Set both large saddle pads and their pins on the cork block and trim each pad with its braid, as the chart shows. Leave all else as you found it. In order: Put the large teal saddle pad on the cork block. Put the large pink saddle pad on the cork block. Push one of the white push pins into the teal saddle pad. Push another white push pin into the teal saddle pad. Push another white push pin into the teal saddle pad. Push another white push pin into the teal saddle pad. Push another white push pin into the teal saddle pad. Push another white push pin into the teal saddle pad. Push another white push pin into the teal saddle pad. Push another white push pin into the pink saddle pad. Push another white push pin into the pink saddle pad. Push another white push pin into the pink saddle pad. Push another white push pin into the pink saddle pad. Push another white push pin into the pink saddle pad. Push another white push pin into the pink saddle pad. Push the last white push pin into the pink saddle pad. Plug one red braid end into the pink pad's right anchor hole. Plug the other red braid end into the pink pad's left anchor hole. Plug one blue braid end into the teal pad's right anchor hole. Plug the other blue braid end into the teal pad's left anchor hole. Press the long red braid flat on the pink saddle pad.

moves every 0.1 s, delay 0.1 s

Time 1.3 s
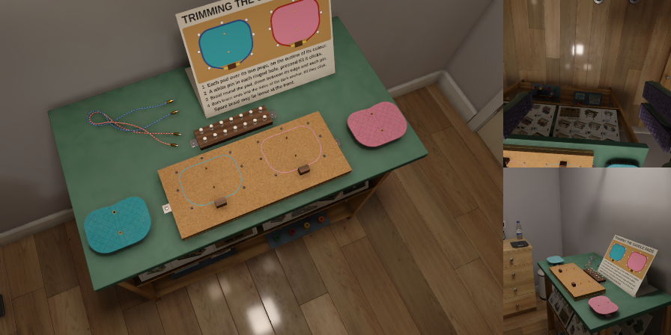C566 R511690227500600500412500453120e439672192

hold
R500498500
R500492500e500492500
R500484500e500484500
R500477500e501478500
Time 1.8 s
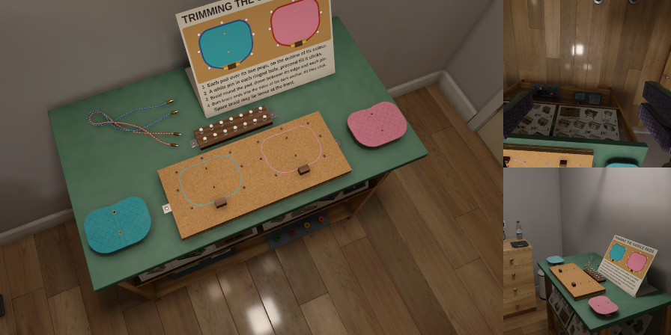C566 R511687227500600500412500453120e439671192

R500474500e502476500
R500474500e502476500
R501477500e500478500
R500478500e500478500
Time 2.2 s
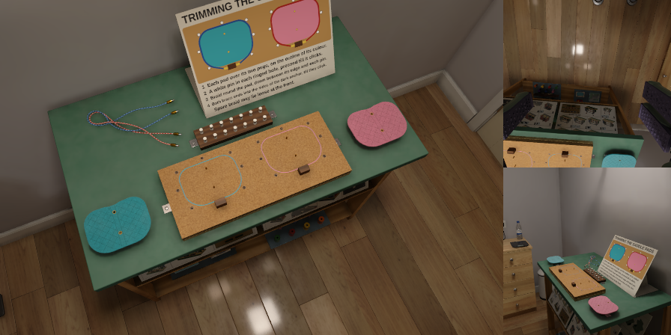C566 R511677227500600500412500453120e440661192

R500478500e500478500
R500479500e500479500
R500481500e499480500
R500481500e499480500
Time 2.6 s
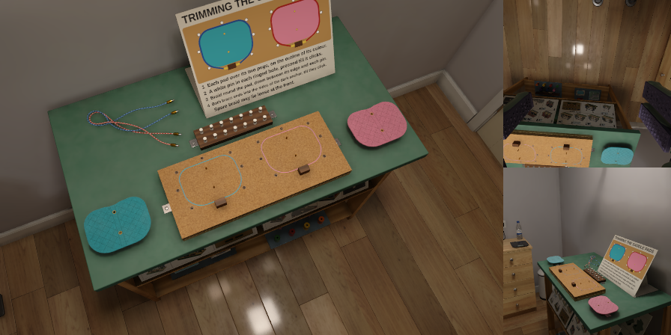C566 R511668227500600500412500453120e440652192

R500483500e498480500
R500489500e498486500
hold
hold
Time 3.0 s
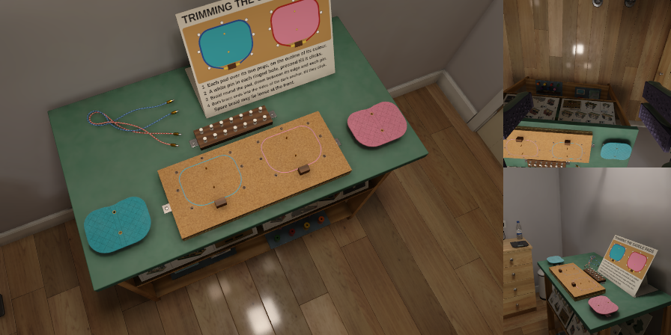C566 R511662227500600500412500453120e439645192

R500500500
hold
hold
B501499500
B505496499
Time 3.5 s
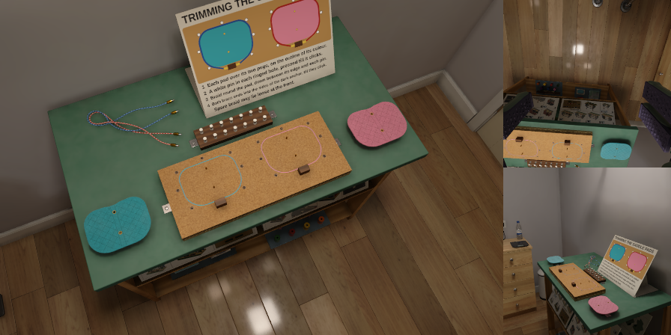C566 R511663227500600500412500453120e439645192

B510491499
B516485498
B522480498
B527476497
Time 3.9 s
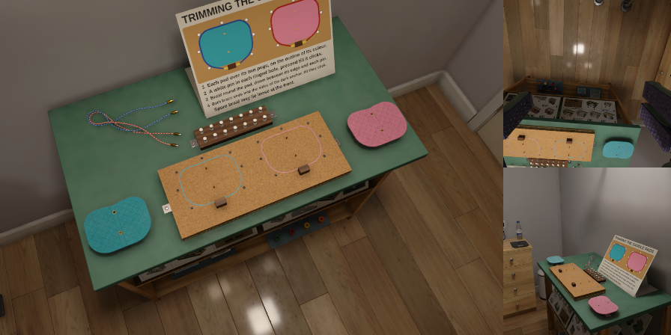C566 R512662231500600500411500453120e441645197

B531472497
B535468496
B539464496
B543461495
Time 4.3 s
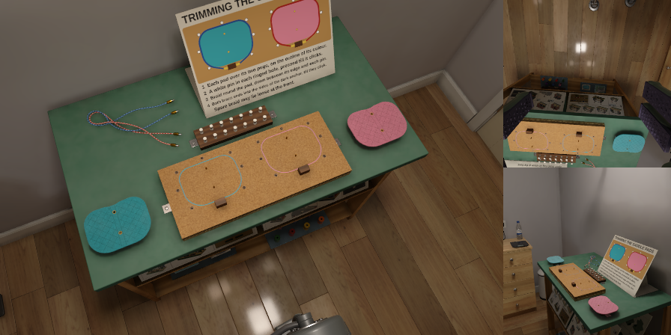C566 R518662247500600500411500454120e446645214

B546458495
B548457495
B549456495
B550455495
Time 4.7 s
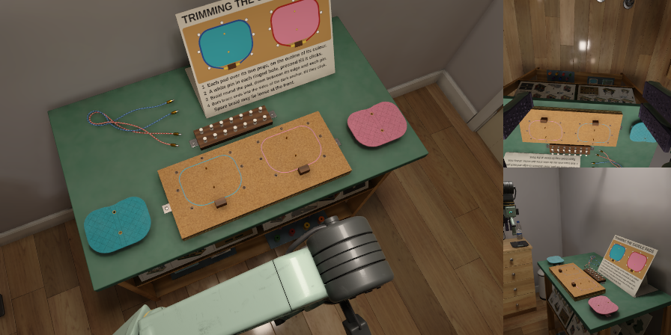C566 R526663272500600500410500456120e454645239

B550454495
B551453494
B550455494
B548457495
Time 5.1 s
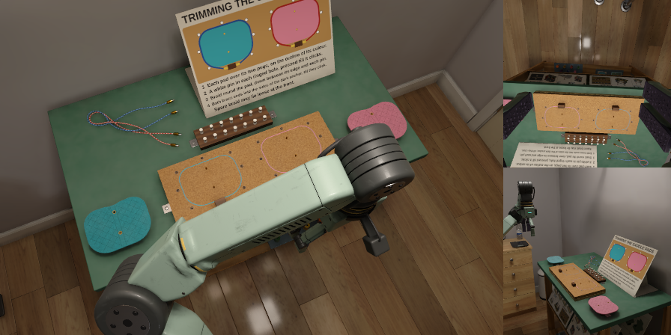C566 R536662299500600500410500457120e463645267

B546459495
B543461495
B539464496
B536467497
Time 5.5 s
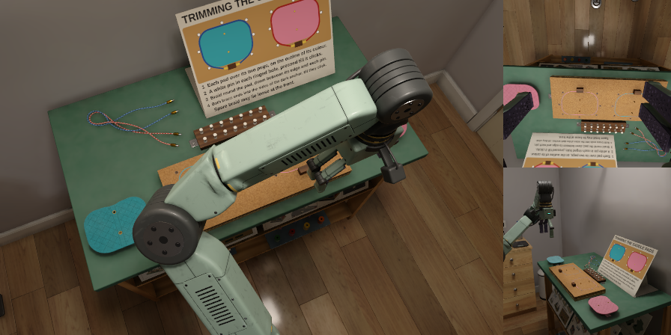C566 R546663324500600500409500458120e472645293

B532471497
B528476497
B522480497
B517485498
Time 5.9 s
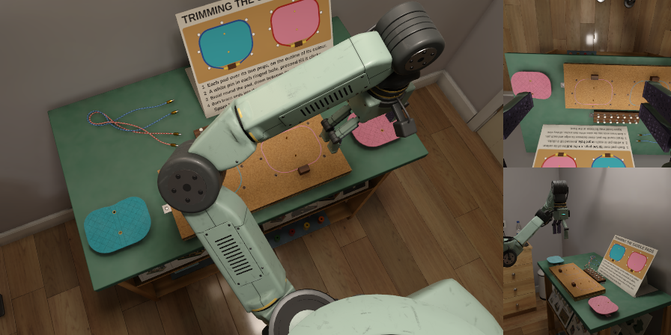C566 R552663341500600500409500459120e479645311

B511489499
B506494499
hold
hold
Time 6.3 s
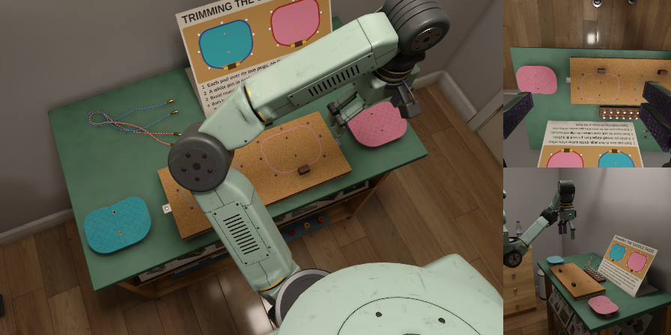C566 R555663348500600500409500460120e482645319

hold
hold
hold
R492504499500497500500
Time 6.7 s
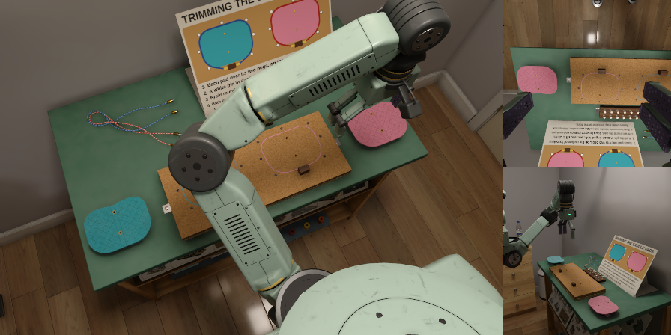C566 R555662348500600500409500460120e482645318

R481509497500493500500
R466516494500486500500
R454522492500481500500
R447527491500477500500
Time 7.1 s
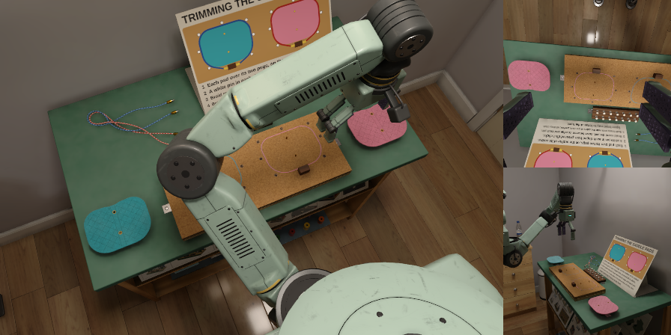C566 R548666347500600500413500451120e475647315

R445529490499477500500
R444529490499476500500e460520456
R443529490499476500500
R443528489500476501500
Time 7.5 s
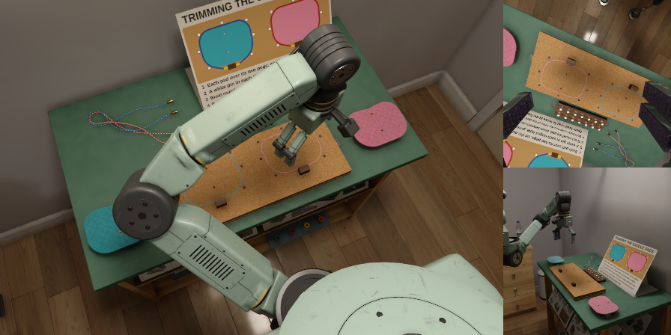C566 R526678343501600500434500425120e457656299

R445527489500477501500e477510443
R445528488499477501500e482506439
R446527488499477500500e486511446
R445528488500476500500e491509444
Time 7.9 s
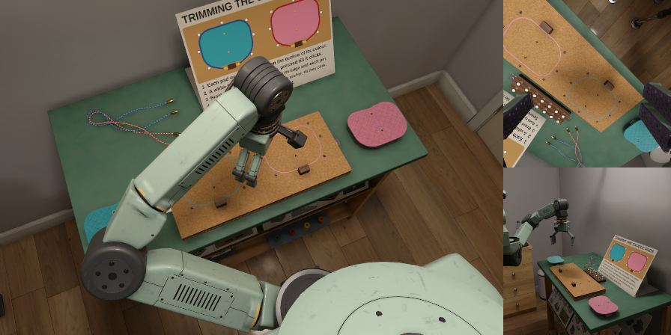C566 R503689338500600500462500407120e446662277

R443529488500476501500e496506445
R444527488500477501500e498509454
R443528490500476501500e498514462
R442529490500476500500e499516466
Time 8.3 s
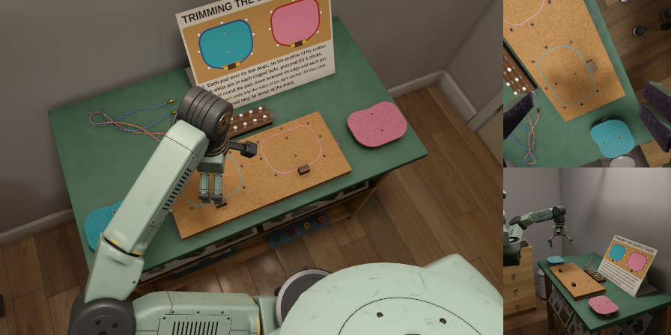C566 R480701334500600500495500400120e443666255

R443529489500476501500
R444529489500477501500
R443530490500476501500
R445530491500477501500
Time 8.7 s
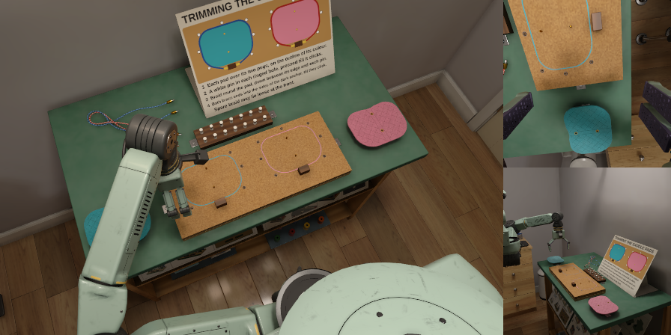C566 R456713329501600500529500404120e443673242

R449530492500478501500
R460534493500482501500
R473537496500488501500
R486534498500494501500
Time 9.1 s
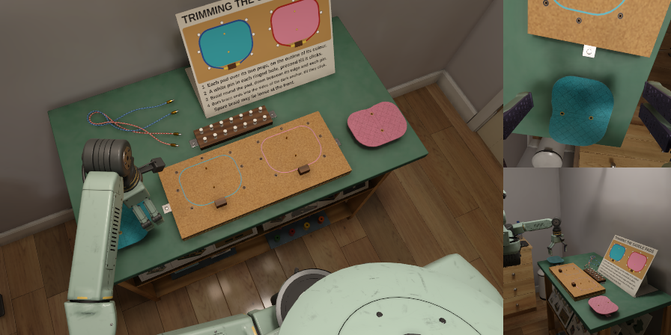C566 R436726325501600500557499418120e443680237

R495525500
R500514501
hold
R500500500
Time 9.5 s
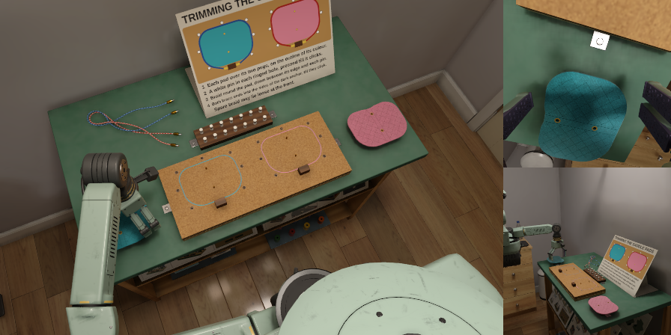C566 R432737325500600500561499421120e442685236

R500500500
R500501500
R498505499
R497509498500499500500
R497512499
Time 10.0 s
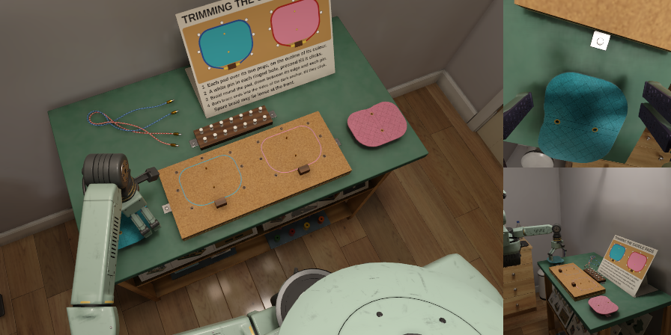C566 R432738325500600500561500421120e442685236

R498512500
R499511500
R500509500500500500460
R500505500500500500460
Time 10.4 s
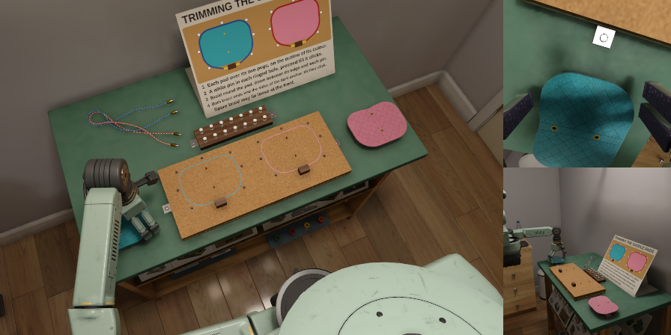C566 R431743324500600500562500421120e442688235

R500502500500500500460
R500500500500500500460
R500500500500500500490
R500500500500500500490
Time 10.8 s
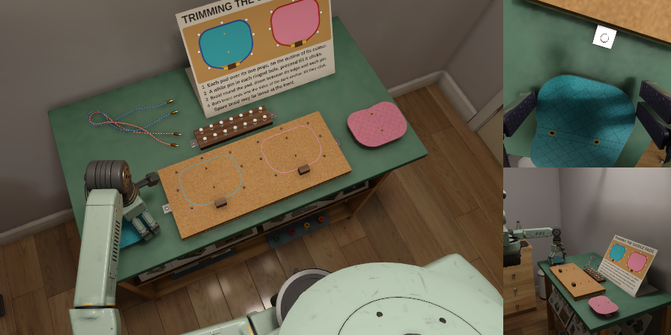C566 R431744324500600500562500421114e442688235

R500499500500500500490
R499493500
R500486501
R506483504
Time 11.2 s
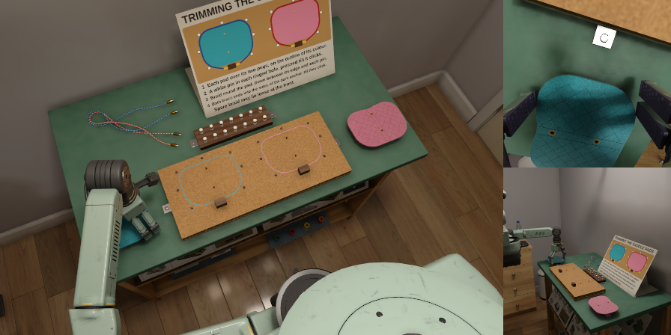C566 R431743324500600500562500421114e442688235

R514485508
R529491516
R543496523
R552499528
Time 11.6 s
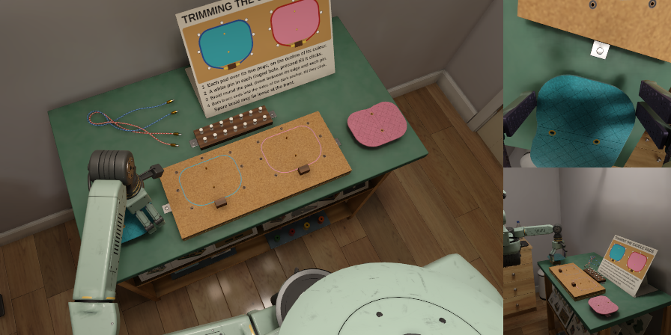C566 R437737328500600500562500421114e441684238

R553499529
R555500529
R553500528
R555499528
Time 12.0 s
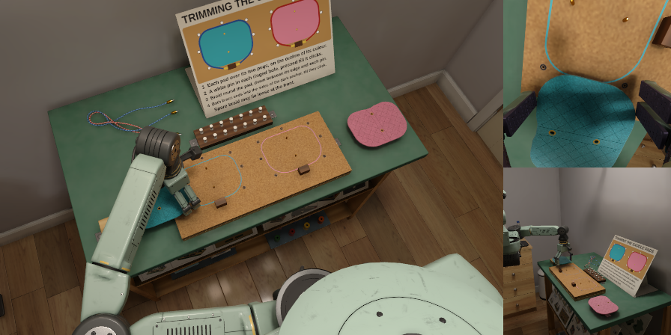C566 R458737339500600499562500421114e439681251

R553499527
R548500523
R540501520501501500500
R528502515
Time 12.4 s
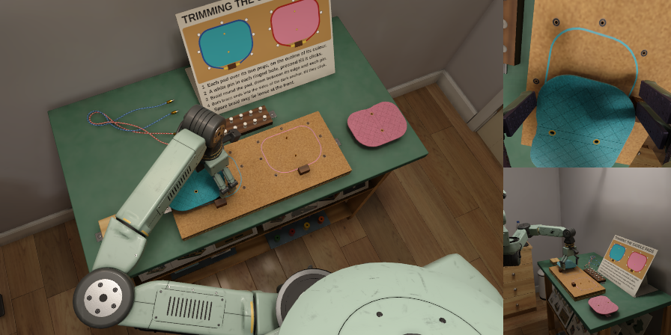C566 R480737350500600499562500421114e440678270

R517503510
R508502505500500499500
R503501502
hold
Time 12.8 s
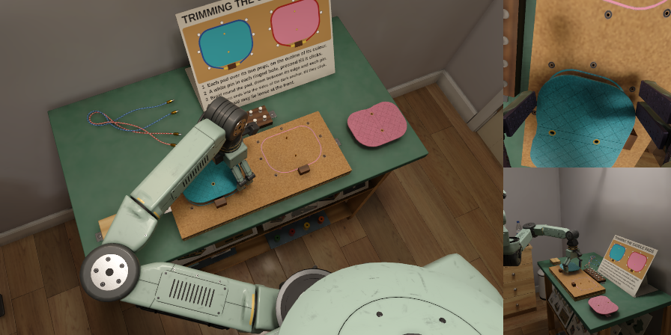C566 R489738355500600500561500421114e441677278

hold
R500503501
R500506501
R500508501500501500500
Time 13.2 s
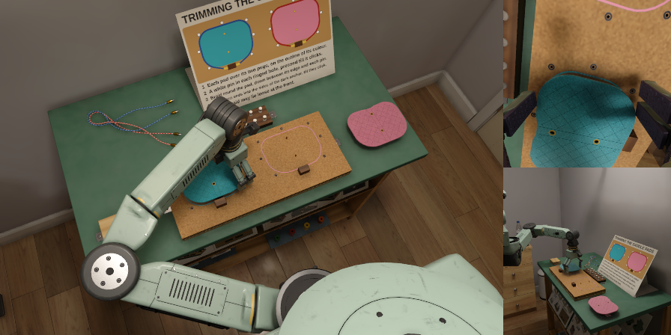C566 R489739355500600500561500421114e441678278

R499508500
R500509500
R500509500
R500509500
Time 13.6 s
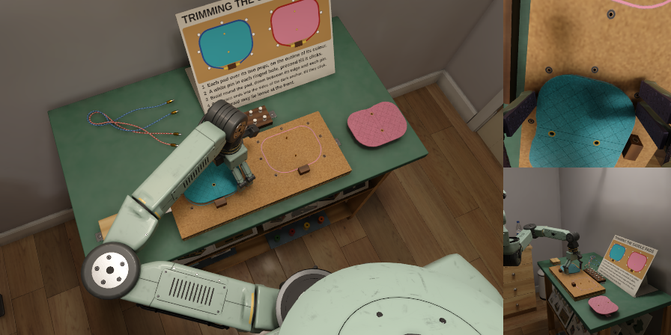C566 R489742355500600500560500420114e441679278

R500508501500500499514
R500508501
hold
R500501500
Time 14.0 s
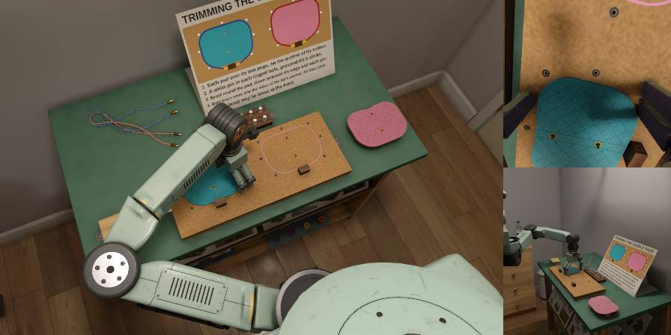C566 R489745355500600500561500420120e441680279

R500498500500500500500
R500490500
R502481500
R510476503
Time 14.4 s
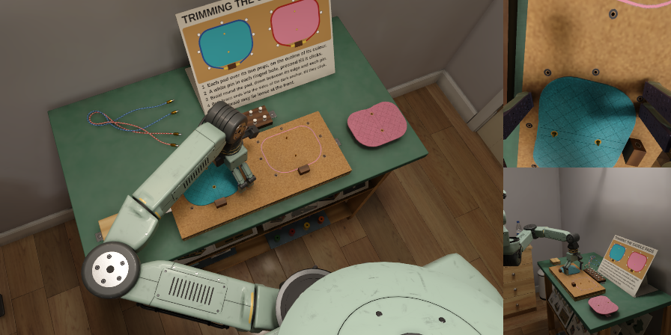C566 R489742355500600500561500420120e441680279

R520477508
R536485515
R549494520
R558498523
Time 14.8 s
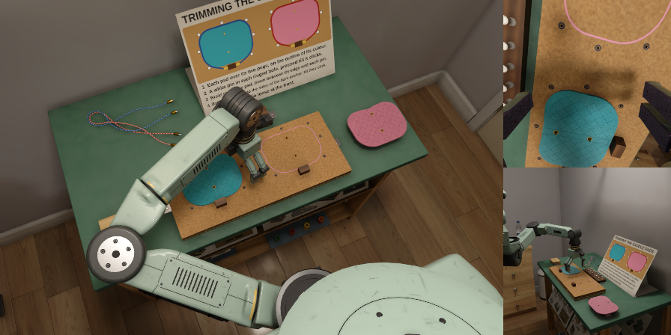C566 R499734359500600500561500420120e443675285

R558499523
R559498523
R560499523e533499552
R561499523
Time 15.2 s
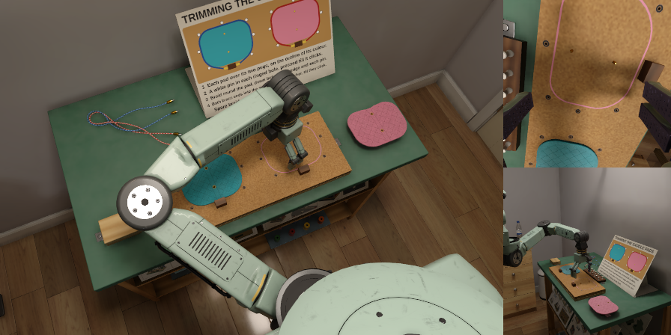C566 R524734369500600499561500421120e454671307

R559500522
R560500521
R559501521
R558501521
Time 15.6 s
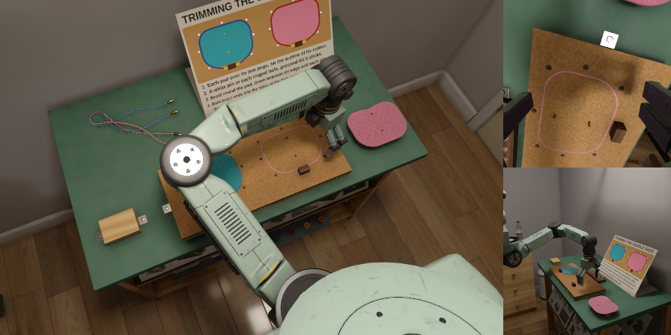C566 R549734378500600499561499421120e471671327

R558501522
R557500521501499500500
R558499522
R559499523
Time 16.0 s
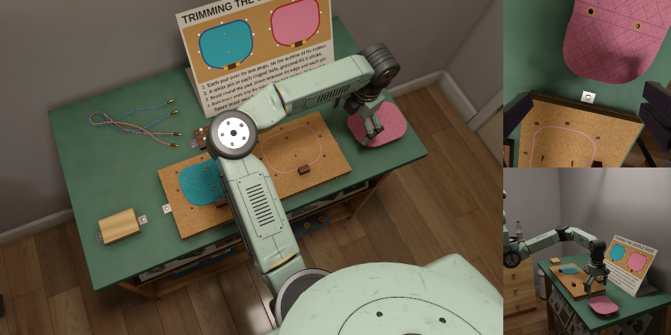C566 R572734386499600499561500421120e492672340

R559501523
R558502522
R553504519
R538509514501500499500
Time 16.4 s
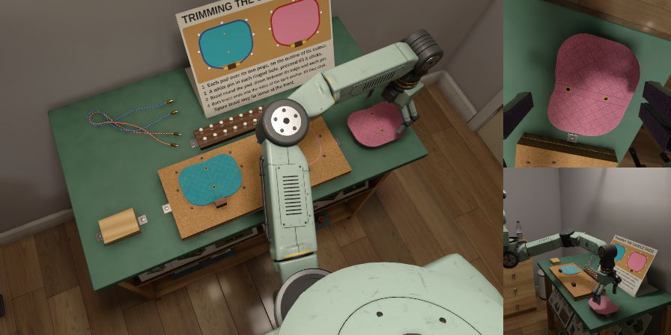C566 R597734395499600499561500421120e517674348

R520513508
R506510505
hold
R499501501
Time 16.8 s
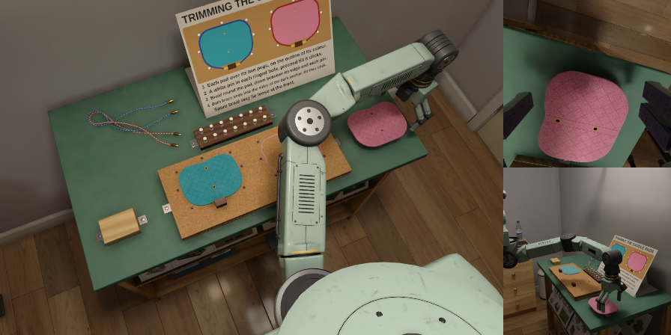C566 R605738398500600499562500421120e528678350

hold
hold
hold
R499505499
R498510498
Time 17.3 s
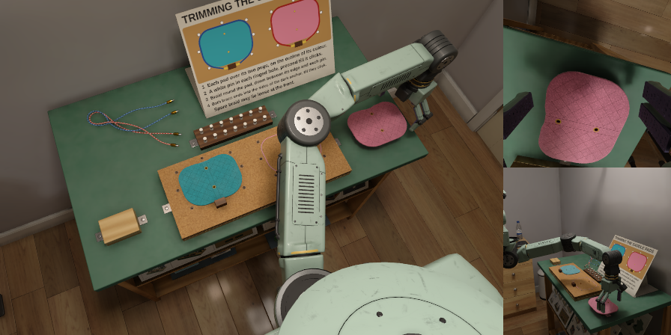C566 R605738398500600500561500421120e528678350

R498513498
R499512498
R500511499
R500509500500500500460
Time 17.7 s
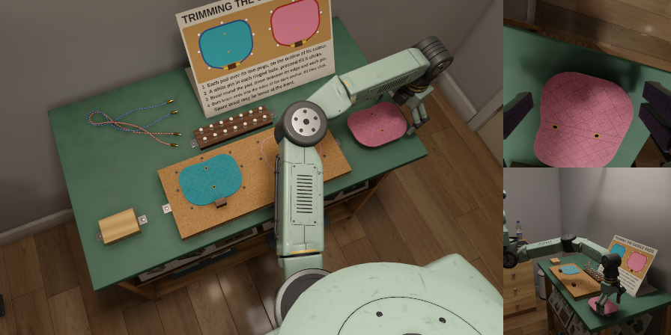C566 R604742397500600500561500421120e527680350

R500505500500500500460
R500502500500500500460
R500500500500500500460
R500501500500500500490
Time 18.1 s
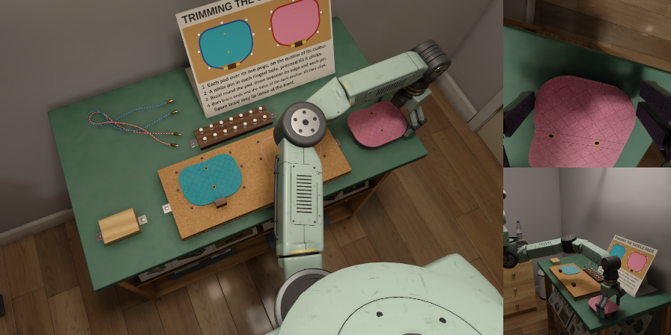C566 R604745397500600500561500421115e526681351

R500501500500500500490
R500499500500500500490
R500492500
R499484500
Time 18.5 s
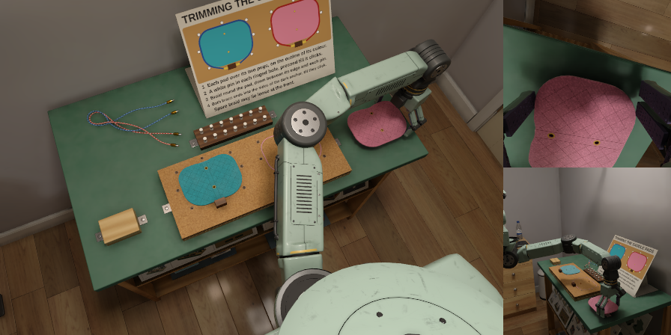C566 R604745397500600499562499421114e526681351

R489481496
R476485492
R456491487
R442497484
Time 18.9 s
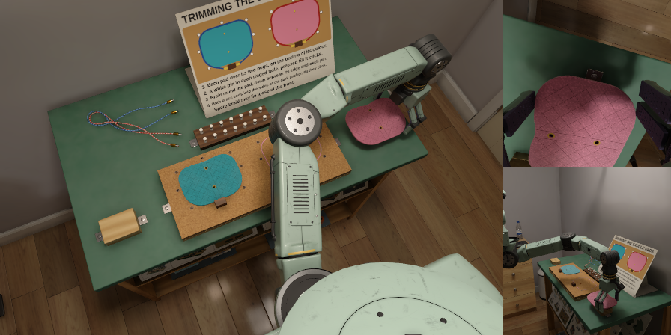C566 R599738396500600500561500421114e521677349

R435500482
R435500481
R435500480
R434501479
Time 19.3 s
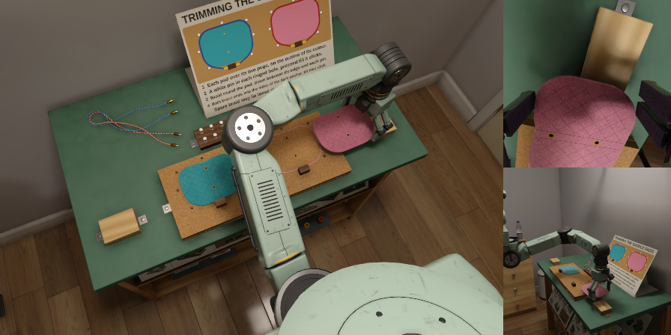C566 R575737389501600501561500421114e496674343

R439501480
R447501482
R461502487
R476503492
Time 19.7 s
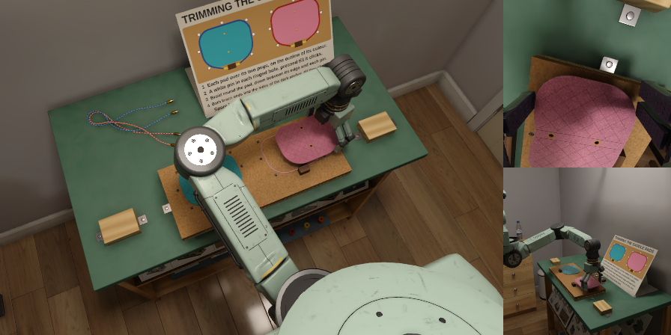C566 R550738380501600500562500421114e474672330

R489503497
hold
R499500500
hold
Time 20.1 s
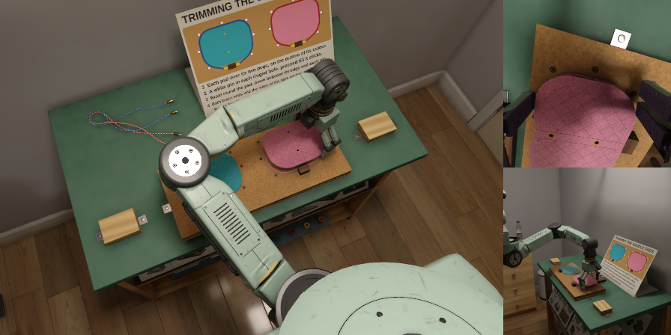C566 R543739378500600500562500421114e470673326

R500500499500501500500
R500501497500503500500
R500503495500505500500
R499505496500505500500
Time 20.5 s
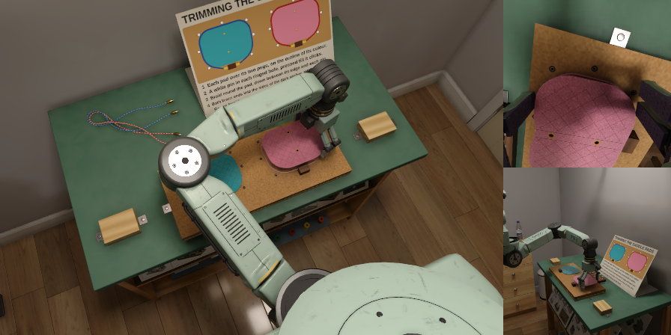C566 R543739378500600500560500420114e469673326

R499507497500503500500
R500508498
R500508499
R500508500
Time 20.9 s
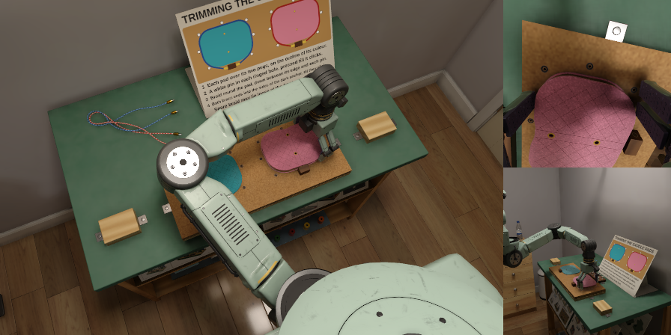C566 R543741377500600500556500417114e469674326

R499507500500500500514
R499506500
hold
hold
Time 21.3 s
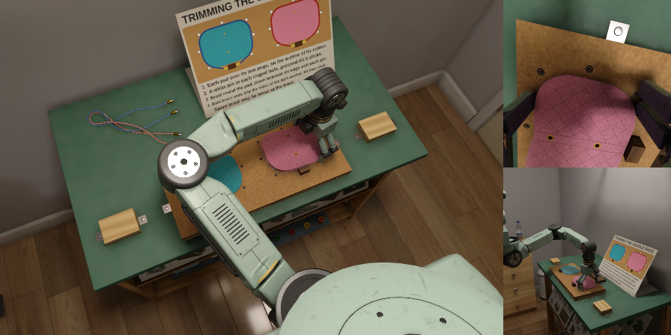C566 R543743377500600500556500417114e469675326

hold
hold
hold
hold
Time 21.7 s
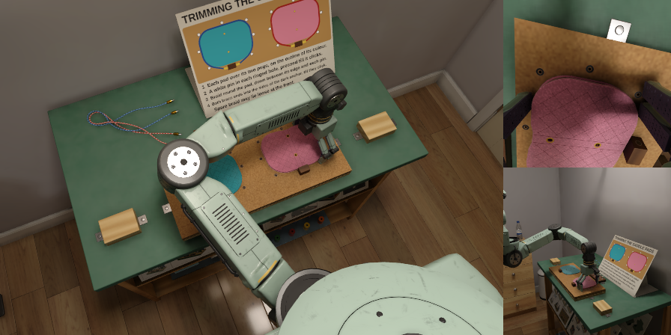C566 R543744377500600500556500417120e468675326

R500498500
R500490500
R498480500500500500460
R487475500500501500460
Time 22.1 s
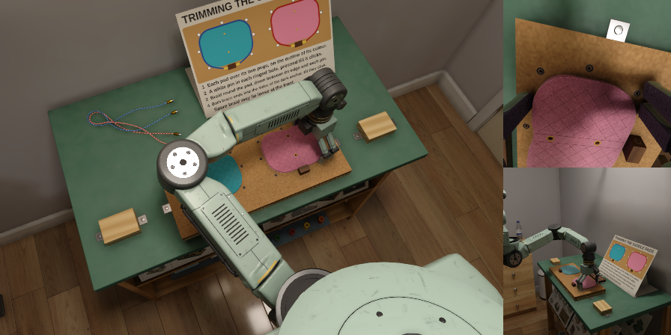C566 R543743376500600500556500417120e468675326

R474477499500502500460
R456486500500504500460
R443495500500505500460
R435500501500505500460
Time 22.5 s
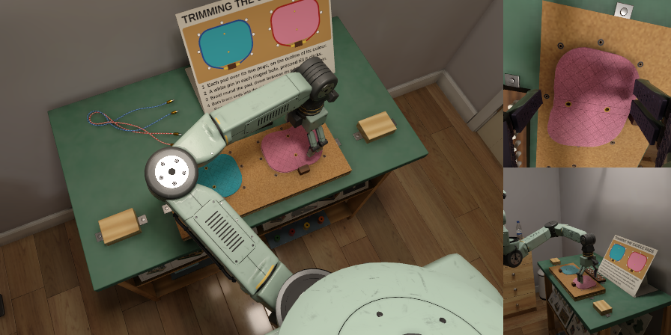C566 R533734376500600500554500416100e463671319

R433500502500505500460
R432499502500505501460
R431499501500505501460
R433498499500505501460
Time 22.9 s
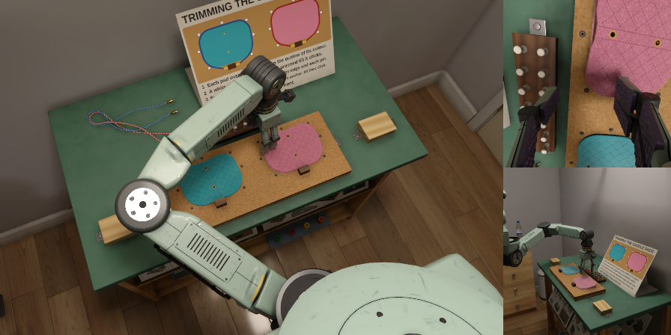C566 R506733377501600500547500412063e451674304

R434498499499505500464
R438500501500505500500
R446505502500504501500
R465512501
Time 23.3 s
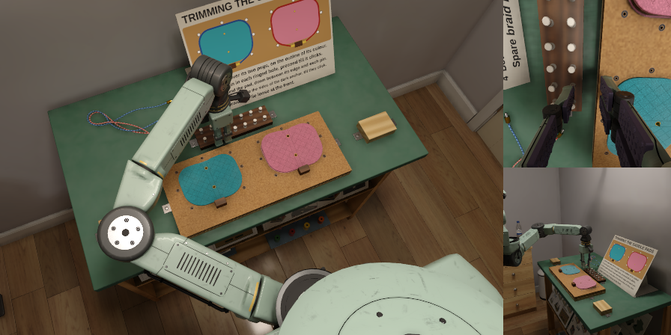C566 R478733377501600500541499409027e445677293

R483516500500501501500
R495512501
hold
hold
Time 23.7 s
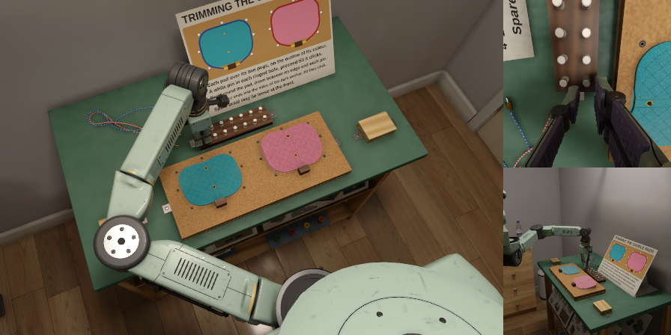C566 R468738377500600500539500408018e444680290

hold
R506491500
R514482501
R531477503
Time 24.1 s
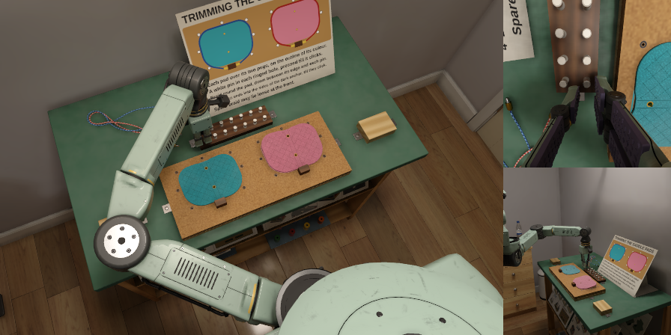C566 R469737378500600500539500408018e444680291

R546480505
R559487507
R565493508
R568498509
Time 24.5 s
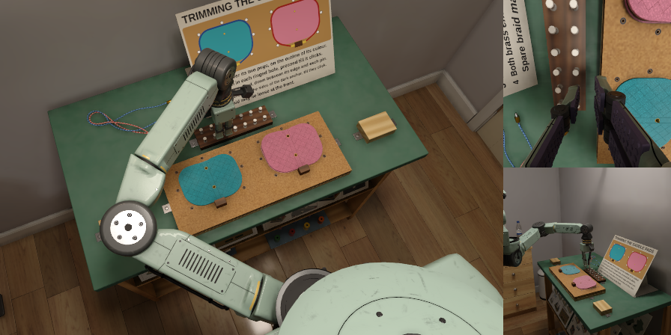C566 R486729379500600500539500408018e448674298

R568498510
R568499509e526498539
R566499509
R566501509
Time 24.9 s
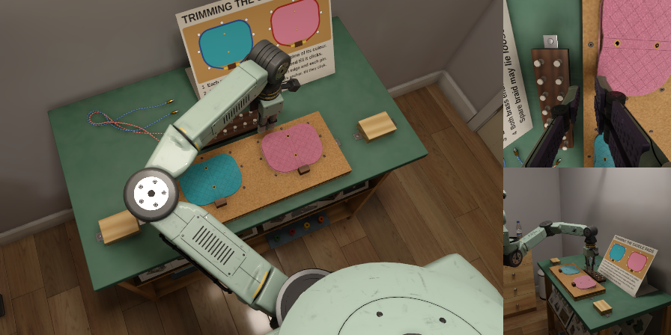C566 R514728383499600500539500408018e458672313

R565502509
R563504509
R557506508
R541510507
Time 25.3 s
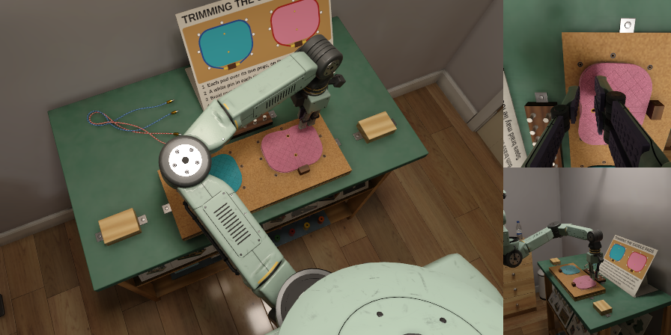C566 R541729386500600499539500408018e472671328

R524513505
R510510503
hold
hold
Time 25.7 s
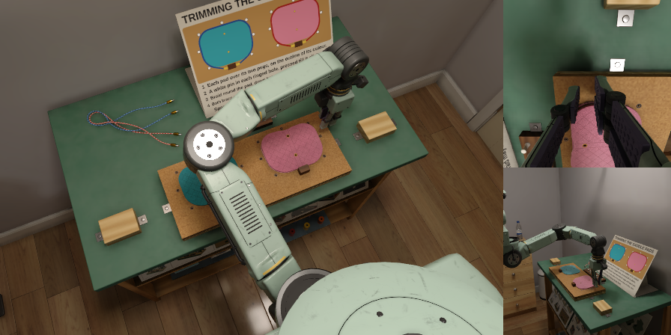C566 R553733389500600500539500408018e481673335

hold
R499506499
R499512499
R499515499
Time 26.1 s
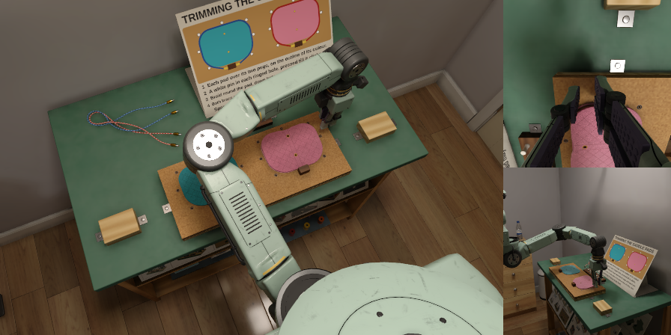C566 R553734388500600500539500408018e480673335

R499513499
R497508499
R496503500
R496500500
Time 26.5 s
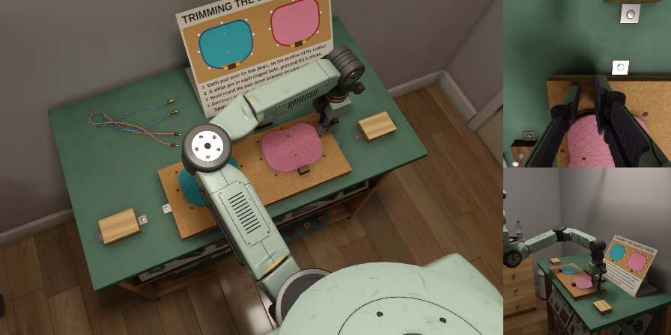C566 R552739388500600500539500408018e479675335

R496499500
R497499500
R497500500
R498500500
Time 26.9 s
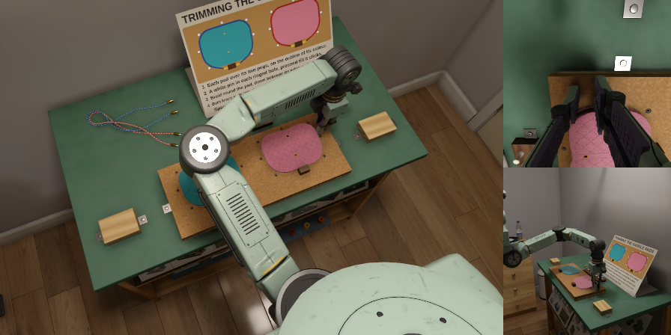C566 R551739388500600500539500408018e478675334

R499499500
R501495500
R502490500
R502484501
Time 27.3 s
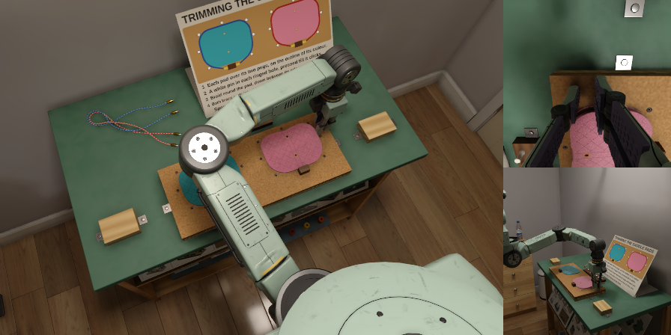C566 R550738388500600500539500408018e478675334

R500482501
R499487500
R499495500
hold
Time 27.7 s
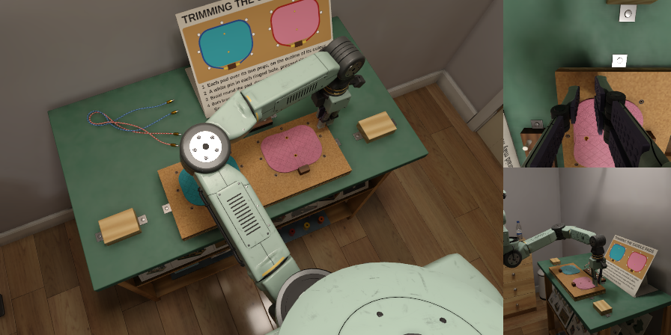C566 R551732388500600500539500408018e479672333

hold
R491500498
R479501496
R461501495
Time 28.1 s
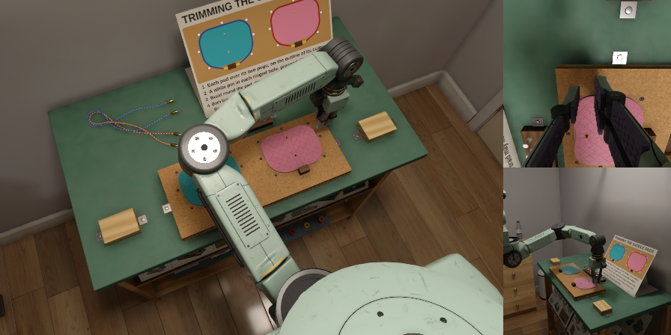C566 R548732388500600500539500408018e478672333

R448501493
R441499492
R439498491
R437498492
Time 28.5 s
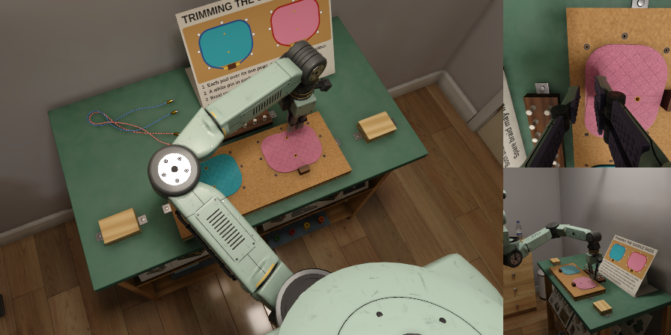C566 R527732385500600500539500408018e465673322

R435499492
R434500491
R435500491
R437501492
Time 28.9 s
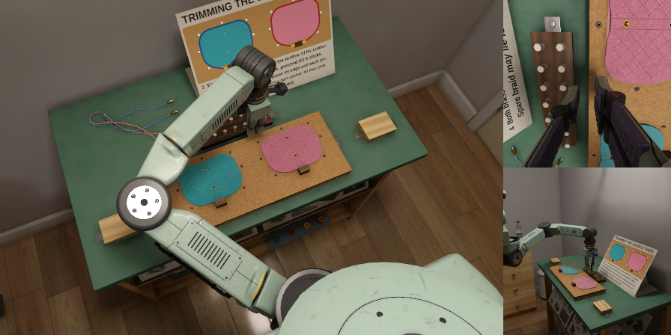C566 R500732382500600500539500408018e453674307

R439502492
R442504492
R449505492
R467510495
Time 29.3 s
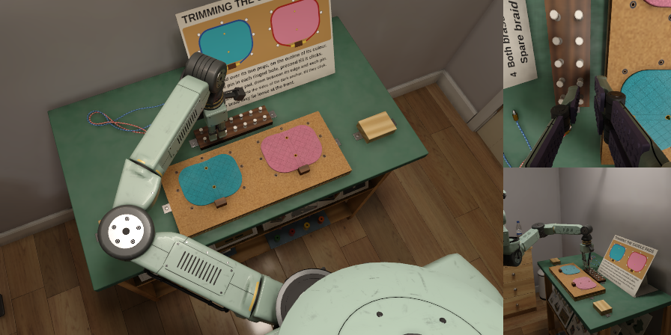C566 R476733379501600500539500408018e446677294

R484515498
R496512500
hold
hold
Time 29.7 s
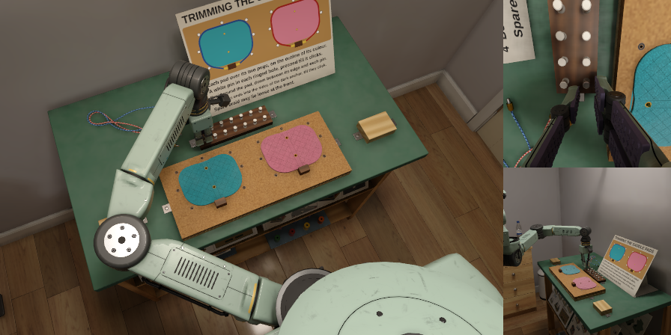C566 R469737378500600500539500408018e444680291

R501500500
R501501500
R500505500
R499508500
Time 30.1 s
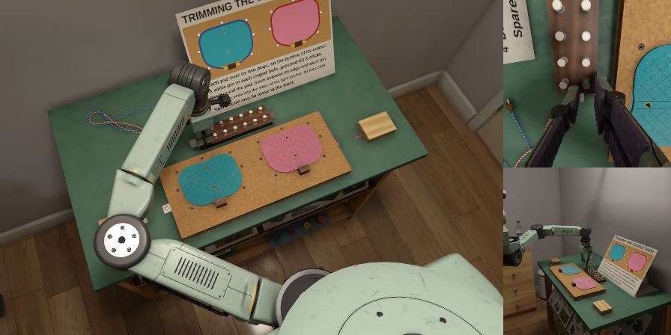C566 R469737378500600500539500408018e444680291

R499510501
R499510501500500500482
hold
R500503500
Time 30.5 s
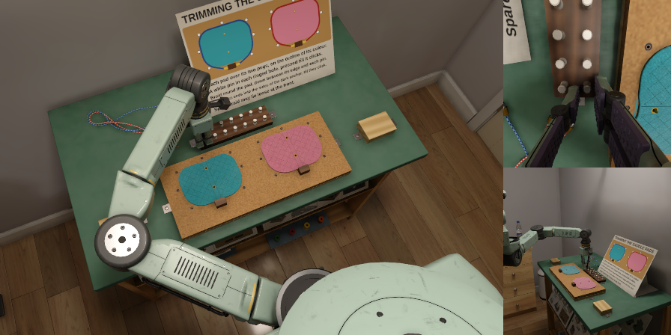C566 R469741378500600500539500408016e444681291

hold
hold
hold
R500499500
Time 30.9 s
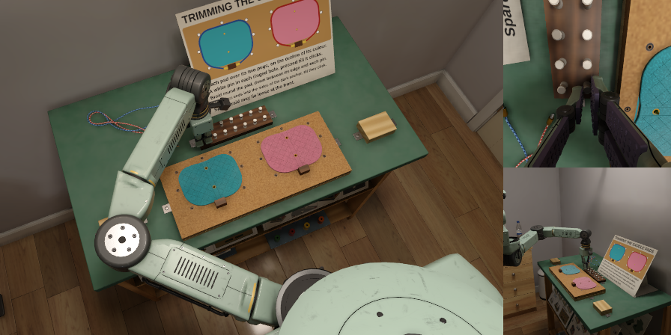C566 R469741378500600500539500408008e444682291

R500492500
R500482499
R499471494
R498467486
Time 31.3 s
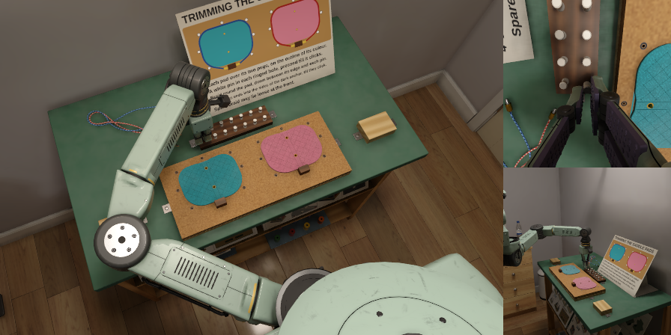C566 R469737377500600500539500408008e444680291

R495476470
R493489454
R492498444
R493501440
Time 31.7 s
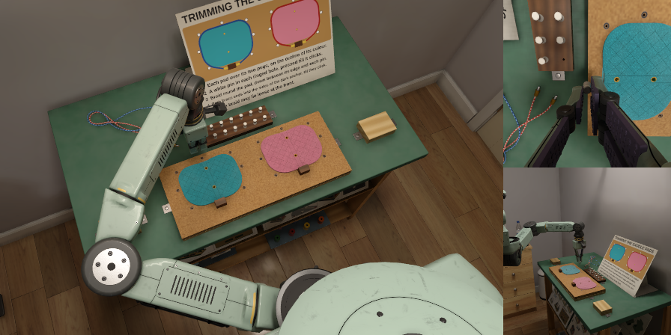C566 R467728363499600501539501408008e442675280

R493502440
R492502439e500507440
R493503445e503509445
R494506452e505510452
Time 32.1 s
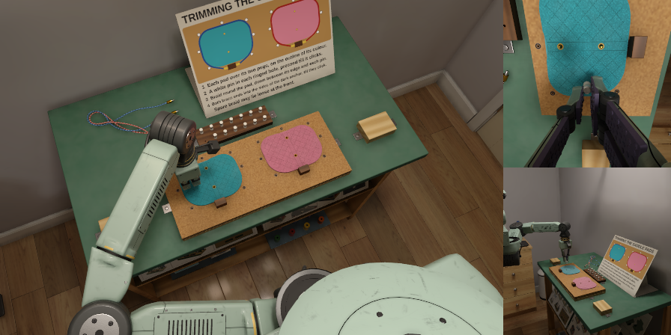C566 R464729339499600501539501408008e440676255

R496512469
R497517484
R499513496
R500505499
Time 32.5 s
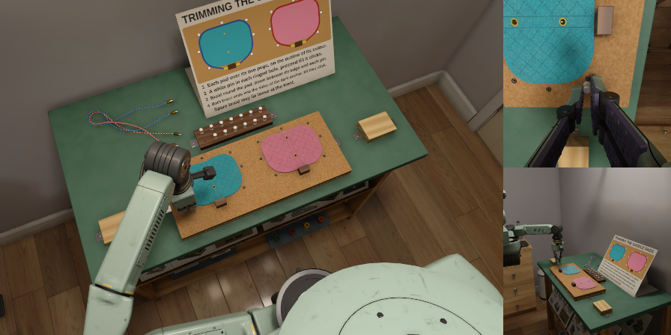C566 R462734328500600500539500408008e442680240

hold
hold
R501503501
R502505501
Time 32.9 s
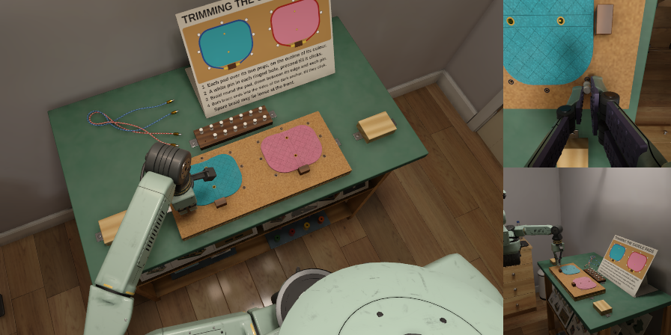C566 R462734328500600500539500408008e441681240

R501506500
R500505500
hold
hold
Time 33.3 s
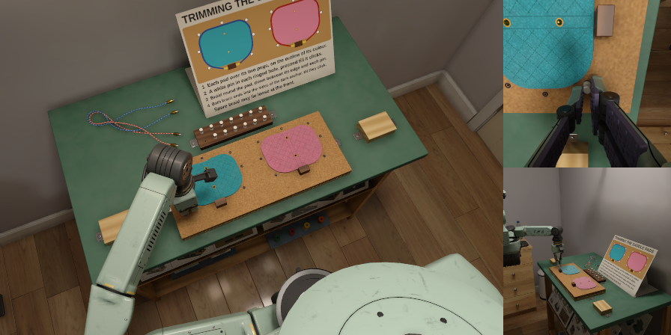C566 R463736328500600500539500408008e441682240

hold
R499503500
R499506500
R500508500
R500509499
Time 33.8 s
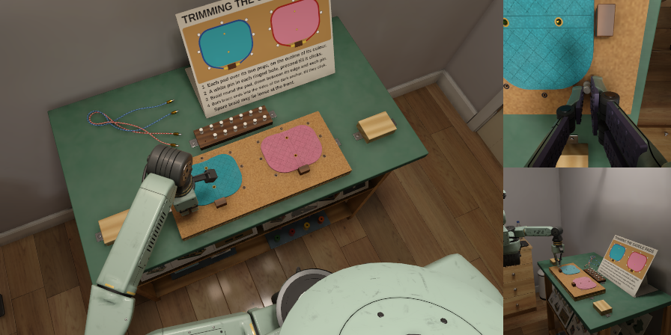C566 R463737328500600500538500408008e441682240

R500508499
R500506499499500500515
R500506500499500500509
R500504500
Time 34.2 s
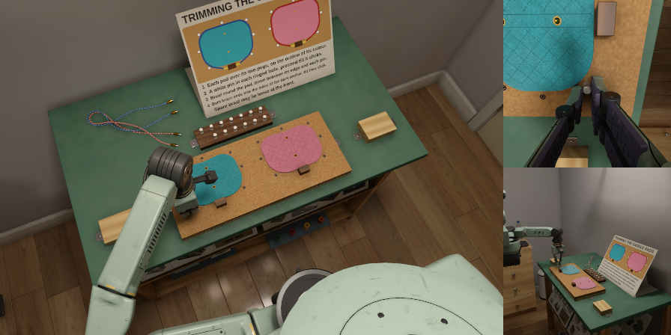C566 R463739328500600500539500408012e441683240

R500501500
R500500500
R500492500
R500483502
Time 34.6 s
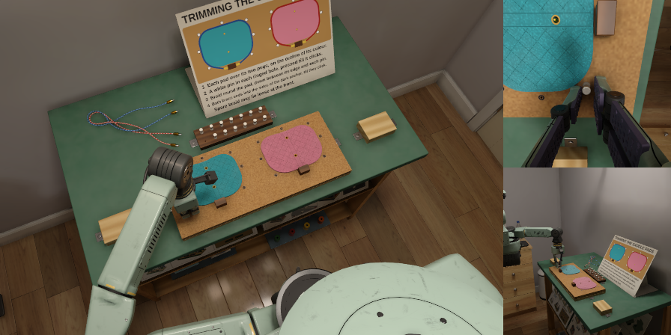C566 R463739328500600500539500408017e441683240

R500479512
R501484525
R503492543
R504498556
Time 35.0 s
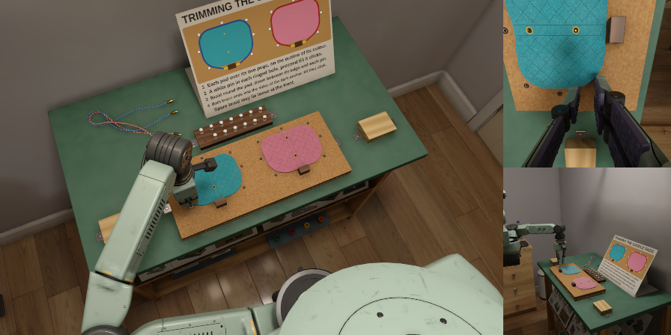C566 R463732334500600500539499408017e441679245

R504501563
R504502566
R503502565
R503501563
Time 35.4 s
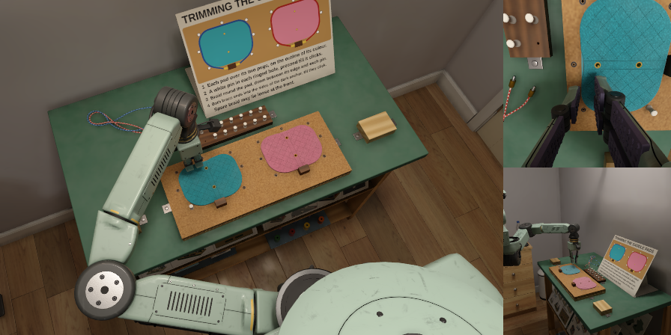C566 R465732360501600499539499408017e440678271

R503502558
R503505550
R501512533
R500516516
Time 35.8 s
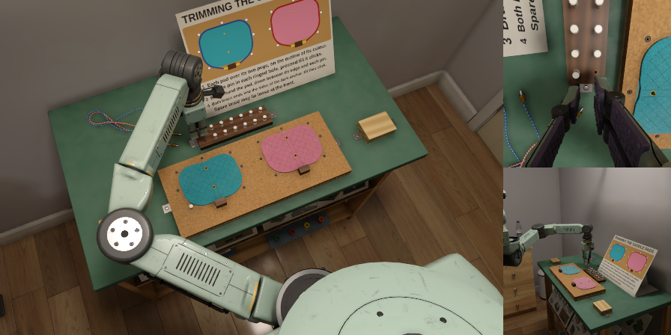C566 R466733382501600499539498408017e445678293

R499513504
hold
R500501500
hold
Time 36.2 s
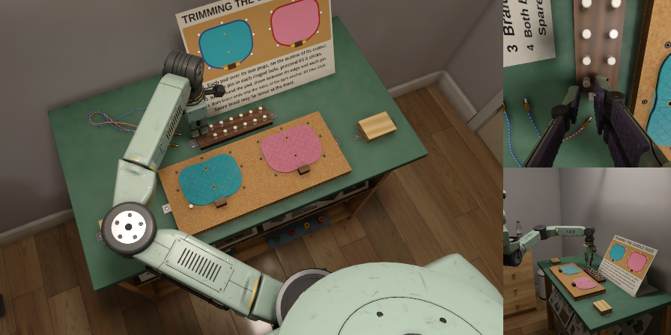C566 R466737384500600499539499408017e446681297

hold
R500504500
R501508500
R501511500
R500510500500500500483
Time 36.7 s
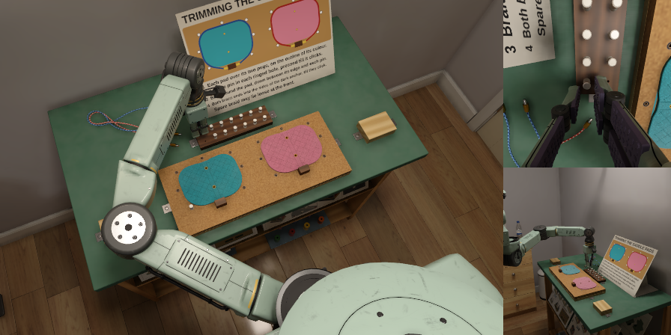C566 R466739385500600500539500408017e446682297

R500506500
hold
hold
R500500500
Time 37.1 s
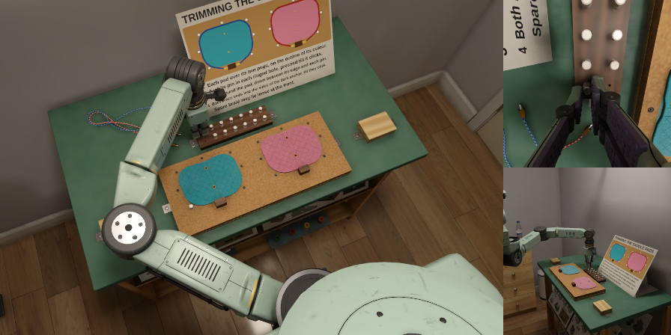C566 R466742385500600500539500408009e446683297

hold
R500498500
R500489500
R499478499
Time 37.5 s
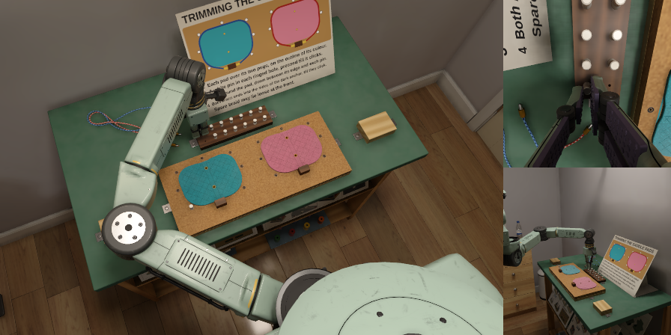C566 R466742385500600500539500408008e446683297

R496470491
R493468479
R489478460
R484491444
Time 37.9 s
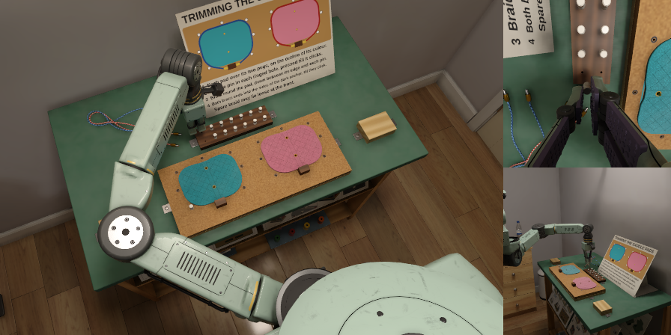C566 R465731381500600500539500408008e445677293

R480499434
R479500433
R481502437
R484505445
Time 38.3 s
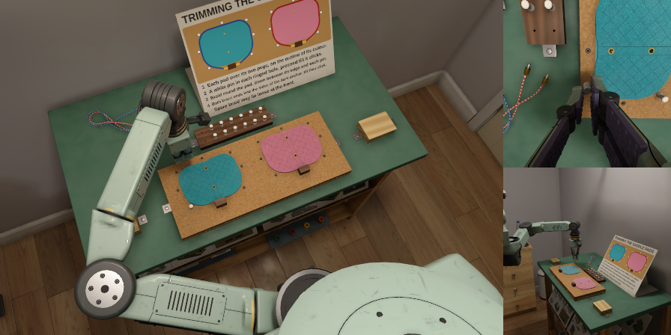C566 R457728356500600501539501408008e440676267

R490512463
R495518480
R498515493
hold
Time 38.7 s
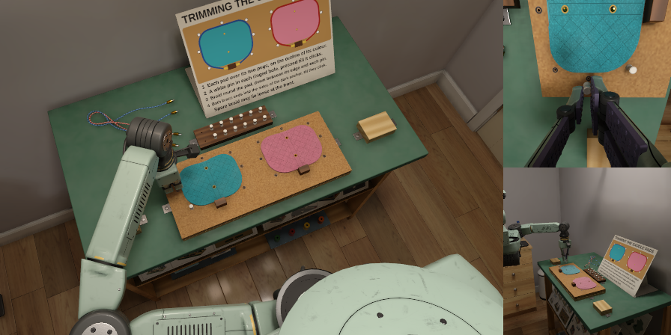C566 R453732340500600500539500408008e440679251

R500500500
hold
hold
R501503501
R502507502
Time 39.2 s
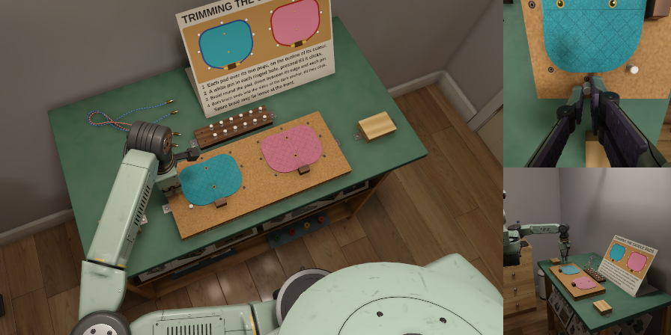C566 R452734339500600500539500408008e440680250

R502508502
R501506500
R500503500
hold
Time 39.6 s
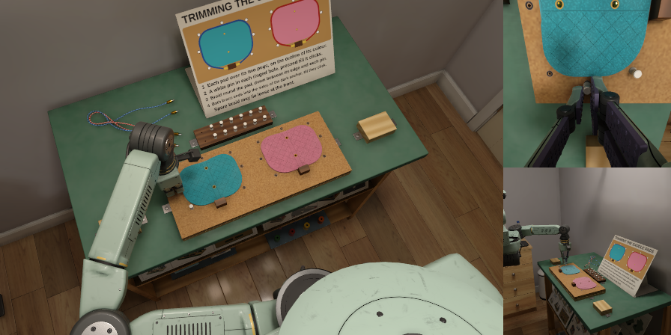C566 R453736340500600499539499408008e439681251

hold
hold
R500504500
R500506500
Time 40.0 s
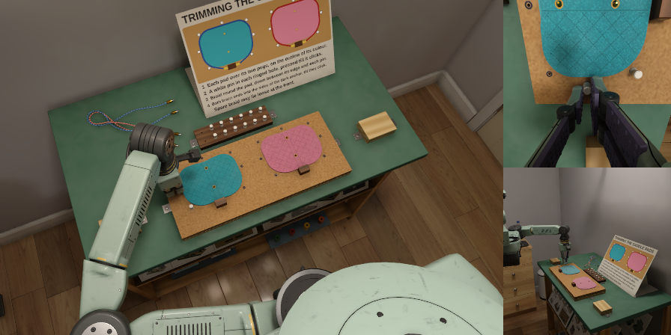C566 R453737340500600500539500408008e439681251

R501508500
R501509500
hold
R500505500500500499514
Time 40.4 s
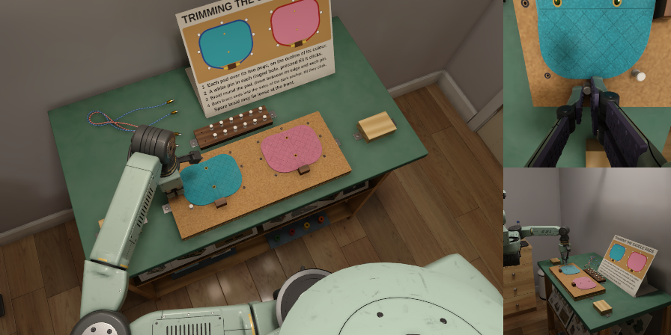C566 R453738340500600500539500408008e439682251

R500505501500500499509
hold
hold
R501501499
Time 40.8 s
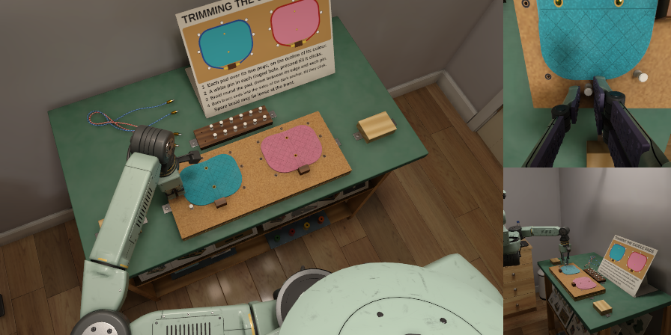C566 R453739340501600500539500408017e439683251

R501492499
R502483502
R506479512
R513484524
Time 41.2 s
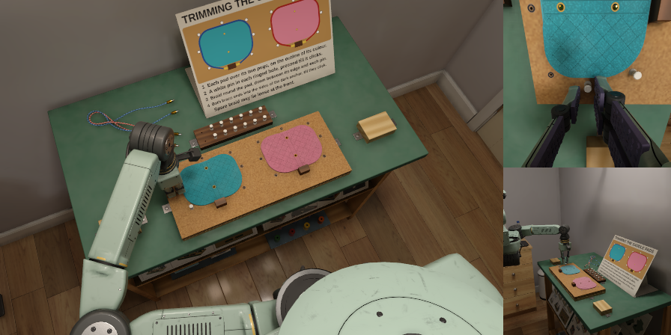C566 R454735341500600500539500408017e439681251

R522493538
R528499549
R532502557
R533502558
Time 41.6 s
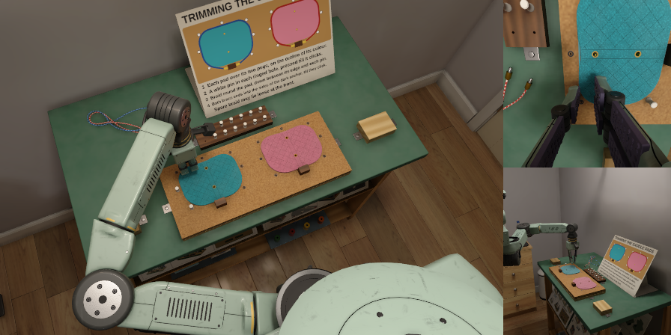C566 R463732357501600499539499408017e440678267

R530502555
R526504549
R517511531
R509516514
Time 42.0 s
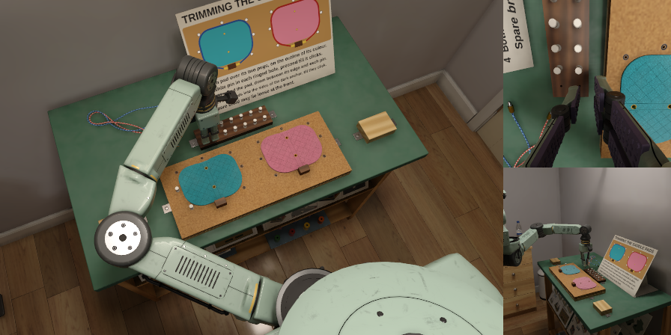C566 R475733378501600499538499408017e445677292

R502513504
hold
hold
hold
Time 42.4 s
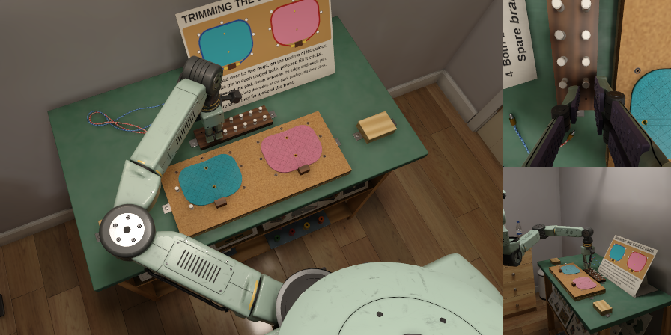C566 R476737380501600500539499408017e446679295

R500500500
R500501500
R500505500
R499509501
R499510501
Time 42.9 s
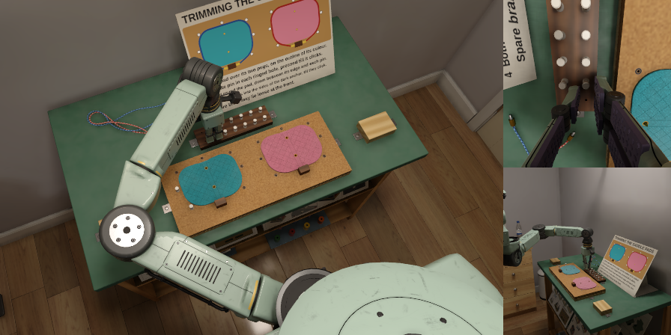C566 R476739380500600500539500408017e446680295

R500509501500500501483
R500506500
hold
hold
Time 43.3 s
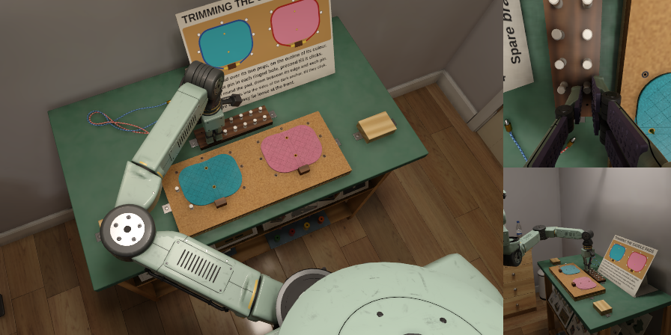C566 R476742381500600500539500408009e446681296

hold
hold
R500499500
R500492500
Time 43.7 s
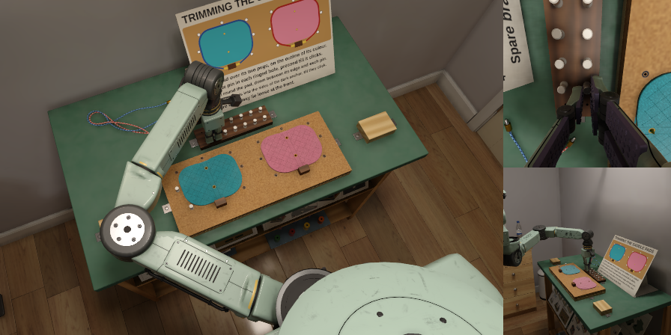C566 R476742381500600500539500408008e445681296

R500483500
R496473496
R490469490
R478476476
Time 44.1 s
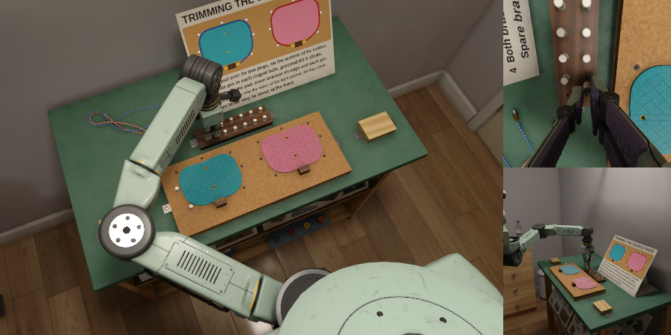C566 R475734380499600500539500408008e446678295

R468489464e488500460
R461498457
R460500455499499499500
R464502459
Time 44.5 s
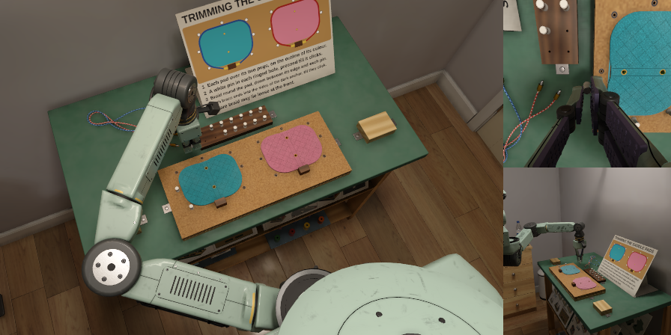C566 R461729365500600501539501408008e442677280

R470505466499500500500
R481511479
R491515490
R497512497
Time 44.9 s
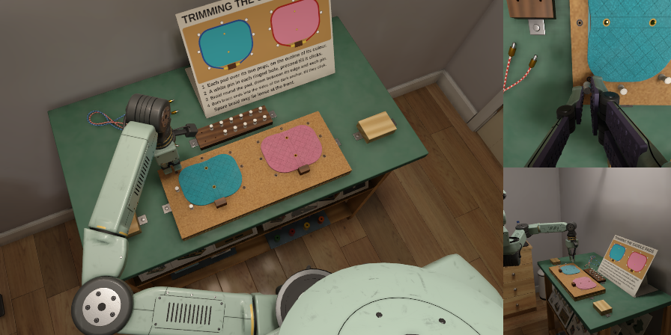C566 R451732353500600500539500408008e439679264

hold
hold
hold
R502503500
R503506500
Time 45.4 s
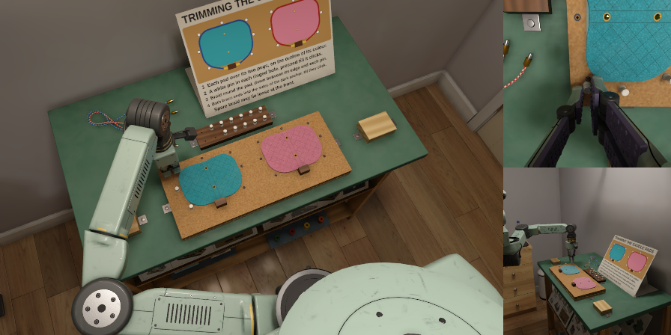C566 R450734353500600500539500408008e439680264

R503508500
R501507500
hold
R500502500
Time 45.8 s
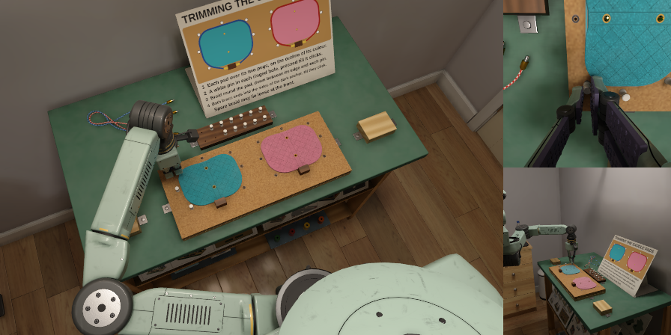C566 R451737353500600499539500408008e439681264

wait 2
R500504500
R500507500
R500509500
R500510500
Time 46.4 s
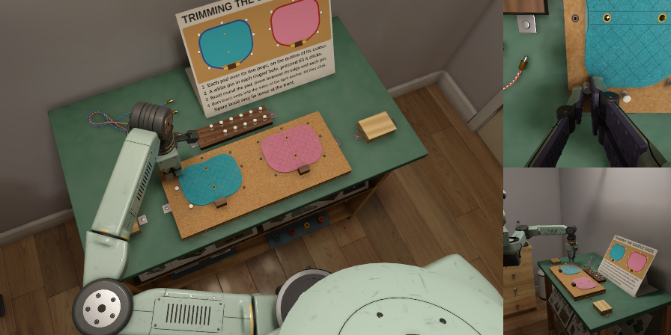C566 R451737353500600500539500408008e439682263

hold
R500507500500500500514
R500507500500500500509
hold
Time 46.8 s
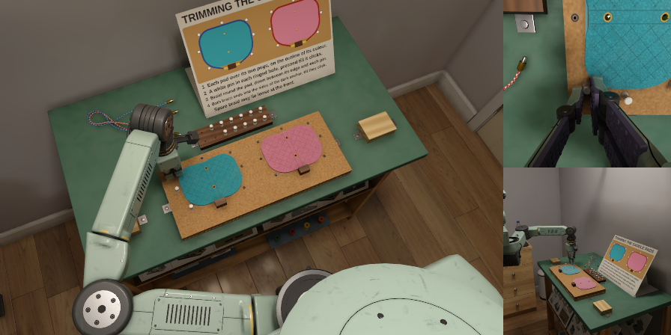C566 R451739353500600500539500408010e439682263

hold
R500503500
R499495500
R500487502
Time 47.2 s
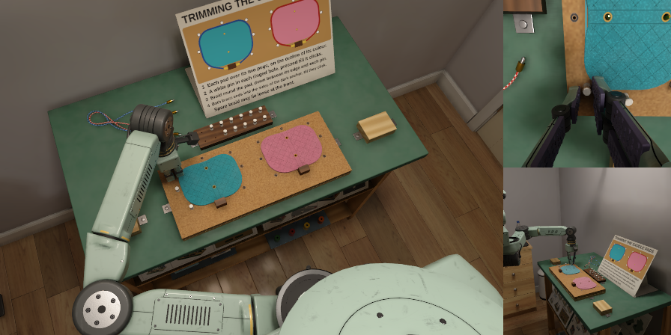C566 R451739352500600500539500408016e439683263

R505481509
R512483519
R520490535
R527496547
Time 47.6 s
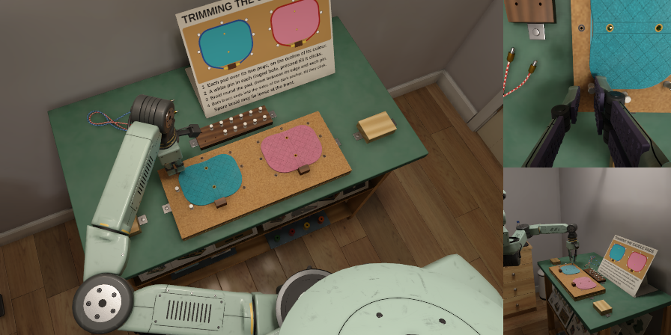C566 R453733356500600500539500408017e439679267

R531500552
R531502552
R529504548
R525508541
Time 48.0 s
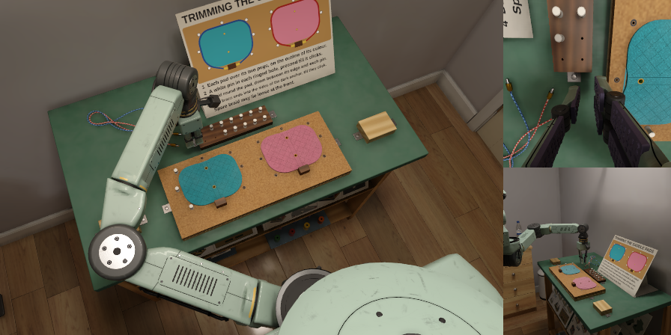C566 R465732376500600499539499408017e444678289

R517513526
R508516512
R502512503
hold
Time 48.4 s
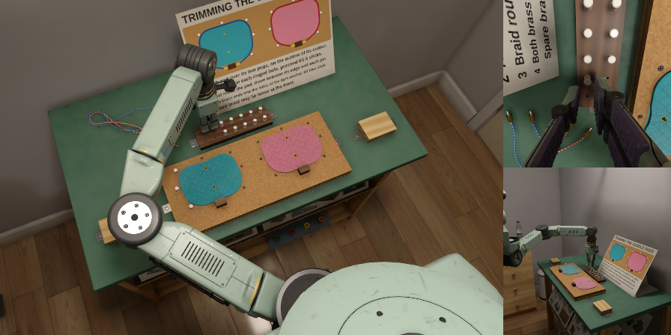C566 R473737388500600499539499408017e448680301

hold
hold
hold
hold
R500503499
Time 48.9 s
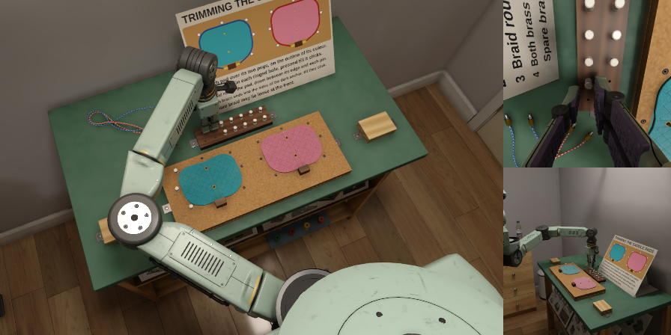C566 R473738388500600500539500408017e448681301

R500506498
R500509498
R500508498500500500483
hold
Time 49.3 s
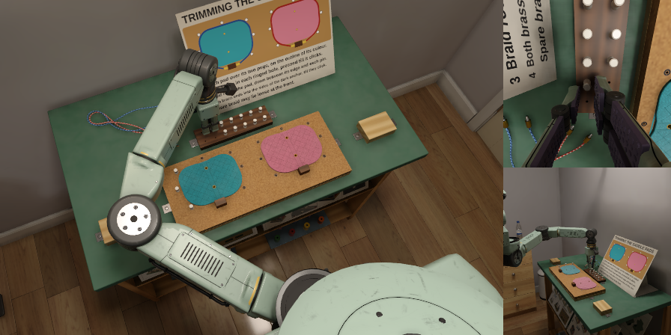C566 R473740387500600500539500408017e448682301

hold
R500500500
hold
hold
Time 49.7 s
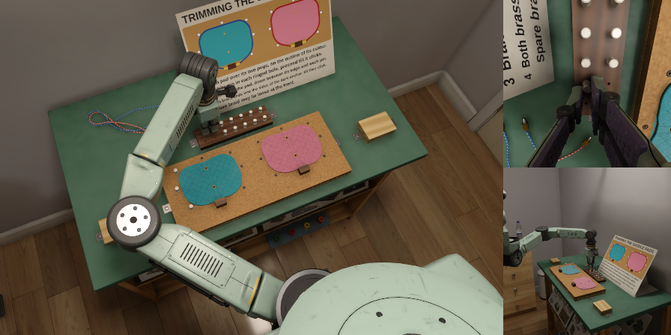C566 R473741387500600500539500408009e447682300

R501499500
R501491500
R501481499
R503472494
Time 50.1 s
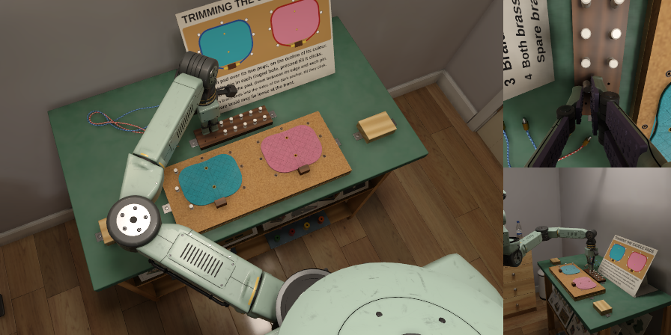C566 R473740387500600500539500408008e448682300

R506469486
R513477472
R520490459
R525498450
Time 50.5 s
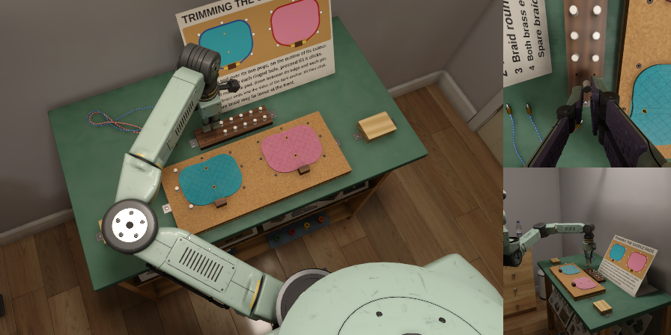C566 R476729381500600501539501408008e447676296

R527500447
R528500444
R526501444
R524503448
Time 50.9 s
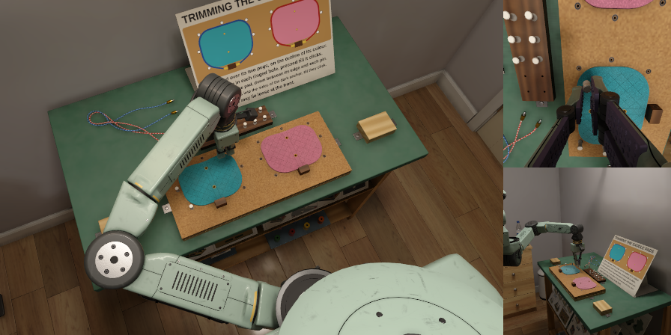C566 R486729360499600501539501408008e443673281

R520506458
R514512473
R507516487
R502513495
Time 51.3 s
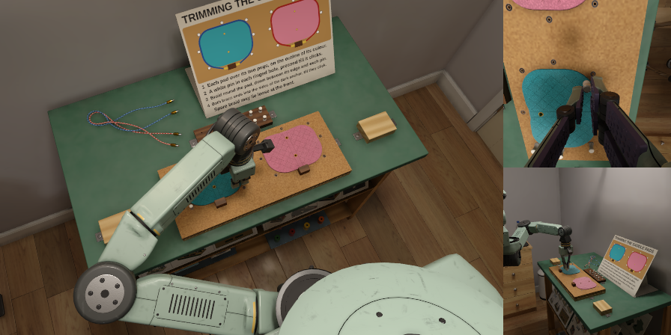C566 R494731342499600501539501408008e441673269

hold
R500500500
hold
hold
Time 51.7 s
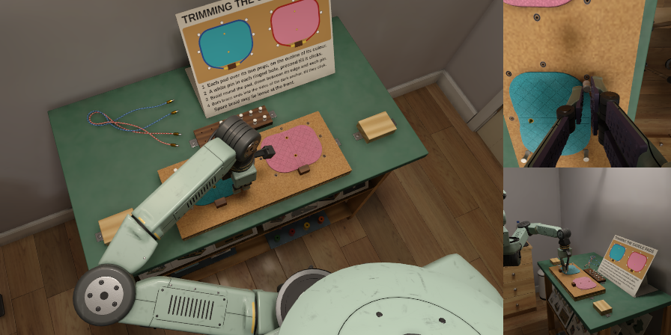C566 R495734341500600500539500408008e441675269

R502503501
R504505501
R504507501
R502506501
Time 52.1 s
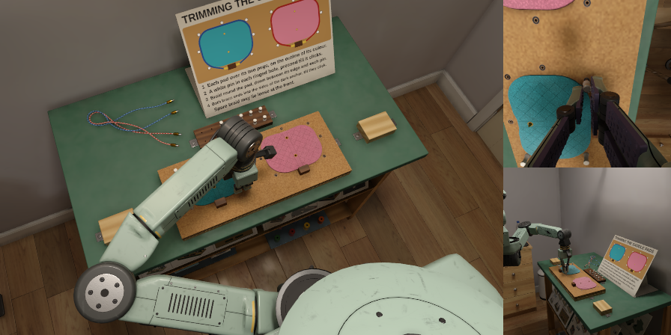C566 R496735342500600500539500408008e441675270

hold
hold
hold
R500503500
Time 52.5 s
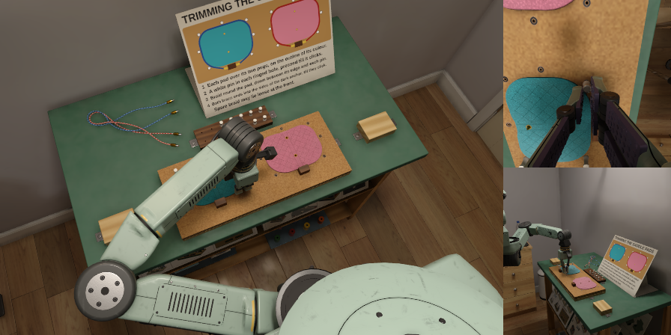C566 R496736342500600500539500408008e441675271

R500506500
R501508500
R501509500
hold
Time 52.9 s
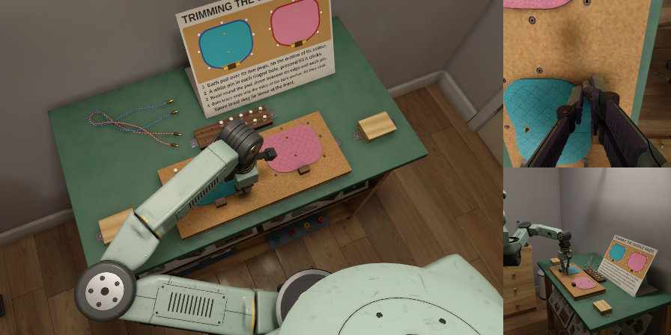C566 R496738342500600500539500408008e440676270

R500505499499500500514
R500505499499500500509
hold
hold
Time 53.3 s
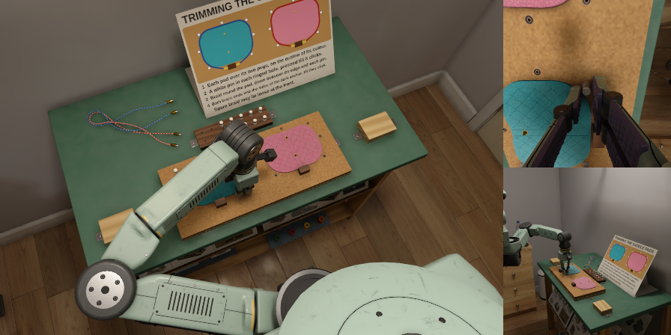C566 R496739341500600500539500408016e440676271

R500500501
R500492501
R500484502
R497480511
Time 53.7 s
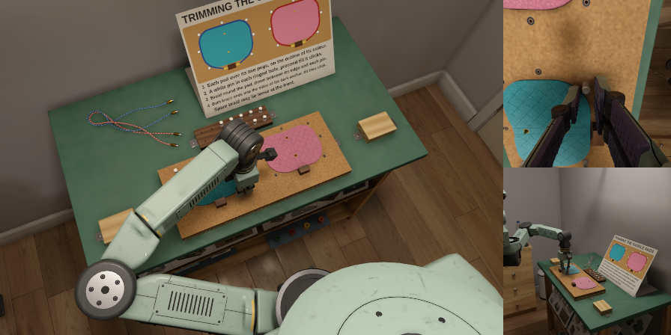C566 R496737342500600500539500408017e440676271

R493484524
R487492541
R483499553
R482502558
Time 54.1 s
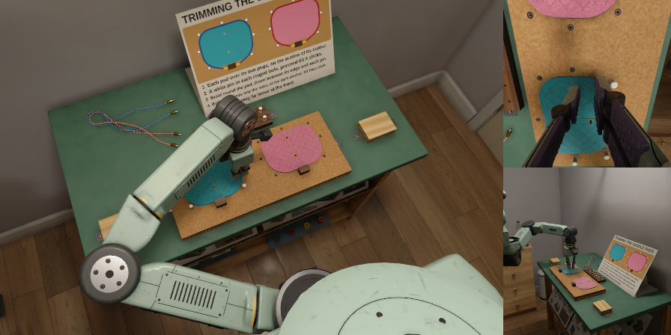C566 R493732354500600499539499408017e442673277

R482503559
R483504554501500500500
R485505548
R490511533
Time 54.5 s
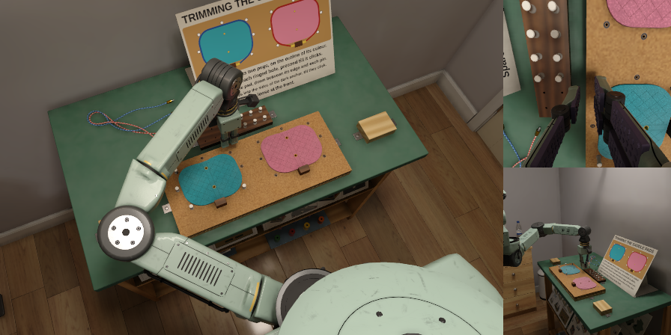C566 R486733377501600499539499408017e446675294

R495516516
R498512505
R499505501
hold
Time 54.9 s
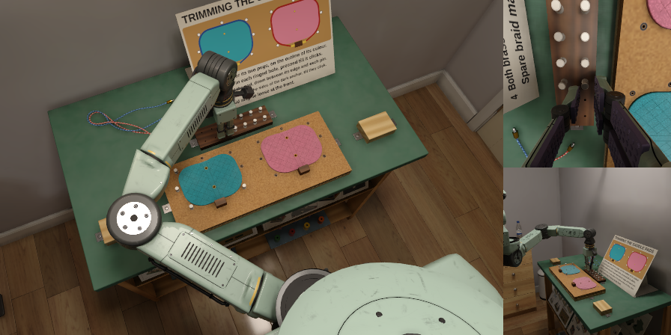C566 R484737383500600499539499408017e448679300

R500500500
R500500500
R499504501
R498508501
R498511501
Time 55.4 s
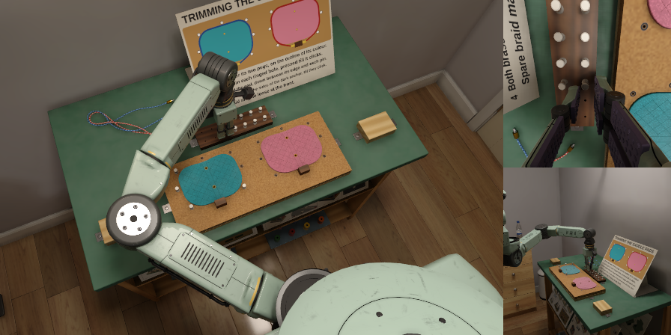C566 R483738383500600500539500408017e448679300

R498510500500500500483
R499506500
hold
hold
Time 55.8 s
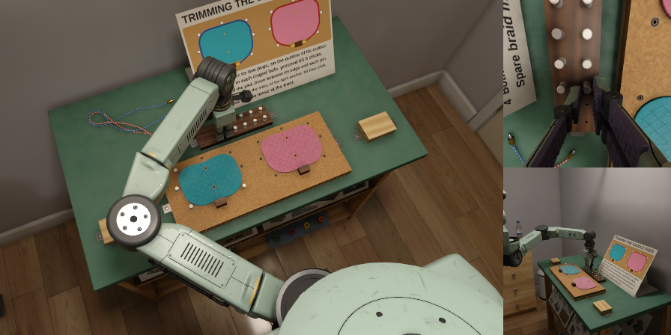C566 R483742384500600500539500408010e448681300

hold
hold
R500498500
R500490500
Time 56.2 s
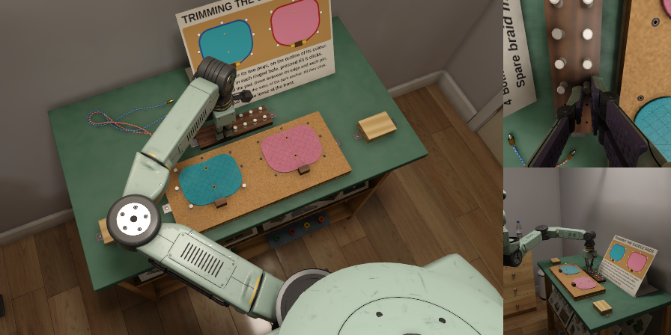C566 R483742384500600500539500408008e448681300

R499480499
R501471492
R505468483
R513477467
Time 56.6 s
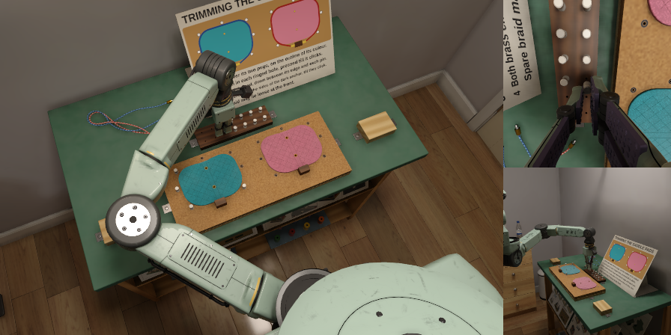C566 R483735383500600500539500408008e448677299

R520490453e490494470
R522501448
R520506452
R514513468
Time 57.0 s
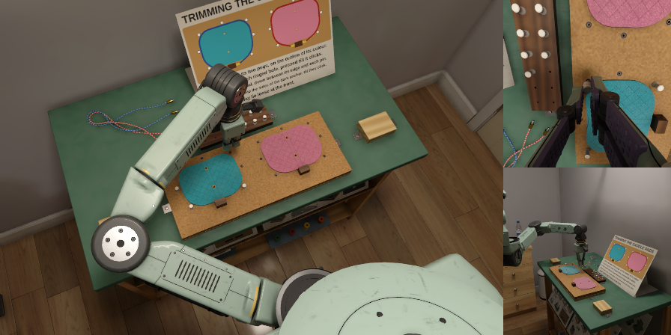C566 R489729366499600501539501408008e444674287

R508517485
R503514496
hold
hold
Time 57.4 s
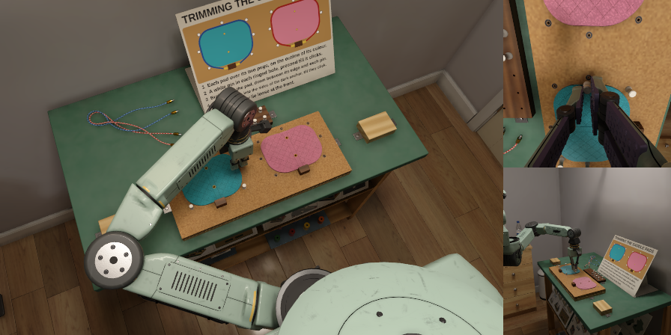C566 R493734357500600500539500408008e443675283

hold
R502503499
R504506499
R504507499
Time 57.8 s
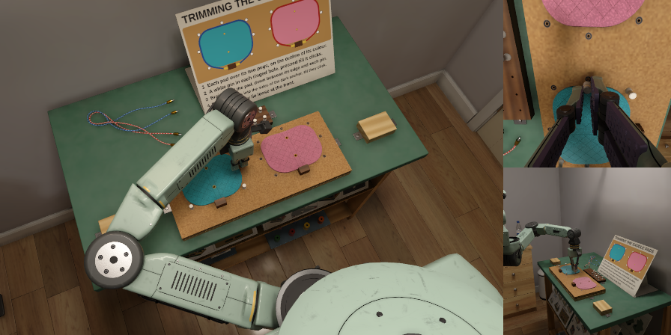C566 R494735357500600500539500408008e443676283

R502505500
R501503500
hold
hold
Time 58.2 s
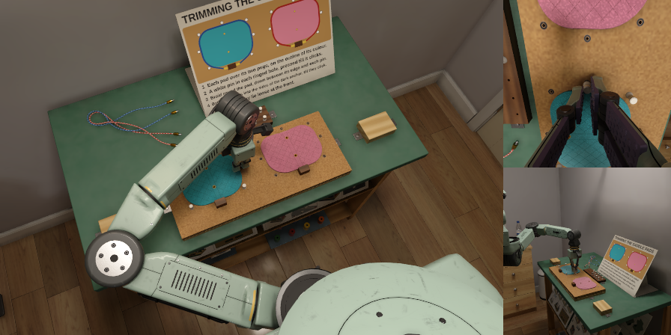C566 R494737357500600500539500408008e443676283

hold
R500503500
R500506500
R500508500
R500509500
hold
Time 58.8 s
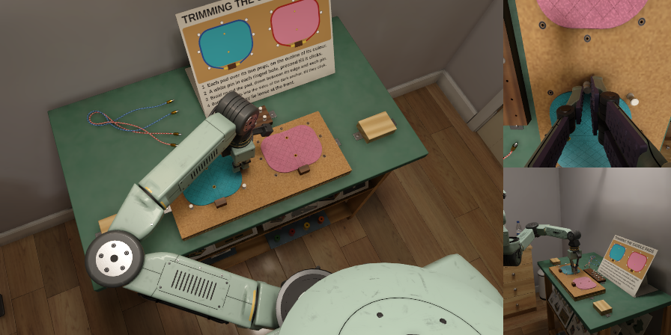C566 R494738357500600500539500408008e442677283

R500505500500500500514
R500505500500500500509
hold
hold
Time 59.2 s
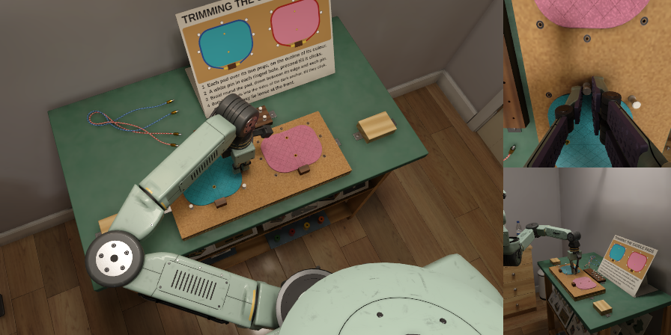C566 R494739357500600500539500408012e442677283

R500501501
R500491501
R499481504
R493479515
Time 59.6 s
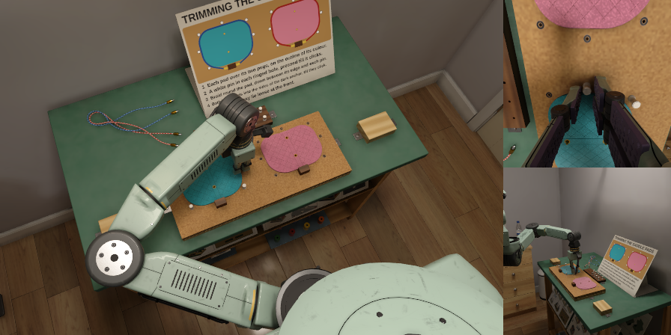C566 R494738357500600500539500408017e442677283

R486486529
R479494546
R475499557
R474502560
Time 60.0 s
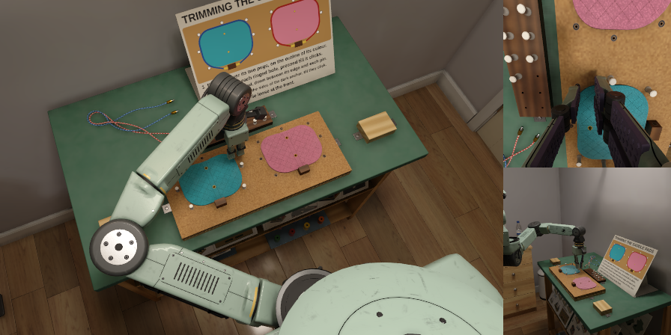C566 R489732368500600500539500408017e445675290

R477504553
R485510536
R493516517
R497514506
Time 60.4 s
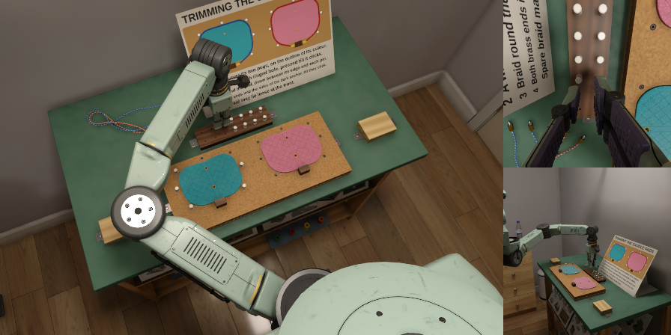C566 R481733389501600499539499408017e450678304

hold
hold
hold
hold
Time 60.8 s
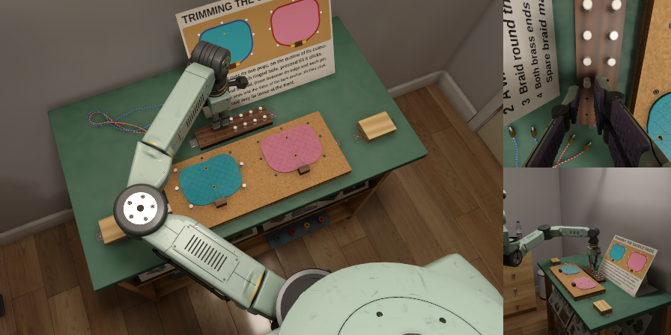C566 R480737390500600500539500408017e450680305

R500505500
R500509500
R501512499
R501511500500501500483
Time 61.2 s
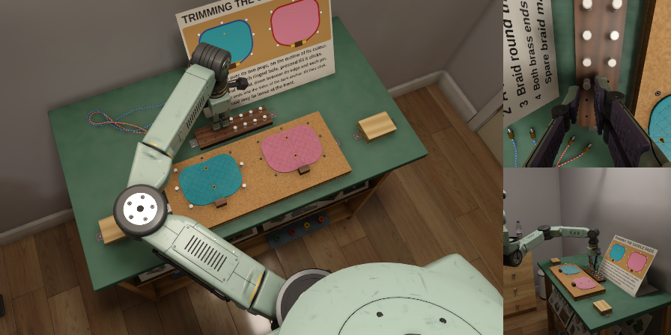C566 R480739390500600500539500408017e450680305

R500507500
R500503500
hold
hold
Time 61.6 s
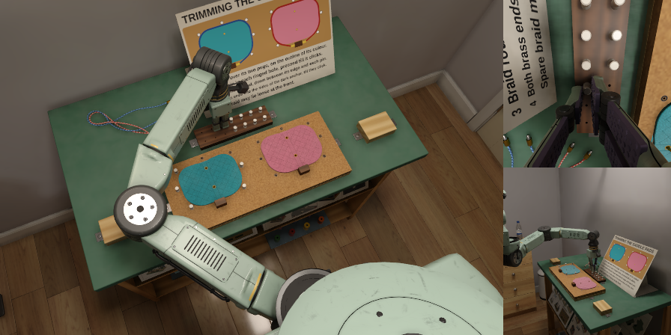C566 R480742390500600500538500408009e450682305

hold
R500498500
R500490499
R500479498
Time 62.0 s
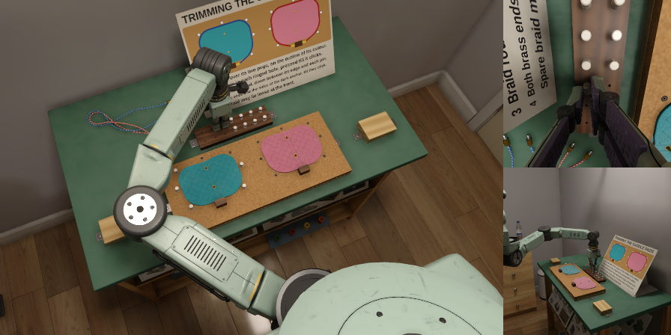C566 R480742390500600500538500408008e450682305

R497470491
R492468482
R483479465
R476492451
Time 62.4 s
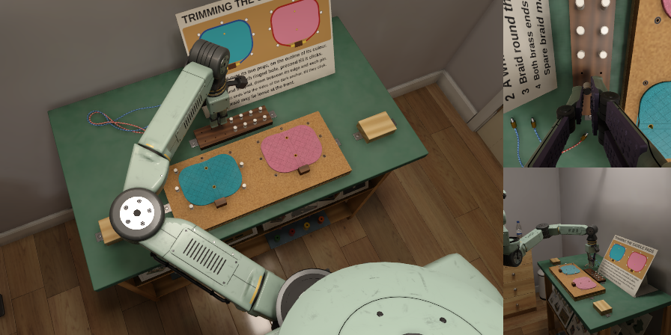C566 R479731387500600500538500408008e449677301

R473502445
R476507451
R484514468
R492518484
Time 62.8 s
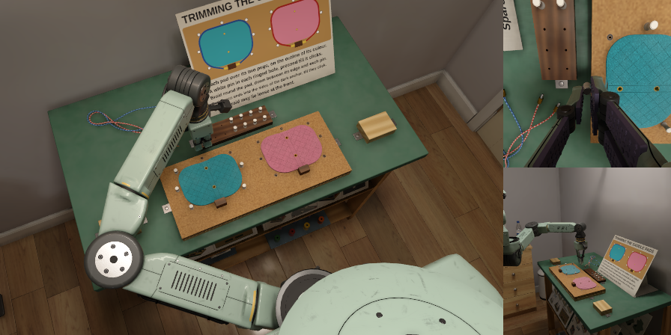C566 R469730367500600501538501408008e442676280

R498513496
hold
R500500500
hold
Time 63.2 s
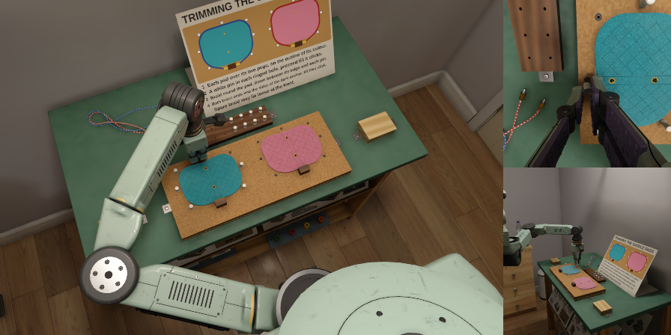C566 R467735363500600500538500408008e441678276

hold
R502502501
R503504502
R503505501
R501505500
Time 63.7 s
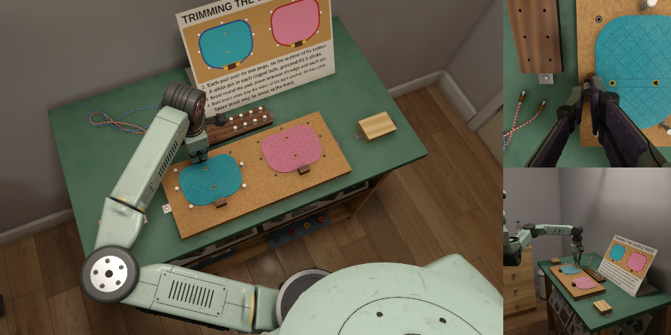C566 R468736363500600500538500408008e441679277

hold
hold
hold
R501504500
R501507500
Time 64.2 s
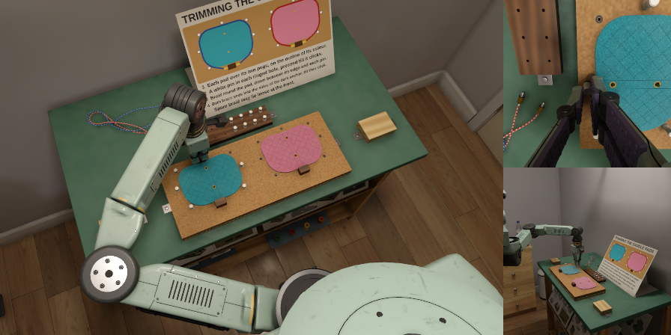C566 R468737363500600500538500408008e441679277

R500509500
R500509500
R500507500
R500506500499500500514
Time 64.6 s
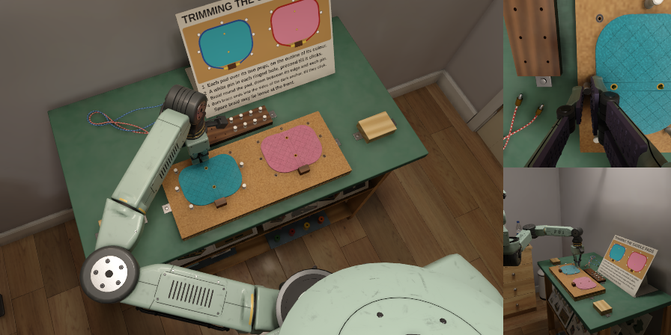C566 R468738363500600500538500408008e440680277

R500506500499500500509
hold
hold
R501501500
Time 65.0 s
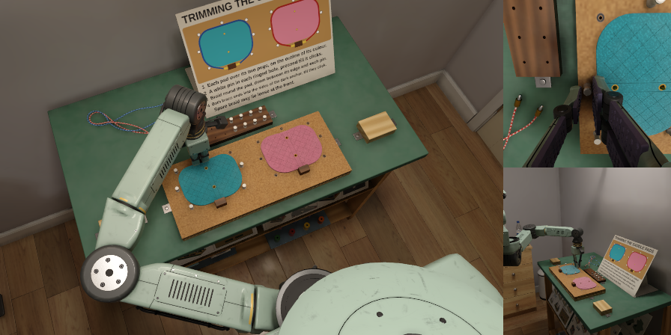C566 R467739363500600500538500408016e440680277

R501493500
R502484501
R509481509
R518484519
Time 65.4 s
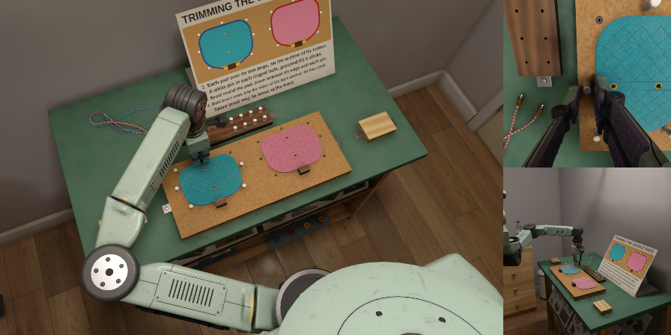C566 R468736363500600500538500408017e441679277

R530492533
R538498543
R541502545
R535506538
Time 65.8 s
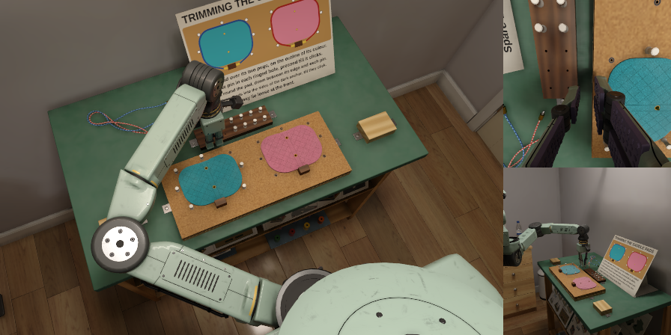C566 R479732375500600499538499408017e445676292

R523512525501499500500
R510517512
R502513503
hold
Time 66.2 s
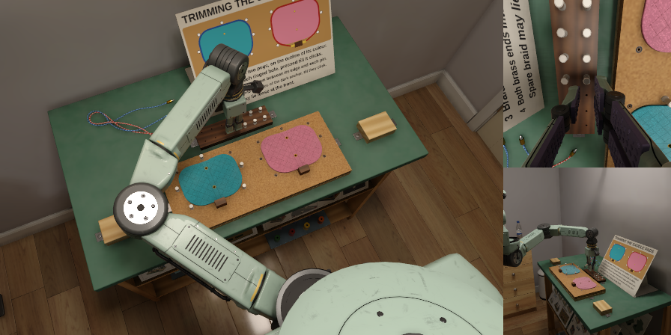C566 R489737386500600499539499408017e451678305

hold
hold
R500504500
R501508500
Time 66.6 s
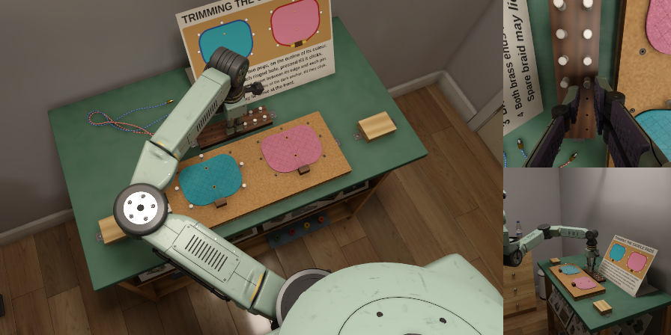C566 R489738386500600500539500408017e451678305

R501510500
R501510499
hold
R500502500
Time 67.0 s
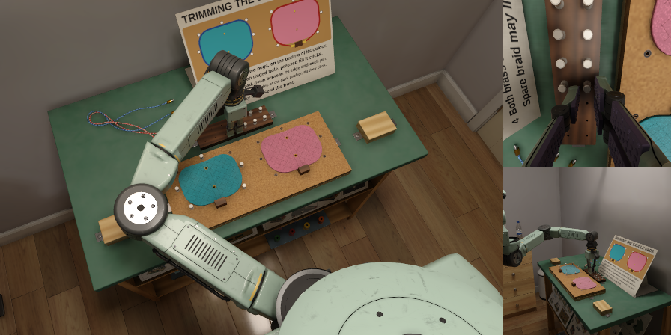C566 R490741386500600500539500408017e450680305

hold
R500500500500500500483
hold
hold
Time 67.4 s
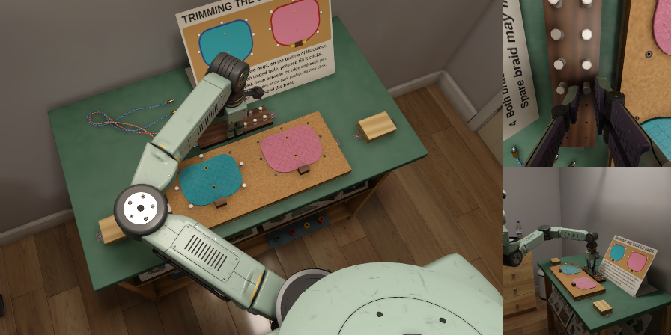C566 R490742386500600500539500408016e450680305

hold
hold
hold
hold
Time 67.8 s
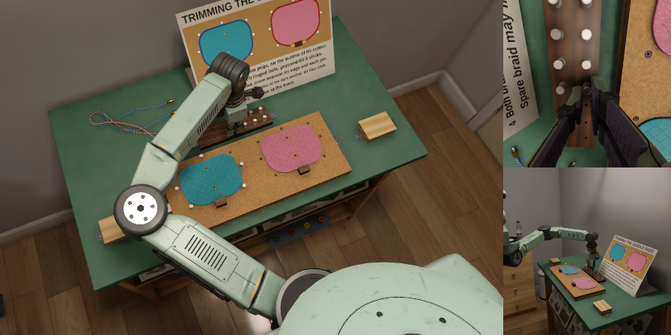C566 R490742386500600500539500408008e450680305

hold
R500494500
R500483500
R499473495
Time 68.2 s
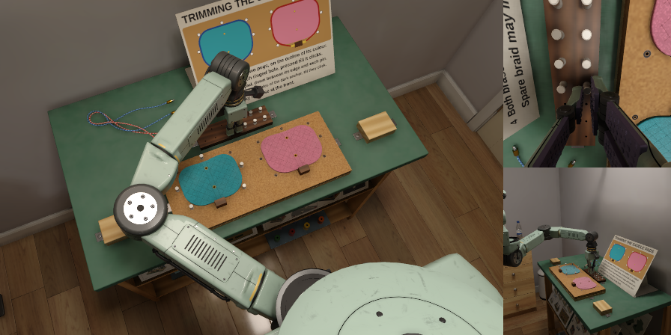C566 R490740386500600500539500408008e450680305

R497468484
R495474469
R493488455
R493503456
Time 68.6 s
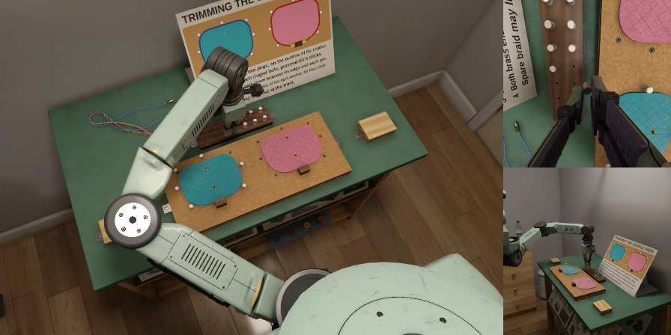C566 R488729378500600500539501408008e449674299

R495514471
R498516488
R500511496
R500503499
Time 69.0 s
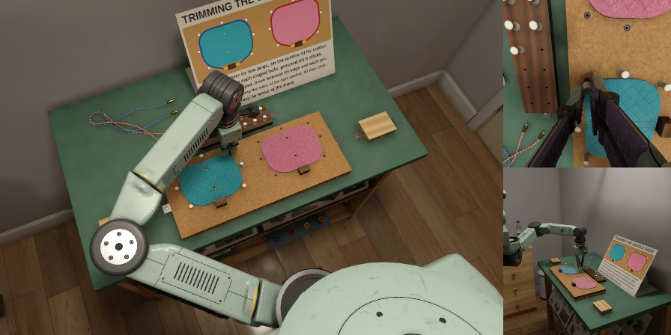C566 R487734367500600500539500408008e444675288

hold
hold
R500504501e499505501
R499507501e498508501
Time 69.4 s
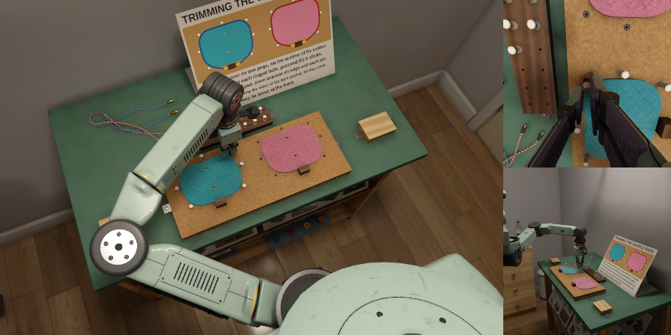C566 R487734367500600500539500408008e444675288

R499509501
R500507500
R500505500
hold
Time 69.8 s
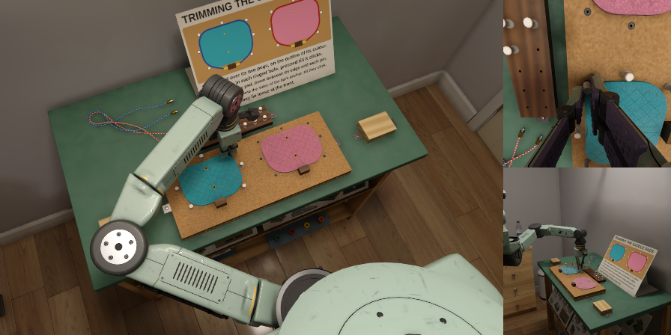C566 R486737367500600500539500408008e443678288

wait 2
R500504500
R500507500
R500509500
R500510500
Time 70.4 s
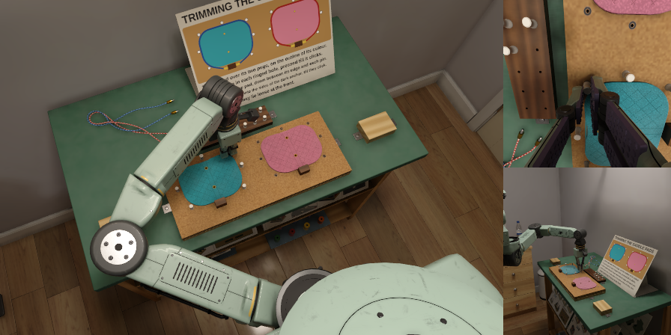C566 R486738367500600500539500408008e443678288

hold
R500507499500500500514
R500507499500500500509
R500505500
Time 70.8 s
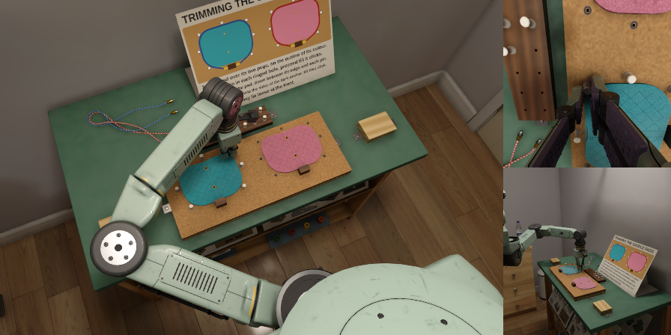C566 R486739367500600500539500408010e443679288

hold
R500503499
R500497499
R500488501
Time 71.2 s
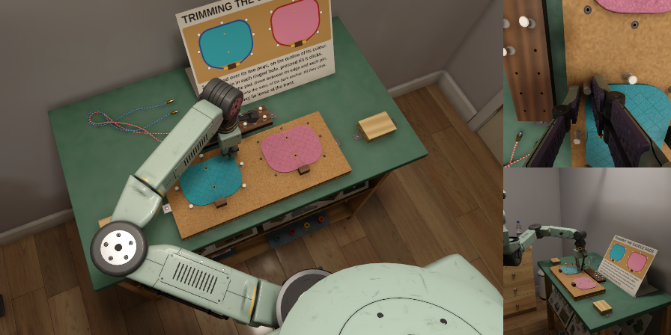C566 R486739367500600500539500408016e443679288

R500482509
R501482519
R501490535
R501497548
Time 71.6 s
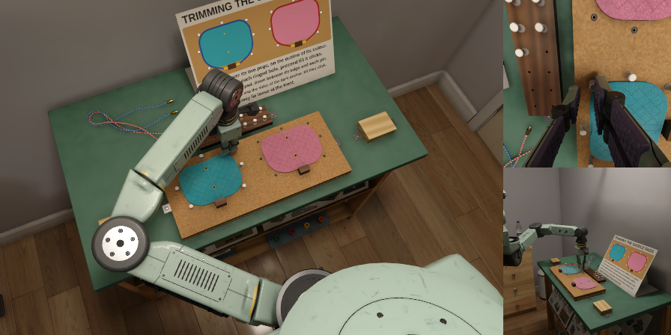C566 R487733371500600500539500408017e445676291

R501503551
R501507545
R500512529
R499516513
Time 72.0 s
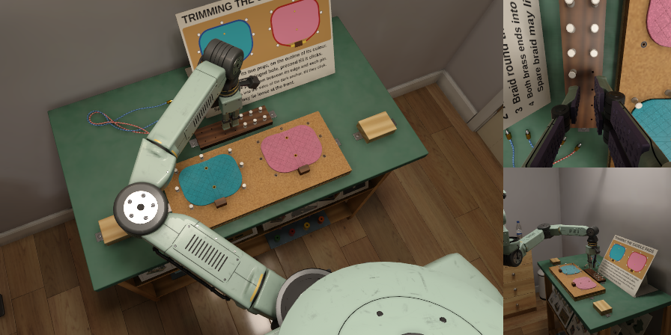C566 R487734390500600499539499408017e452678307

R499512504
hold
hold
hold
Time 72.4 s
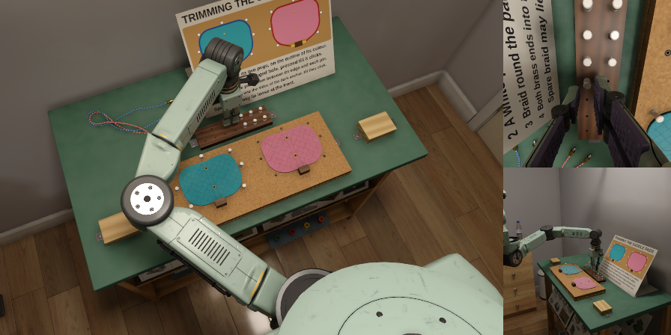C566 R487738393500600500539500408017e453680310

R499504499
R499507499
R499509499
R500508500500500500483
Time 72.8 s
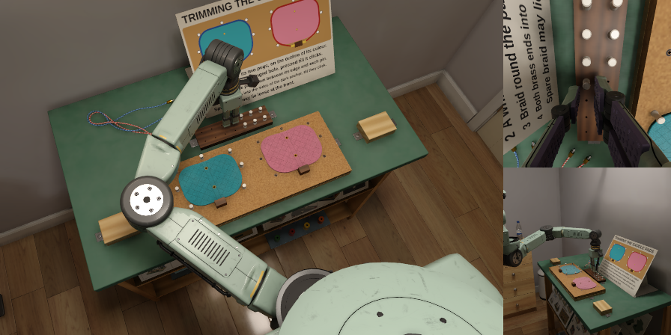C566 R487739393500600500539500408017e453681309

R500506500
R500502500
hold
hold
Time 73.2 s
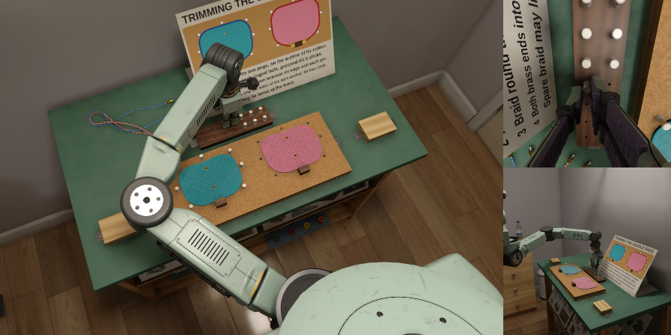C566 R487742393500600500539500408009e452682309

hold
R500499500
R500492500
R501482499
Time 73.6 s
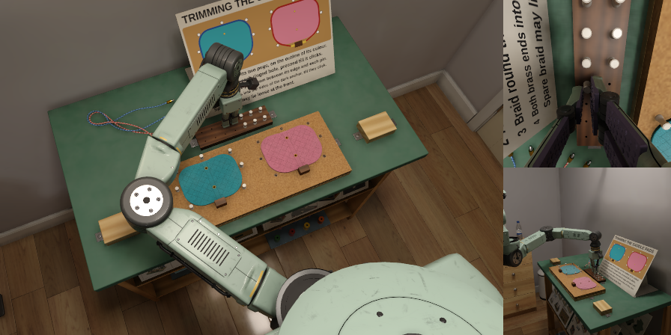C566 R487741393500600500539500408008e452682309

R504472494
R509469487
R518476473
R526489460
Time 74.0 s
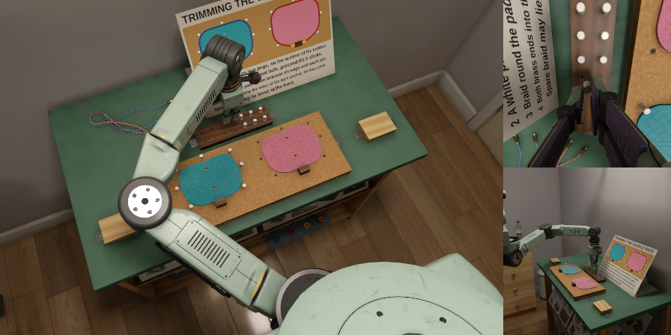C566 R488732391500600500539501408008e453676307

R531496452
R535499449
R537500448
R536502449
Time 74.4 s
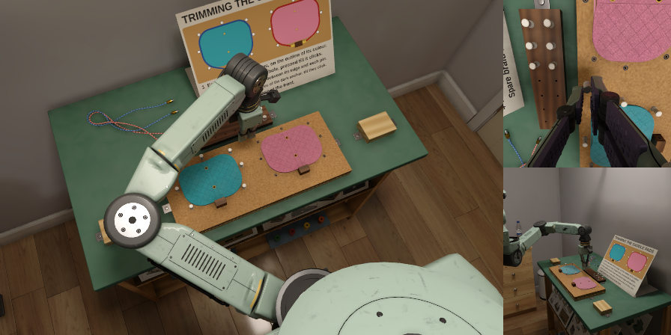C566 R500728372499600501539501408008e449672298

R532505453
R528508459
R518512475
R510515489
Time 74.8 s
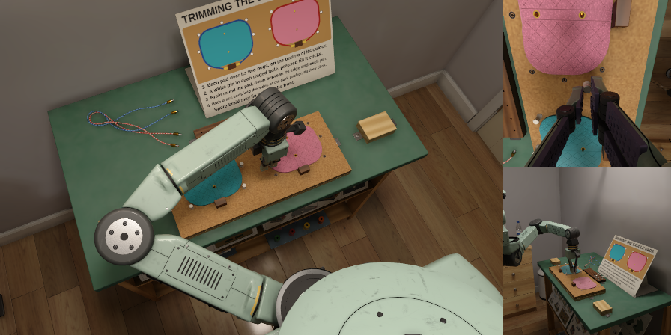C566 R513730353499600501539501408008e447670292

R503512497
hold
hold
hold
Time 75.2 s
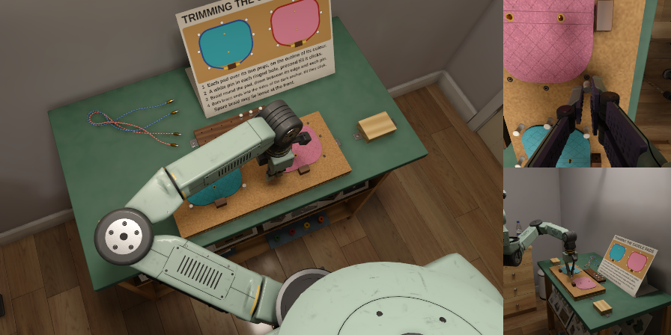C566 R516734350500600500539500408008e447671292

R502503502
R504506502
R504507502
R501506501
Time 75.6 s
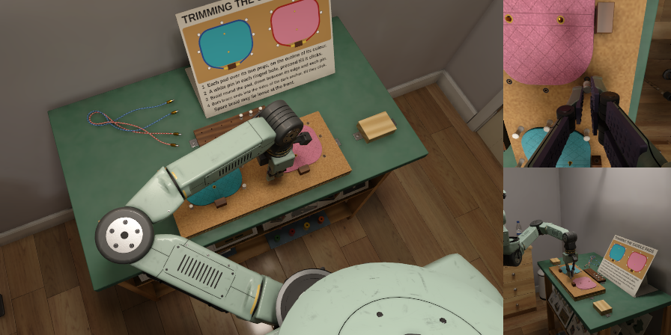C566 R517735350500600500539500408008e447672293

R500504500
hold
hold
hold
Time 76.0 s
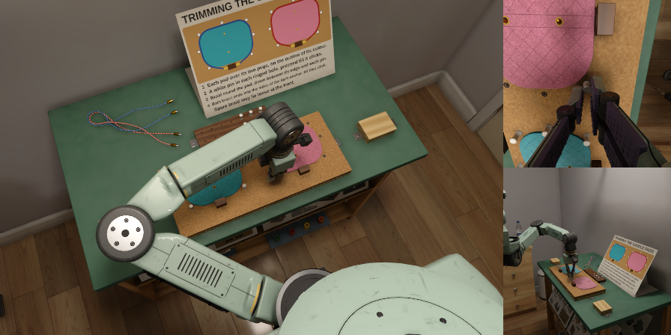C566 R517737351500600500539500408008e447672293

R500504500
R500507500
R500509500
R500509500
hold
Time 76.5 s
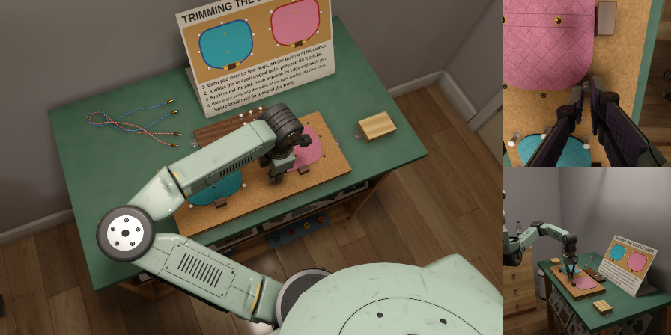C566 R517738351500600500539500408008e447673294

R500506500499501500515
R500506500499501500509
hold
hold
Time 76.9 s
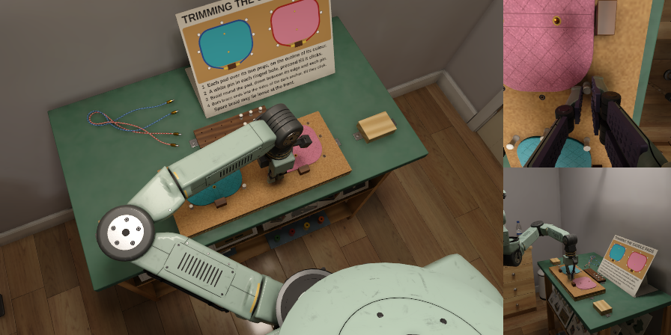C566 R517739351500600500538500408012e447673294

R500501501
R500494500
R500485501
R495480509
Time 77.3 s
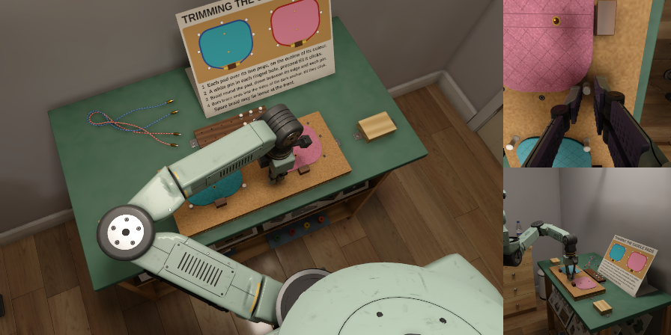C566 R517738351500600500538500408017e447673294

R489482521
R480490538
R474498550
R471502557
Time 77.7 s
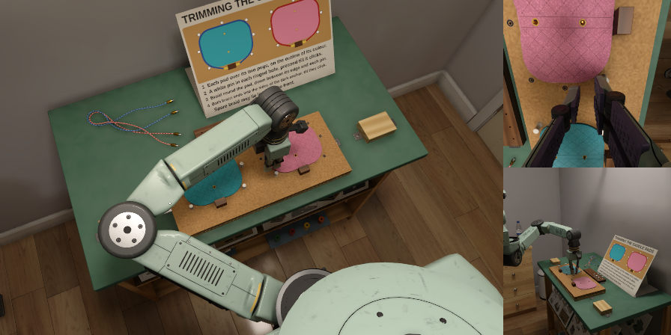C566 R513732359500600500538499408017e448671296

R471503557
R473503553
R478505546
R486511529
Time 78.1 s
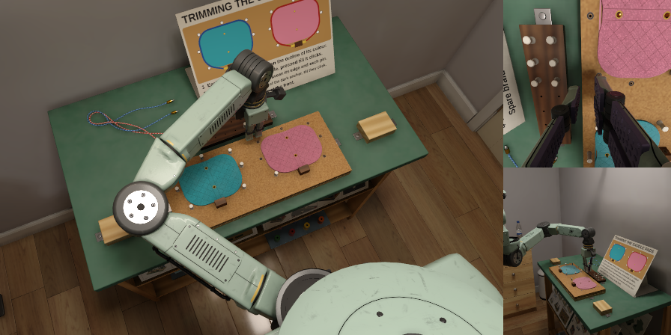C566 R501732382501600499538498408017e452675306

R494516513
R498512504
R500505501
hold
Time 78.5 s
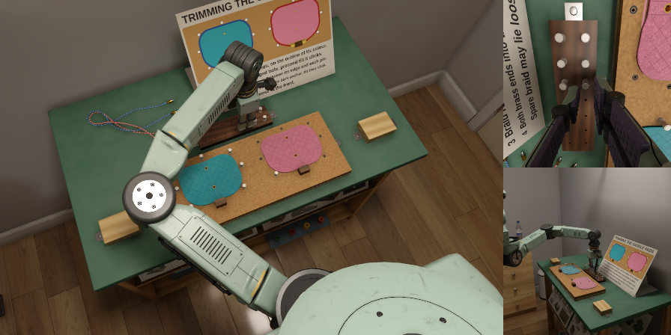C566 R497737389500600499538499408017e454678311

hold
R499504499
R498508499
R497511499
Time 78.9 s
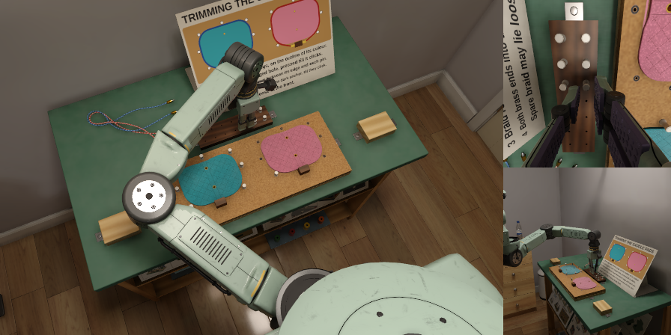C566 R497738389500600500538500408017e454678310

R497511500500499500483
hold
R499502500
hold
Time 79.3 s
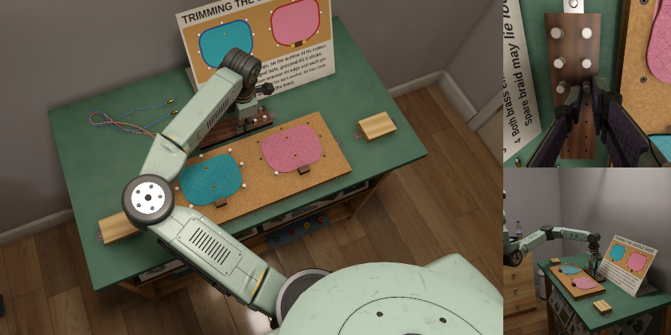C566 R496742389500600499539499408009e453680310

hold
hold
R500498500
R500490500
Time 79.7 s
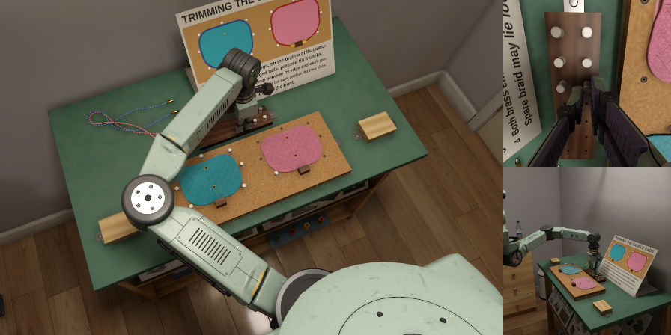C566 R496742389500600500539500408008e453680310

R500481499
R503472493
R506469483
R513476465
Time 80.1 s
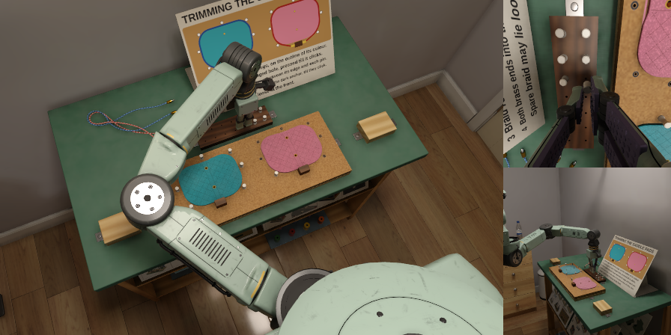C566 R497735388500600500539500408008e453676309

R519489450
R521501446
R519507453
R512513469
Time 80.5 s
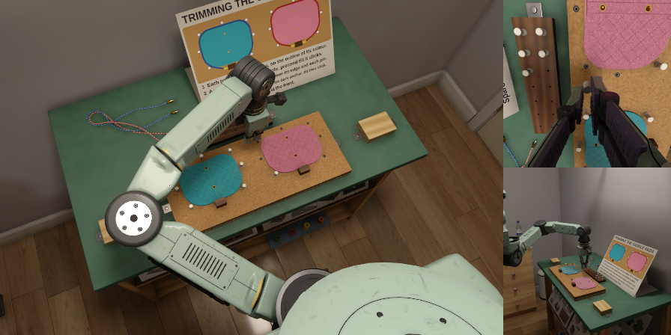C566 R503729371499600501539501408008e449671298

R506517484
R502513495
R501506499
hold
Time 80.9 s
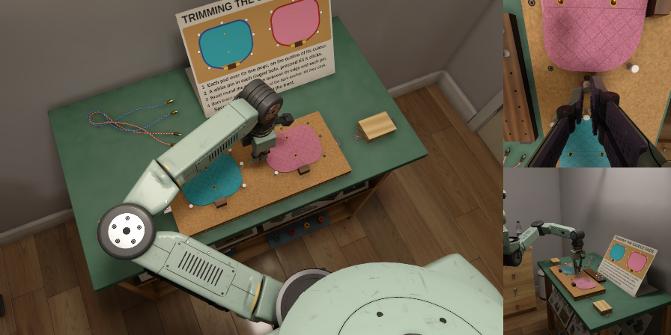C566 R506734362500600500539500408008e447673294

hold
R501503501
R502505502
R502506502
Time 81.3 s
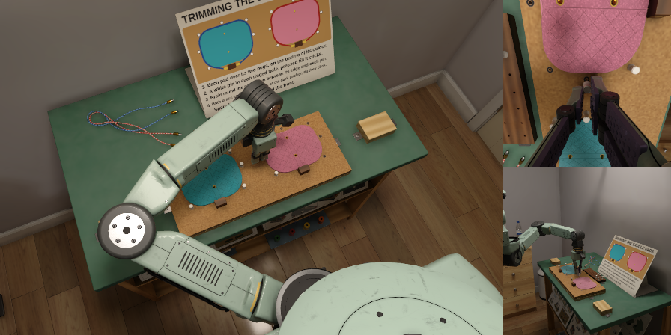C566 R507735362500600500539500408008e447673294

R500505501
R500503500
R500502500
hold
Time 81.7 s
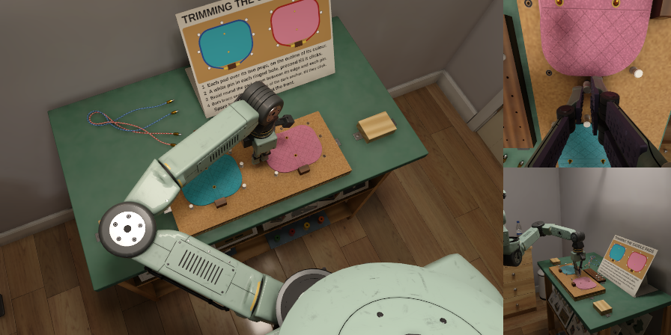C566 R507737363500600500539500408008e447674295

hold
R500504500
R500506500
R500508500
R500509500
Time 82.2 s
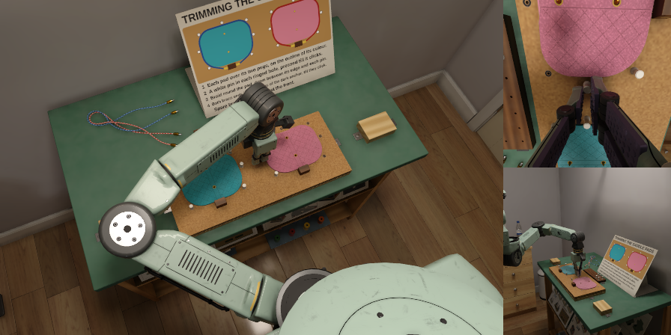C566 R507738363500600500539500408008e447674295

R499508500
R499505500500500500514
R500505500500500500509
R500505501
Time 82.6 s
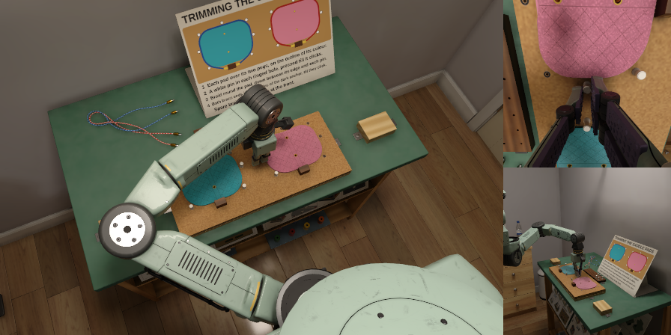C566 R507739363500600500539500408011e447675295

hold
R500502500
R500493500
R498483502
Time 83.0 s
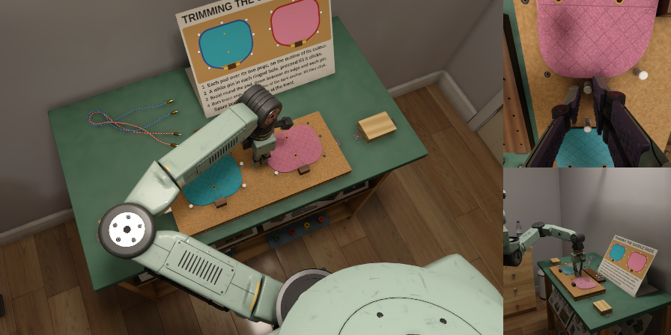C566 R507739363501600500539500408017e447675295

R494480515
R488485530
R482494548
R477499558
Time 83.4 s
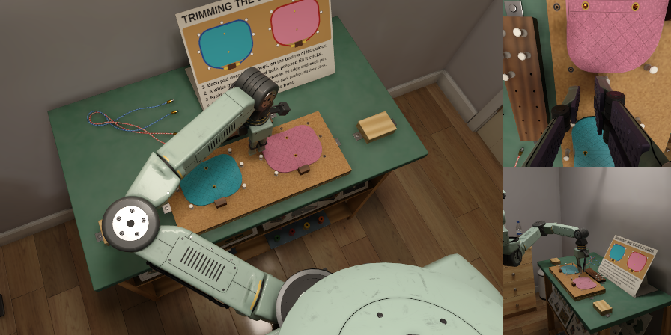C566 R503732371500600500539500408017e448673298

R476502560
R479504554
R487511535
R493517518
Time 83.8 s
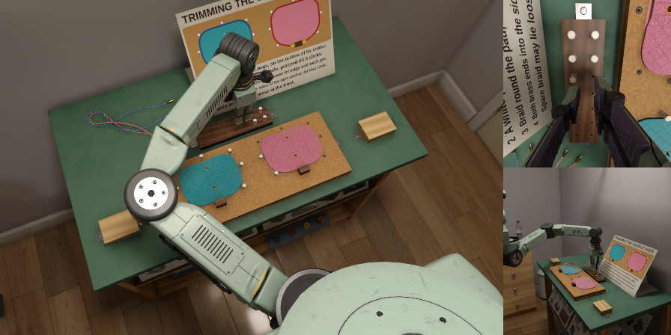C566 R495733394501600499539499408017e455676311

R497514506
hold
hold
hold
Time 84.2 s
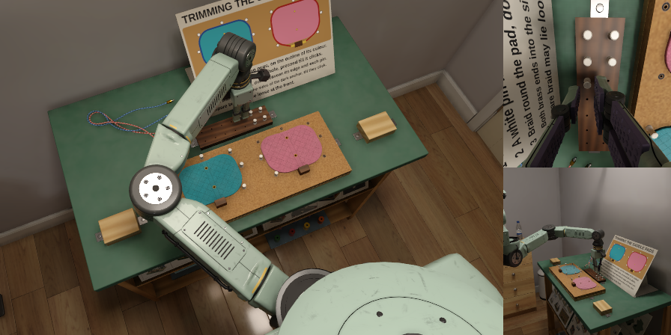C566 R494738396500600500539500408017e457678314

R499504500
R499508499
R500511499
R500510499
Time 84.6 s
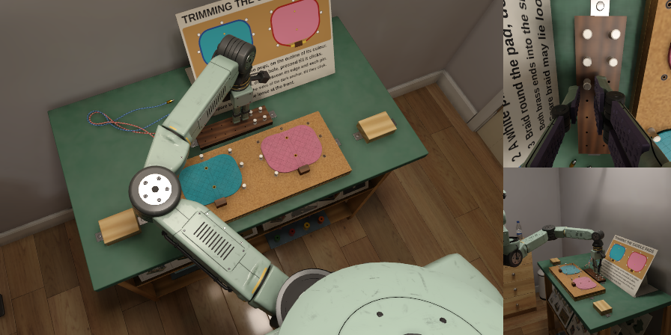C566 R494740396500600500539500408017e456679314

R500507500
hold
R501500500
R501499500500500500483
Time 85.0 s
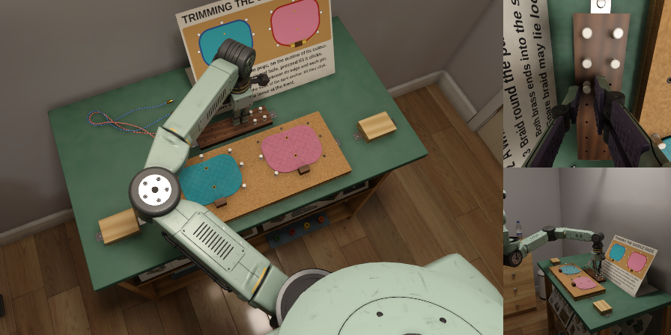C566 R493742396500600500539500408017e456680314

hold
R500500500
hold
hold
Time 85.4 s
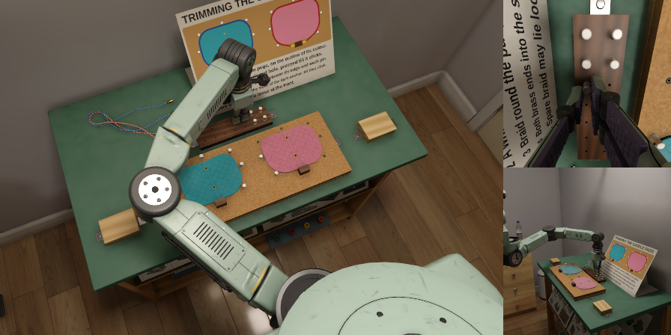C566 R494742396500600500539500408009e456680314

hold
R500499500
R499492500
R500482499
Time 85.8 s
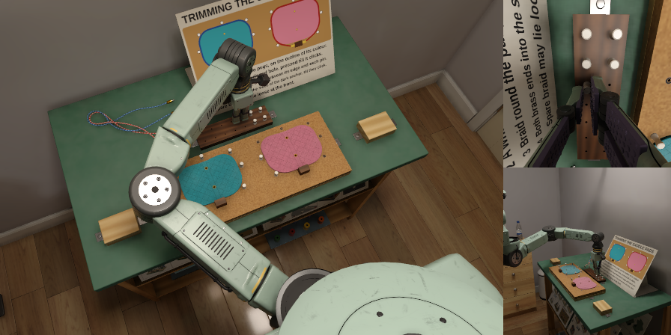C566 R494741396500600500539500408008e456680314

R502473495
R506470489
R514477475
R521489462
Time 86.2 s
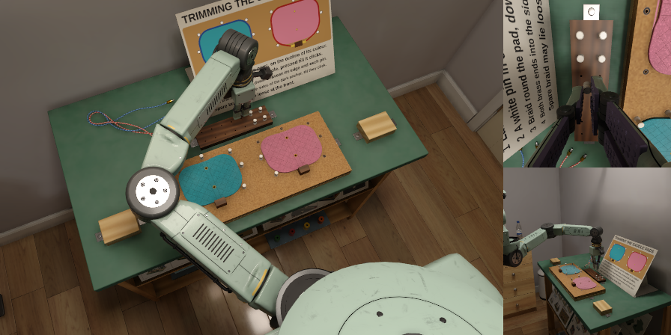C566 R495731393500600500539500408008e456675312

R522500457
R520506462
R514513474
R507516487
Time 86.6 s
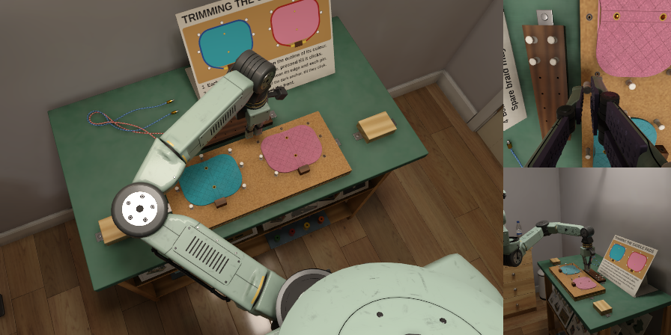C566 R504731377500600501539501408008e452672304

R502513496
hold
hold
hold
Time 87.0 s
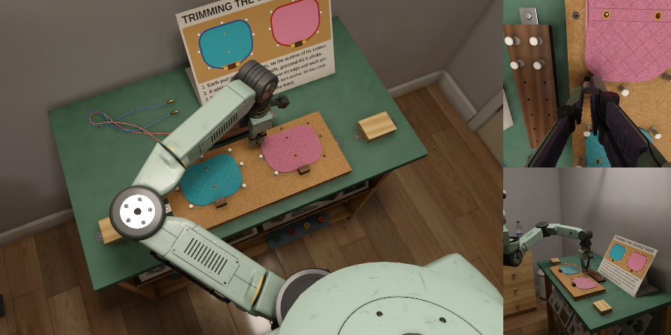C566 R505735375500600500539500408008e451674303

R502502501
R504504502
R504505502
R502505501e500506503
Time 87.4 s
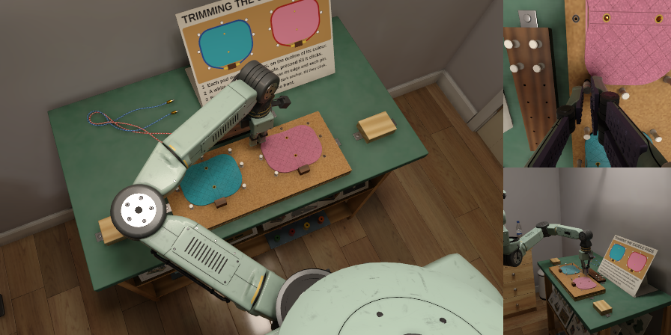C566 R506736376500600500539500408008e451674303

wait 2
R500501500
hold
R500502500
R500504501
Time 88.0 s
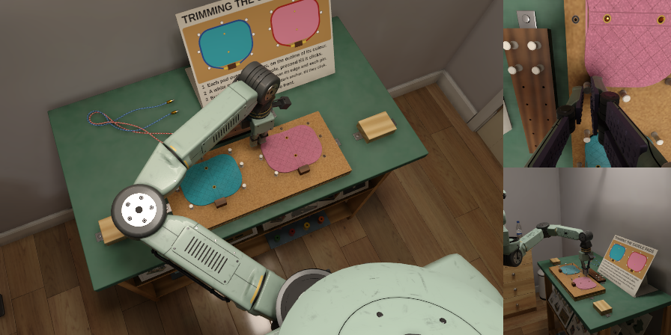C566 R506737376500600500539500408008e451676304

R500506501
R500508500
R500509500
hold
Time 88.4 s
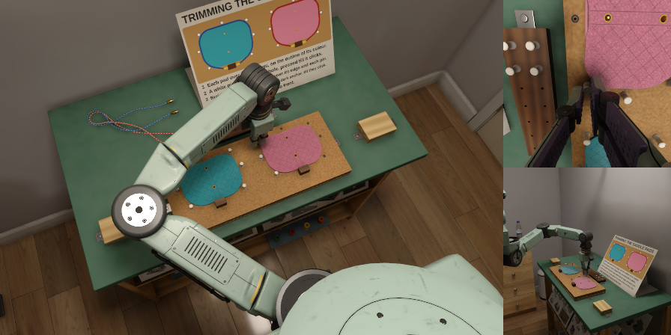C566 R506738376500600500539500408008e451676304

R500505500500500500514
R500505500500500500509
hold
hold
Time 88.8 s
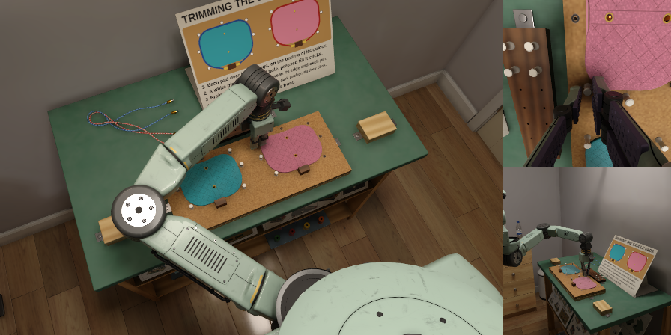C566 R506739376500600500539500408016e450677304

R500501500
R500493500
R500484502
R499480511
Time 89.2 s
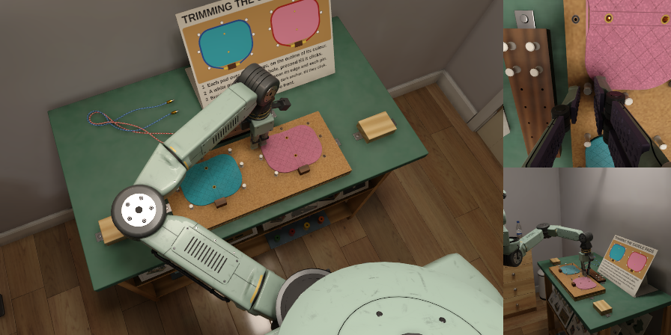C566 R506737376500600500539500408017e451676304

R498484524
R495494537
R494504541
R496512531
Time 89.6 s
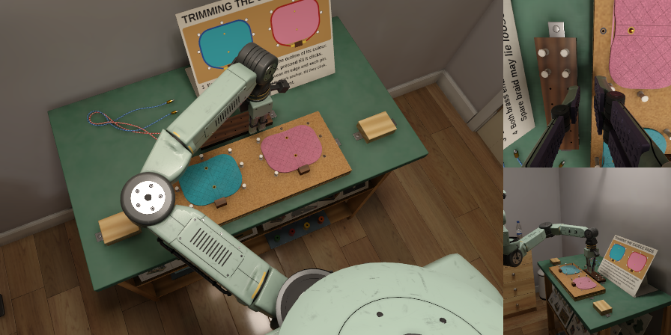C566 R504732387500600500539500408017e454674309

R499516515
R500512505
R500505501
hold
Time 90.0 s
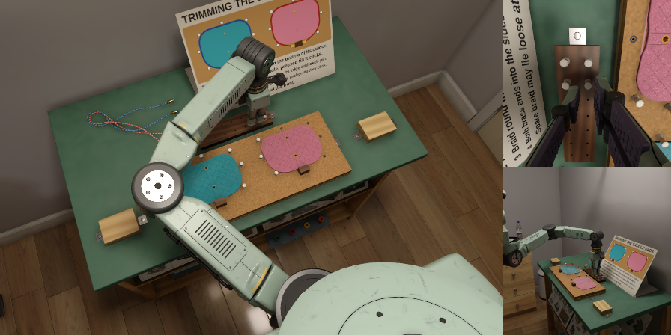C566 R504737393500600500539500408017e458678315

hold
R499505499
R499509498
R499511498
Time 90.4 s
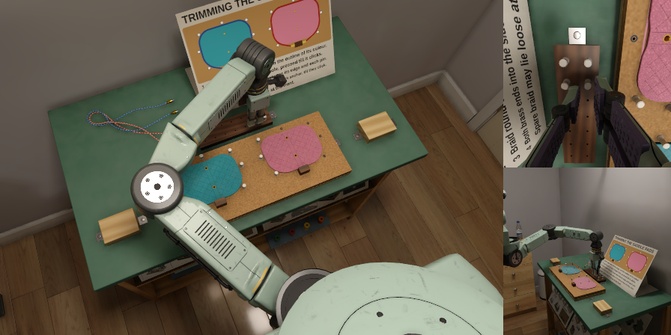C566 R504738393500600500539500408017e457678315

R499509499
R500506499
R500503499
hold
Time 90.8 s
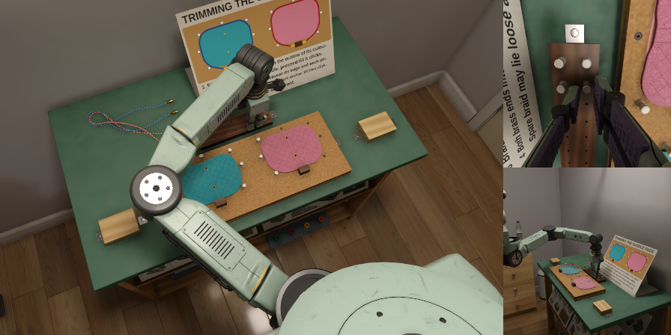C566 R503742392500600500539500408017e457680315

R500500500500501500483
hold
hold
hold
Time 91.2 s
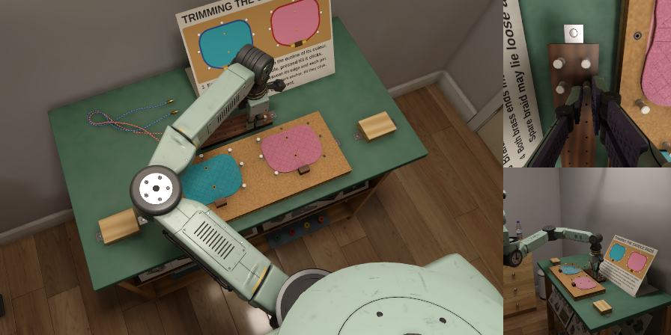C566 R503742392500600500538500408009e456680314

hold
hold
R500498500
R500489500
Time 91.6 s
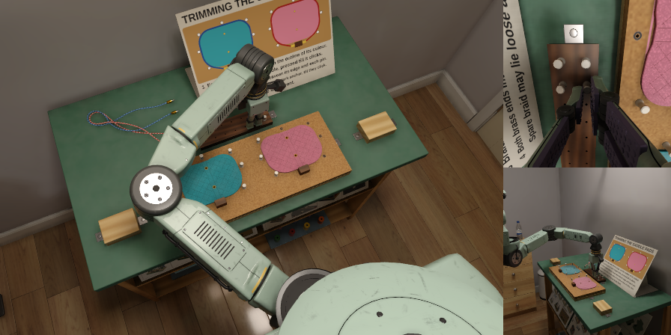C566 R503742392500600500538500408008e456680314

R502478500
R511469496
R522468491
R538480486
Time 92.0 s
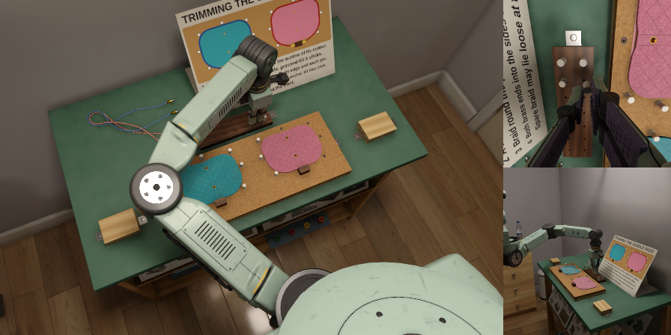C566 R506732391500600500538500408008e457676314

R546496484
R535511488
R517517494
R505513499
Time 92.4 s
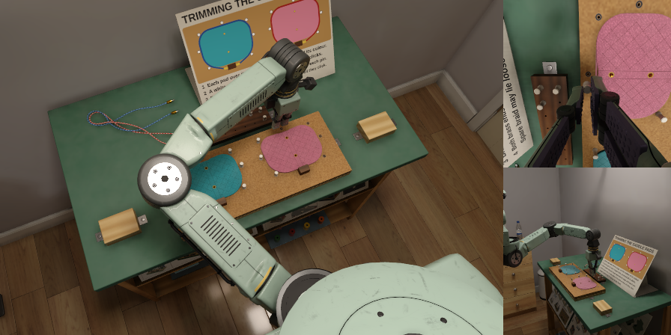C566 R521732385499600500538500407008e461672317

R501506500
hold
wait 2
R500503501
R500507501
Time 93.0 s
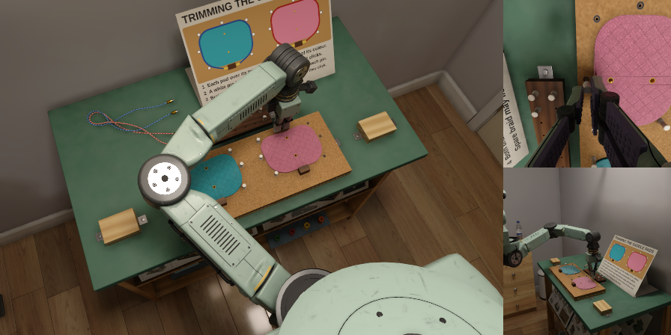C566 R522734385500600500538500408008e461674318

R500508501
R500507500
hold
hold
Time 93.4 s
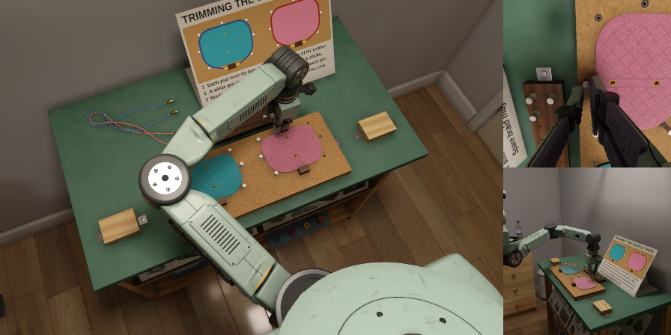C566 R522736386500600500538500408008e461675318

hold
R500504500
R500507500
R500509500
R499510500
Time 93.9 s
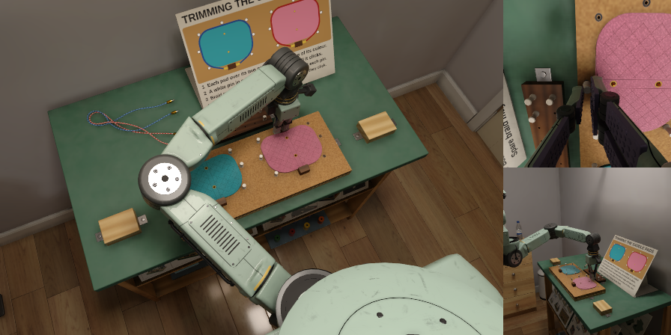C566 R522737386500600500538500408008e461675318

hold
R499506499499499500514
R500506499499499501509
R500505500
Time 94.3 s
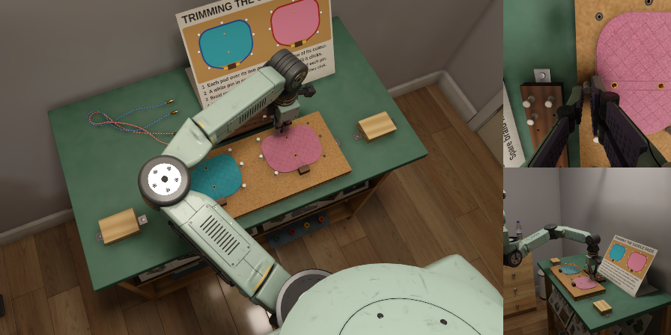C566 R522739386501600500538500408010e461676318

hold
R500503499
R500496499
R499488500
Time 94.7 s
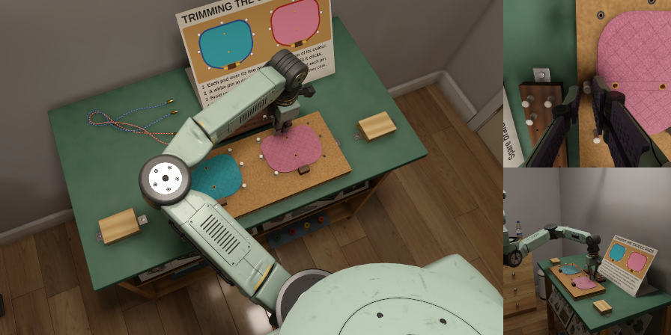C566 R521739386500600500539500408016e461676319

R493481504
R484481509
R471489517
R461498524
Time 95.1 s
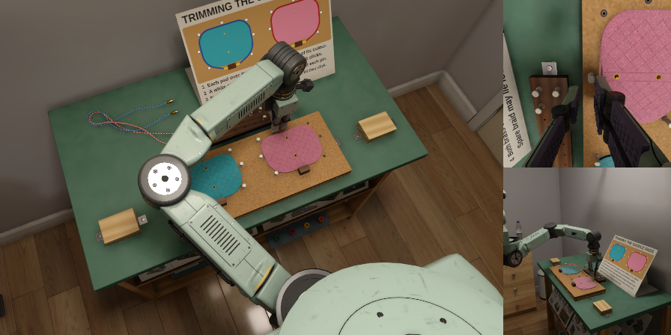C566 R519733387500600500539500408017e461674318

R457506526
R463508522
R476512514
R490515507
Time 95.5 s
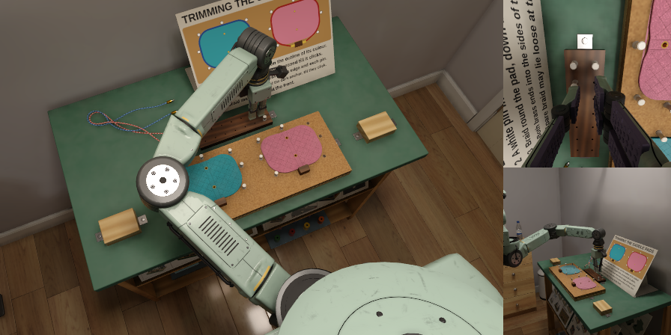C566 R503734397500600499539499408017e460676318

R498511502
hold
hold
hold
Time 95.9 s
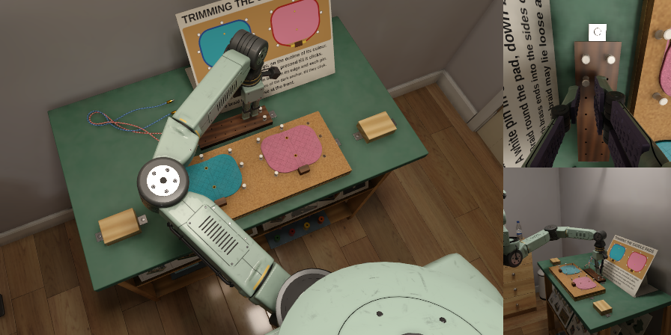C566 R500738399500600500539500408017e460678318

R501505501
R501509501
R502510501
R501509501500500499483
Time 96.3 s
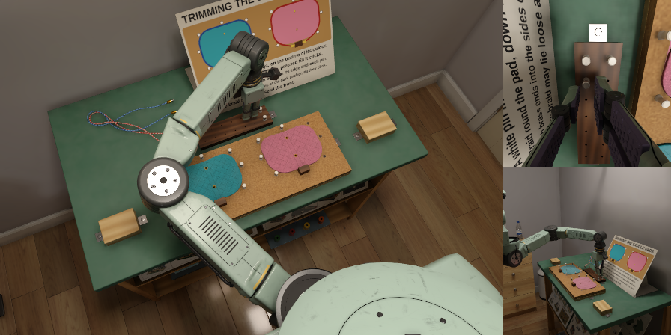C566 R500740399500600500539500408017e460679318

R501505501
R500502501500500500500
hold
hold
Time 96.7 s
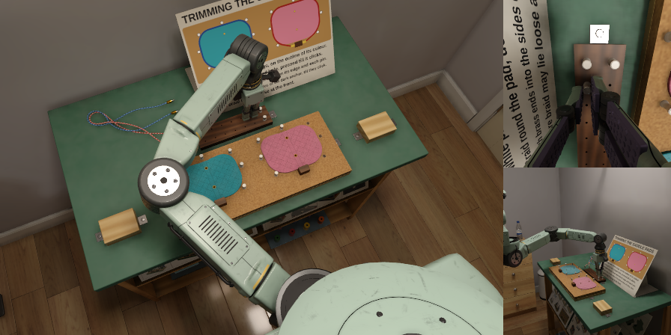C566 R501742399500600500539500408009e460681319

hold
R500498500
R500489500
R501479499
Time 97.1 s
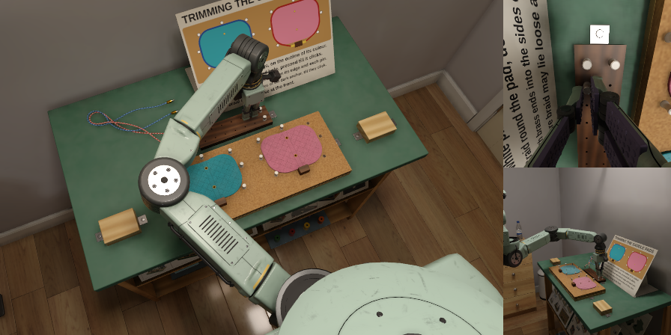C566 R501742399500600500539500408008e460680319

R508470494
R517468488
R533478478
R546491468
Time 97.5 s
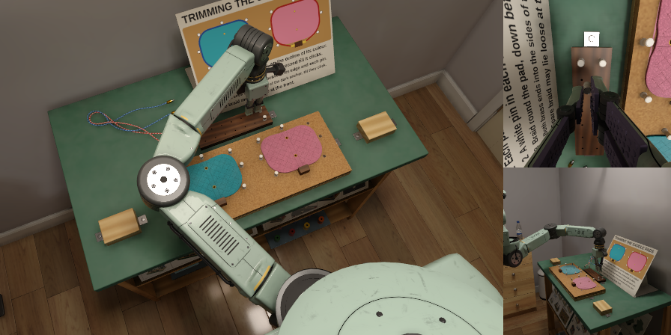C566 R504731397500600500539500408008e460675318

R556499461
R557499460
R558499460
R557500461
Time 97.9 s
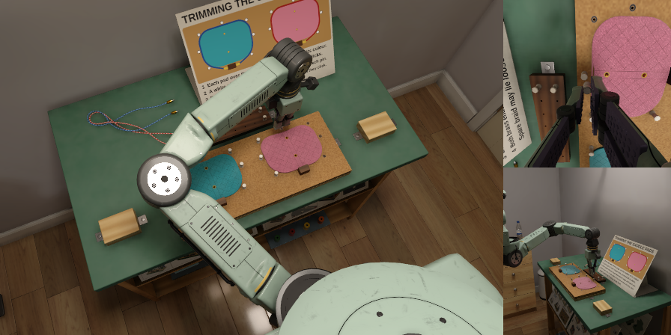C566 R524729382499600500539501408008e462670317

R554502464
R548504468
R531512479
R516518490
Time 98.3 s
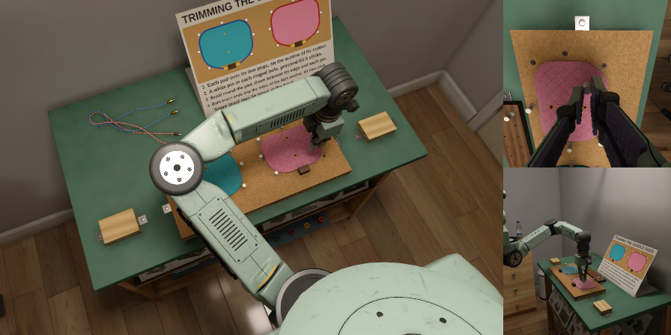C566 R546729368499600500539501408008e468666322

R505514497
hold
hold
hold
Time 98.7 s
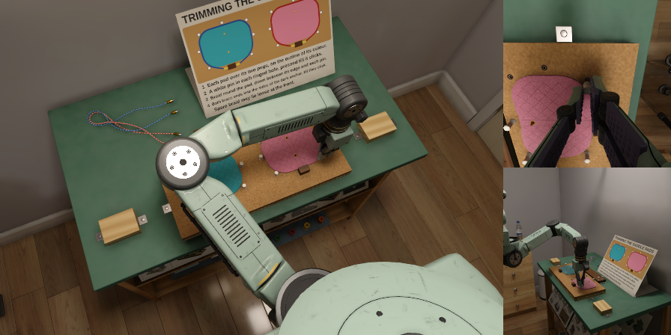C566 R550734365500600500539500408008e469668324

R501503500
R502506500
R501507500
R500506501
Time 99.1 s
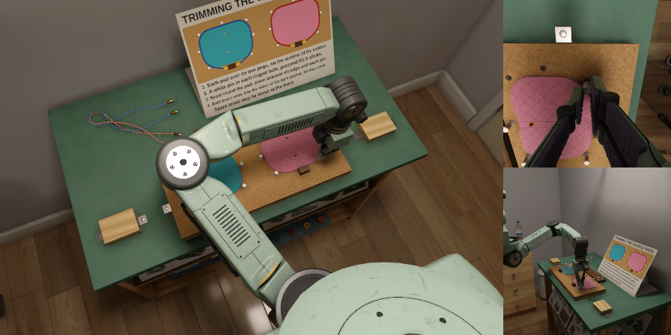C566 R550735365500600500539500408008e470668325

hold
R500502500
R500501500
hold
hold
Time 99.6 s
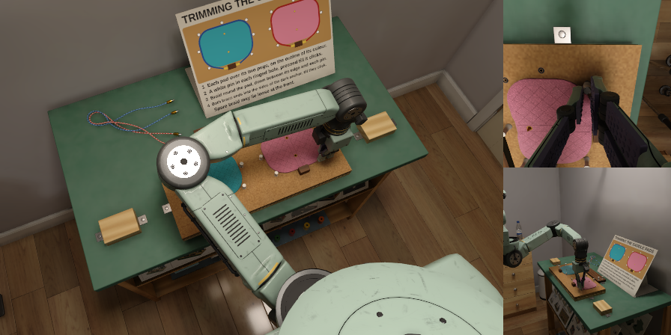C566 R550737365500600500539500408008e470669325

R500503500
R500506500
R500508501
R499509501
hold
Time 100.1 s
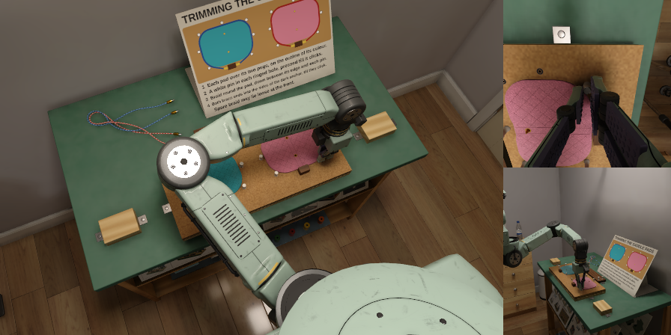C566 R550738365500600500539500408008e470670325

R500505500500500500514
R500505500500500500509
hold
hold
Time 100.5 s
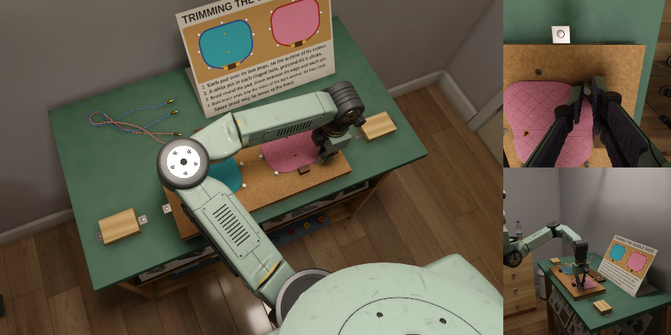C566 R550739365500600500539500408014e469670325

R500501501
R500493501
R497483502
R487480509
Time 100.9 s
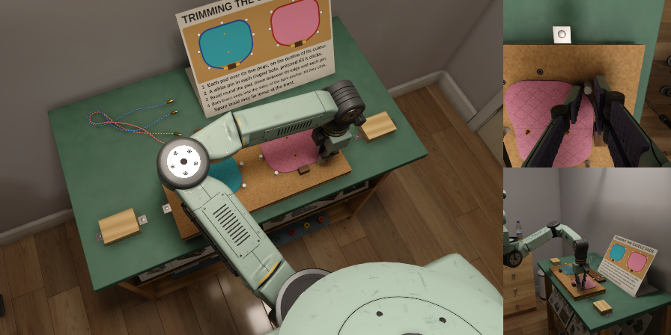C566 R550737365500600500539500408017e469670325

R474484519
R461492529
R450498536
R446500539
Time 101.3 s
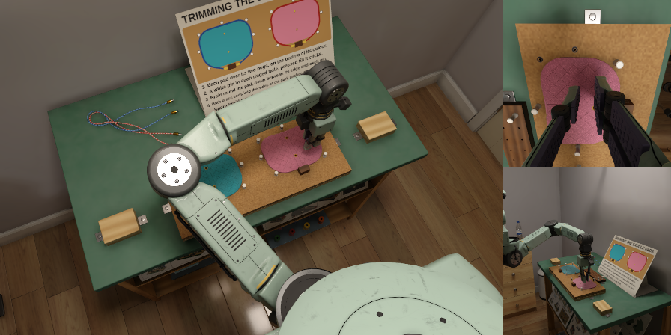C566 R538732374501600500539499408017e466669321

R444501541
R448502540
R456506535
R470513524
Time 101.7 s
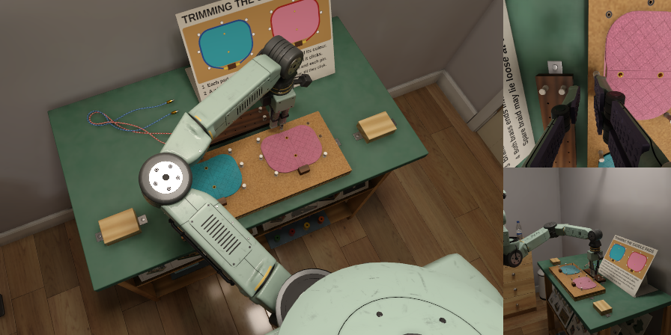C566 R516732390501600499539499408017e462673318

R486518512
R496514504
hold
hold
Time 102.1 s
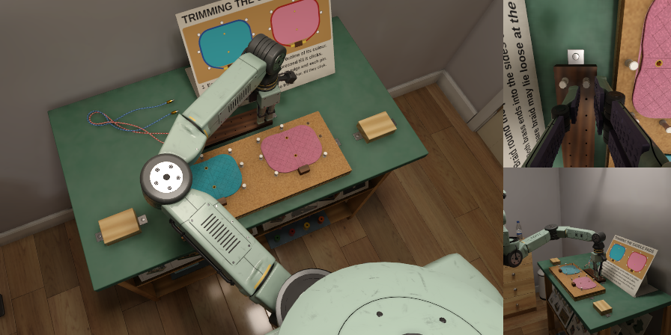C566 R510738395501600499539499408017e461677319

R501500500
hold
hold
R500503500
R500507500
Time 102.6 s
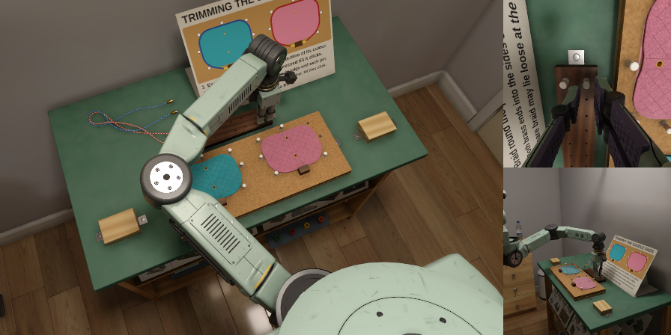C566 R510738395500600500539500408017e461677319

R500510500
R500509501500500500483
R500505501
R500502500
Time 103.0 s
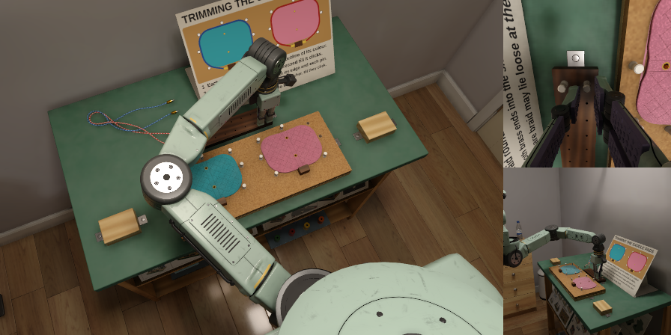C566 R510741395500600500539500408017e461678320

hold
hold
hold
R500499500
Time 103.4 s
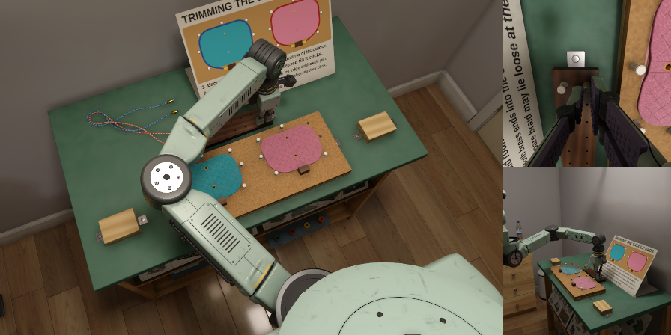C566 R510742395500600500539500408008e461679320

R500491500
R501481500
R506472498
R515468494
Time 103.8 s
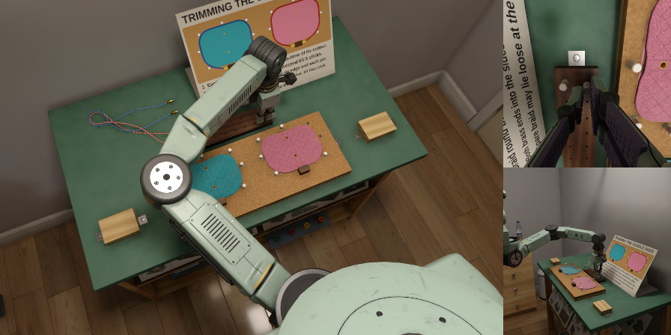C566 R510738395500600500539500408008e461677319

R532477487
R547489481
R557498478
R559501478
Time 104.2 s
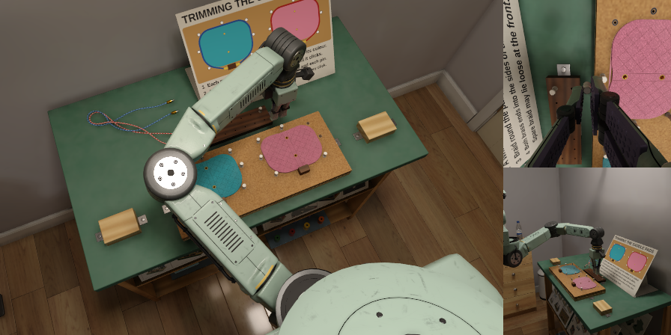C566 R522729390500600500539500408008e465671321

R556504479
R547507482
R531512487
R515515493
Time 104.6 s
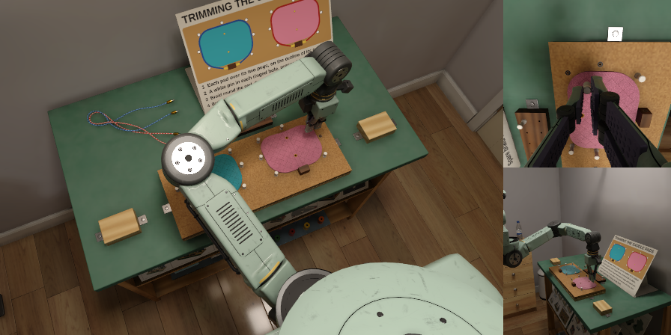C566 R545730382500600500539500408008e473669327

R503511498
hold
R500500500
hold
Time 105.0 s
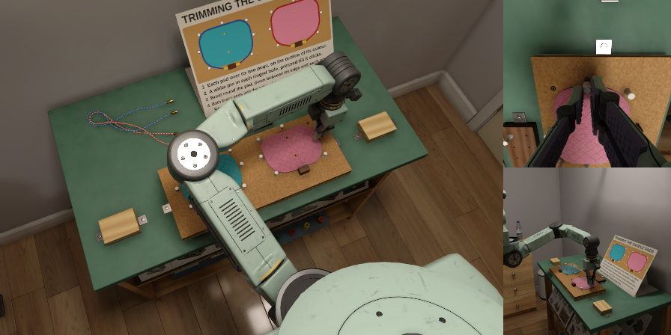C566 R548734380500600500539500408008e474671329

R500501500
R500503500
R501505500
R501506500
R500506500
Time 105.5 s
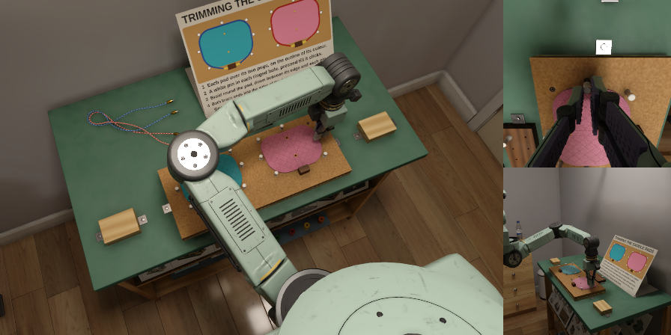C566 R549735380500600500539500408008e474671329

hold
R500502500
hold
hold
R500504500
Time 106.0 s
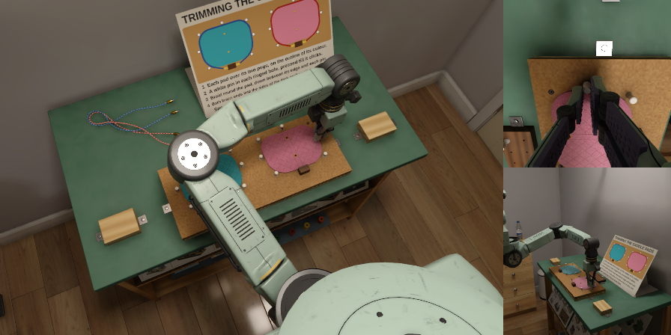C566 R549737380500600500539500408008e474672329

R499506500
R499509500
R500510500
hold
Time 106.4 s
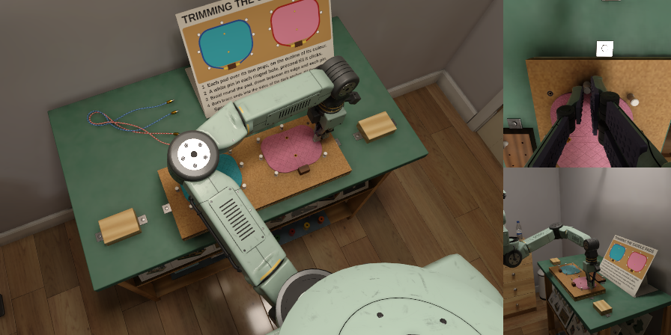C566 R549738380501600500539500408008e473672329

R500506500500500501514
R500506500500500500509
hold
hold
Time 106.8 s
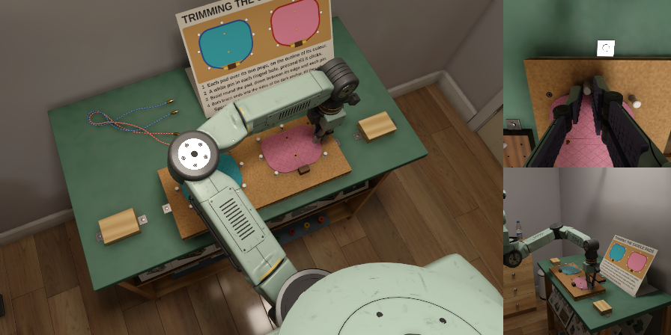C566 R549739380500600500539500408016e473673330

R500501500
R500493500
R498483501
R488479507
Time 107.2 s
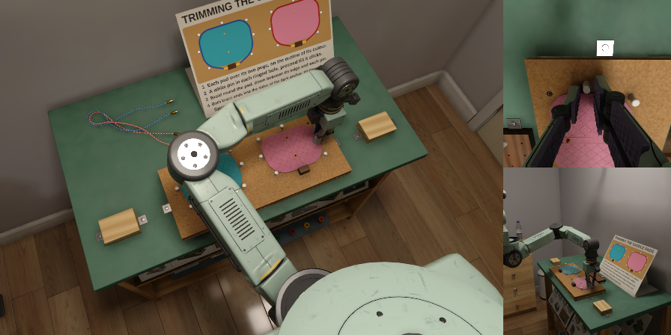C566 R549737380500600500539500408017e473672329

R474483514
R458492523
R448498528
R442502530
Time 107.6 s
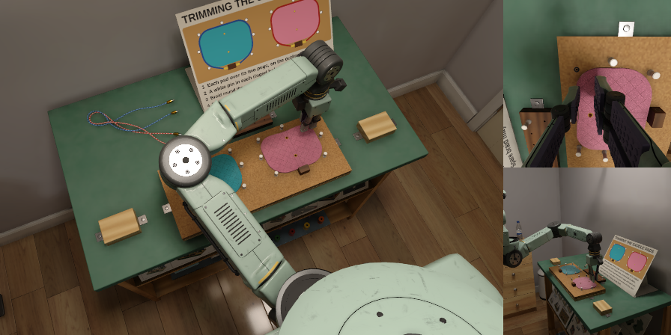C566 R536732387501600500539500408017e470671326

R441502529
R445503527500500501500
R452505524
R470511516
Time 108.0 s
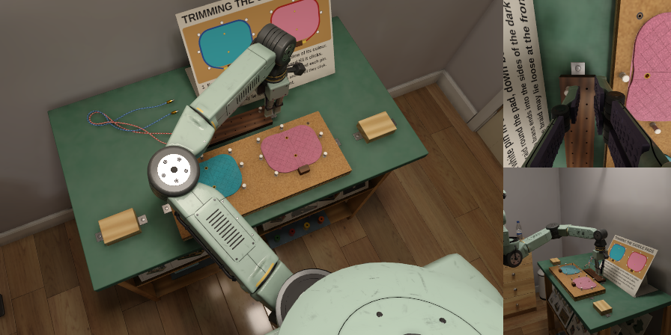C566 R513733399501600500539499408017e465674322

R486516508
R497513502
hold
hold
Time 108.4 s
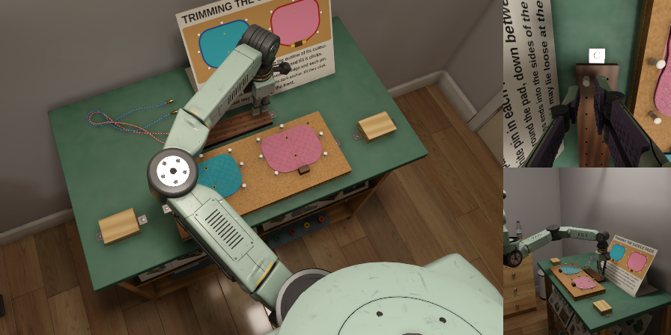C566 R507737402500600500539500408017e464678322

R500499500
R500501500
R500504501
R501508501
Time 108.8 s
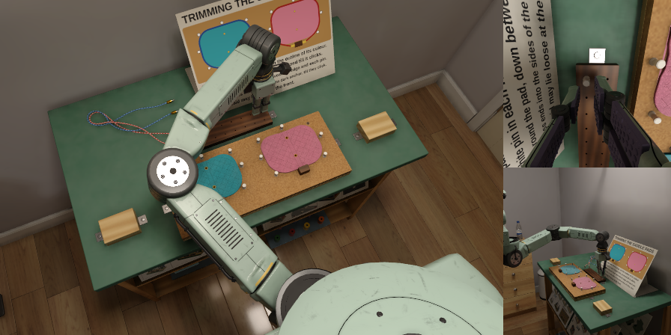C566 R507738402500600500539500408017e464677322

R502510501
R502511501
R501507501
R500503501
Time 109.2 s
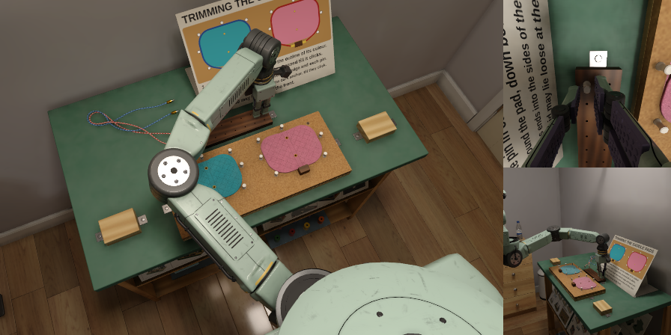C566 R508741402500600500539500408017e464679323

hold
R500500500500500500483
hold
hold
hold
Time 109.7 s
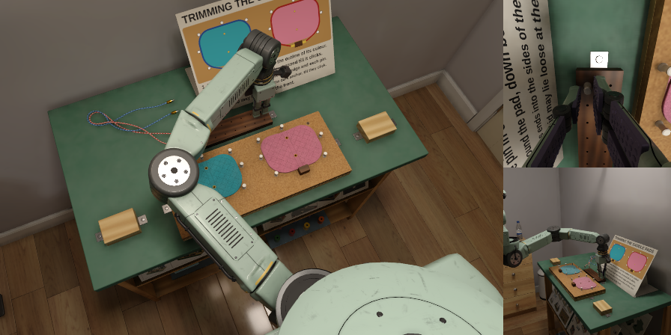C566 R508742402500600500539500408012e464680323

hold
hold
hold
hold
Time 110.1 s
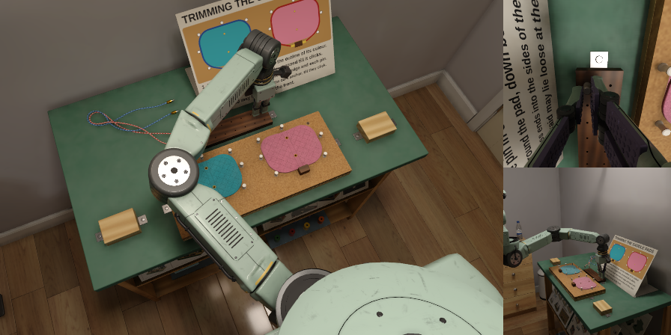C566 R508742402500600500539500408008e464680323

R500496500
R500488500
R502477499
R506468498
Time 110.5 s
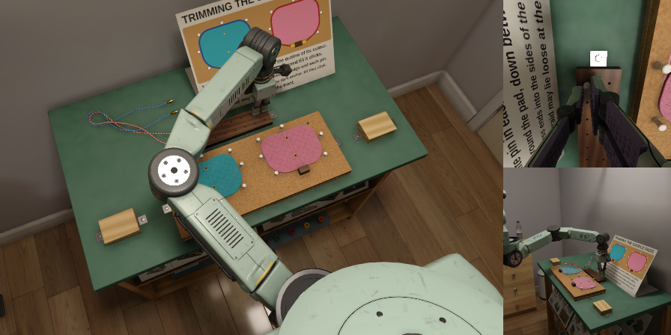C566 R508739402500600500539500408008e464679323

R518470493
R535481487
R549492483
R555498481
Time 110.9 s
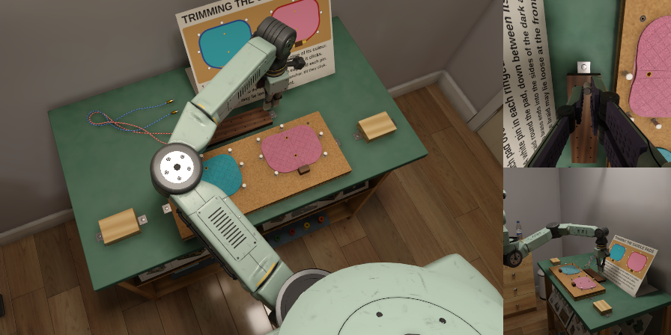C566 R518729398500600500539500408008e466673323

R552502481
R546506483
R534511488
R518515495
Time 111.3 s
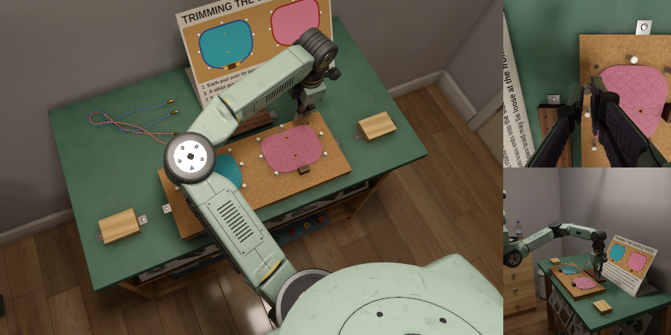C566 R538730391500600500539500408008e472670328

R506514499
R501508500
hold
R500500500
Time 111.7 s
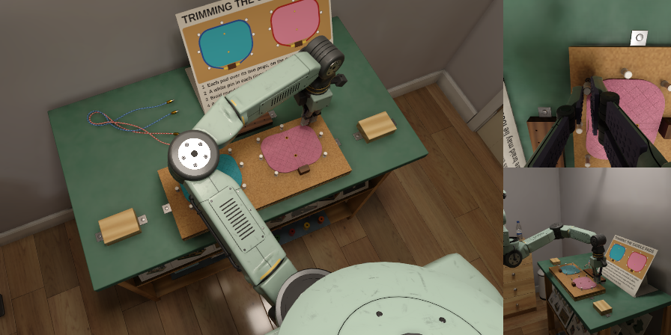C566 R540734390500600500539500408008e474672330

hold
R501502500
R502504500
R502506500
R501506500
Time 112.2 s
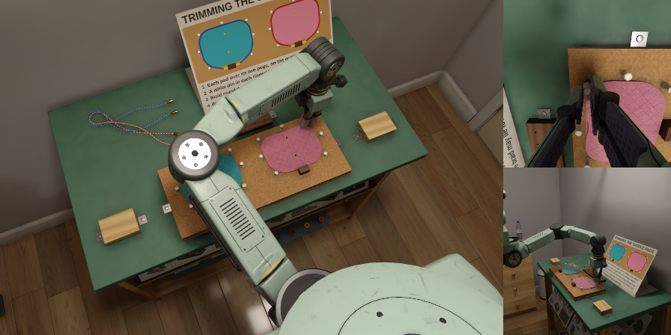C566 R541735391500600500539500408008e474673330

R500505499
hold
hold
hold
R500504500
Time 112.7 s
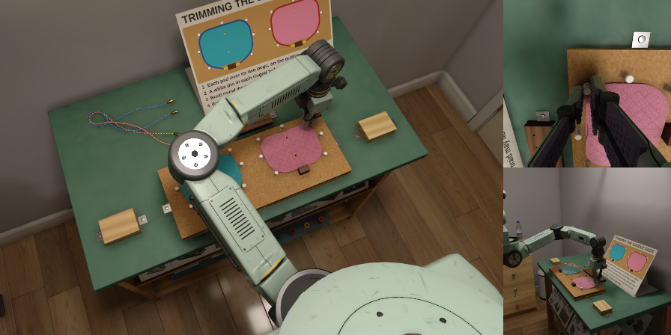C566 R541737390500600500539500408008e474674330

R500507500
R500508500
R499509500
hold
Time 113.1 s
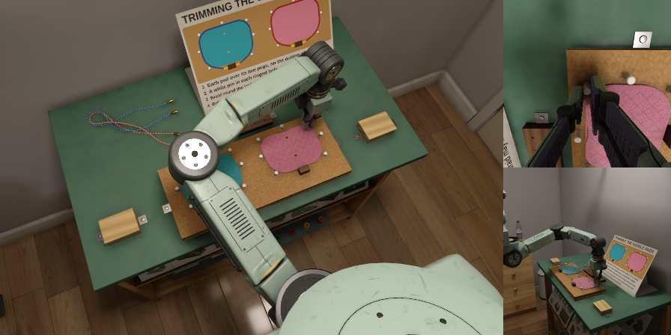C566 R541738390500600500539500408008e474674330

R500505500500499500514
R500505500499499500509
R500505500499500500500
hold
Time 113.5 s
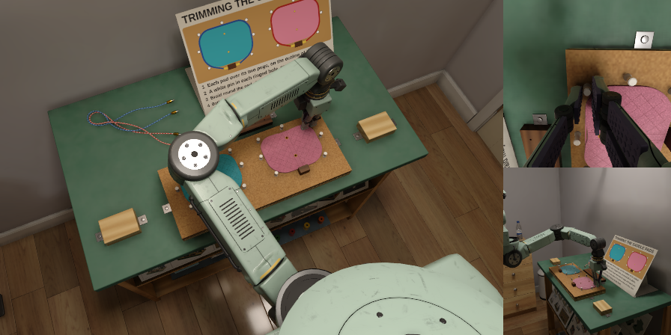C566 R541739391501600500539500408014e473675330

R500501499
R499492499
R496482499500500500511
R483475498
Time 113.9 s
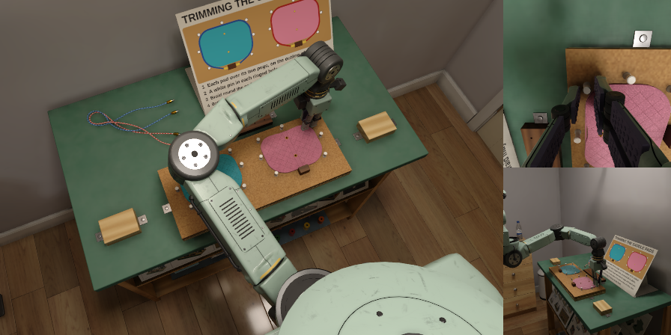C566 R541737390500600500539499408018e473674330

R467477496500498500500
R450483493500487500500
R441490491500474500500
R438495491500461500500
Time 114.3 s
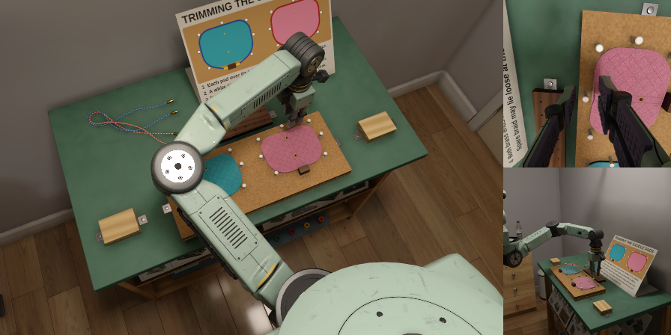C566 R526729388500600500550500413028e467670323

R442499492499453500500
R442501493499449500500e480497469
R443502493500449500500e479509473
R443502492500449501500e481508473
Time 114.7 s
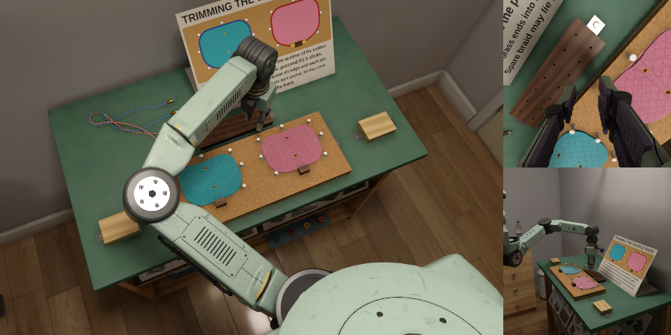C566 R502728385501600500592499462028e457667309

R445501492499449501500
R445500491499450500500
R446500491500450500500
R444500492500449501500e490503479
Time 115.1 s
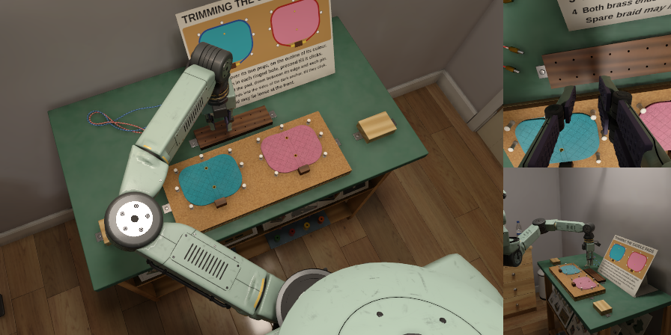C566 R479729382501600500594499533028e450668297

R445500493500450501500e490509484
R444501493500449500500
R448503493500452500500
R458512494500460500500
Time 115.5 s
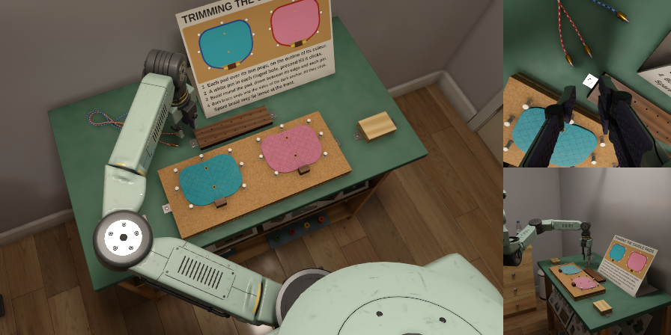C566 R456729379501600500549499587028e446670289

R470522496500471501500
R485527498499485501500
R494525499
R500516499
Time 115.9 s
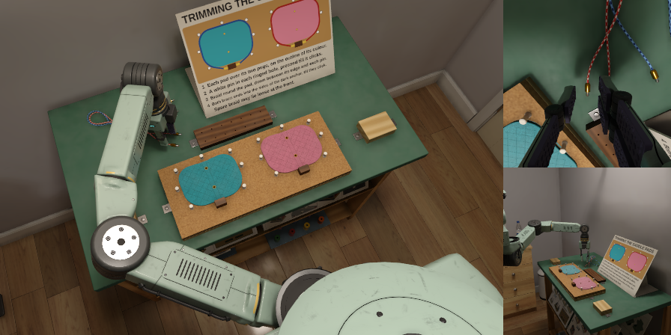C566 R445737377501600500515500599028e445672287

hold
R501500500501500500500
hold
hold
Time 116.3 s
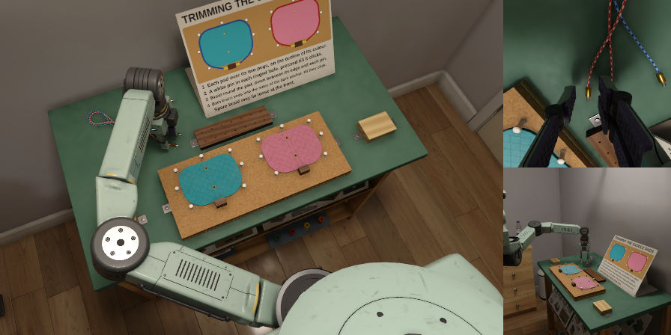C566 R445740377500600500515500599028e444674287

R500506501500500500492
R501511501
R501515501
R500514501
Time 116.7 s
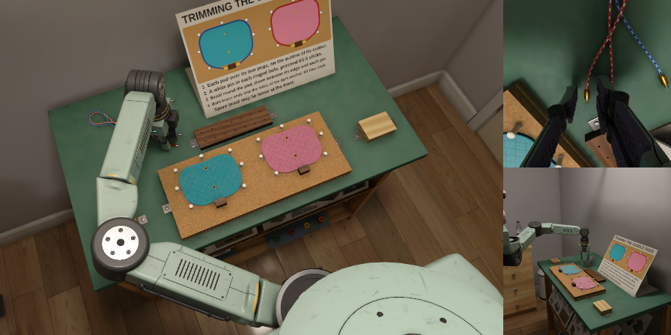C566 R445743377500600500515500599020e444675287

R500513500
R500511500
R500507500
R500503500500500500488
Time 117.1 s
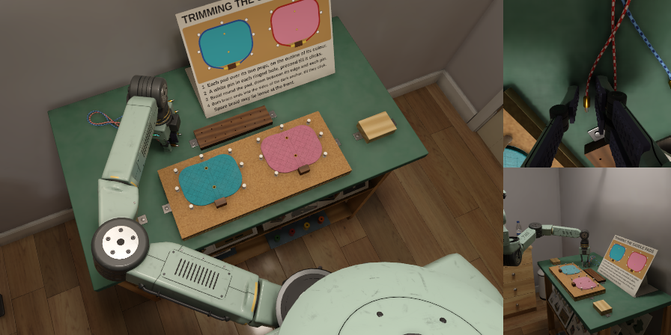C566 R445748377500600500515500599020e443677287

hold
hold
hold
hold
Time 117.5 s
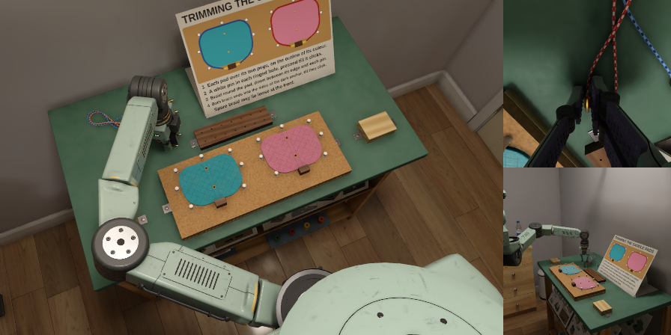C566 R445748377500600500515500599008e443677287

hold
R500500500
R500493500
R501483500
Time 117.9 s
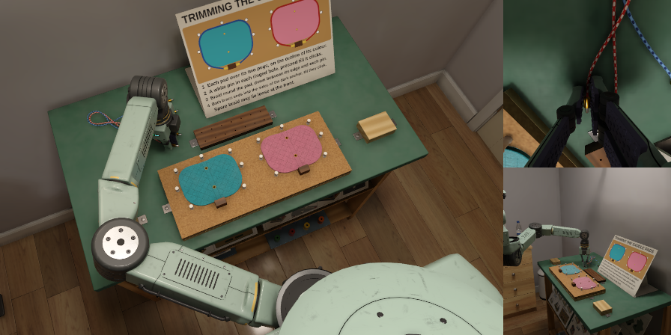C566 R445748377500600500515500599008e443677287

R500472498
R498466494
R495457485
R494451477500499500500
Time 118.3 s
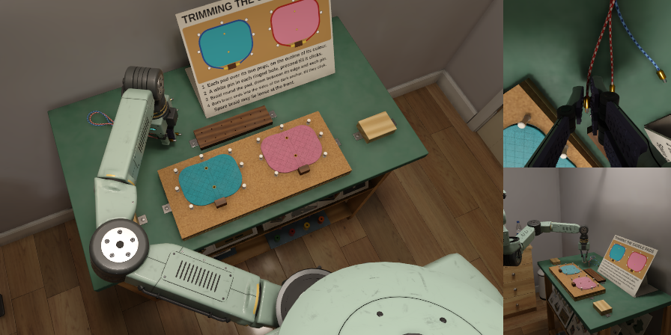C566 R445736376500600500515500599008e444672286

R493444471e500484473
R493443470500499500500e499490473
R493442471502498500500
R494440473504498501500
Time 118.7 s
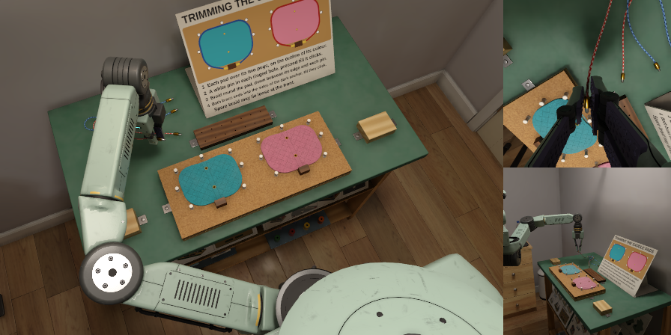C566 R442714364500600502514498599008e444665275

R494440475507499502500
R495440479510499503500e503492471
R495440481513499503500e502497471
R495441483515498503500e504495471
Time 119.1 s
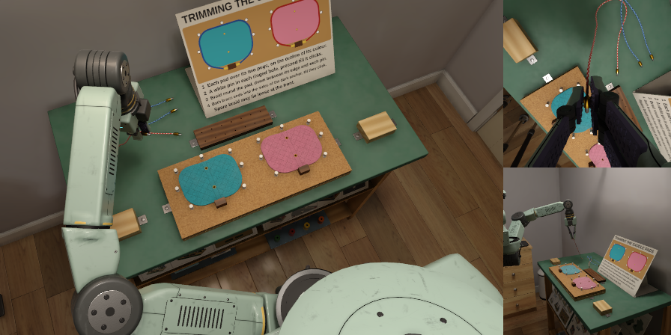C566 R440689355496599514512486598008e447658262

R496440483515498504500e502499476
R497441483515498504500e501502480
R497456487512499503500e502501485
R498473492508500502500e503498490
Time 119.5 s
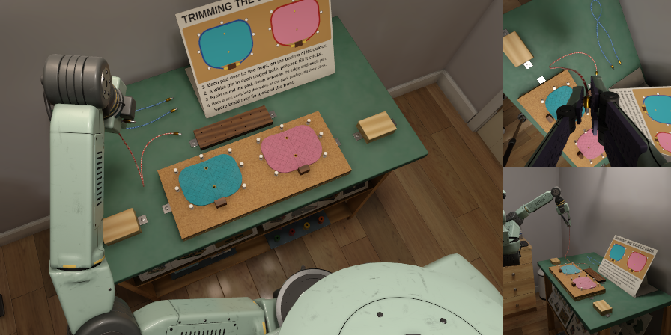C566 R438665348490593535511466593008e448657252

R500487497e502498495
Re500499499
hold
hold
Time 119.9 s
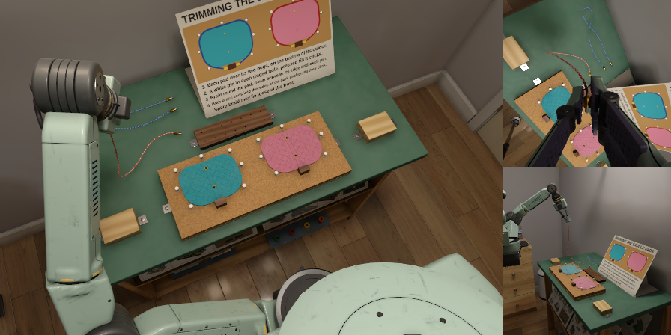C566 R438659346489591539512462592008e448656249

hold
hold
hold
hold
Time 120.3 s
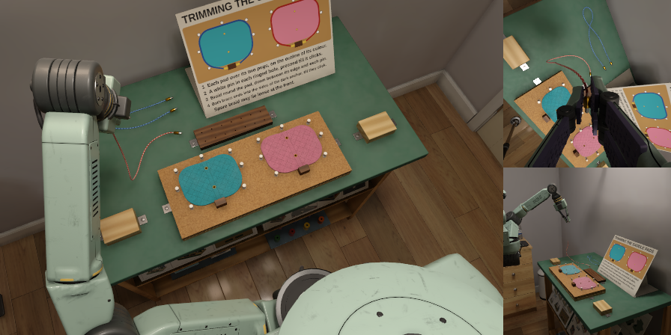C566 R438660346489591539512462592008e448657249

hold
hold
hold
hold
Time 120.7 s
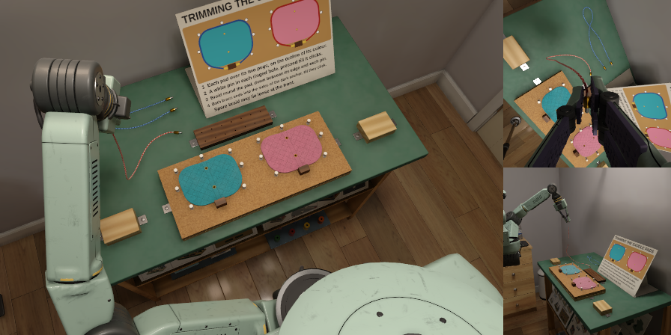C566 R438660346489591539512462592008e448657249

R503506508500499500500
R507514517
R513526532
R516534542501499499500
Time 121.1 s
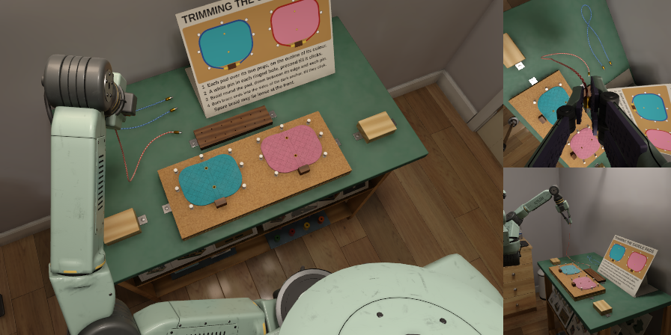C566 R440663351489591539511462592008e448657251

R518538550501499499500
R517538551501498499500
R518538551
R520540550500499499500
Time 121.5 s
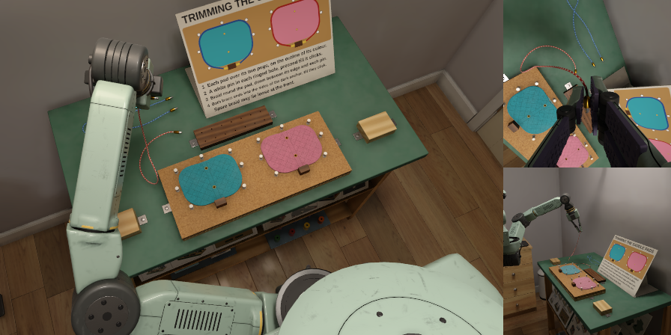C566 R447679371489592539509462592008e446660263

R524542544498501499500
R528544536496503499500
R535546524493507499500e501516534
R540547511490510499500
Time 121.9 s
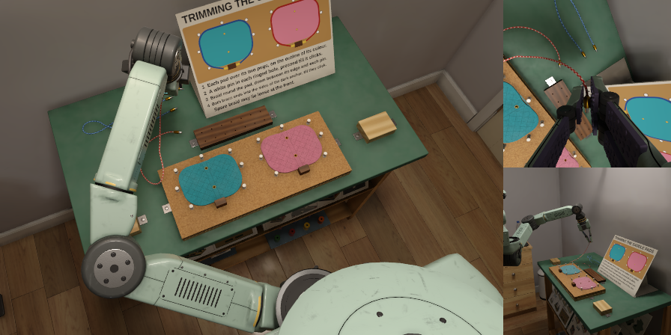C566 R458696388492593535511466593008e446663279

R543545503488511499500
R543544501488512499500
R545545501487512499500
R546545500487513499500
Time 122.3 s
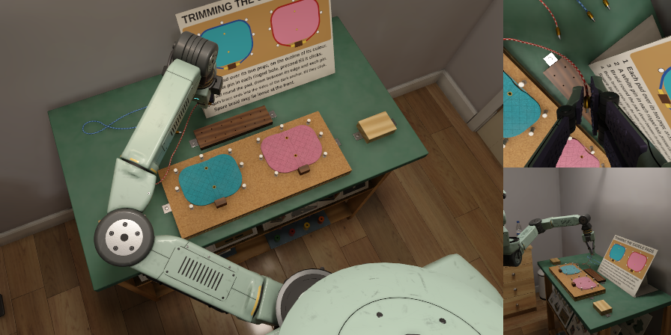C566 R475715389497598519526482595008e447669291

R548543501487514499500
R548539501489517499500
R550531499492525500500
R550521496496531500500
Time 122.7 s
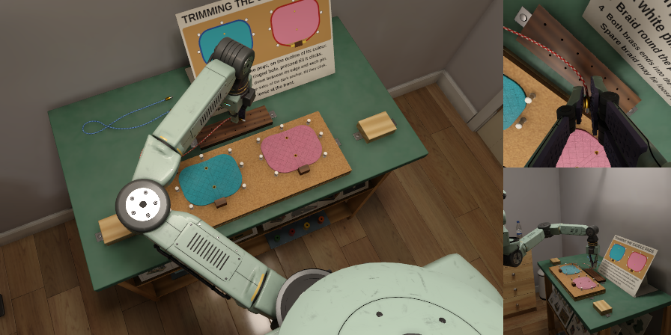C566 R495733389500600502547498588008e452675306

R545512489499527500500
R539506483500517500500
R536502479500508500500e503502505
R536500480
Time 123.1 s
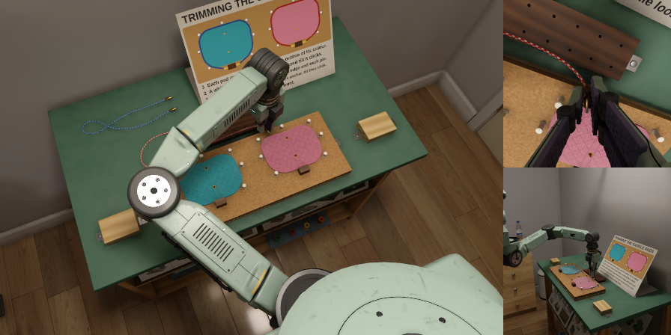C566 R513737384500600500573500569008e456678313

R535500486500501499500
R535499494500503499500
R536500501500510499500
R536501505500516500497
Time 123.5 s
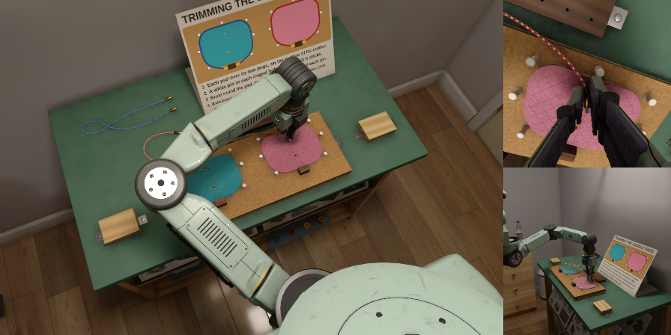C566 R527737379500600500575500566008e459678317

R532503498500519500500
R527503486500519500500
R520502474500515499500
R517500468500510499500
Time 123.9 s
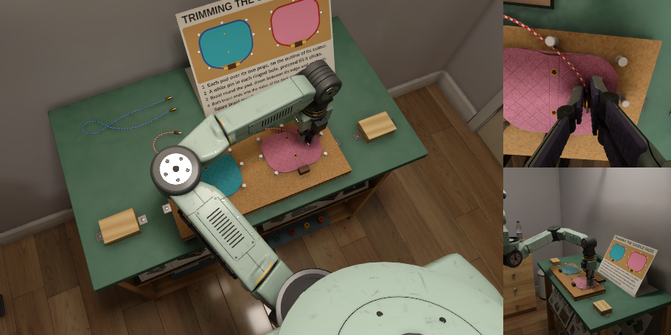C566 R540738377500600500590500544007e466678324

R515500465500505500500
R515500466499503500500
R514500469499505500500
R513501472500510500500e500503501
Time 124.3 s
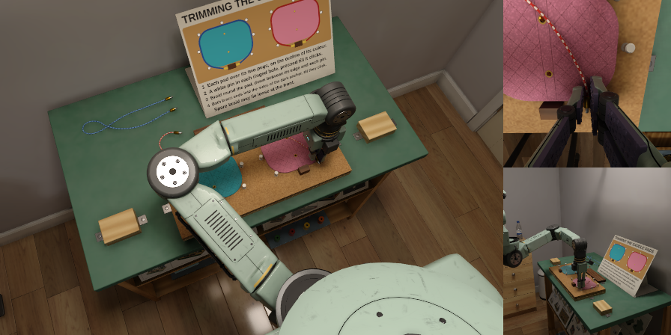C566 R546738362500600500593500537007e465677323

R509501481500524500500
R505500492499537500500
R502500498499546500500
R501500500499548500500
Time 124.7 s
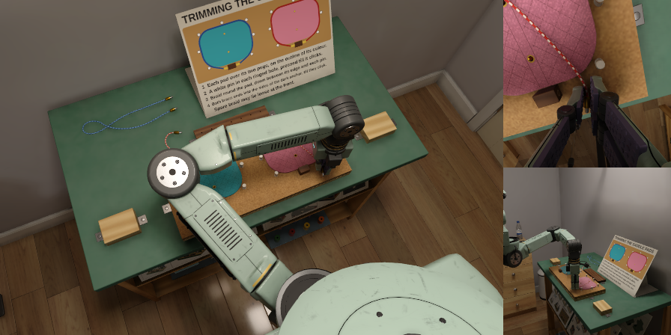C566 R549738356500600500600500498007e465679324

R501501500500548500500
R501501501500547500500
R499501503500545500500
R498500506500542500500e500514503
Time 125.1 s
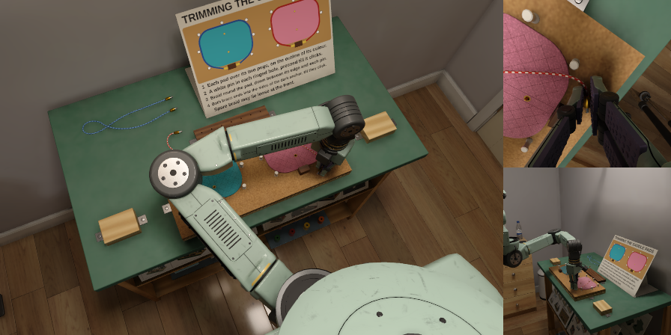C566 R550739356500600500576500435007e465684325

R497500507500534500500
R497501507500526500500
R497500505500515500500
hold
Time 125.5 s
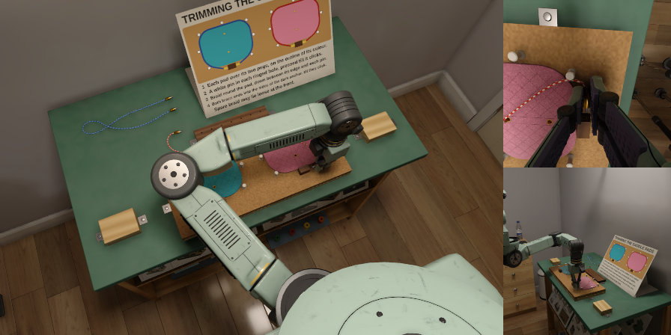C566 R548739359500600500541500409007e465688326

R500500500
hold
hold
hold
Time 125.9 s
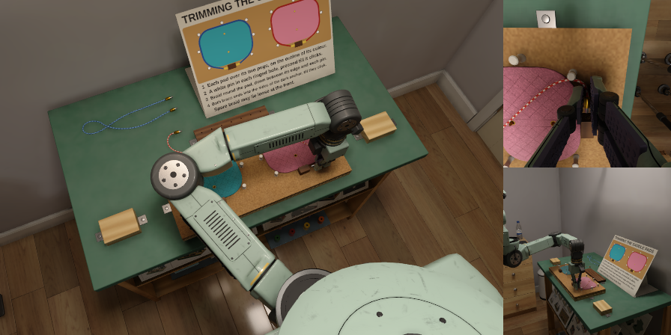C566 R548739359500600500539500408007e465688326

hold
hold
hold
hold
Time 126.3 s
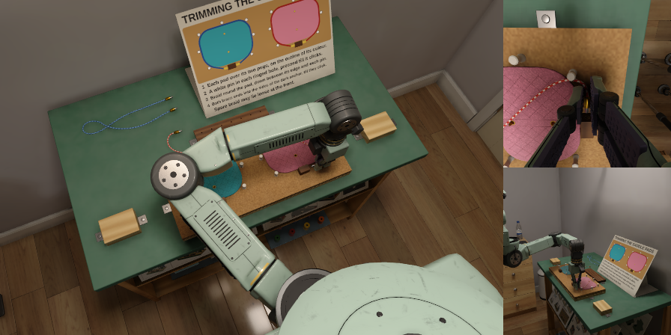C566 R548739359500600500539500408007e465688326

hold
hold
hold
hold
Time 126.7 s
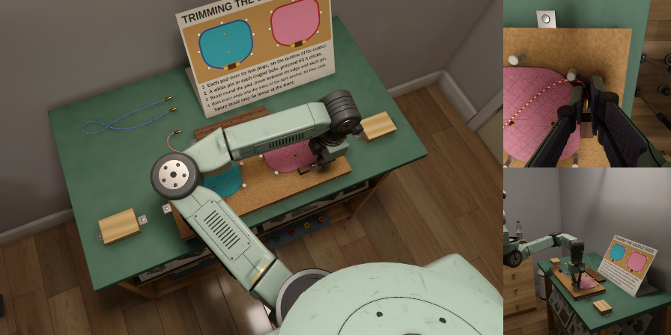C566 R548739359500600500539500408007e465688326

R497500498500499500500
R493500497
R492500497500499500500
R494501498
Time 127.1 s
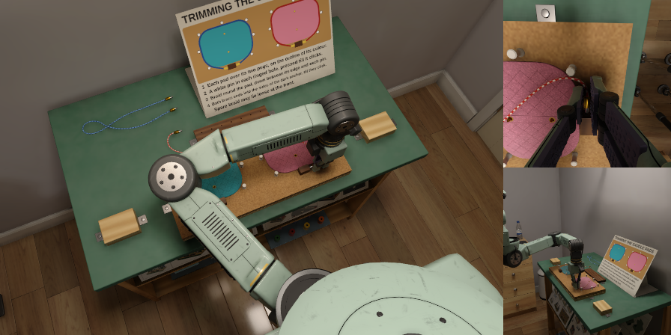C566 R546739358500600500540500408007e464688325

R497501499
hold
hold
R499501499500500501504
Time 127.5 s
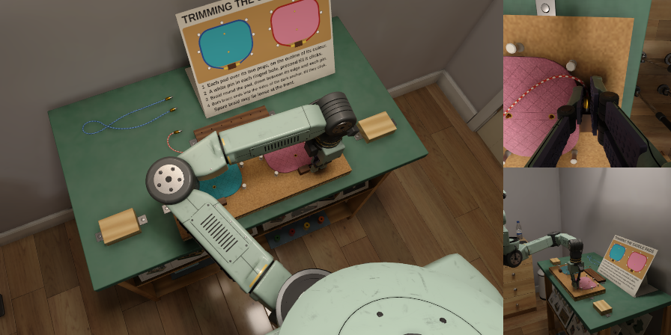C566 R546739358501600500540500408007e462688324

hold
R501500500
R503499501
R505500501
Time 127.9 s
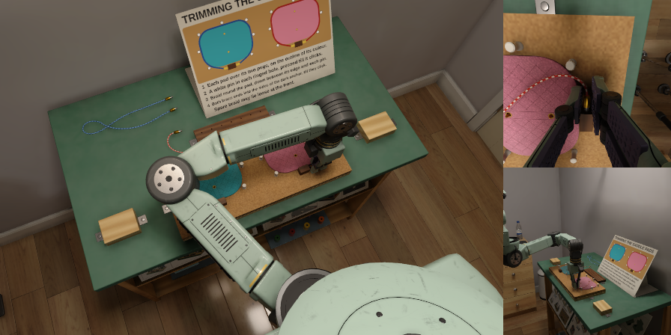C566 R546739358500600500540500408011e463688324

R505500501
R504500501500500499488
hold
hold
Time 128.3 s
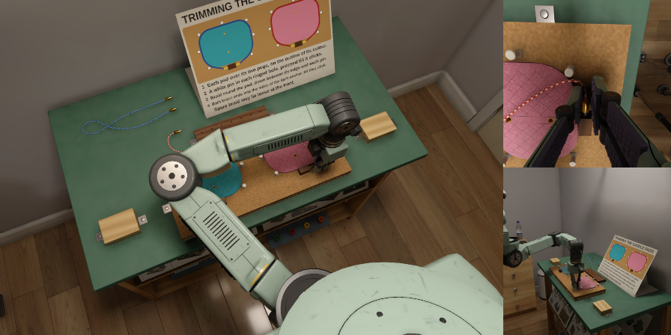C566 R547739358500600500540500408008e464688325

hold
hold
hold
R499500500
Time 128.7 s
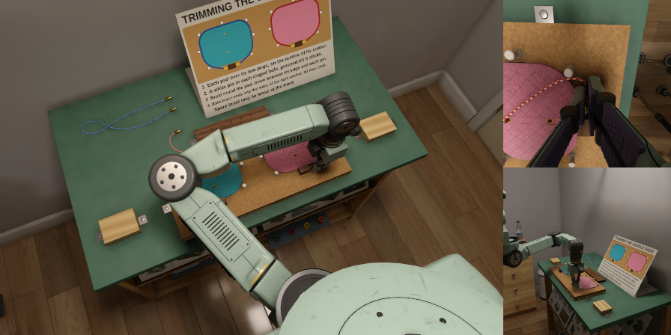C566 R548739358501600500540499409002e464688325

R498500500
R496500499
R494500499
R493500498
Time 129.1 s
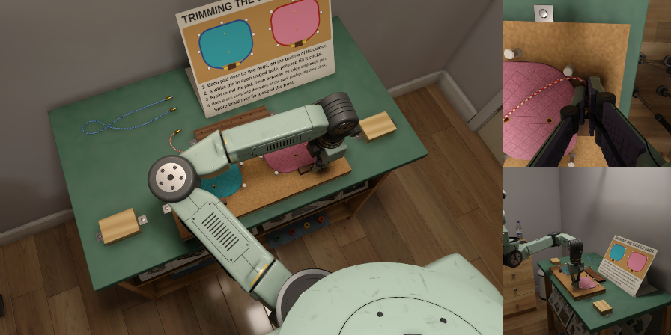C566 R547739358501600500540499409002e463688325

R494500498
R495500498
hold
R497500499500500502514
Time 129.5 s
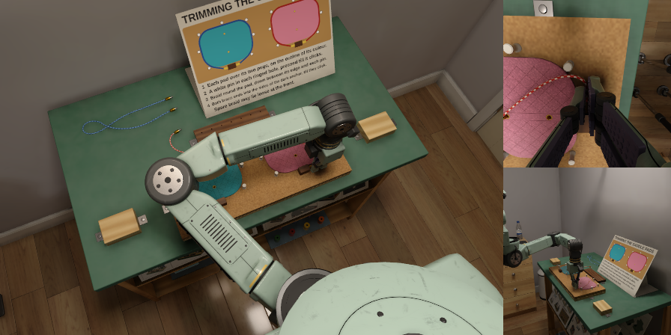C566 R546739357502600500540499408002e462689323

R497500499500500502507
hold
hold
R497496500
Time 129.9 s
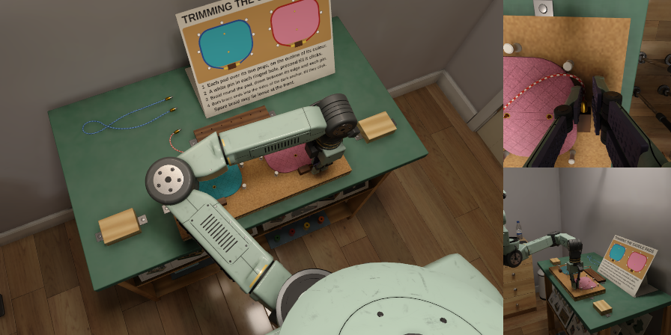C566 R546739357501600500540500408013e462688323

R497488501
R491480503500500501515
R482478506
R466479511e484479476
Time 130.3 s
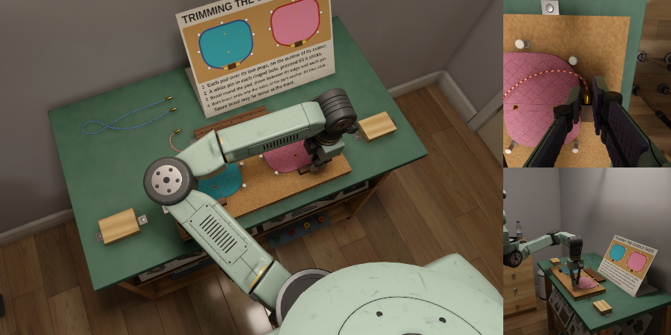C566 R544734358500600501540500408014e462686323

R452486514e478484468
R442492516e477494466
R438498518499502500500
R437501518e481505470
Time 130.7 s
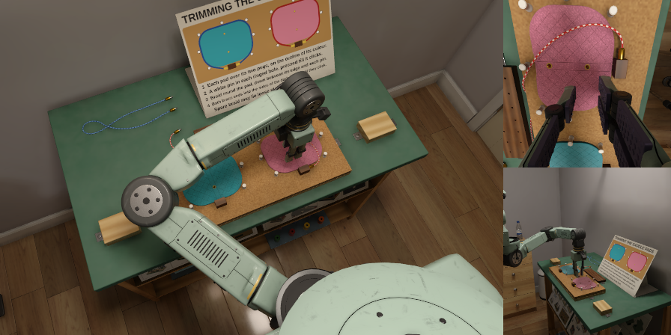C566 R524728364500600500540500408028e454681311

R439501517500502500500e485492469
R439500517501502501500e488490472
R436500517501502501500
R438501517500502501500
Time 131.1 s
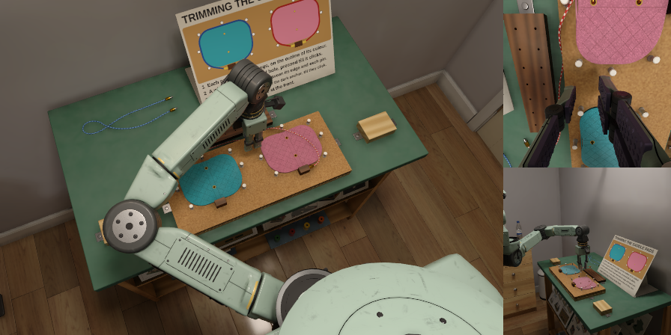C566 R498728371501600500537500407028e447680299

R439502518500502501500
R440501519501503501500
R440501518
R438501518500502501500
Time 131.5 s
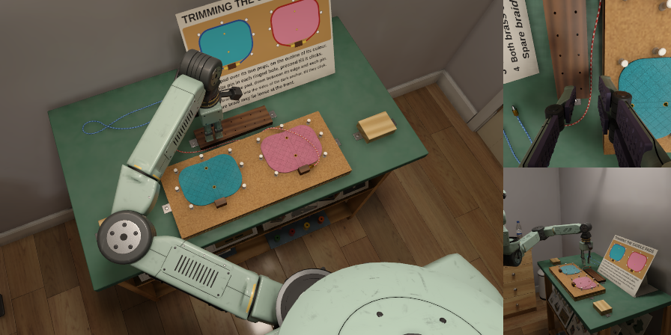C566 R473729379501600500533500406028e445683294

R440501516500502501500
R449507514500502501500
R463519510
R481527506501501501500
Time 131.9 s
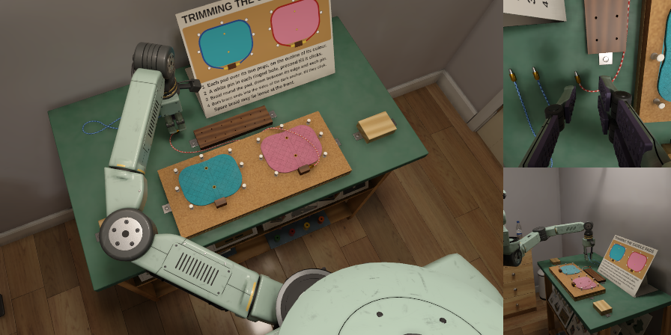C566 R450731385501600499531499405028e445684296

R494526504
R500520502
hold
hold
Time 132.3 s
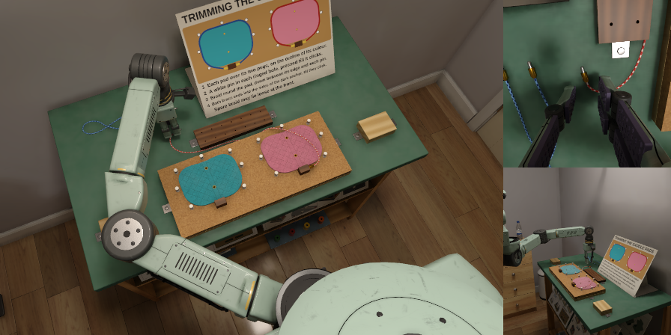C566 R447740386500600500531500405028e444689296

hold
hold
R500502500500494500492
R500504500500487500500
R500507500500481500500
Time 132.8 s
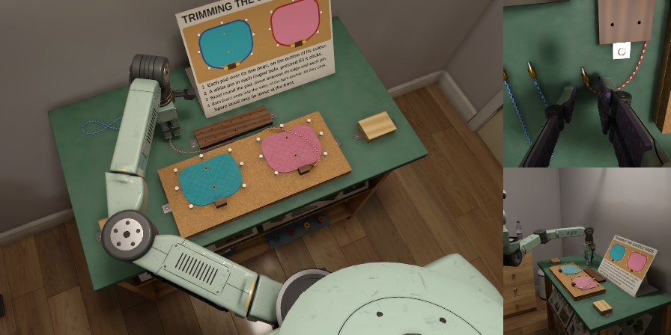C566 R447740386500600500533500406026e444689296

R500508500500479500500
R500511500500485500500
R500512500
R500512500500498500500
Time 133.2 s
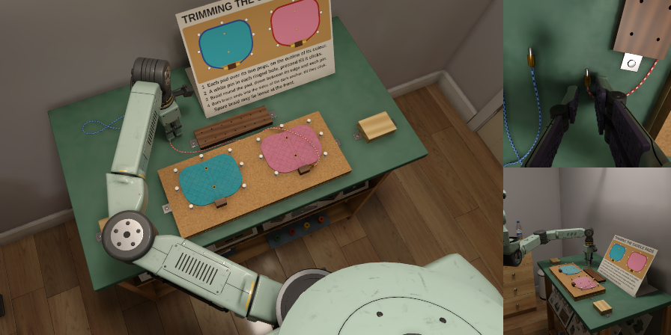C566 R447744386500600500556500417020e444690296

R499510500
R500507500
R500504500500500500488
hold
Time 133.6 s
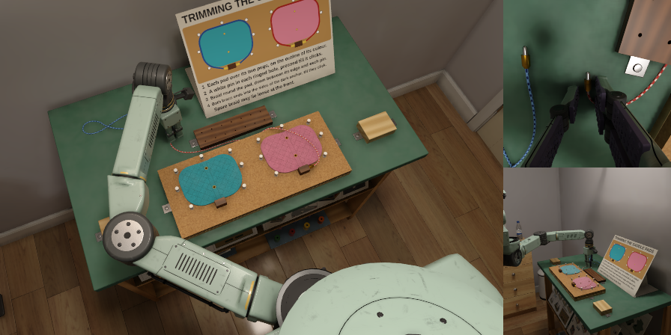C566 R447747386500600500557500418020e444692296

hold
hold
R499501500
R499493500
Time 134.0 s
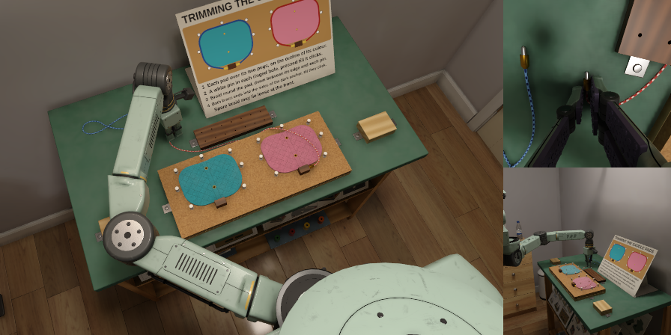C566 R447747386500600500558500418008e444692296

R499483500
R500471500501501500500
R501464499502501500500
R503452499505501500500
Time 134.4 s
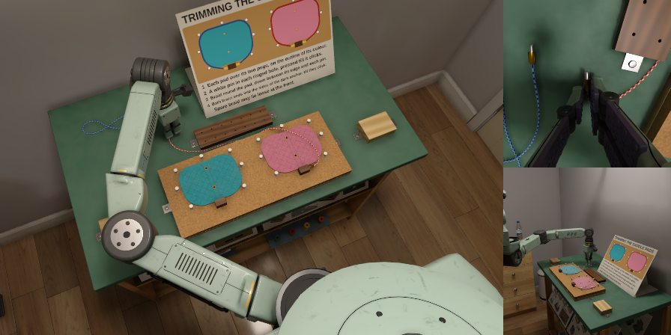C566 R447741386500600500557501418008e444689296

R505442499508501500500e499480490
R508434498509501500500e500477487
R511432496510502500500
R514435488509502500500
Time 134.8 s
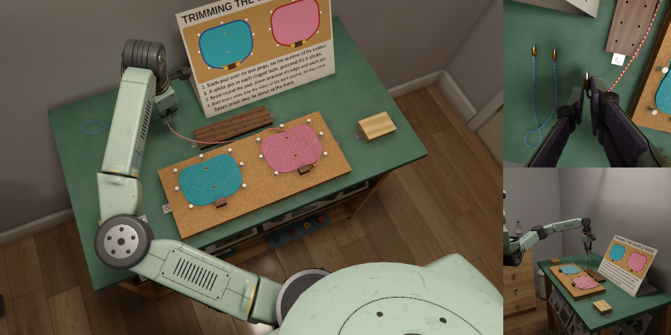C566 R449719385500599510556509418008e444680292

R518441478507502500500
R523450466504501500500
R528459457502501500500
R533464452500502500500
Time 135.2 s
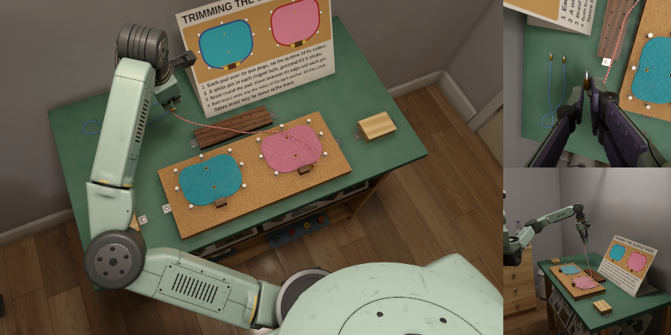C566 R456694377499598521554518418008e444670282

R535467450500502500500
R536472450501502499500
R537478449503502498500
R541487449506502498500
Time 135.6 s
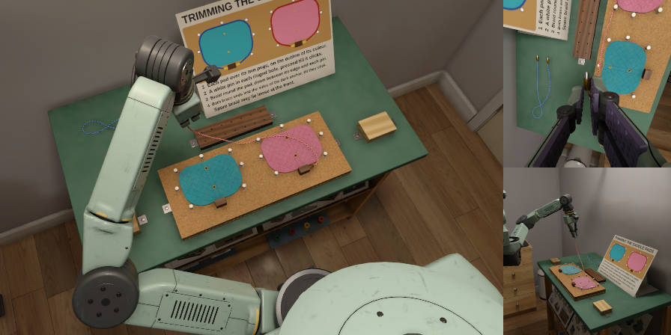C566 R470680357499597523552521417008e444664268

R545494450508502498500
R548496452508502497500
R550496454508502497500
R555497460506502497500
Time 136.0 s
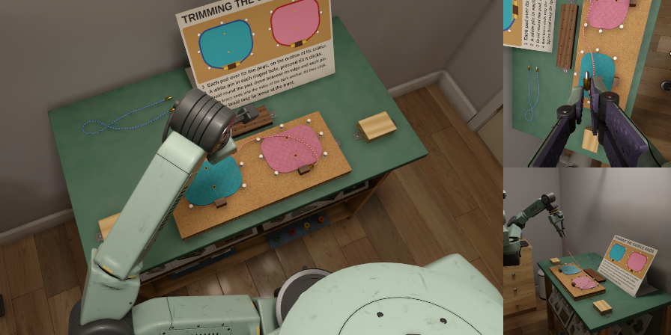C566 R487676337501594534550529418008e444666252

R558499469503503497500
R562503478499504496500
R566507485495504496500
R567512492488504495500e515463539
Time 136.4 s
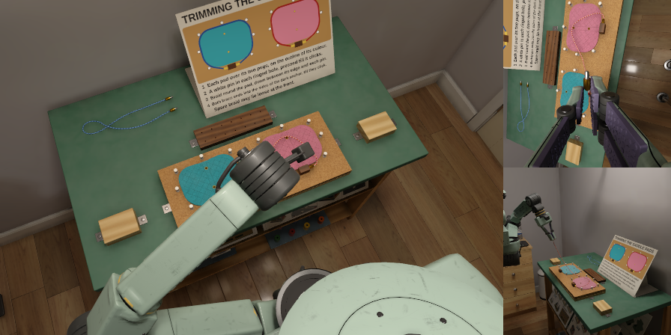C566 R511675323505592540548533419008e446662248

R566518497481505495500e515470570
R557526502479505499500e516483590
R547533504480505504500e520493594
R536540506484504507500e523503586
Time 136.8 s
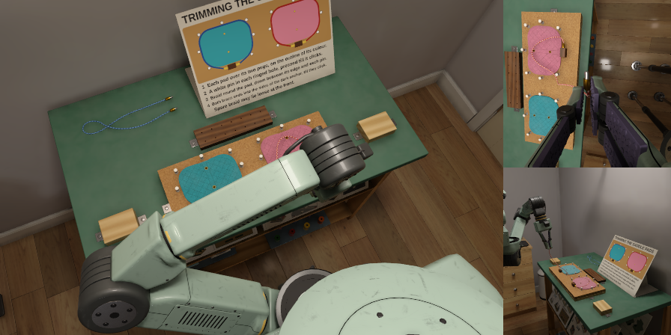C566 R537682321510598518544512411008e453649273

R529544509489503507500e523516580
R524546513494503505500e519531573
R521546517497503502500e516534559
R519544522499503500500e513526540
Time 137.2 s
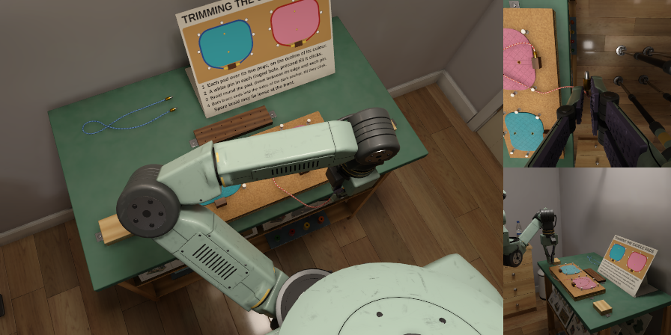C566 R549700324500600501539501408008e462654306

R517542527e512518528
R513541532501502499500
R509539535501503499500
R506536535501503499500
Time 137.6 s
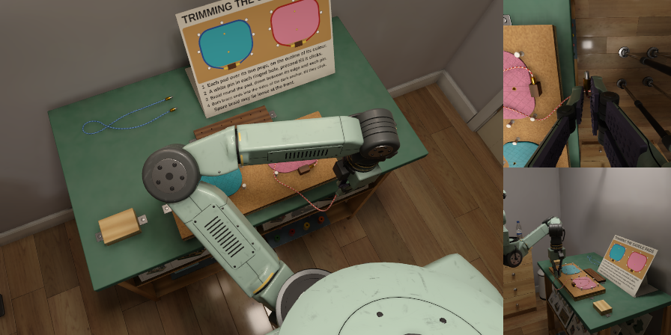C566 R556717334499600499536499407008e468663320

R505532533501502499500
R503529532501502500500
R501527531501503500500
R500523526
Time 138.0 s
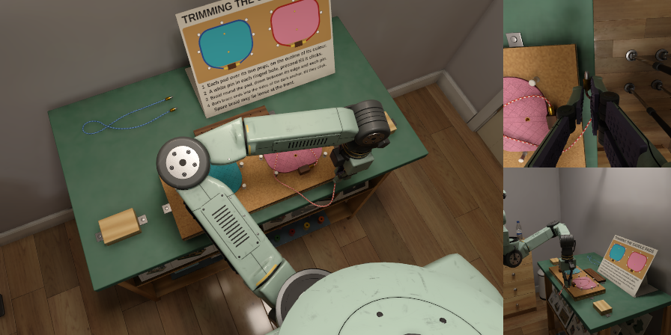C566 R558731348500600499533499406008e471670326

R500519521
R499514515
R498509510
R499504504
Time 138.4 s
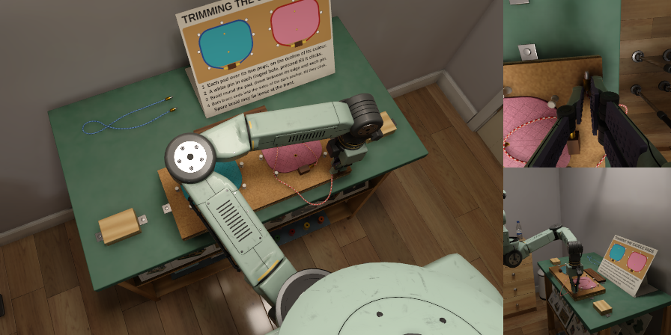C566 R558739357500600499531499405008e473674329

hold
hold
hold
R499500500500500500512
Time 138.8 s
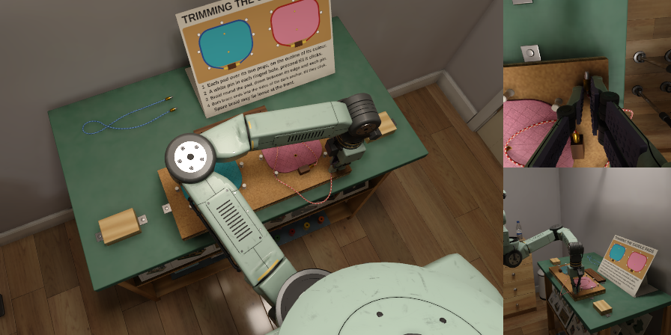C566 R558740358500600500531500405008e472675330

hold
hold
hold
hold
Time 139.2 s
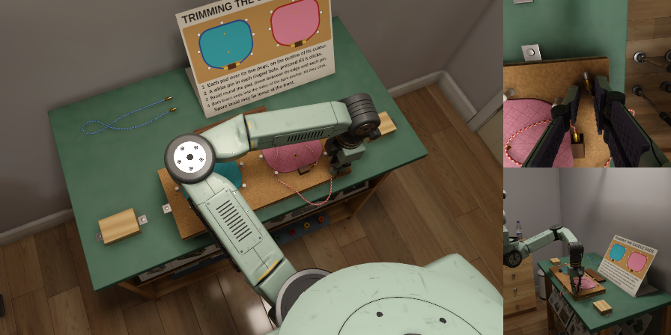C566 R558739358500600500531500405020e472675329

hold
R500496500
R500486500
R497477504500506500500
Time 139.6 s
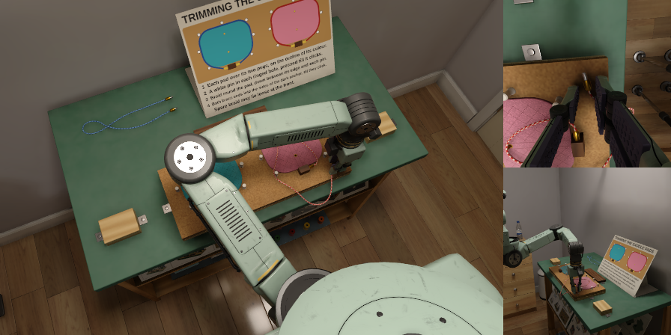C566 R558738358500600500531500405020e472675329

R490474511500515500500
R481481519500527500500
R472491529500539500500
R467498534500546500500
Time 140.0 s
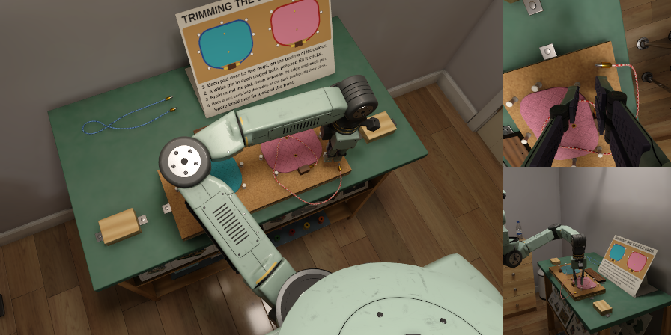C566 R553729363500600500504500400020e471673327

R465500535500548500500
R471502530501542500492
R481508520501528500500
R492510510500515501500
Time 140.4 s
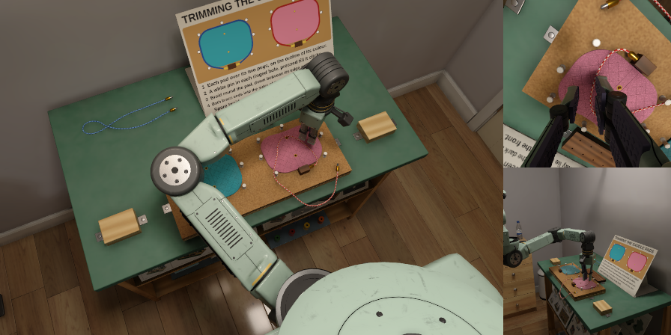C566 R540730376501600500446500416019e466681326

hold
R500501500
hold
hold
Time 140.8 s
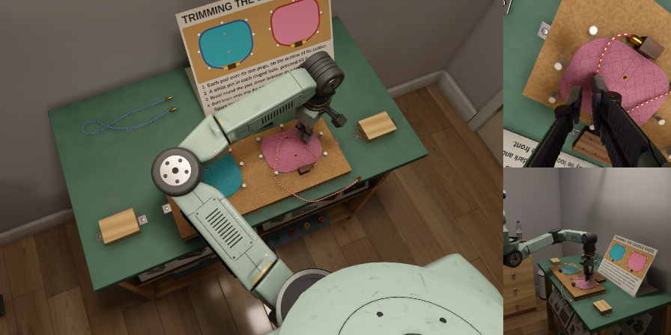C566 R539732378500600500439500421012e466683326

hold
hold
hold
hold
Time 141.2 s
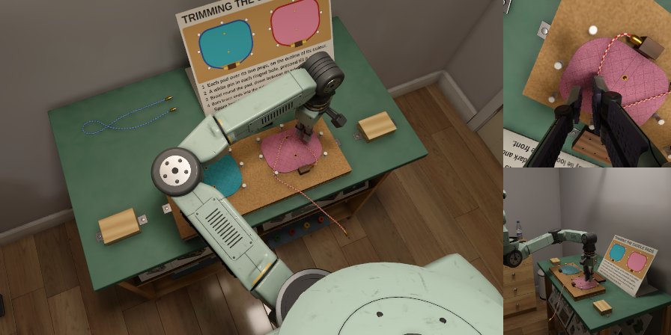C566 R539732378500600500439500420012e466683326

hold
hold
hold
hold
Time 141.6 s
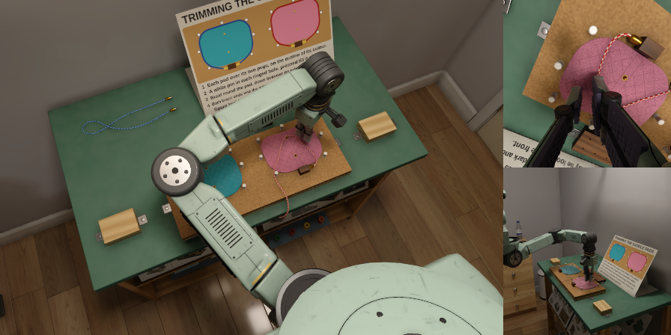C566 R539732378500600500439500420012e466682326

hold
hold
hold
hold
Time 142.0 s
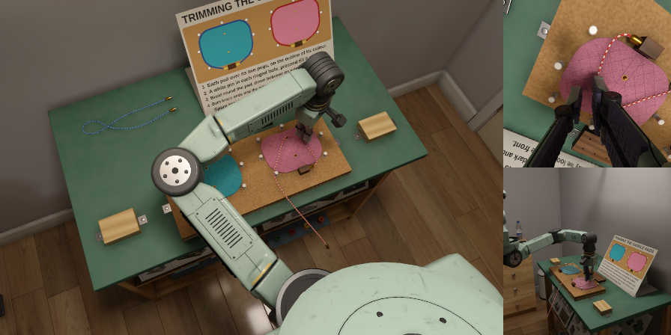C566 R539732378500600500439500420012e466682326

hold
hold
hold
hold
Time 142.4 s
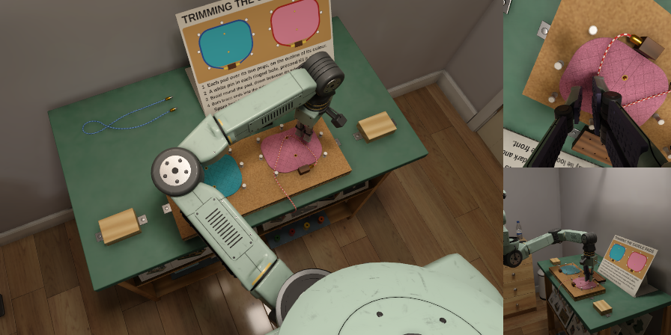C566 R539732378500600500439500420012e466683326

hold
hold
hold
hold
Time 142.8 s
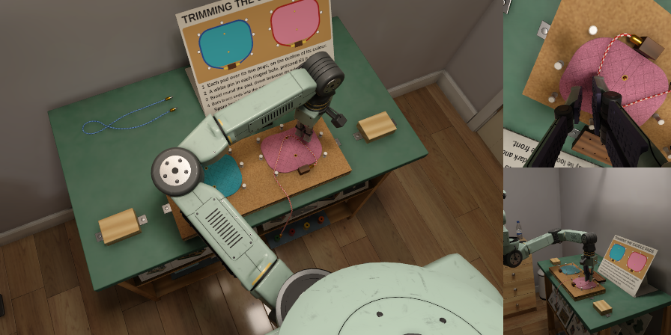C566 R539732378500600500439500420012e466683326

hold
hold
hold
hold
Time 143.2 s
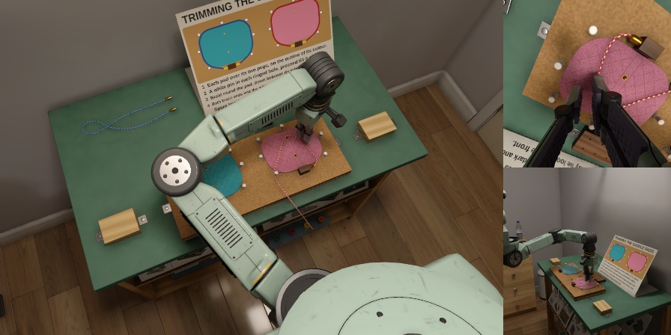C566 R539732378500600500439500420012e466683326

hold
hold
hold
hold
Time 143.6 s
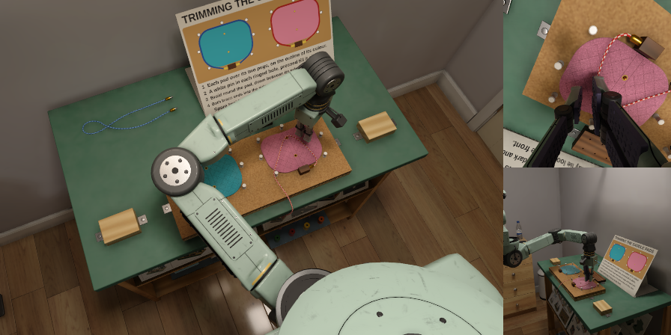C566 R539732378500600500439500420012e466683326

hold
hold
hold
hold
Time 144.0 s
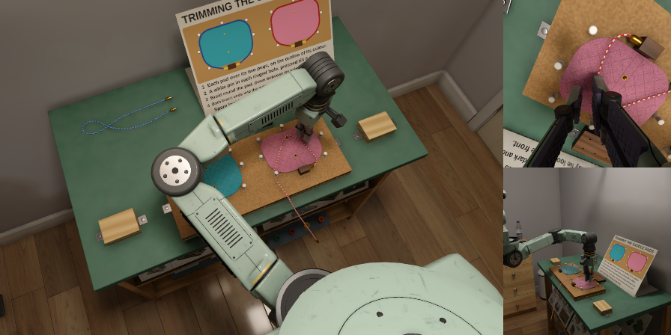C566 R539732378500600500439500420012e466683326

hold
hold
hold
hold
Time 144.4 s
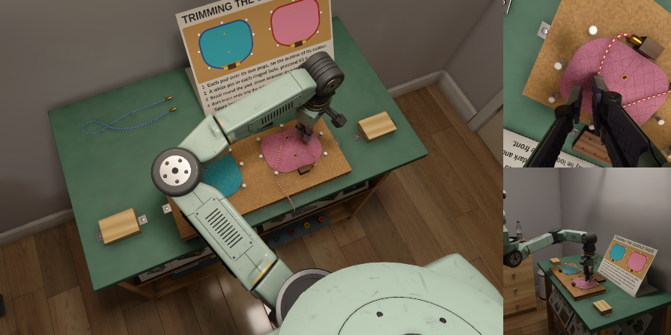C566 R539732378500600500439500420012e466683326

hold
hold
hold
hold
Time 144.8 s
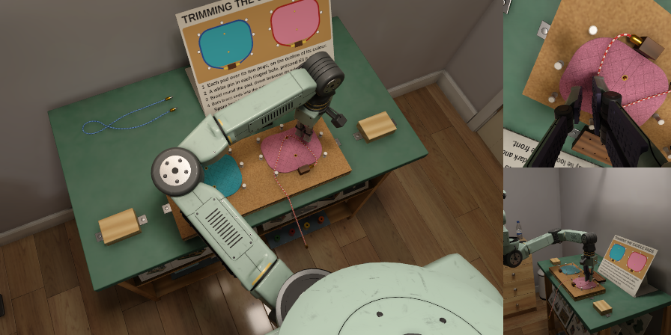C566 R539732378500600500439500420012e466683326

hold
hold
hold
hold
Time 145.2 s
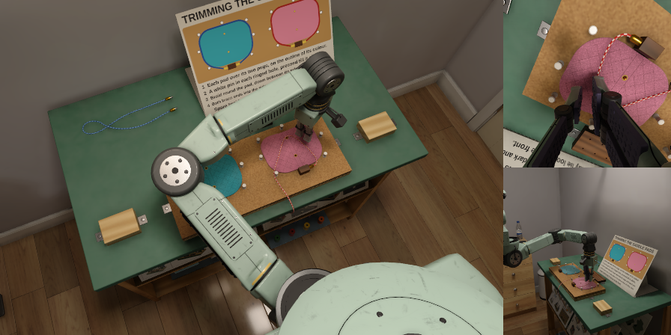C566 R539732378500600500439500420012e466683326

hold
hold
hold
hold
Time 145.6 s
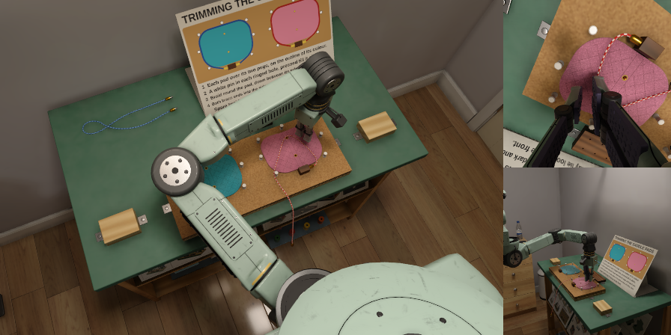C566 R539732378500600500439500420012e466683326

hold
hold
hold
hold
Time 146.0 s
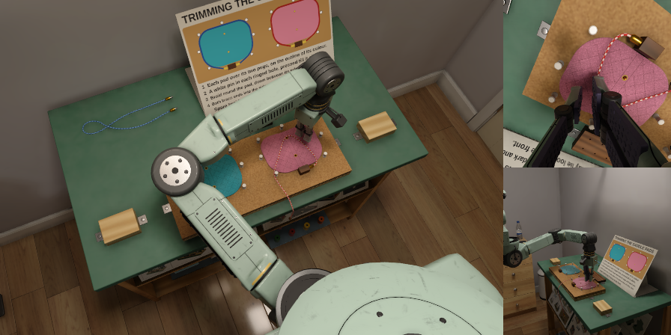C566 R539732378500600500439500420012e466683326

hold
hold
hold
hold
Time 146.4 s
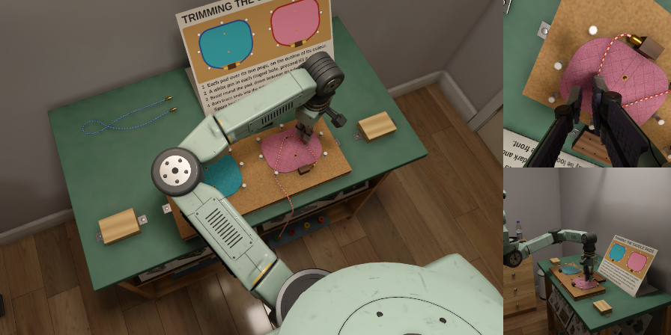C566 R539732378500600500439500420012e466683326

hold
hold
hold
hold
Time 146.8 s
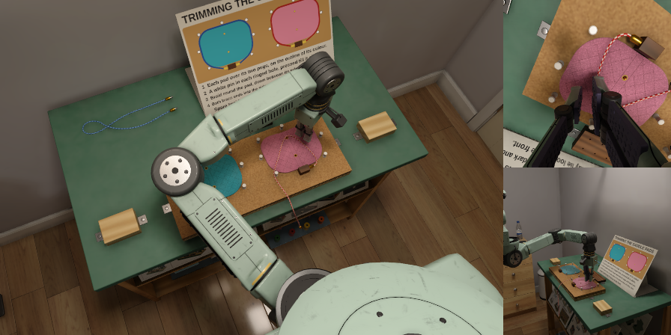C566 R539732378500600500439500420012e466683326

hold
hold
hold
hold
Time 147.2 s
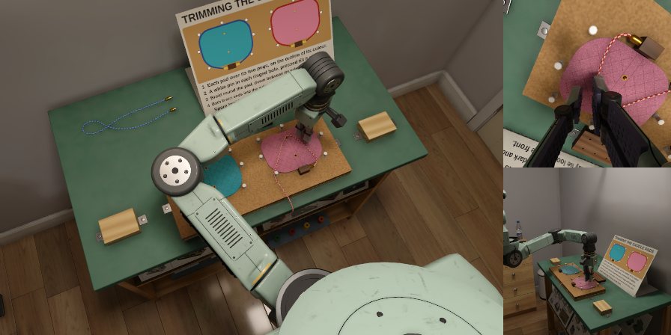C566 R539732378500600500439500420012e466683326

hold
hold
hold
hold
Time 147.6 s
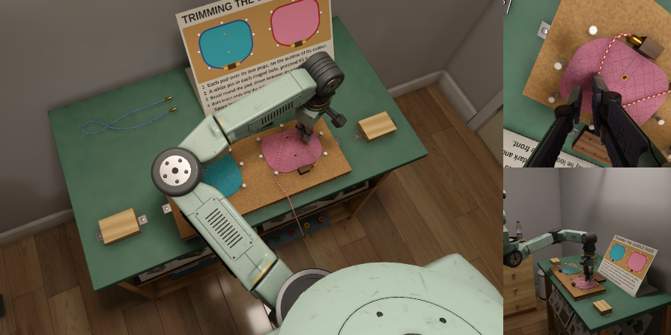C566 R539732378500600500439500420012e466683326

hold
hold
hold
hold
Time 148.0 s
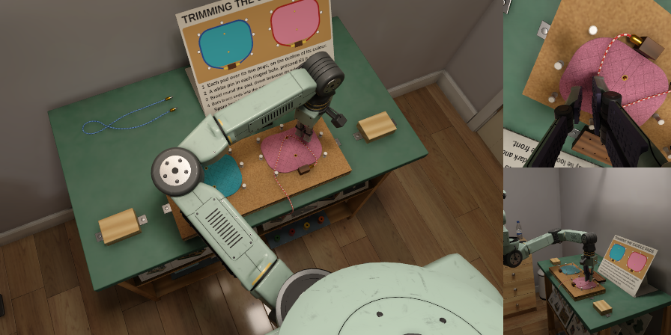C566 R539732378500600500439500420012e466683326

hold
hold
hold
hold
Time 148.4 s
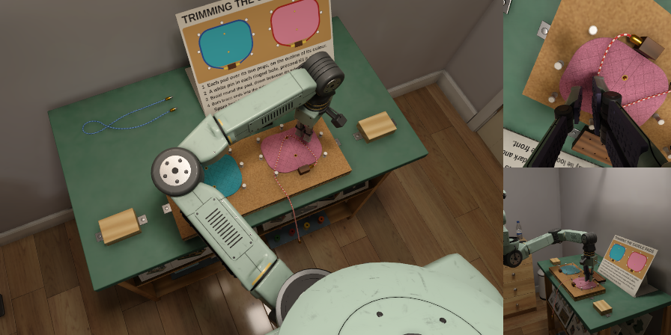C566 R539732378500600500439500420012e466683326

hold
hold
hold
hold
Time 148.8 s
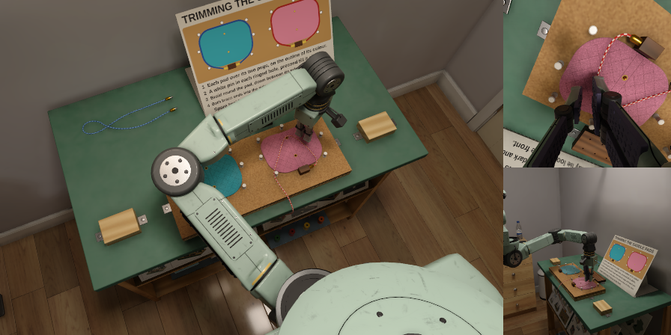C566 R539732378500600500439500420012e466683326

hold
R499500499500500500508
R497499492500502500500
R494498482500505500500
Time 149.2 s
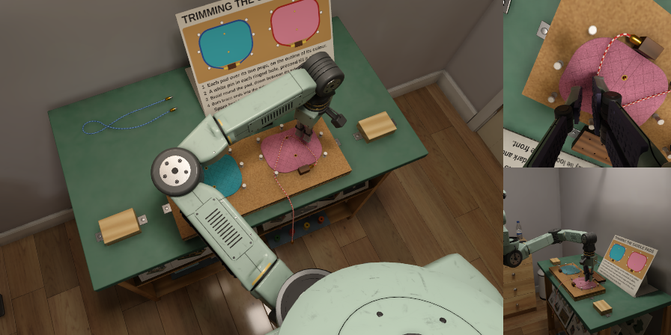C566 R538732377500600500439500421013e466683326

R488498466500509500500
R482497452500513500500
R480497442500515500500
R481496441500515500500e471498457
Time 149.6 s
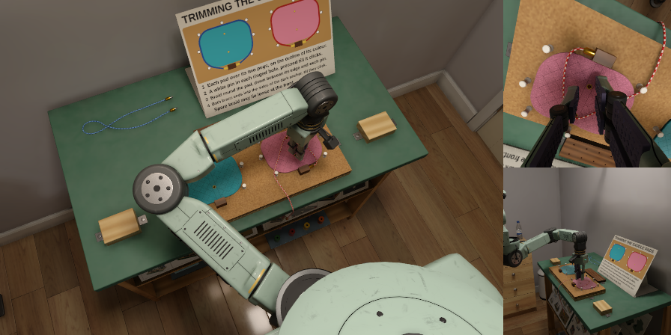C566 R533731362500600501428500430020e458683318

R483497445499514500500e475491456
R485499451499513500492e480494460
R489505465499509500500
R494511481499505500500
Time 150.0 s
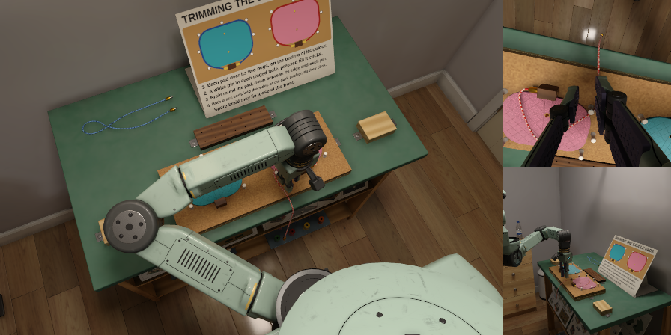C566 R526730340500600502416501445019e447681300

R498510493
hold
hold
hold
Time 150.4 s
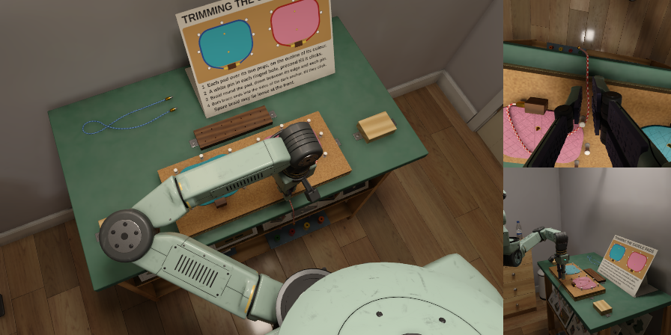C566 R525733337500600501415500447012e445684296

hold
hold
hold
hold
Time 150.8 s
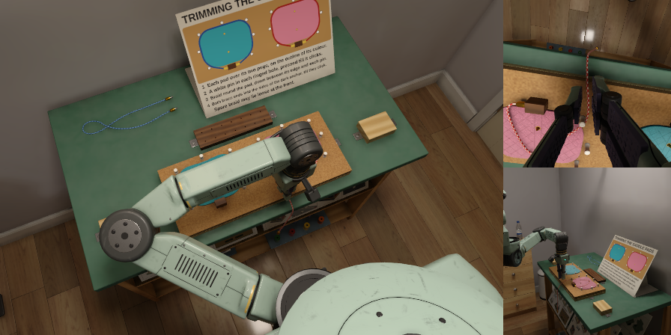C566 R525733337500600501415500447012e445684296

hold
hold
hold
hold
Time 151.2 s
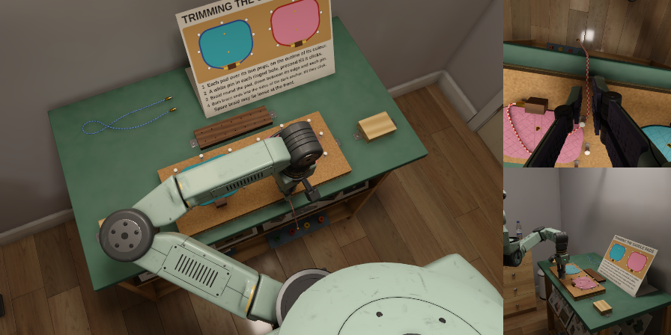C566 R525733337500600501415500447012e445684296

hold
hold
hold
hold
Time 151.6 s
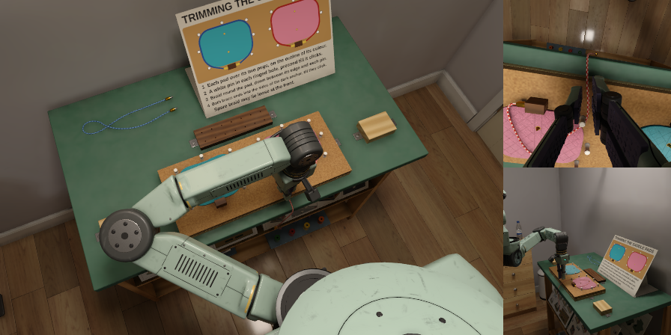C566 R525733337500600501415500447012e445684296

hold
hold
hold
hold
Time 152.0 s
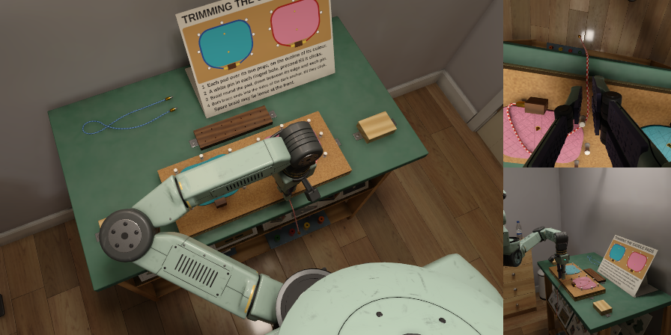C566 R525733337500600501415500447012e445684296

hold
hold
hold
hold
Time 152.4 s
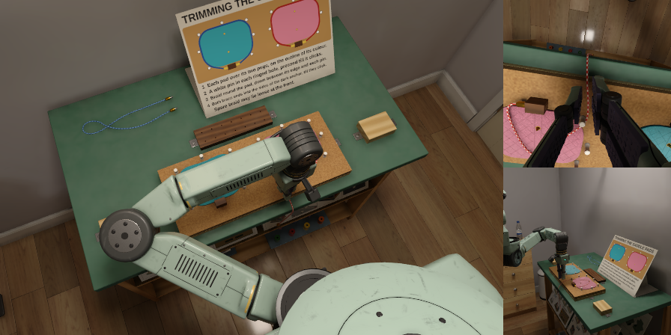C566 R525733337500600501415500447012e445684296

hold
hold
hold
hold
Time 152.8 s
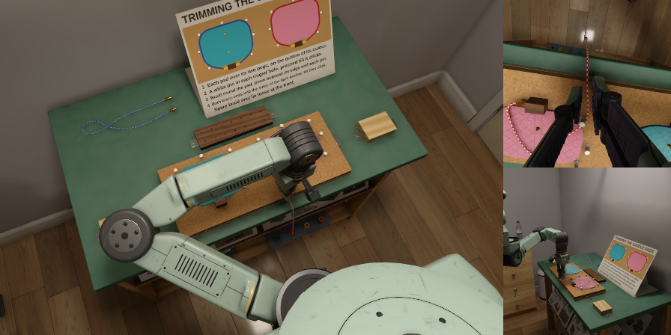C566 R525733337500600501415500447012e445684296

hold
hold
hold
hold
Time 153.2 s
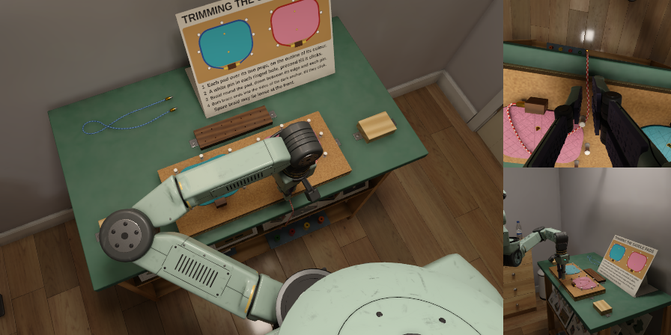C566 R525733337500600501415500447012e445684296

hold
hold
hold
hold
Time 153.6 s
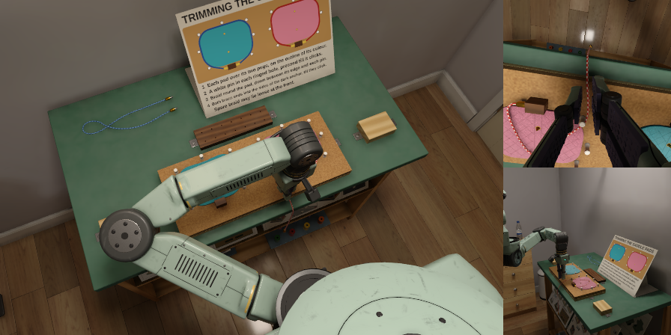C566 R525733337500600501415500447012e445684296

hold
hold
hold
hold
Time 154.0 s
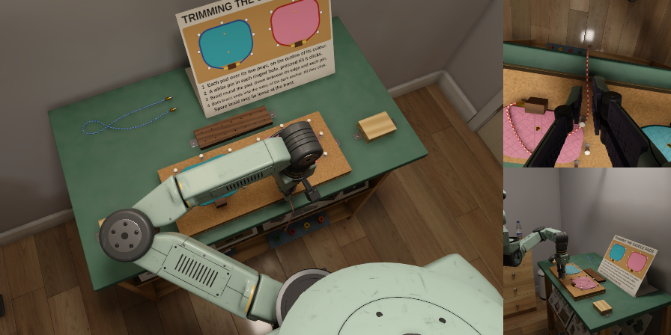C566 R525733337500600501415500447012e445684296

hold
hold
hold
hold
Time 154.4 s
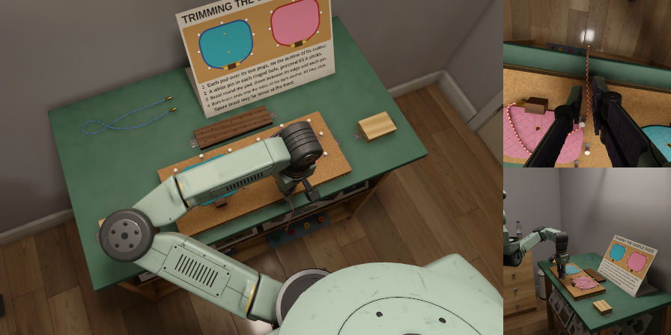C566 R525733337500600501415500447012e445684296

hold
hold
R499506501500499500500
R498512501500497500500
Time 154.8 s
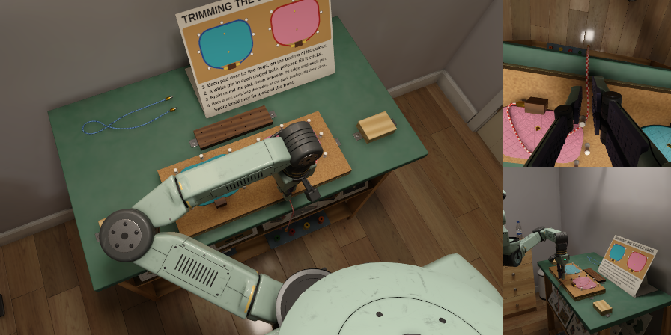C566 R525733337500600501415500447012e445684296

R498516501500497500500
R499515500500497500500
R500513500
R500510499
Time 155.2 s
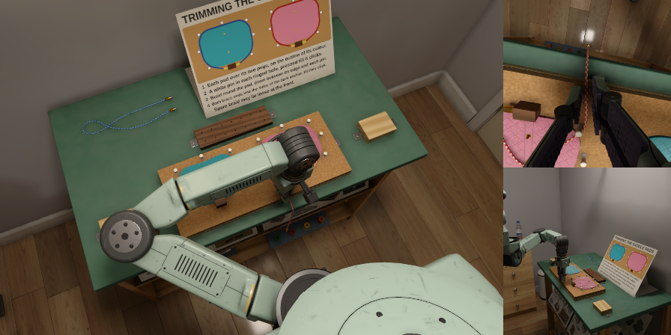C566 R525739338500600500417500444012e445686296

R500505499
R500504499
R500504499499500500494
R500504499499500500494
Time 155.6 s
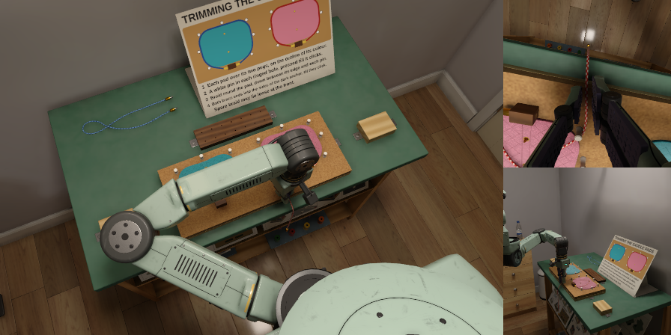C566 R525740338500600501418500443012e445687296

R500504499499500500494
R500504500500500500490
hold
hold
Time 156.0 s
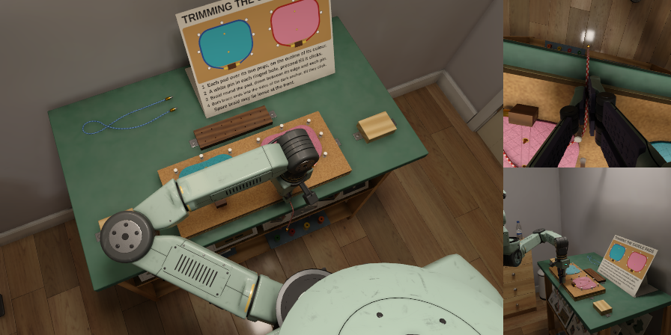C566 R525741338500600501418500443002e445687296

hold
hold
R500498501
R500490502
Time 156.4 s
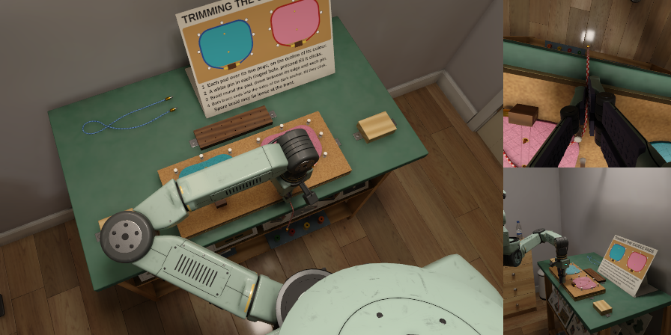C566 R525741338500600500418500443002e445687296

R502481505500501500500
R504475507500502500500
R507477514500505500500
R509484524500509500500
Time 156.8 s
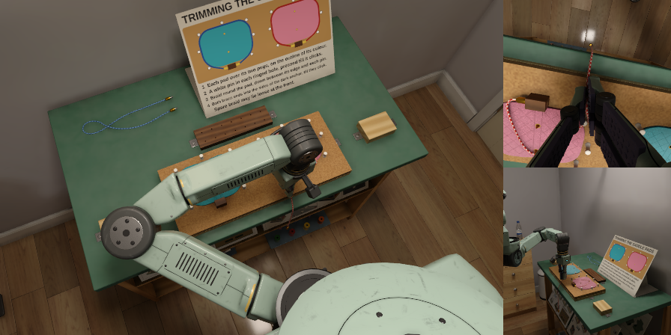C566 R526733340500600501416500445002e446684298

R505492533499509500500
R497495539500507500500
R488497542
R483498542
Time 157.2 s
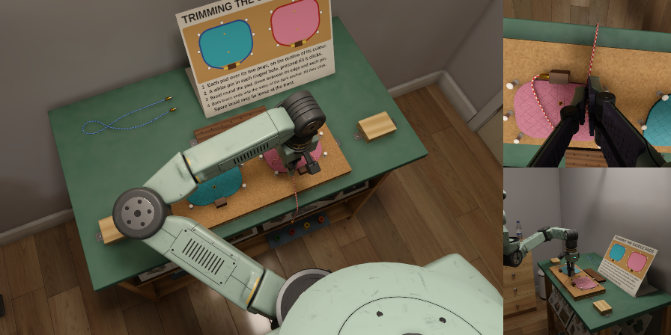C566 R526729354500600499411500455002e450682306

R480499541
R479500541
R481501537
R482503533
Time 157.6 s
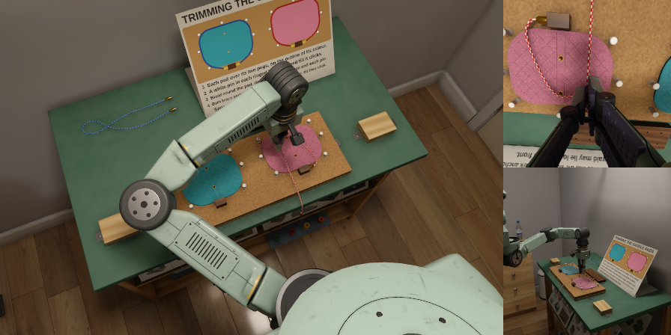C566 R518729371500600500411500455002e453683310

R483504530
R482505529501499500500
R482505528
R482505527501498501500
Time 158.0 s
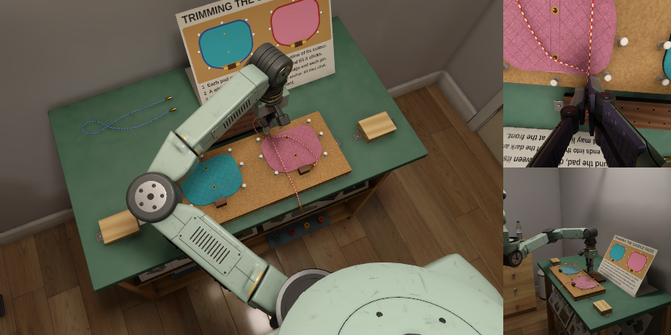C566 R511730384501600500411500454002e455684314

R483505526
R483505525
R485508521500499500500
R489512515
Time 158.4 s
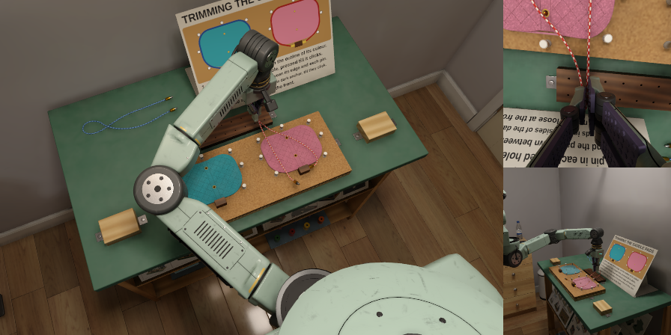C566 R504732394500600500412500453002e458685318

R494516508
R496518504
R497517503
R498515503
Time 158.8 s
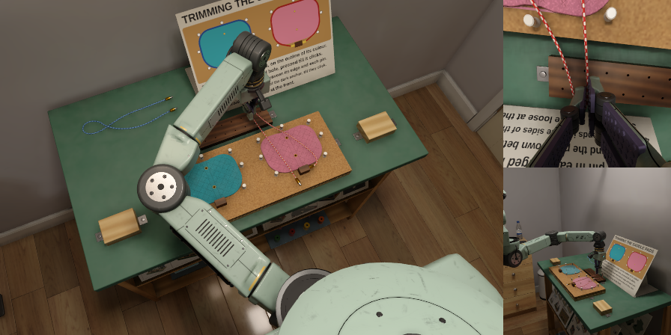C566 R502739398500600500412500452002e458688319

R499511502
R500506501
hold
hold
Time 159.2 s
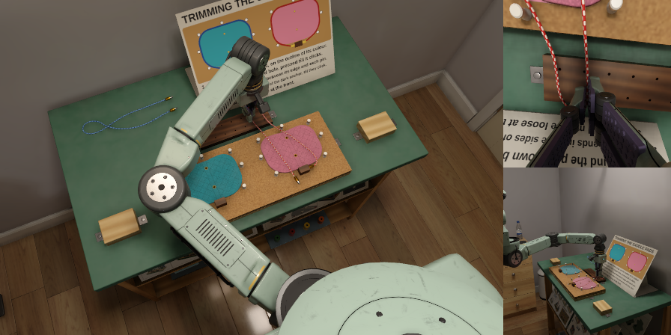C566 R501743398500600500412500452002e458691319

hold
hold
hold
hold
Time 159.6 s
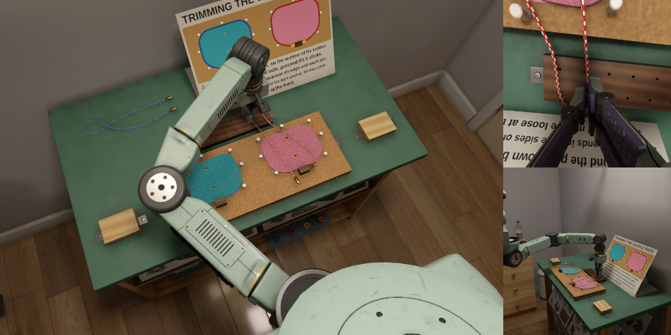C566 R501743398500600500412500452002e458691319

hold
hold
hold
hold
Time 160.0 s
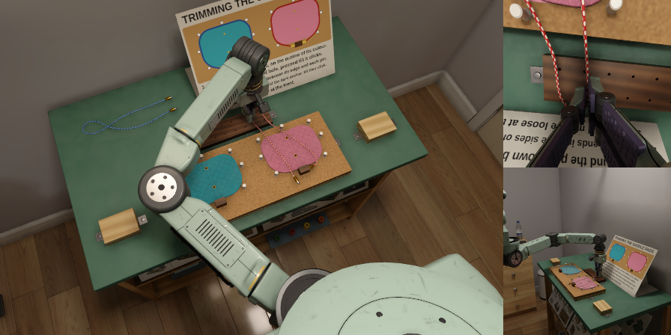C566 R501743398500600500412500452002e458691319

hold
hold
hold
hold
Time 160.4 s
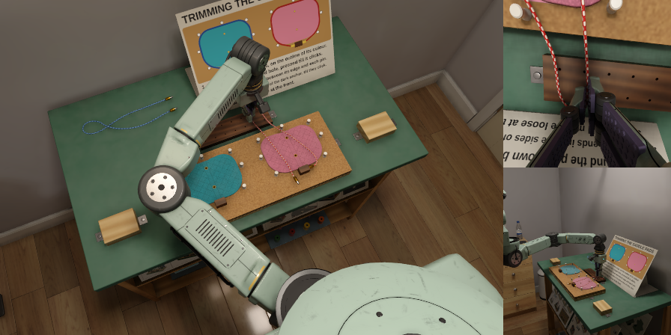C566 R501743398500600500412500452002e458691319

hold
hold
hold
hold
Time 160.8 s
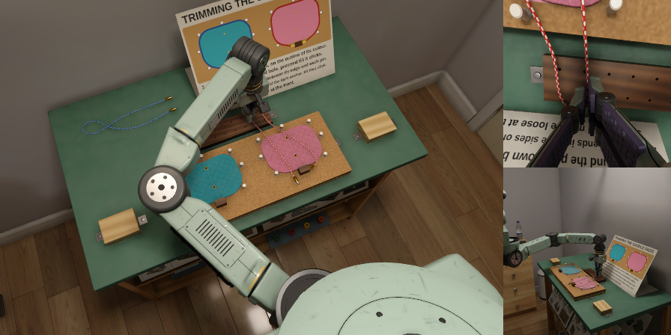C566 R501743398500600500412500452002e458691319

hold
R500500500500500500516
hold
hold
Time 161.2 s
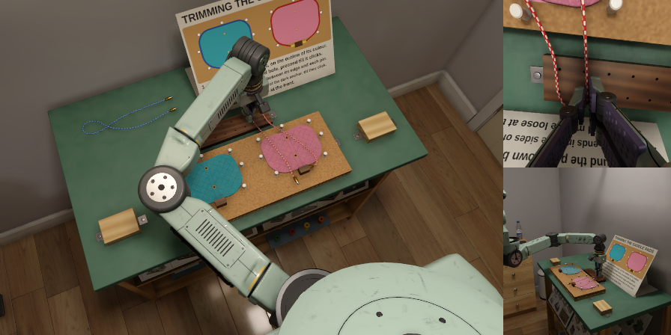C566 R501743398500600500412500452005e458691319

hold
hold
hold
R500498500
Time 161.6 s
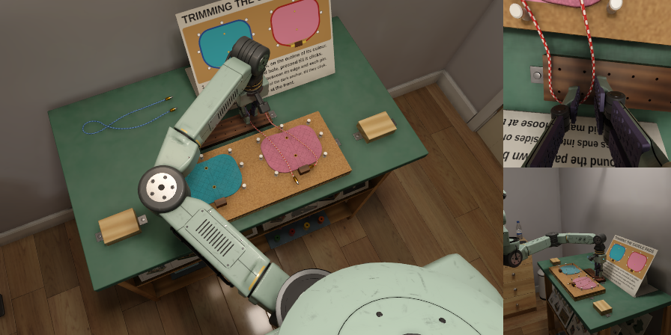C566 R501743398500600500412500452018e458691319

R500489500
R500479499
R503471495
R507472488500500500508
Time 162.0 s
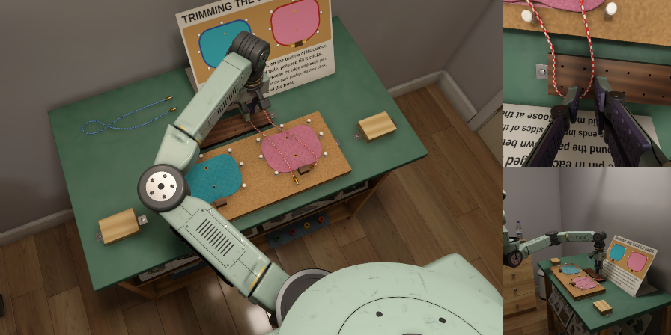C566 R501737398500600500412500452018e458688319

R517481471
R526492455
R532498445
R534499442
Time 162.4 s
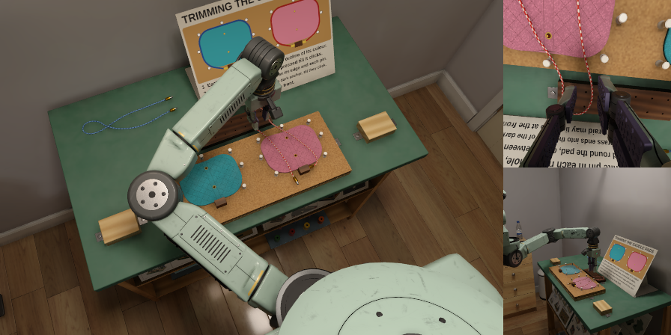C566 R509730385500600501412500452026e456684314

R536499439499501500500e490500485
R536499440
R535499442499501499500
R534501445
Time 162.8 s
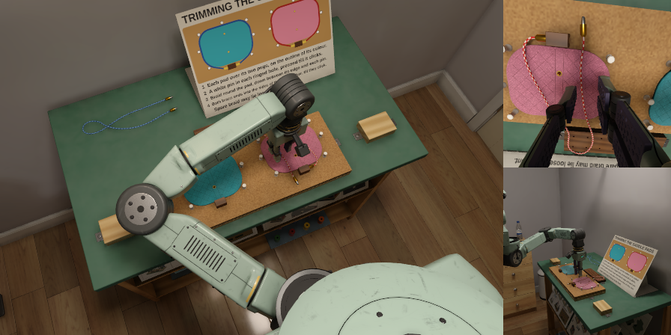C566 R523730360499600501412500453026e451683308

R524507462
R514512479
R506509492
hold
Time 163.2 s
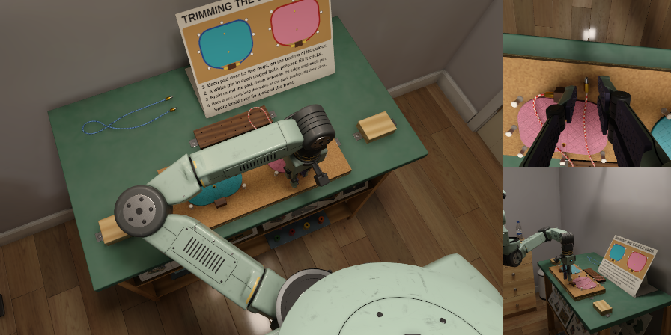C566 R532733346500600501412500453026e451682307

R501500500
hold
R500502500500500500490
R500506500500499500500
R501511501
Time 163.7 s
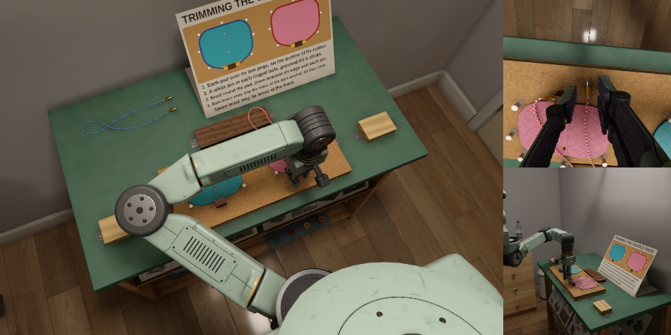C566 R532733346500600500412500453026e451683307

R501513501500499500500
R500513500
R500512499
R500511499
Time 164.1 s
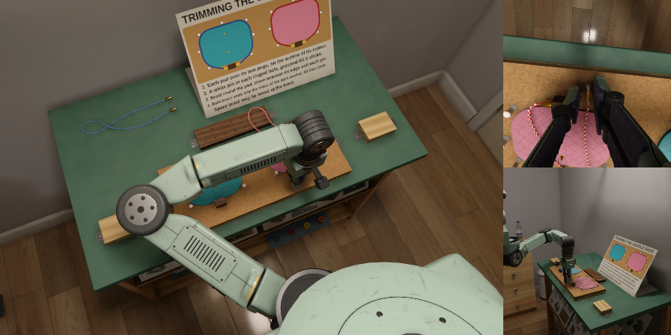C566 R532738346500600500412500452016e451685308

hold
R500502500500500500492
hold
hold
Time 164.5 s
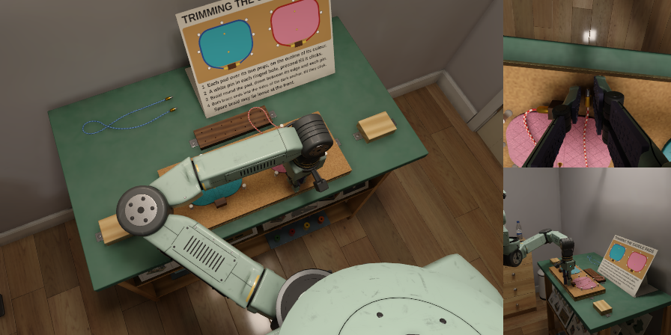C566 R532740346500600500412500452015e451686308

hold
R501501500500498500500
R505500498500492500500
R509499495500484500500
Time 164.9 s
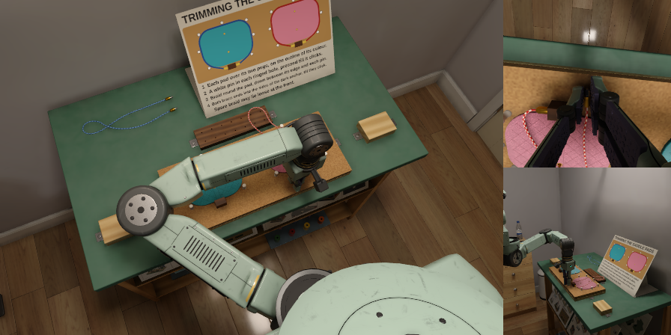C566 R532740346500600500413500451008e451686308

R512499495500473500500
R513499497500464500500
R514499499500460500500
R515500501500459500500
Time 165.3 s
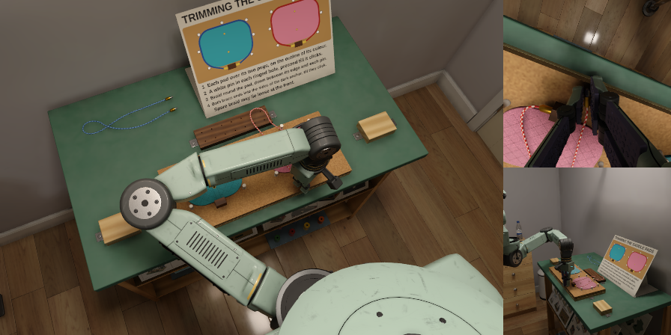C566 R537740344500600500435500424008e453682311

R515500505500458500500
R516500508500458499500
R516500510500459499500
R519500512501461500500
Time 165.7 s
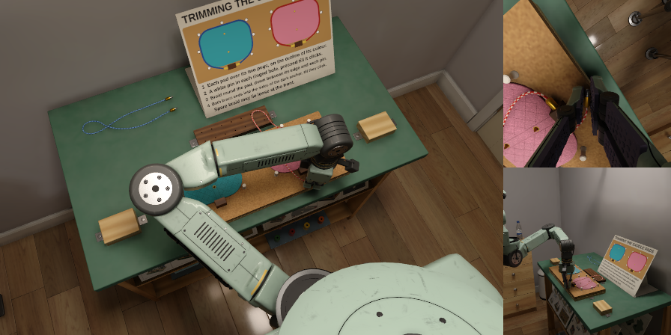C566 R543740346500600500488500401008e458675315

R525499517501468500500
R531499520500476500500
R534500522500484499500
R533500521500490500500
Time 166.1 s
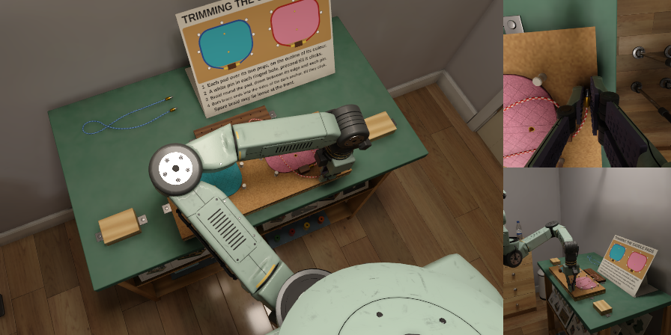C566 R553740352500600500534500406008e468670324

R525500516501495500500
R516501510
R507501504
hold
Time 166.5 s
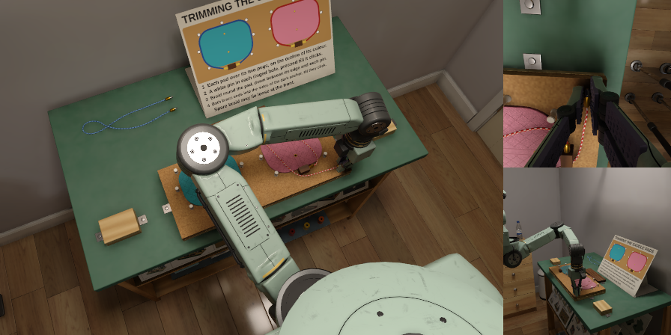C566 R564740359499600500543500410008e478669332

hold
R500500500
R500500500500500500512
hold
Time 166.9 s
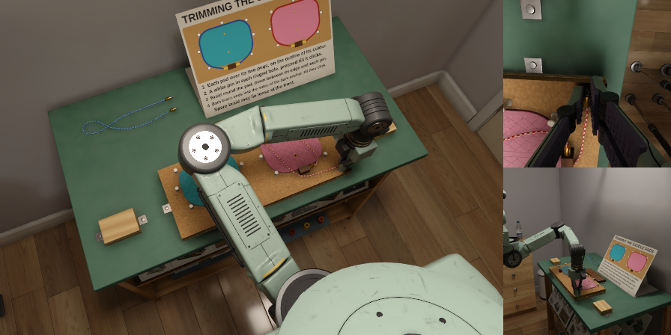C566 R564740359500600500543500410008e479670332

hold
R500500500
hold
R500495500
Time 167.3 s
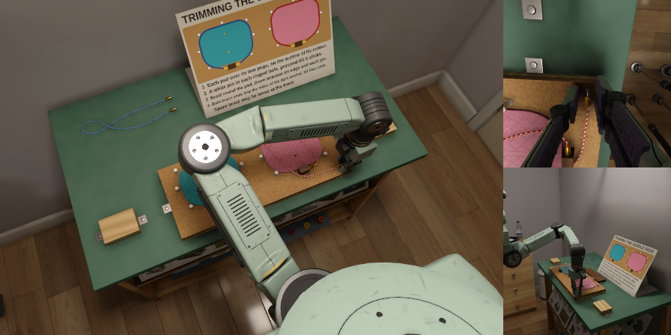C566 R564740359500600500543500410020e479670332

R499486500
R495478502500505500500
R489475507500513500500
R478480514500526500500
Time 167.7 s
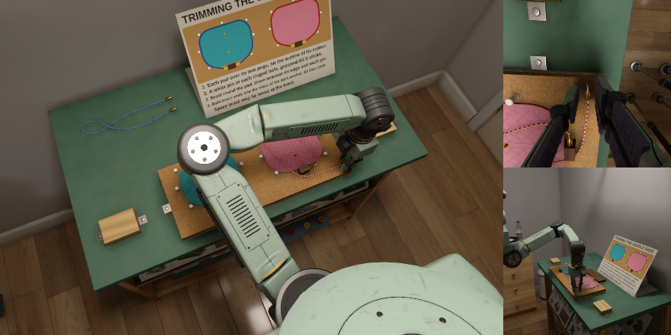C566 R564735360500600500541500409020e478668331

R468490520500538500500
R462497523500545500500
R462498523499548500500
R462498524500548501500
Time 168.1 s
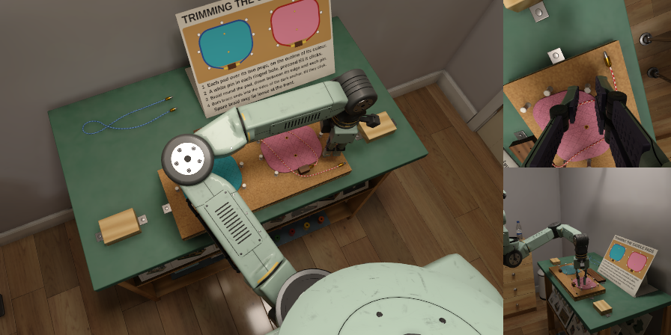C566 R552730367500600500494500400020e471672327

R463499524500546501492
R469504521500537501500
R480510513500524500500
R490510507501512500500
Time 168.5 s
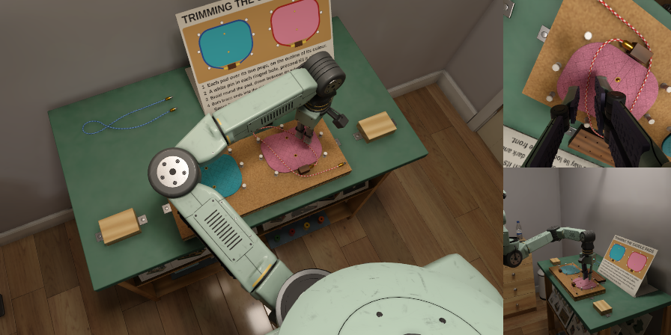C566 R537729376500600500437500422016e465679324

hold
R500501500500501501500
R501500500
hold
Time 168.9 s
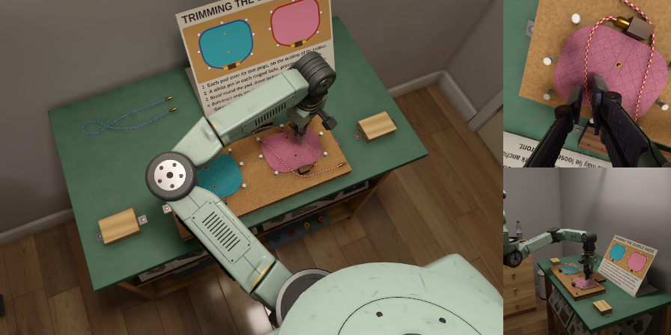C566 R535732378500600500429500430012e464681323

hold
R500504500501499500500
R500511501501498500500
R500516502500497500500
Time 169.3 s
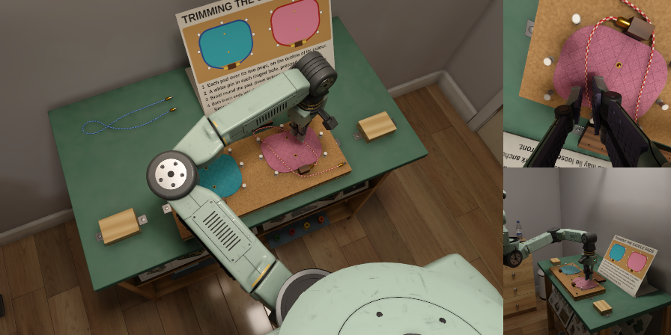C566 R535732378500600500429500430012e464681324

R500517503499497500500
R498513504500498500500
R496508507500498500500
R494504508500498500500
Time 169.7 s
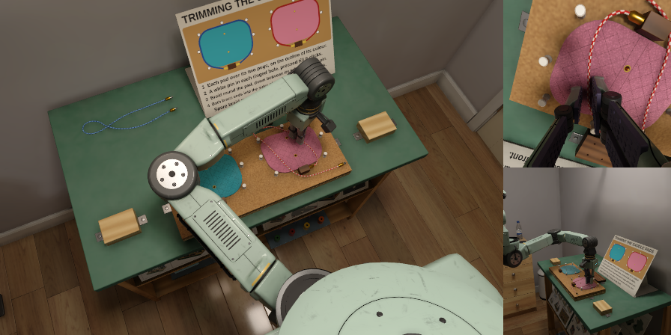C566 R535739379500600500432500427012e464684324

R493503509500498500500
R493503507500498500500
R495503504500499500488
hold
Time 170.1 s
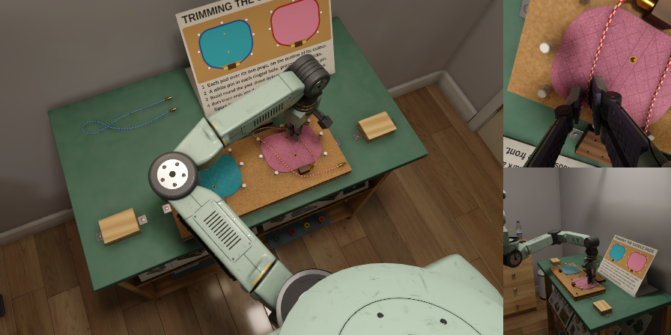C566 R533739382500600500434500425012e464685324

hold
R500503501
hold
hold
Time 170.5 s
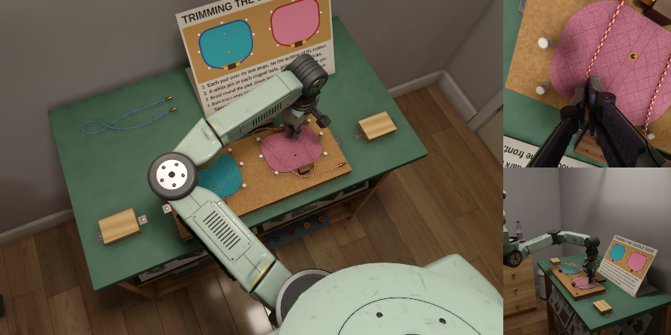C566 R532739382500600500434500425002e464685324

hold
R504502502501502500500
R510501503501505500500
R516500504500507500500
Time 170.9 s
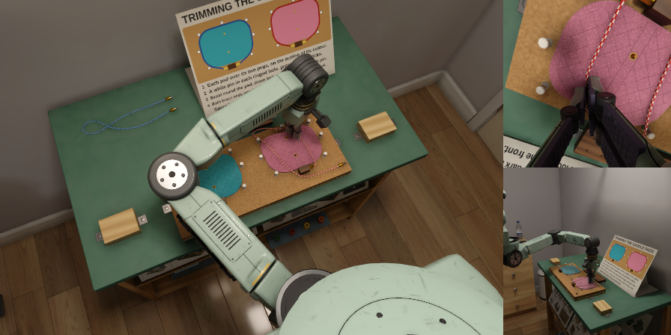C566 R532739383500600500433500425002e464685324

R519500504500508500500
R519500503500509500500
R518500503500508500500
R515500502500507500500
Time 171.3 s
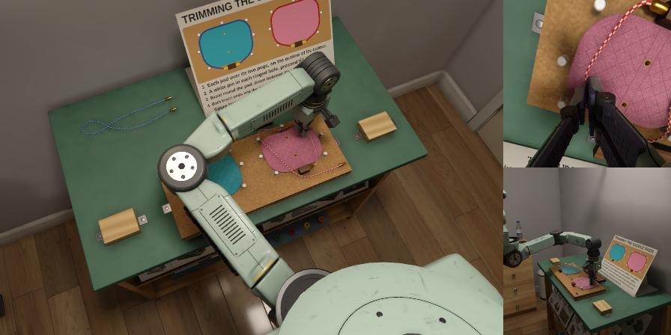C566 R540739384500600500425499434002e469685329

R513500502501506500514
R509501502501504500507
R505501501
hold
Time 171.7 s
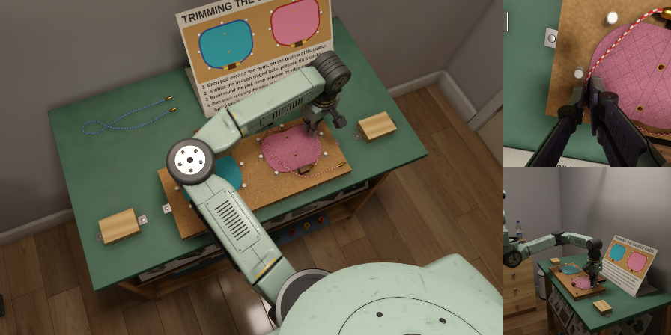C566 R545739385499600501420500440009e472685332

R501501500500500499500
R501497500
R500491500500500500512
R498483499500499500500
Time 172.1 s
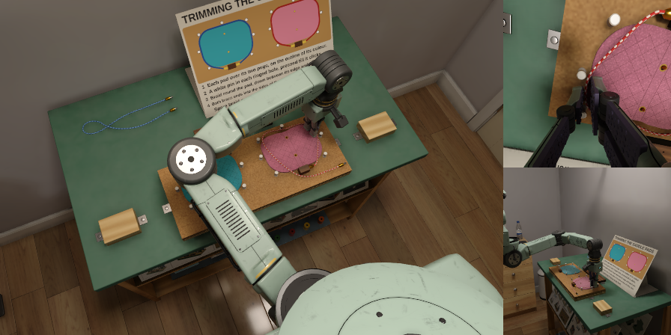C566 R545739385500600500420500440008e472685332

R497478499500497500500
R489481500500486500500e495492494
R479488500500471500500e489493489
R470495498500459500500e482495483
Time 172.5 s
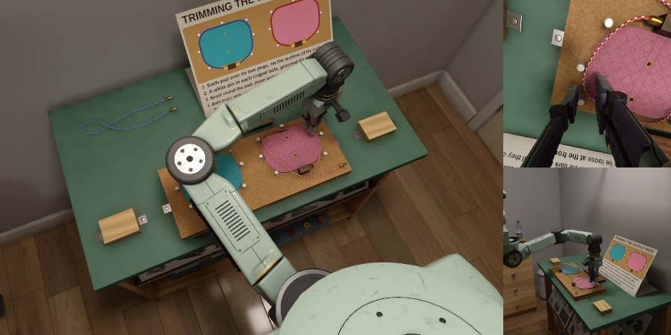C566 R544731385499600500424500435020e472681331

R466497495500453500500e480492479
R465498495500450500500
R466499496500451500500
R467499497500452500500
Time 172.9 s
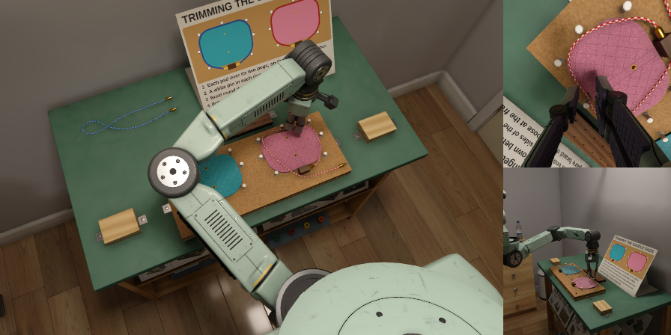C566 R530729383500600500479500402020e464678323

R465498497500451500491
R471502498500459500500
R481508499500473500500
R491509500500486500500
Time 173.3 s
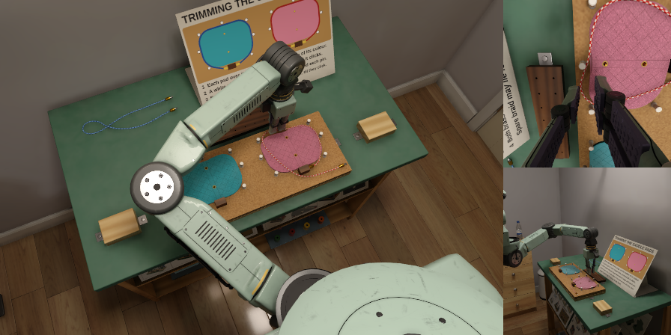C566 R517729382500600500543500410015e458675314

R497505500
hold
hold
R500500500
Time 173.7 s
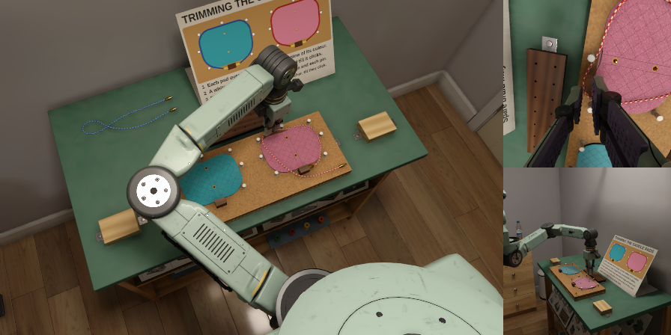C566 R514732382500600500554500416011e457675313

hold
hold
hold
hold
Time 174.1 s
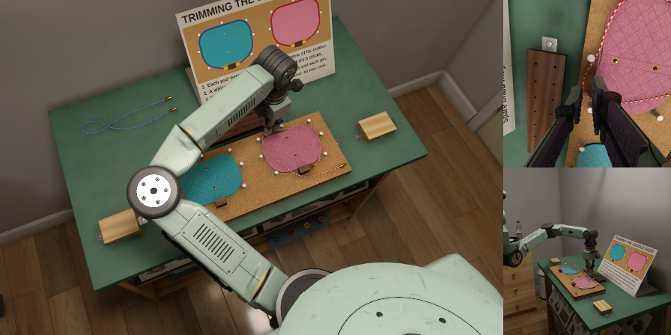C566 R514732382500600500554500416011e457675313

hold
hold
hold
hold
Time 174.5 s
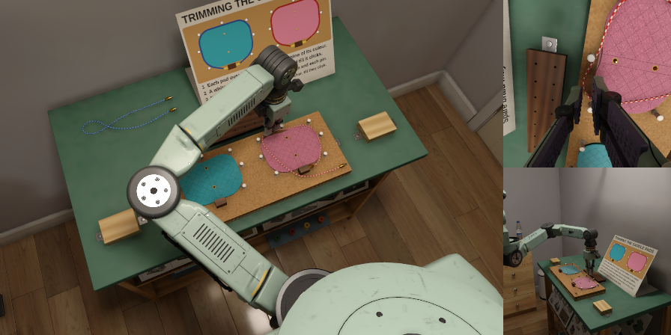C566 R514732382500600500554500416011e457675313

hold
hold
hold
R508500502500503500500
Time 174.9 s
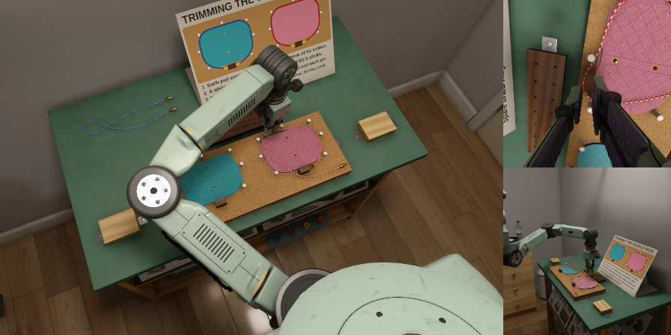C566 R514732382500600500554500416011e457675313

R517500504500508500500
R530499508500513500500
R537499510500515500500
R534499509500514500500
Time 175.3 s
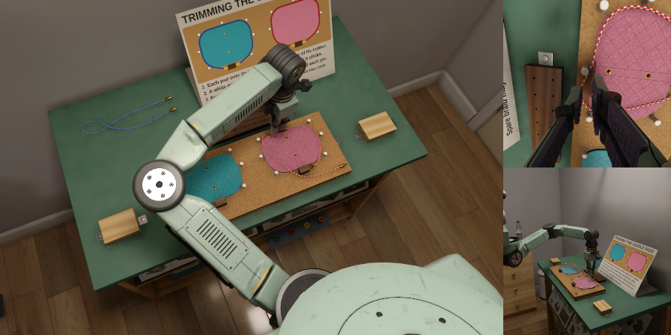C566 R521732384500600500545500411011e460675317

R525500507500511500500
R512500504
R505500501500502500500
hold
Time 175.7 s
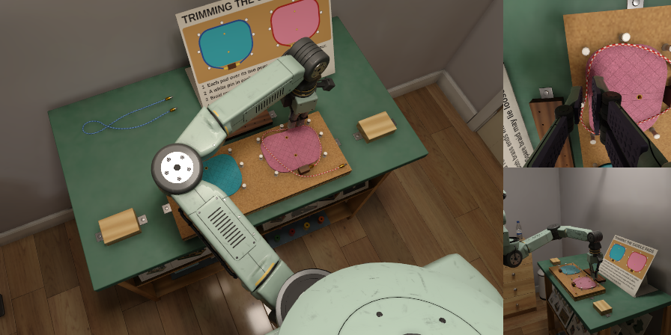C566 R532731387500600500531500405011e467675325

R500500500
R500501500
R499507501500502500500
R499513501500504500500
R499516501500504500500
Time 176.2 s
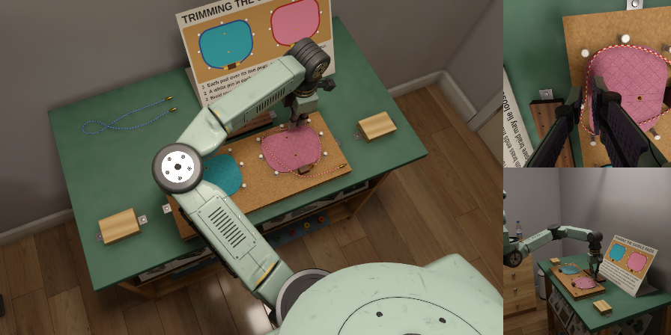C566 R532732387499600500530500404011e467676325

R500515500500503500500
R500512499
R500510500
R499506500
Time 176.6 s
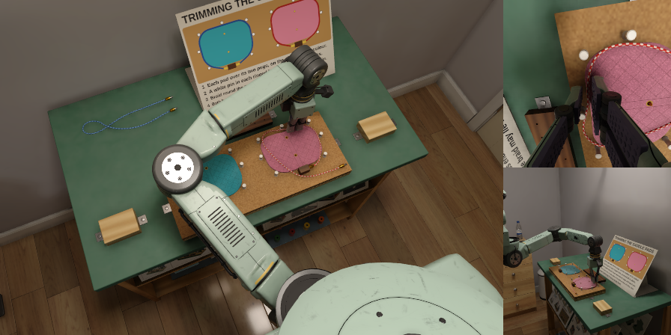C566 R532738387499600500525500403011e466679325

hold
R499503500500500500500
R499503500500500500489
hold
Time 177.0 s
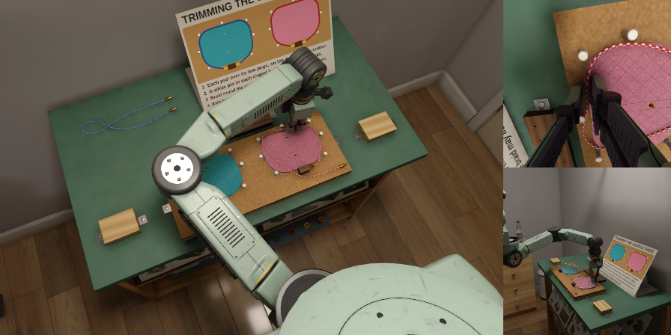C566 R531739387500600500525500403011e466680325

hold
hold
hold
hold
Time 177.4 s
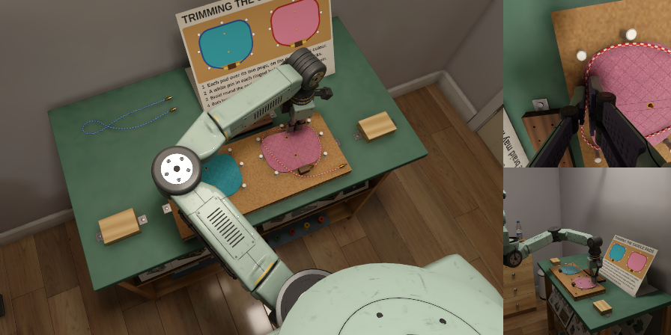C566 R531739387500600500525500403002e466680325

R501502503501498500500
R503501506501494500500
R505501508500493501500
R507501508500494500500
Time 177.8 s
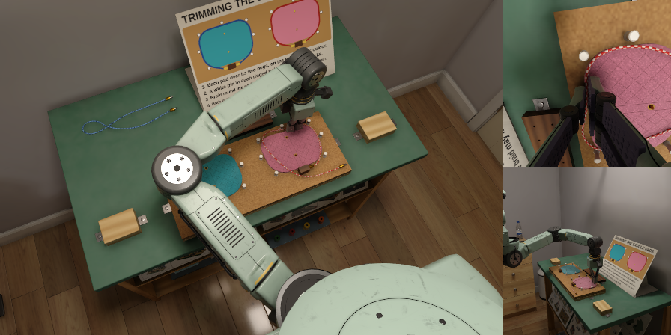C566 R532739387500600500528500404002e466680325

R507501506501496500514
R504501503501498500507
hold
hold
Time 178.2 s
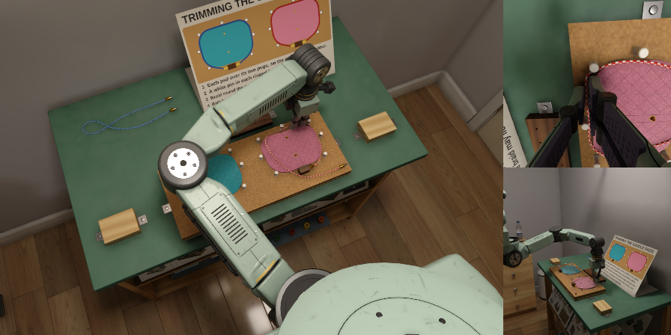C566 R534739390500600500534500406006e469679328

R501499500
R501495500
R501489499500500500511
R500484499
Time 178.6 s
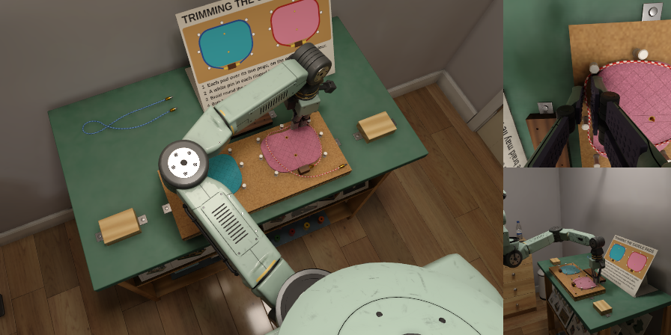C566 R534739390500600500534500406009e469679328

R500483500
R500484500
R501488499
hold
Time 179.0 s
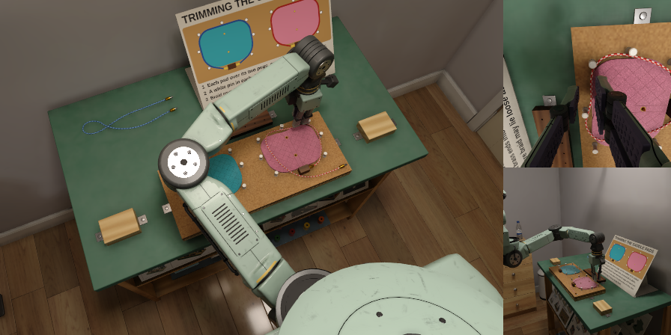C566 R534732390500600500534500406020e469676327

hold
hold
hold
R502500498500509500500
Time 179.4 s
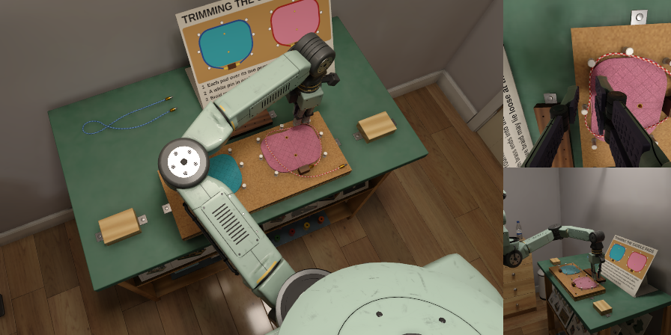C566 R534731389500600500534500406020e469675327

R504500495500519500500
R508500490500531500500
R511500487500541500500
R513499486500546500500
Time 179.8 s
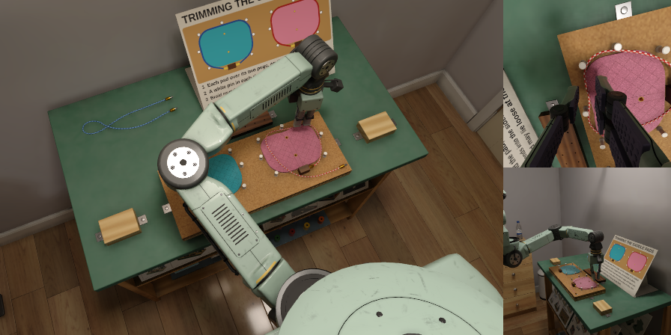C566 R536731387500600500510500400020e469676327

R513499486499548500500
R513499486499548500500
R513498486500548500500
R513498486500547500500
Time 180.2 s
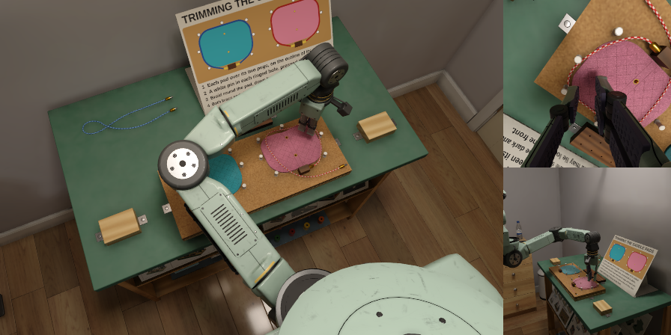C566 R542730382500600500446500416020e469679328

R514499486500548500500
R513500487499546501500
R512501488499544501492
R509505490500534500500
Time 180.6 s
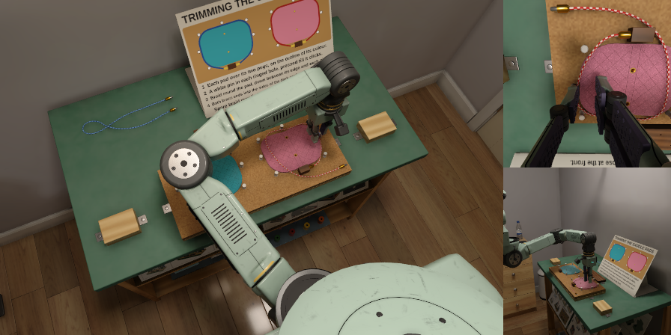C566 R547730376500600500405500469020e470682330

R505508494500521499500
R502506497500510500500
hold
hold
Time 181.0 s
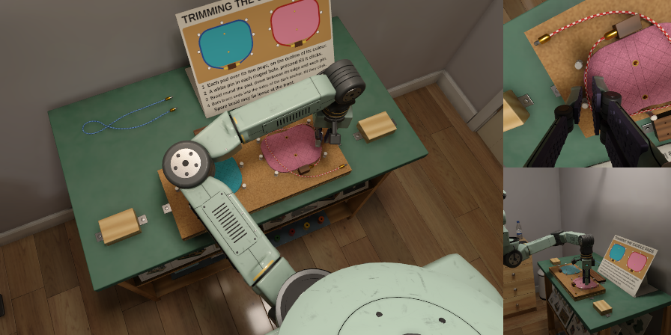C566 R549732373500600500400500503012e471685331

R500500500
R500501500500499500488
R499506501500495500500
R497511502500491500500
R496514502500490500500
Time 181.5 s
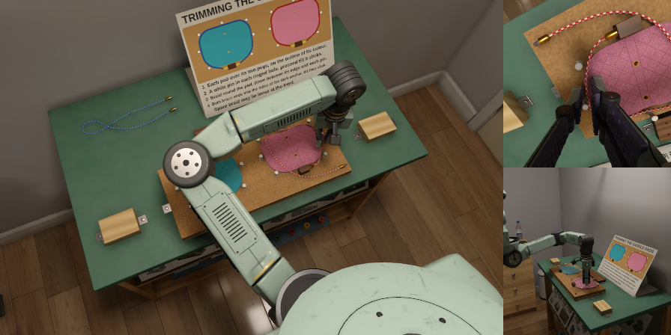C566 R549733373499600501400499501007e471685331

R497513501500492500500
R498511500
R500509500
R502506500
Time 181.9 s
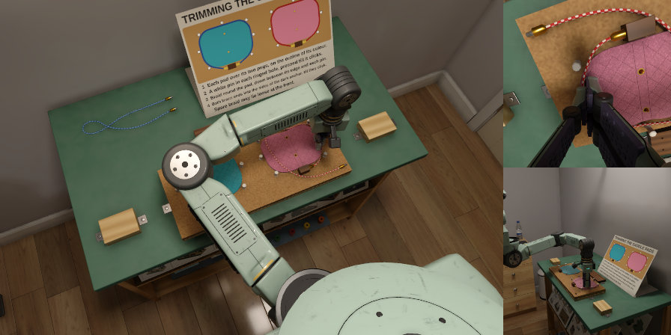C566 R548738374499600500401499490000e470687330

R504504499
R506504499
R507504498e502506503
R507504498499500499500
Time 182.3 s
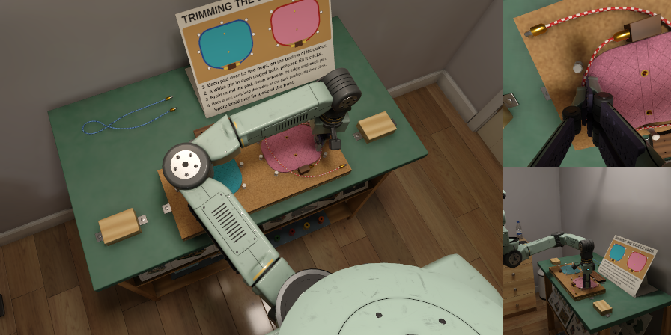C566 R549739374499600501401499490000e470687331

R506503498
R504503499
R503501499
R501495499
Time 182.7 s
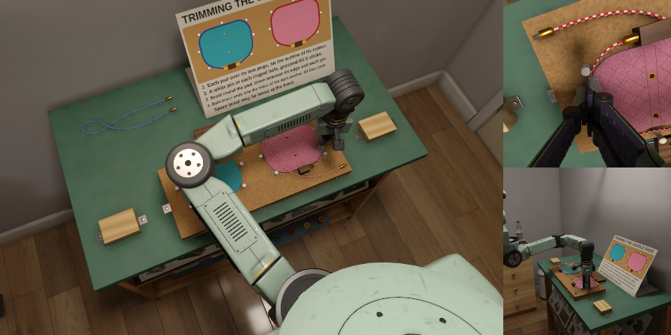C566 R551739373500600500401500490000e471689332

R500488499500499500500
R498482498500491500500
R496482497500481500520
R492487496500469500500
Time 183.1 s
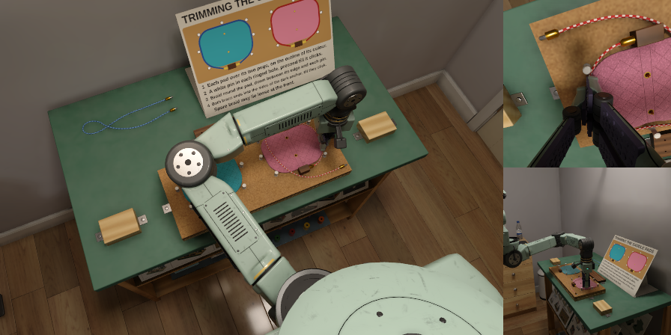C566 R551735372500600500401500485000e471686332

R489493495500458500500
R487497494500452500500
R487499493500451500500
R487499493500451500500
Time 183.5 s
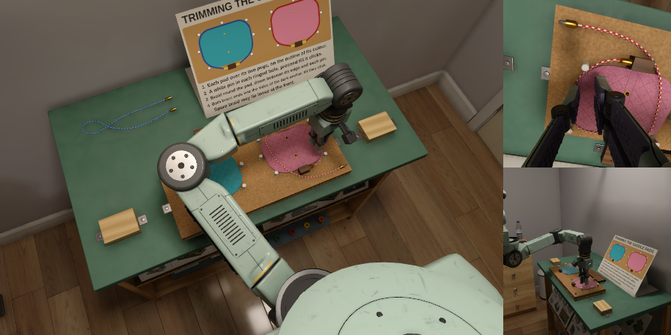C566 R547732370500600500422500437020e468681328

R487499493500451500500
R487499494500452500500
R486499493500452500500
R487499493500452500500
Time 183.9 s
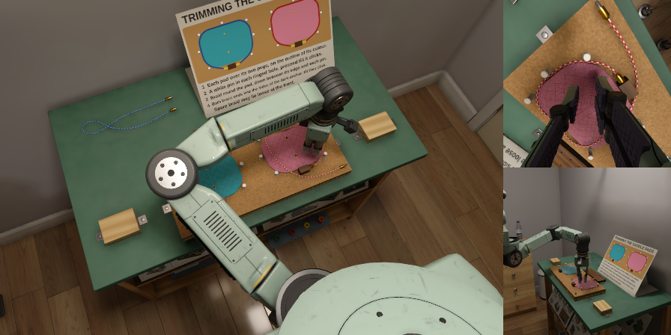C566 R542731368500600500481500402020e464676322

R487499494500451500500
R487499494500451500500
R487498494500452500500
R487498493500451500500e492493486
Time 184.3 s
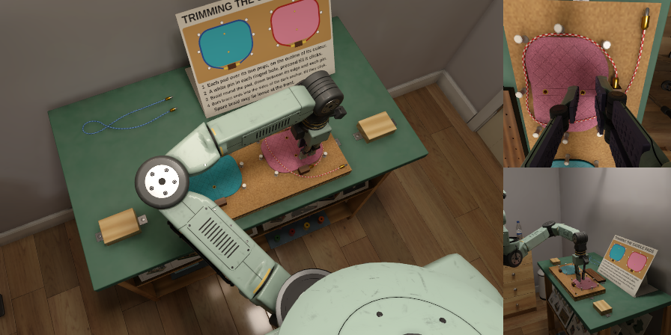C566 R536731365500600500548500412020e461670316

R487498493500451500500e489504488
R487499493500451500500e491500487
R487499494500452500500e493495486
R487498494500452500500e491502488
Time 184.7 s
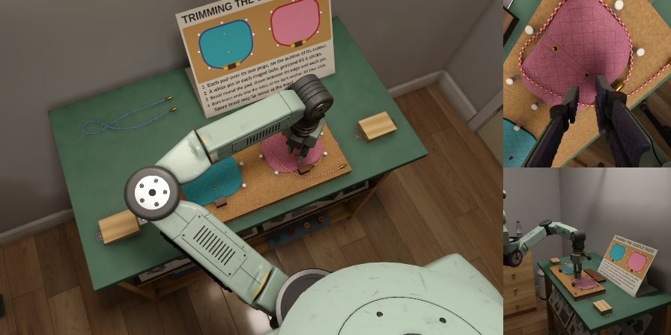C566 R531730362500600500593500464020e457669310

R487498494500452500500e492501488
R487500494500452500500e492500487
R489501494500455500492e493504490
R492504496500466500500e494506493
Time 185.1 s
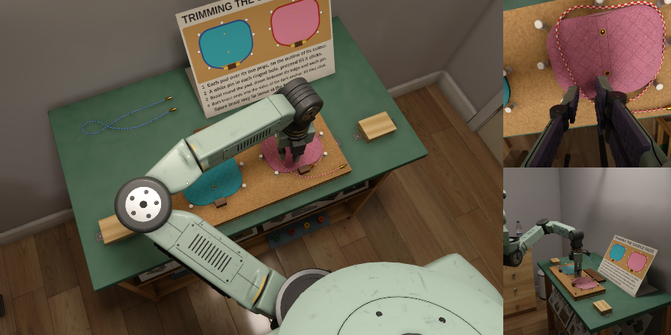C566 R525730360500600500595500530020e454668305

R495508498500477500500e497503496
R498506499500489500500
R499502499500496500500
hold
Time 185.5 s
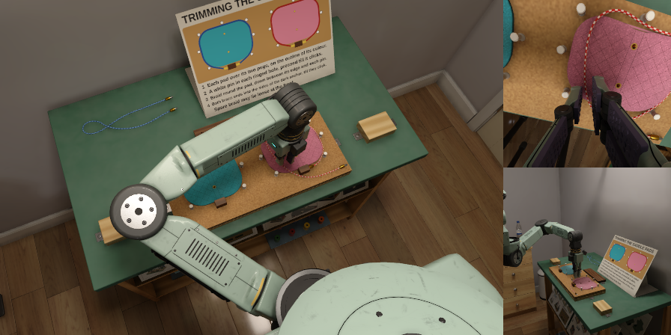C566 R523732359500600500578500562012e452670302

hold
hold
hold
R501506500500496500500
R501512499500492500500
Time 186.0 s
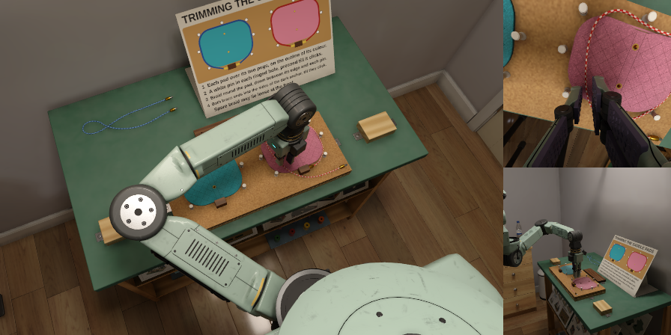C566 R523732358500600500578500563012e452670302

R501515498500491500500
R500515498500493500500
R500513498500496500500
R500510499500498500500
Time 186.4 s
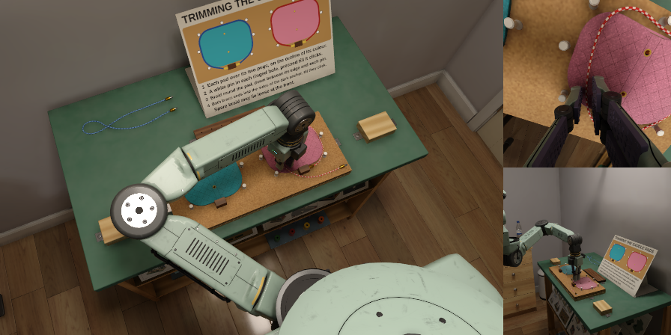C566 R523738358500600500570500571012e452671303

R500506500
R500504500500500500494
R500504500500500500494
R500504500500500500494
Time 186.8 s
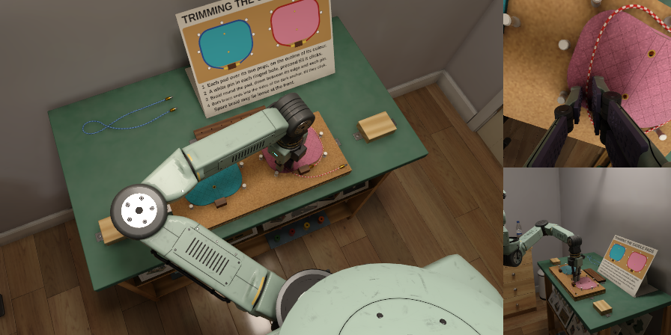C566 R523739358500600500570500572011e452671303

hold
hold
hold
hold
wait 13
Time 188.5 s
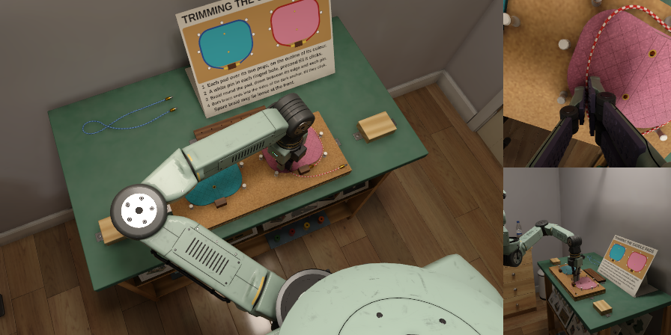C566 R523739358500600500570500572003e452671303

hold
hold
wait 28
R499503501500501500500
R492502502500507500500
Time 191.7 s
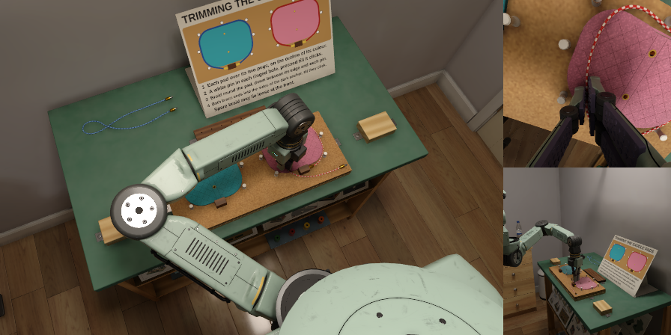C566 R523739358500600500570500572003e452671303

R484501503500513500500
R479501502500517500500
R480501501500518501500
R482501500500517501500
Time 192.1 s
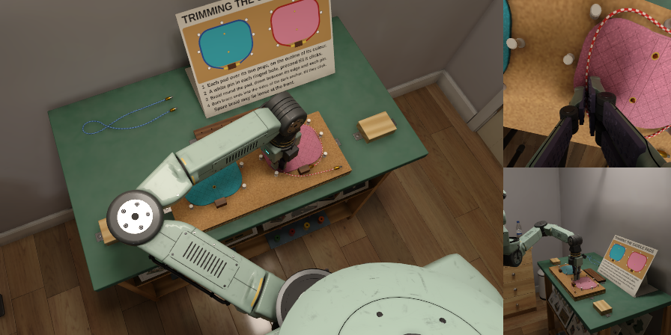C566 R518739358500600500580500561003e449674300

R486501500500515500506
R491502500500509500500
hold
R499502500
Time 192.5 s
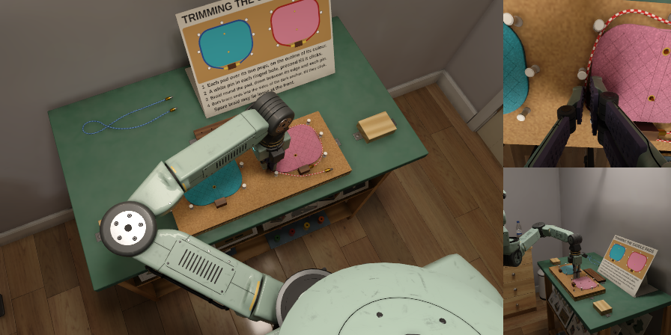C566 R513739358501600500590499543008e447676296

R499501500
R499496501
R500488501500500501512
R501480502500501500500
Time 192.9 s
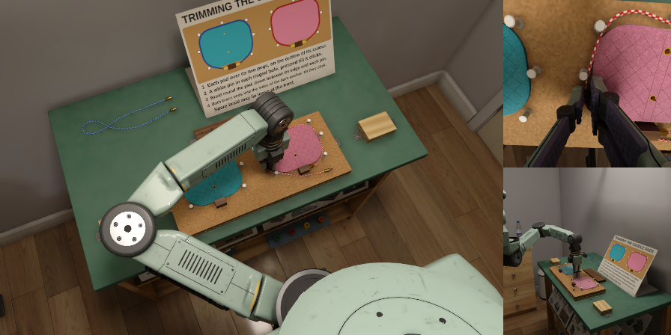C566 R512739358500600500590500543008e447675296

R500477505500504500500
R497485517500511500497
R496495528500518500500
R495501530500519500500
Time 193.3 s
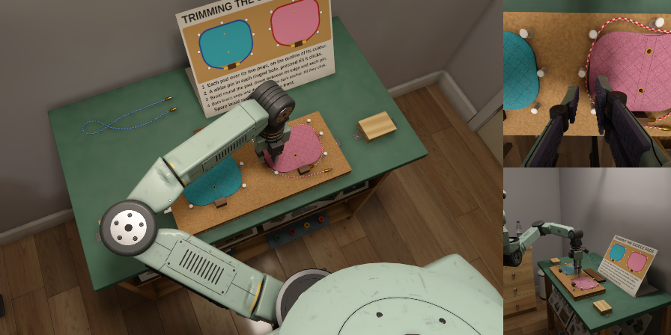C566 R512731361500600500593500537018e448673297

R496502523500516500500
R498501512500509501500
hold
hold
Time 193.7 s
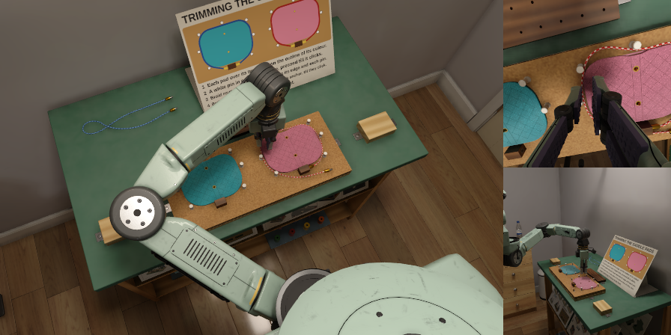C566 R511731371500600499599500515012e451675303

hold
hold
hold
hold
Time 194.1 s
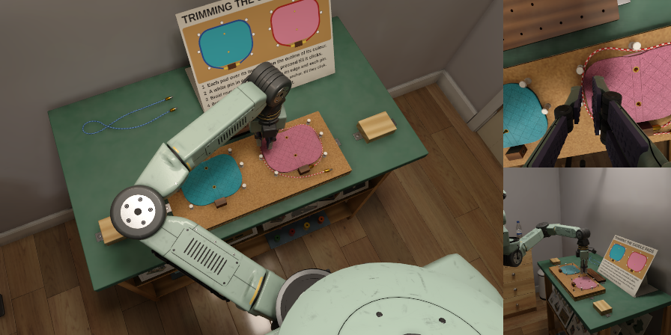C566 R511731371499600500599501515012e451675304

hold
hold
hold
R507496497500502500518
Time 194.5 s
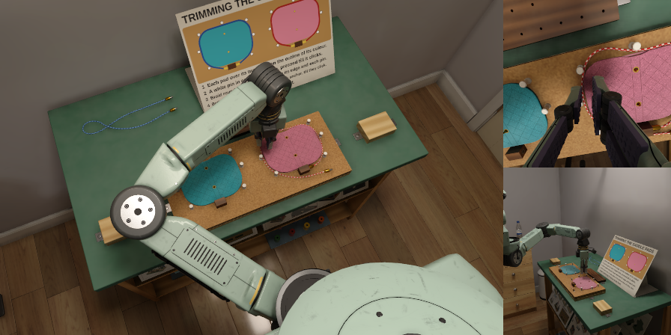C566 R511731371499600500599501515012e451675303

R517491493500506500500e503498505
R530490487500519500500e506500511
R540493483500533500500e508504516
R542498481500542500500
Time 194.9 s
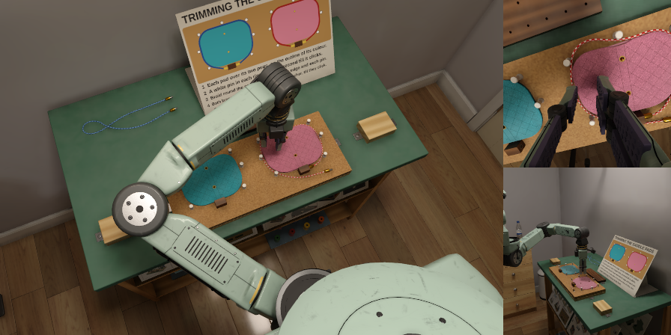C566 R517728368500600500600500503027e452674306

R541500481499547500500
R540501481499549500500
R540501482499549499500
R539502482500548499500
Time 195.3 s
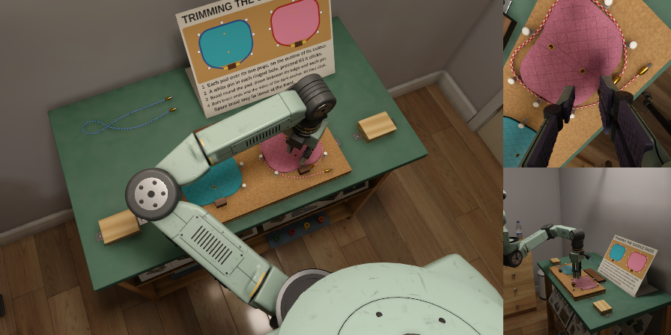C566 R534728360499600500582501442030e457677314

R537504484500545500500
R527510488500533500500
R514514494499517500500
R505511498499507499500
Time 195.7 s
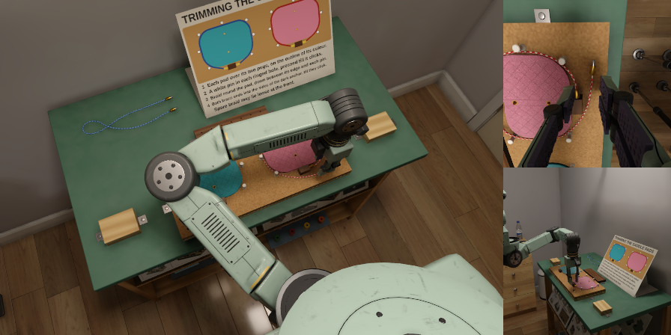C566 R548730354499600501534501406030e464681324

hold
hold
hold
R500506500500499500490
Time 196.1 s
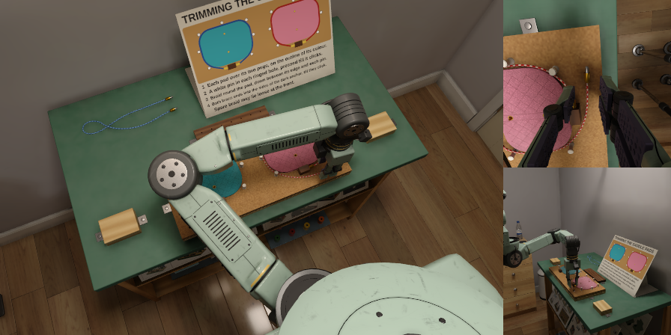C566 R550733353500600500528500404030e465682325

R500511500
R500514500
R500513500
R500513500
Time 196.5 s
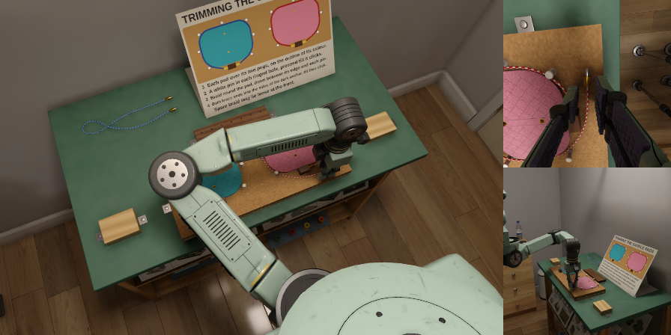C566 R550737353500600500529500404020e464684325

R500511500
hold
R500502500500500500488
hold
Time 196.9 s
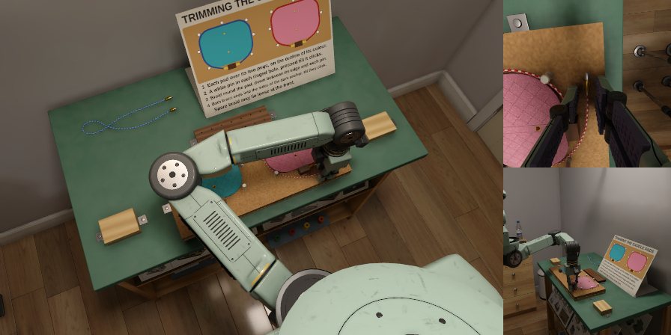C566 R550740353500600500529500404020e464686325

hold
hold
hold
R500501500500500500497
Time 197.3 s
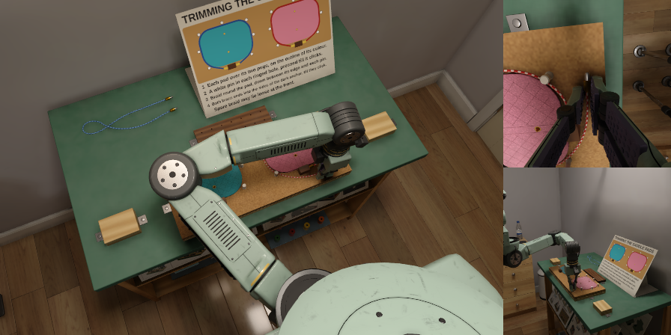C566 R550740353500600500529500404008e464686325

hold
R505501501
R509500502
R506499499500496500500
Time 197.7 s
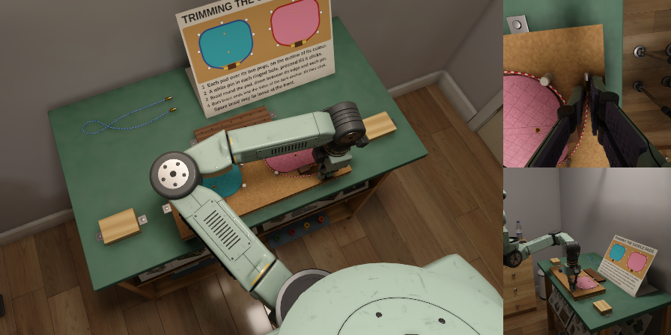C566 R551740353500600500529500404007e465686325

R498499493500492500500e496502497
R488499486501486500500
R482500482500481500500
R478500482500476500500
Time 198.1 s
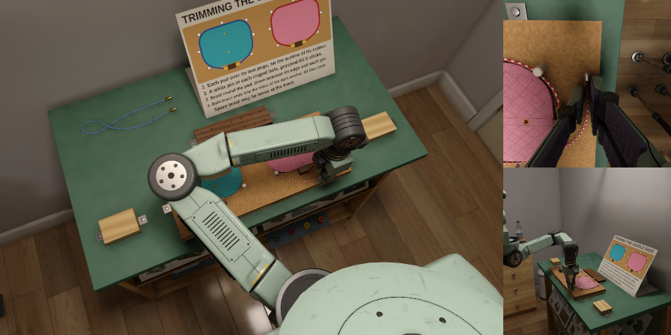C566 R549740350500600501542501409007e464686325

R476500484500472500500
R475500489500471500500
R474499493500472500500
R472498498499480500500
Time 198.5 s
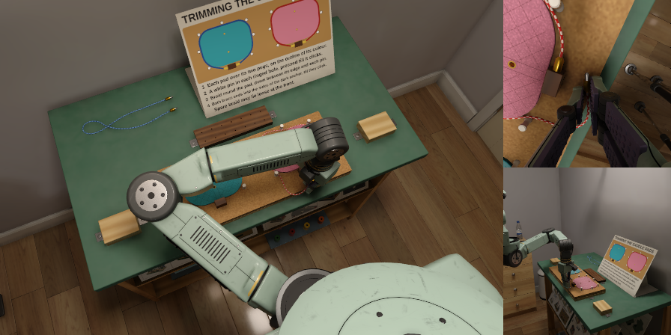C566 R539740344500600501574501433007e455684314

R473498502499493500500
R477498507500509500500
R484499510500523501500
R490499511500530501500
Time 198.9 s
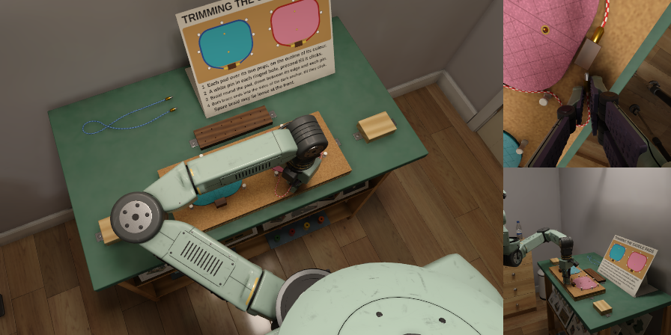C566 R529739345500600501576500435007e449684304

R494500510500530501500
R496500507500526500500
R498500505500520500500
R499500503500512500500
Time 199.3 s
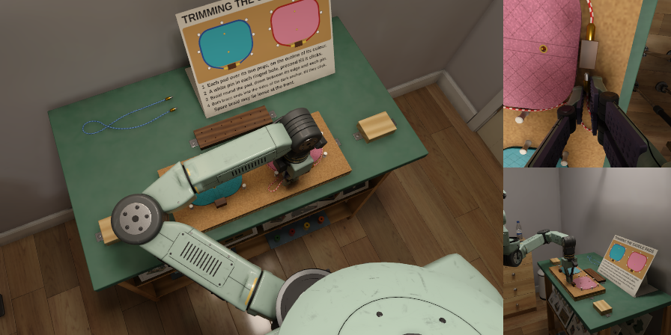C566 R526739349500600500545500411007e448687304

hold
hold
hold
R502500502500501500500
R504500504e504503507
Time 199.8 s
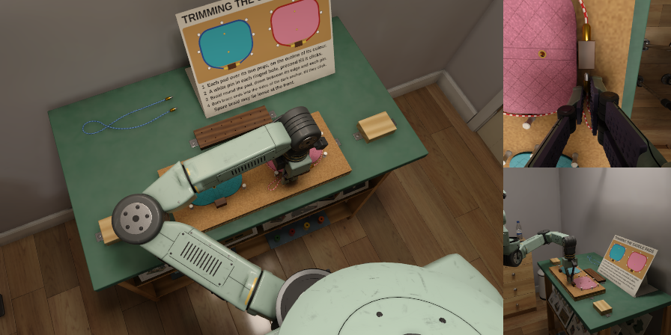C566 R526739349500600500539500408007e448688304

R504500504
R504500503
hold
hold
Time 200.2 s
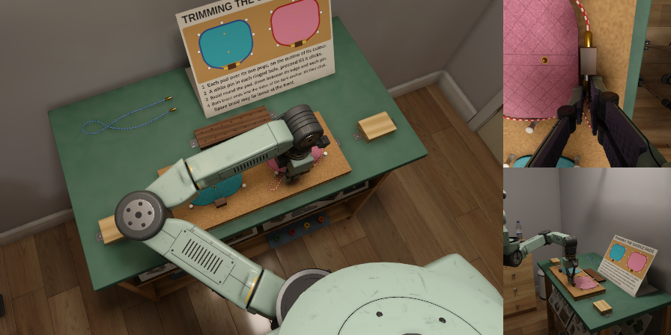C566 R528739351500600500538500407007e450689307

hold
R500500500500500500500
hold
hold
hold
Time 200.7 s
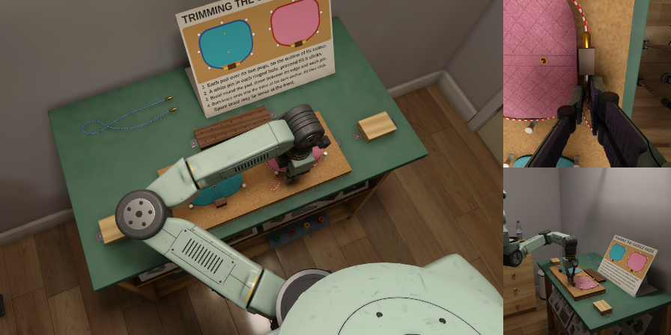C566 R528739350500600500538500407007e450689307

R500500501500500500504
hold
hold
hold
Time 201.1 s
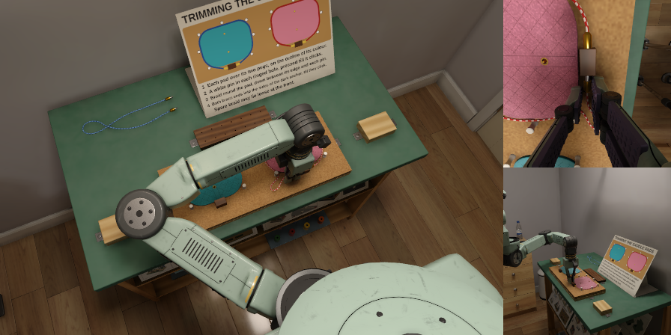C566 R528739351500600500537500407011e450689307

R498500498
R497501497
R496501497500500500488
R497500498
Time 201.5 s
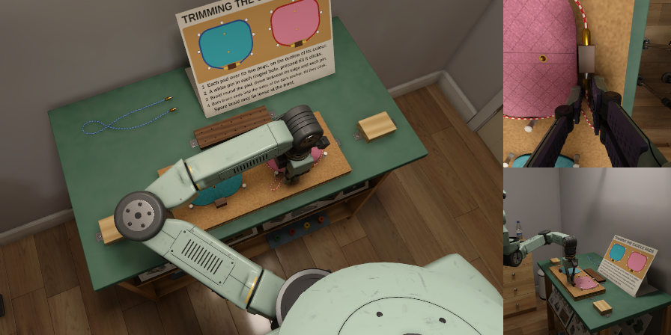C566 R527739350500600500538500407011e449689306

hold
hold
hold
hold
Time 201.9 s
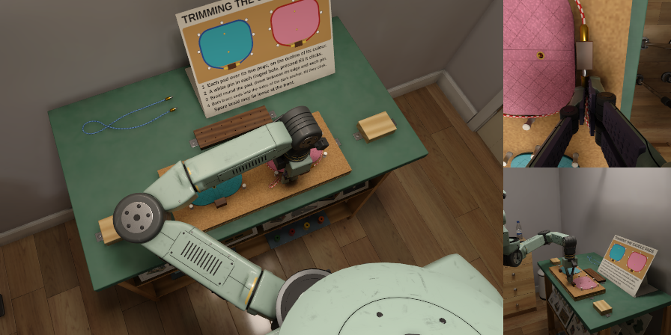C566 R527739349500600500537500407002e449689305

hold
R500500502
R501500502
R503500503
R505499503
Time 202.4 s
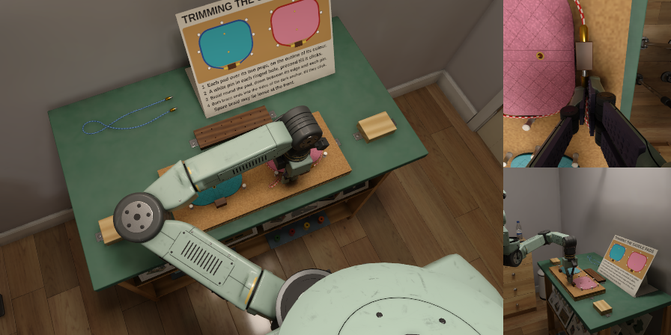C566 R527739349499600499537499407002e449689305

R505499503
R505499503
hold
R503500502501500499514
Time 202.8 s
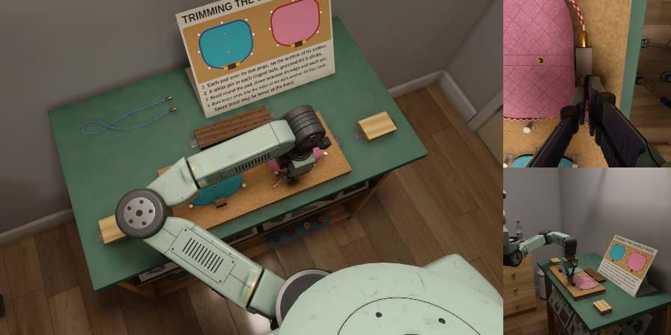C566 R528739350499600499537500407002e450688307

R502500502501500499507
hold
R501500501
hold
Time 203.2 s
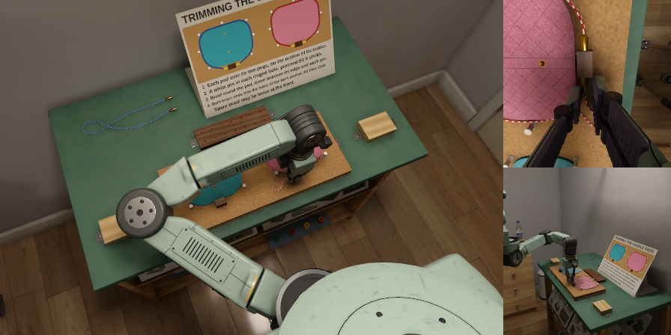C566 R529739350500600500537500407013e450688307

R499493500
R498484500500500500515
R489478506
R476479514500499500500e495480484
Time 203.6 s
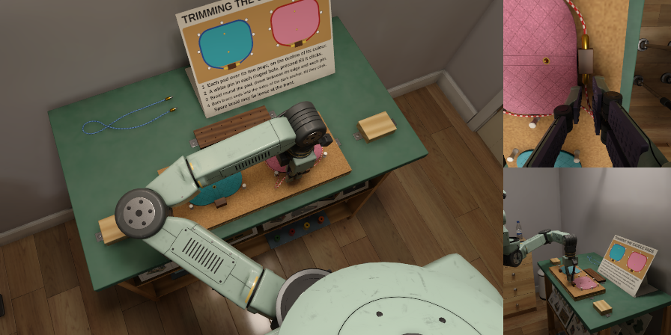C566 R528735350500600500537500407015e450687307

R462484524500491500500e492477477
R452489530500479500500
R451494531500466500500
R455498528500456500500
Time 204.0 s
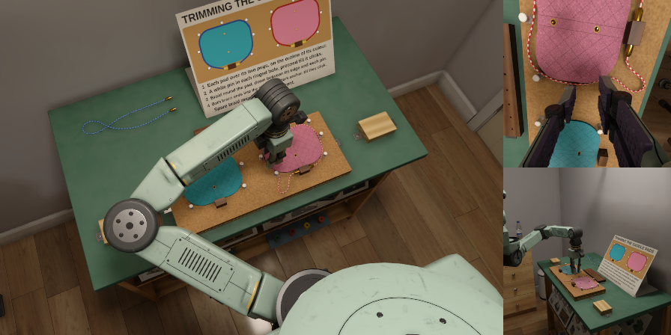C566 R512729361500600500555500416028e448680300

R460500525501451501500
R461500524501451501500
R461500524501450501500
R463501524501450500500
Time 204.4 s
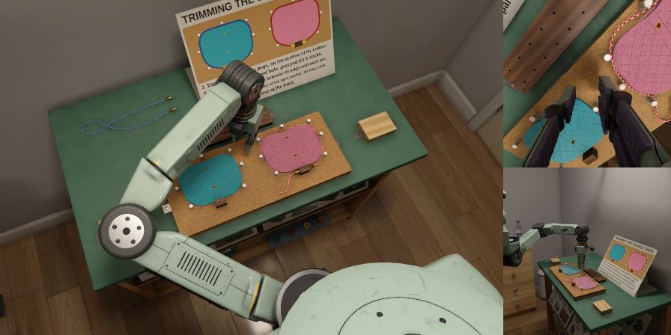C566 R495728371500600500595500470028e447676295

R464500524501450501500
R463500525500449501500
R463500525500450500500e504498508
R462501525501450500500e503506511
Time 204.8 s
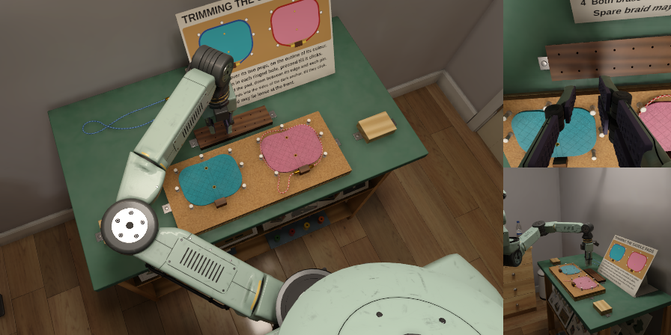C566 R480728381500600499592500539028e448673296

R461501524501450501500e503507511
R462501523500451501500
R461500523500450501500
R461500524501450501500
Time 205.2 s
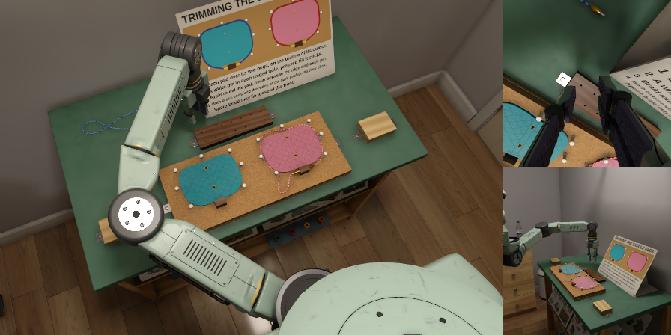C566 R464729391500600499544500590028e450675301

R461500525501450501500
R462500525501450501500
R468508522501457500500
R475520516501467501500
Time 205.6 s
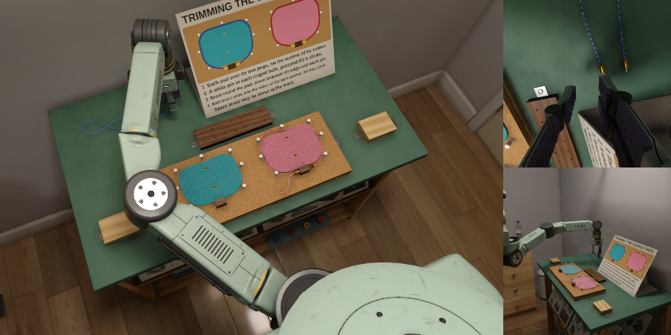C566 R448729401500600500475500597028e455675310

R484528509500480501500
R494528504500492501500
R499519502
hold
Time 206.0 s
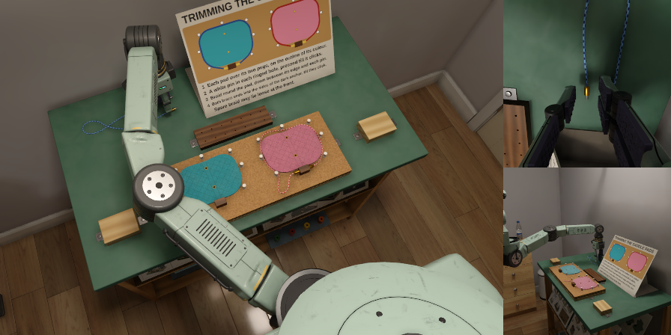C566 R442739404500600500452500588028e457680315

hold
R501500500
R501501500500500500492
R501504501
R502509501
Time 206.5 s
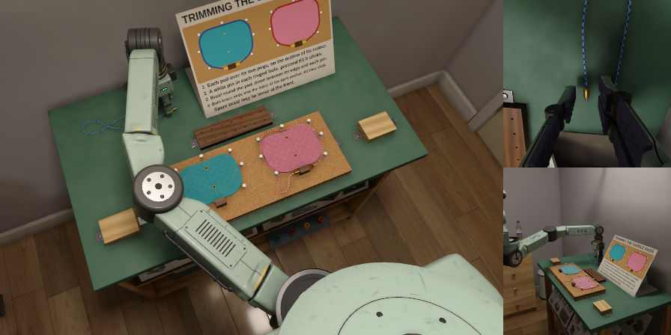C566 R442740404499600500452500588027e456681315

R503513501
R502515500
R501514500
R500512500
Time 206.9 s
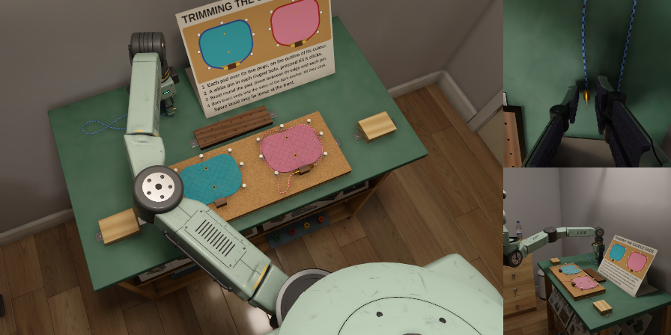C566 R443744405499600500452500588020e456683315

R500508500
R500503500500500500488
hold
hold
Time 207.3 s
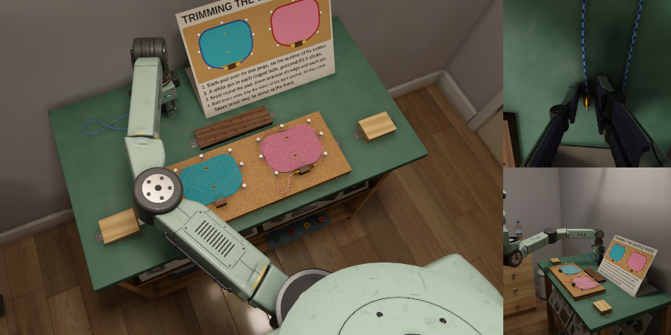C566 R443748405499600500452500588019e456685315

hold
hold
R500493500
R500484500
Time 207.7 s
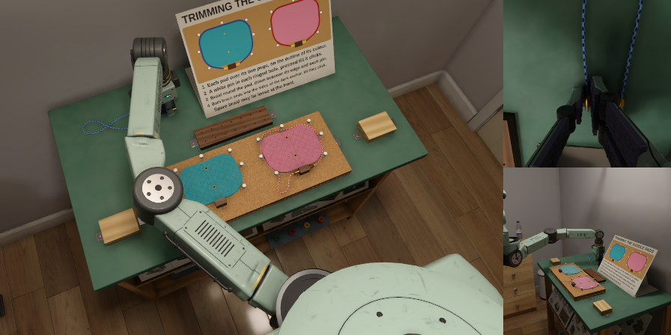C566 R443748405499600500452500588008e456685315

R498473499501502500500
R495467498502504500500
R485461492505509501500
R475455487508516503500
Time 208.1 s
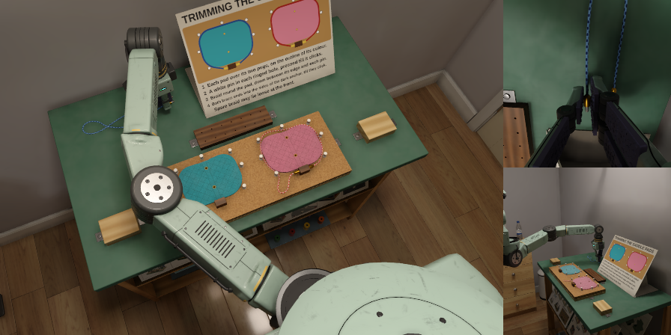C566 R442736404499600502456498590008e456680314

R467451482510521504500
R464450482511523504500
R459451480511524506500
R457454479510524508500
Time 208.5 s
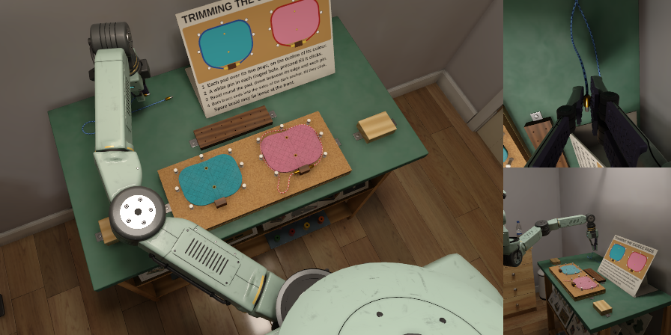C566 R428716397497598518485482597008e450672301

R456458478510525511500
R456462478510525512500
R465473478507523511500
R481488480503519508500
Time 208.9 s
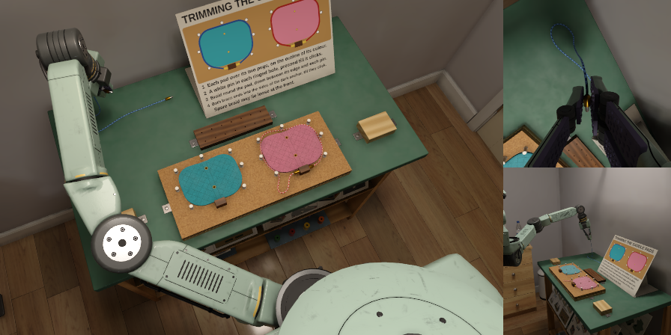C566 R410699388491594533522469593008e447668288

R504510484497515504500
R522528486492511501500
R534540486488509499500
R540545485486508498500
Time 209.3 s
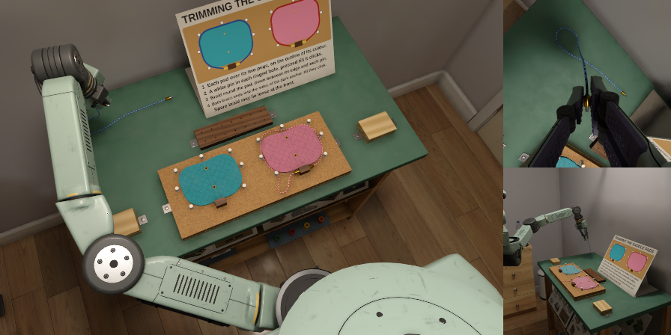C566 R413705381493595530542476588008e444669280

R542546484486508498500
R541544483486508498500
R541542483487509497500
R544541484487511497500
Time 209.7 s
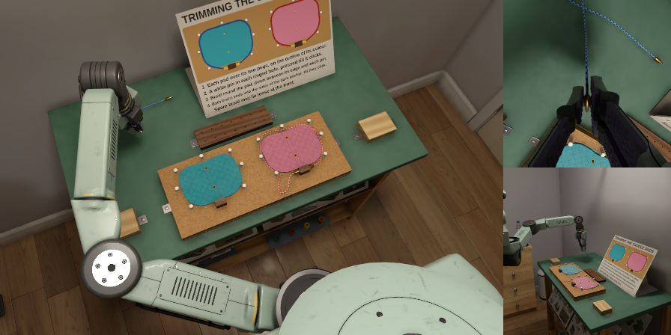C566 R430723374497599512552491585008e443672278

R547535483490514499500
R548525482494518500500
R545515478498517499500e496507486
R540508476499511499500
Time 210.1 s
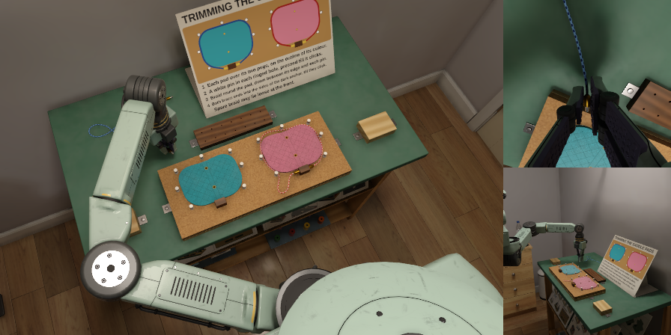C566 R449736367499600500569501573008e442675277

R535503476500505499500
R535500479
R536499485500501499500
R537499492499502499500
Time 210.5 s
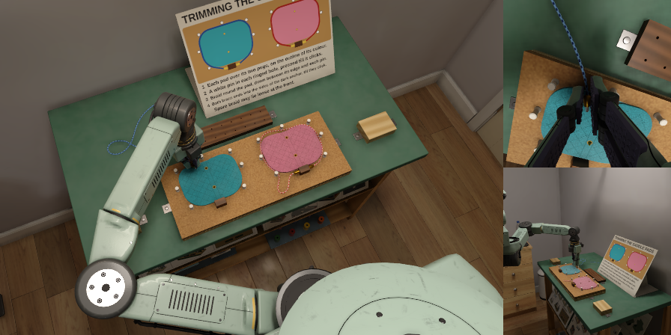C566 R464737358499600501574500567008e441675270

R537500500499508499500
R537501506500515499500
R534502501500519500500
R527502488500519500500
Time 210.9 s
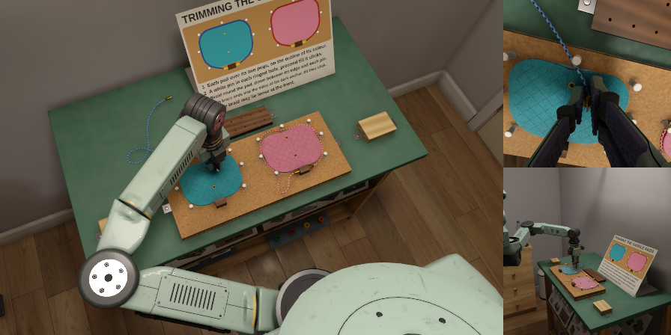C566 R479738358500600501583500556008e441674274

R521502476500515500500
R517502469500511499500
R515502465500506499500
R515501463499504499500e497503475
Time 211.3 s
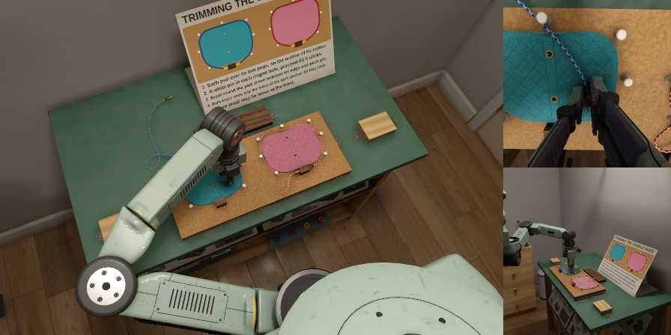C566 R488738348499600501592500538008e441674271

R514500466499505500500e498503478
R513500470499508500500
R509501480499519500500
R505500490499534499500
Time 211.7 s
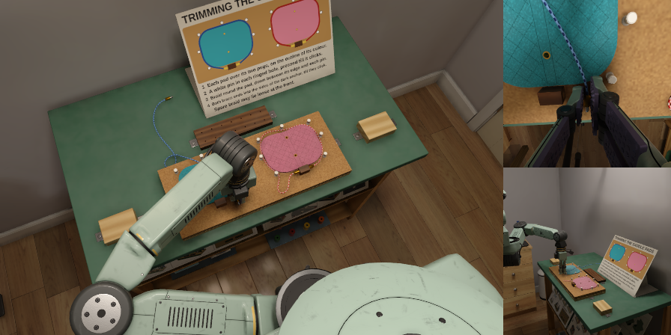C566 R493739334499600501596501529008e440675262

R503500498499544499500
R501500500500547500500
R501500500500548500500
R501500501500548500500
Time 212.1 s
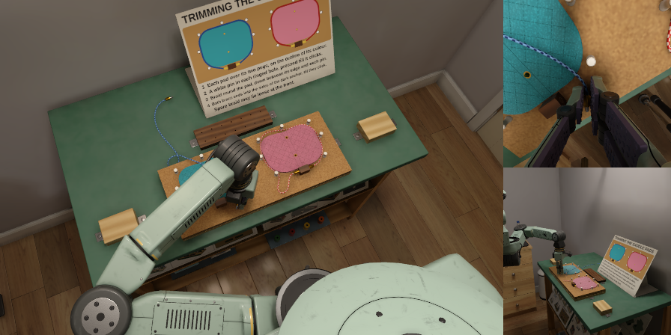C566 R494739333500600501595500468008e439681261

R500500503499546500500
R498500506500544501500
R497501507500536501500
R497501507500529500500
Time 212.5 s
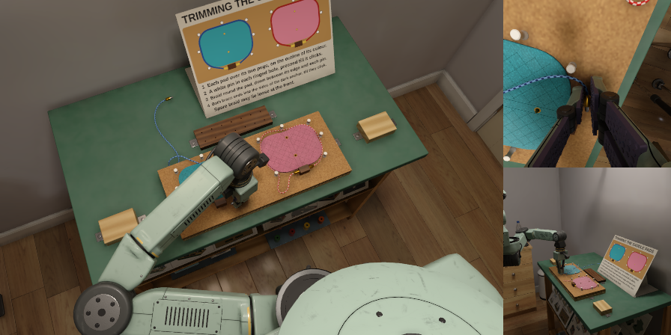C566 R494739334500600500558501418008e438686264

R498501505499518500500
R499500503500508500500
hold
hold
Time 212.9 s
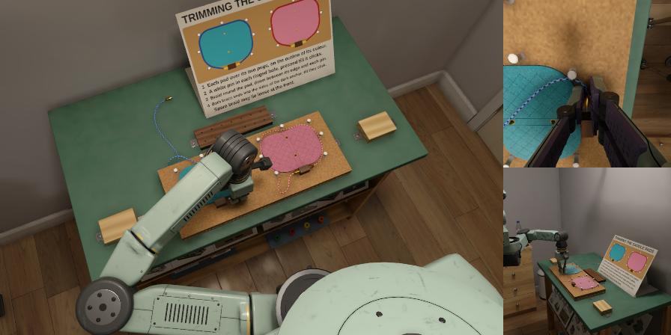C566 R493739336500600500539500408008e438689266

hold
hold
hold
hold
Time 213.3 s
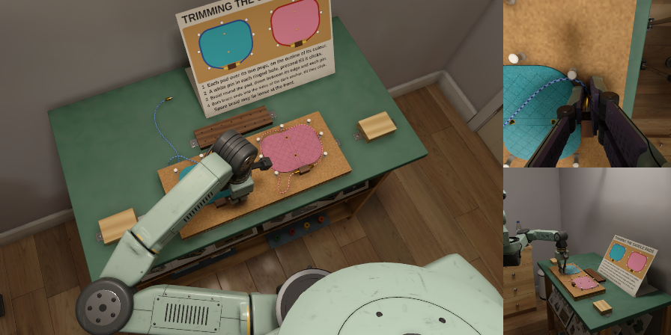C566 R493739336500600500539500408008e438689266

hold
hold
hold
R497500498
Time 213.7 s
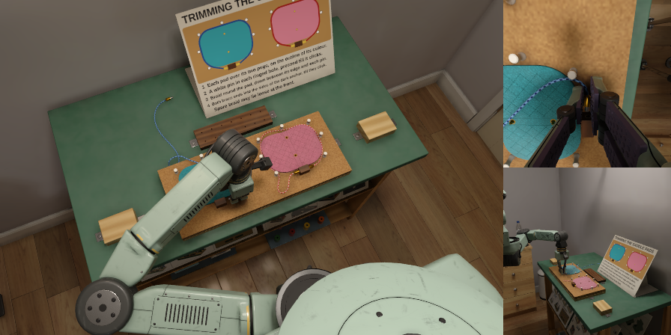C566 R493739336500600500539500408008e438689266

R494500497500499500500
R493500497
R494500498500499500500
R497500499500499500497
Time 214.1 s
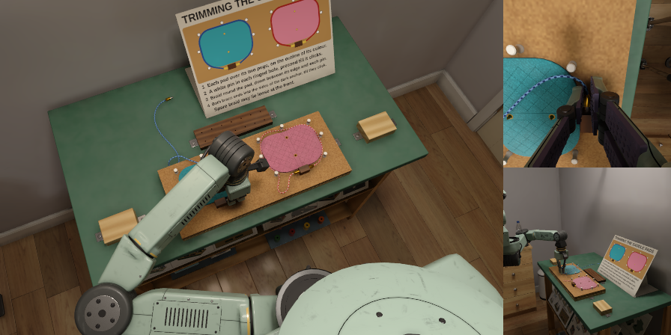C566 R491739335500600500540500408008e438689264

hold
R499500500
hold
hold
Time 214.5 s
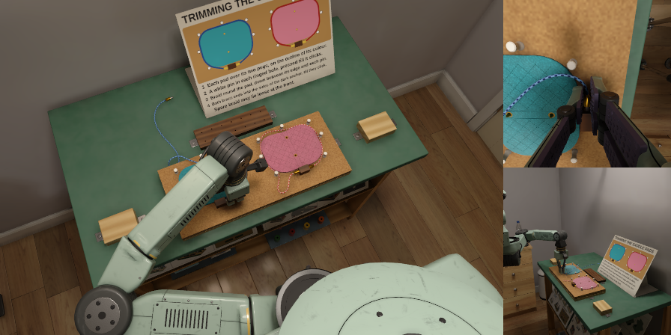C566 R491739335500600500540500409007e438689263

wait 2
R499500500500500501504
hold
R500500500
R503500499
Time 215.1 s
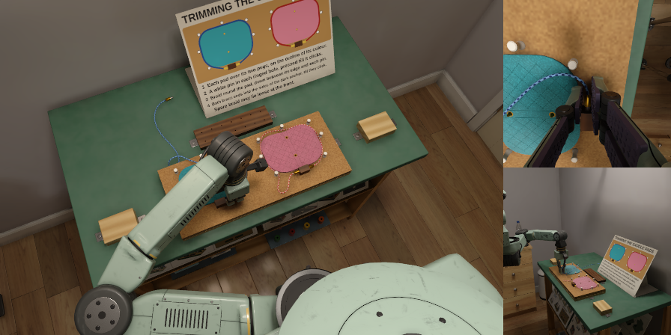C566 R491739335500600500541500409011e438689263

R505500500
R506500501
R504501501500501500488
hold
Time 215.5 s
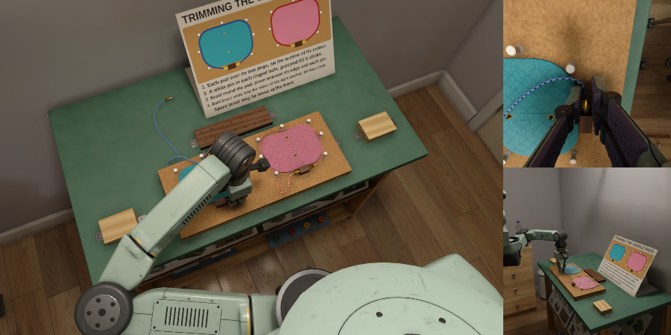C566 R492739335499600500540500409011e438688264

R500500500500500499500
hold
hold
R500500500
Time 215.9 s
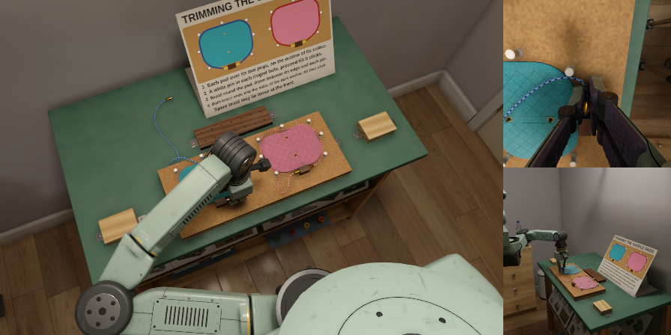C566 R493739335500600500540500408006e438689264

R499500500
R498500499
R496499499
R494500499
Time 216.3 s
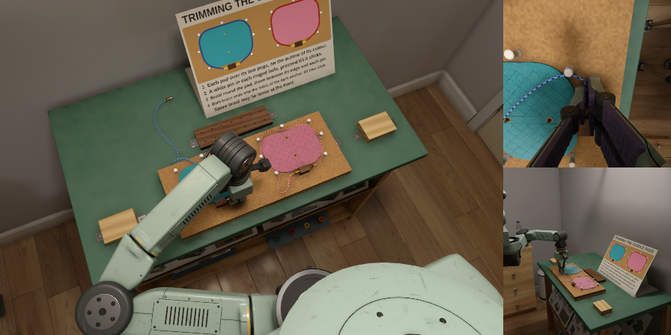C566 R493739335501600500540500408002e438689264

R494500498
R494500499
R495500499
hold
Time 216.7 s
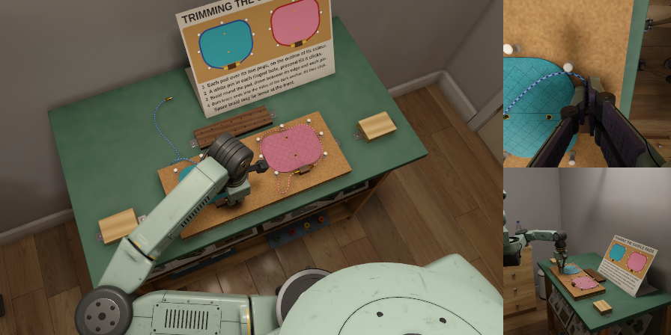C566 R492739334501600500540500408002e438689262

R496500500500500501514
R496500500500500502507
R497500499
hold
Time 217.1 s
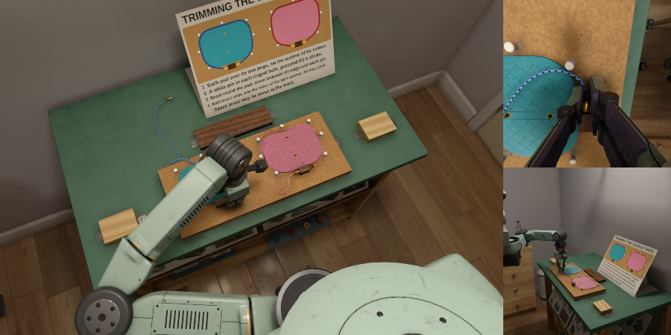C566 R491739335501600501540500408010e438689262

R499495499
R500486500e500496503
R496480507500500500515
R488478517e502487510
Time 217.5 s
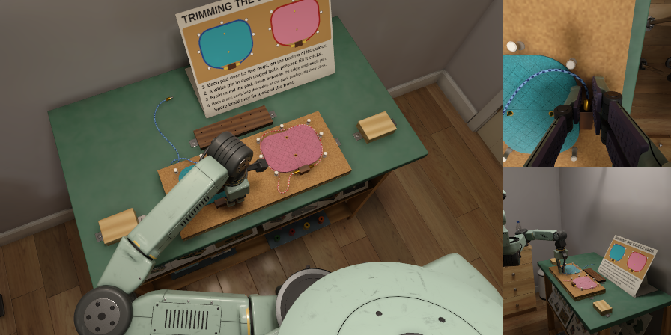C566 R491737335500600501540501408013e438689263

R480484530499494500500e505472514
R473489540499482500500e506470518
R470492544500469500500
R471496542501458500500
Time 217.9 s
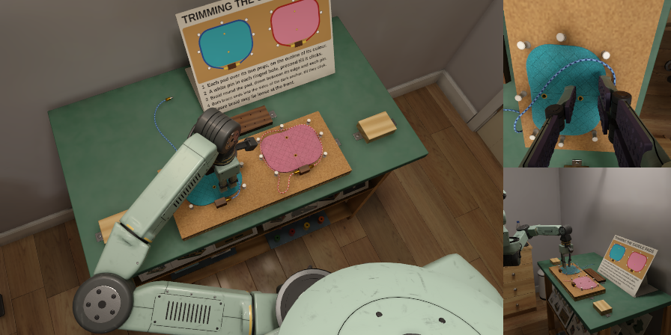C566 R484730345500600499549500413028e439680268

R475499539501453501500
R477500536501452501500
R477500537501450501500e506495525
R476501536501450501500e505501525
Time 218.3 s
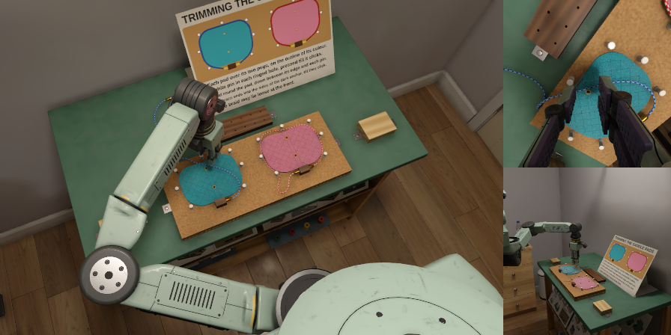C566 R473729362500600500591500458028e442674278

R476501536501450500500
R475501535500451500500
R475500536500451501500
R476501536501451501500
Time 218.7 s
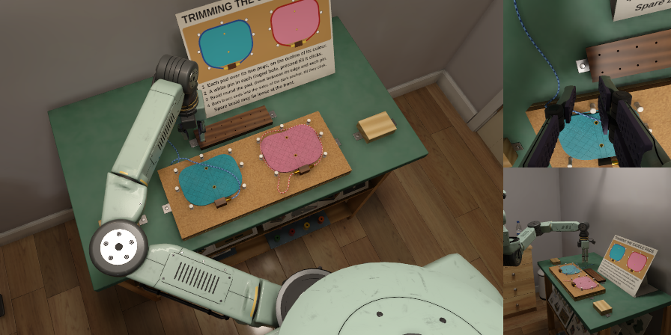C566 R463729377501600499596499527028e445674289

R477501535501451501500
R476500535501451501500
R475500536501450501500
R476500536501450501500
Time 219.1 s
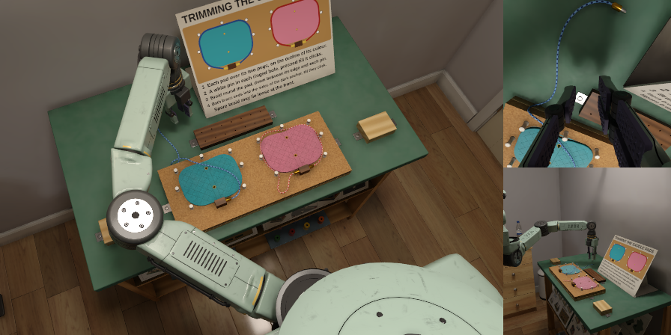C566 R453729391500600500558500582028e450673301

R477501535501451501500
R476501536500451501500
R479509532500456501500
R484520526501465501500
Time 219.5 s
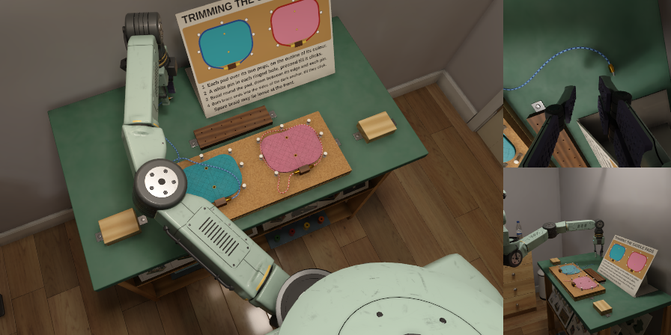C566 R443728406500600500491500600028e460675318

R490528517501477501500
R495529509500489501500
R498521503500497501500
R499511501
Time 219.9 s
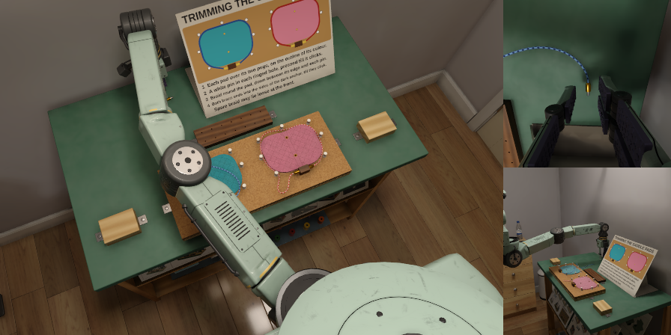C566 R439737414500600500457500590028e469683329

hold
hold
hold
R501505500500499500492
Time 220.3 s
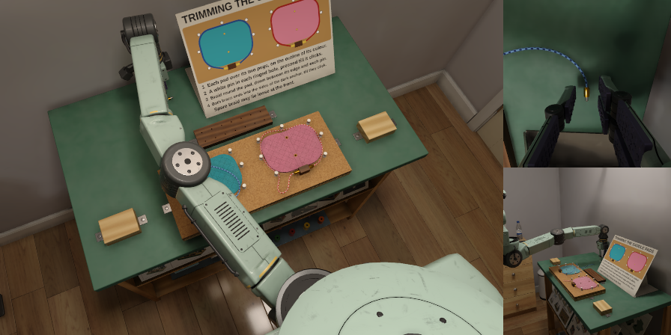C566 R439740414500600500457500590028e468684328

R502511500500498500500
R502514500
R501514500
R500513500
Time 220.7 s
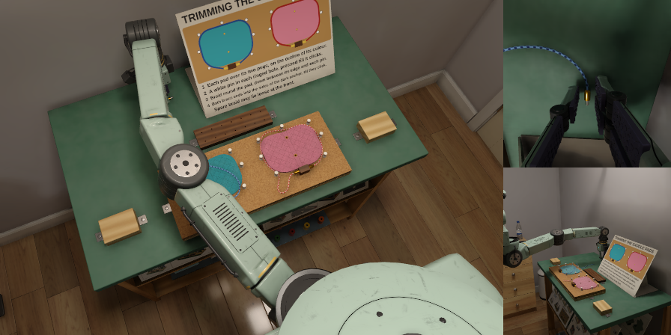C566 R439744414499600500455500590020e467685328

R500511500
R500507500
R500502500500500500488
hold
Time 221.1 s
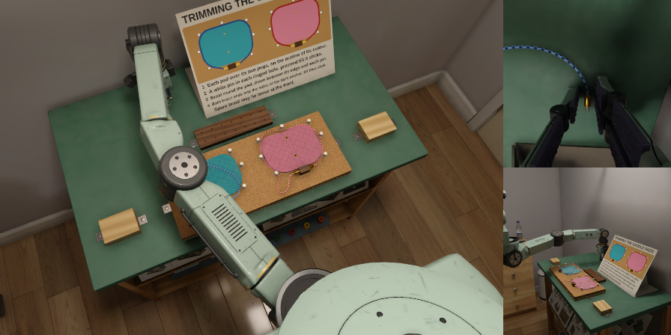C566 R439748414500600500455500590020e466687327

hold
hold
hold
hold
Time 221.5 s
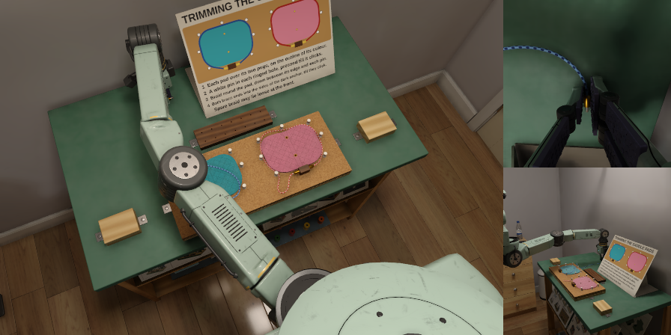C566 R439748414500600500455500590008e466687327

R500499500
R499491499
R499480498
R497470495501504500500
R495465492502510501500
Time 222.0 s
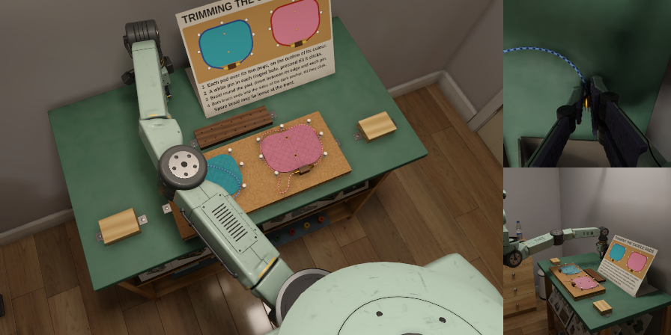C566 R439743413499600500456500590008e466685327

R490459486505522503500
R486453481507533504500
R482449477508540505500
R482451475508543505500
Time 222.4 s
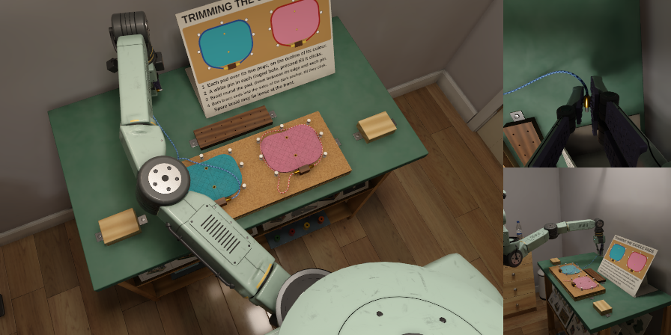C566 R434725407496600509490491599008e460676317

R483462474506544504500
R481472472503545503500
R481483473500544503500
R480490473497544504500
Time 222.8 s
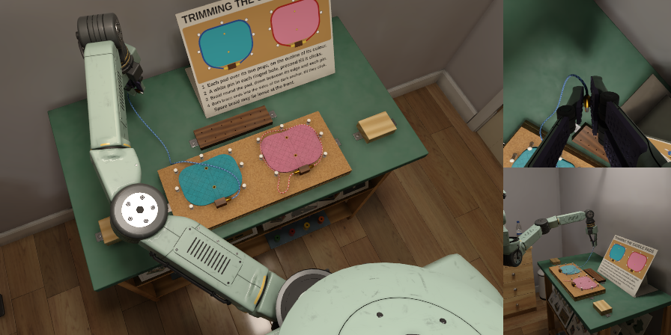C566 R427710396499598518550485585008e452669301

R479496472496544504500
R478500471494544504500
R478503472494544504500
R478504472494545504500
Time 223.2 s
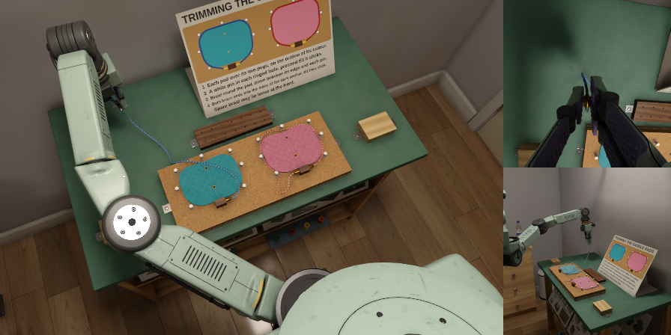C566 R418709385502599511591493540008e449669296

R478507471494544504500
R479510471495544504500
R481516473496544503500
R480522473497545503500
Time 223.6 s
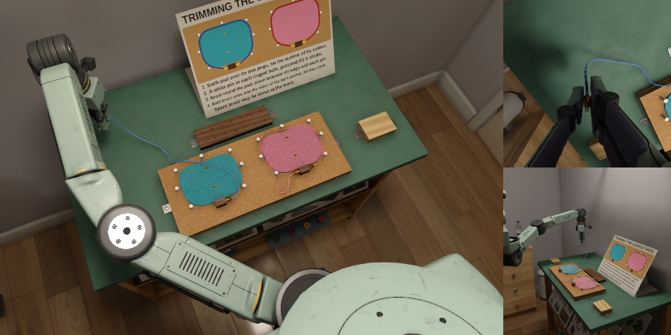C566 R409712373501600503598499479008e447671293

R480529475498544502500
R480535475499544501500
R481538476499545500500
R482538476500544500500
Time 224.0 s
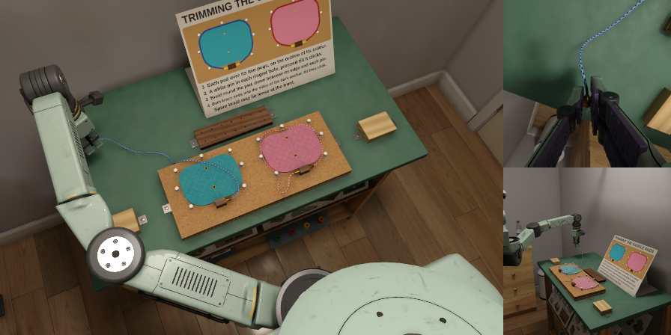C566 R401725362500600500567500425008e443677284

R484535478500539500500
R486532481500532500500
R490527487500522500500
R493524491500514500500
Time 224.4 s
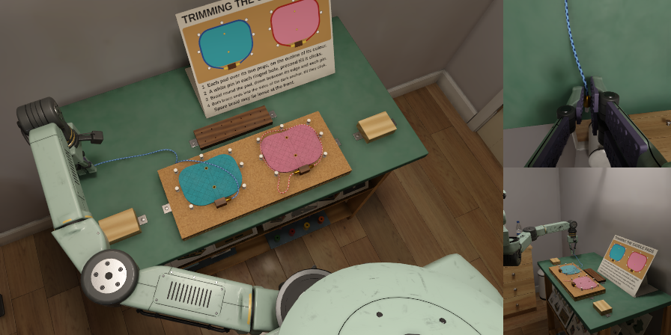C566 R395739354500600500521500402008e439685276

R495520495500509500500
R497517497500506500500
R498509498500503501500
hold
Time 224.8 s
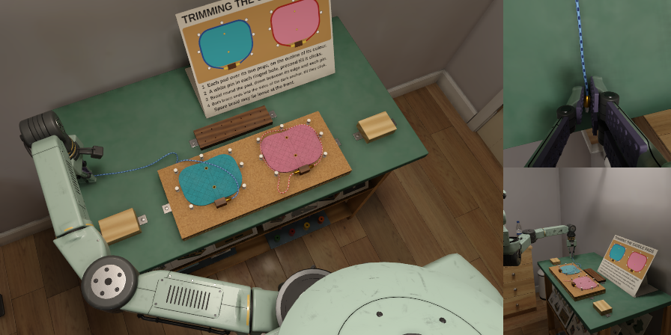C566 R393747352500600500509500400008e438689274

R500500500
hold
R500501500500500499512
hold
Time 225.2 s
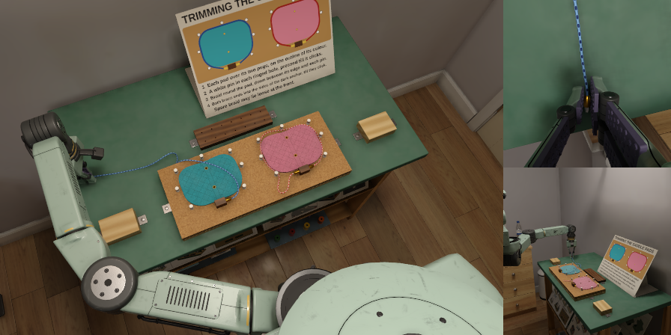C566 R393747352499600500508500400008e438690273

R501500500500500500500
hold
R500498500
R499493499
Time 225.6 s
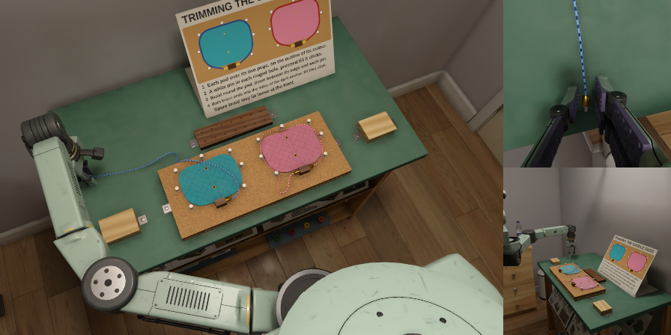C566 R393747352500600500508500400020e438690273

R499487501500499500508
R498484507500494500500
R496485513500490500500
R495488515500488500500
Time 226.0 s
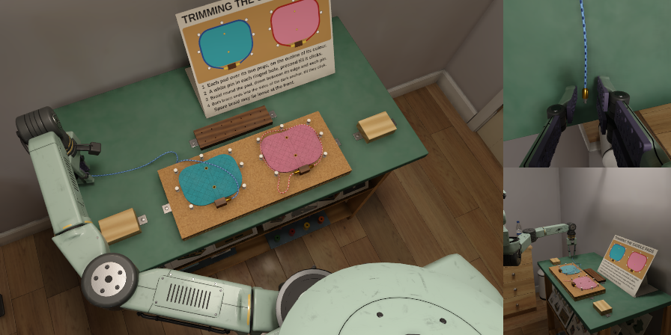C566 R392742353500600500513500401027e439688275

R496493512500489500500
R498497507
R499499503
hold
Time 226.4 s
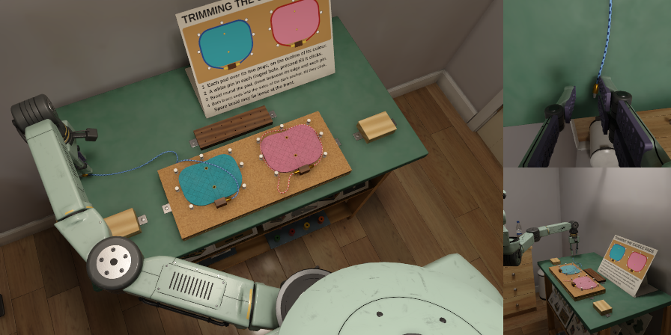C566 R391739358500600500525500403028e440686282

hold
hold
hold
hold
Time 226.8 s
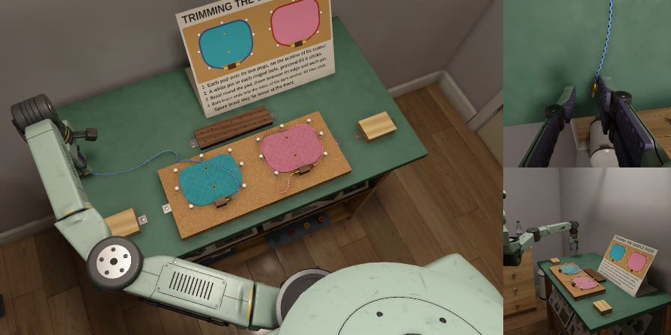C566 R391739358500600500525500403028e440686282

hold
hold
hold
hold
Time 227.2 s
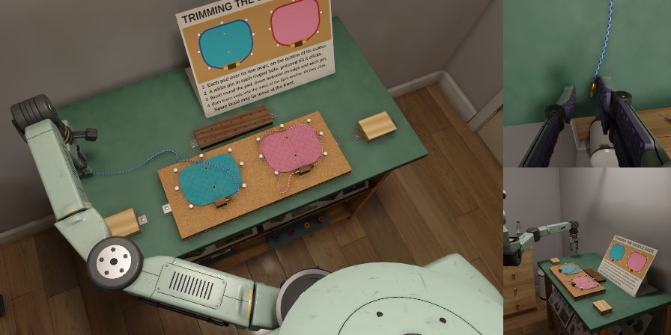C566 R391739358500600500525500403028e440686282

hold
hold
hold
hold
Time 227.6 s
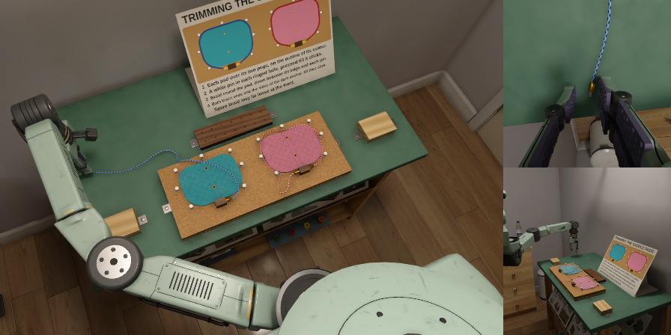C566 R391739358500600500525500403028e440686282

hold
hold
hold
hold
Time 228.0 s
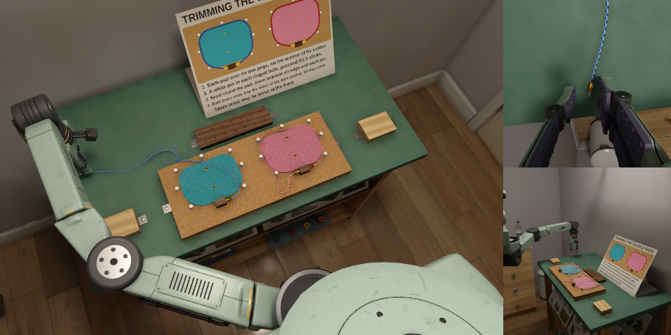C566 R391739358500600500525500403028e440686282

hold
hold
hold
hold
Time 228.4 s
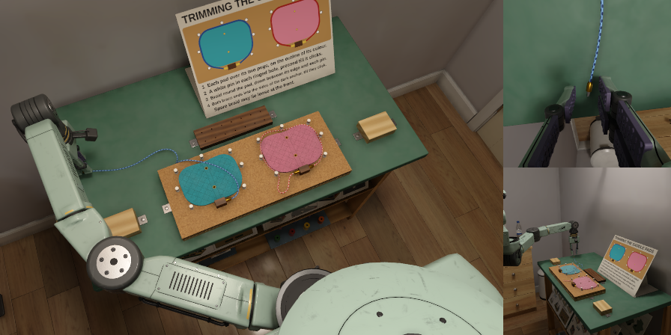C566 R391739358500600500525500403028e440686282

hold
hold
hold
hold
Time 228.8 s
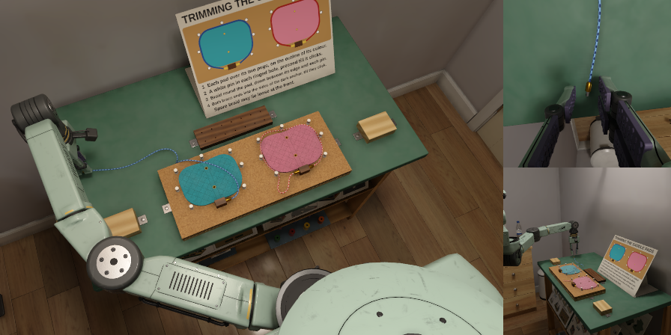C566 R391739358500600500525500403028e440686282

hold
hold
hold
hold
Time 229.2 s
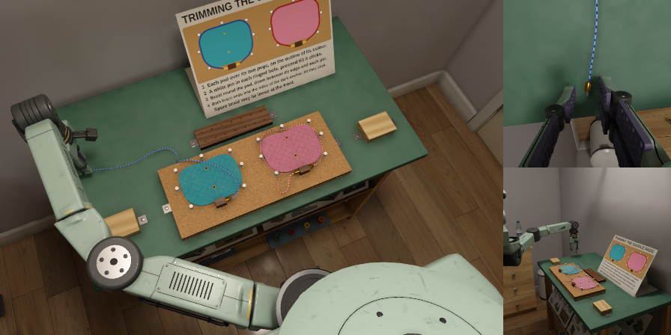C566 R391739358500600500525500403028e440686282

hold
hold
hold
hold
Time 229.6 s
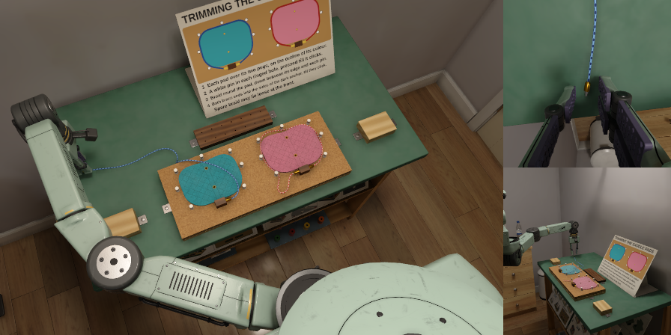C566 R391739358500600500525500403028e440686282

hold
hold
hold
hold
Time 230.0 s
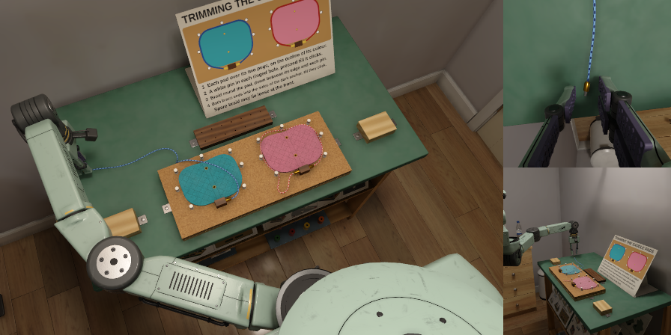C566 R391739358500600500525500403028e440686282

hold
hold
hold
hold
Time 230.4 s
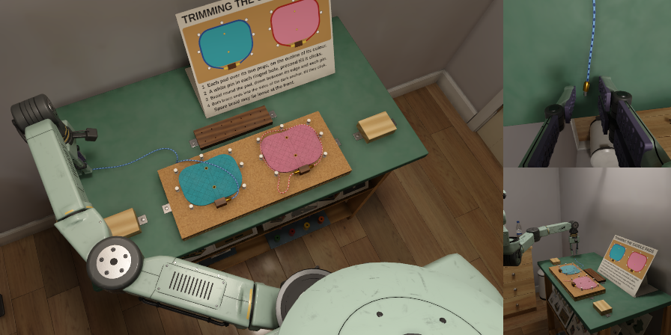C566 R391739358500600500525500403028e440686282

hold
hold
hold
hold
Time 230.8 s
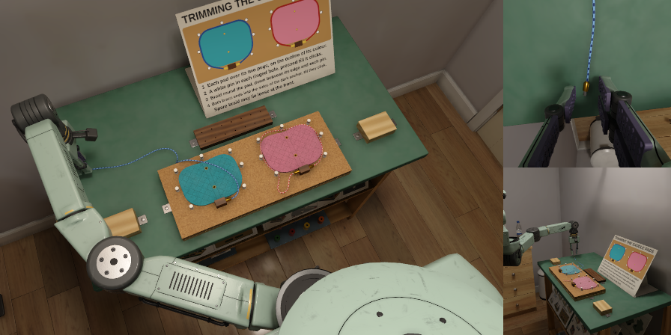C566 R391739358500600500525500403028e440686282

hold
hold
hold
hold
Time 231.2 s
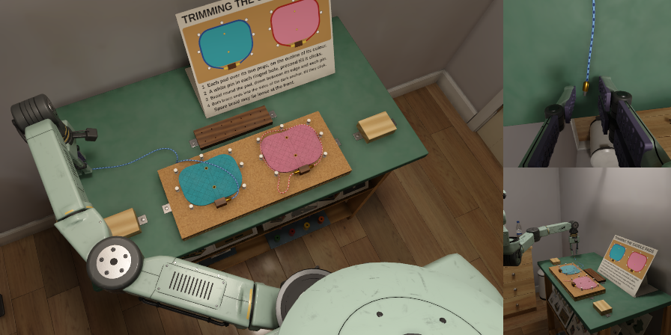C566 R391739358500600500525500403028e440686282

hold
hold
hold
hold
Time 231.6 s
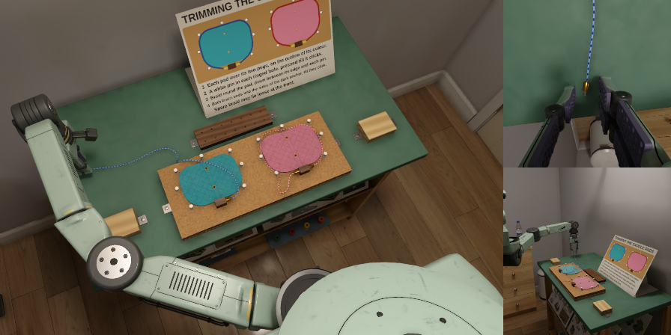C566 R391739358500600500525500403028e440686282

hold
hold
R503504501500506500492
R505509501500512500500
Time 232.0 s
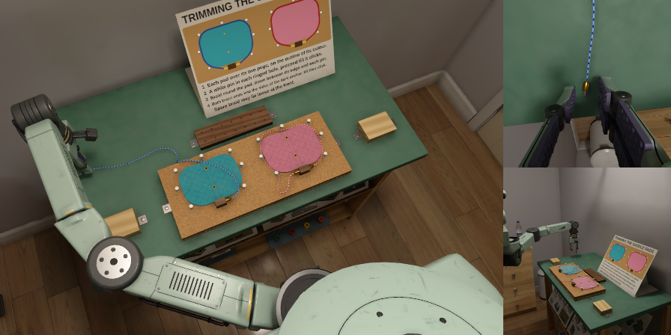C566 R391739358500600500524500403028e440686282

R505513501500512500500
R503514501500508500500
R502514501
R501513500
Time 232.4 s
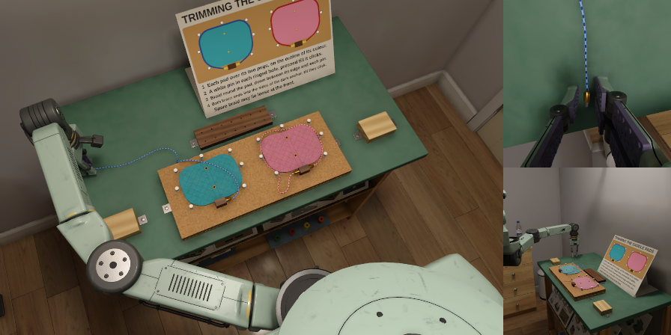C566 R393745358500600500510500400020e440688281

R501508500
R501503500500500500488
hold
R500500500
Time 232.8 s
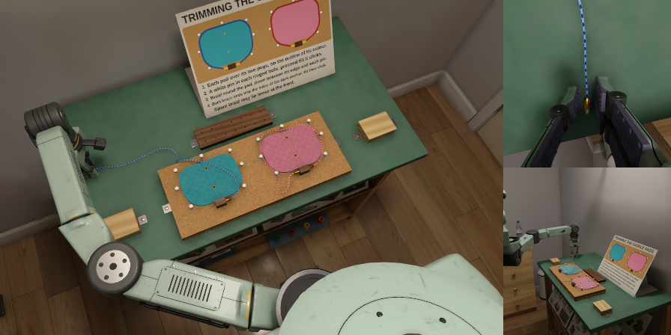C566 R393747358500600500510500400018e439690280

hold
hold
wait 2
Re499510501
Re499517501
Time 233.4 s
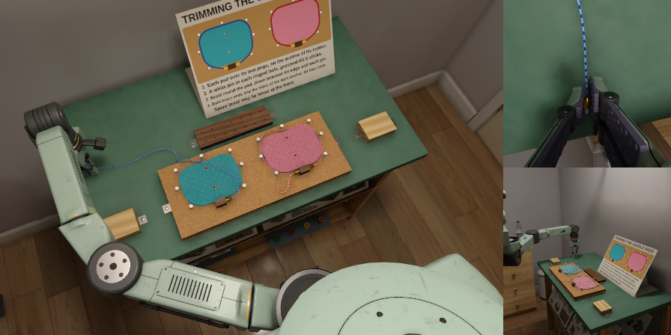C566 R393747358500600500510500400008e439690280

Re499522503
Re501519504
R500495500e500512503
R500486500e501503502
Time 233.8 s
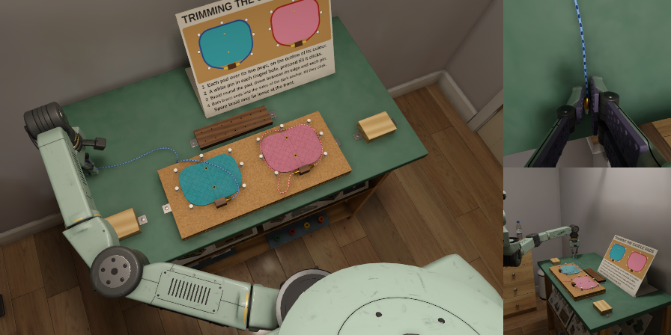C566 R393747358500600500510500400008e439697281

R501476499
R501467498500499501500
R505459495502495501500
R510453490506491501500
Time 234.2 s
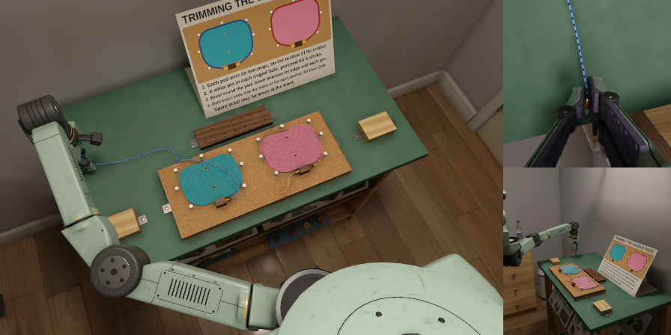C566 R393738358499600501510501401008e439695282

R514446486508487502500
R516442484510485502500
R518440482510483502500
R521439479511482502500
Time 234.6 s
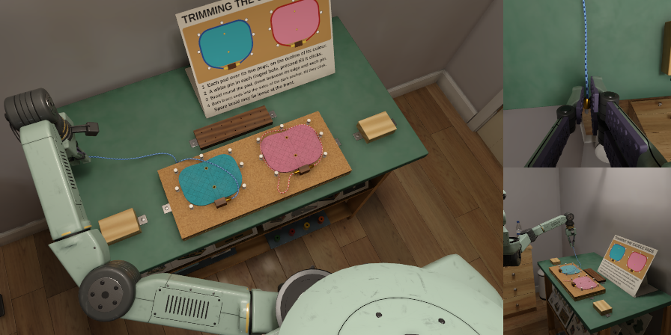C566 R398717353495599511526511404008e438687270

R525442476512481501500
R530446471513480500500
R533452466514478499500
R535459463513478498500
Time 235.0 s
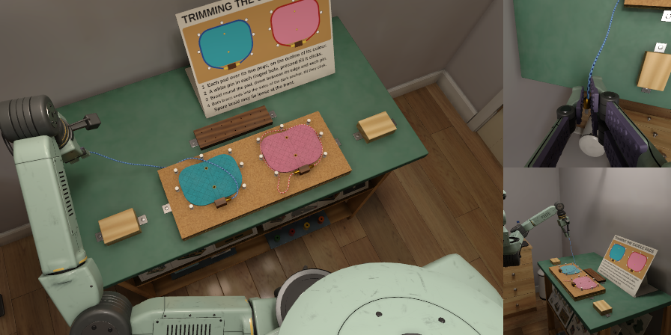C566 R408693343488596525550528418008e439681253

R538467459511479497500
R540478456508481497500
R544485451505481496500
R546488449504482494500
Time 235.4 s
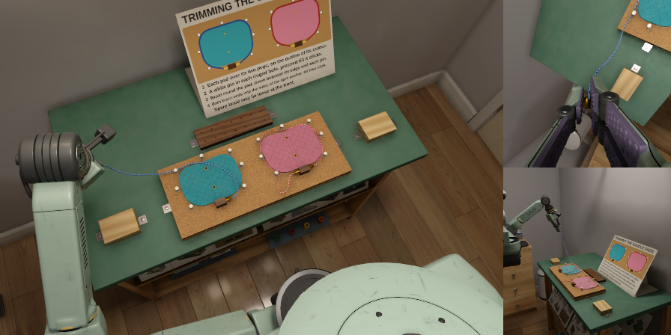C566 R423679327480591536571539441008e444679234

R549490452503482493500
R552493457503481492500
R558495464504479490500
R563498473505477488500
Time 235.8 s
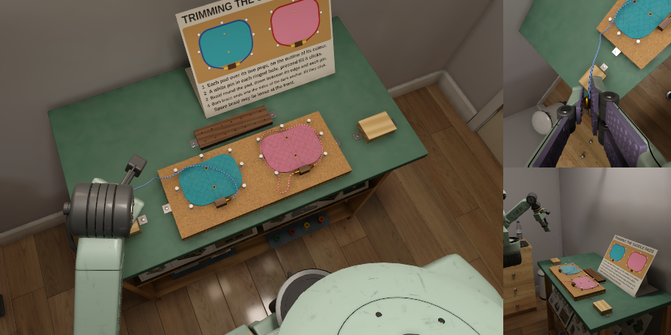C566 R443675307477591535586536465008e452678217

R565502482504474485500e525479475
R567507490501470483500e528466481
R564512496496468480500e524460493
R557518501491466479500e504468514
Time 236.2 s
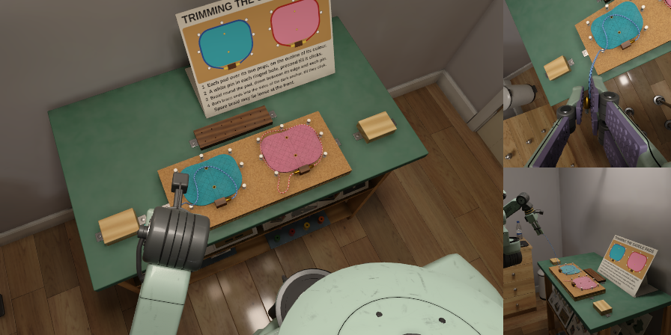C566 R469676299480593533598520501008e462669206

R545526504488465480500e485482531
R535535505486464484500e474493540
R529541507487465488500e474499539
R526543511490467492500e479499536
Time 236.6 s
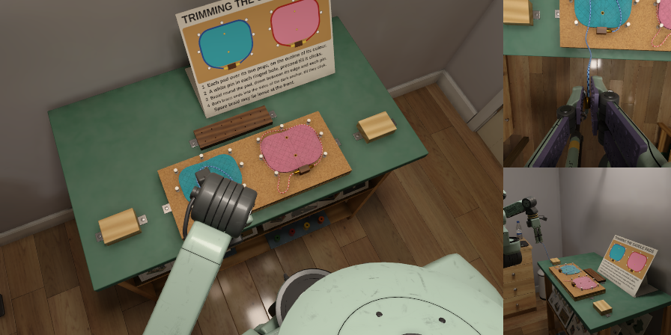C566 R489686300493599511588500548008e460660216

R525543518494468494500e483498533
R523541523498470497500e483500537
R522540527500471499500e480505544
R521540530501472500500e478511552
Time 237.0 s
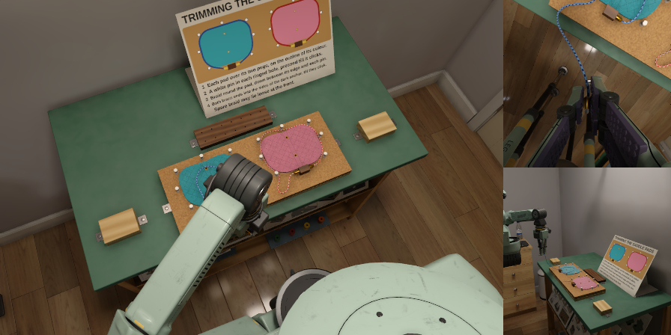C566 R499703306500600499558501581008e452659231

R518538532502473500500e480516555
R517536533502473500500e485513554
R513532533501474500500e489512550
R509530531501476500500e495507541
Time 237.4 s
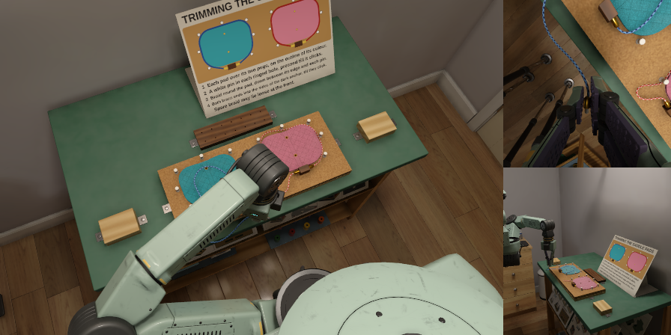C566 R506719318499600499523501597008e445663253

R505527528502477500500e500500530
R503526528502477500500
R501522525502481500500
R499517519501488500500
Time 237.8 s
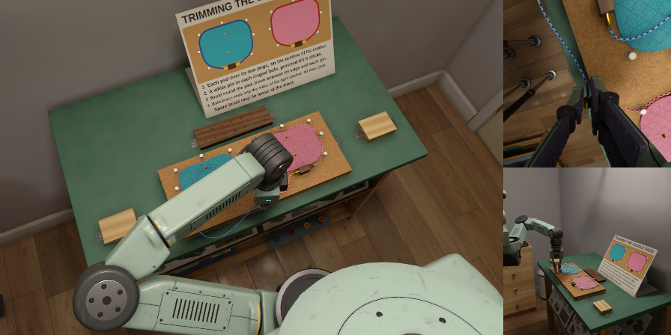C566 R509731330499600499489501599008e444663269

R498512514501494500500
R497510513
R497509511
R497508510
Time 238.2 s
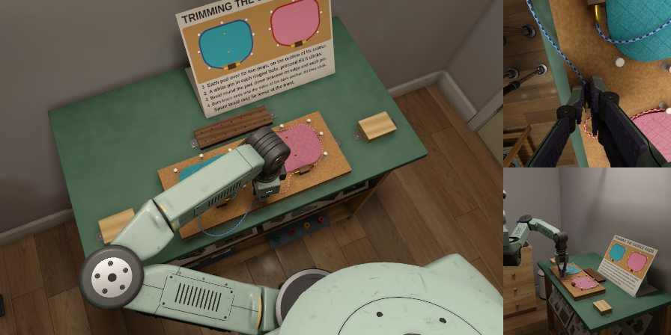C566 R509738337499600499478500597008e445663275

R498506507
R499503503
R499501501501500500497
hold
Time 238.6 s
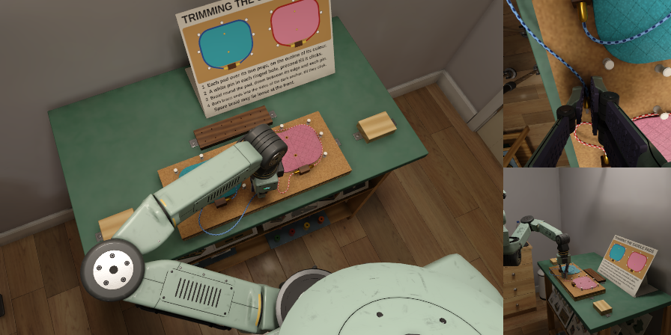C566 R508740339500600500478500597008e445664277

hold
R500501500
hold
hold
R500501500500500500513
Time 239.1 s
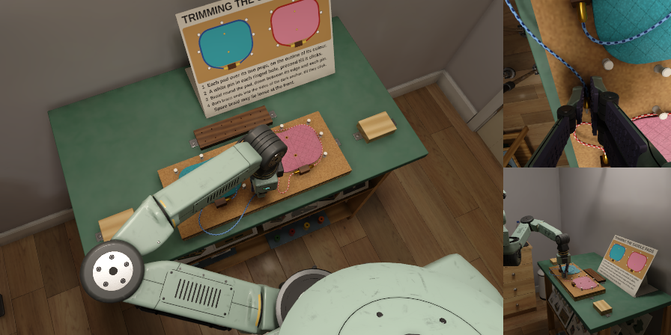C566 R508740339500600500478499597007e445665276

hold
hold
hold
hold
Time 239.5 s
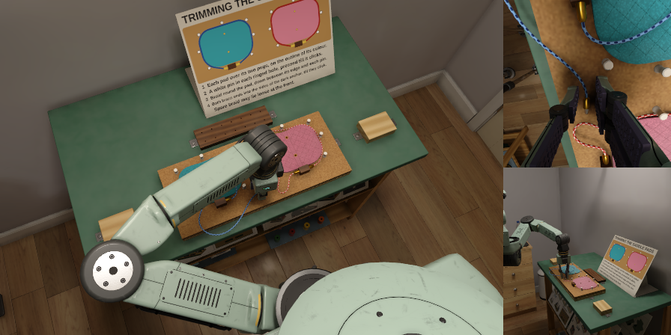C566 R508740339500600501477499597020e445665276

hold
R500495500
R500486500
R499480501500506500500
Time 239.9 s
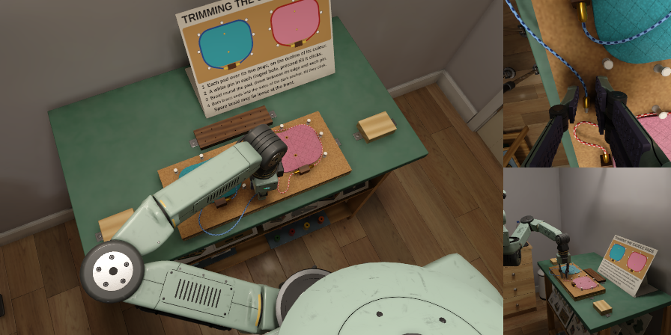C566 R508739339500600500478500597020e445664276

R497478502500516500500e495514500
R494482503500527500500e491528504
R492488504499537500500e491529506
R491494505499544500500e495519505
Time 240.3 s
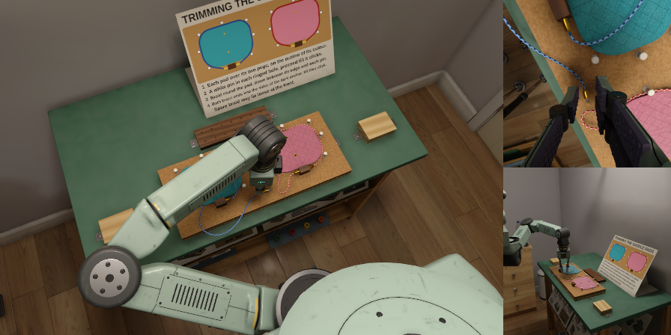C566 R506731340500600501505499600020e443669275

R491498507500546500500e497513503
R490500507500548501500
R489500506500548501500
R490500506500549500500
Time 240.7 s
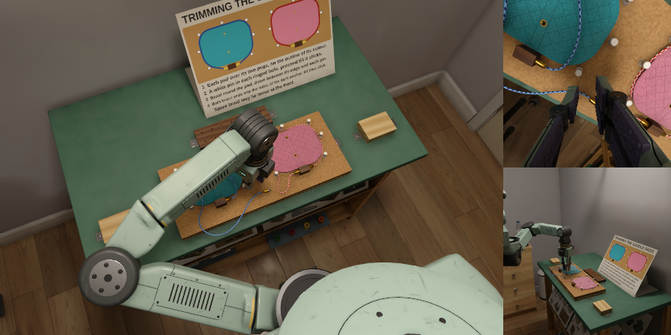C566 R503730343500600500564500576020e441676277

R490500506500549500500
R491500507500548500500e498513503
R490500507500549501500e499507502
R490500506500548501500e500495497
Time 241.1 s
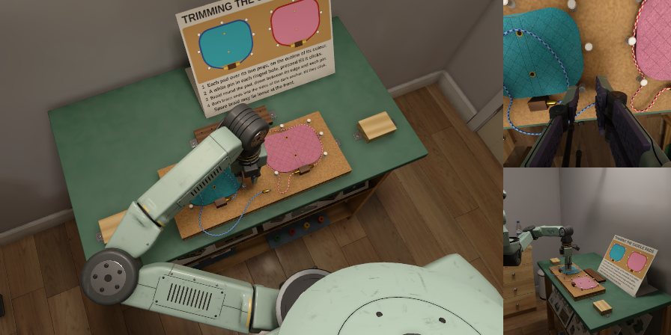C566 R499730345500600500598500518020e440683278

R490500506500549500500e500497497
R490499507500548500500e500500499
R490500507500549500500e500498498
R490499507500548500500e500500500
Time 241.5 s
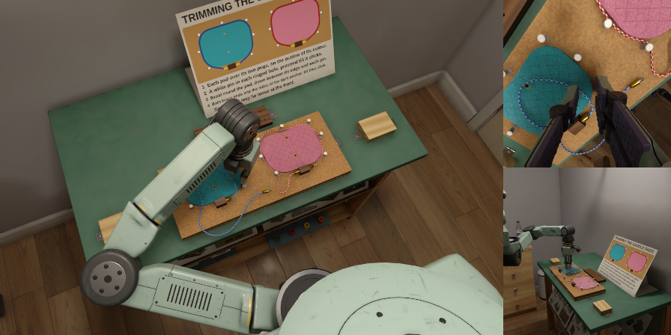C566 R494729348500600500588500452020e440683277

R490499506500548500500e500499499
R491499507500549500500e501496500
R491500506500548501500
R490500506500548500500e500504502
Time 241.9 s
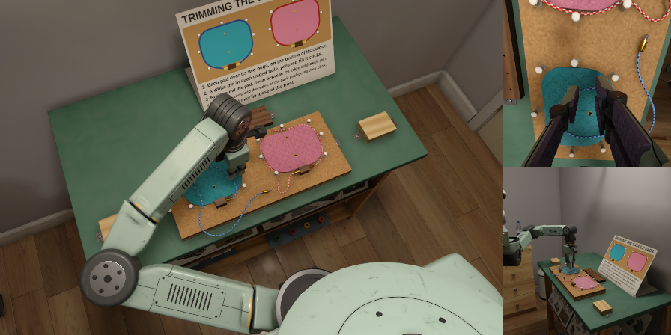C566 R490729351500600500537500407020e440682277

R490500506500549500500e500497498
R490501506500548500500e500497498
R491502506501546500500
R493505505500538500491
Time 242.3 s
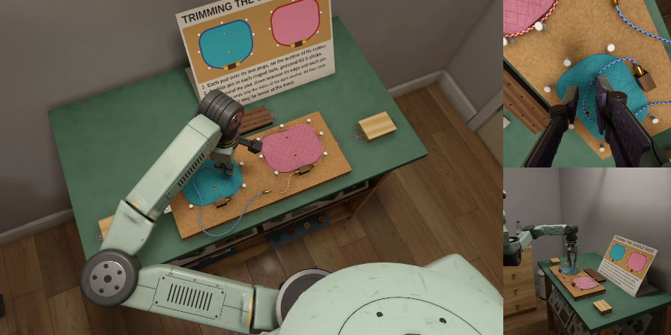C566 R486729353500600500471500404020e440682277

R494508504500528500500
R497508502500516501500
hold
hold
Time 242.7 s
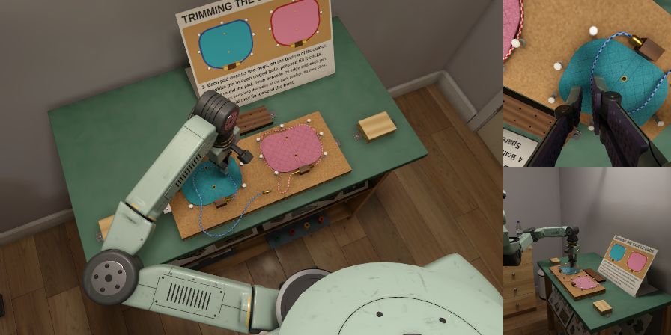C566 R484732355500600500439500420011e439686278

R500500499500500500500
hold
hold
hold
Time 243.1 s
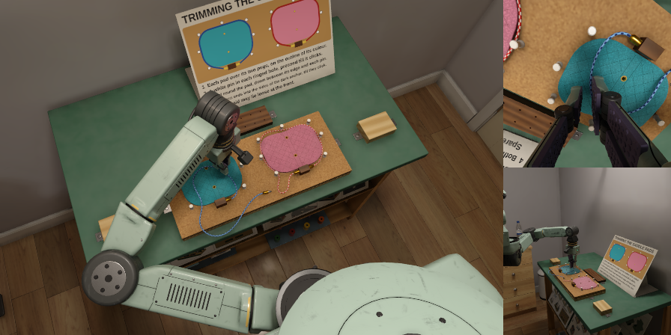C566 R484732354500600500439500421011e439686278

hold
hold
hold
hold
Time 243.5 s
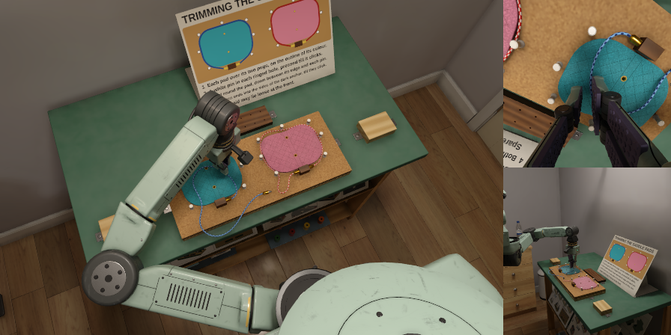C566 R484732354500600500439500421011e439686278

hold
hold
R495500502500492500500
R490501504500483500500
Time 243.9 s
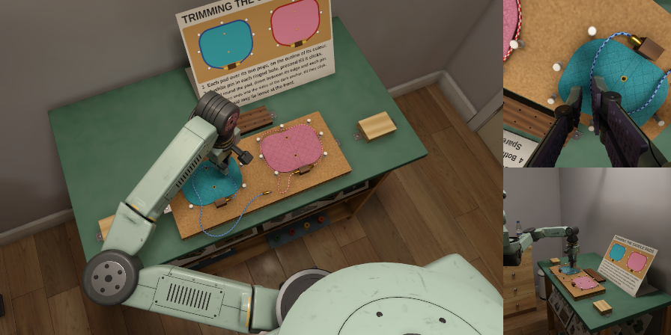C566 R484732354500600500440500420011e439686278

R487501505500478500500
R489501504500480500500
R493500503500487500500
hold
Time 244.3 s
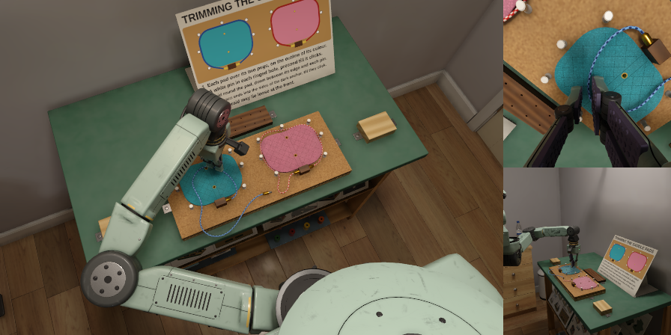C566 R480733356500600500464500407011e439685277

hold
hold
hold
hold
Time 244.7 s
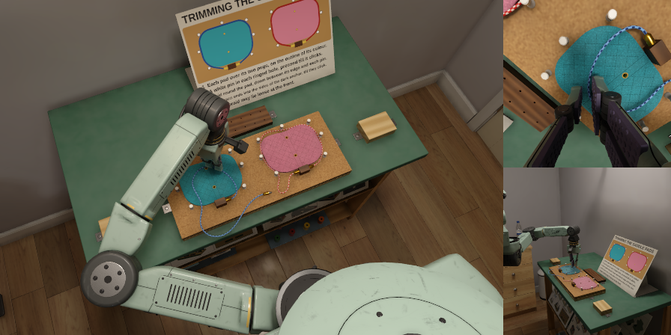C566 R479733356500600500466500406011e439685277

hold
hold
hold
R501506499500503500500
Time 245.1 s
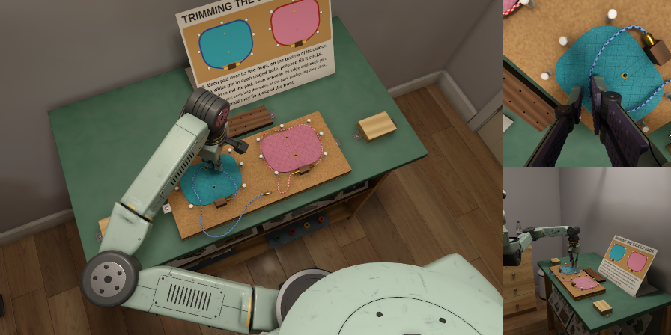C566 R479733356499600500466500406011e439685277

R501511498500506500500
R501514497500507500500
R501514498500505500500
R501512499
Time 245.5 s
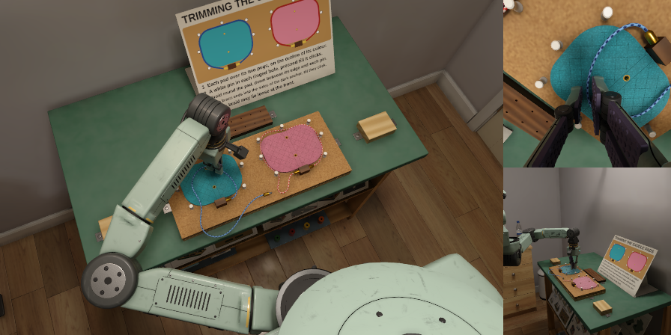C566 R480737356499600500459500409011e439687276

R500509500500501500500
R500505500
R500505500500500500494
R500505500500500500494
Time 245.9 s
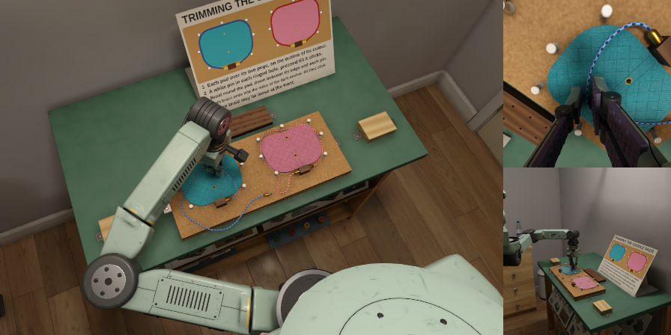C566 R480739356500600500458500409011e439689276

R500505500500500500494
hold
hold
hold
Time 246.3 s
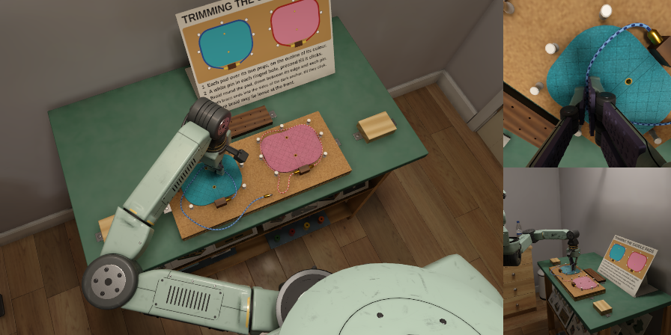C566 R480739355500600500458500409002e439689276

hold
hold
hold
hold
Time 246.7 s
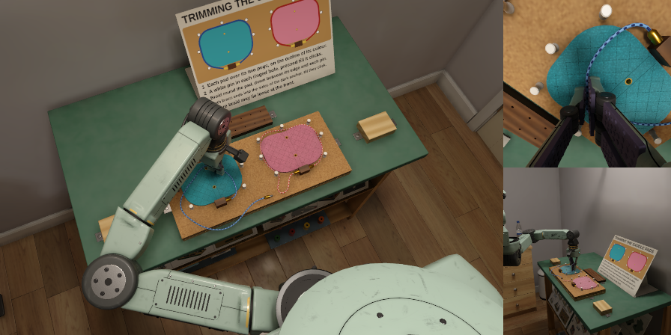C566 R480739355500600500458500409002e439689276

hold
hold
hold
hold
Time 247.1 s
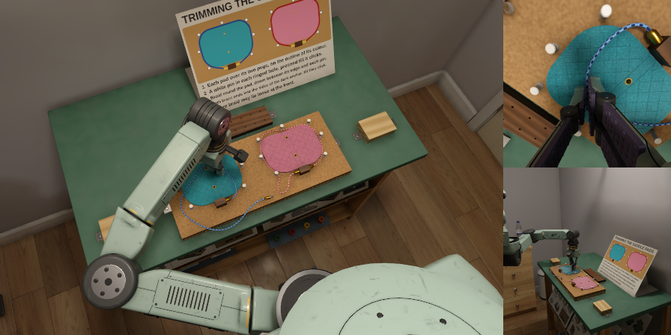C566 R480739355500600500458500409002e439689276

hold
hold
hold
hold
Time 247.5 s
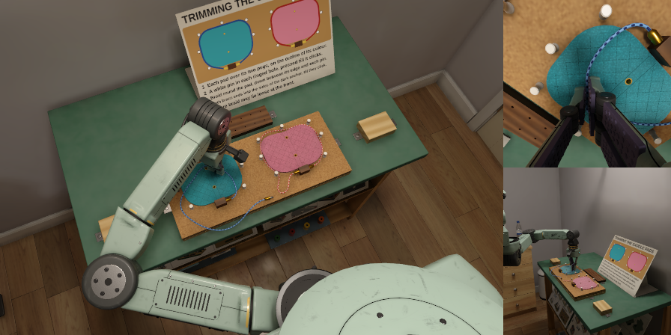C566 R480739355500600500458500409002e439689276

hold
hold
hold
hold
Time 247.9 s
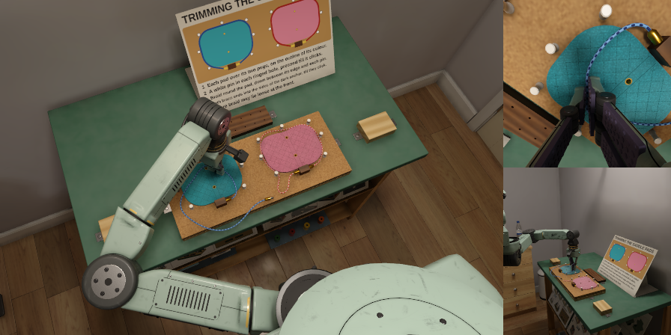C566 R480739355500600500458500409002e439689276

hold
hold
hold
hold
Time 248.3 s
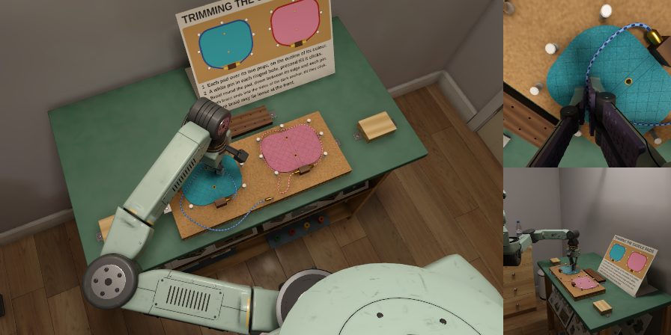C566 R480739355500600500458500409002e439689276

hold
hold
hold
hold
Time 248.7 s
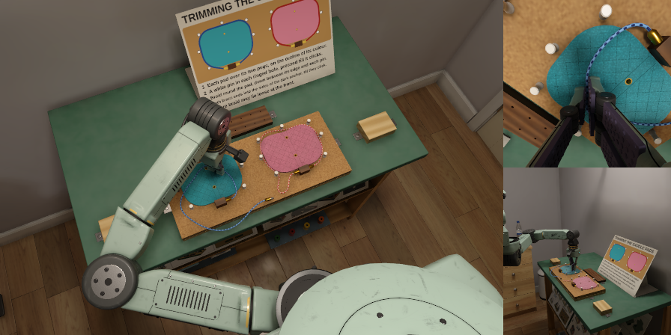C566 R480739355500600500458500409002e439689276

hold
hold
hold
hold
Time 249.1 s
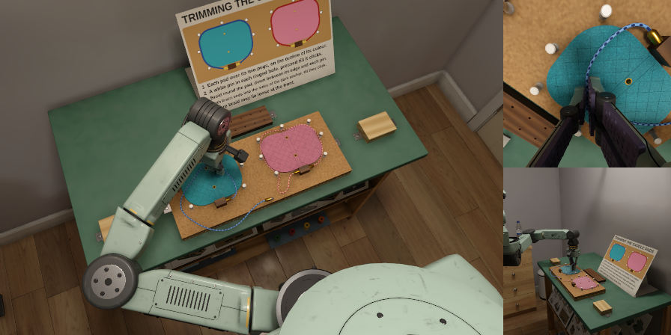C566 R480739355500600500458500409002e439689276

hold
hold
hold
hold
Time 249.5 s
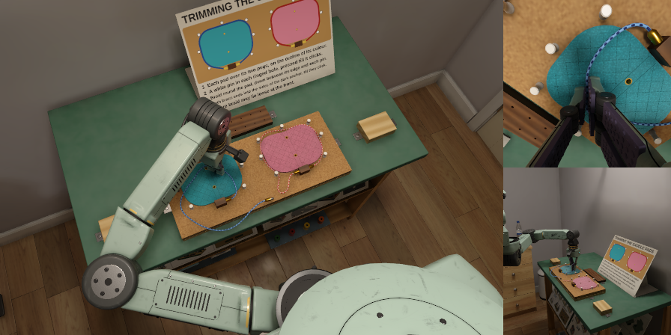C566 R480739355500600500458500409002e439689276

hold
hold
hold
hold
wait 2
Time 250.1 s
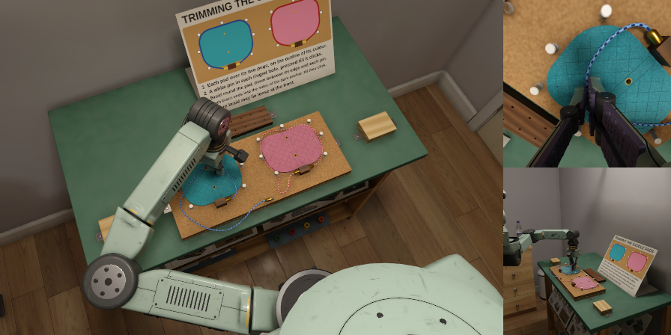C566 R480739355500600500457500409002e439689276

hold
hold
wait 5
R503503502500504500500
R507503503500509500500
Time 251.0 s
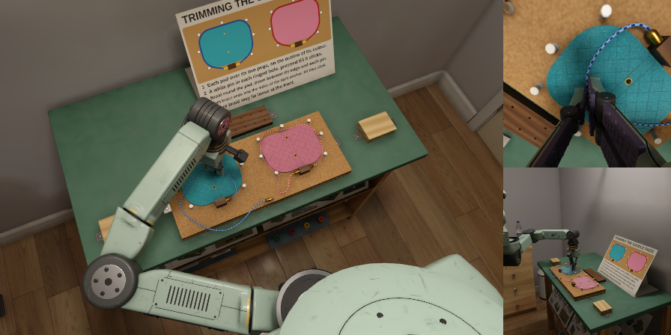C566 R480739355500600500457500410002e439689276

R512503505500514500500
R515502506500516500500
R514502505500515500500
R510503504500512500506
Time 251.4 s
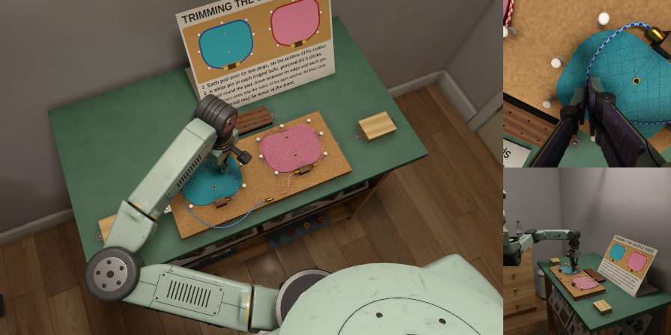C566 R484739357499600500441499419002e439689279

R506503502500507499500
R503503501500503499500
R500503502
R498503504
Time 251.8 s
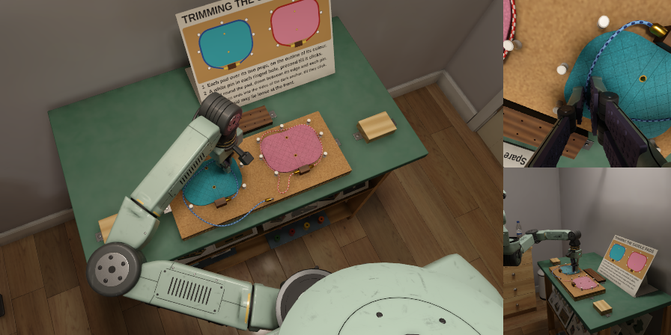C566 R485739358500600500434500425007e440689281

R495503506
R493503506500500500495
R494504504500500500493
hold
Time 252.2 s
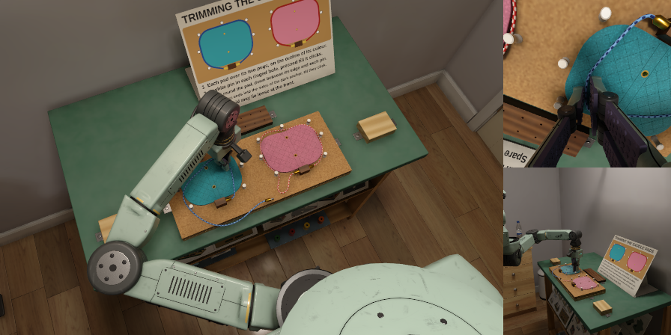C566 R484739360500600500434500425005e440689282

hold
hold
hold
R499503501
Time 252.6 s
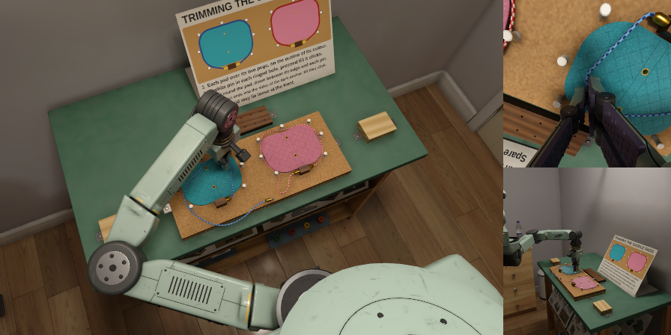C566 R484739360500600500434500425002e440690282

R503502502500504501500
R507501504500509500500
R512501505500513500500
R515502504500514500500
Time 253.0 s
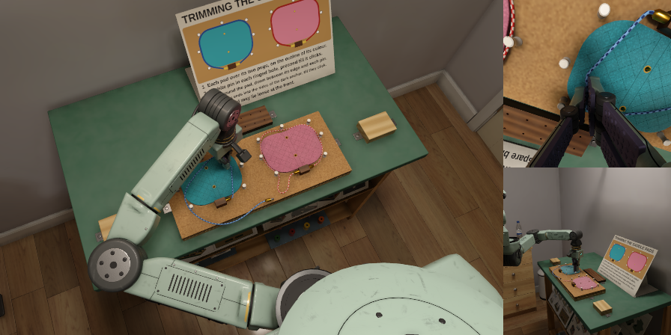C566 R485739361500600500428500430002e440689283

R514502503501512500500
R512502502500509499514
R508502501500505499507
hold
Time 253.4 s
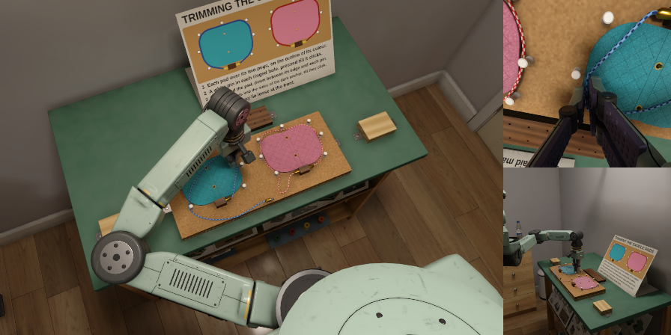C566 R490739362499600500418500442007e441690287

hold
hold
R502497500
R502490499500500500511
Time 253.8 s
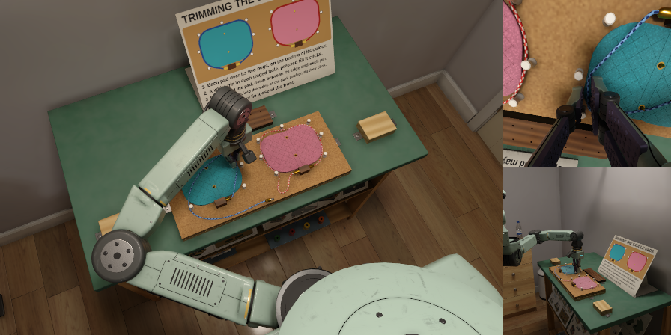C566 R491739362499600500418500443009e441690287

R500482499500498500500
R499478498500495500500e501480495
R495483495500481500500e501472488
R490490492500466500500e500475483
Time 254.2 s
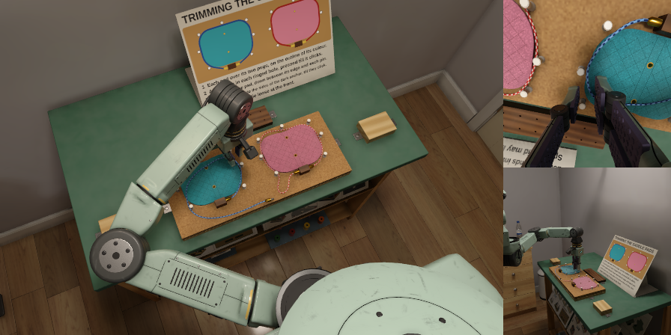C566 R491732361499600500421500439020e442685287

R487496490500457500500
R485498489501454500500
R486499488501453500500
R485499488500452499500
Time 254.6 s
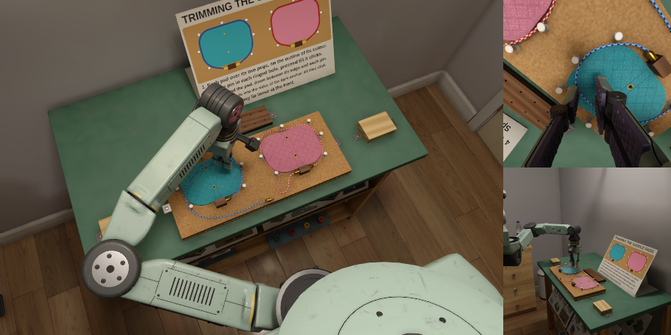C566 R485730357499600500470500405020e442677280

R485500488500452499500e499496482
R486500489500453500500e499497483
R486500489500452500500
R487499490500454500500
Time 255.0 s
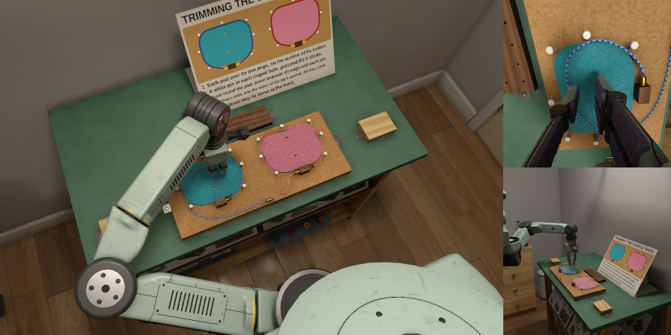C566 R479730352500600500538500407020e441674271

R486499489500454500500
R487498489500452500500
R486498488500452500500e503489482
R486499488500452500500e502494483
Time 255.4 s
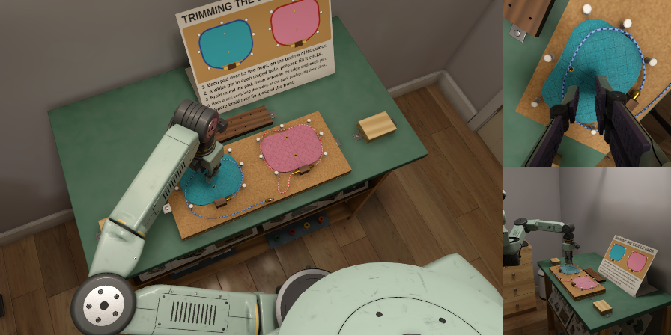C566 R474729348500600500587500451020e442669264

R486501488500453500500e498506484
R488502489500456500492e498508486
R491505492500467500500e499505489
R494508495500479500500
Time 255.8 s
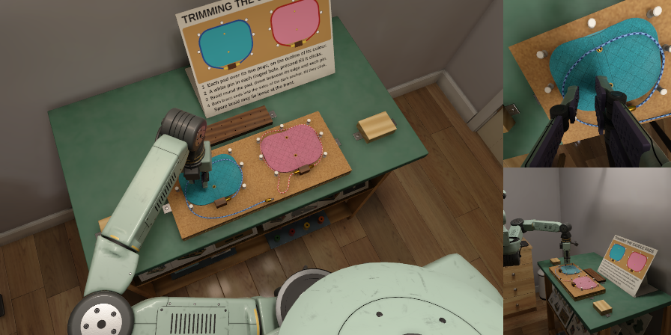C566 R469730343500600500599500512018e442669257

R497506497500489500500
hold
R500500500
hold
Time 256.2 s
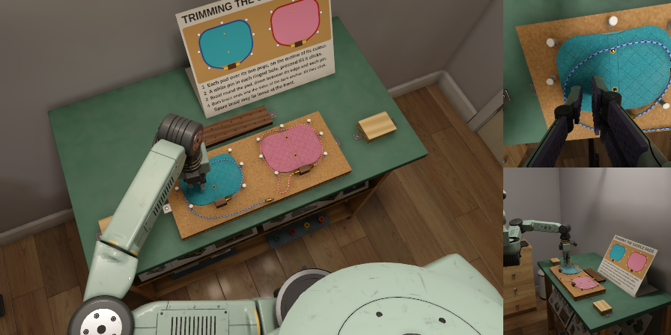C566 R467732342500600500597500526012e442669255

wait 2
R502501503500491500500
R504501507500479500500
R506500512500465500500e499501514
R507499515500456500500e499501518
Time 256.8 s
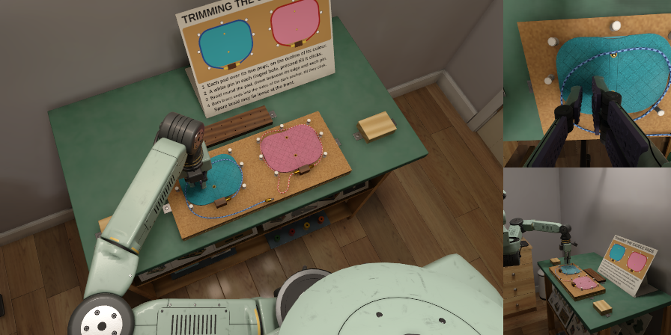C566 R468732343500600500592500538012e443668257

R507500516500451500500e498505519
R508500517500449500500e499503519
R508501517501448500500e502496518
R508501517501448500500e501499518
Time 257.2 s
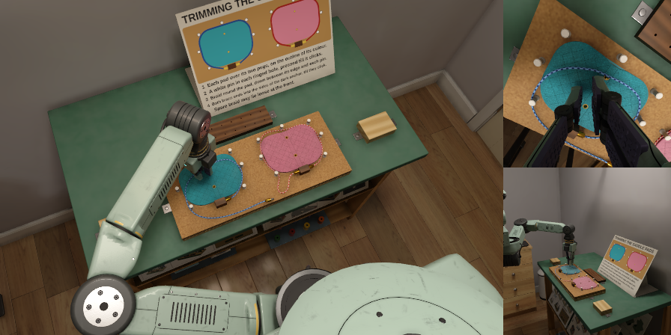C566 R471732350500600500550500587012e442670264

R508500517500449500500e501501520
R508500516500450500500e502498518
R507501513500460500500
R505501509501471500500
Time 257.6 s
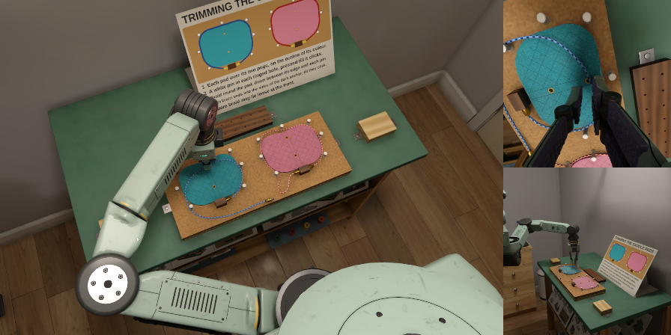C566 R474732357500600500480500598012e443668272

R502501505501485500500
hold
R500500500500499500500
hold
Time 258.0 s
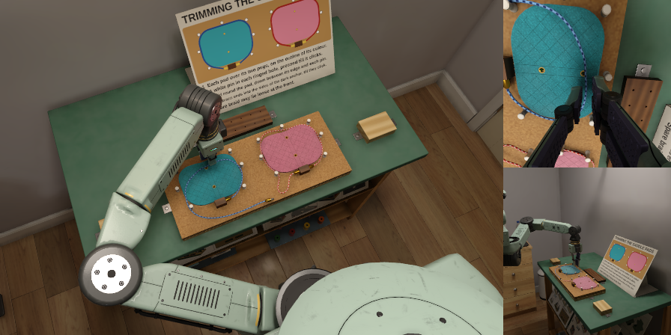C566 R476733359500600501454499589012e444666275

hold
R501506500
R502512500
R503515500500501500500
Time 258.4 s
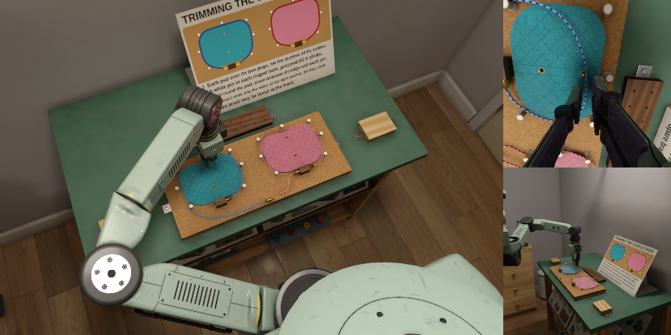C566 R476734359500600500454499589012e444666275

R502513500
R501511500
R499508500
R499505500
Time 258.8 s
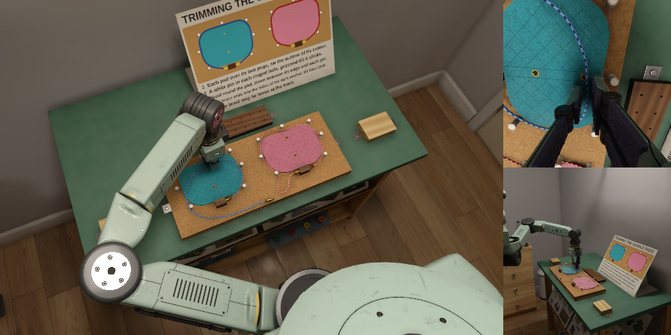C566 R477739359500600500454499589012e443669276

R499504500500500500494
R499504500500500500488
hold
hold
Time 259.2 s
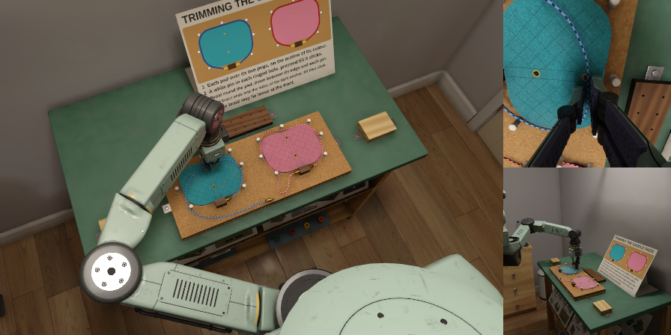C566 R477739359500600500454500589003e443669275

R499502502
R502502506500502500500
R505501511500505500500
R508501515500507500500
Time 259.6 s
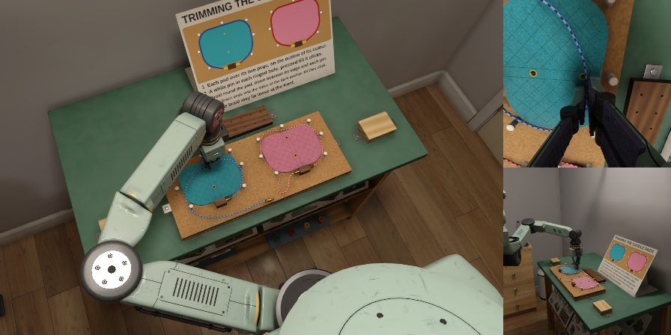C566 R477739360500600500456500590002e443669276

R508501515500507500500
R508501513501506500500
R507501511501505500507
hold
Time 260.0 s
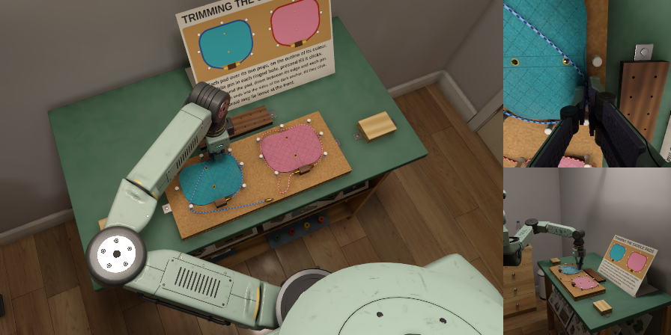C566 R480739366500600500465500593002e444670282

R502502503500501500500
hold
R501501500
R501496500
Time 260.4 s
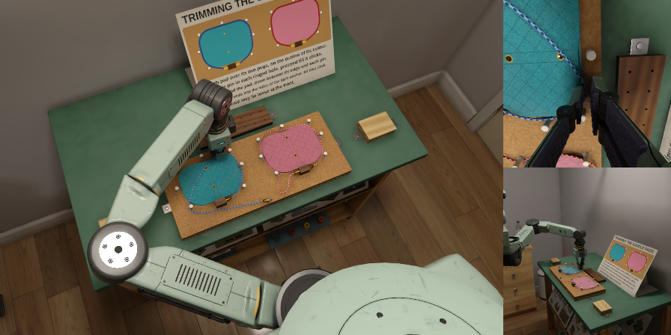C566 R481739367500600500466500594008e445670284

R501489500500501500512
R500481499500503500500
R499477496500508500500
R497484490500523500500
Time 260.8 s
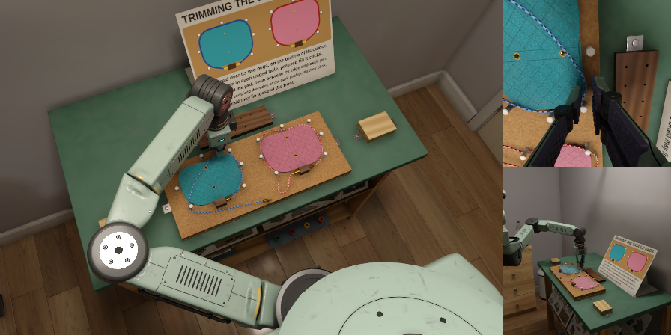C566 R481734367500600500469500595016e445668284

R496491485500538500500e493510485
R495497481500548500500e492515484
R495499481499550500500e492516484
R495500481499550500500e492516483
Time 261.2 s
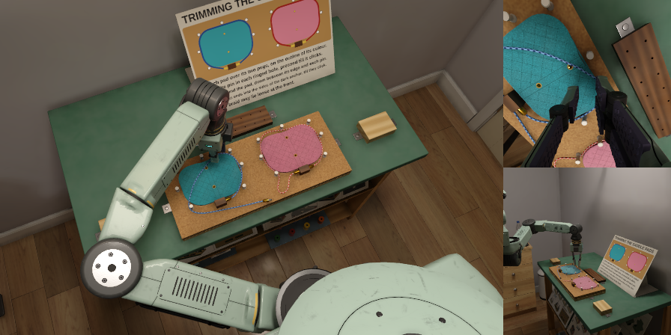C566 R479730360500600501523499597020e443670278

R496500481500551500500e493517484
R496500481500550500500
R496500481500550500500
R494500481499551501500
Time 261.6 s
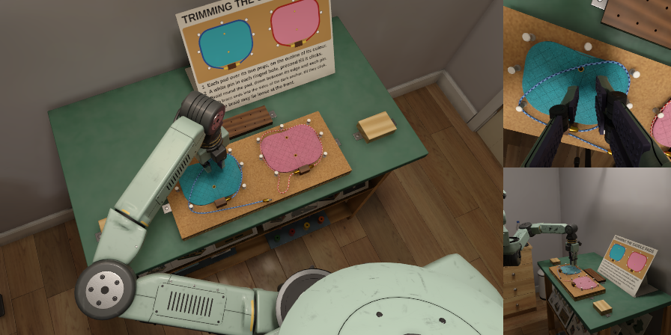C566 R477730352500600501581499558020e440677271

R494499481499550501500
R495499480499551500500
R495499480500551500500e500501479
R495500481500551500500e500501478
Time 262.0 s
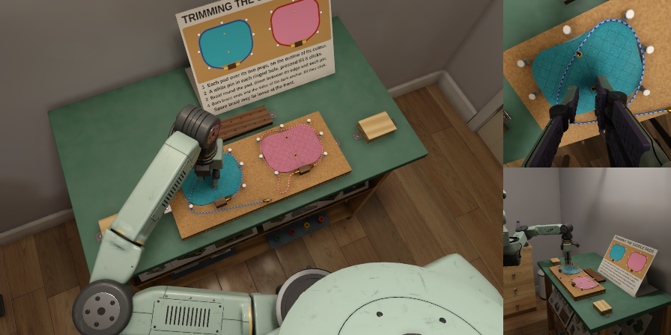C566 R475730344500600500600500491020e439683264

R496499480499551500500e501497478
R496500480499550500500e502498479
R495500480499551500500e501503479
R495499481500551500500e503498478
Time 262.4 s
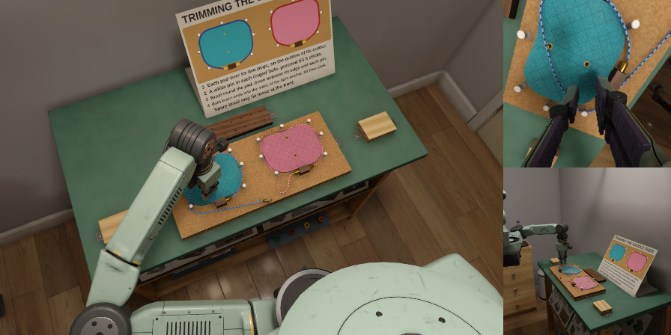C566 R473730336500600500569501427020e439682255

R496499481500551500500e503500478
R496499481500550500500e504498477
R496501481499548500491e504500479
R496505486499537500500e503502486
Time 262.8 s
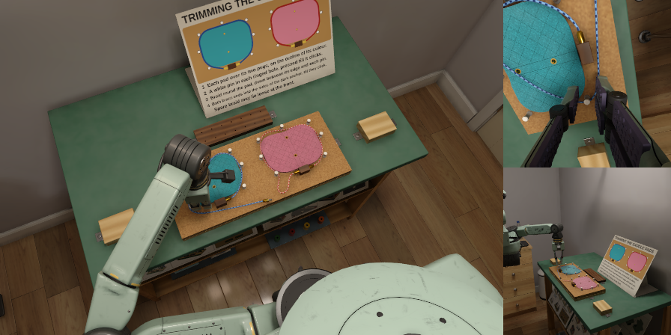C566 R471729328500600501504501400020e440683245

R498509491499524500500
R499508496500512500500
hold
hold
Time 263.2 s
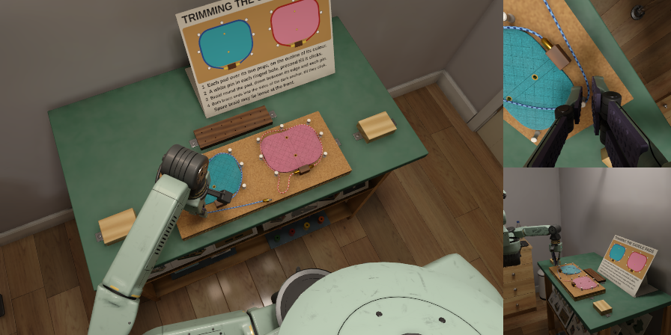C566 R471732325500600500473500404011e441685241

hold
R497507501500493500500
R496514501500486500500
R496518501500486500500
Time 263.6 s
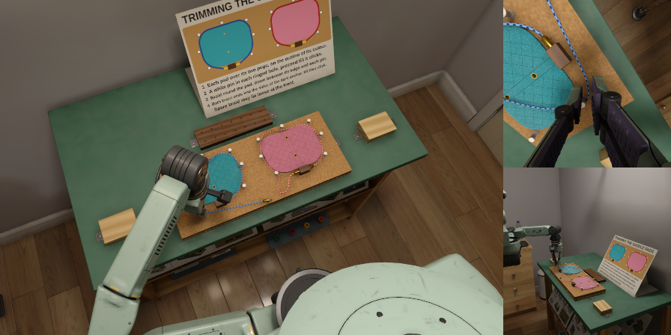C566 R470734325500600500479500402011e441685241

R498516500500492500500
R499514500500496500500
R500512500
R500508500500500500500
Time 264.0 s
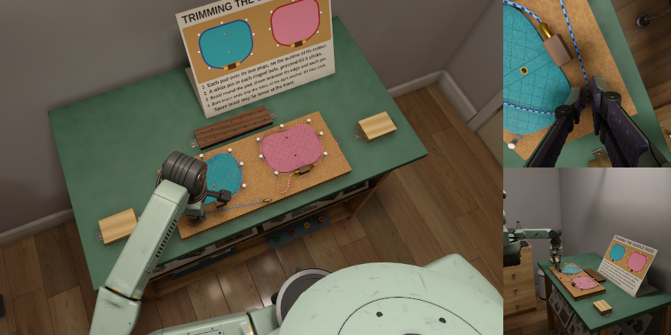C566 R469740325500600500491500400011e441687240

R500504500500501500494
R500504500500500500494
R500504500500500500494
R500504500500500500495
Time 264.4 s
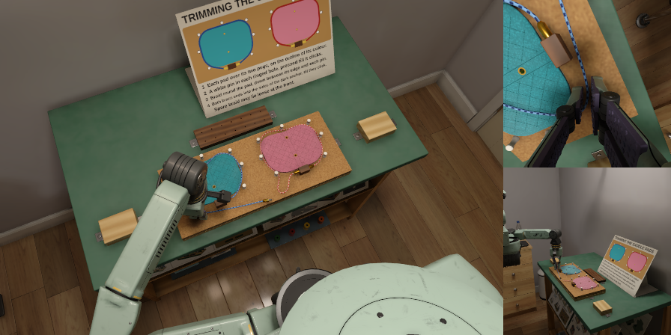C566 R469740325500600500491500400006e440687240

hold
hold
hold
hold
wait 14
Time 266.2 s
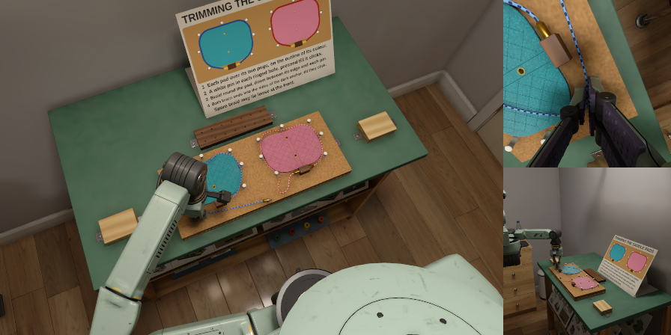C566 R469741325500600500490500400002e441688240

hold
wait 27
R500502501500501500500
R499496501500504500500
R499487502500508500500
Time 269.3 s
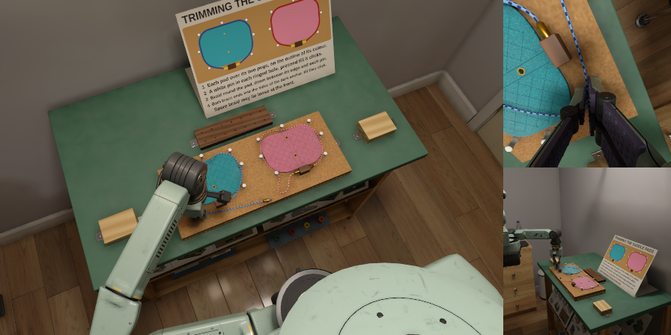C566 R469741325500600500490500401002e440688240

R499479504500513500500
R499477507500516500500
R503487515500520500500
R507500521500522500500
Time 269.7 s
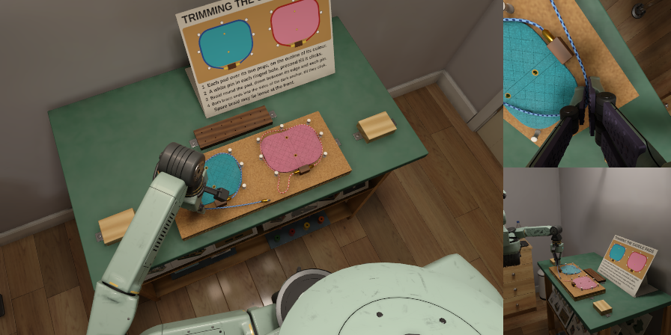C566 R469733328500600500471500404002e440685242

R505513519500520500500
R498519515500519500500
R490516512500520500500
R484510511500522500500
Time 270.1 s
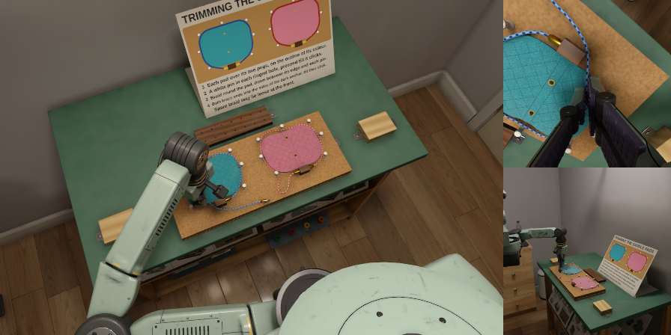C566 R469738335500600500444500417002e438688251

R480505505501521500500
R479503498501519500500
R482502494501513501500
R486503493500507501507
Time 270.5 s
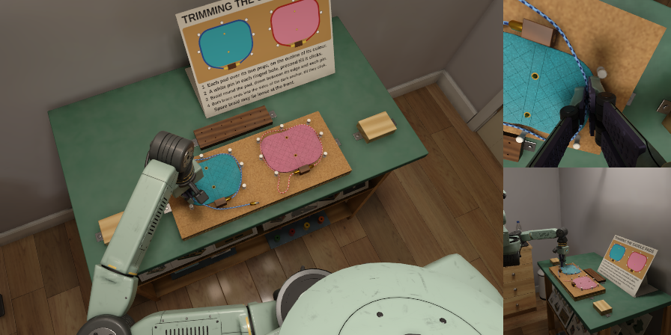C566 R462739336501600500423501436002e438692250

R492503495
hold
hold
R498502499
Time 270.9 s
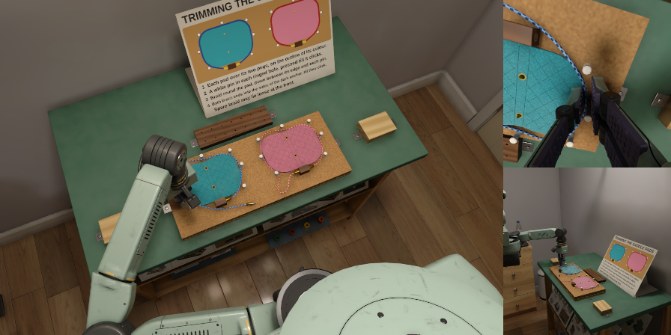C566 R459739335501600501421501439010e438693248

R498497498
R498490498499500501510e501487498
R501481500e502479501
R506477503500503500500
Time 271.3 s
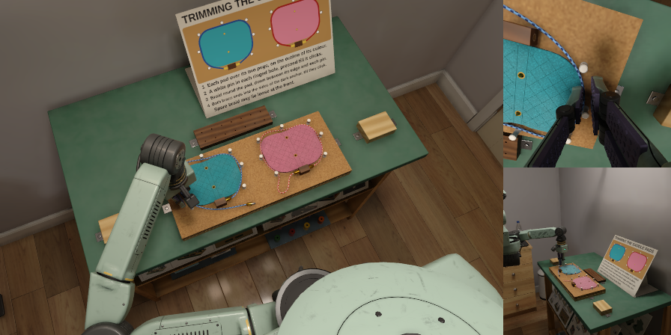C566 R459737334500600500421500439010e439691247

R520483509500511500500e501478512
R535490514500521500500e501475521
R551496520500529500500
R558499523500533500500
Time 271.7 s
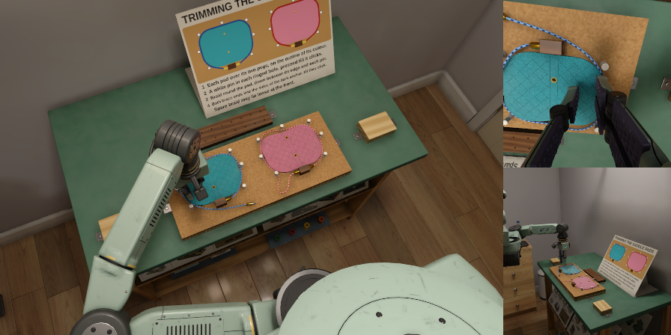C566 R469730338499600500410499456020e439681252

R559499526500535500500
R554500525500532500492
R539504518500523499500
R523509510500514499500
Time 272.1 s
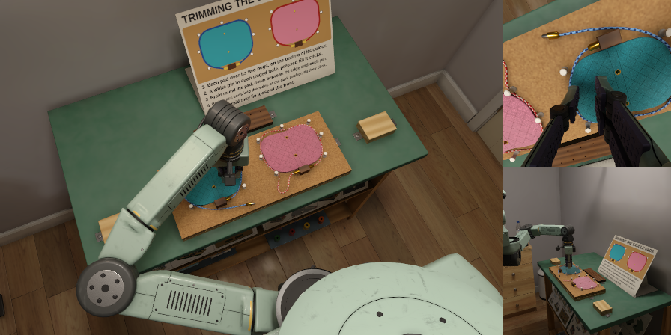C566 R492730348499600500400499501018e440680273

R508508504
hold
hold
R500500500
hold
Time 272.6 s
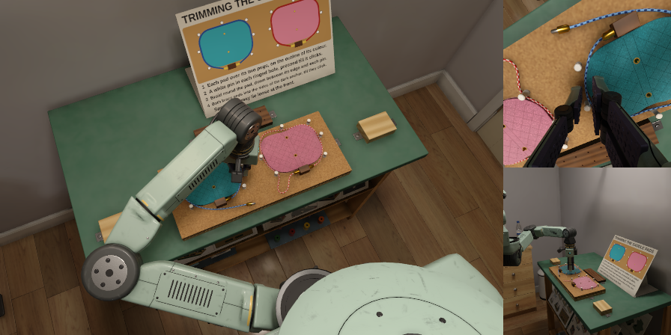C566 R495733350500600500400500509012e440681279

hold
R499504502500494500488
R497508503500488500500
R497510504500486500500
R497510504501488500500
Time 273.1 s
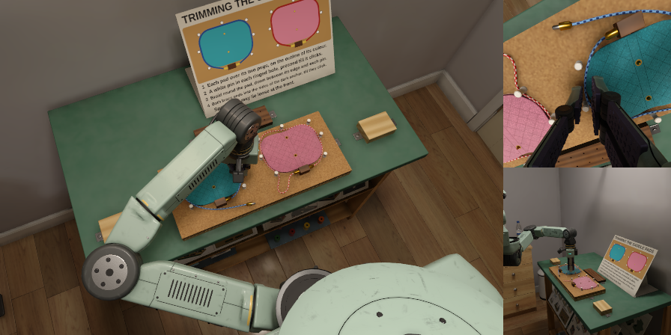C566 R495734351500600500400500501008e440682279

R498509503501493500500
R499509500500497500500
R502507499
R504504499
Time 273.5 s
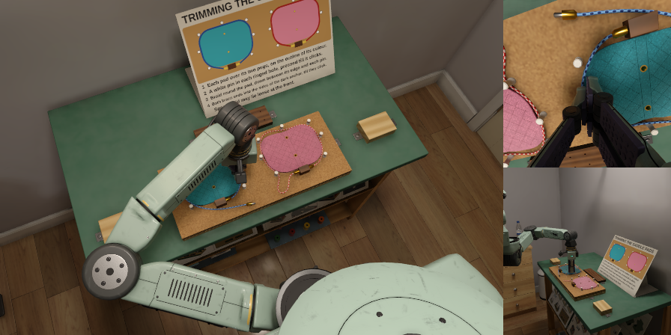C566 R494738352500600500401500490000e440683279

R505502498
R505502497
R505501497
R504500498
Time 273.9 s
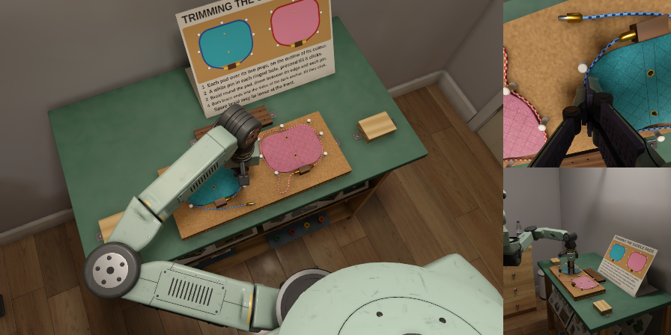C566 R496739351500600500401500490000e440683280

hold
R500499500
R500493500
R500487500500499500500
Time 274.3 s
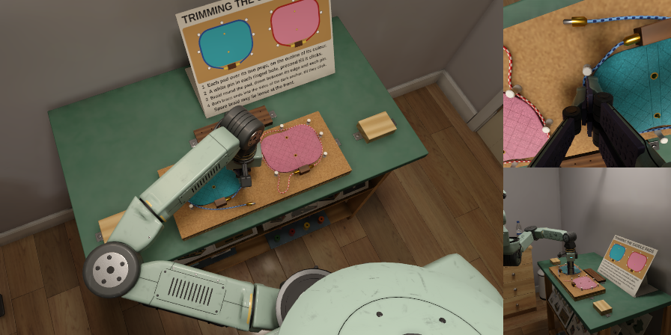C566 R497739350500600500401500490000e440683280

R500482497500492500500
R500482492500483500530
R501487486500470500500
R501493482500460500500e502481481
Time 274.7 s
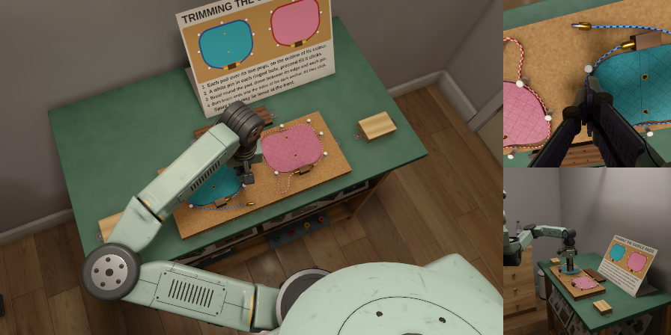C566 R497733349500600500402500478000e441679278

R501497480500454500500e503479478
R501497480500452499500e504479477
R502497480500452499500
R503498480500453499500e502490480
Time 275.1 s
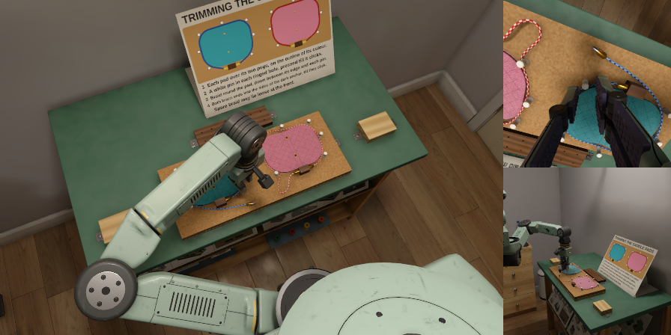C566 R497731341499600501433500426025e442671270

R502499481500454500500e500499483
R501501482500457500500
R500504487499468500500
R500507491499479499500e499502492
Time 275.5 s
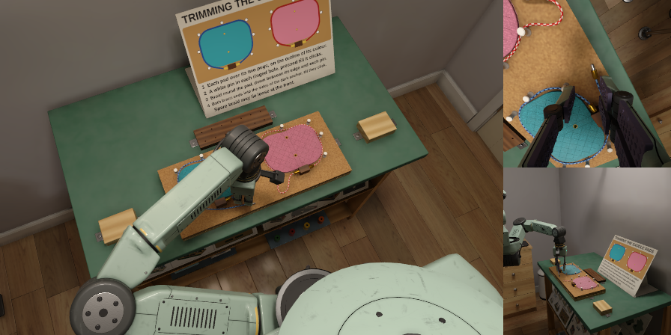C566 R498730333499600501492501400030e443667262

R500506496500489499500e497509498
hold
hold
hold
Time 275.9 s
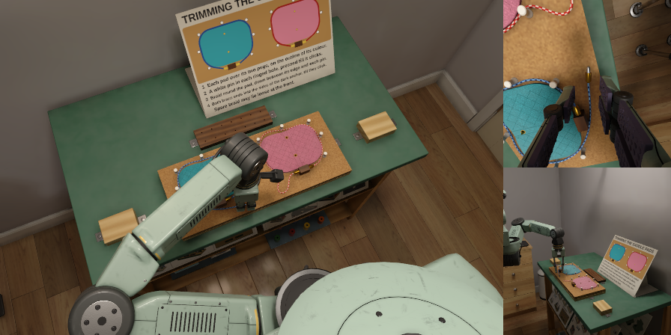C566 R498732331500600500512500401030e442669259

R496500501500493500490
R490499502500483500500
R482498502500470500500e499504490
R476497502500460500500e499507487
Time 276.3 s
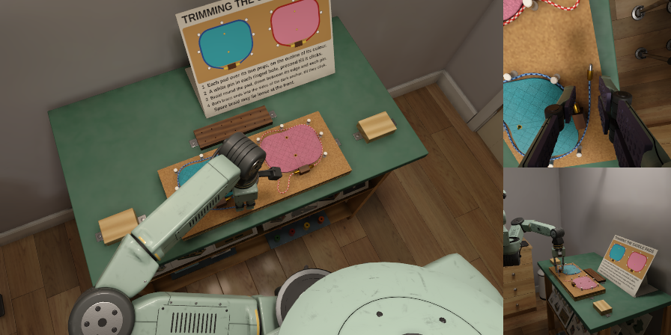C566 R496732331500600500522500402025e443668258

R472498502500454500500e502499484
R471498502500454500500e505492484
R472497503500453500500e500502486
R472497502500453500500e501503489
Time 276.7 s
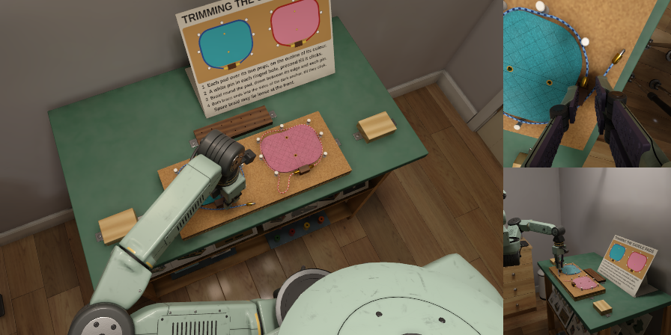C566 R486731332500600500574500433020e443668252

R472497502500453500500e503496488
R473497501500453501500e501501491
R473497502500453501500e500503493
R472498503500453500500
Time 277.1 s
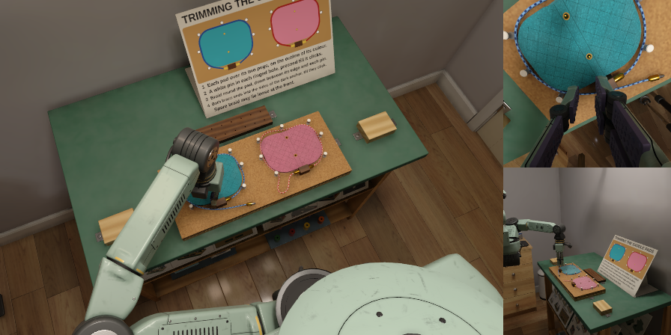C566 R474730333500600500600500493020e443668248

R472498503500454500500e501500496
R474499503500457501492e498506497
R480504503500466501500
R488508502500480500500
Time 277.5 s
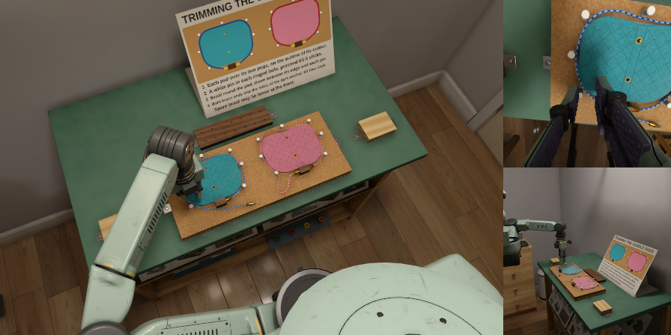C566 R463729334500600500583500556020e443670246

R495507501500490500500
R498503500
hold
hold
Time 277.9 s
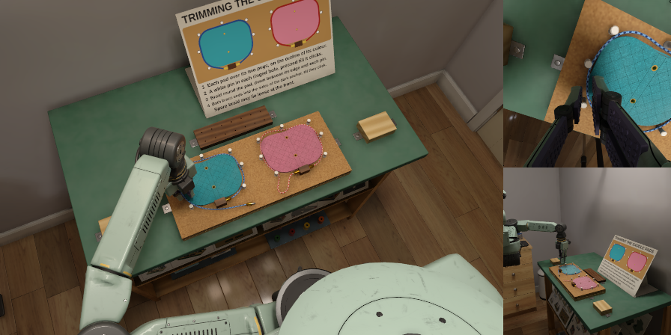C566 R460732335500600500571500571012e443670246

hold
hold
R503506500500504500488
R505512501500507500500
R506515501500507500500
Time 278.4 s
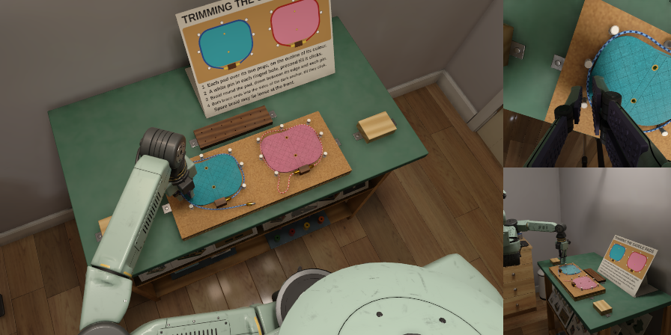C566 R460732335500600500572500569011e443670246

R505513500500505500500
R503511500500503500500
R501509500
R498506499
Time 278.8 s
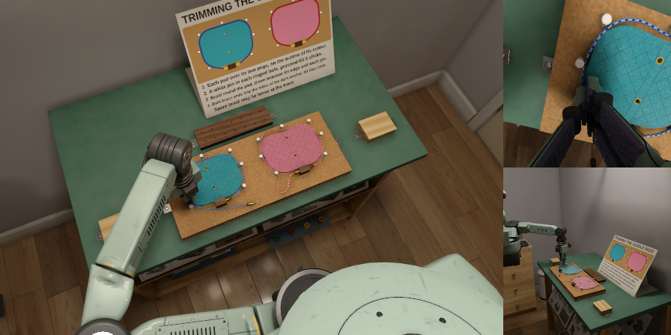C566 R462738335500600500577500563000e442673247

R496504498
R494504498
R495501498
hold
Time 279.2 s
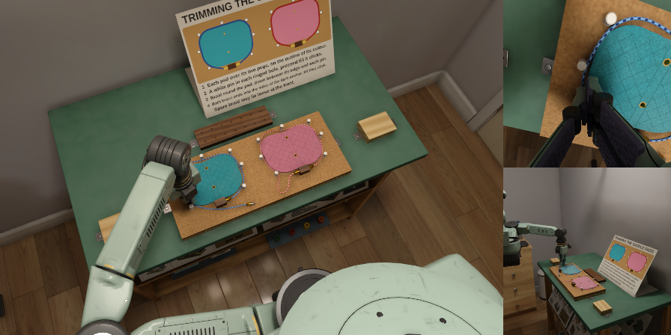C566 R461739334500600500577500563000e442674246

hold
R500494499
R501486499
R505477499
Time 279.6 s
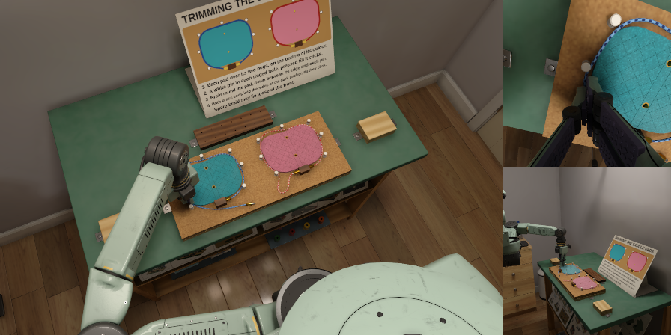C566 R460739334500600500577500563000e442674245

R512473498500502500530
R521477498500514500500
R527486498500527500500
R530494499500540500500
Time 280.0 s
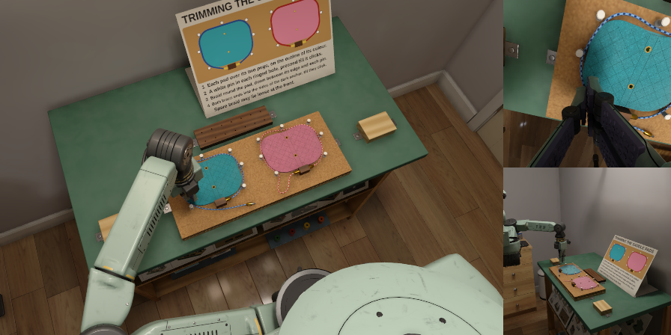C566 R465729333500600500581500558002e444669245

R528499498500546500500
R527501498499549500500
R528501497499551500500
R528500498500551500500
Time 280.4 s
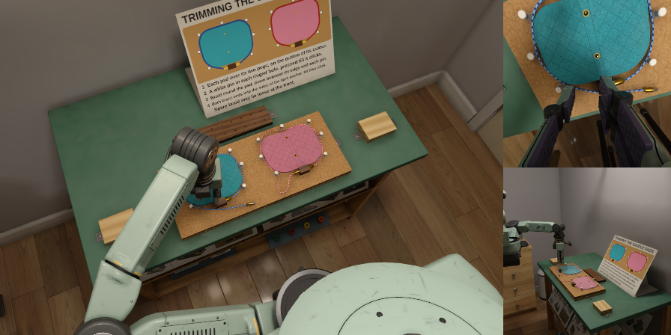C566 R477728332500600500600500500030e442673249

R528499498500552499500
R527499499499551499500e494518522
R526500498499551500500e495515521
R526503498500550500500e499501516
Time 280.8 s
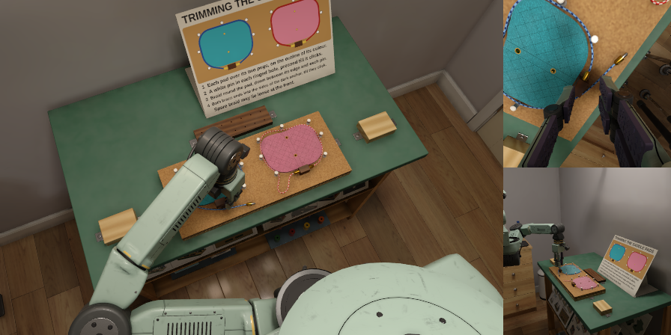C566 R488727331500600500575500434030e439680256

R525506498500546500500e500498515
R518511498500533500500
R511515499500520499500
R504511499500509499500
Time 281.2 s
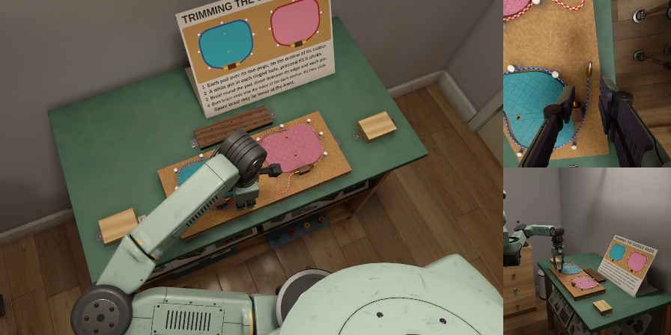C566 R498730330499600500521500402030e439681263

hold
hold
hold
R499505500500499500490
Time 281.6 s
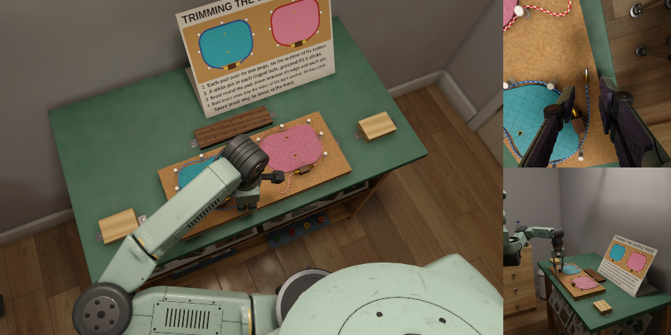C566 R499733330500600500513500401030e438684264

R498511500
R499514500
R500514500
R500512500
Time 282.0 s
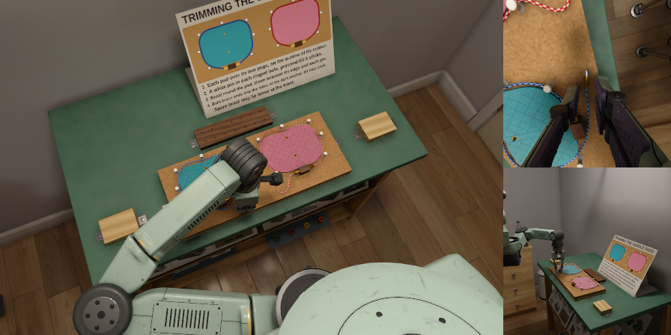C566 R498737330500600500514500401020e438686263

R500510500
R500506500
R500503500500500500488
R500502500
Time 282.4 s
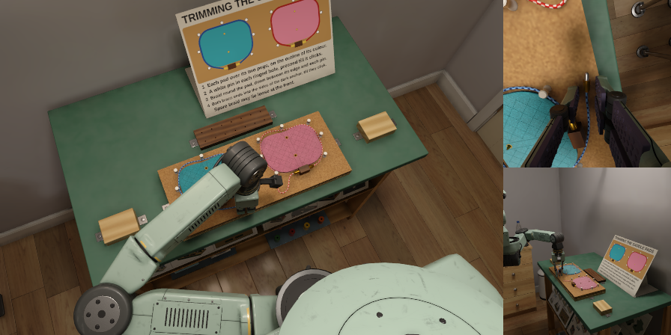C566 R498740330500600500514500401020e438687263

hold
hold
R500501500
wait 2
R500499499500497500500
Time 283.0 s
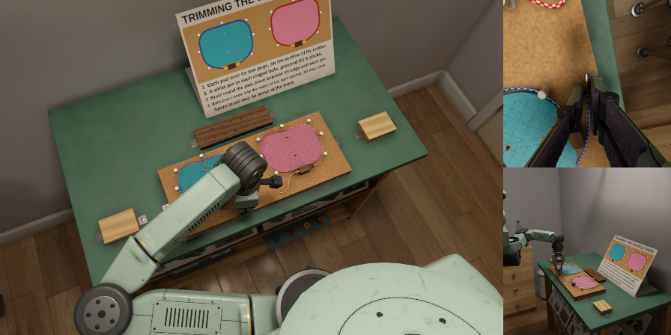C566 R498740330500600500514500401008e438687263

R498498496500493500500
R491498490500484500500
R484499485500474500500
R479500483500469500500
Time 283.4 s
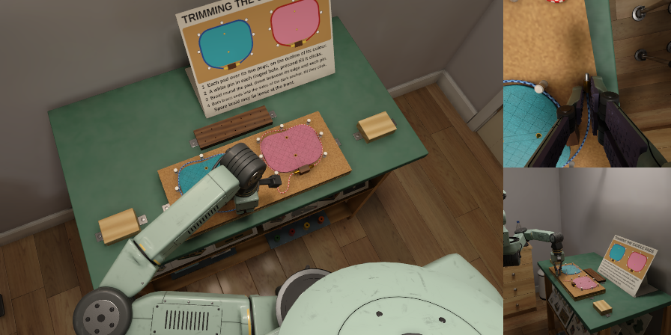C566 R497740328500600500524500403008e438687260

R477499484500467500500
R475499487500467500500
R473499491500468500500
R471499495500475500500
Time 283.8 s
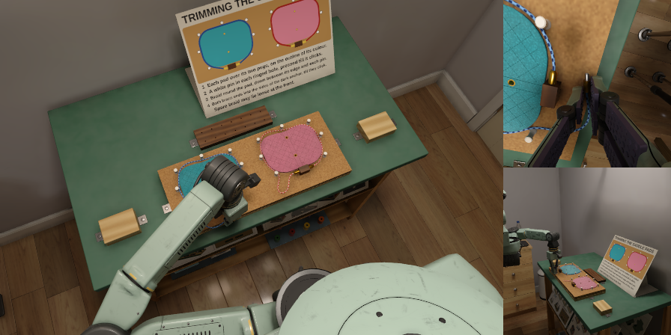C566 R487740322500600500565500424008e440685245

R471498498500484500500
R474498504499502501500
R480499510500519501500
R487500513500530501500
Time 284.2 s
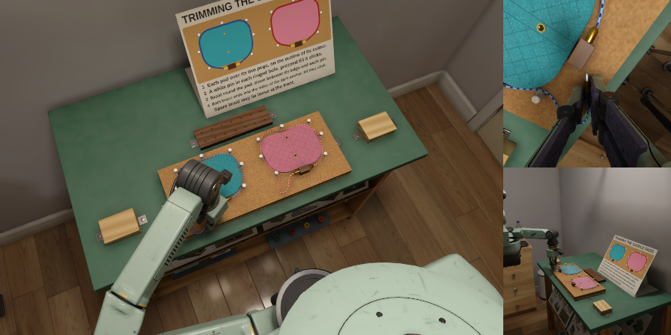C566 R476739321500600500580500440008e442685238

R492500511500532500500
R496500509500528500500
R497500506500522501500
R499500503500513501500
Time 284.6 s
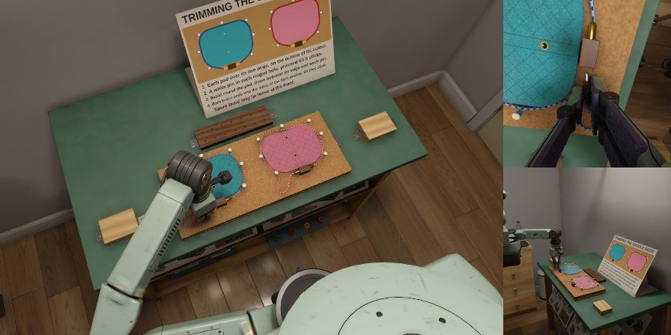C566 R472739326500600500549500413008e440688242

hold
hold
hold
R503500502500501500500
R505500504
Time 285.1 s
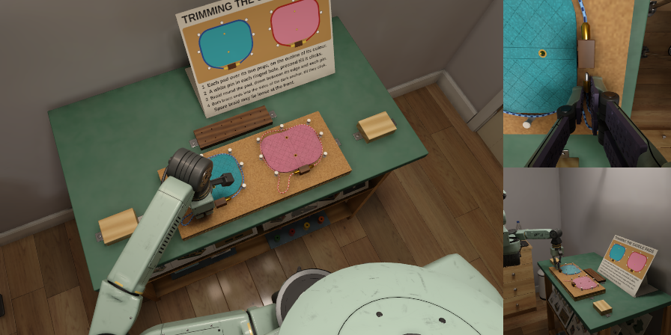C566 R472739327500600500539500408008e440689243

R506500504500501500500
R505500503
R503500502500500500497
hold
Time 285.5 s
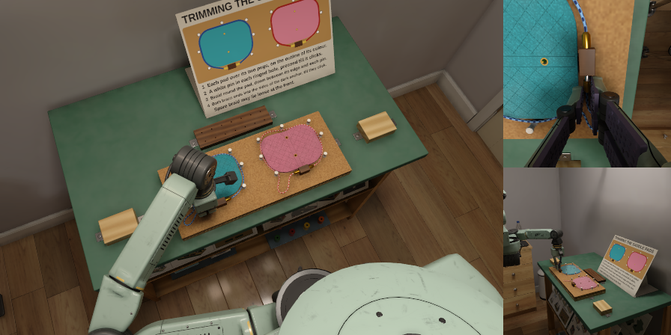C566 R474739328499600500537500407008e439688245

hold
hold
hold
R500500501501500499504
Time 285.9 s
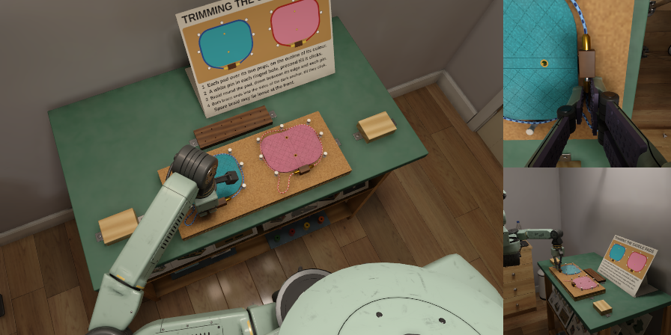C566 R474739328499600500537500407007e439688245

hold
R499500500500500500500
R498500499
R496500498
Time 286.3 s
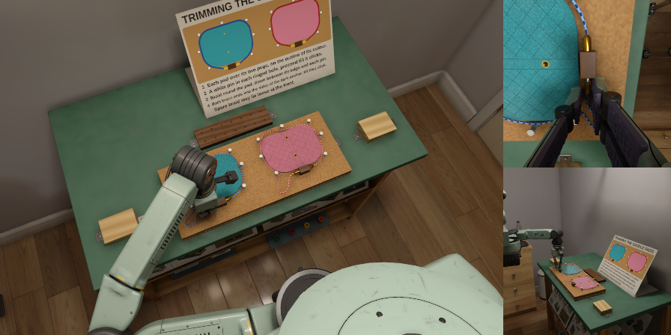C566 R474739328500600500537500407011e439688245

R495500497
R496500497
hold
hold
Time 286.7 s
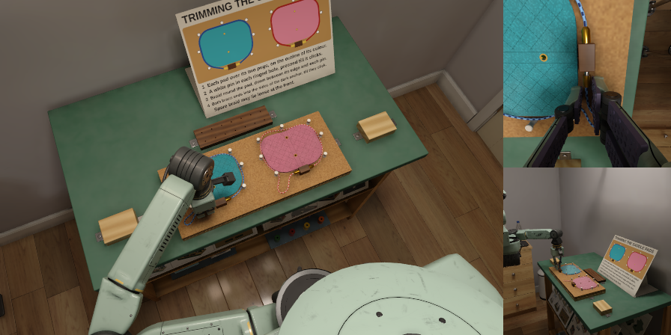C566 R472739327500600500537500407011e440689244

R500500500500500500488
hold
hold
hold
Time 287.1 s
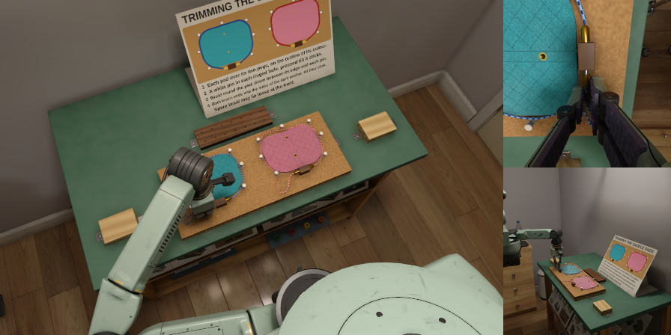C566 R472739327500600500537500407005e440689243

R500500501
hold
hold
R501500502
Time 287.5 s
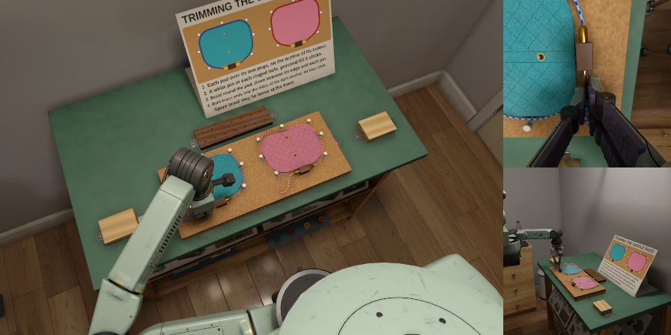C566 R472739327500600499536500407002e440689243

R502500502
R504500503
R506500503
R506499503
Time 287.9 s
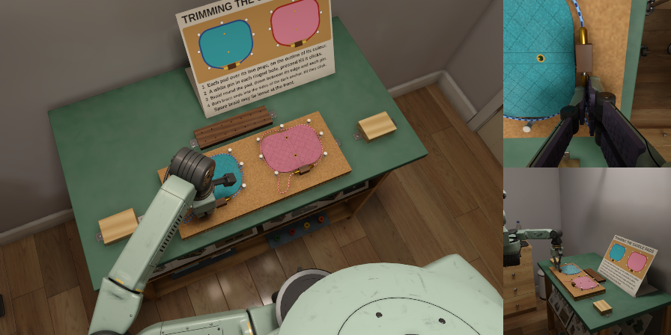C566 R473739327499600499537499407002e439688244

R505499503
hold
R502500502501500499515
R502500502501500499511
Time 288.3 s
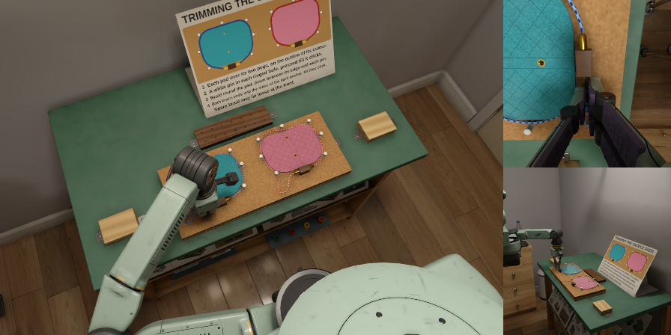C566 R474739327499600499537500407003e439688245

hold
hold
R500499500
R499493500
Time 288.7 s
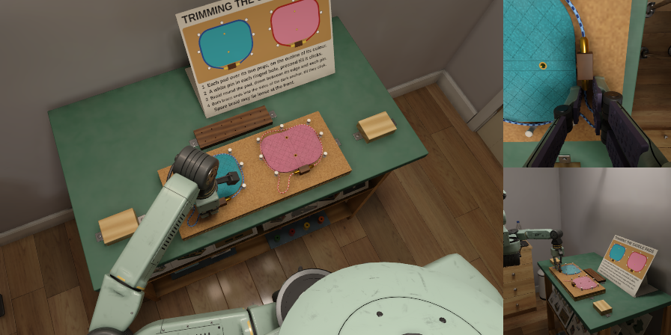C566 R475739328500600500537500407013e439688245

R498485500
R498475500
R497470501e504477500
R498471501e506470498
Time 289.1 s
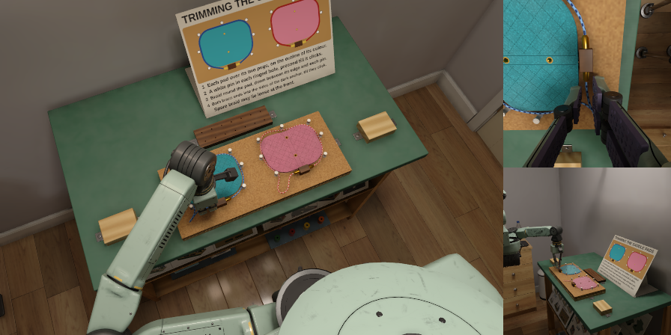C566 R474732328500600500537500407013e440686245

R499478500e506475498
R500487500
hold
hold
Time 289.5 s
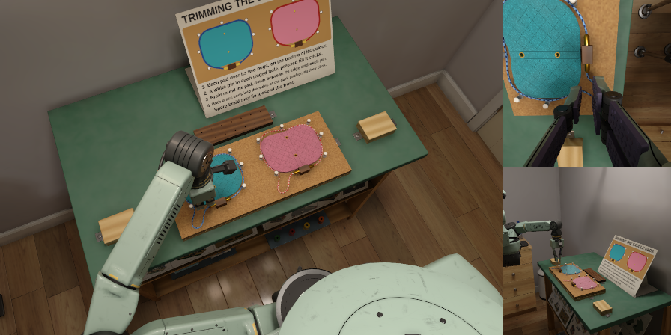C566 R474724328500600500537500407013e442676244

hold
R497501503500493500503
R493501506500485500503
R487502512500474500503
R482503517500465500495
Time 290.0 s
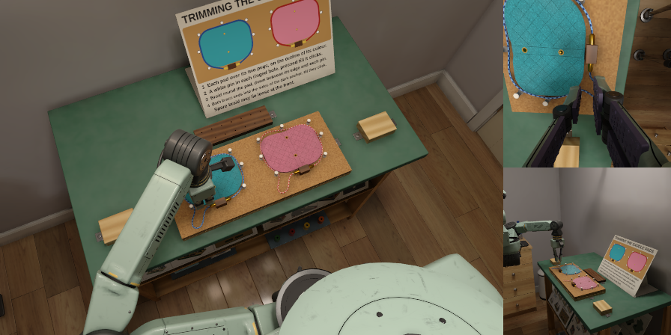C566 R472724329500600500546500411016e442675245

R479504520500458500500
R479504521500457500500
R479504521500457501500
R479505521501456501500
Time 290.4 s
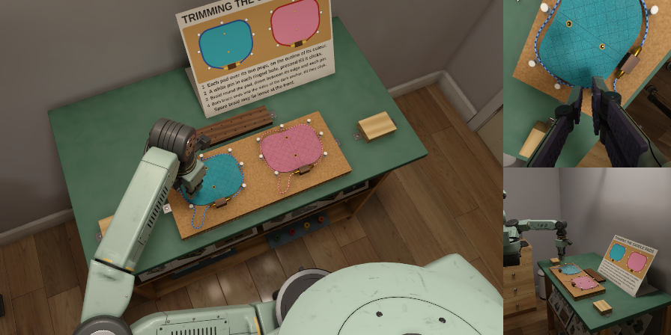C566 R465726337501600499585499448011e443670249

R480506520501457501500e499498513
R481508518501460500500e495510514
R487512513500472500500e495512512
R493514506500486501500e497508505
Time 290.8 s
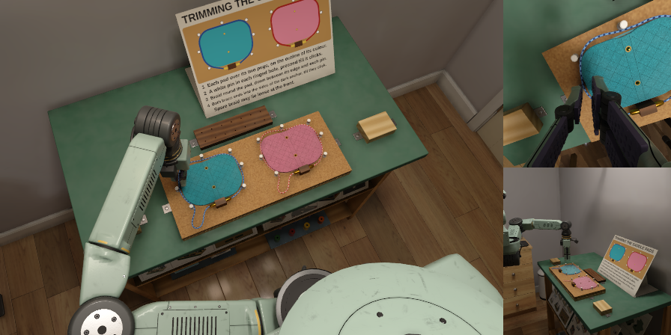C566 R456728345500600500600500505011e442669256

R498509501500495501500
R500503500
hold
hold
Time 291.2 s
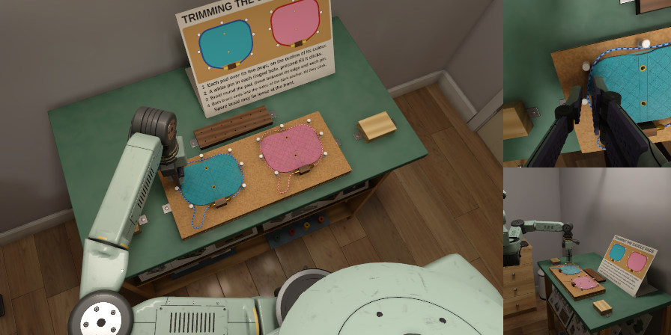C566 R454732346500600500598500519011e441671257

R503506501501494500489
R506511502501489500500
R507514502500489500500
R505512501500493500500
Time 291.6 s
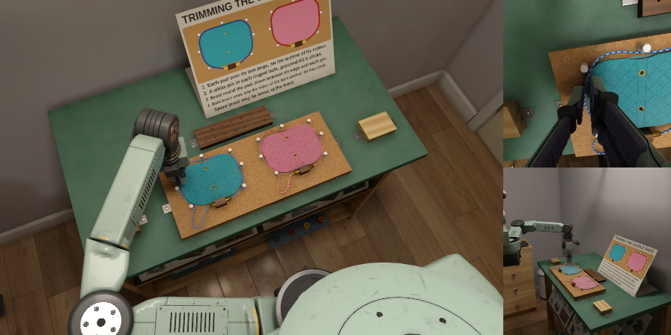C566 R456734347500600501597500526003e441672257

R502511500500496500500
R499509499
R497506498
R496503497
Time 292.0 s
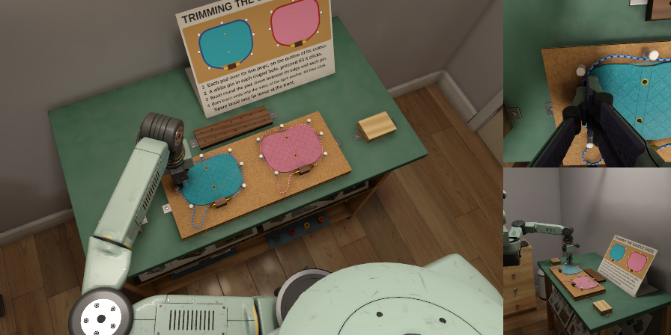C566 R457739347500600500594500533000e441673258

R495503496
R495503496
R497501498
R498500499
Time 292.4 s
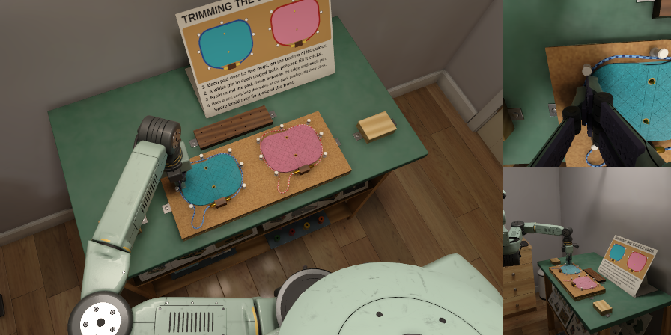C566 R455739346500600500594500533000e441673256

R499494499
R500488499
R501482500
R501482500
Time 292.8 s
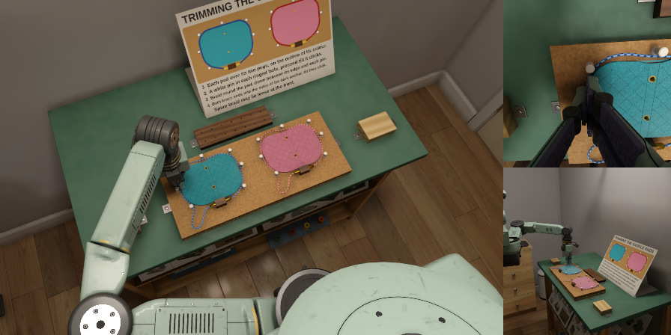C566 R455737345500600500594500533000e441672256

R500488500
hold
hold
hold
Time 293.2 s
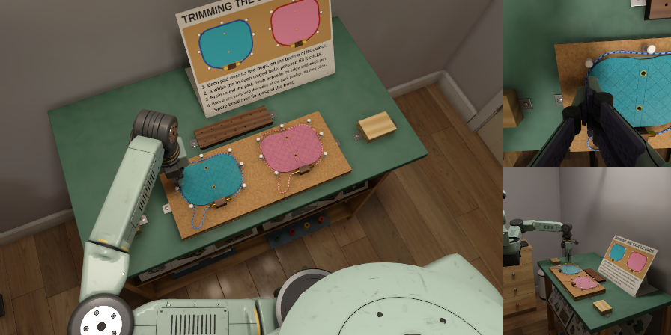C566 R455732345500600500594500533000e442670256

R510496500500500500520
R521491500500503500500
R531489500500515500500
R535491500500528500500
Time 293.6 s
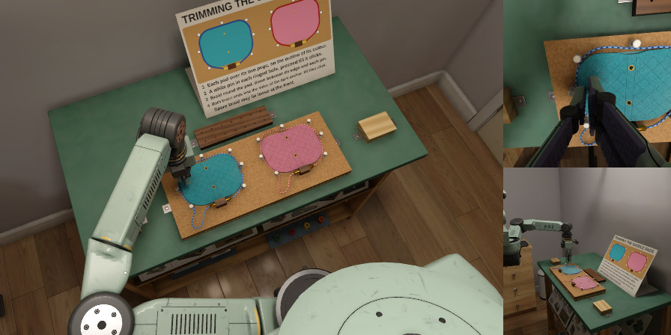C566 R460730345500600500596500530006e442669256

R535495500500541500500
R531499500499548500500
R528500500499550500500
R527500500499550499500
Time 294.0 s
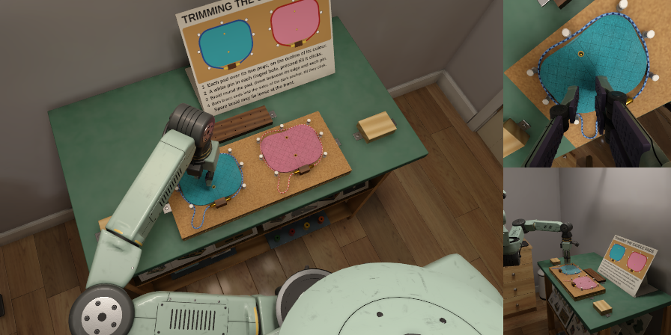C566 R474728345499600500596501471020e442670260

R527500499500550499500
R528500499500552499500
R527500499500551500500
R528500499500551500500
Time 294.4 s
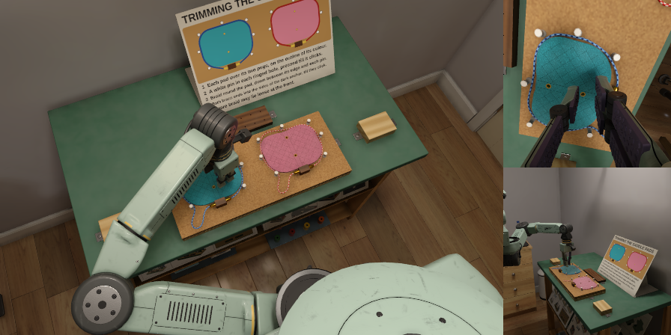C566 R485728345500600500553500415020e440676266

R527501499500551500500
R527501500499551500500
R527501500499551500500e502504521
R527501500500551500500e504497519
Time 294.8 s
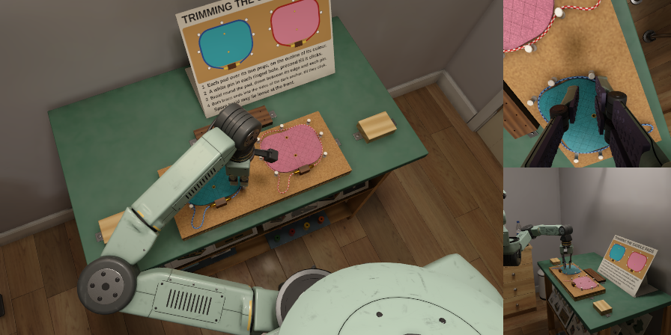C566 R496728344500600500483500401020e440681274

R526500500500550500500e504500520
R526499500500551500500e505505524
R527500500499551500500e505497521
R527500500500551499500e506495519
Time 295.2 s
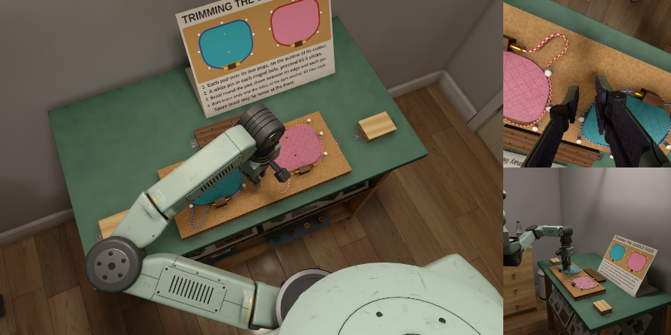C566 R507728344499600500422500438020e441682283

R526502499500550499500
R524505500500547500492
R518510500500536500500
R511513499500521500500
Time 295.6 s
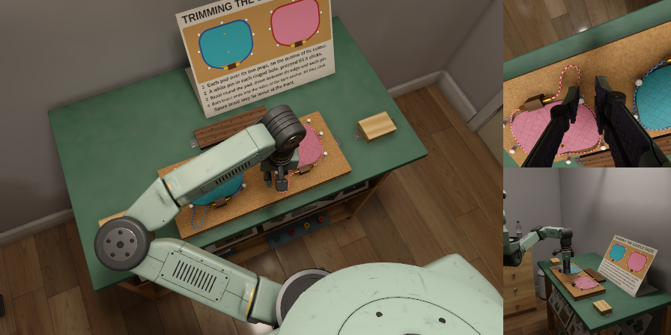C566 R518730344500600500400500502016e444683292

R504510499500509500500
R501505500500503500500
hold
hold
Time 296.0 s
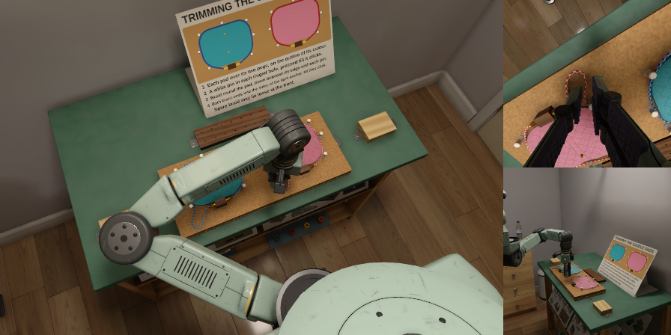C566 R519733344500600500401500515012e445686295

R500505499500494500500
R501510499500490500500
R501514499500491500500
R501514499500495500500
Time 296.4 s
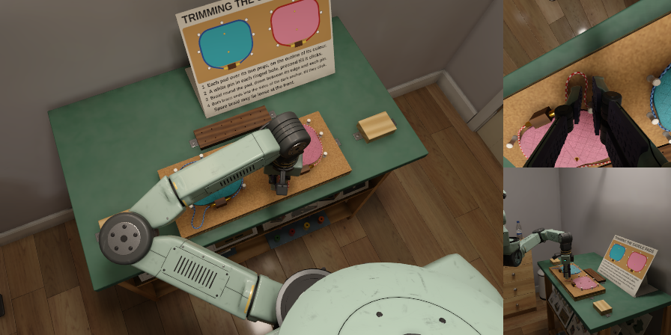C566 R520736344500600500400499506012e444686295

R501513499
R501511499
R500506500
hold
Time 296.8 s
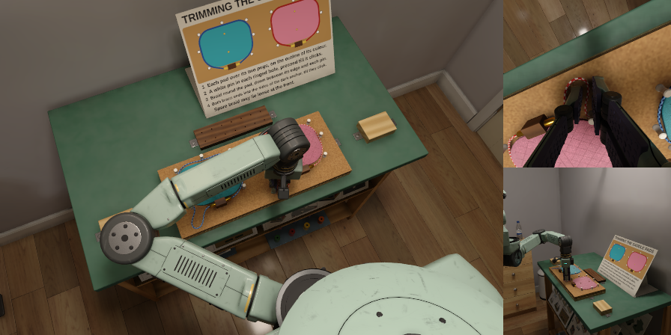C566 R520740344500600500400500503012e444688295

hold
R500503500500500500494
R500503500500500500494
R500503500500500500494
R500503500500500500495
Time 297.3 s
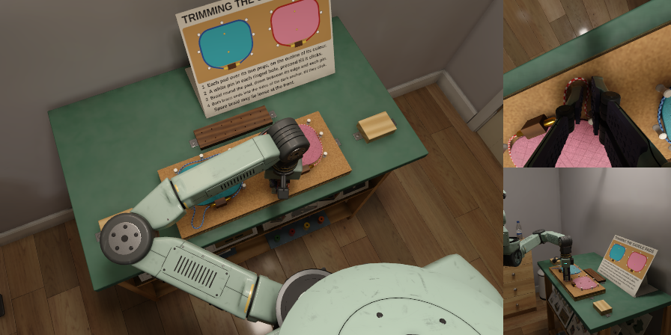C566 R520740344500600500400500504007e444689295

R500502500500500500495
hold
hold
hold
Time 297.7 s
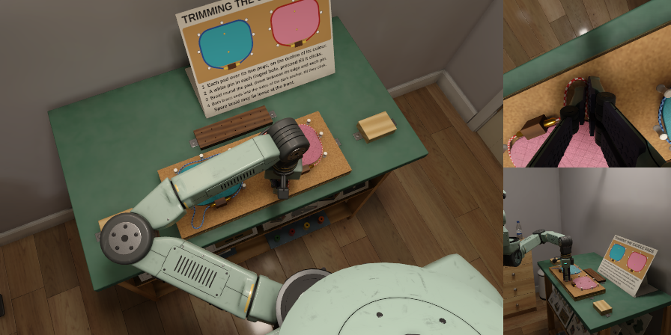C566 R520741344500600500400500504002e444689295

R500502499500499500500
R500501497500497500500
R500501495500496500500
R500500493500495500500
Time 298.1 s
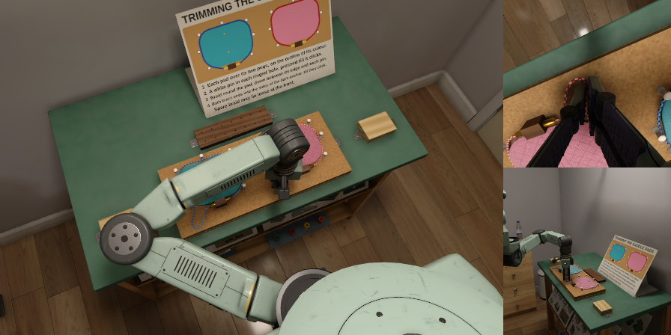C566 R520741343500600500400500501002e444688295

R499500494500496500516
hold
hold
hold
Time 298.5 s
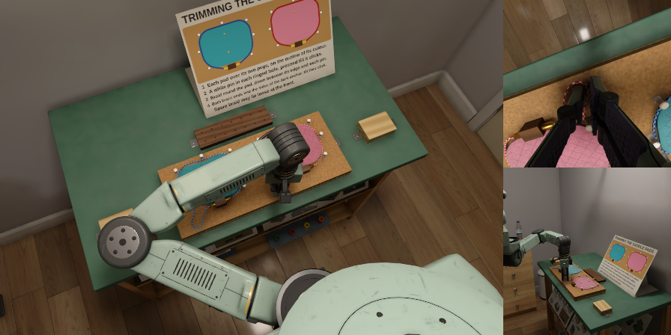C566 R520740341500600501400500497010e444688293

hold
hold
hold
hold
R500494500
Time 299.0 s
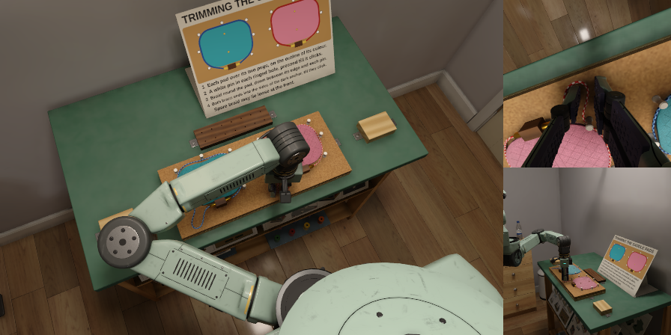C566 R520740341500600500400500497018e444688294

R500487500
R500480500
R500477500
R501473501500499500500
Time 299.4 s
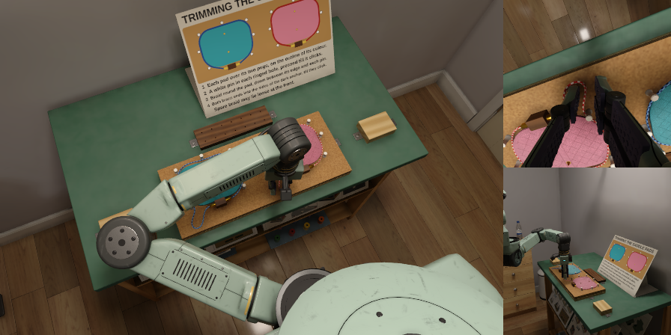C566 R520734341500600501400500497018e444686293

R502470502499496500540
R507471506499486500540
R513475510500476500540
R517480513500470500540
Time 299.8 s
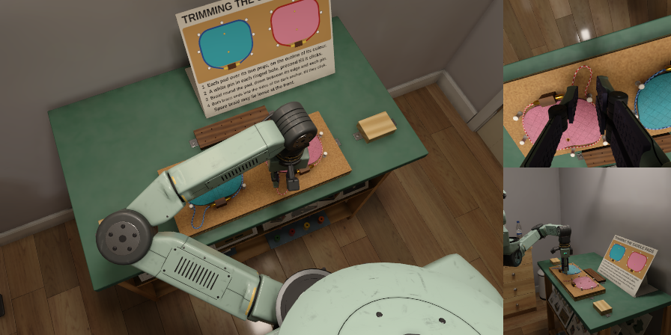C566 R522723343500600500401500483025e446679295

R518485514500469499540
R517487514500469499540
R517488513500469500540
R516487513500469500540e514487516
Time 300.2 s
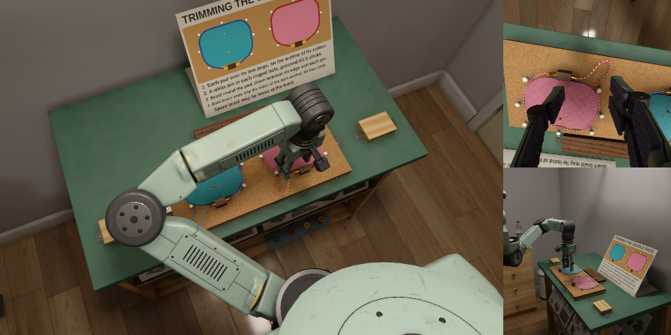C566 R529716348500600500418500443060e452667300

R517487513501468500540e514490516
R517487513501469500540e513495517
R517487512500469500538e515495518
R518487513500469500500e515498520
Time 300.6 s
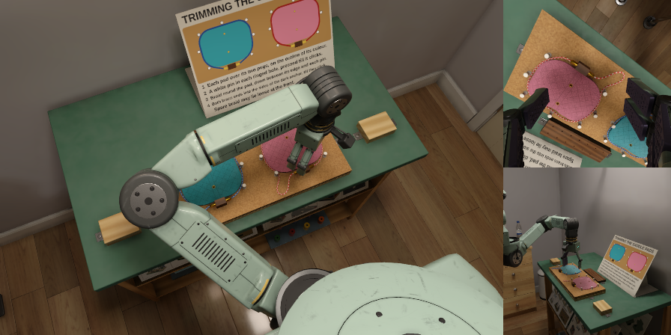C566 R536711354500600500451500413095e458662307

R518487514500469500500e515497519
R517487514501469500500e516492515
R517486514501468500500e516496516
R518487513501469500500e517493514
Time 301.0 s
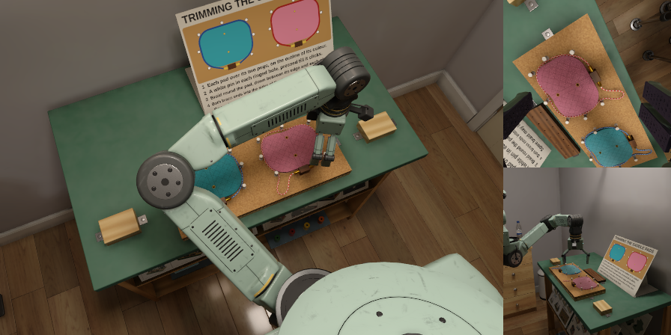C566 R543705359499600500494500400120e465660315

R518487513500470499500e517495514
R514489510500475500500e514498513
R510491508500480500500e511500510
R506496505501489500500
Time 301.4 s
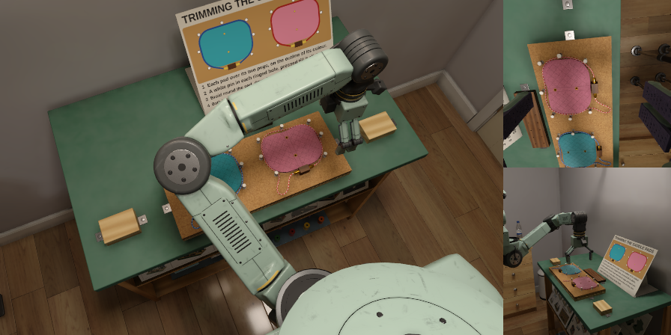C566 R550700364500600500533500406120e472658321

hold
hold
hold
R493504501500495500460
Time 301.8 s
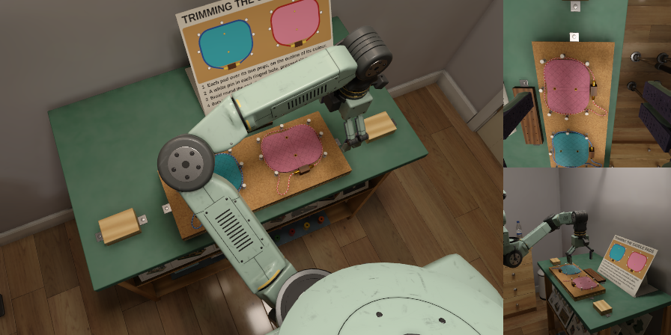C566 R551699365500600500539500408120e474658322

R485510502500488500460
R471518504500476500460
R459525506500466499460e474514482
R452529507500460499460e469522480
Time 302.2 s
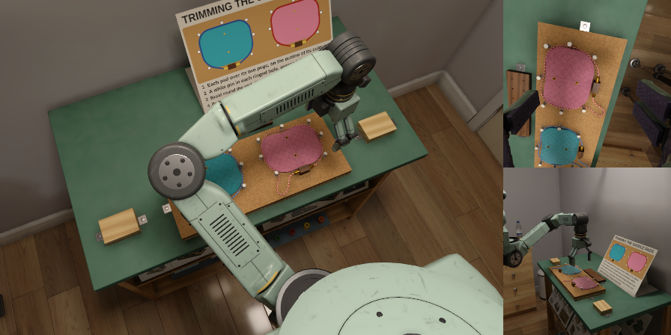C566 R543704366500600500559501420105e470658318

R448532508500456500460e470519476
R447534508500455500460
R447534507500456500460
R456532505500463500460
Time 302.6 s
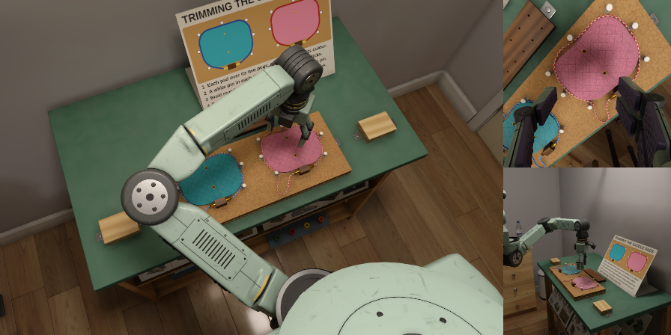C566 R521718369501600500595500470069e457665308

R467530504500472500460
R481527503500483501460
R492522502500493501466
R499512501
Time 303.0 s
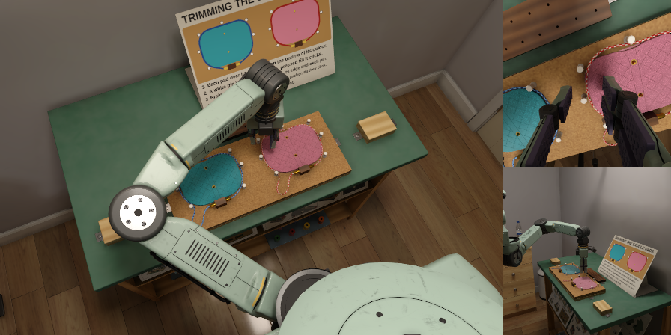C566 R510730371500600500600500504032e452669301

R500504500500500500500
hold
hold
R502504499500492500488
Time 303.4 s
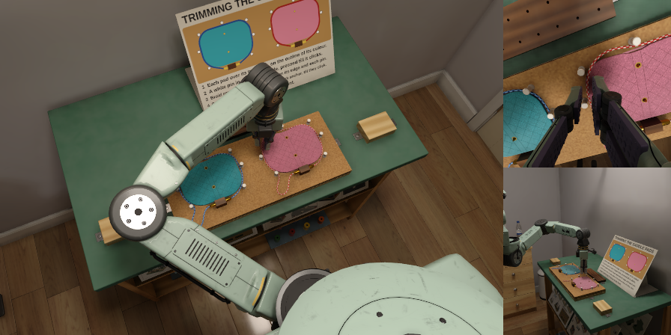C566 R509732371500600500600500505012e452670302

R503509499500484500500
R504512499500480500500
R505512499500481500500
R503511498500488500500
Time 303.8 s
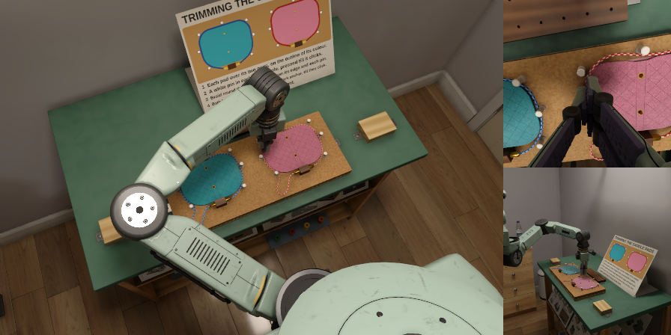C566 R511736371500600500596500526000e452669302

R501510498500495500500
R498507498
R497505498
R495503496
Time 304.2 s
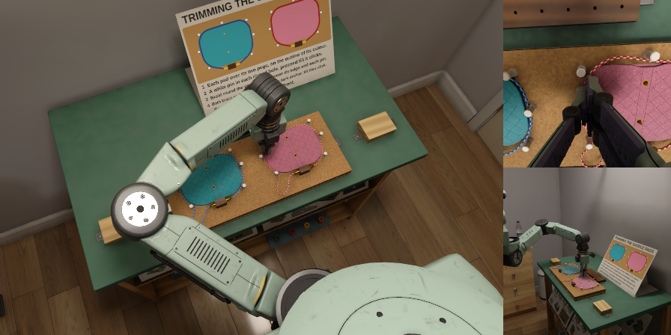C566 R511739370500600500594500534000e452670302

R494503495
R494504494
R495504496
hold
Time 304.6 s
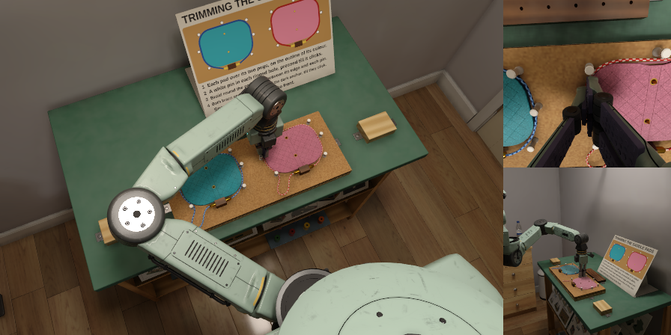C566 R509739368500600500594499534000e451670300

R498501499
R499496499
R499489499
R500482501
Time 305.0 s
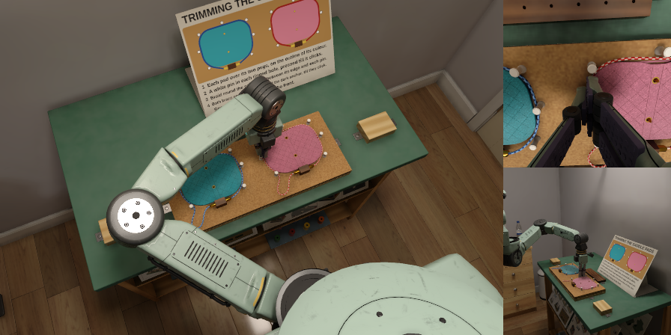C566 R509739368500600500594500534000e450670299

R500480501
R500487501
hold
hold
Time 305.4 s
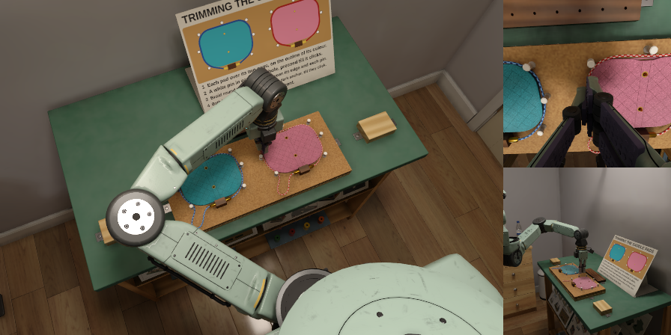C566 R509732368500600500594500534000e451667298

hold
R502490500500501500500e498506501
R504479499500504500540e498509503
R512471498500513500540e502505508
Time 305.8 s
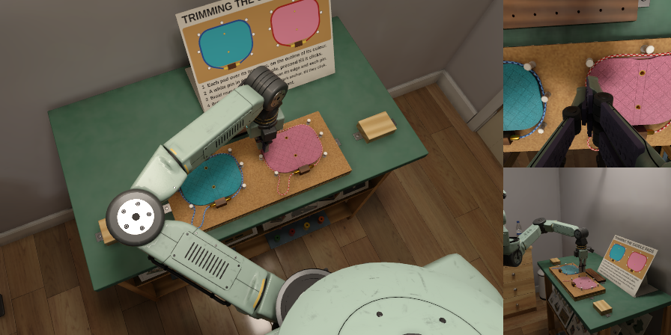C566 R509730368500600500595500533000e451667299

R521469498500523500540
R529473499500530500540
R531480499500532500540
R532484498500532500540
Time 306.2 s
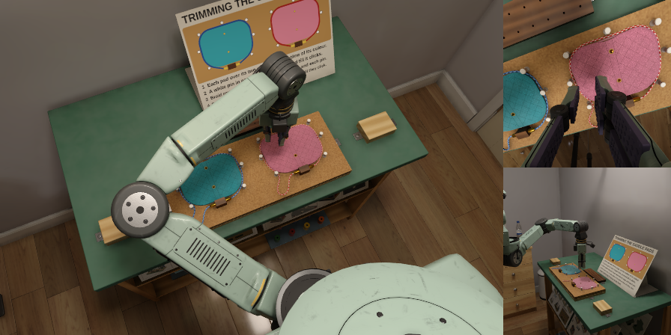C566 R518718367500600500600500500024e453668303

R532484497500533500540
R531482497500533500540
R531482497500532500540
R531482498500532500540
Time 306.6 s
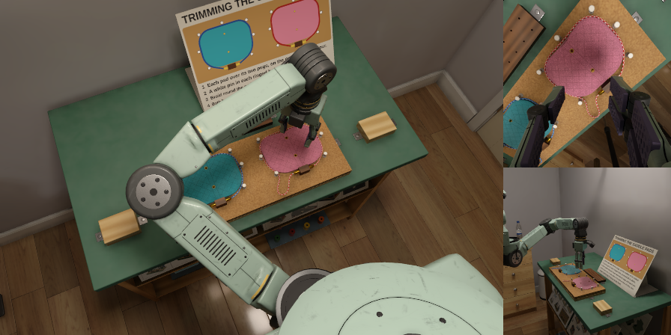C566 R531711366500600500589500454059e459667312

R530483498500532500540
R530483497500532500540
R530483497500531500538
R526486497500526500500
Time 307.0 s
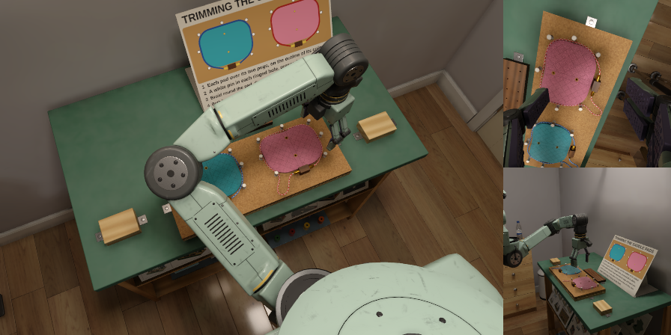C566 R544704365500600500559500419095e467666321

R519489498500519500500
R510494499500510500500
hold
hold
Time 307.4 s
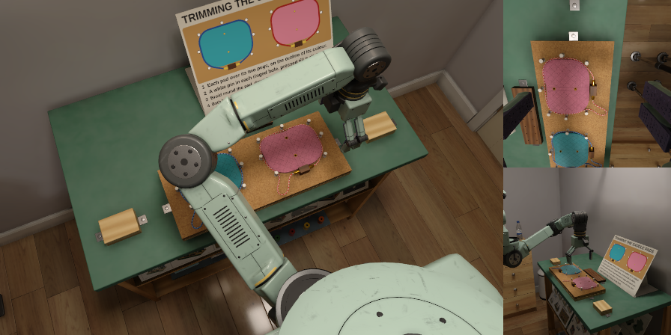C566 R551700364500600500539500408120e473665326

R500501500500500500500
hold
hold
hold
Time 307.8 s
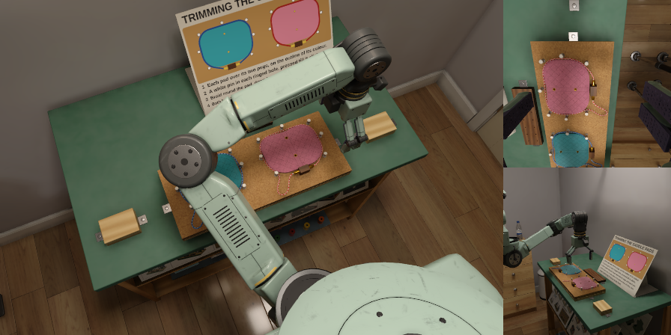C566 R551700364500600500538500408120e473665326

hold
hold
hold
hold
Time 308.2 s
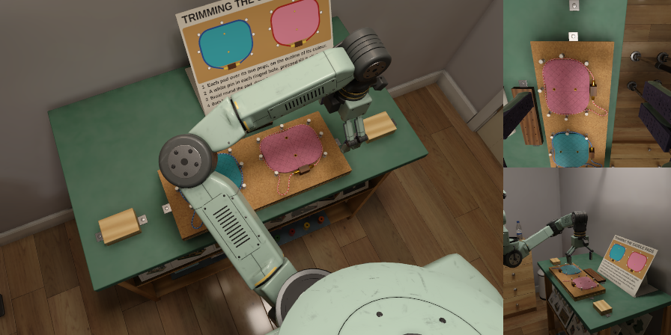C566 R551700364500600500539500408120e473665326

done
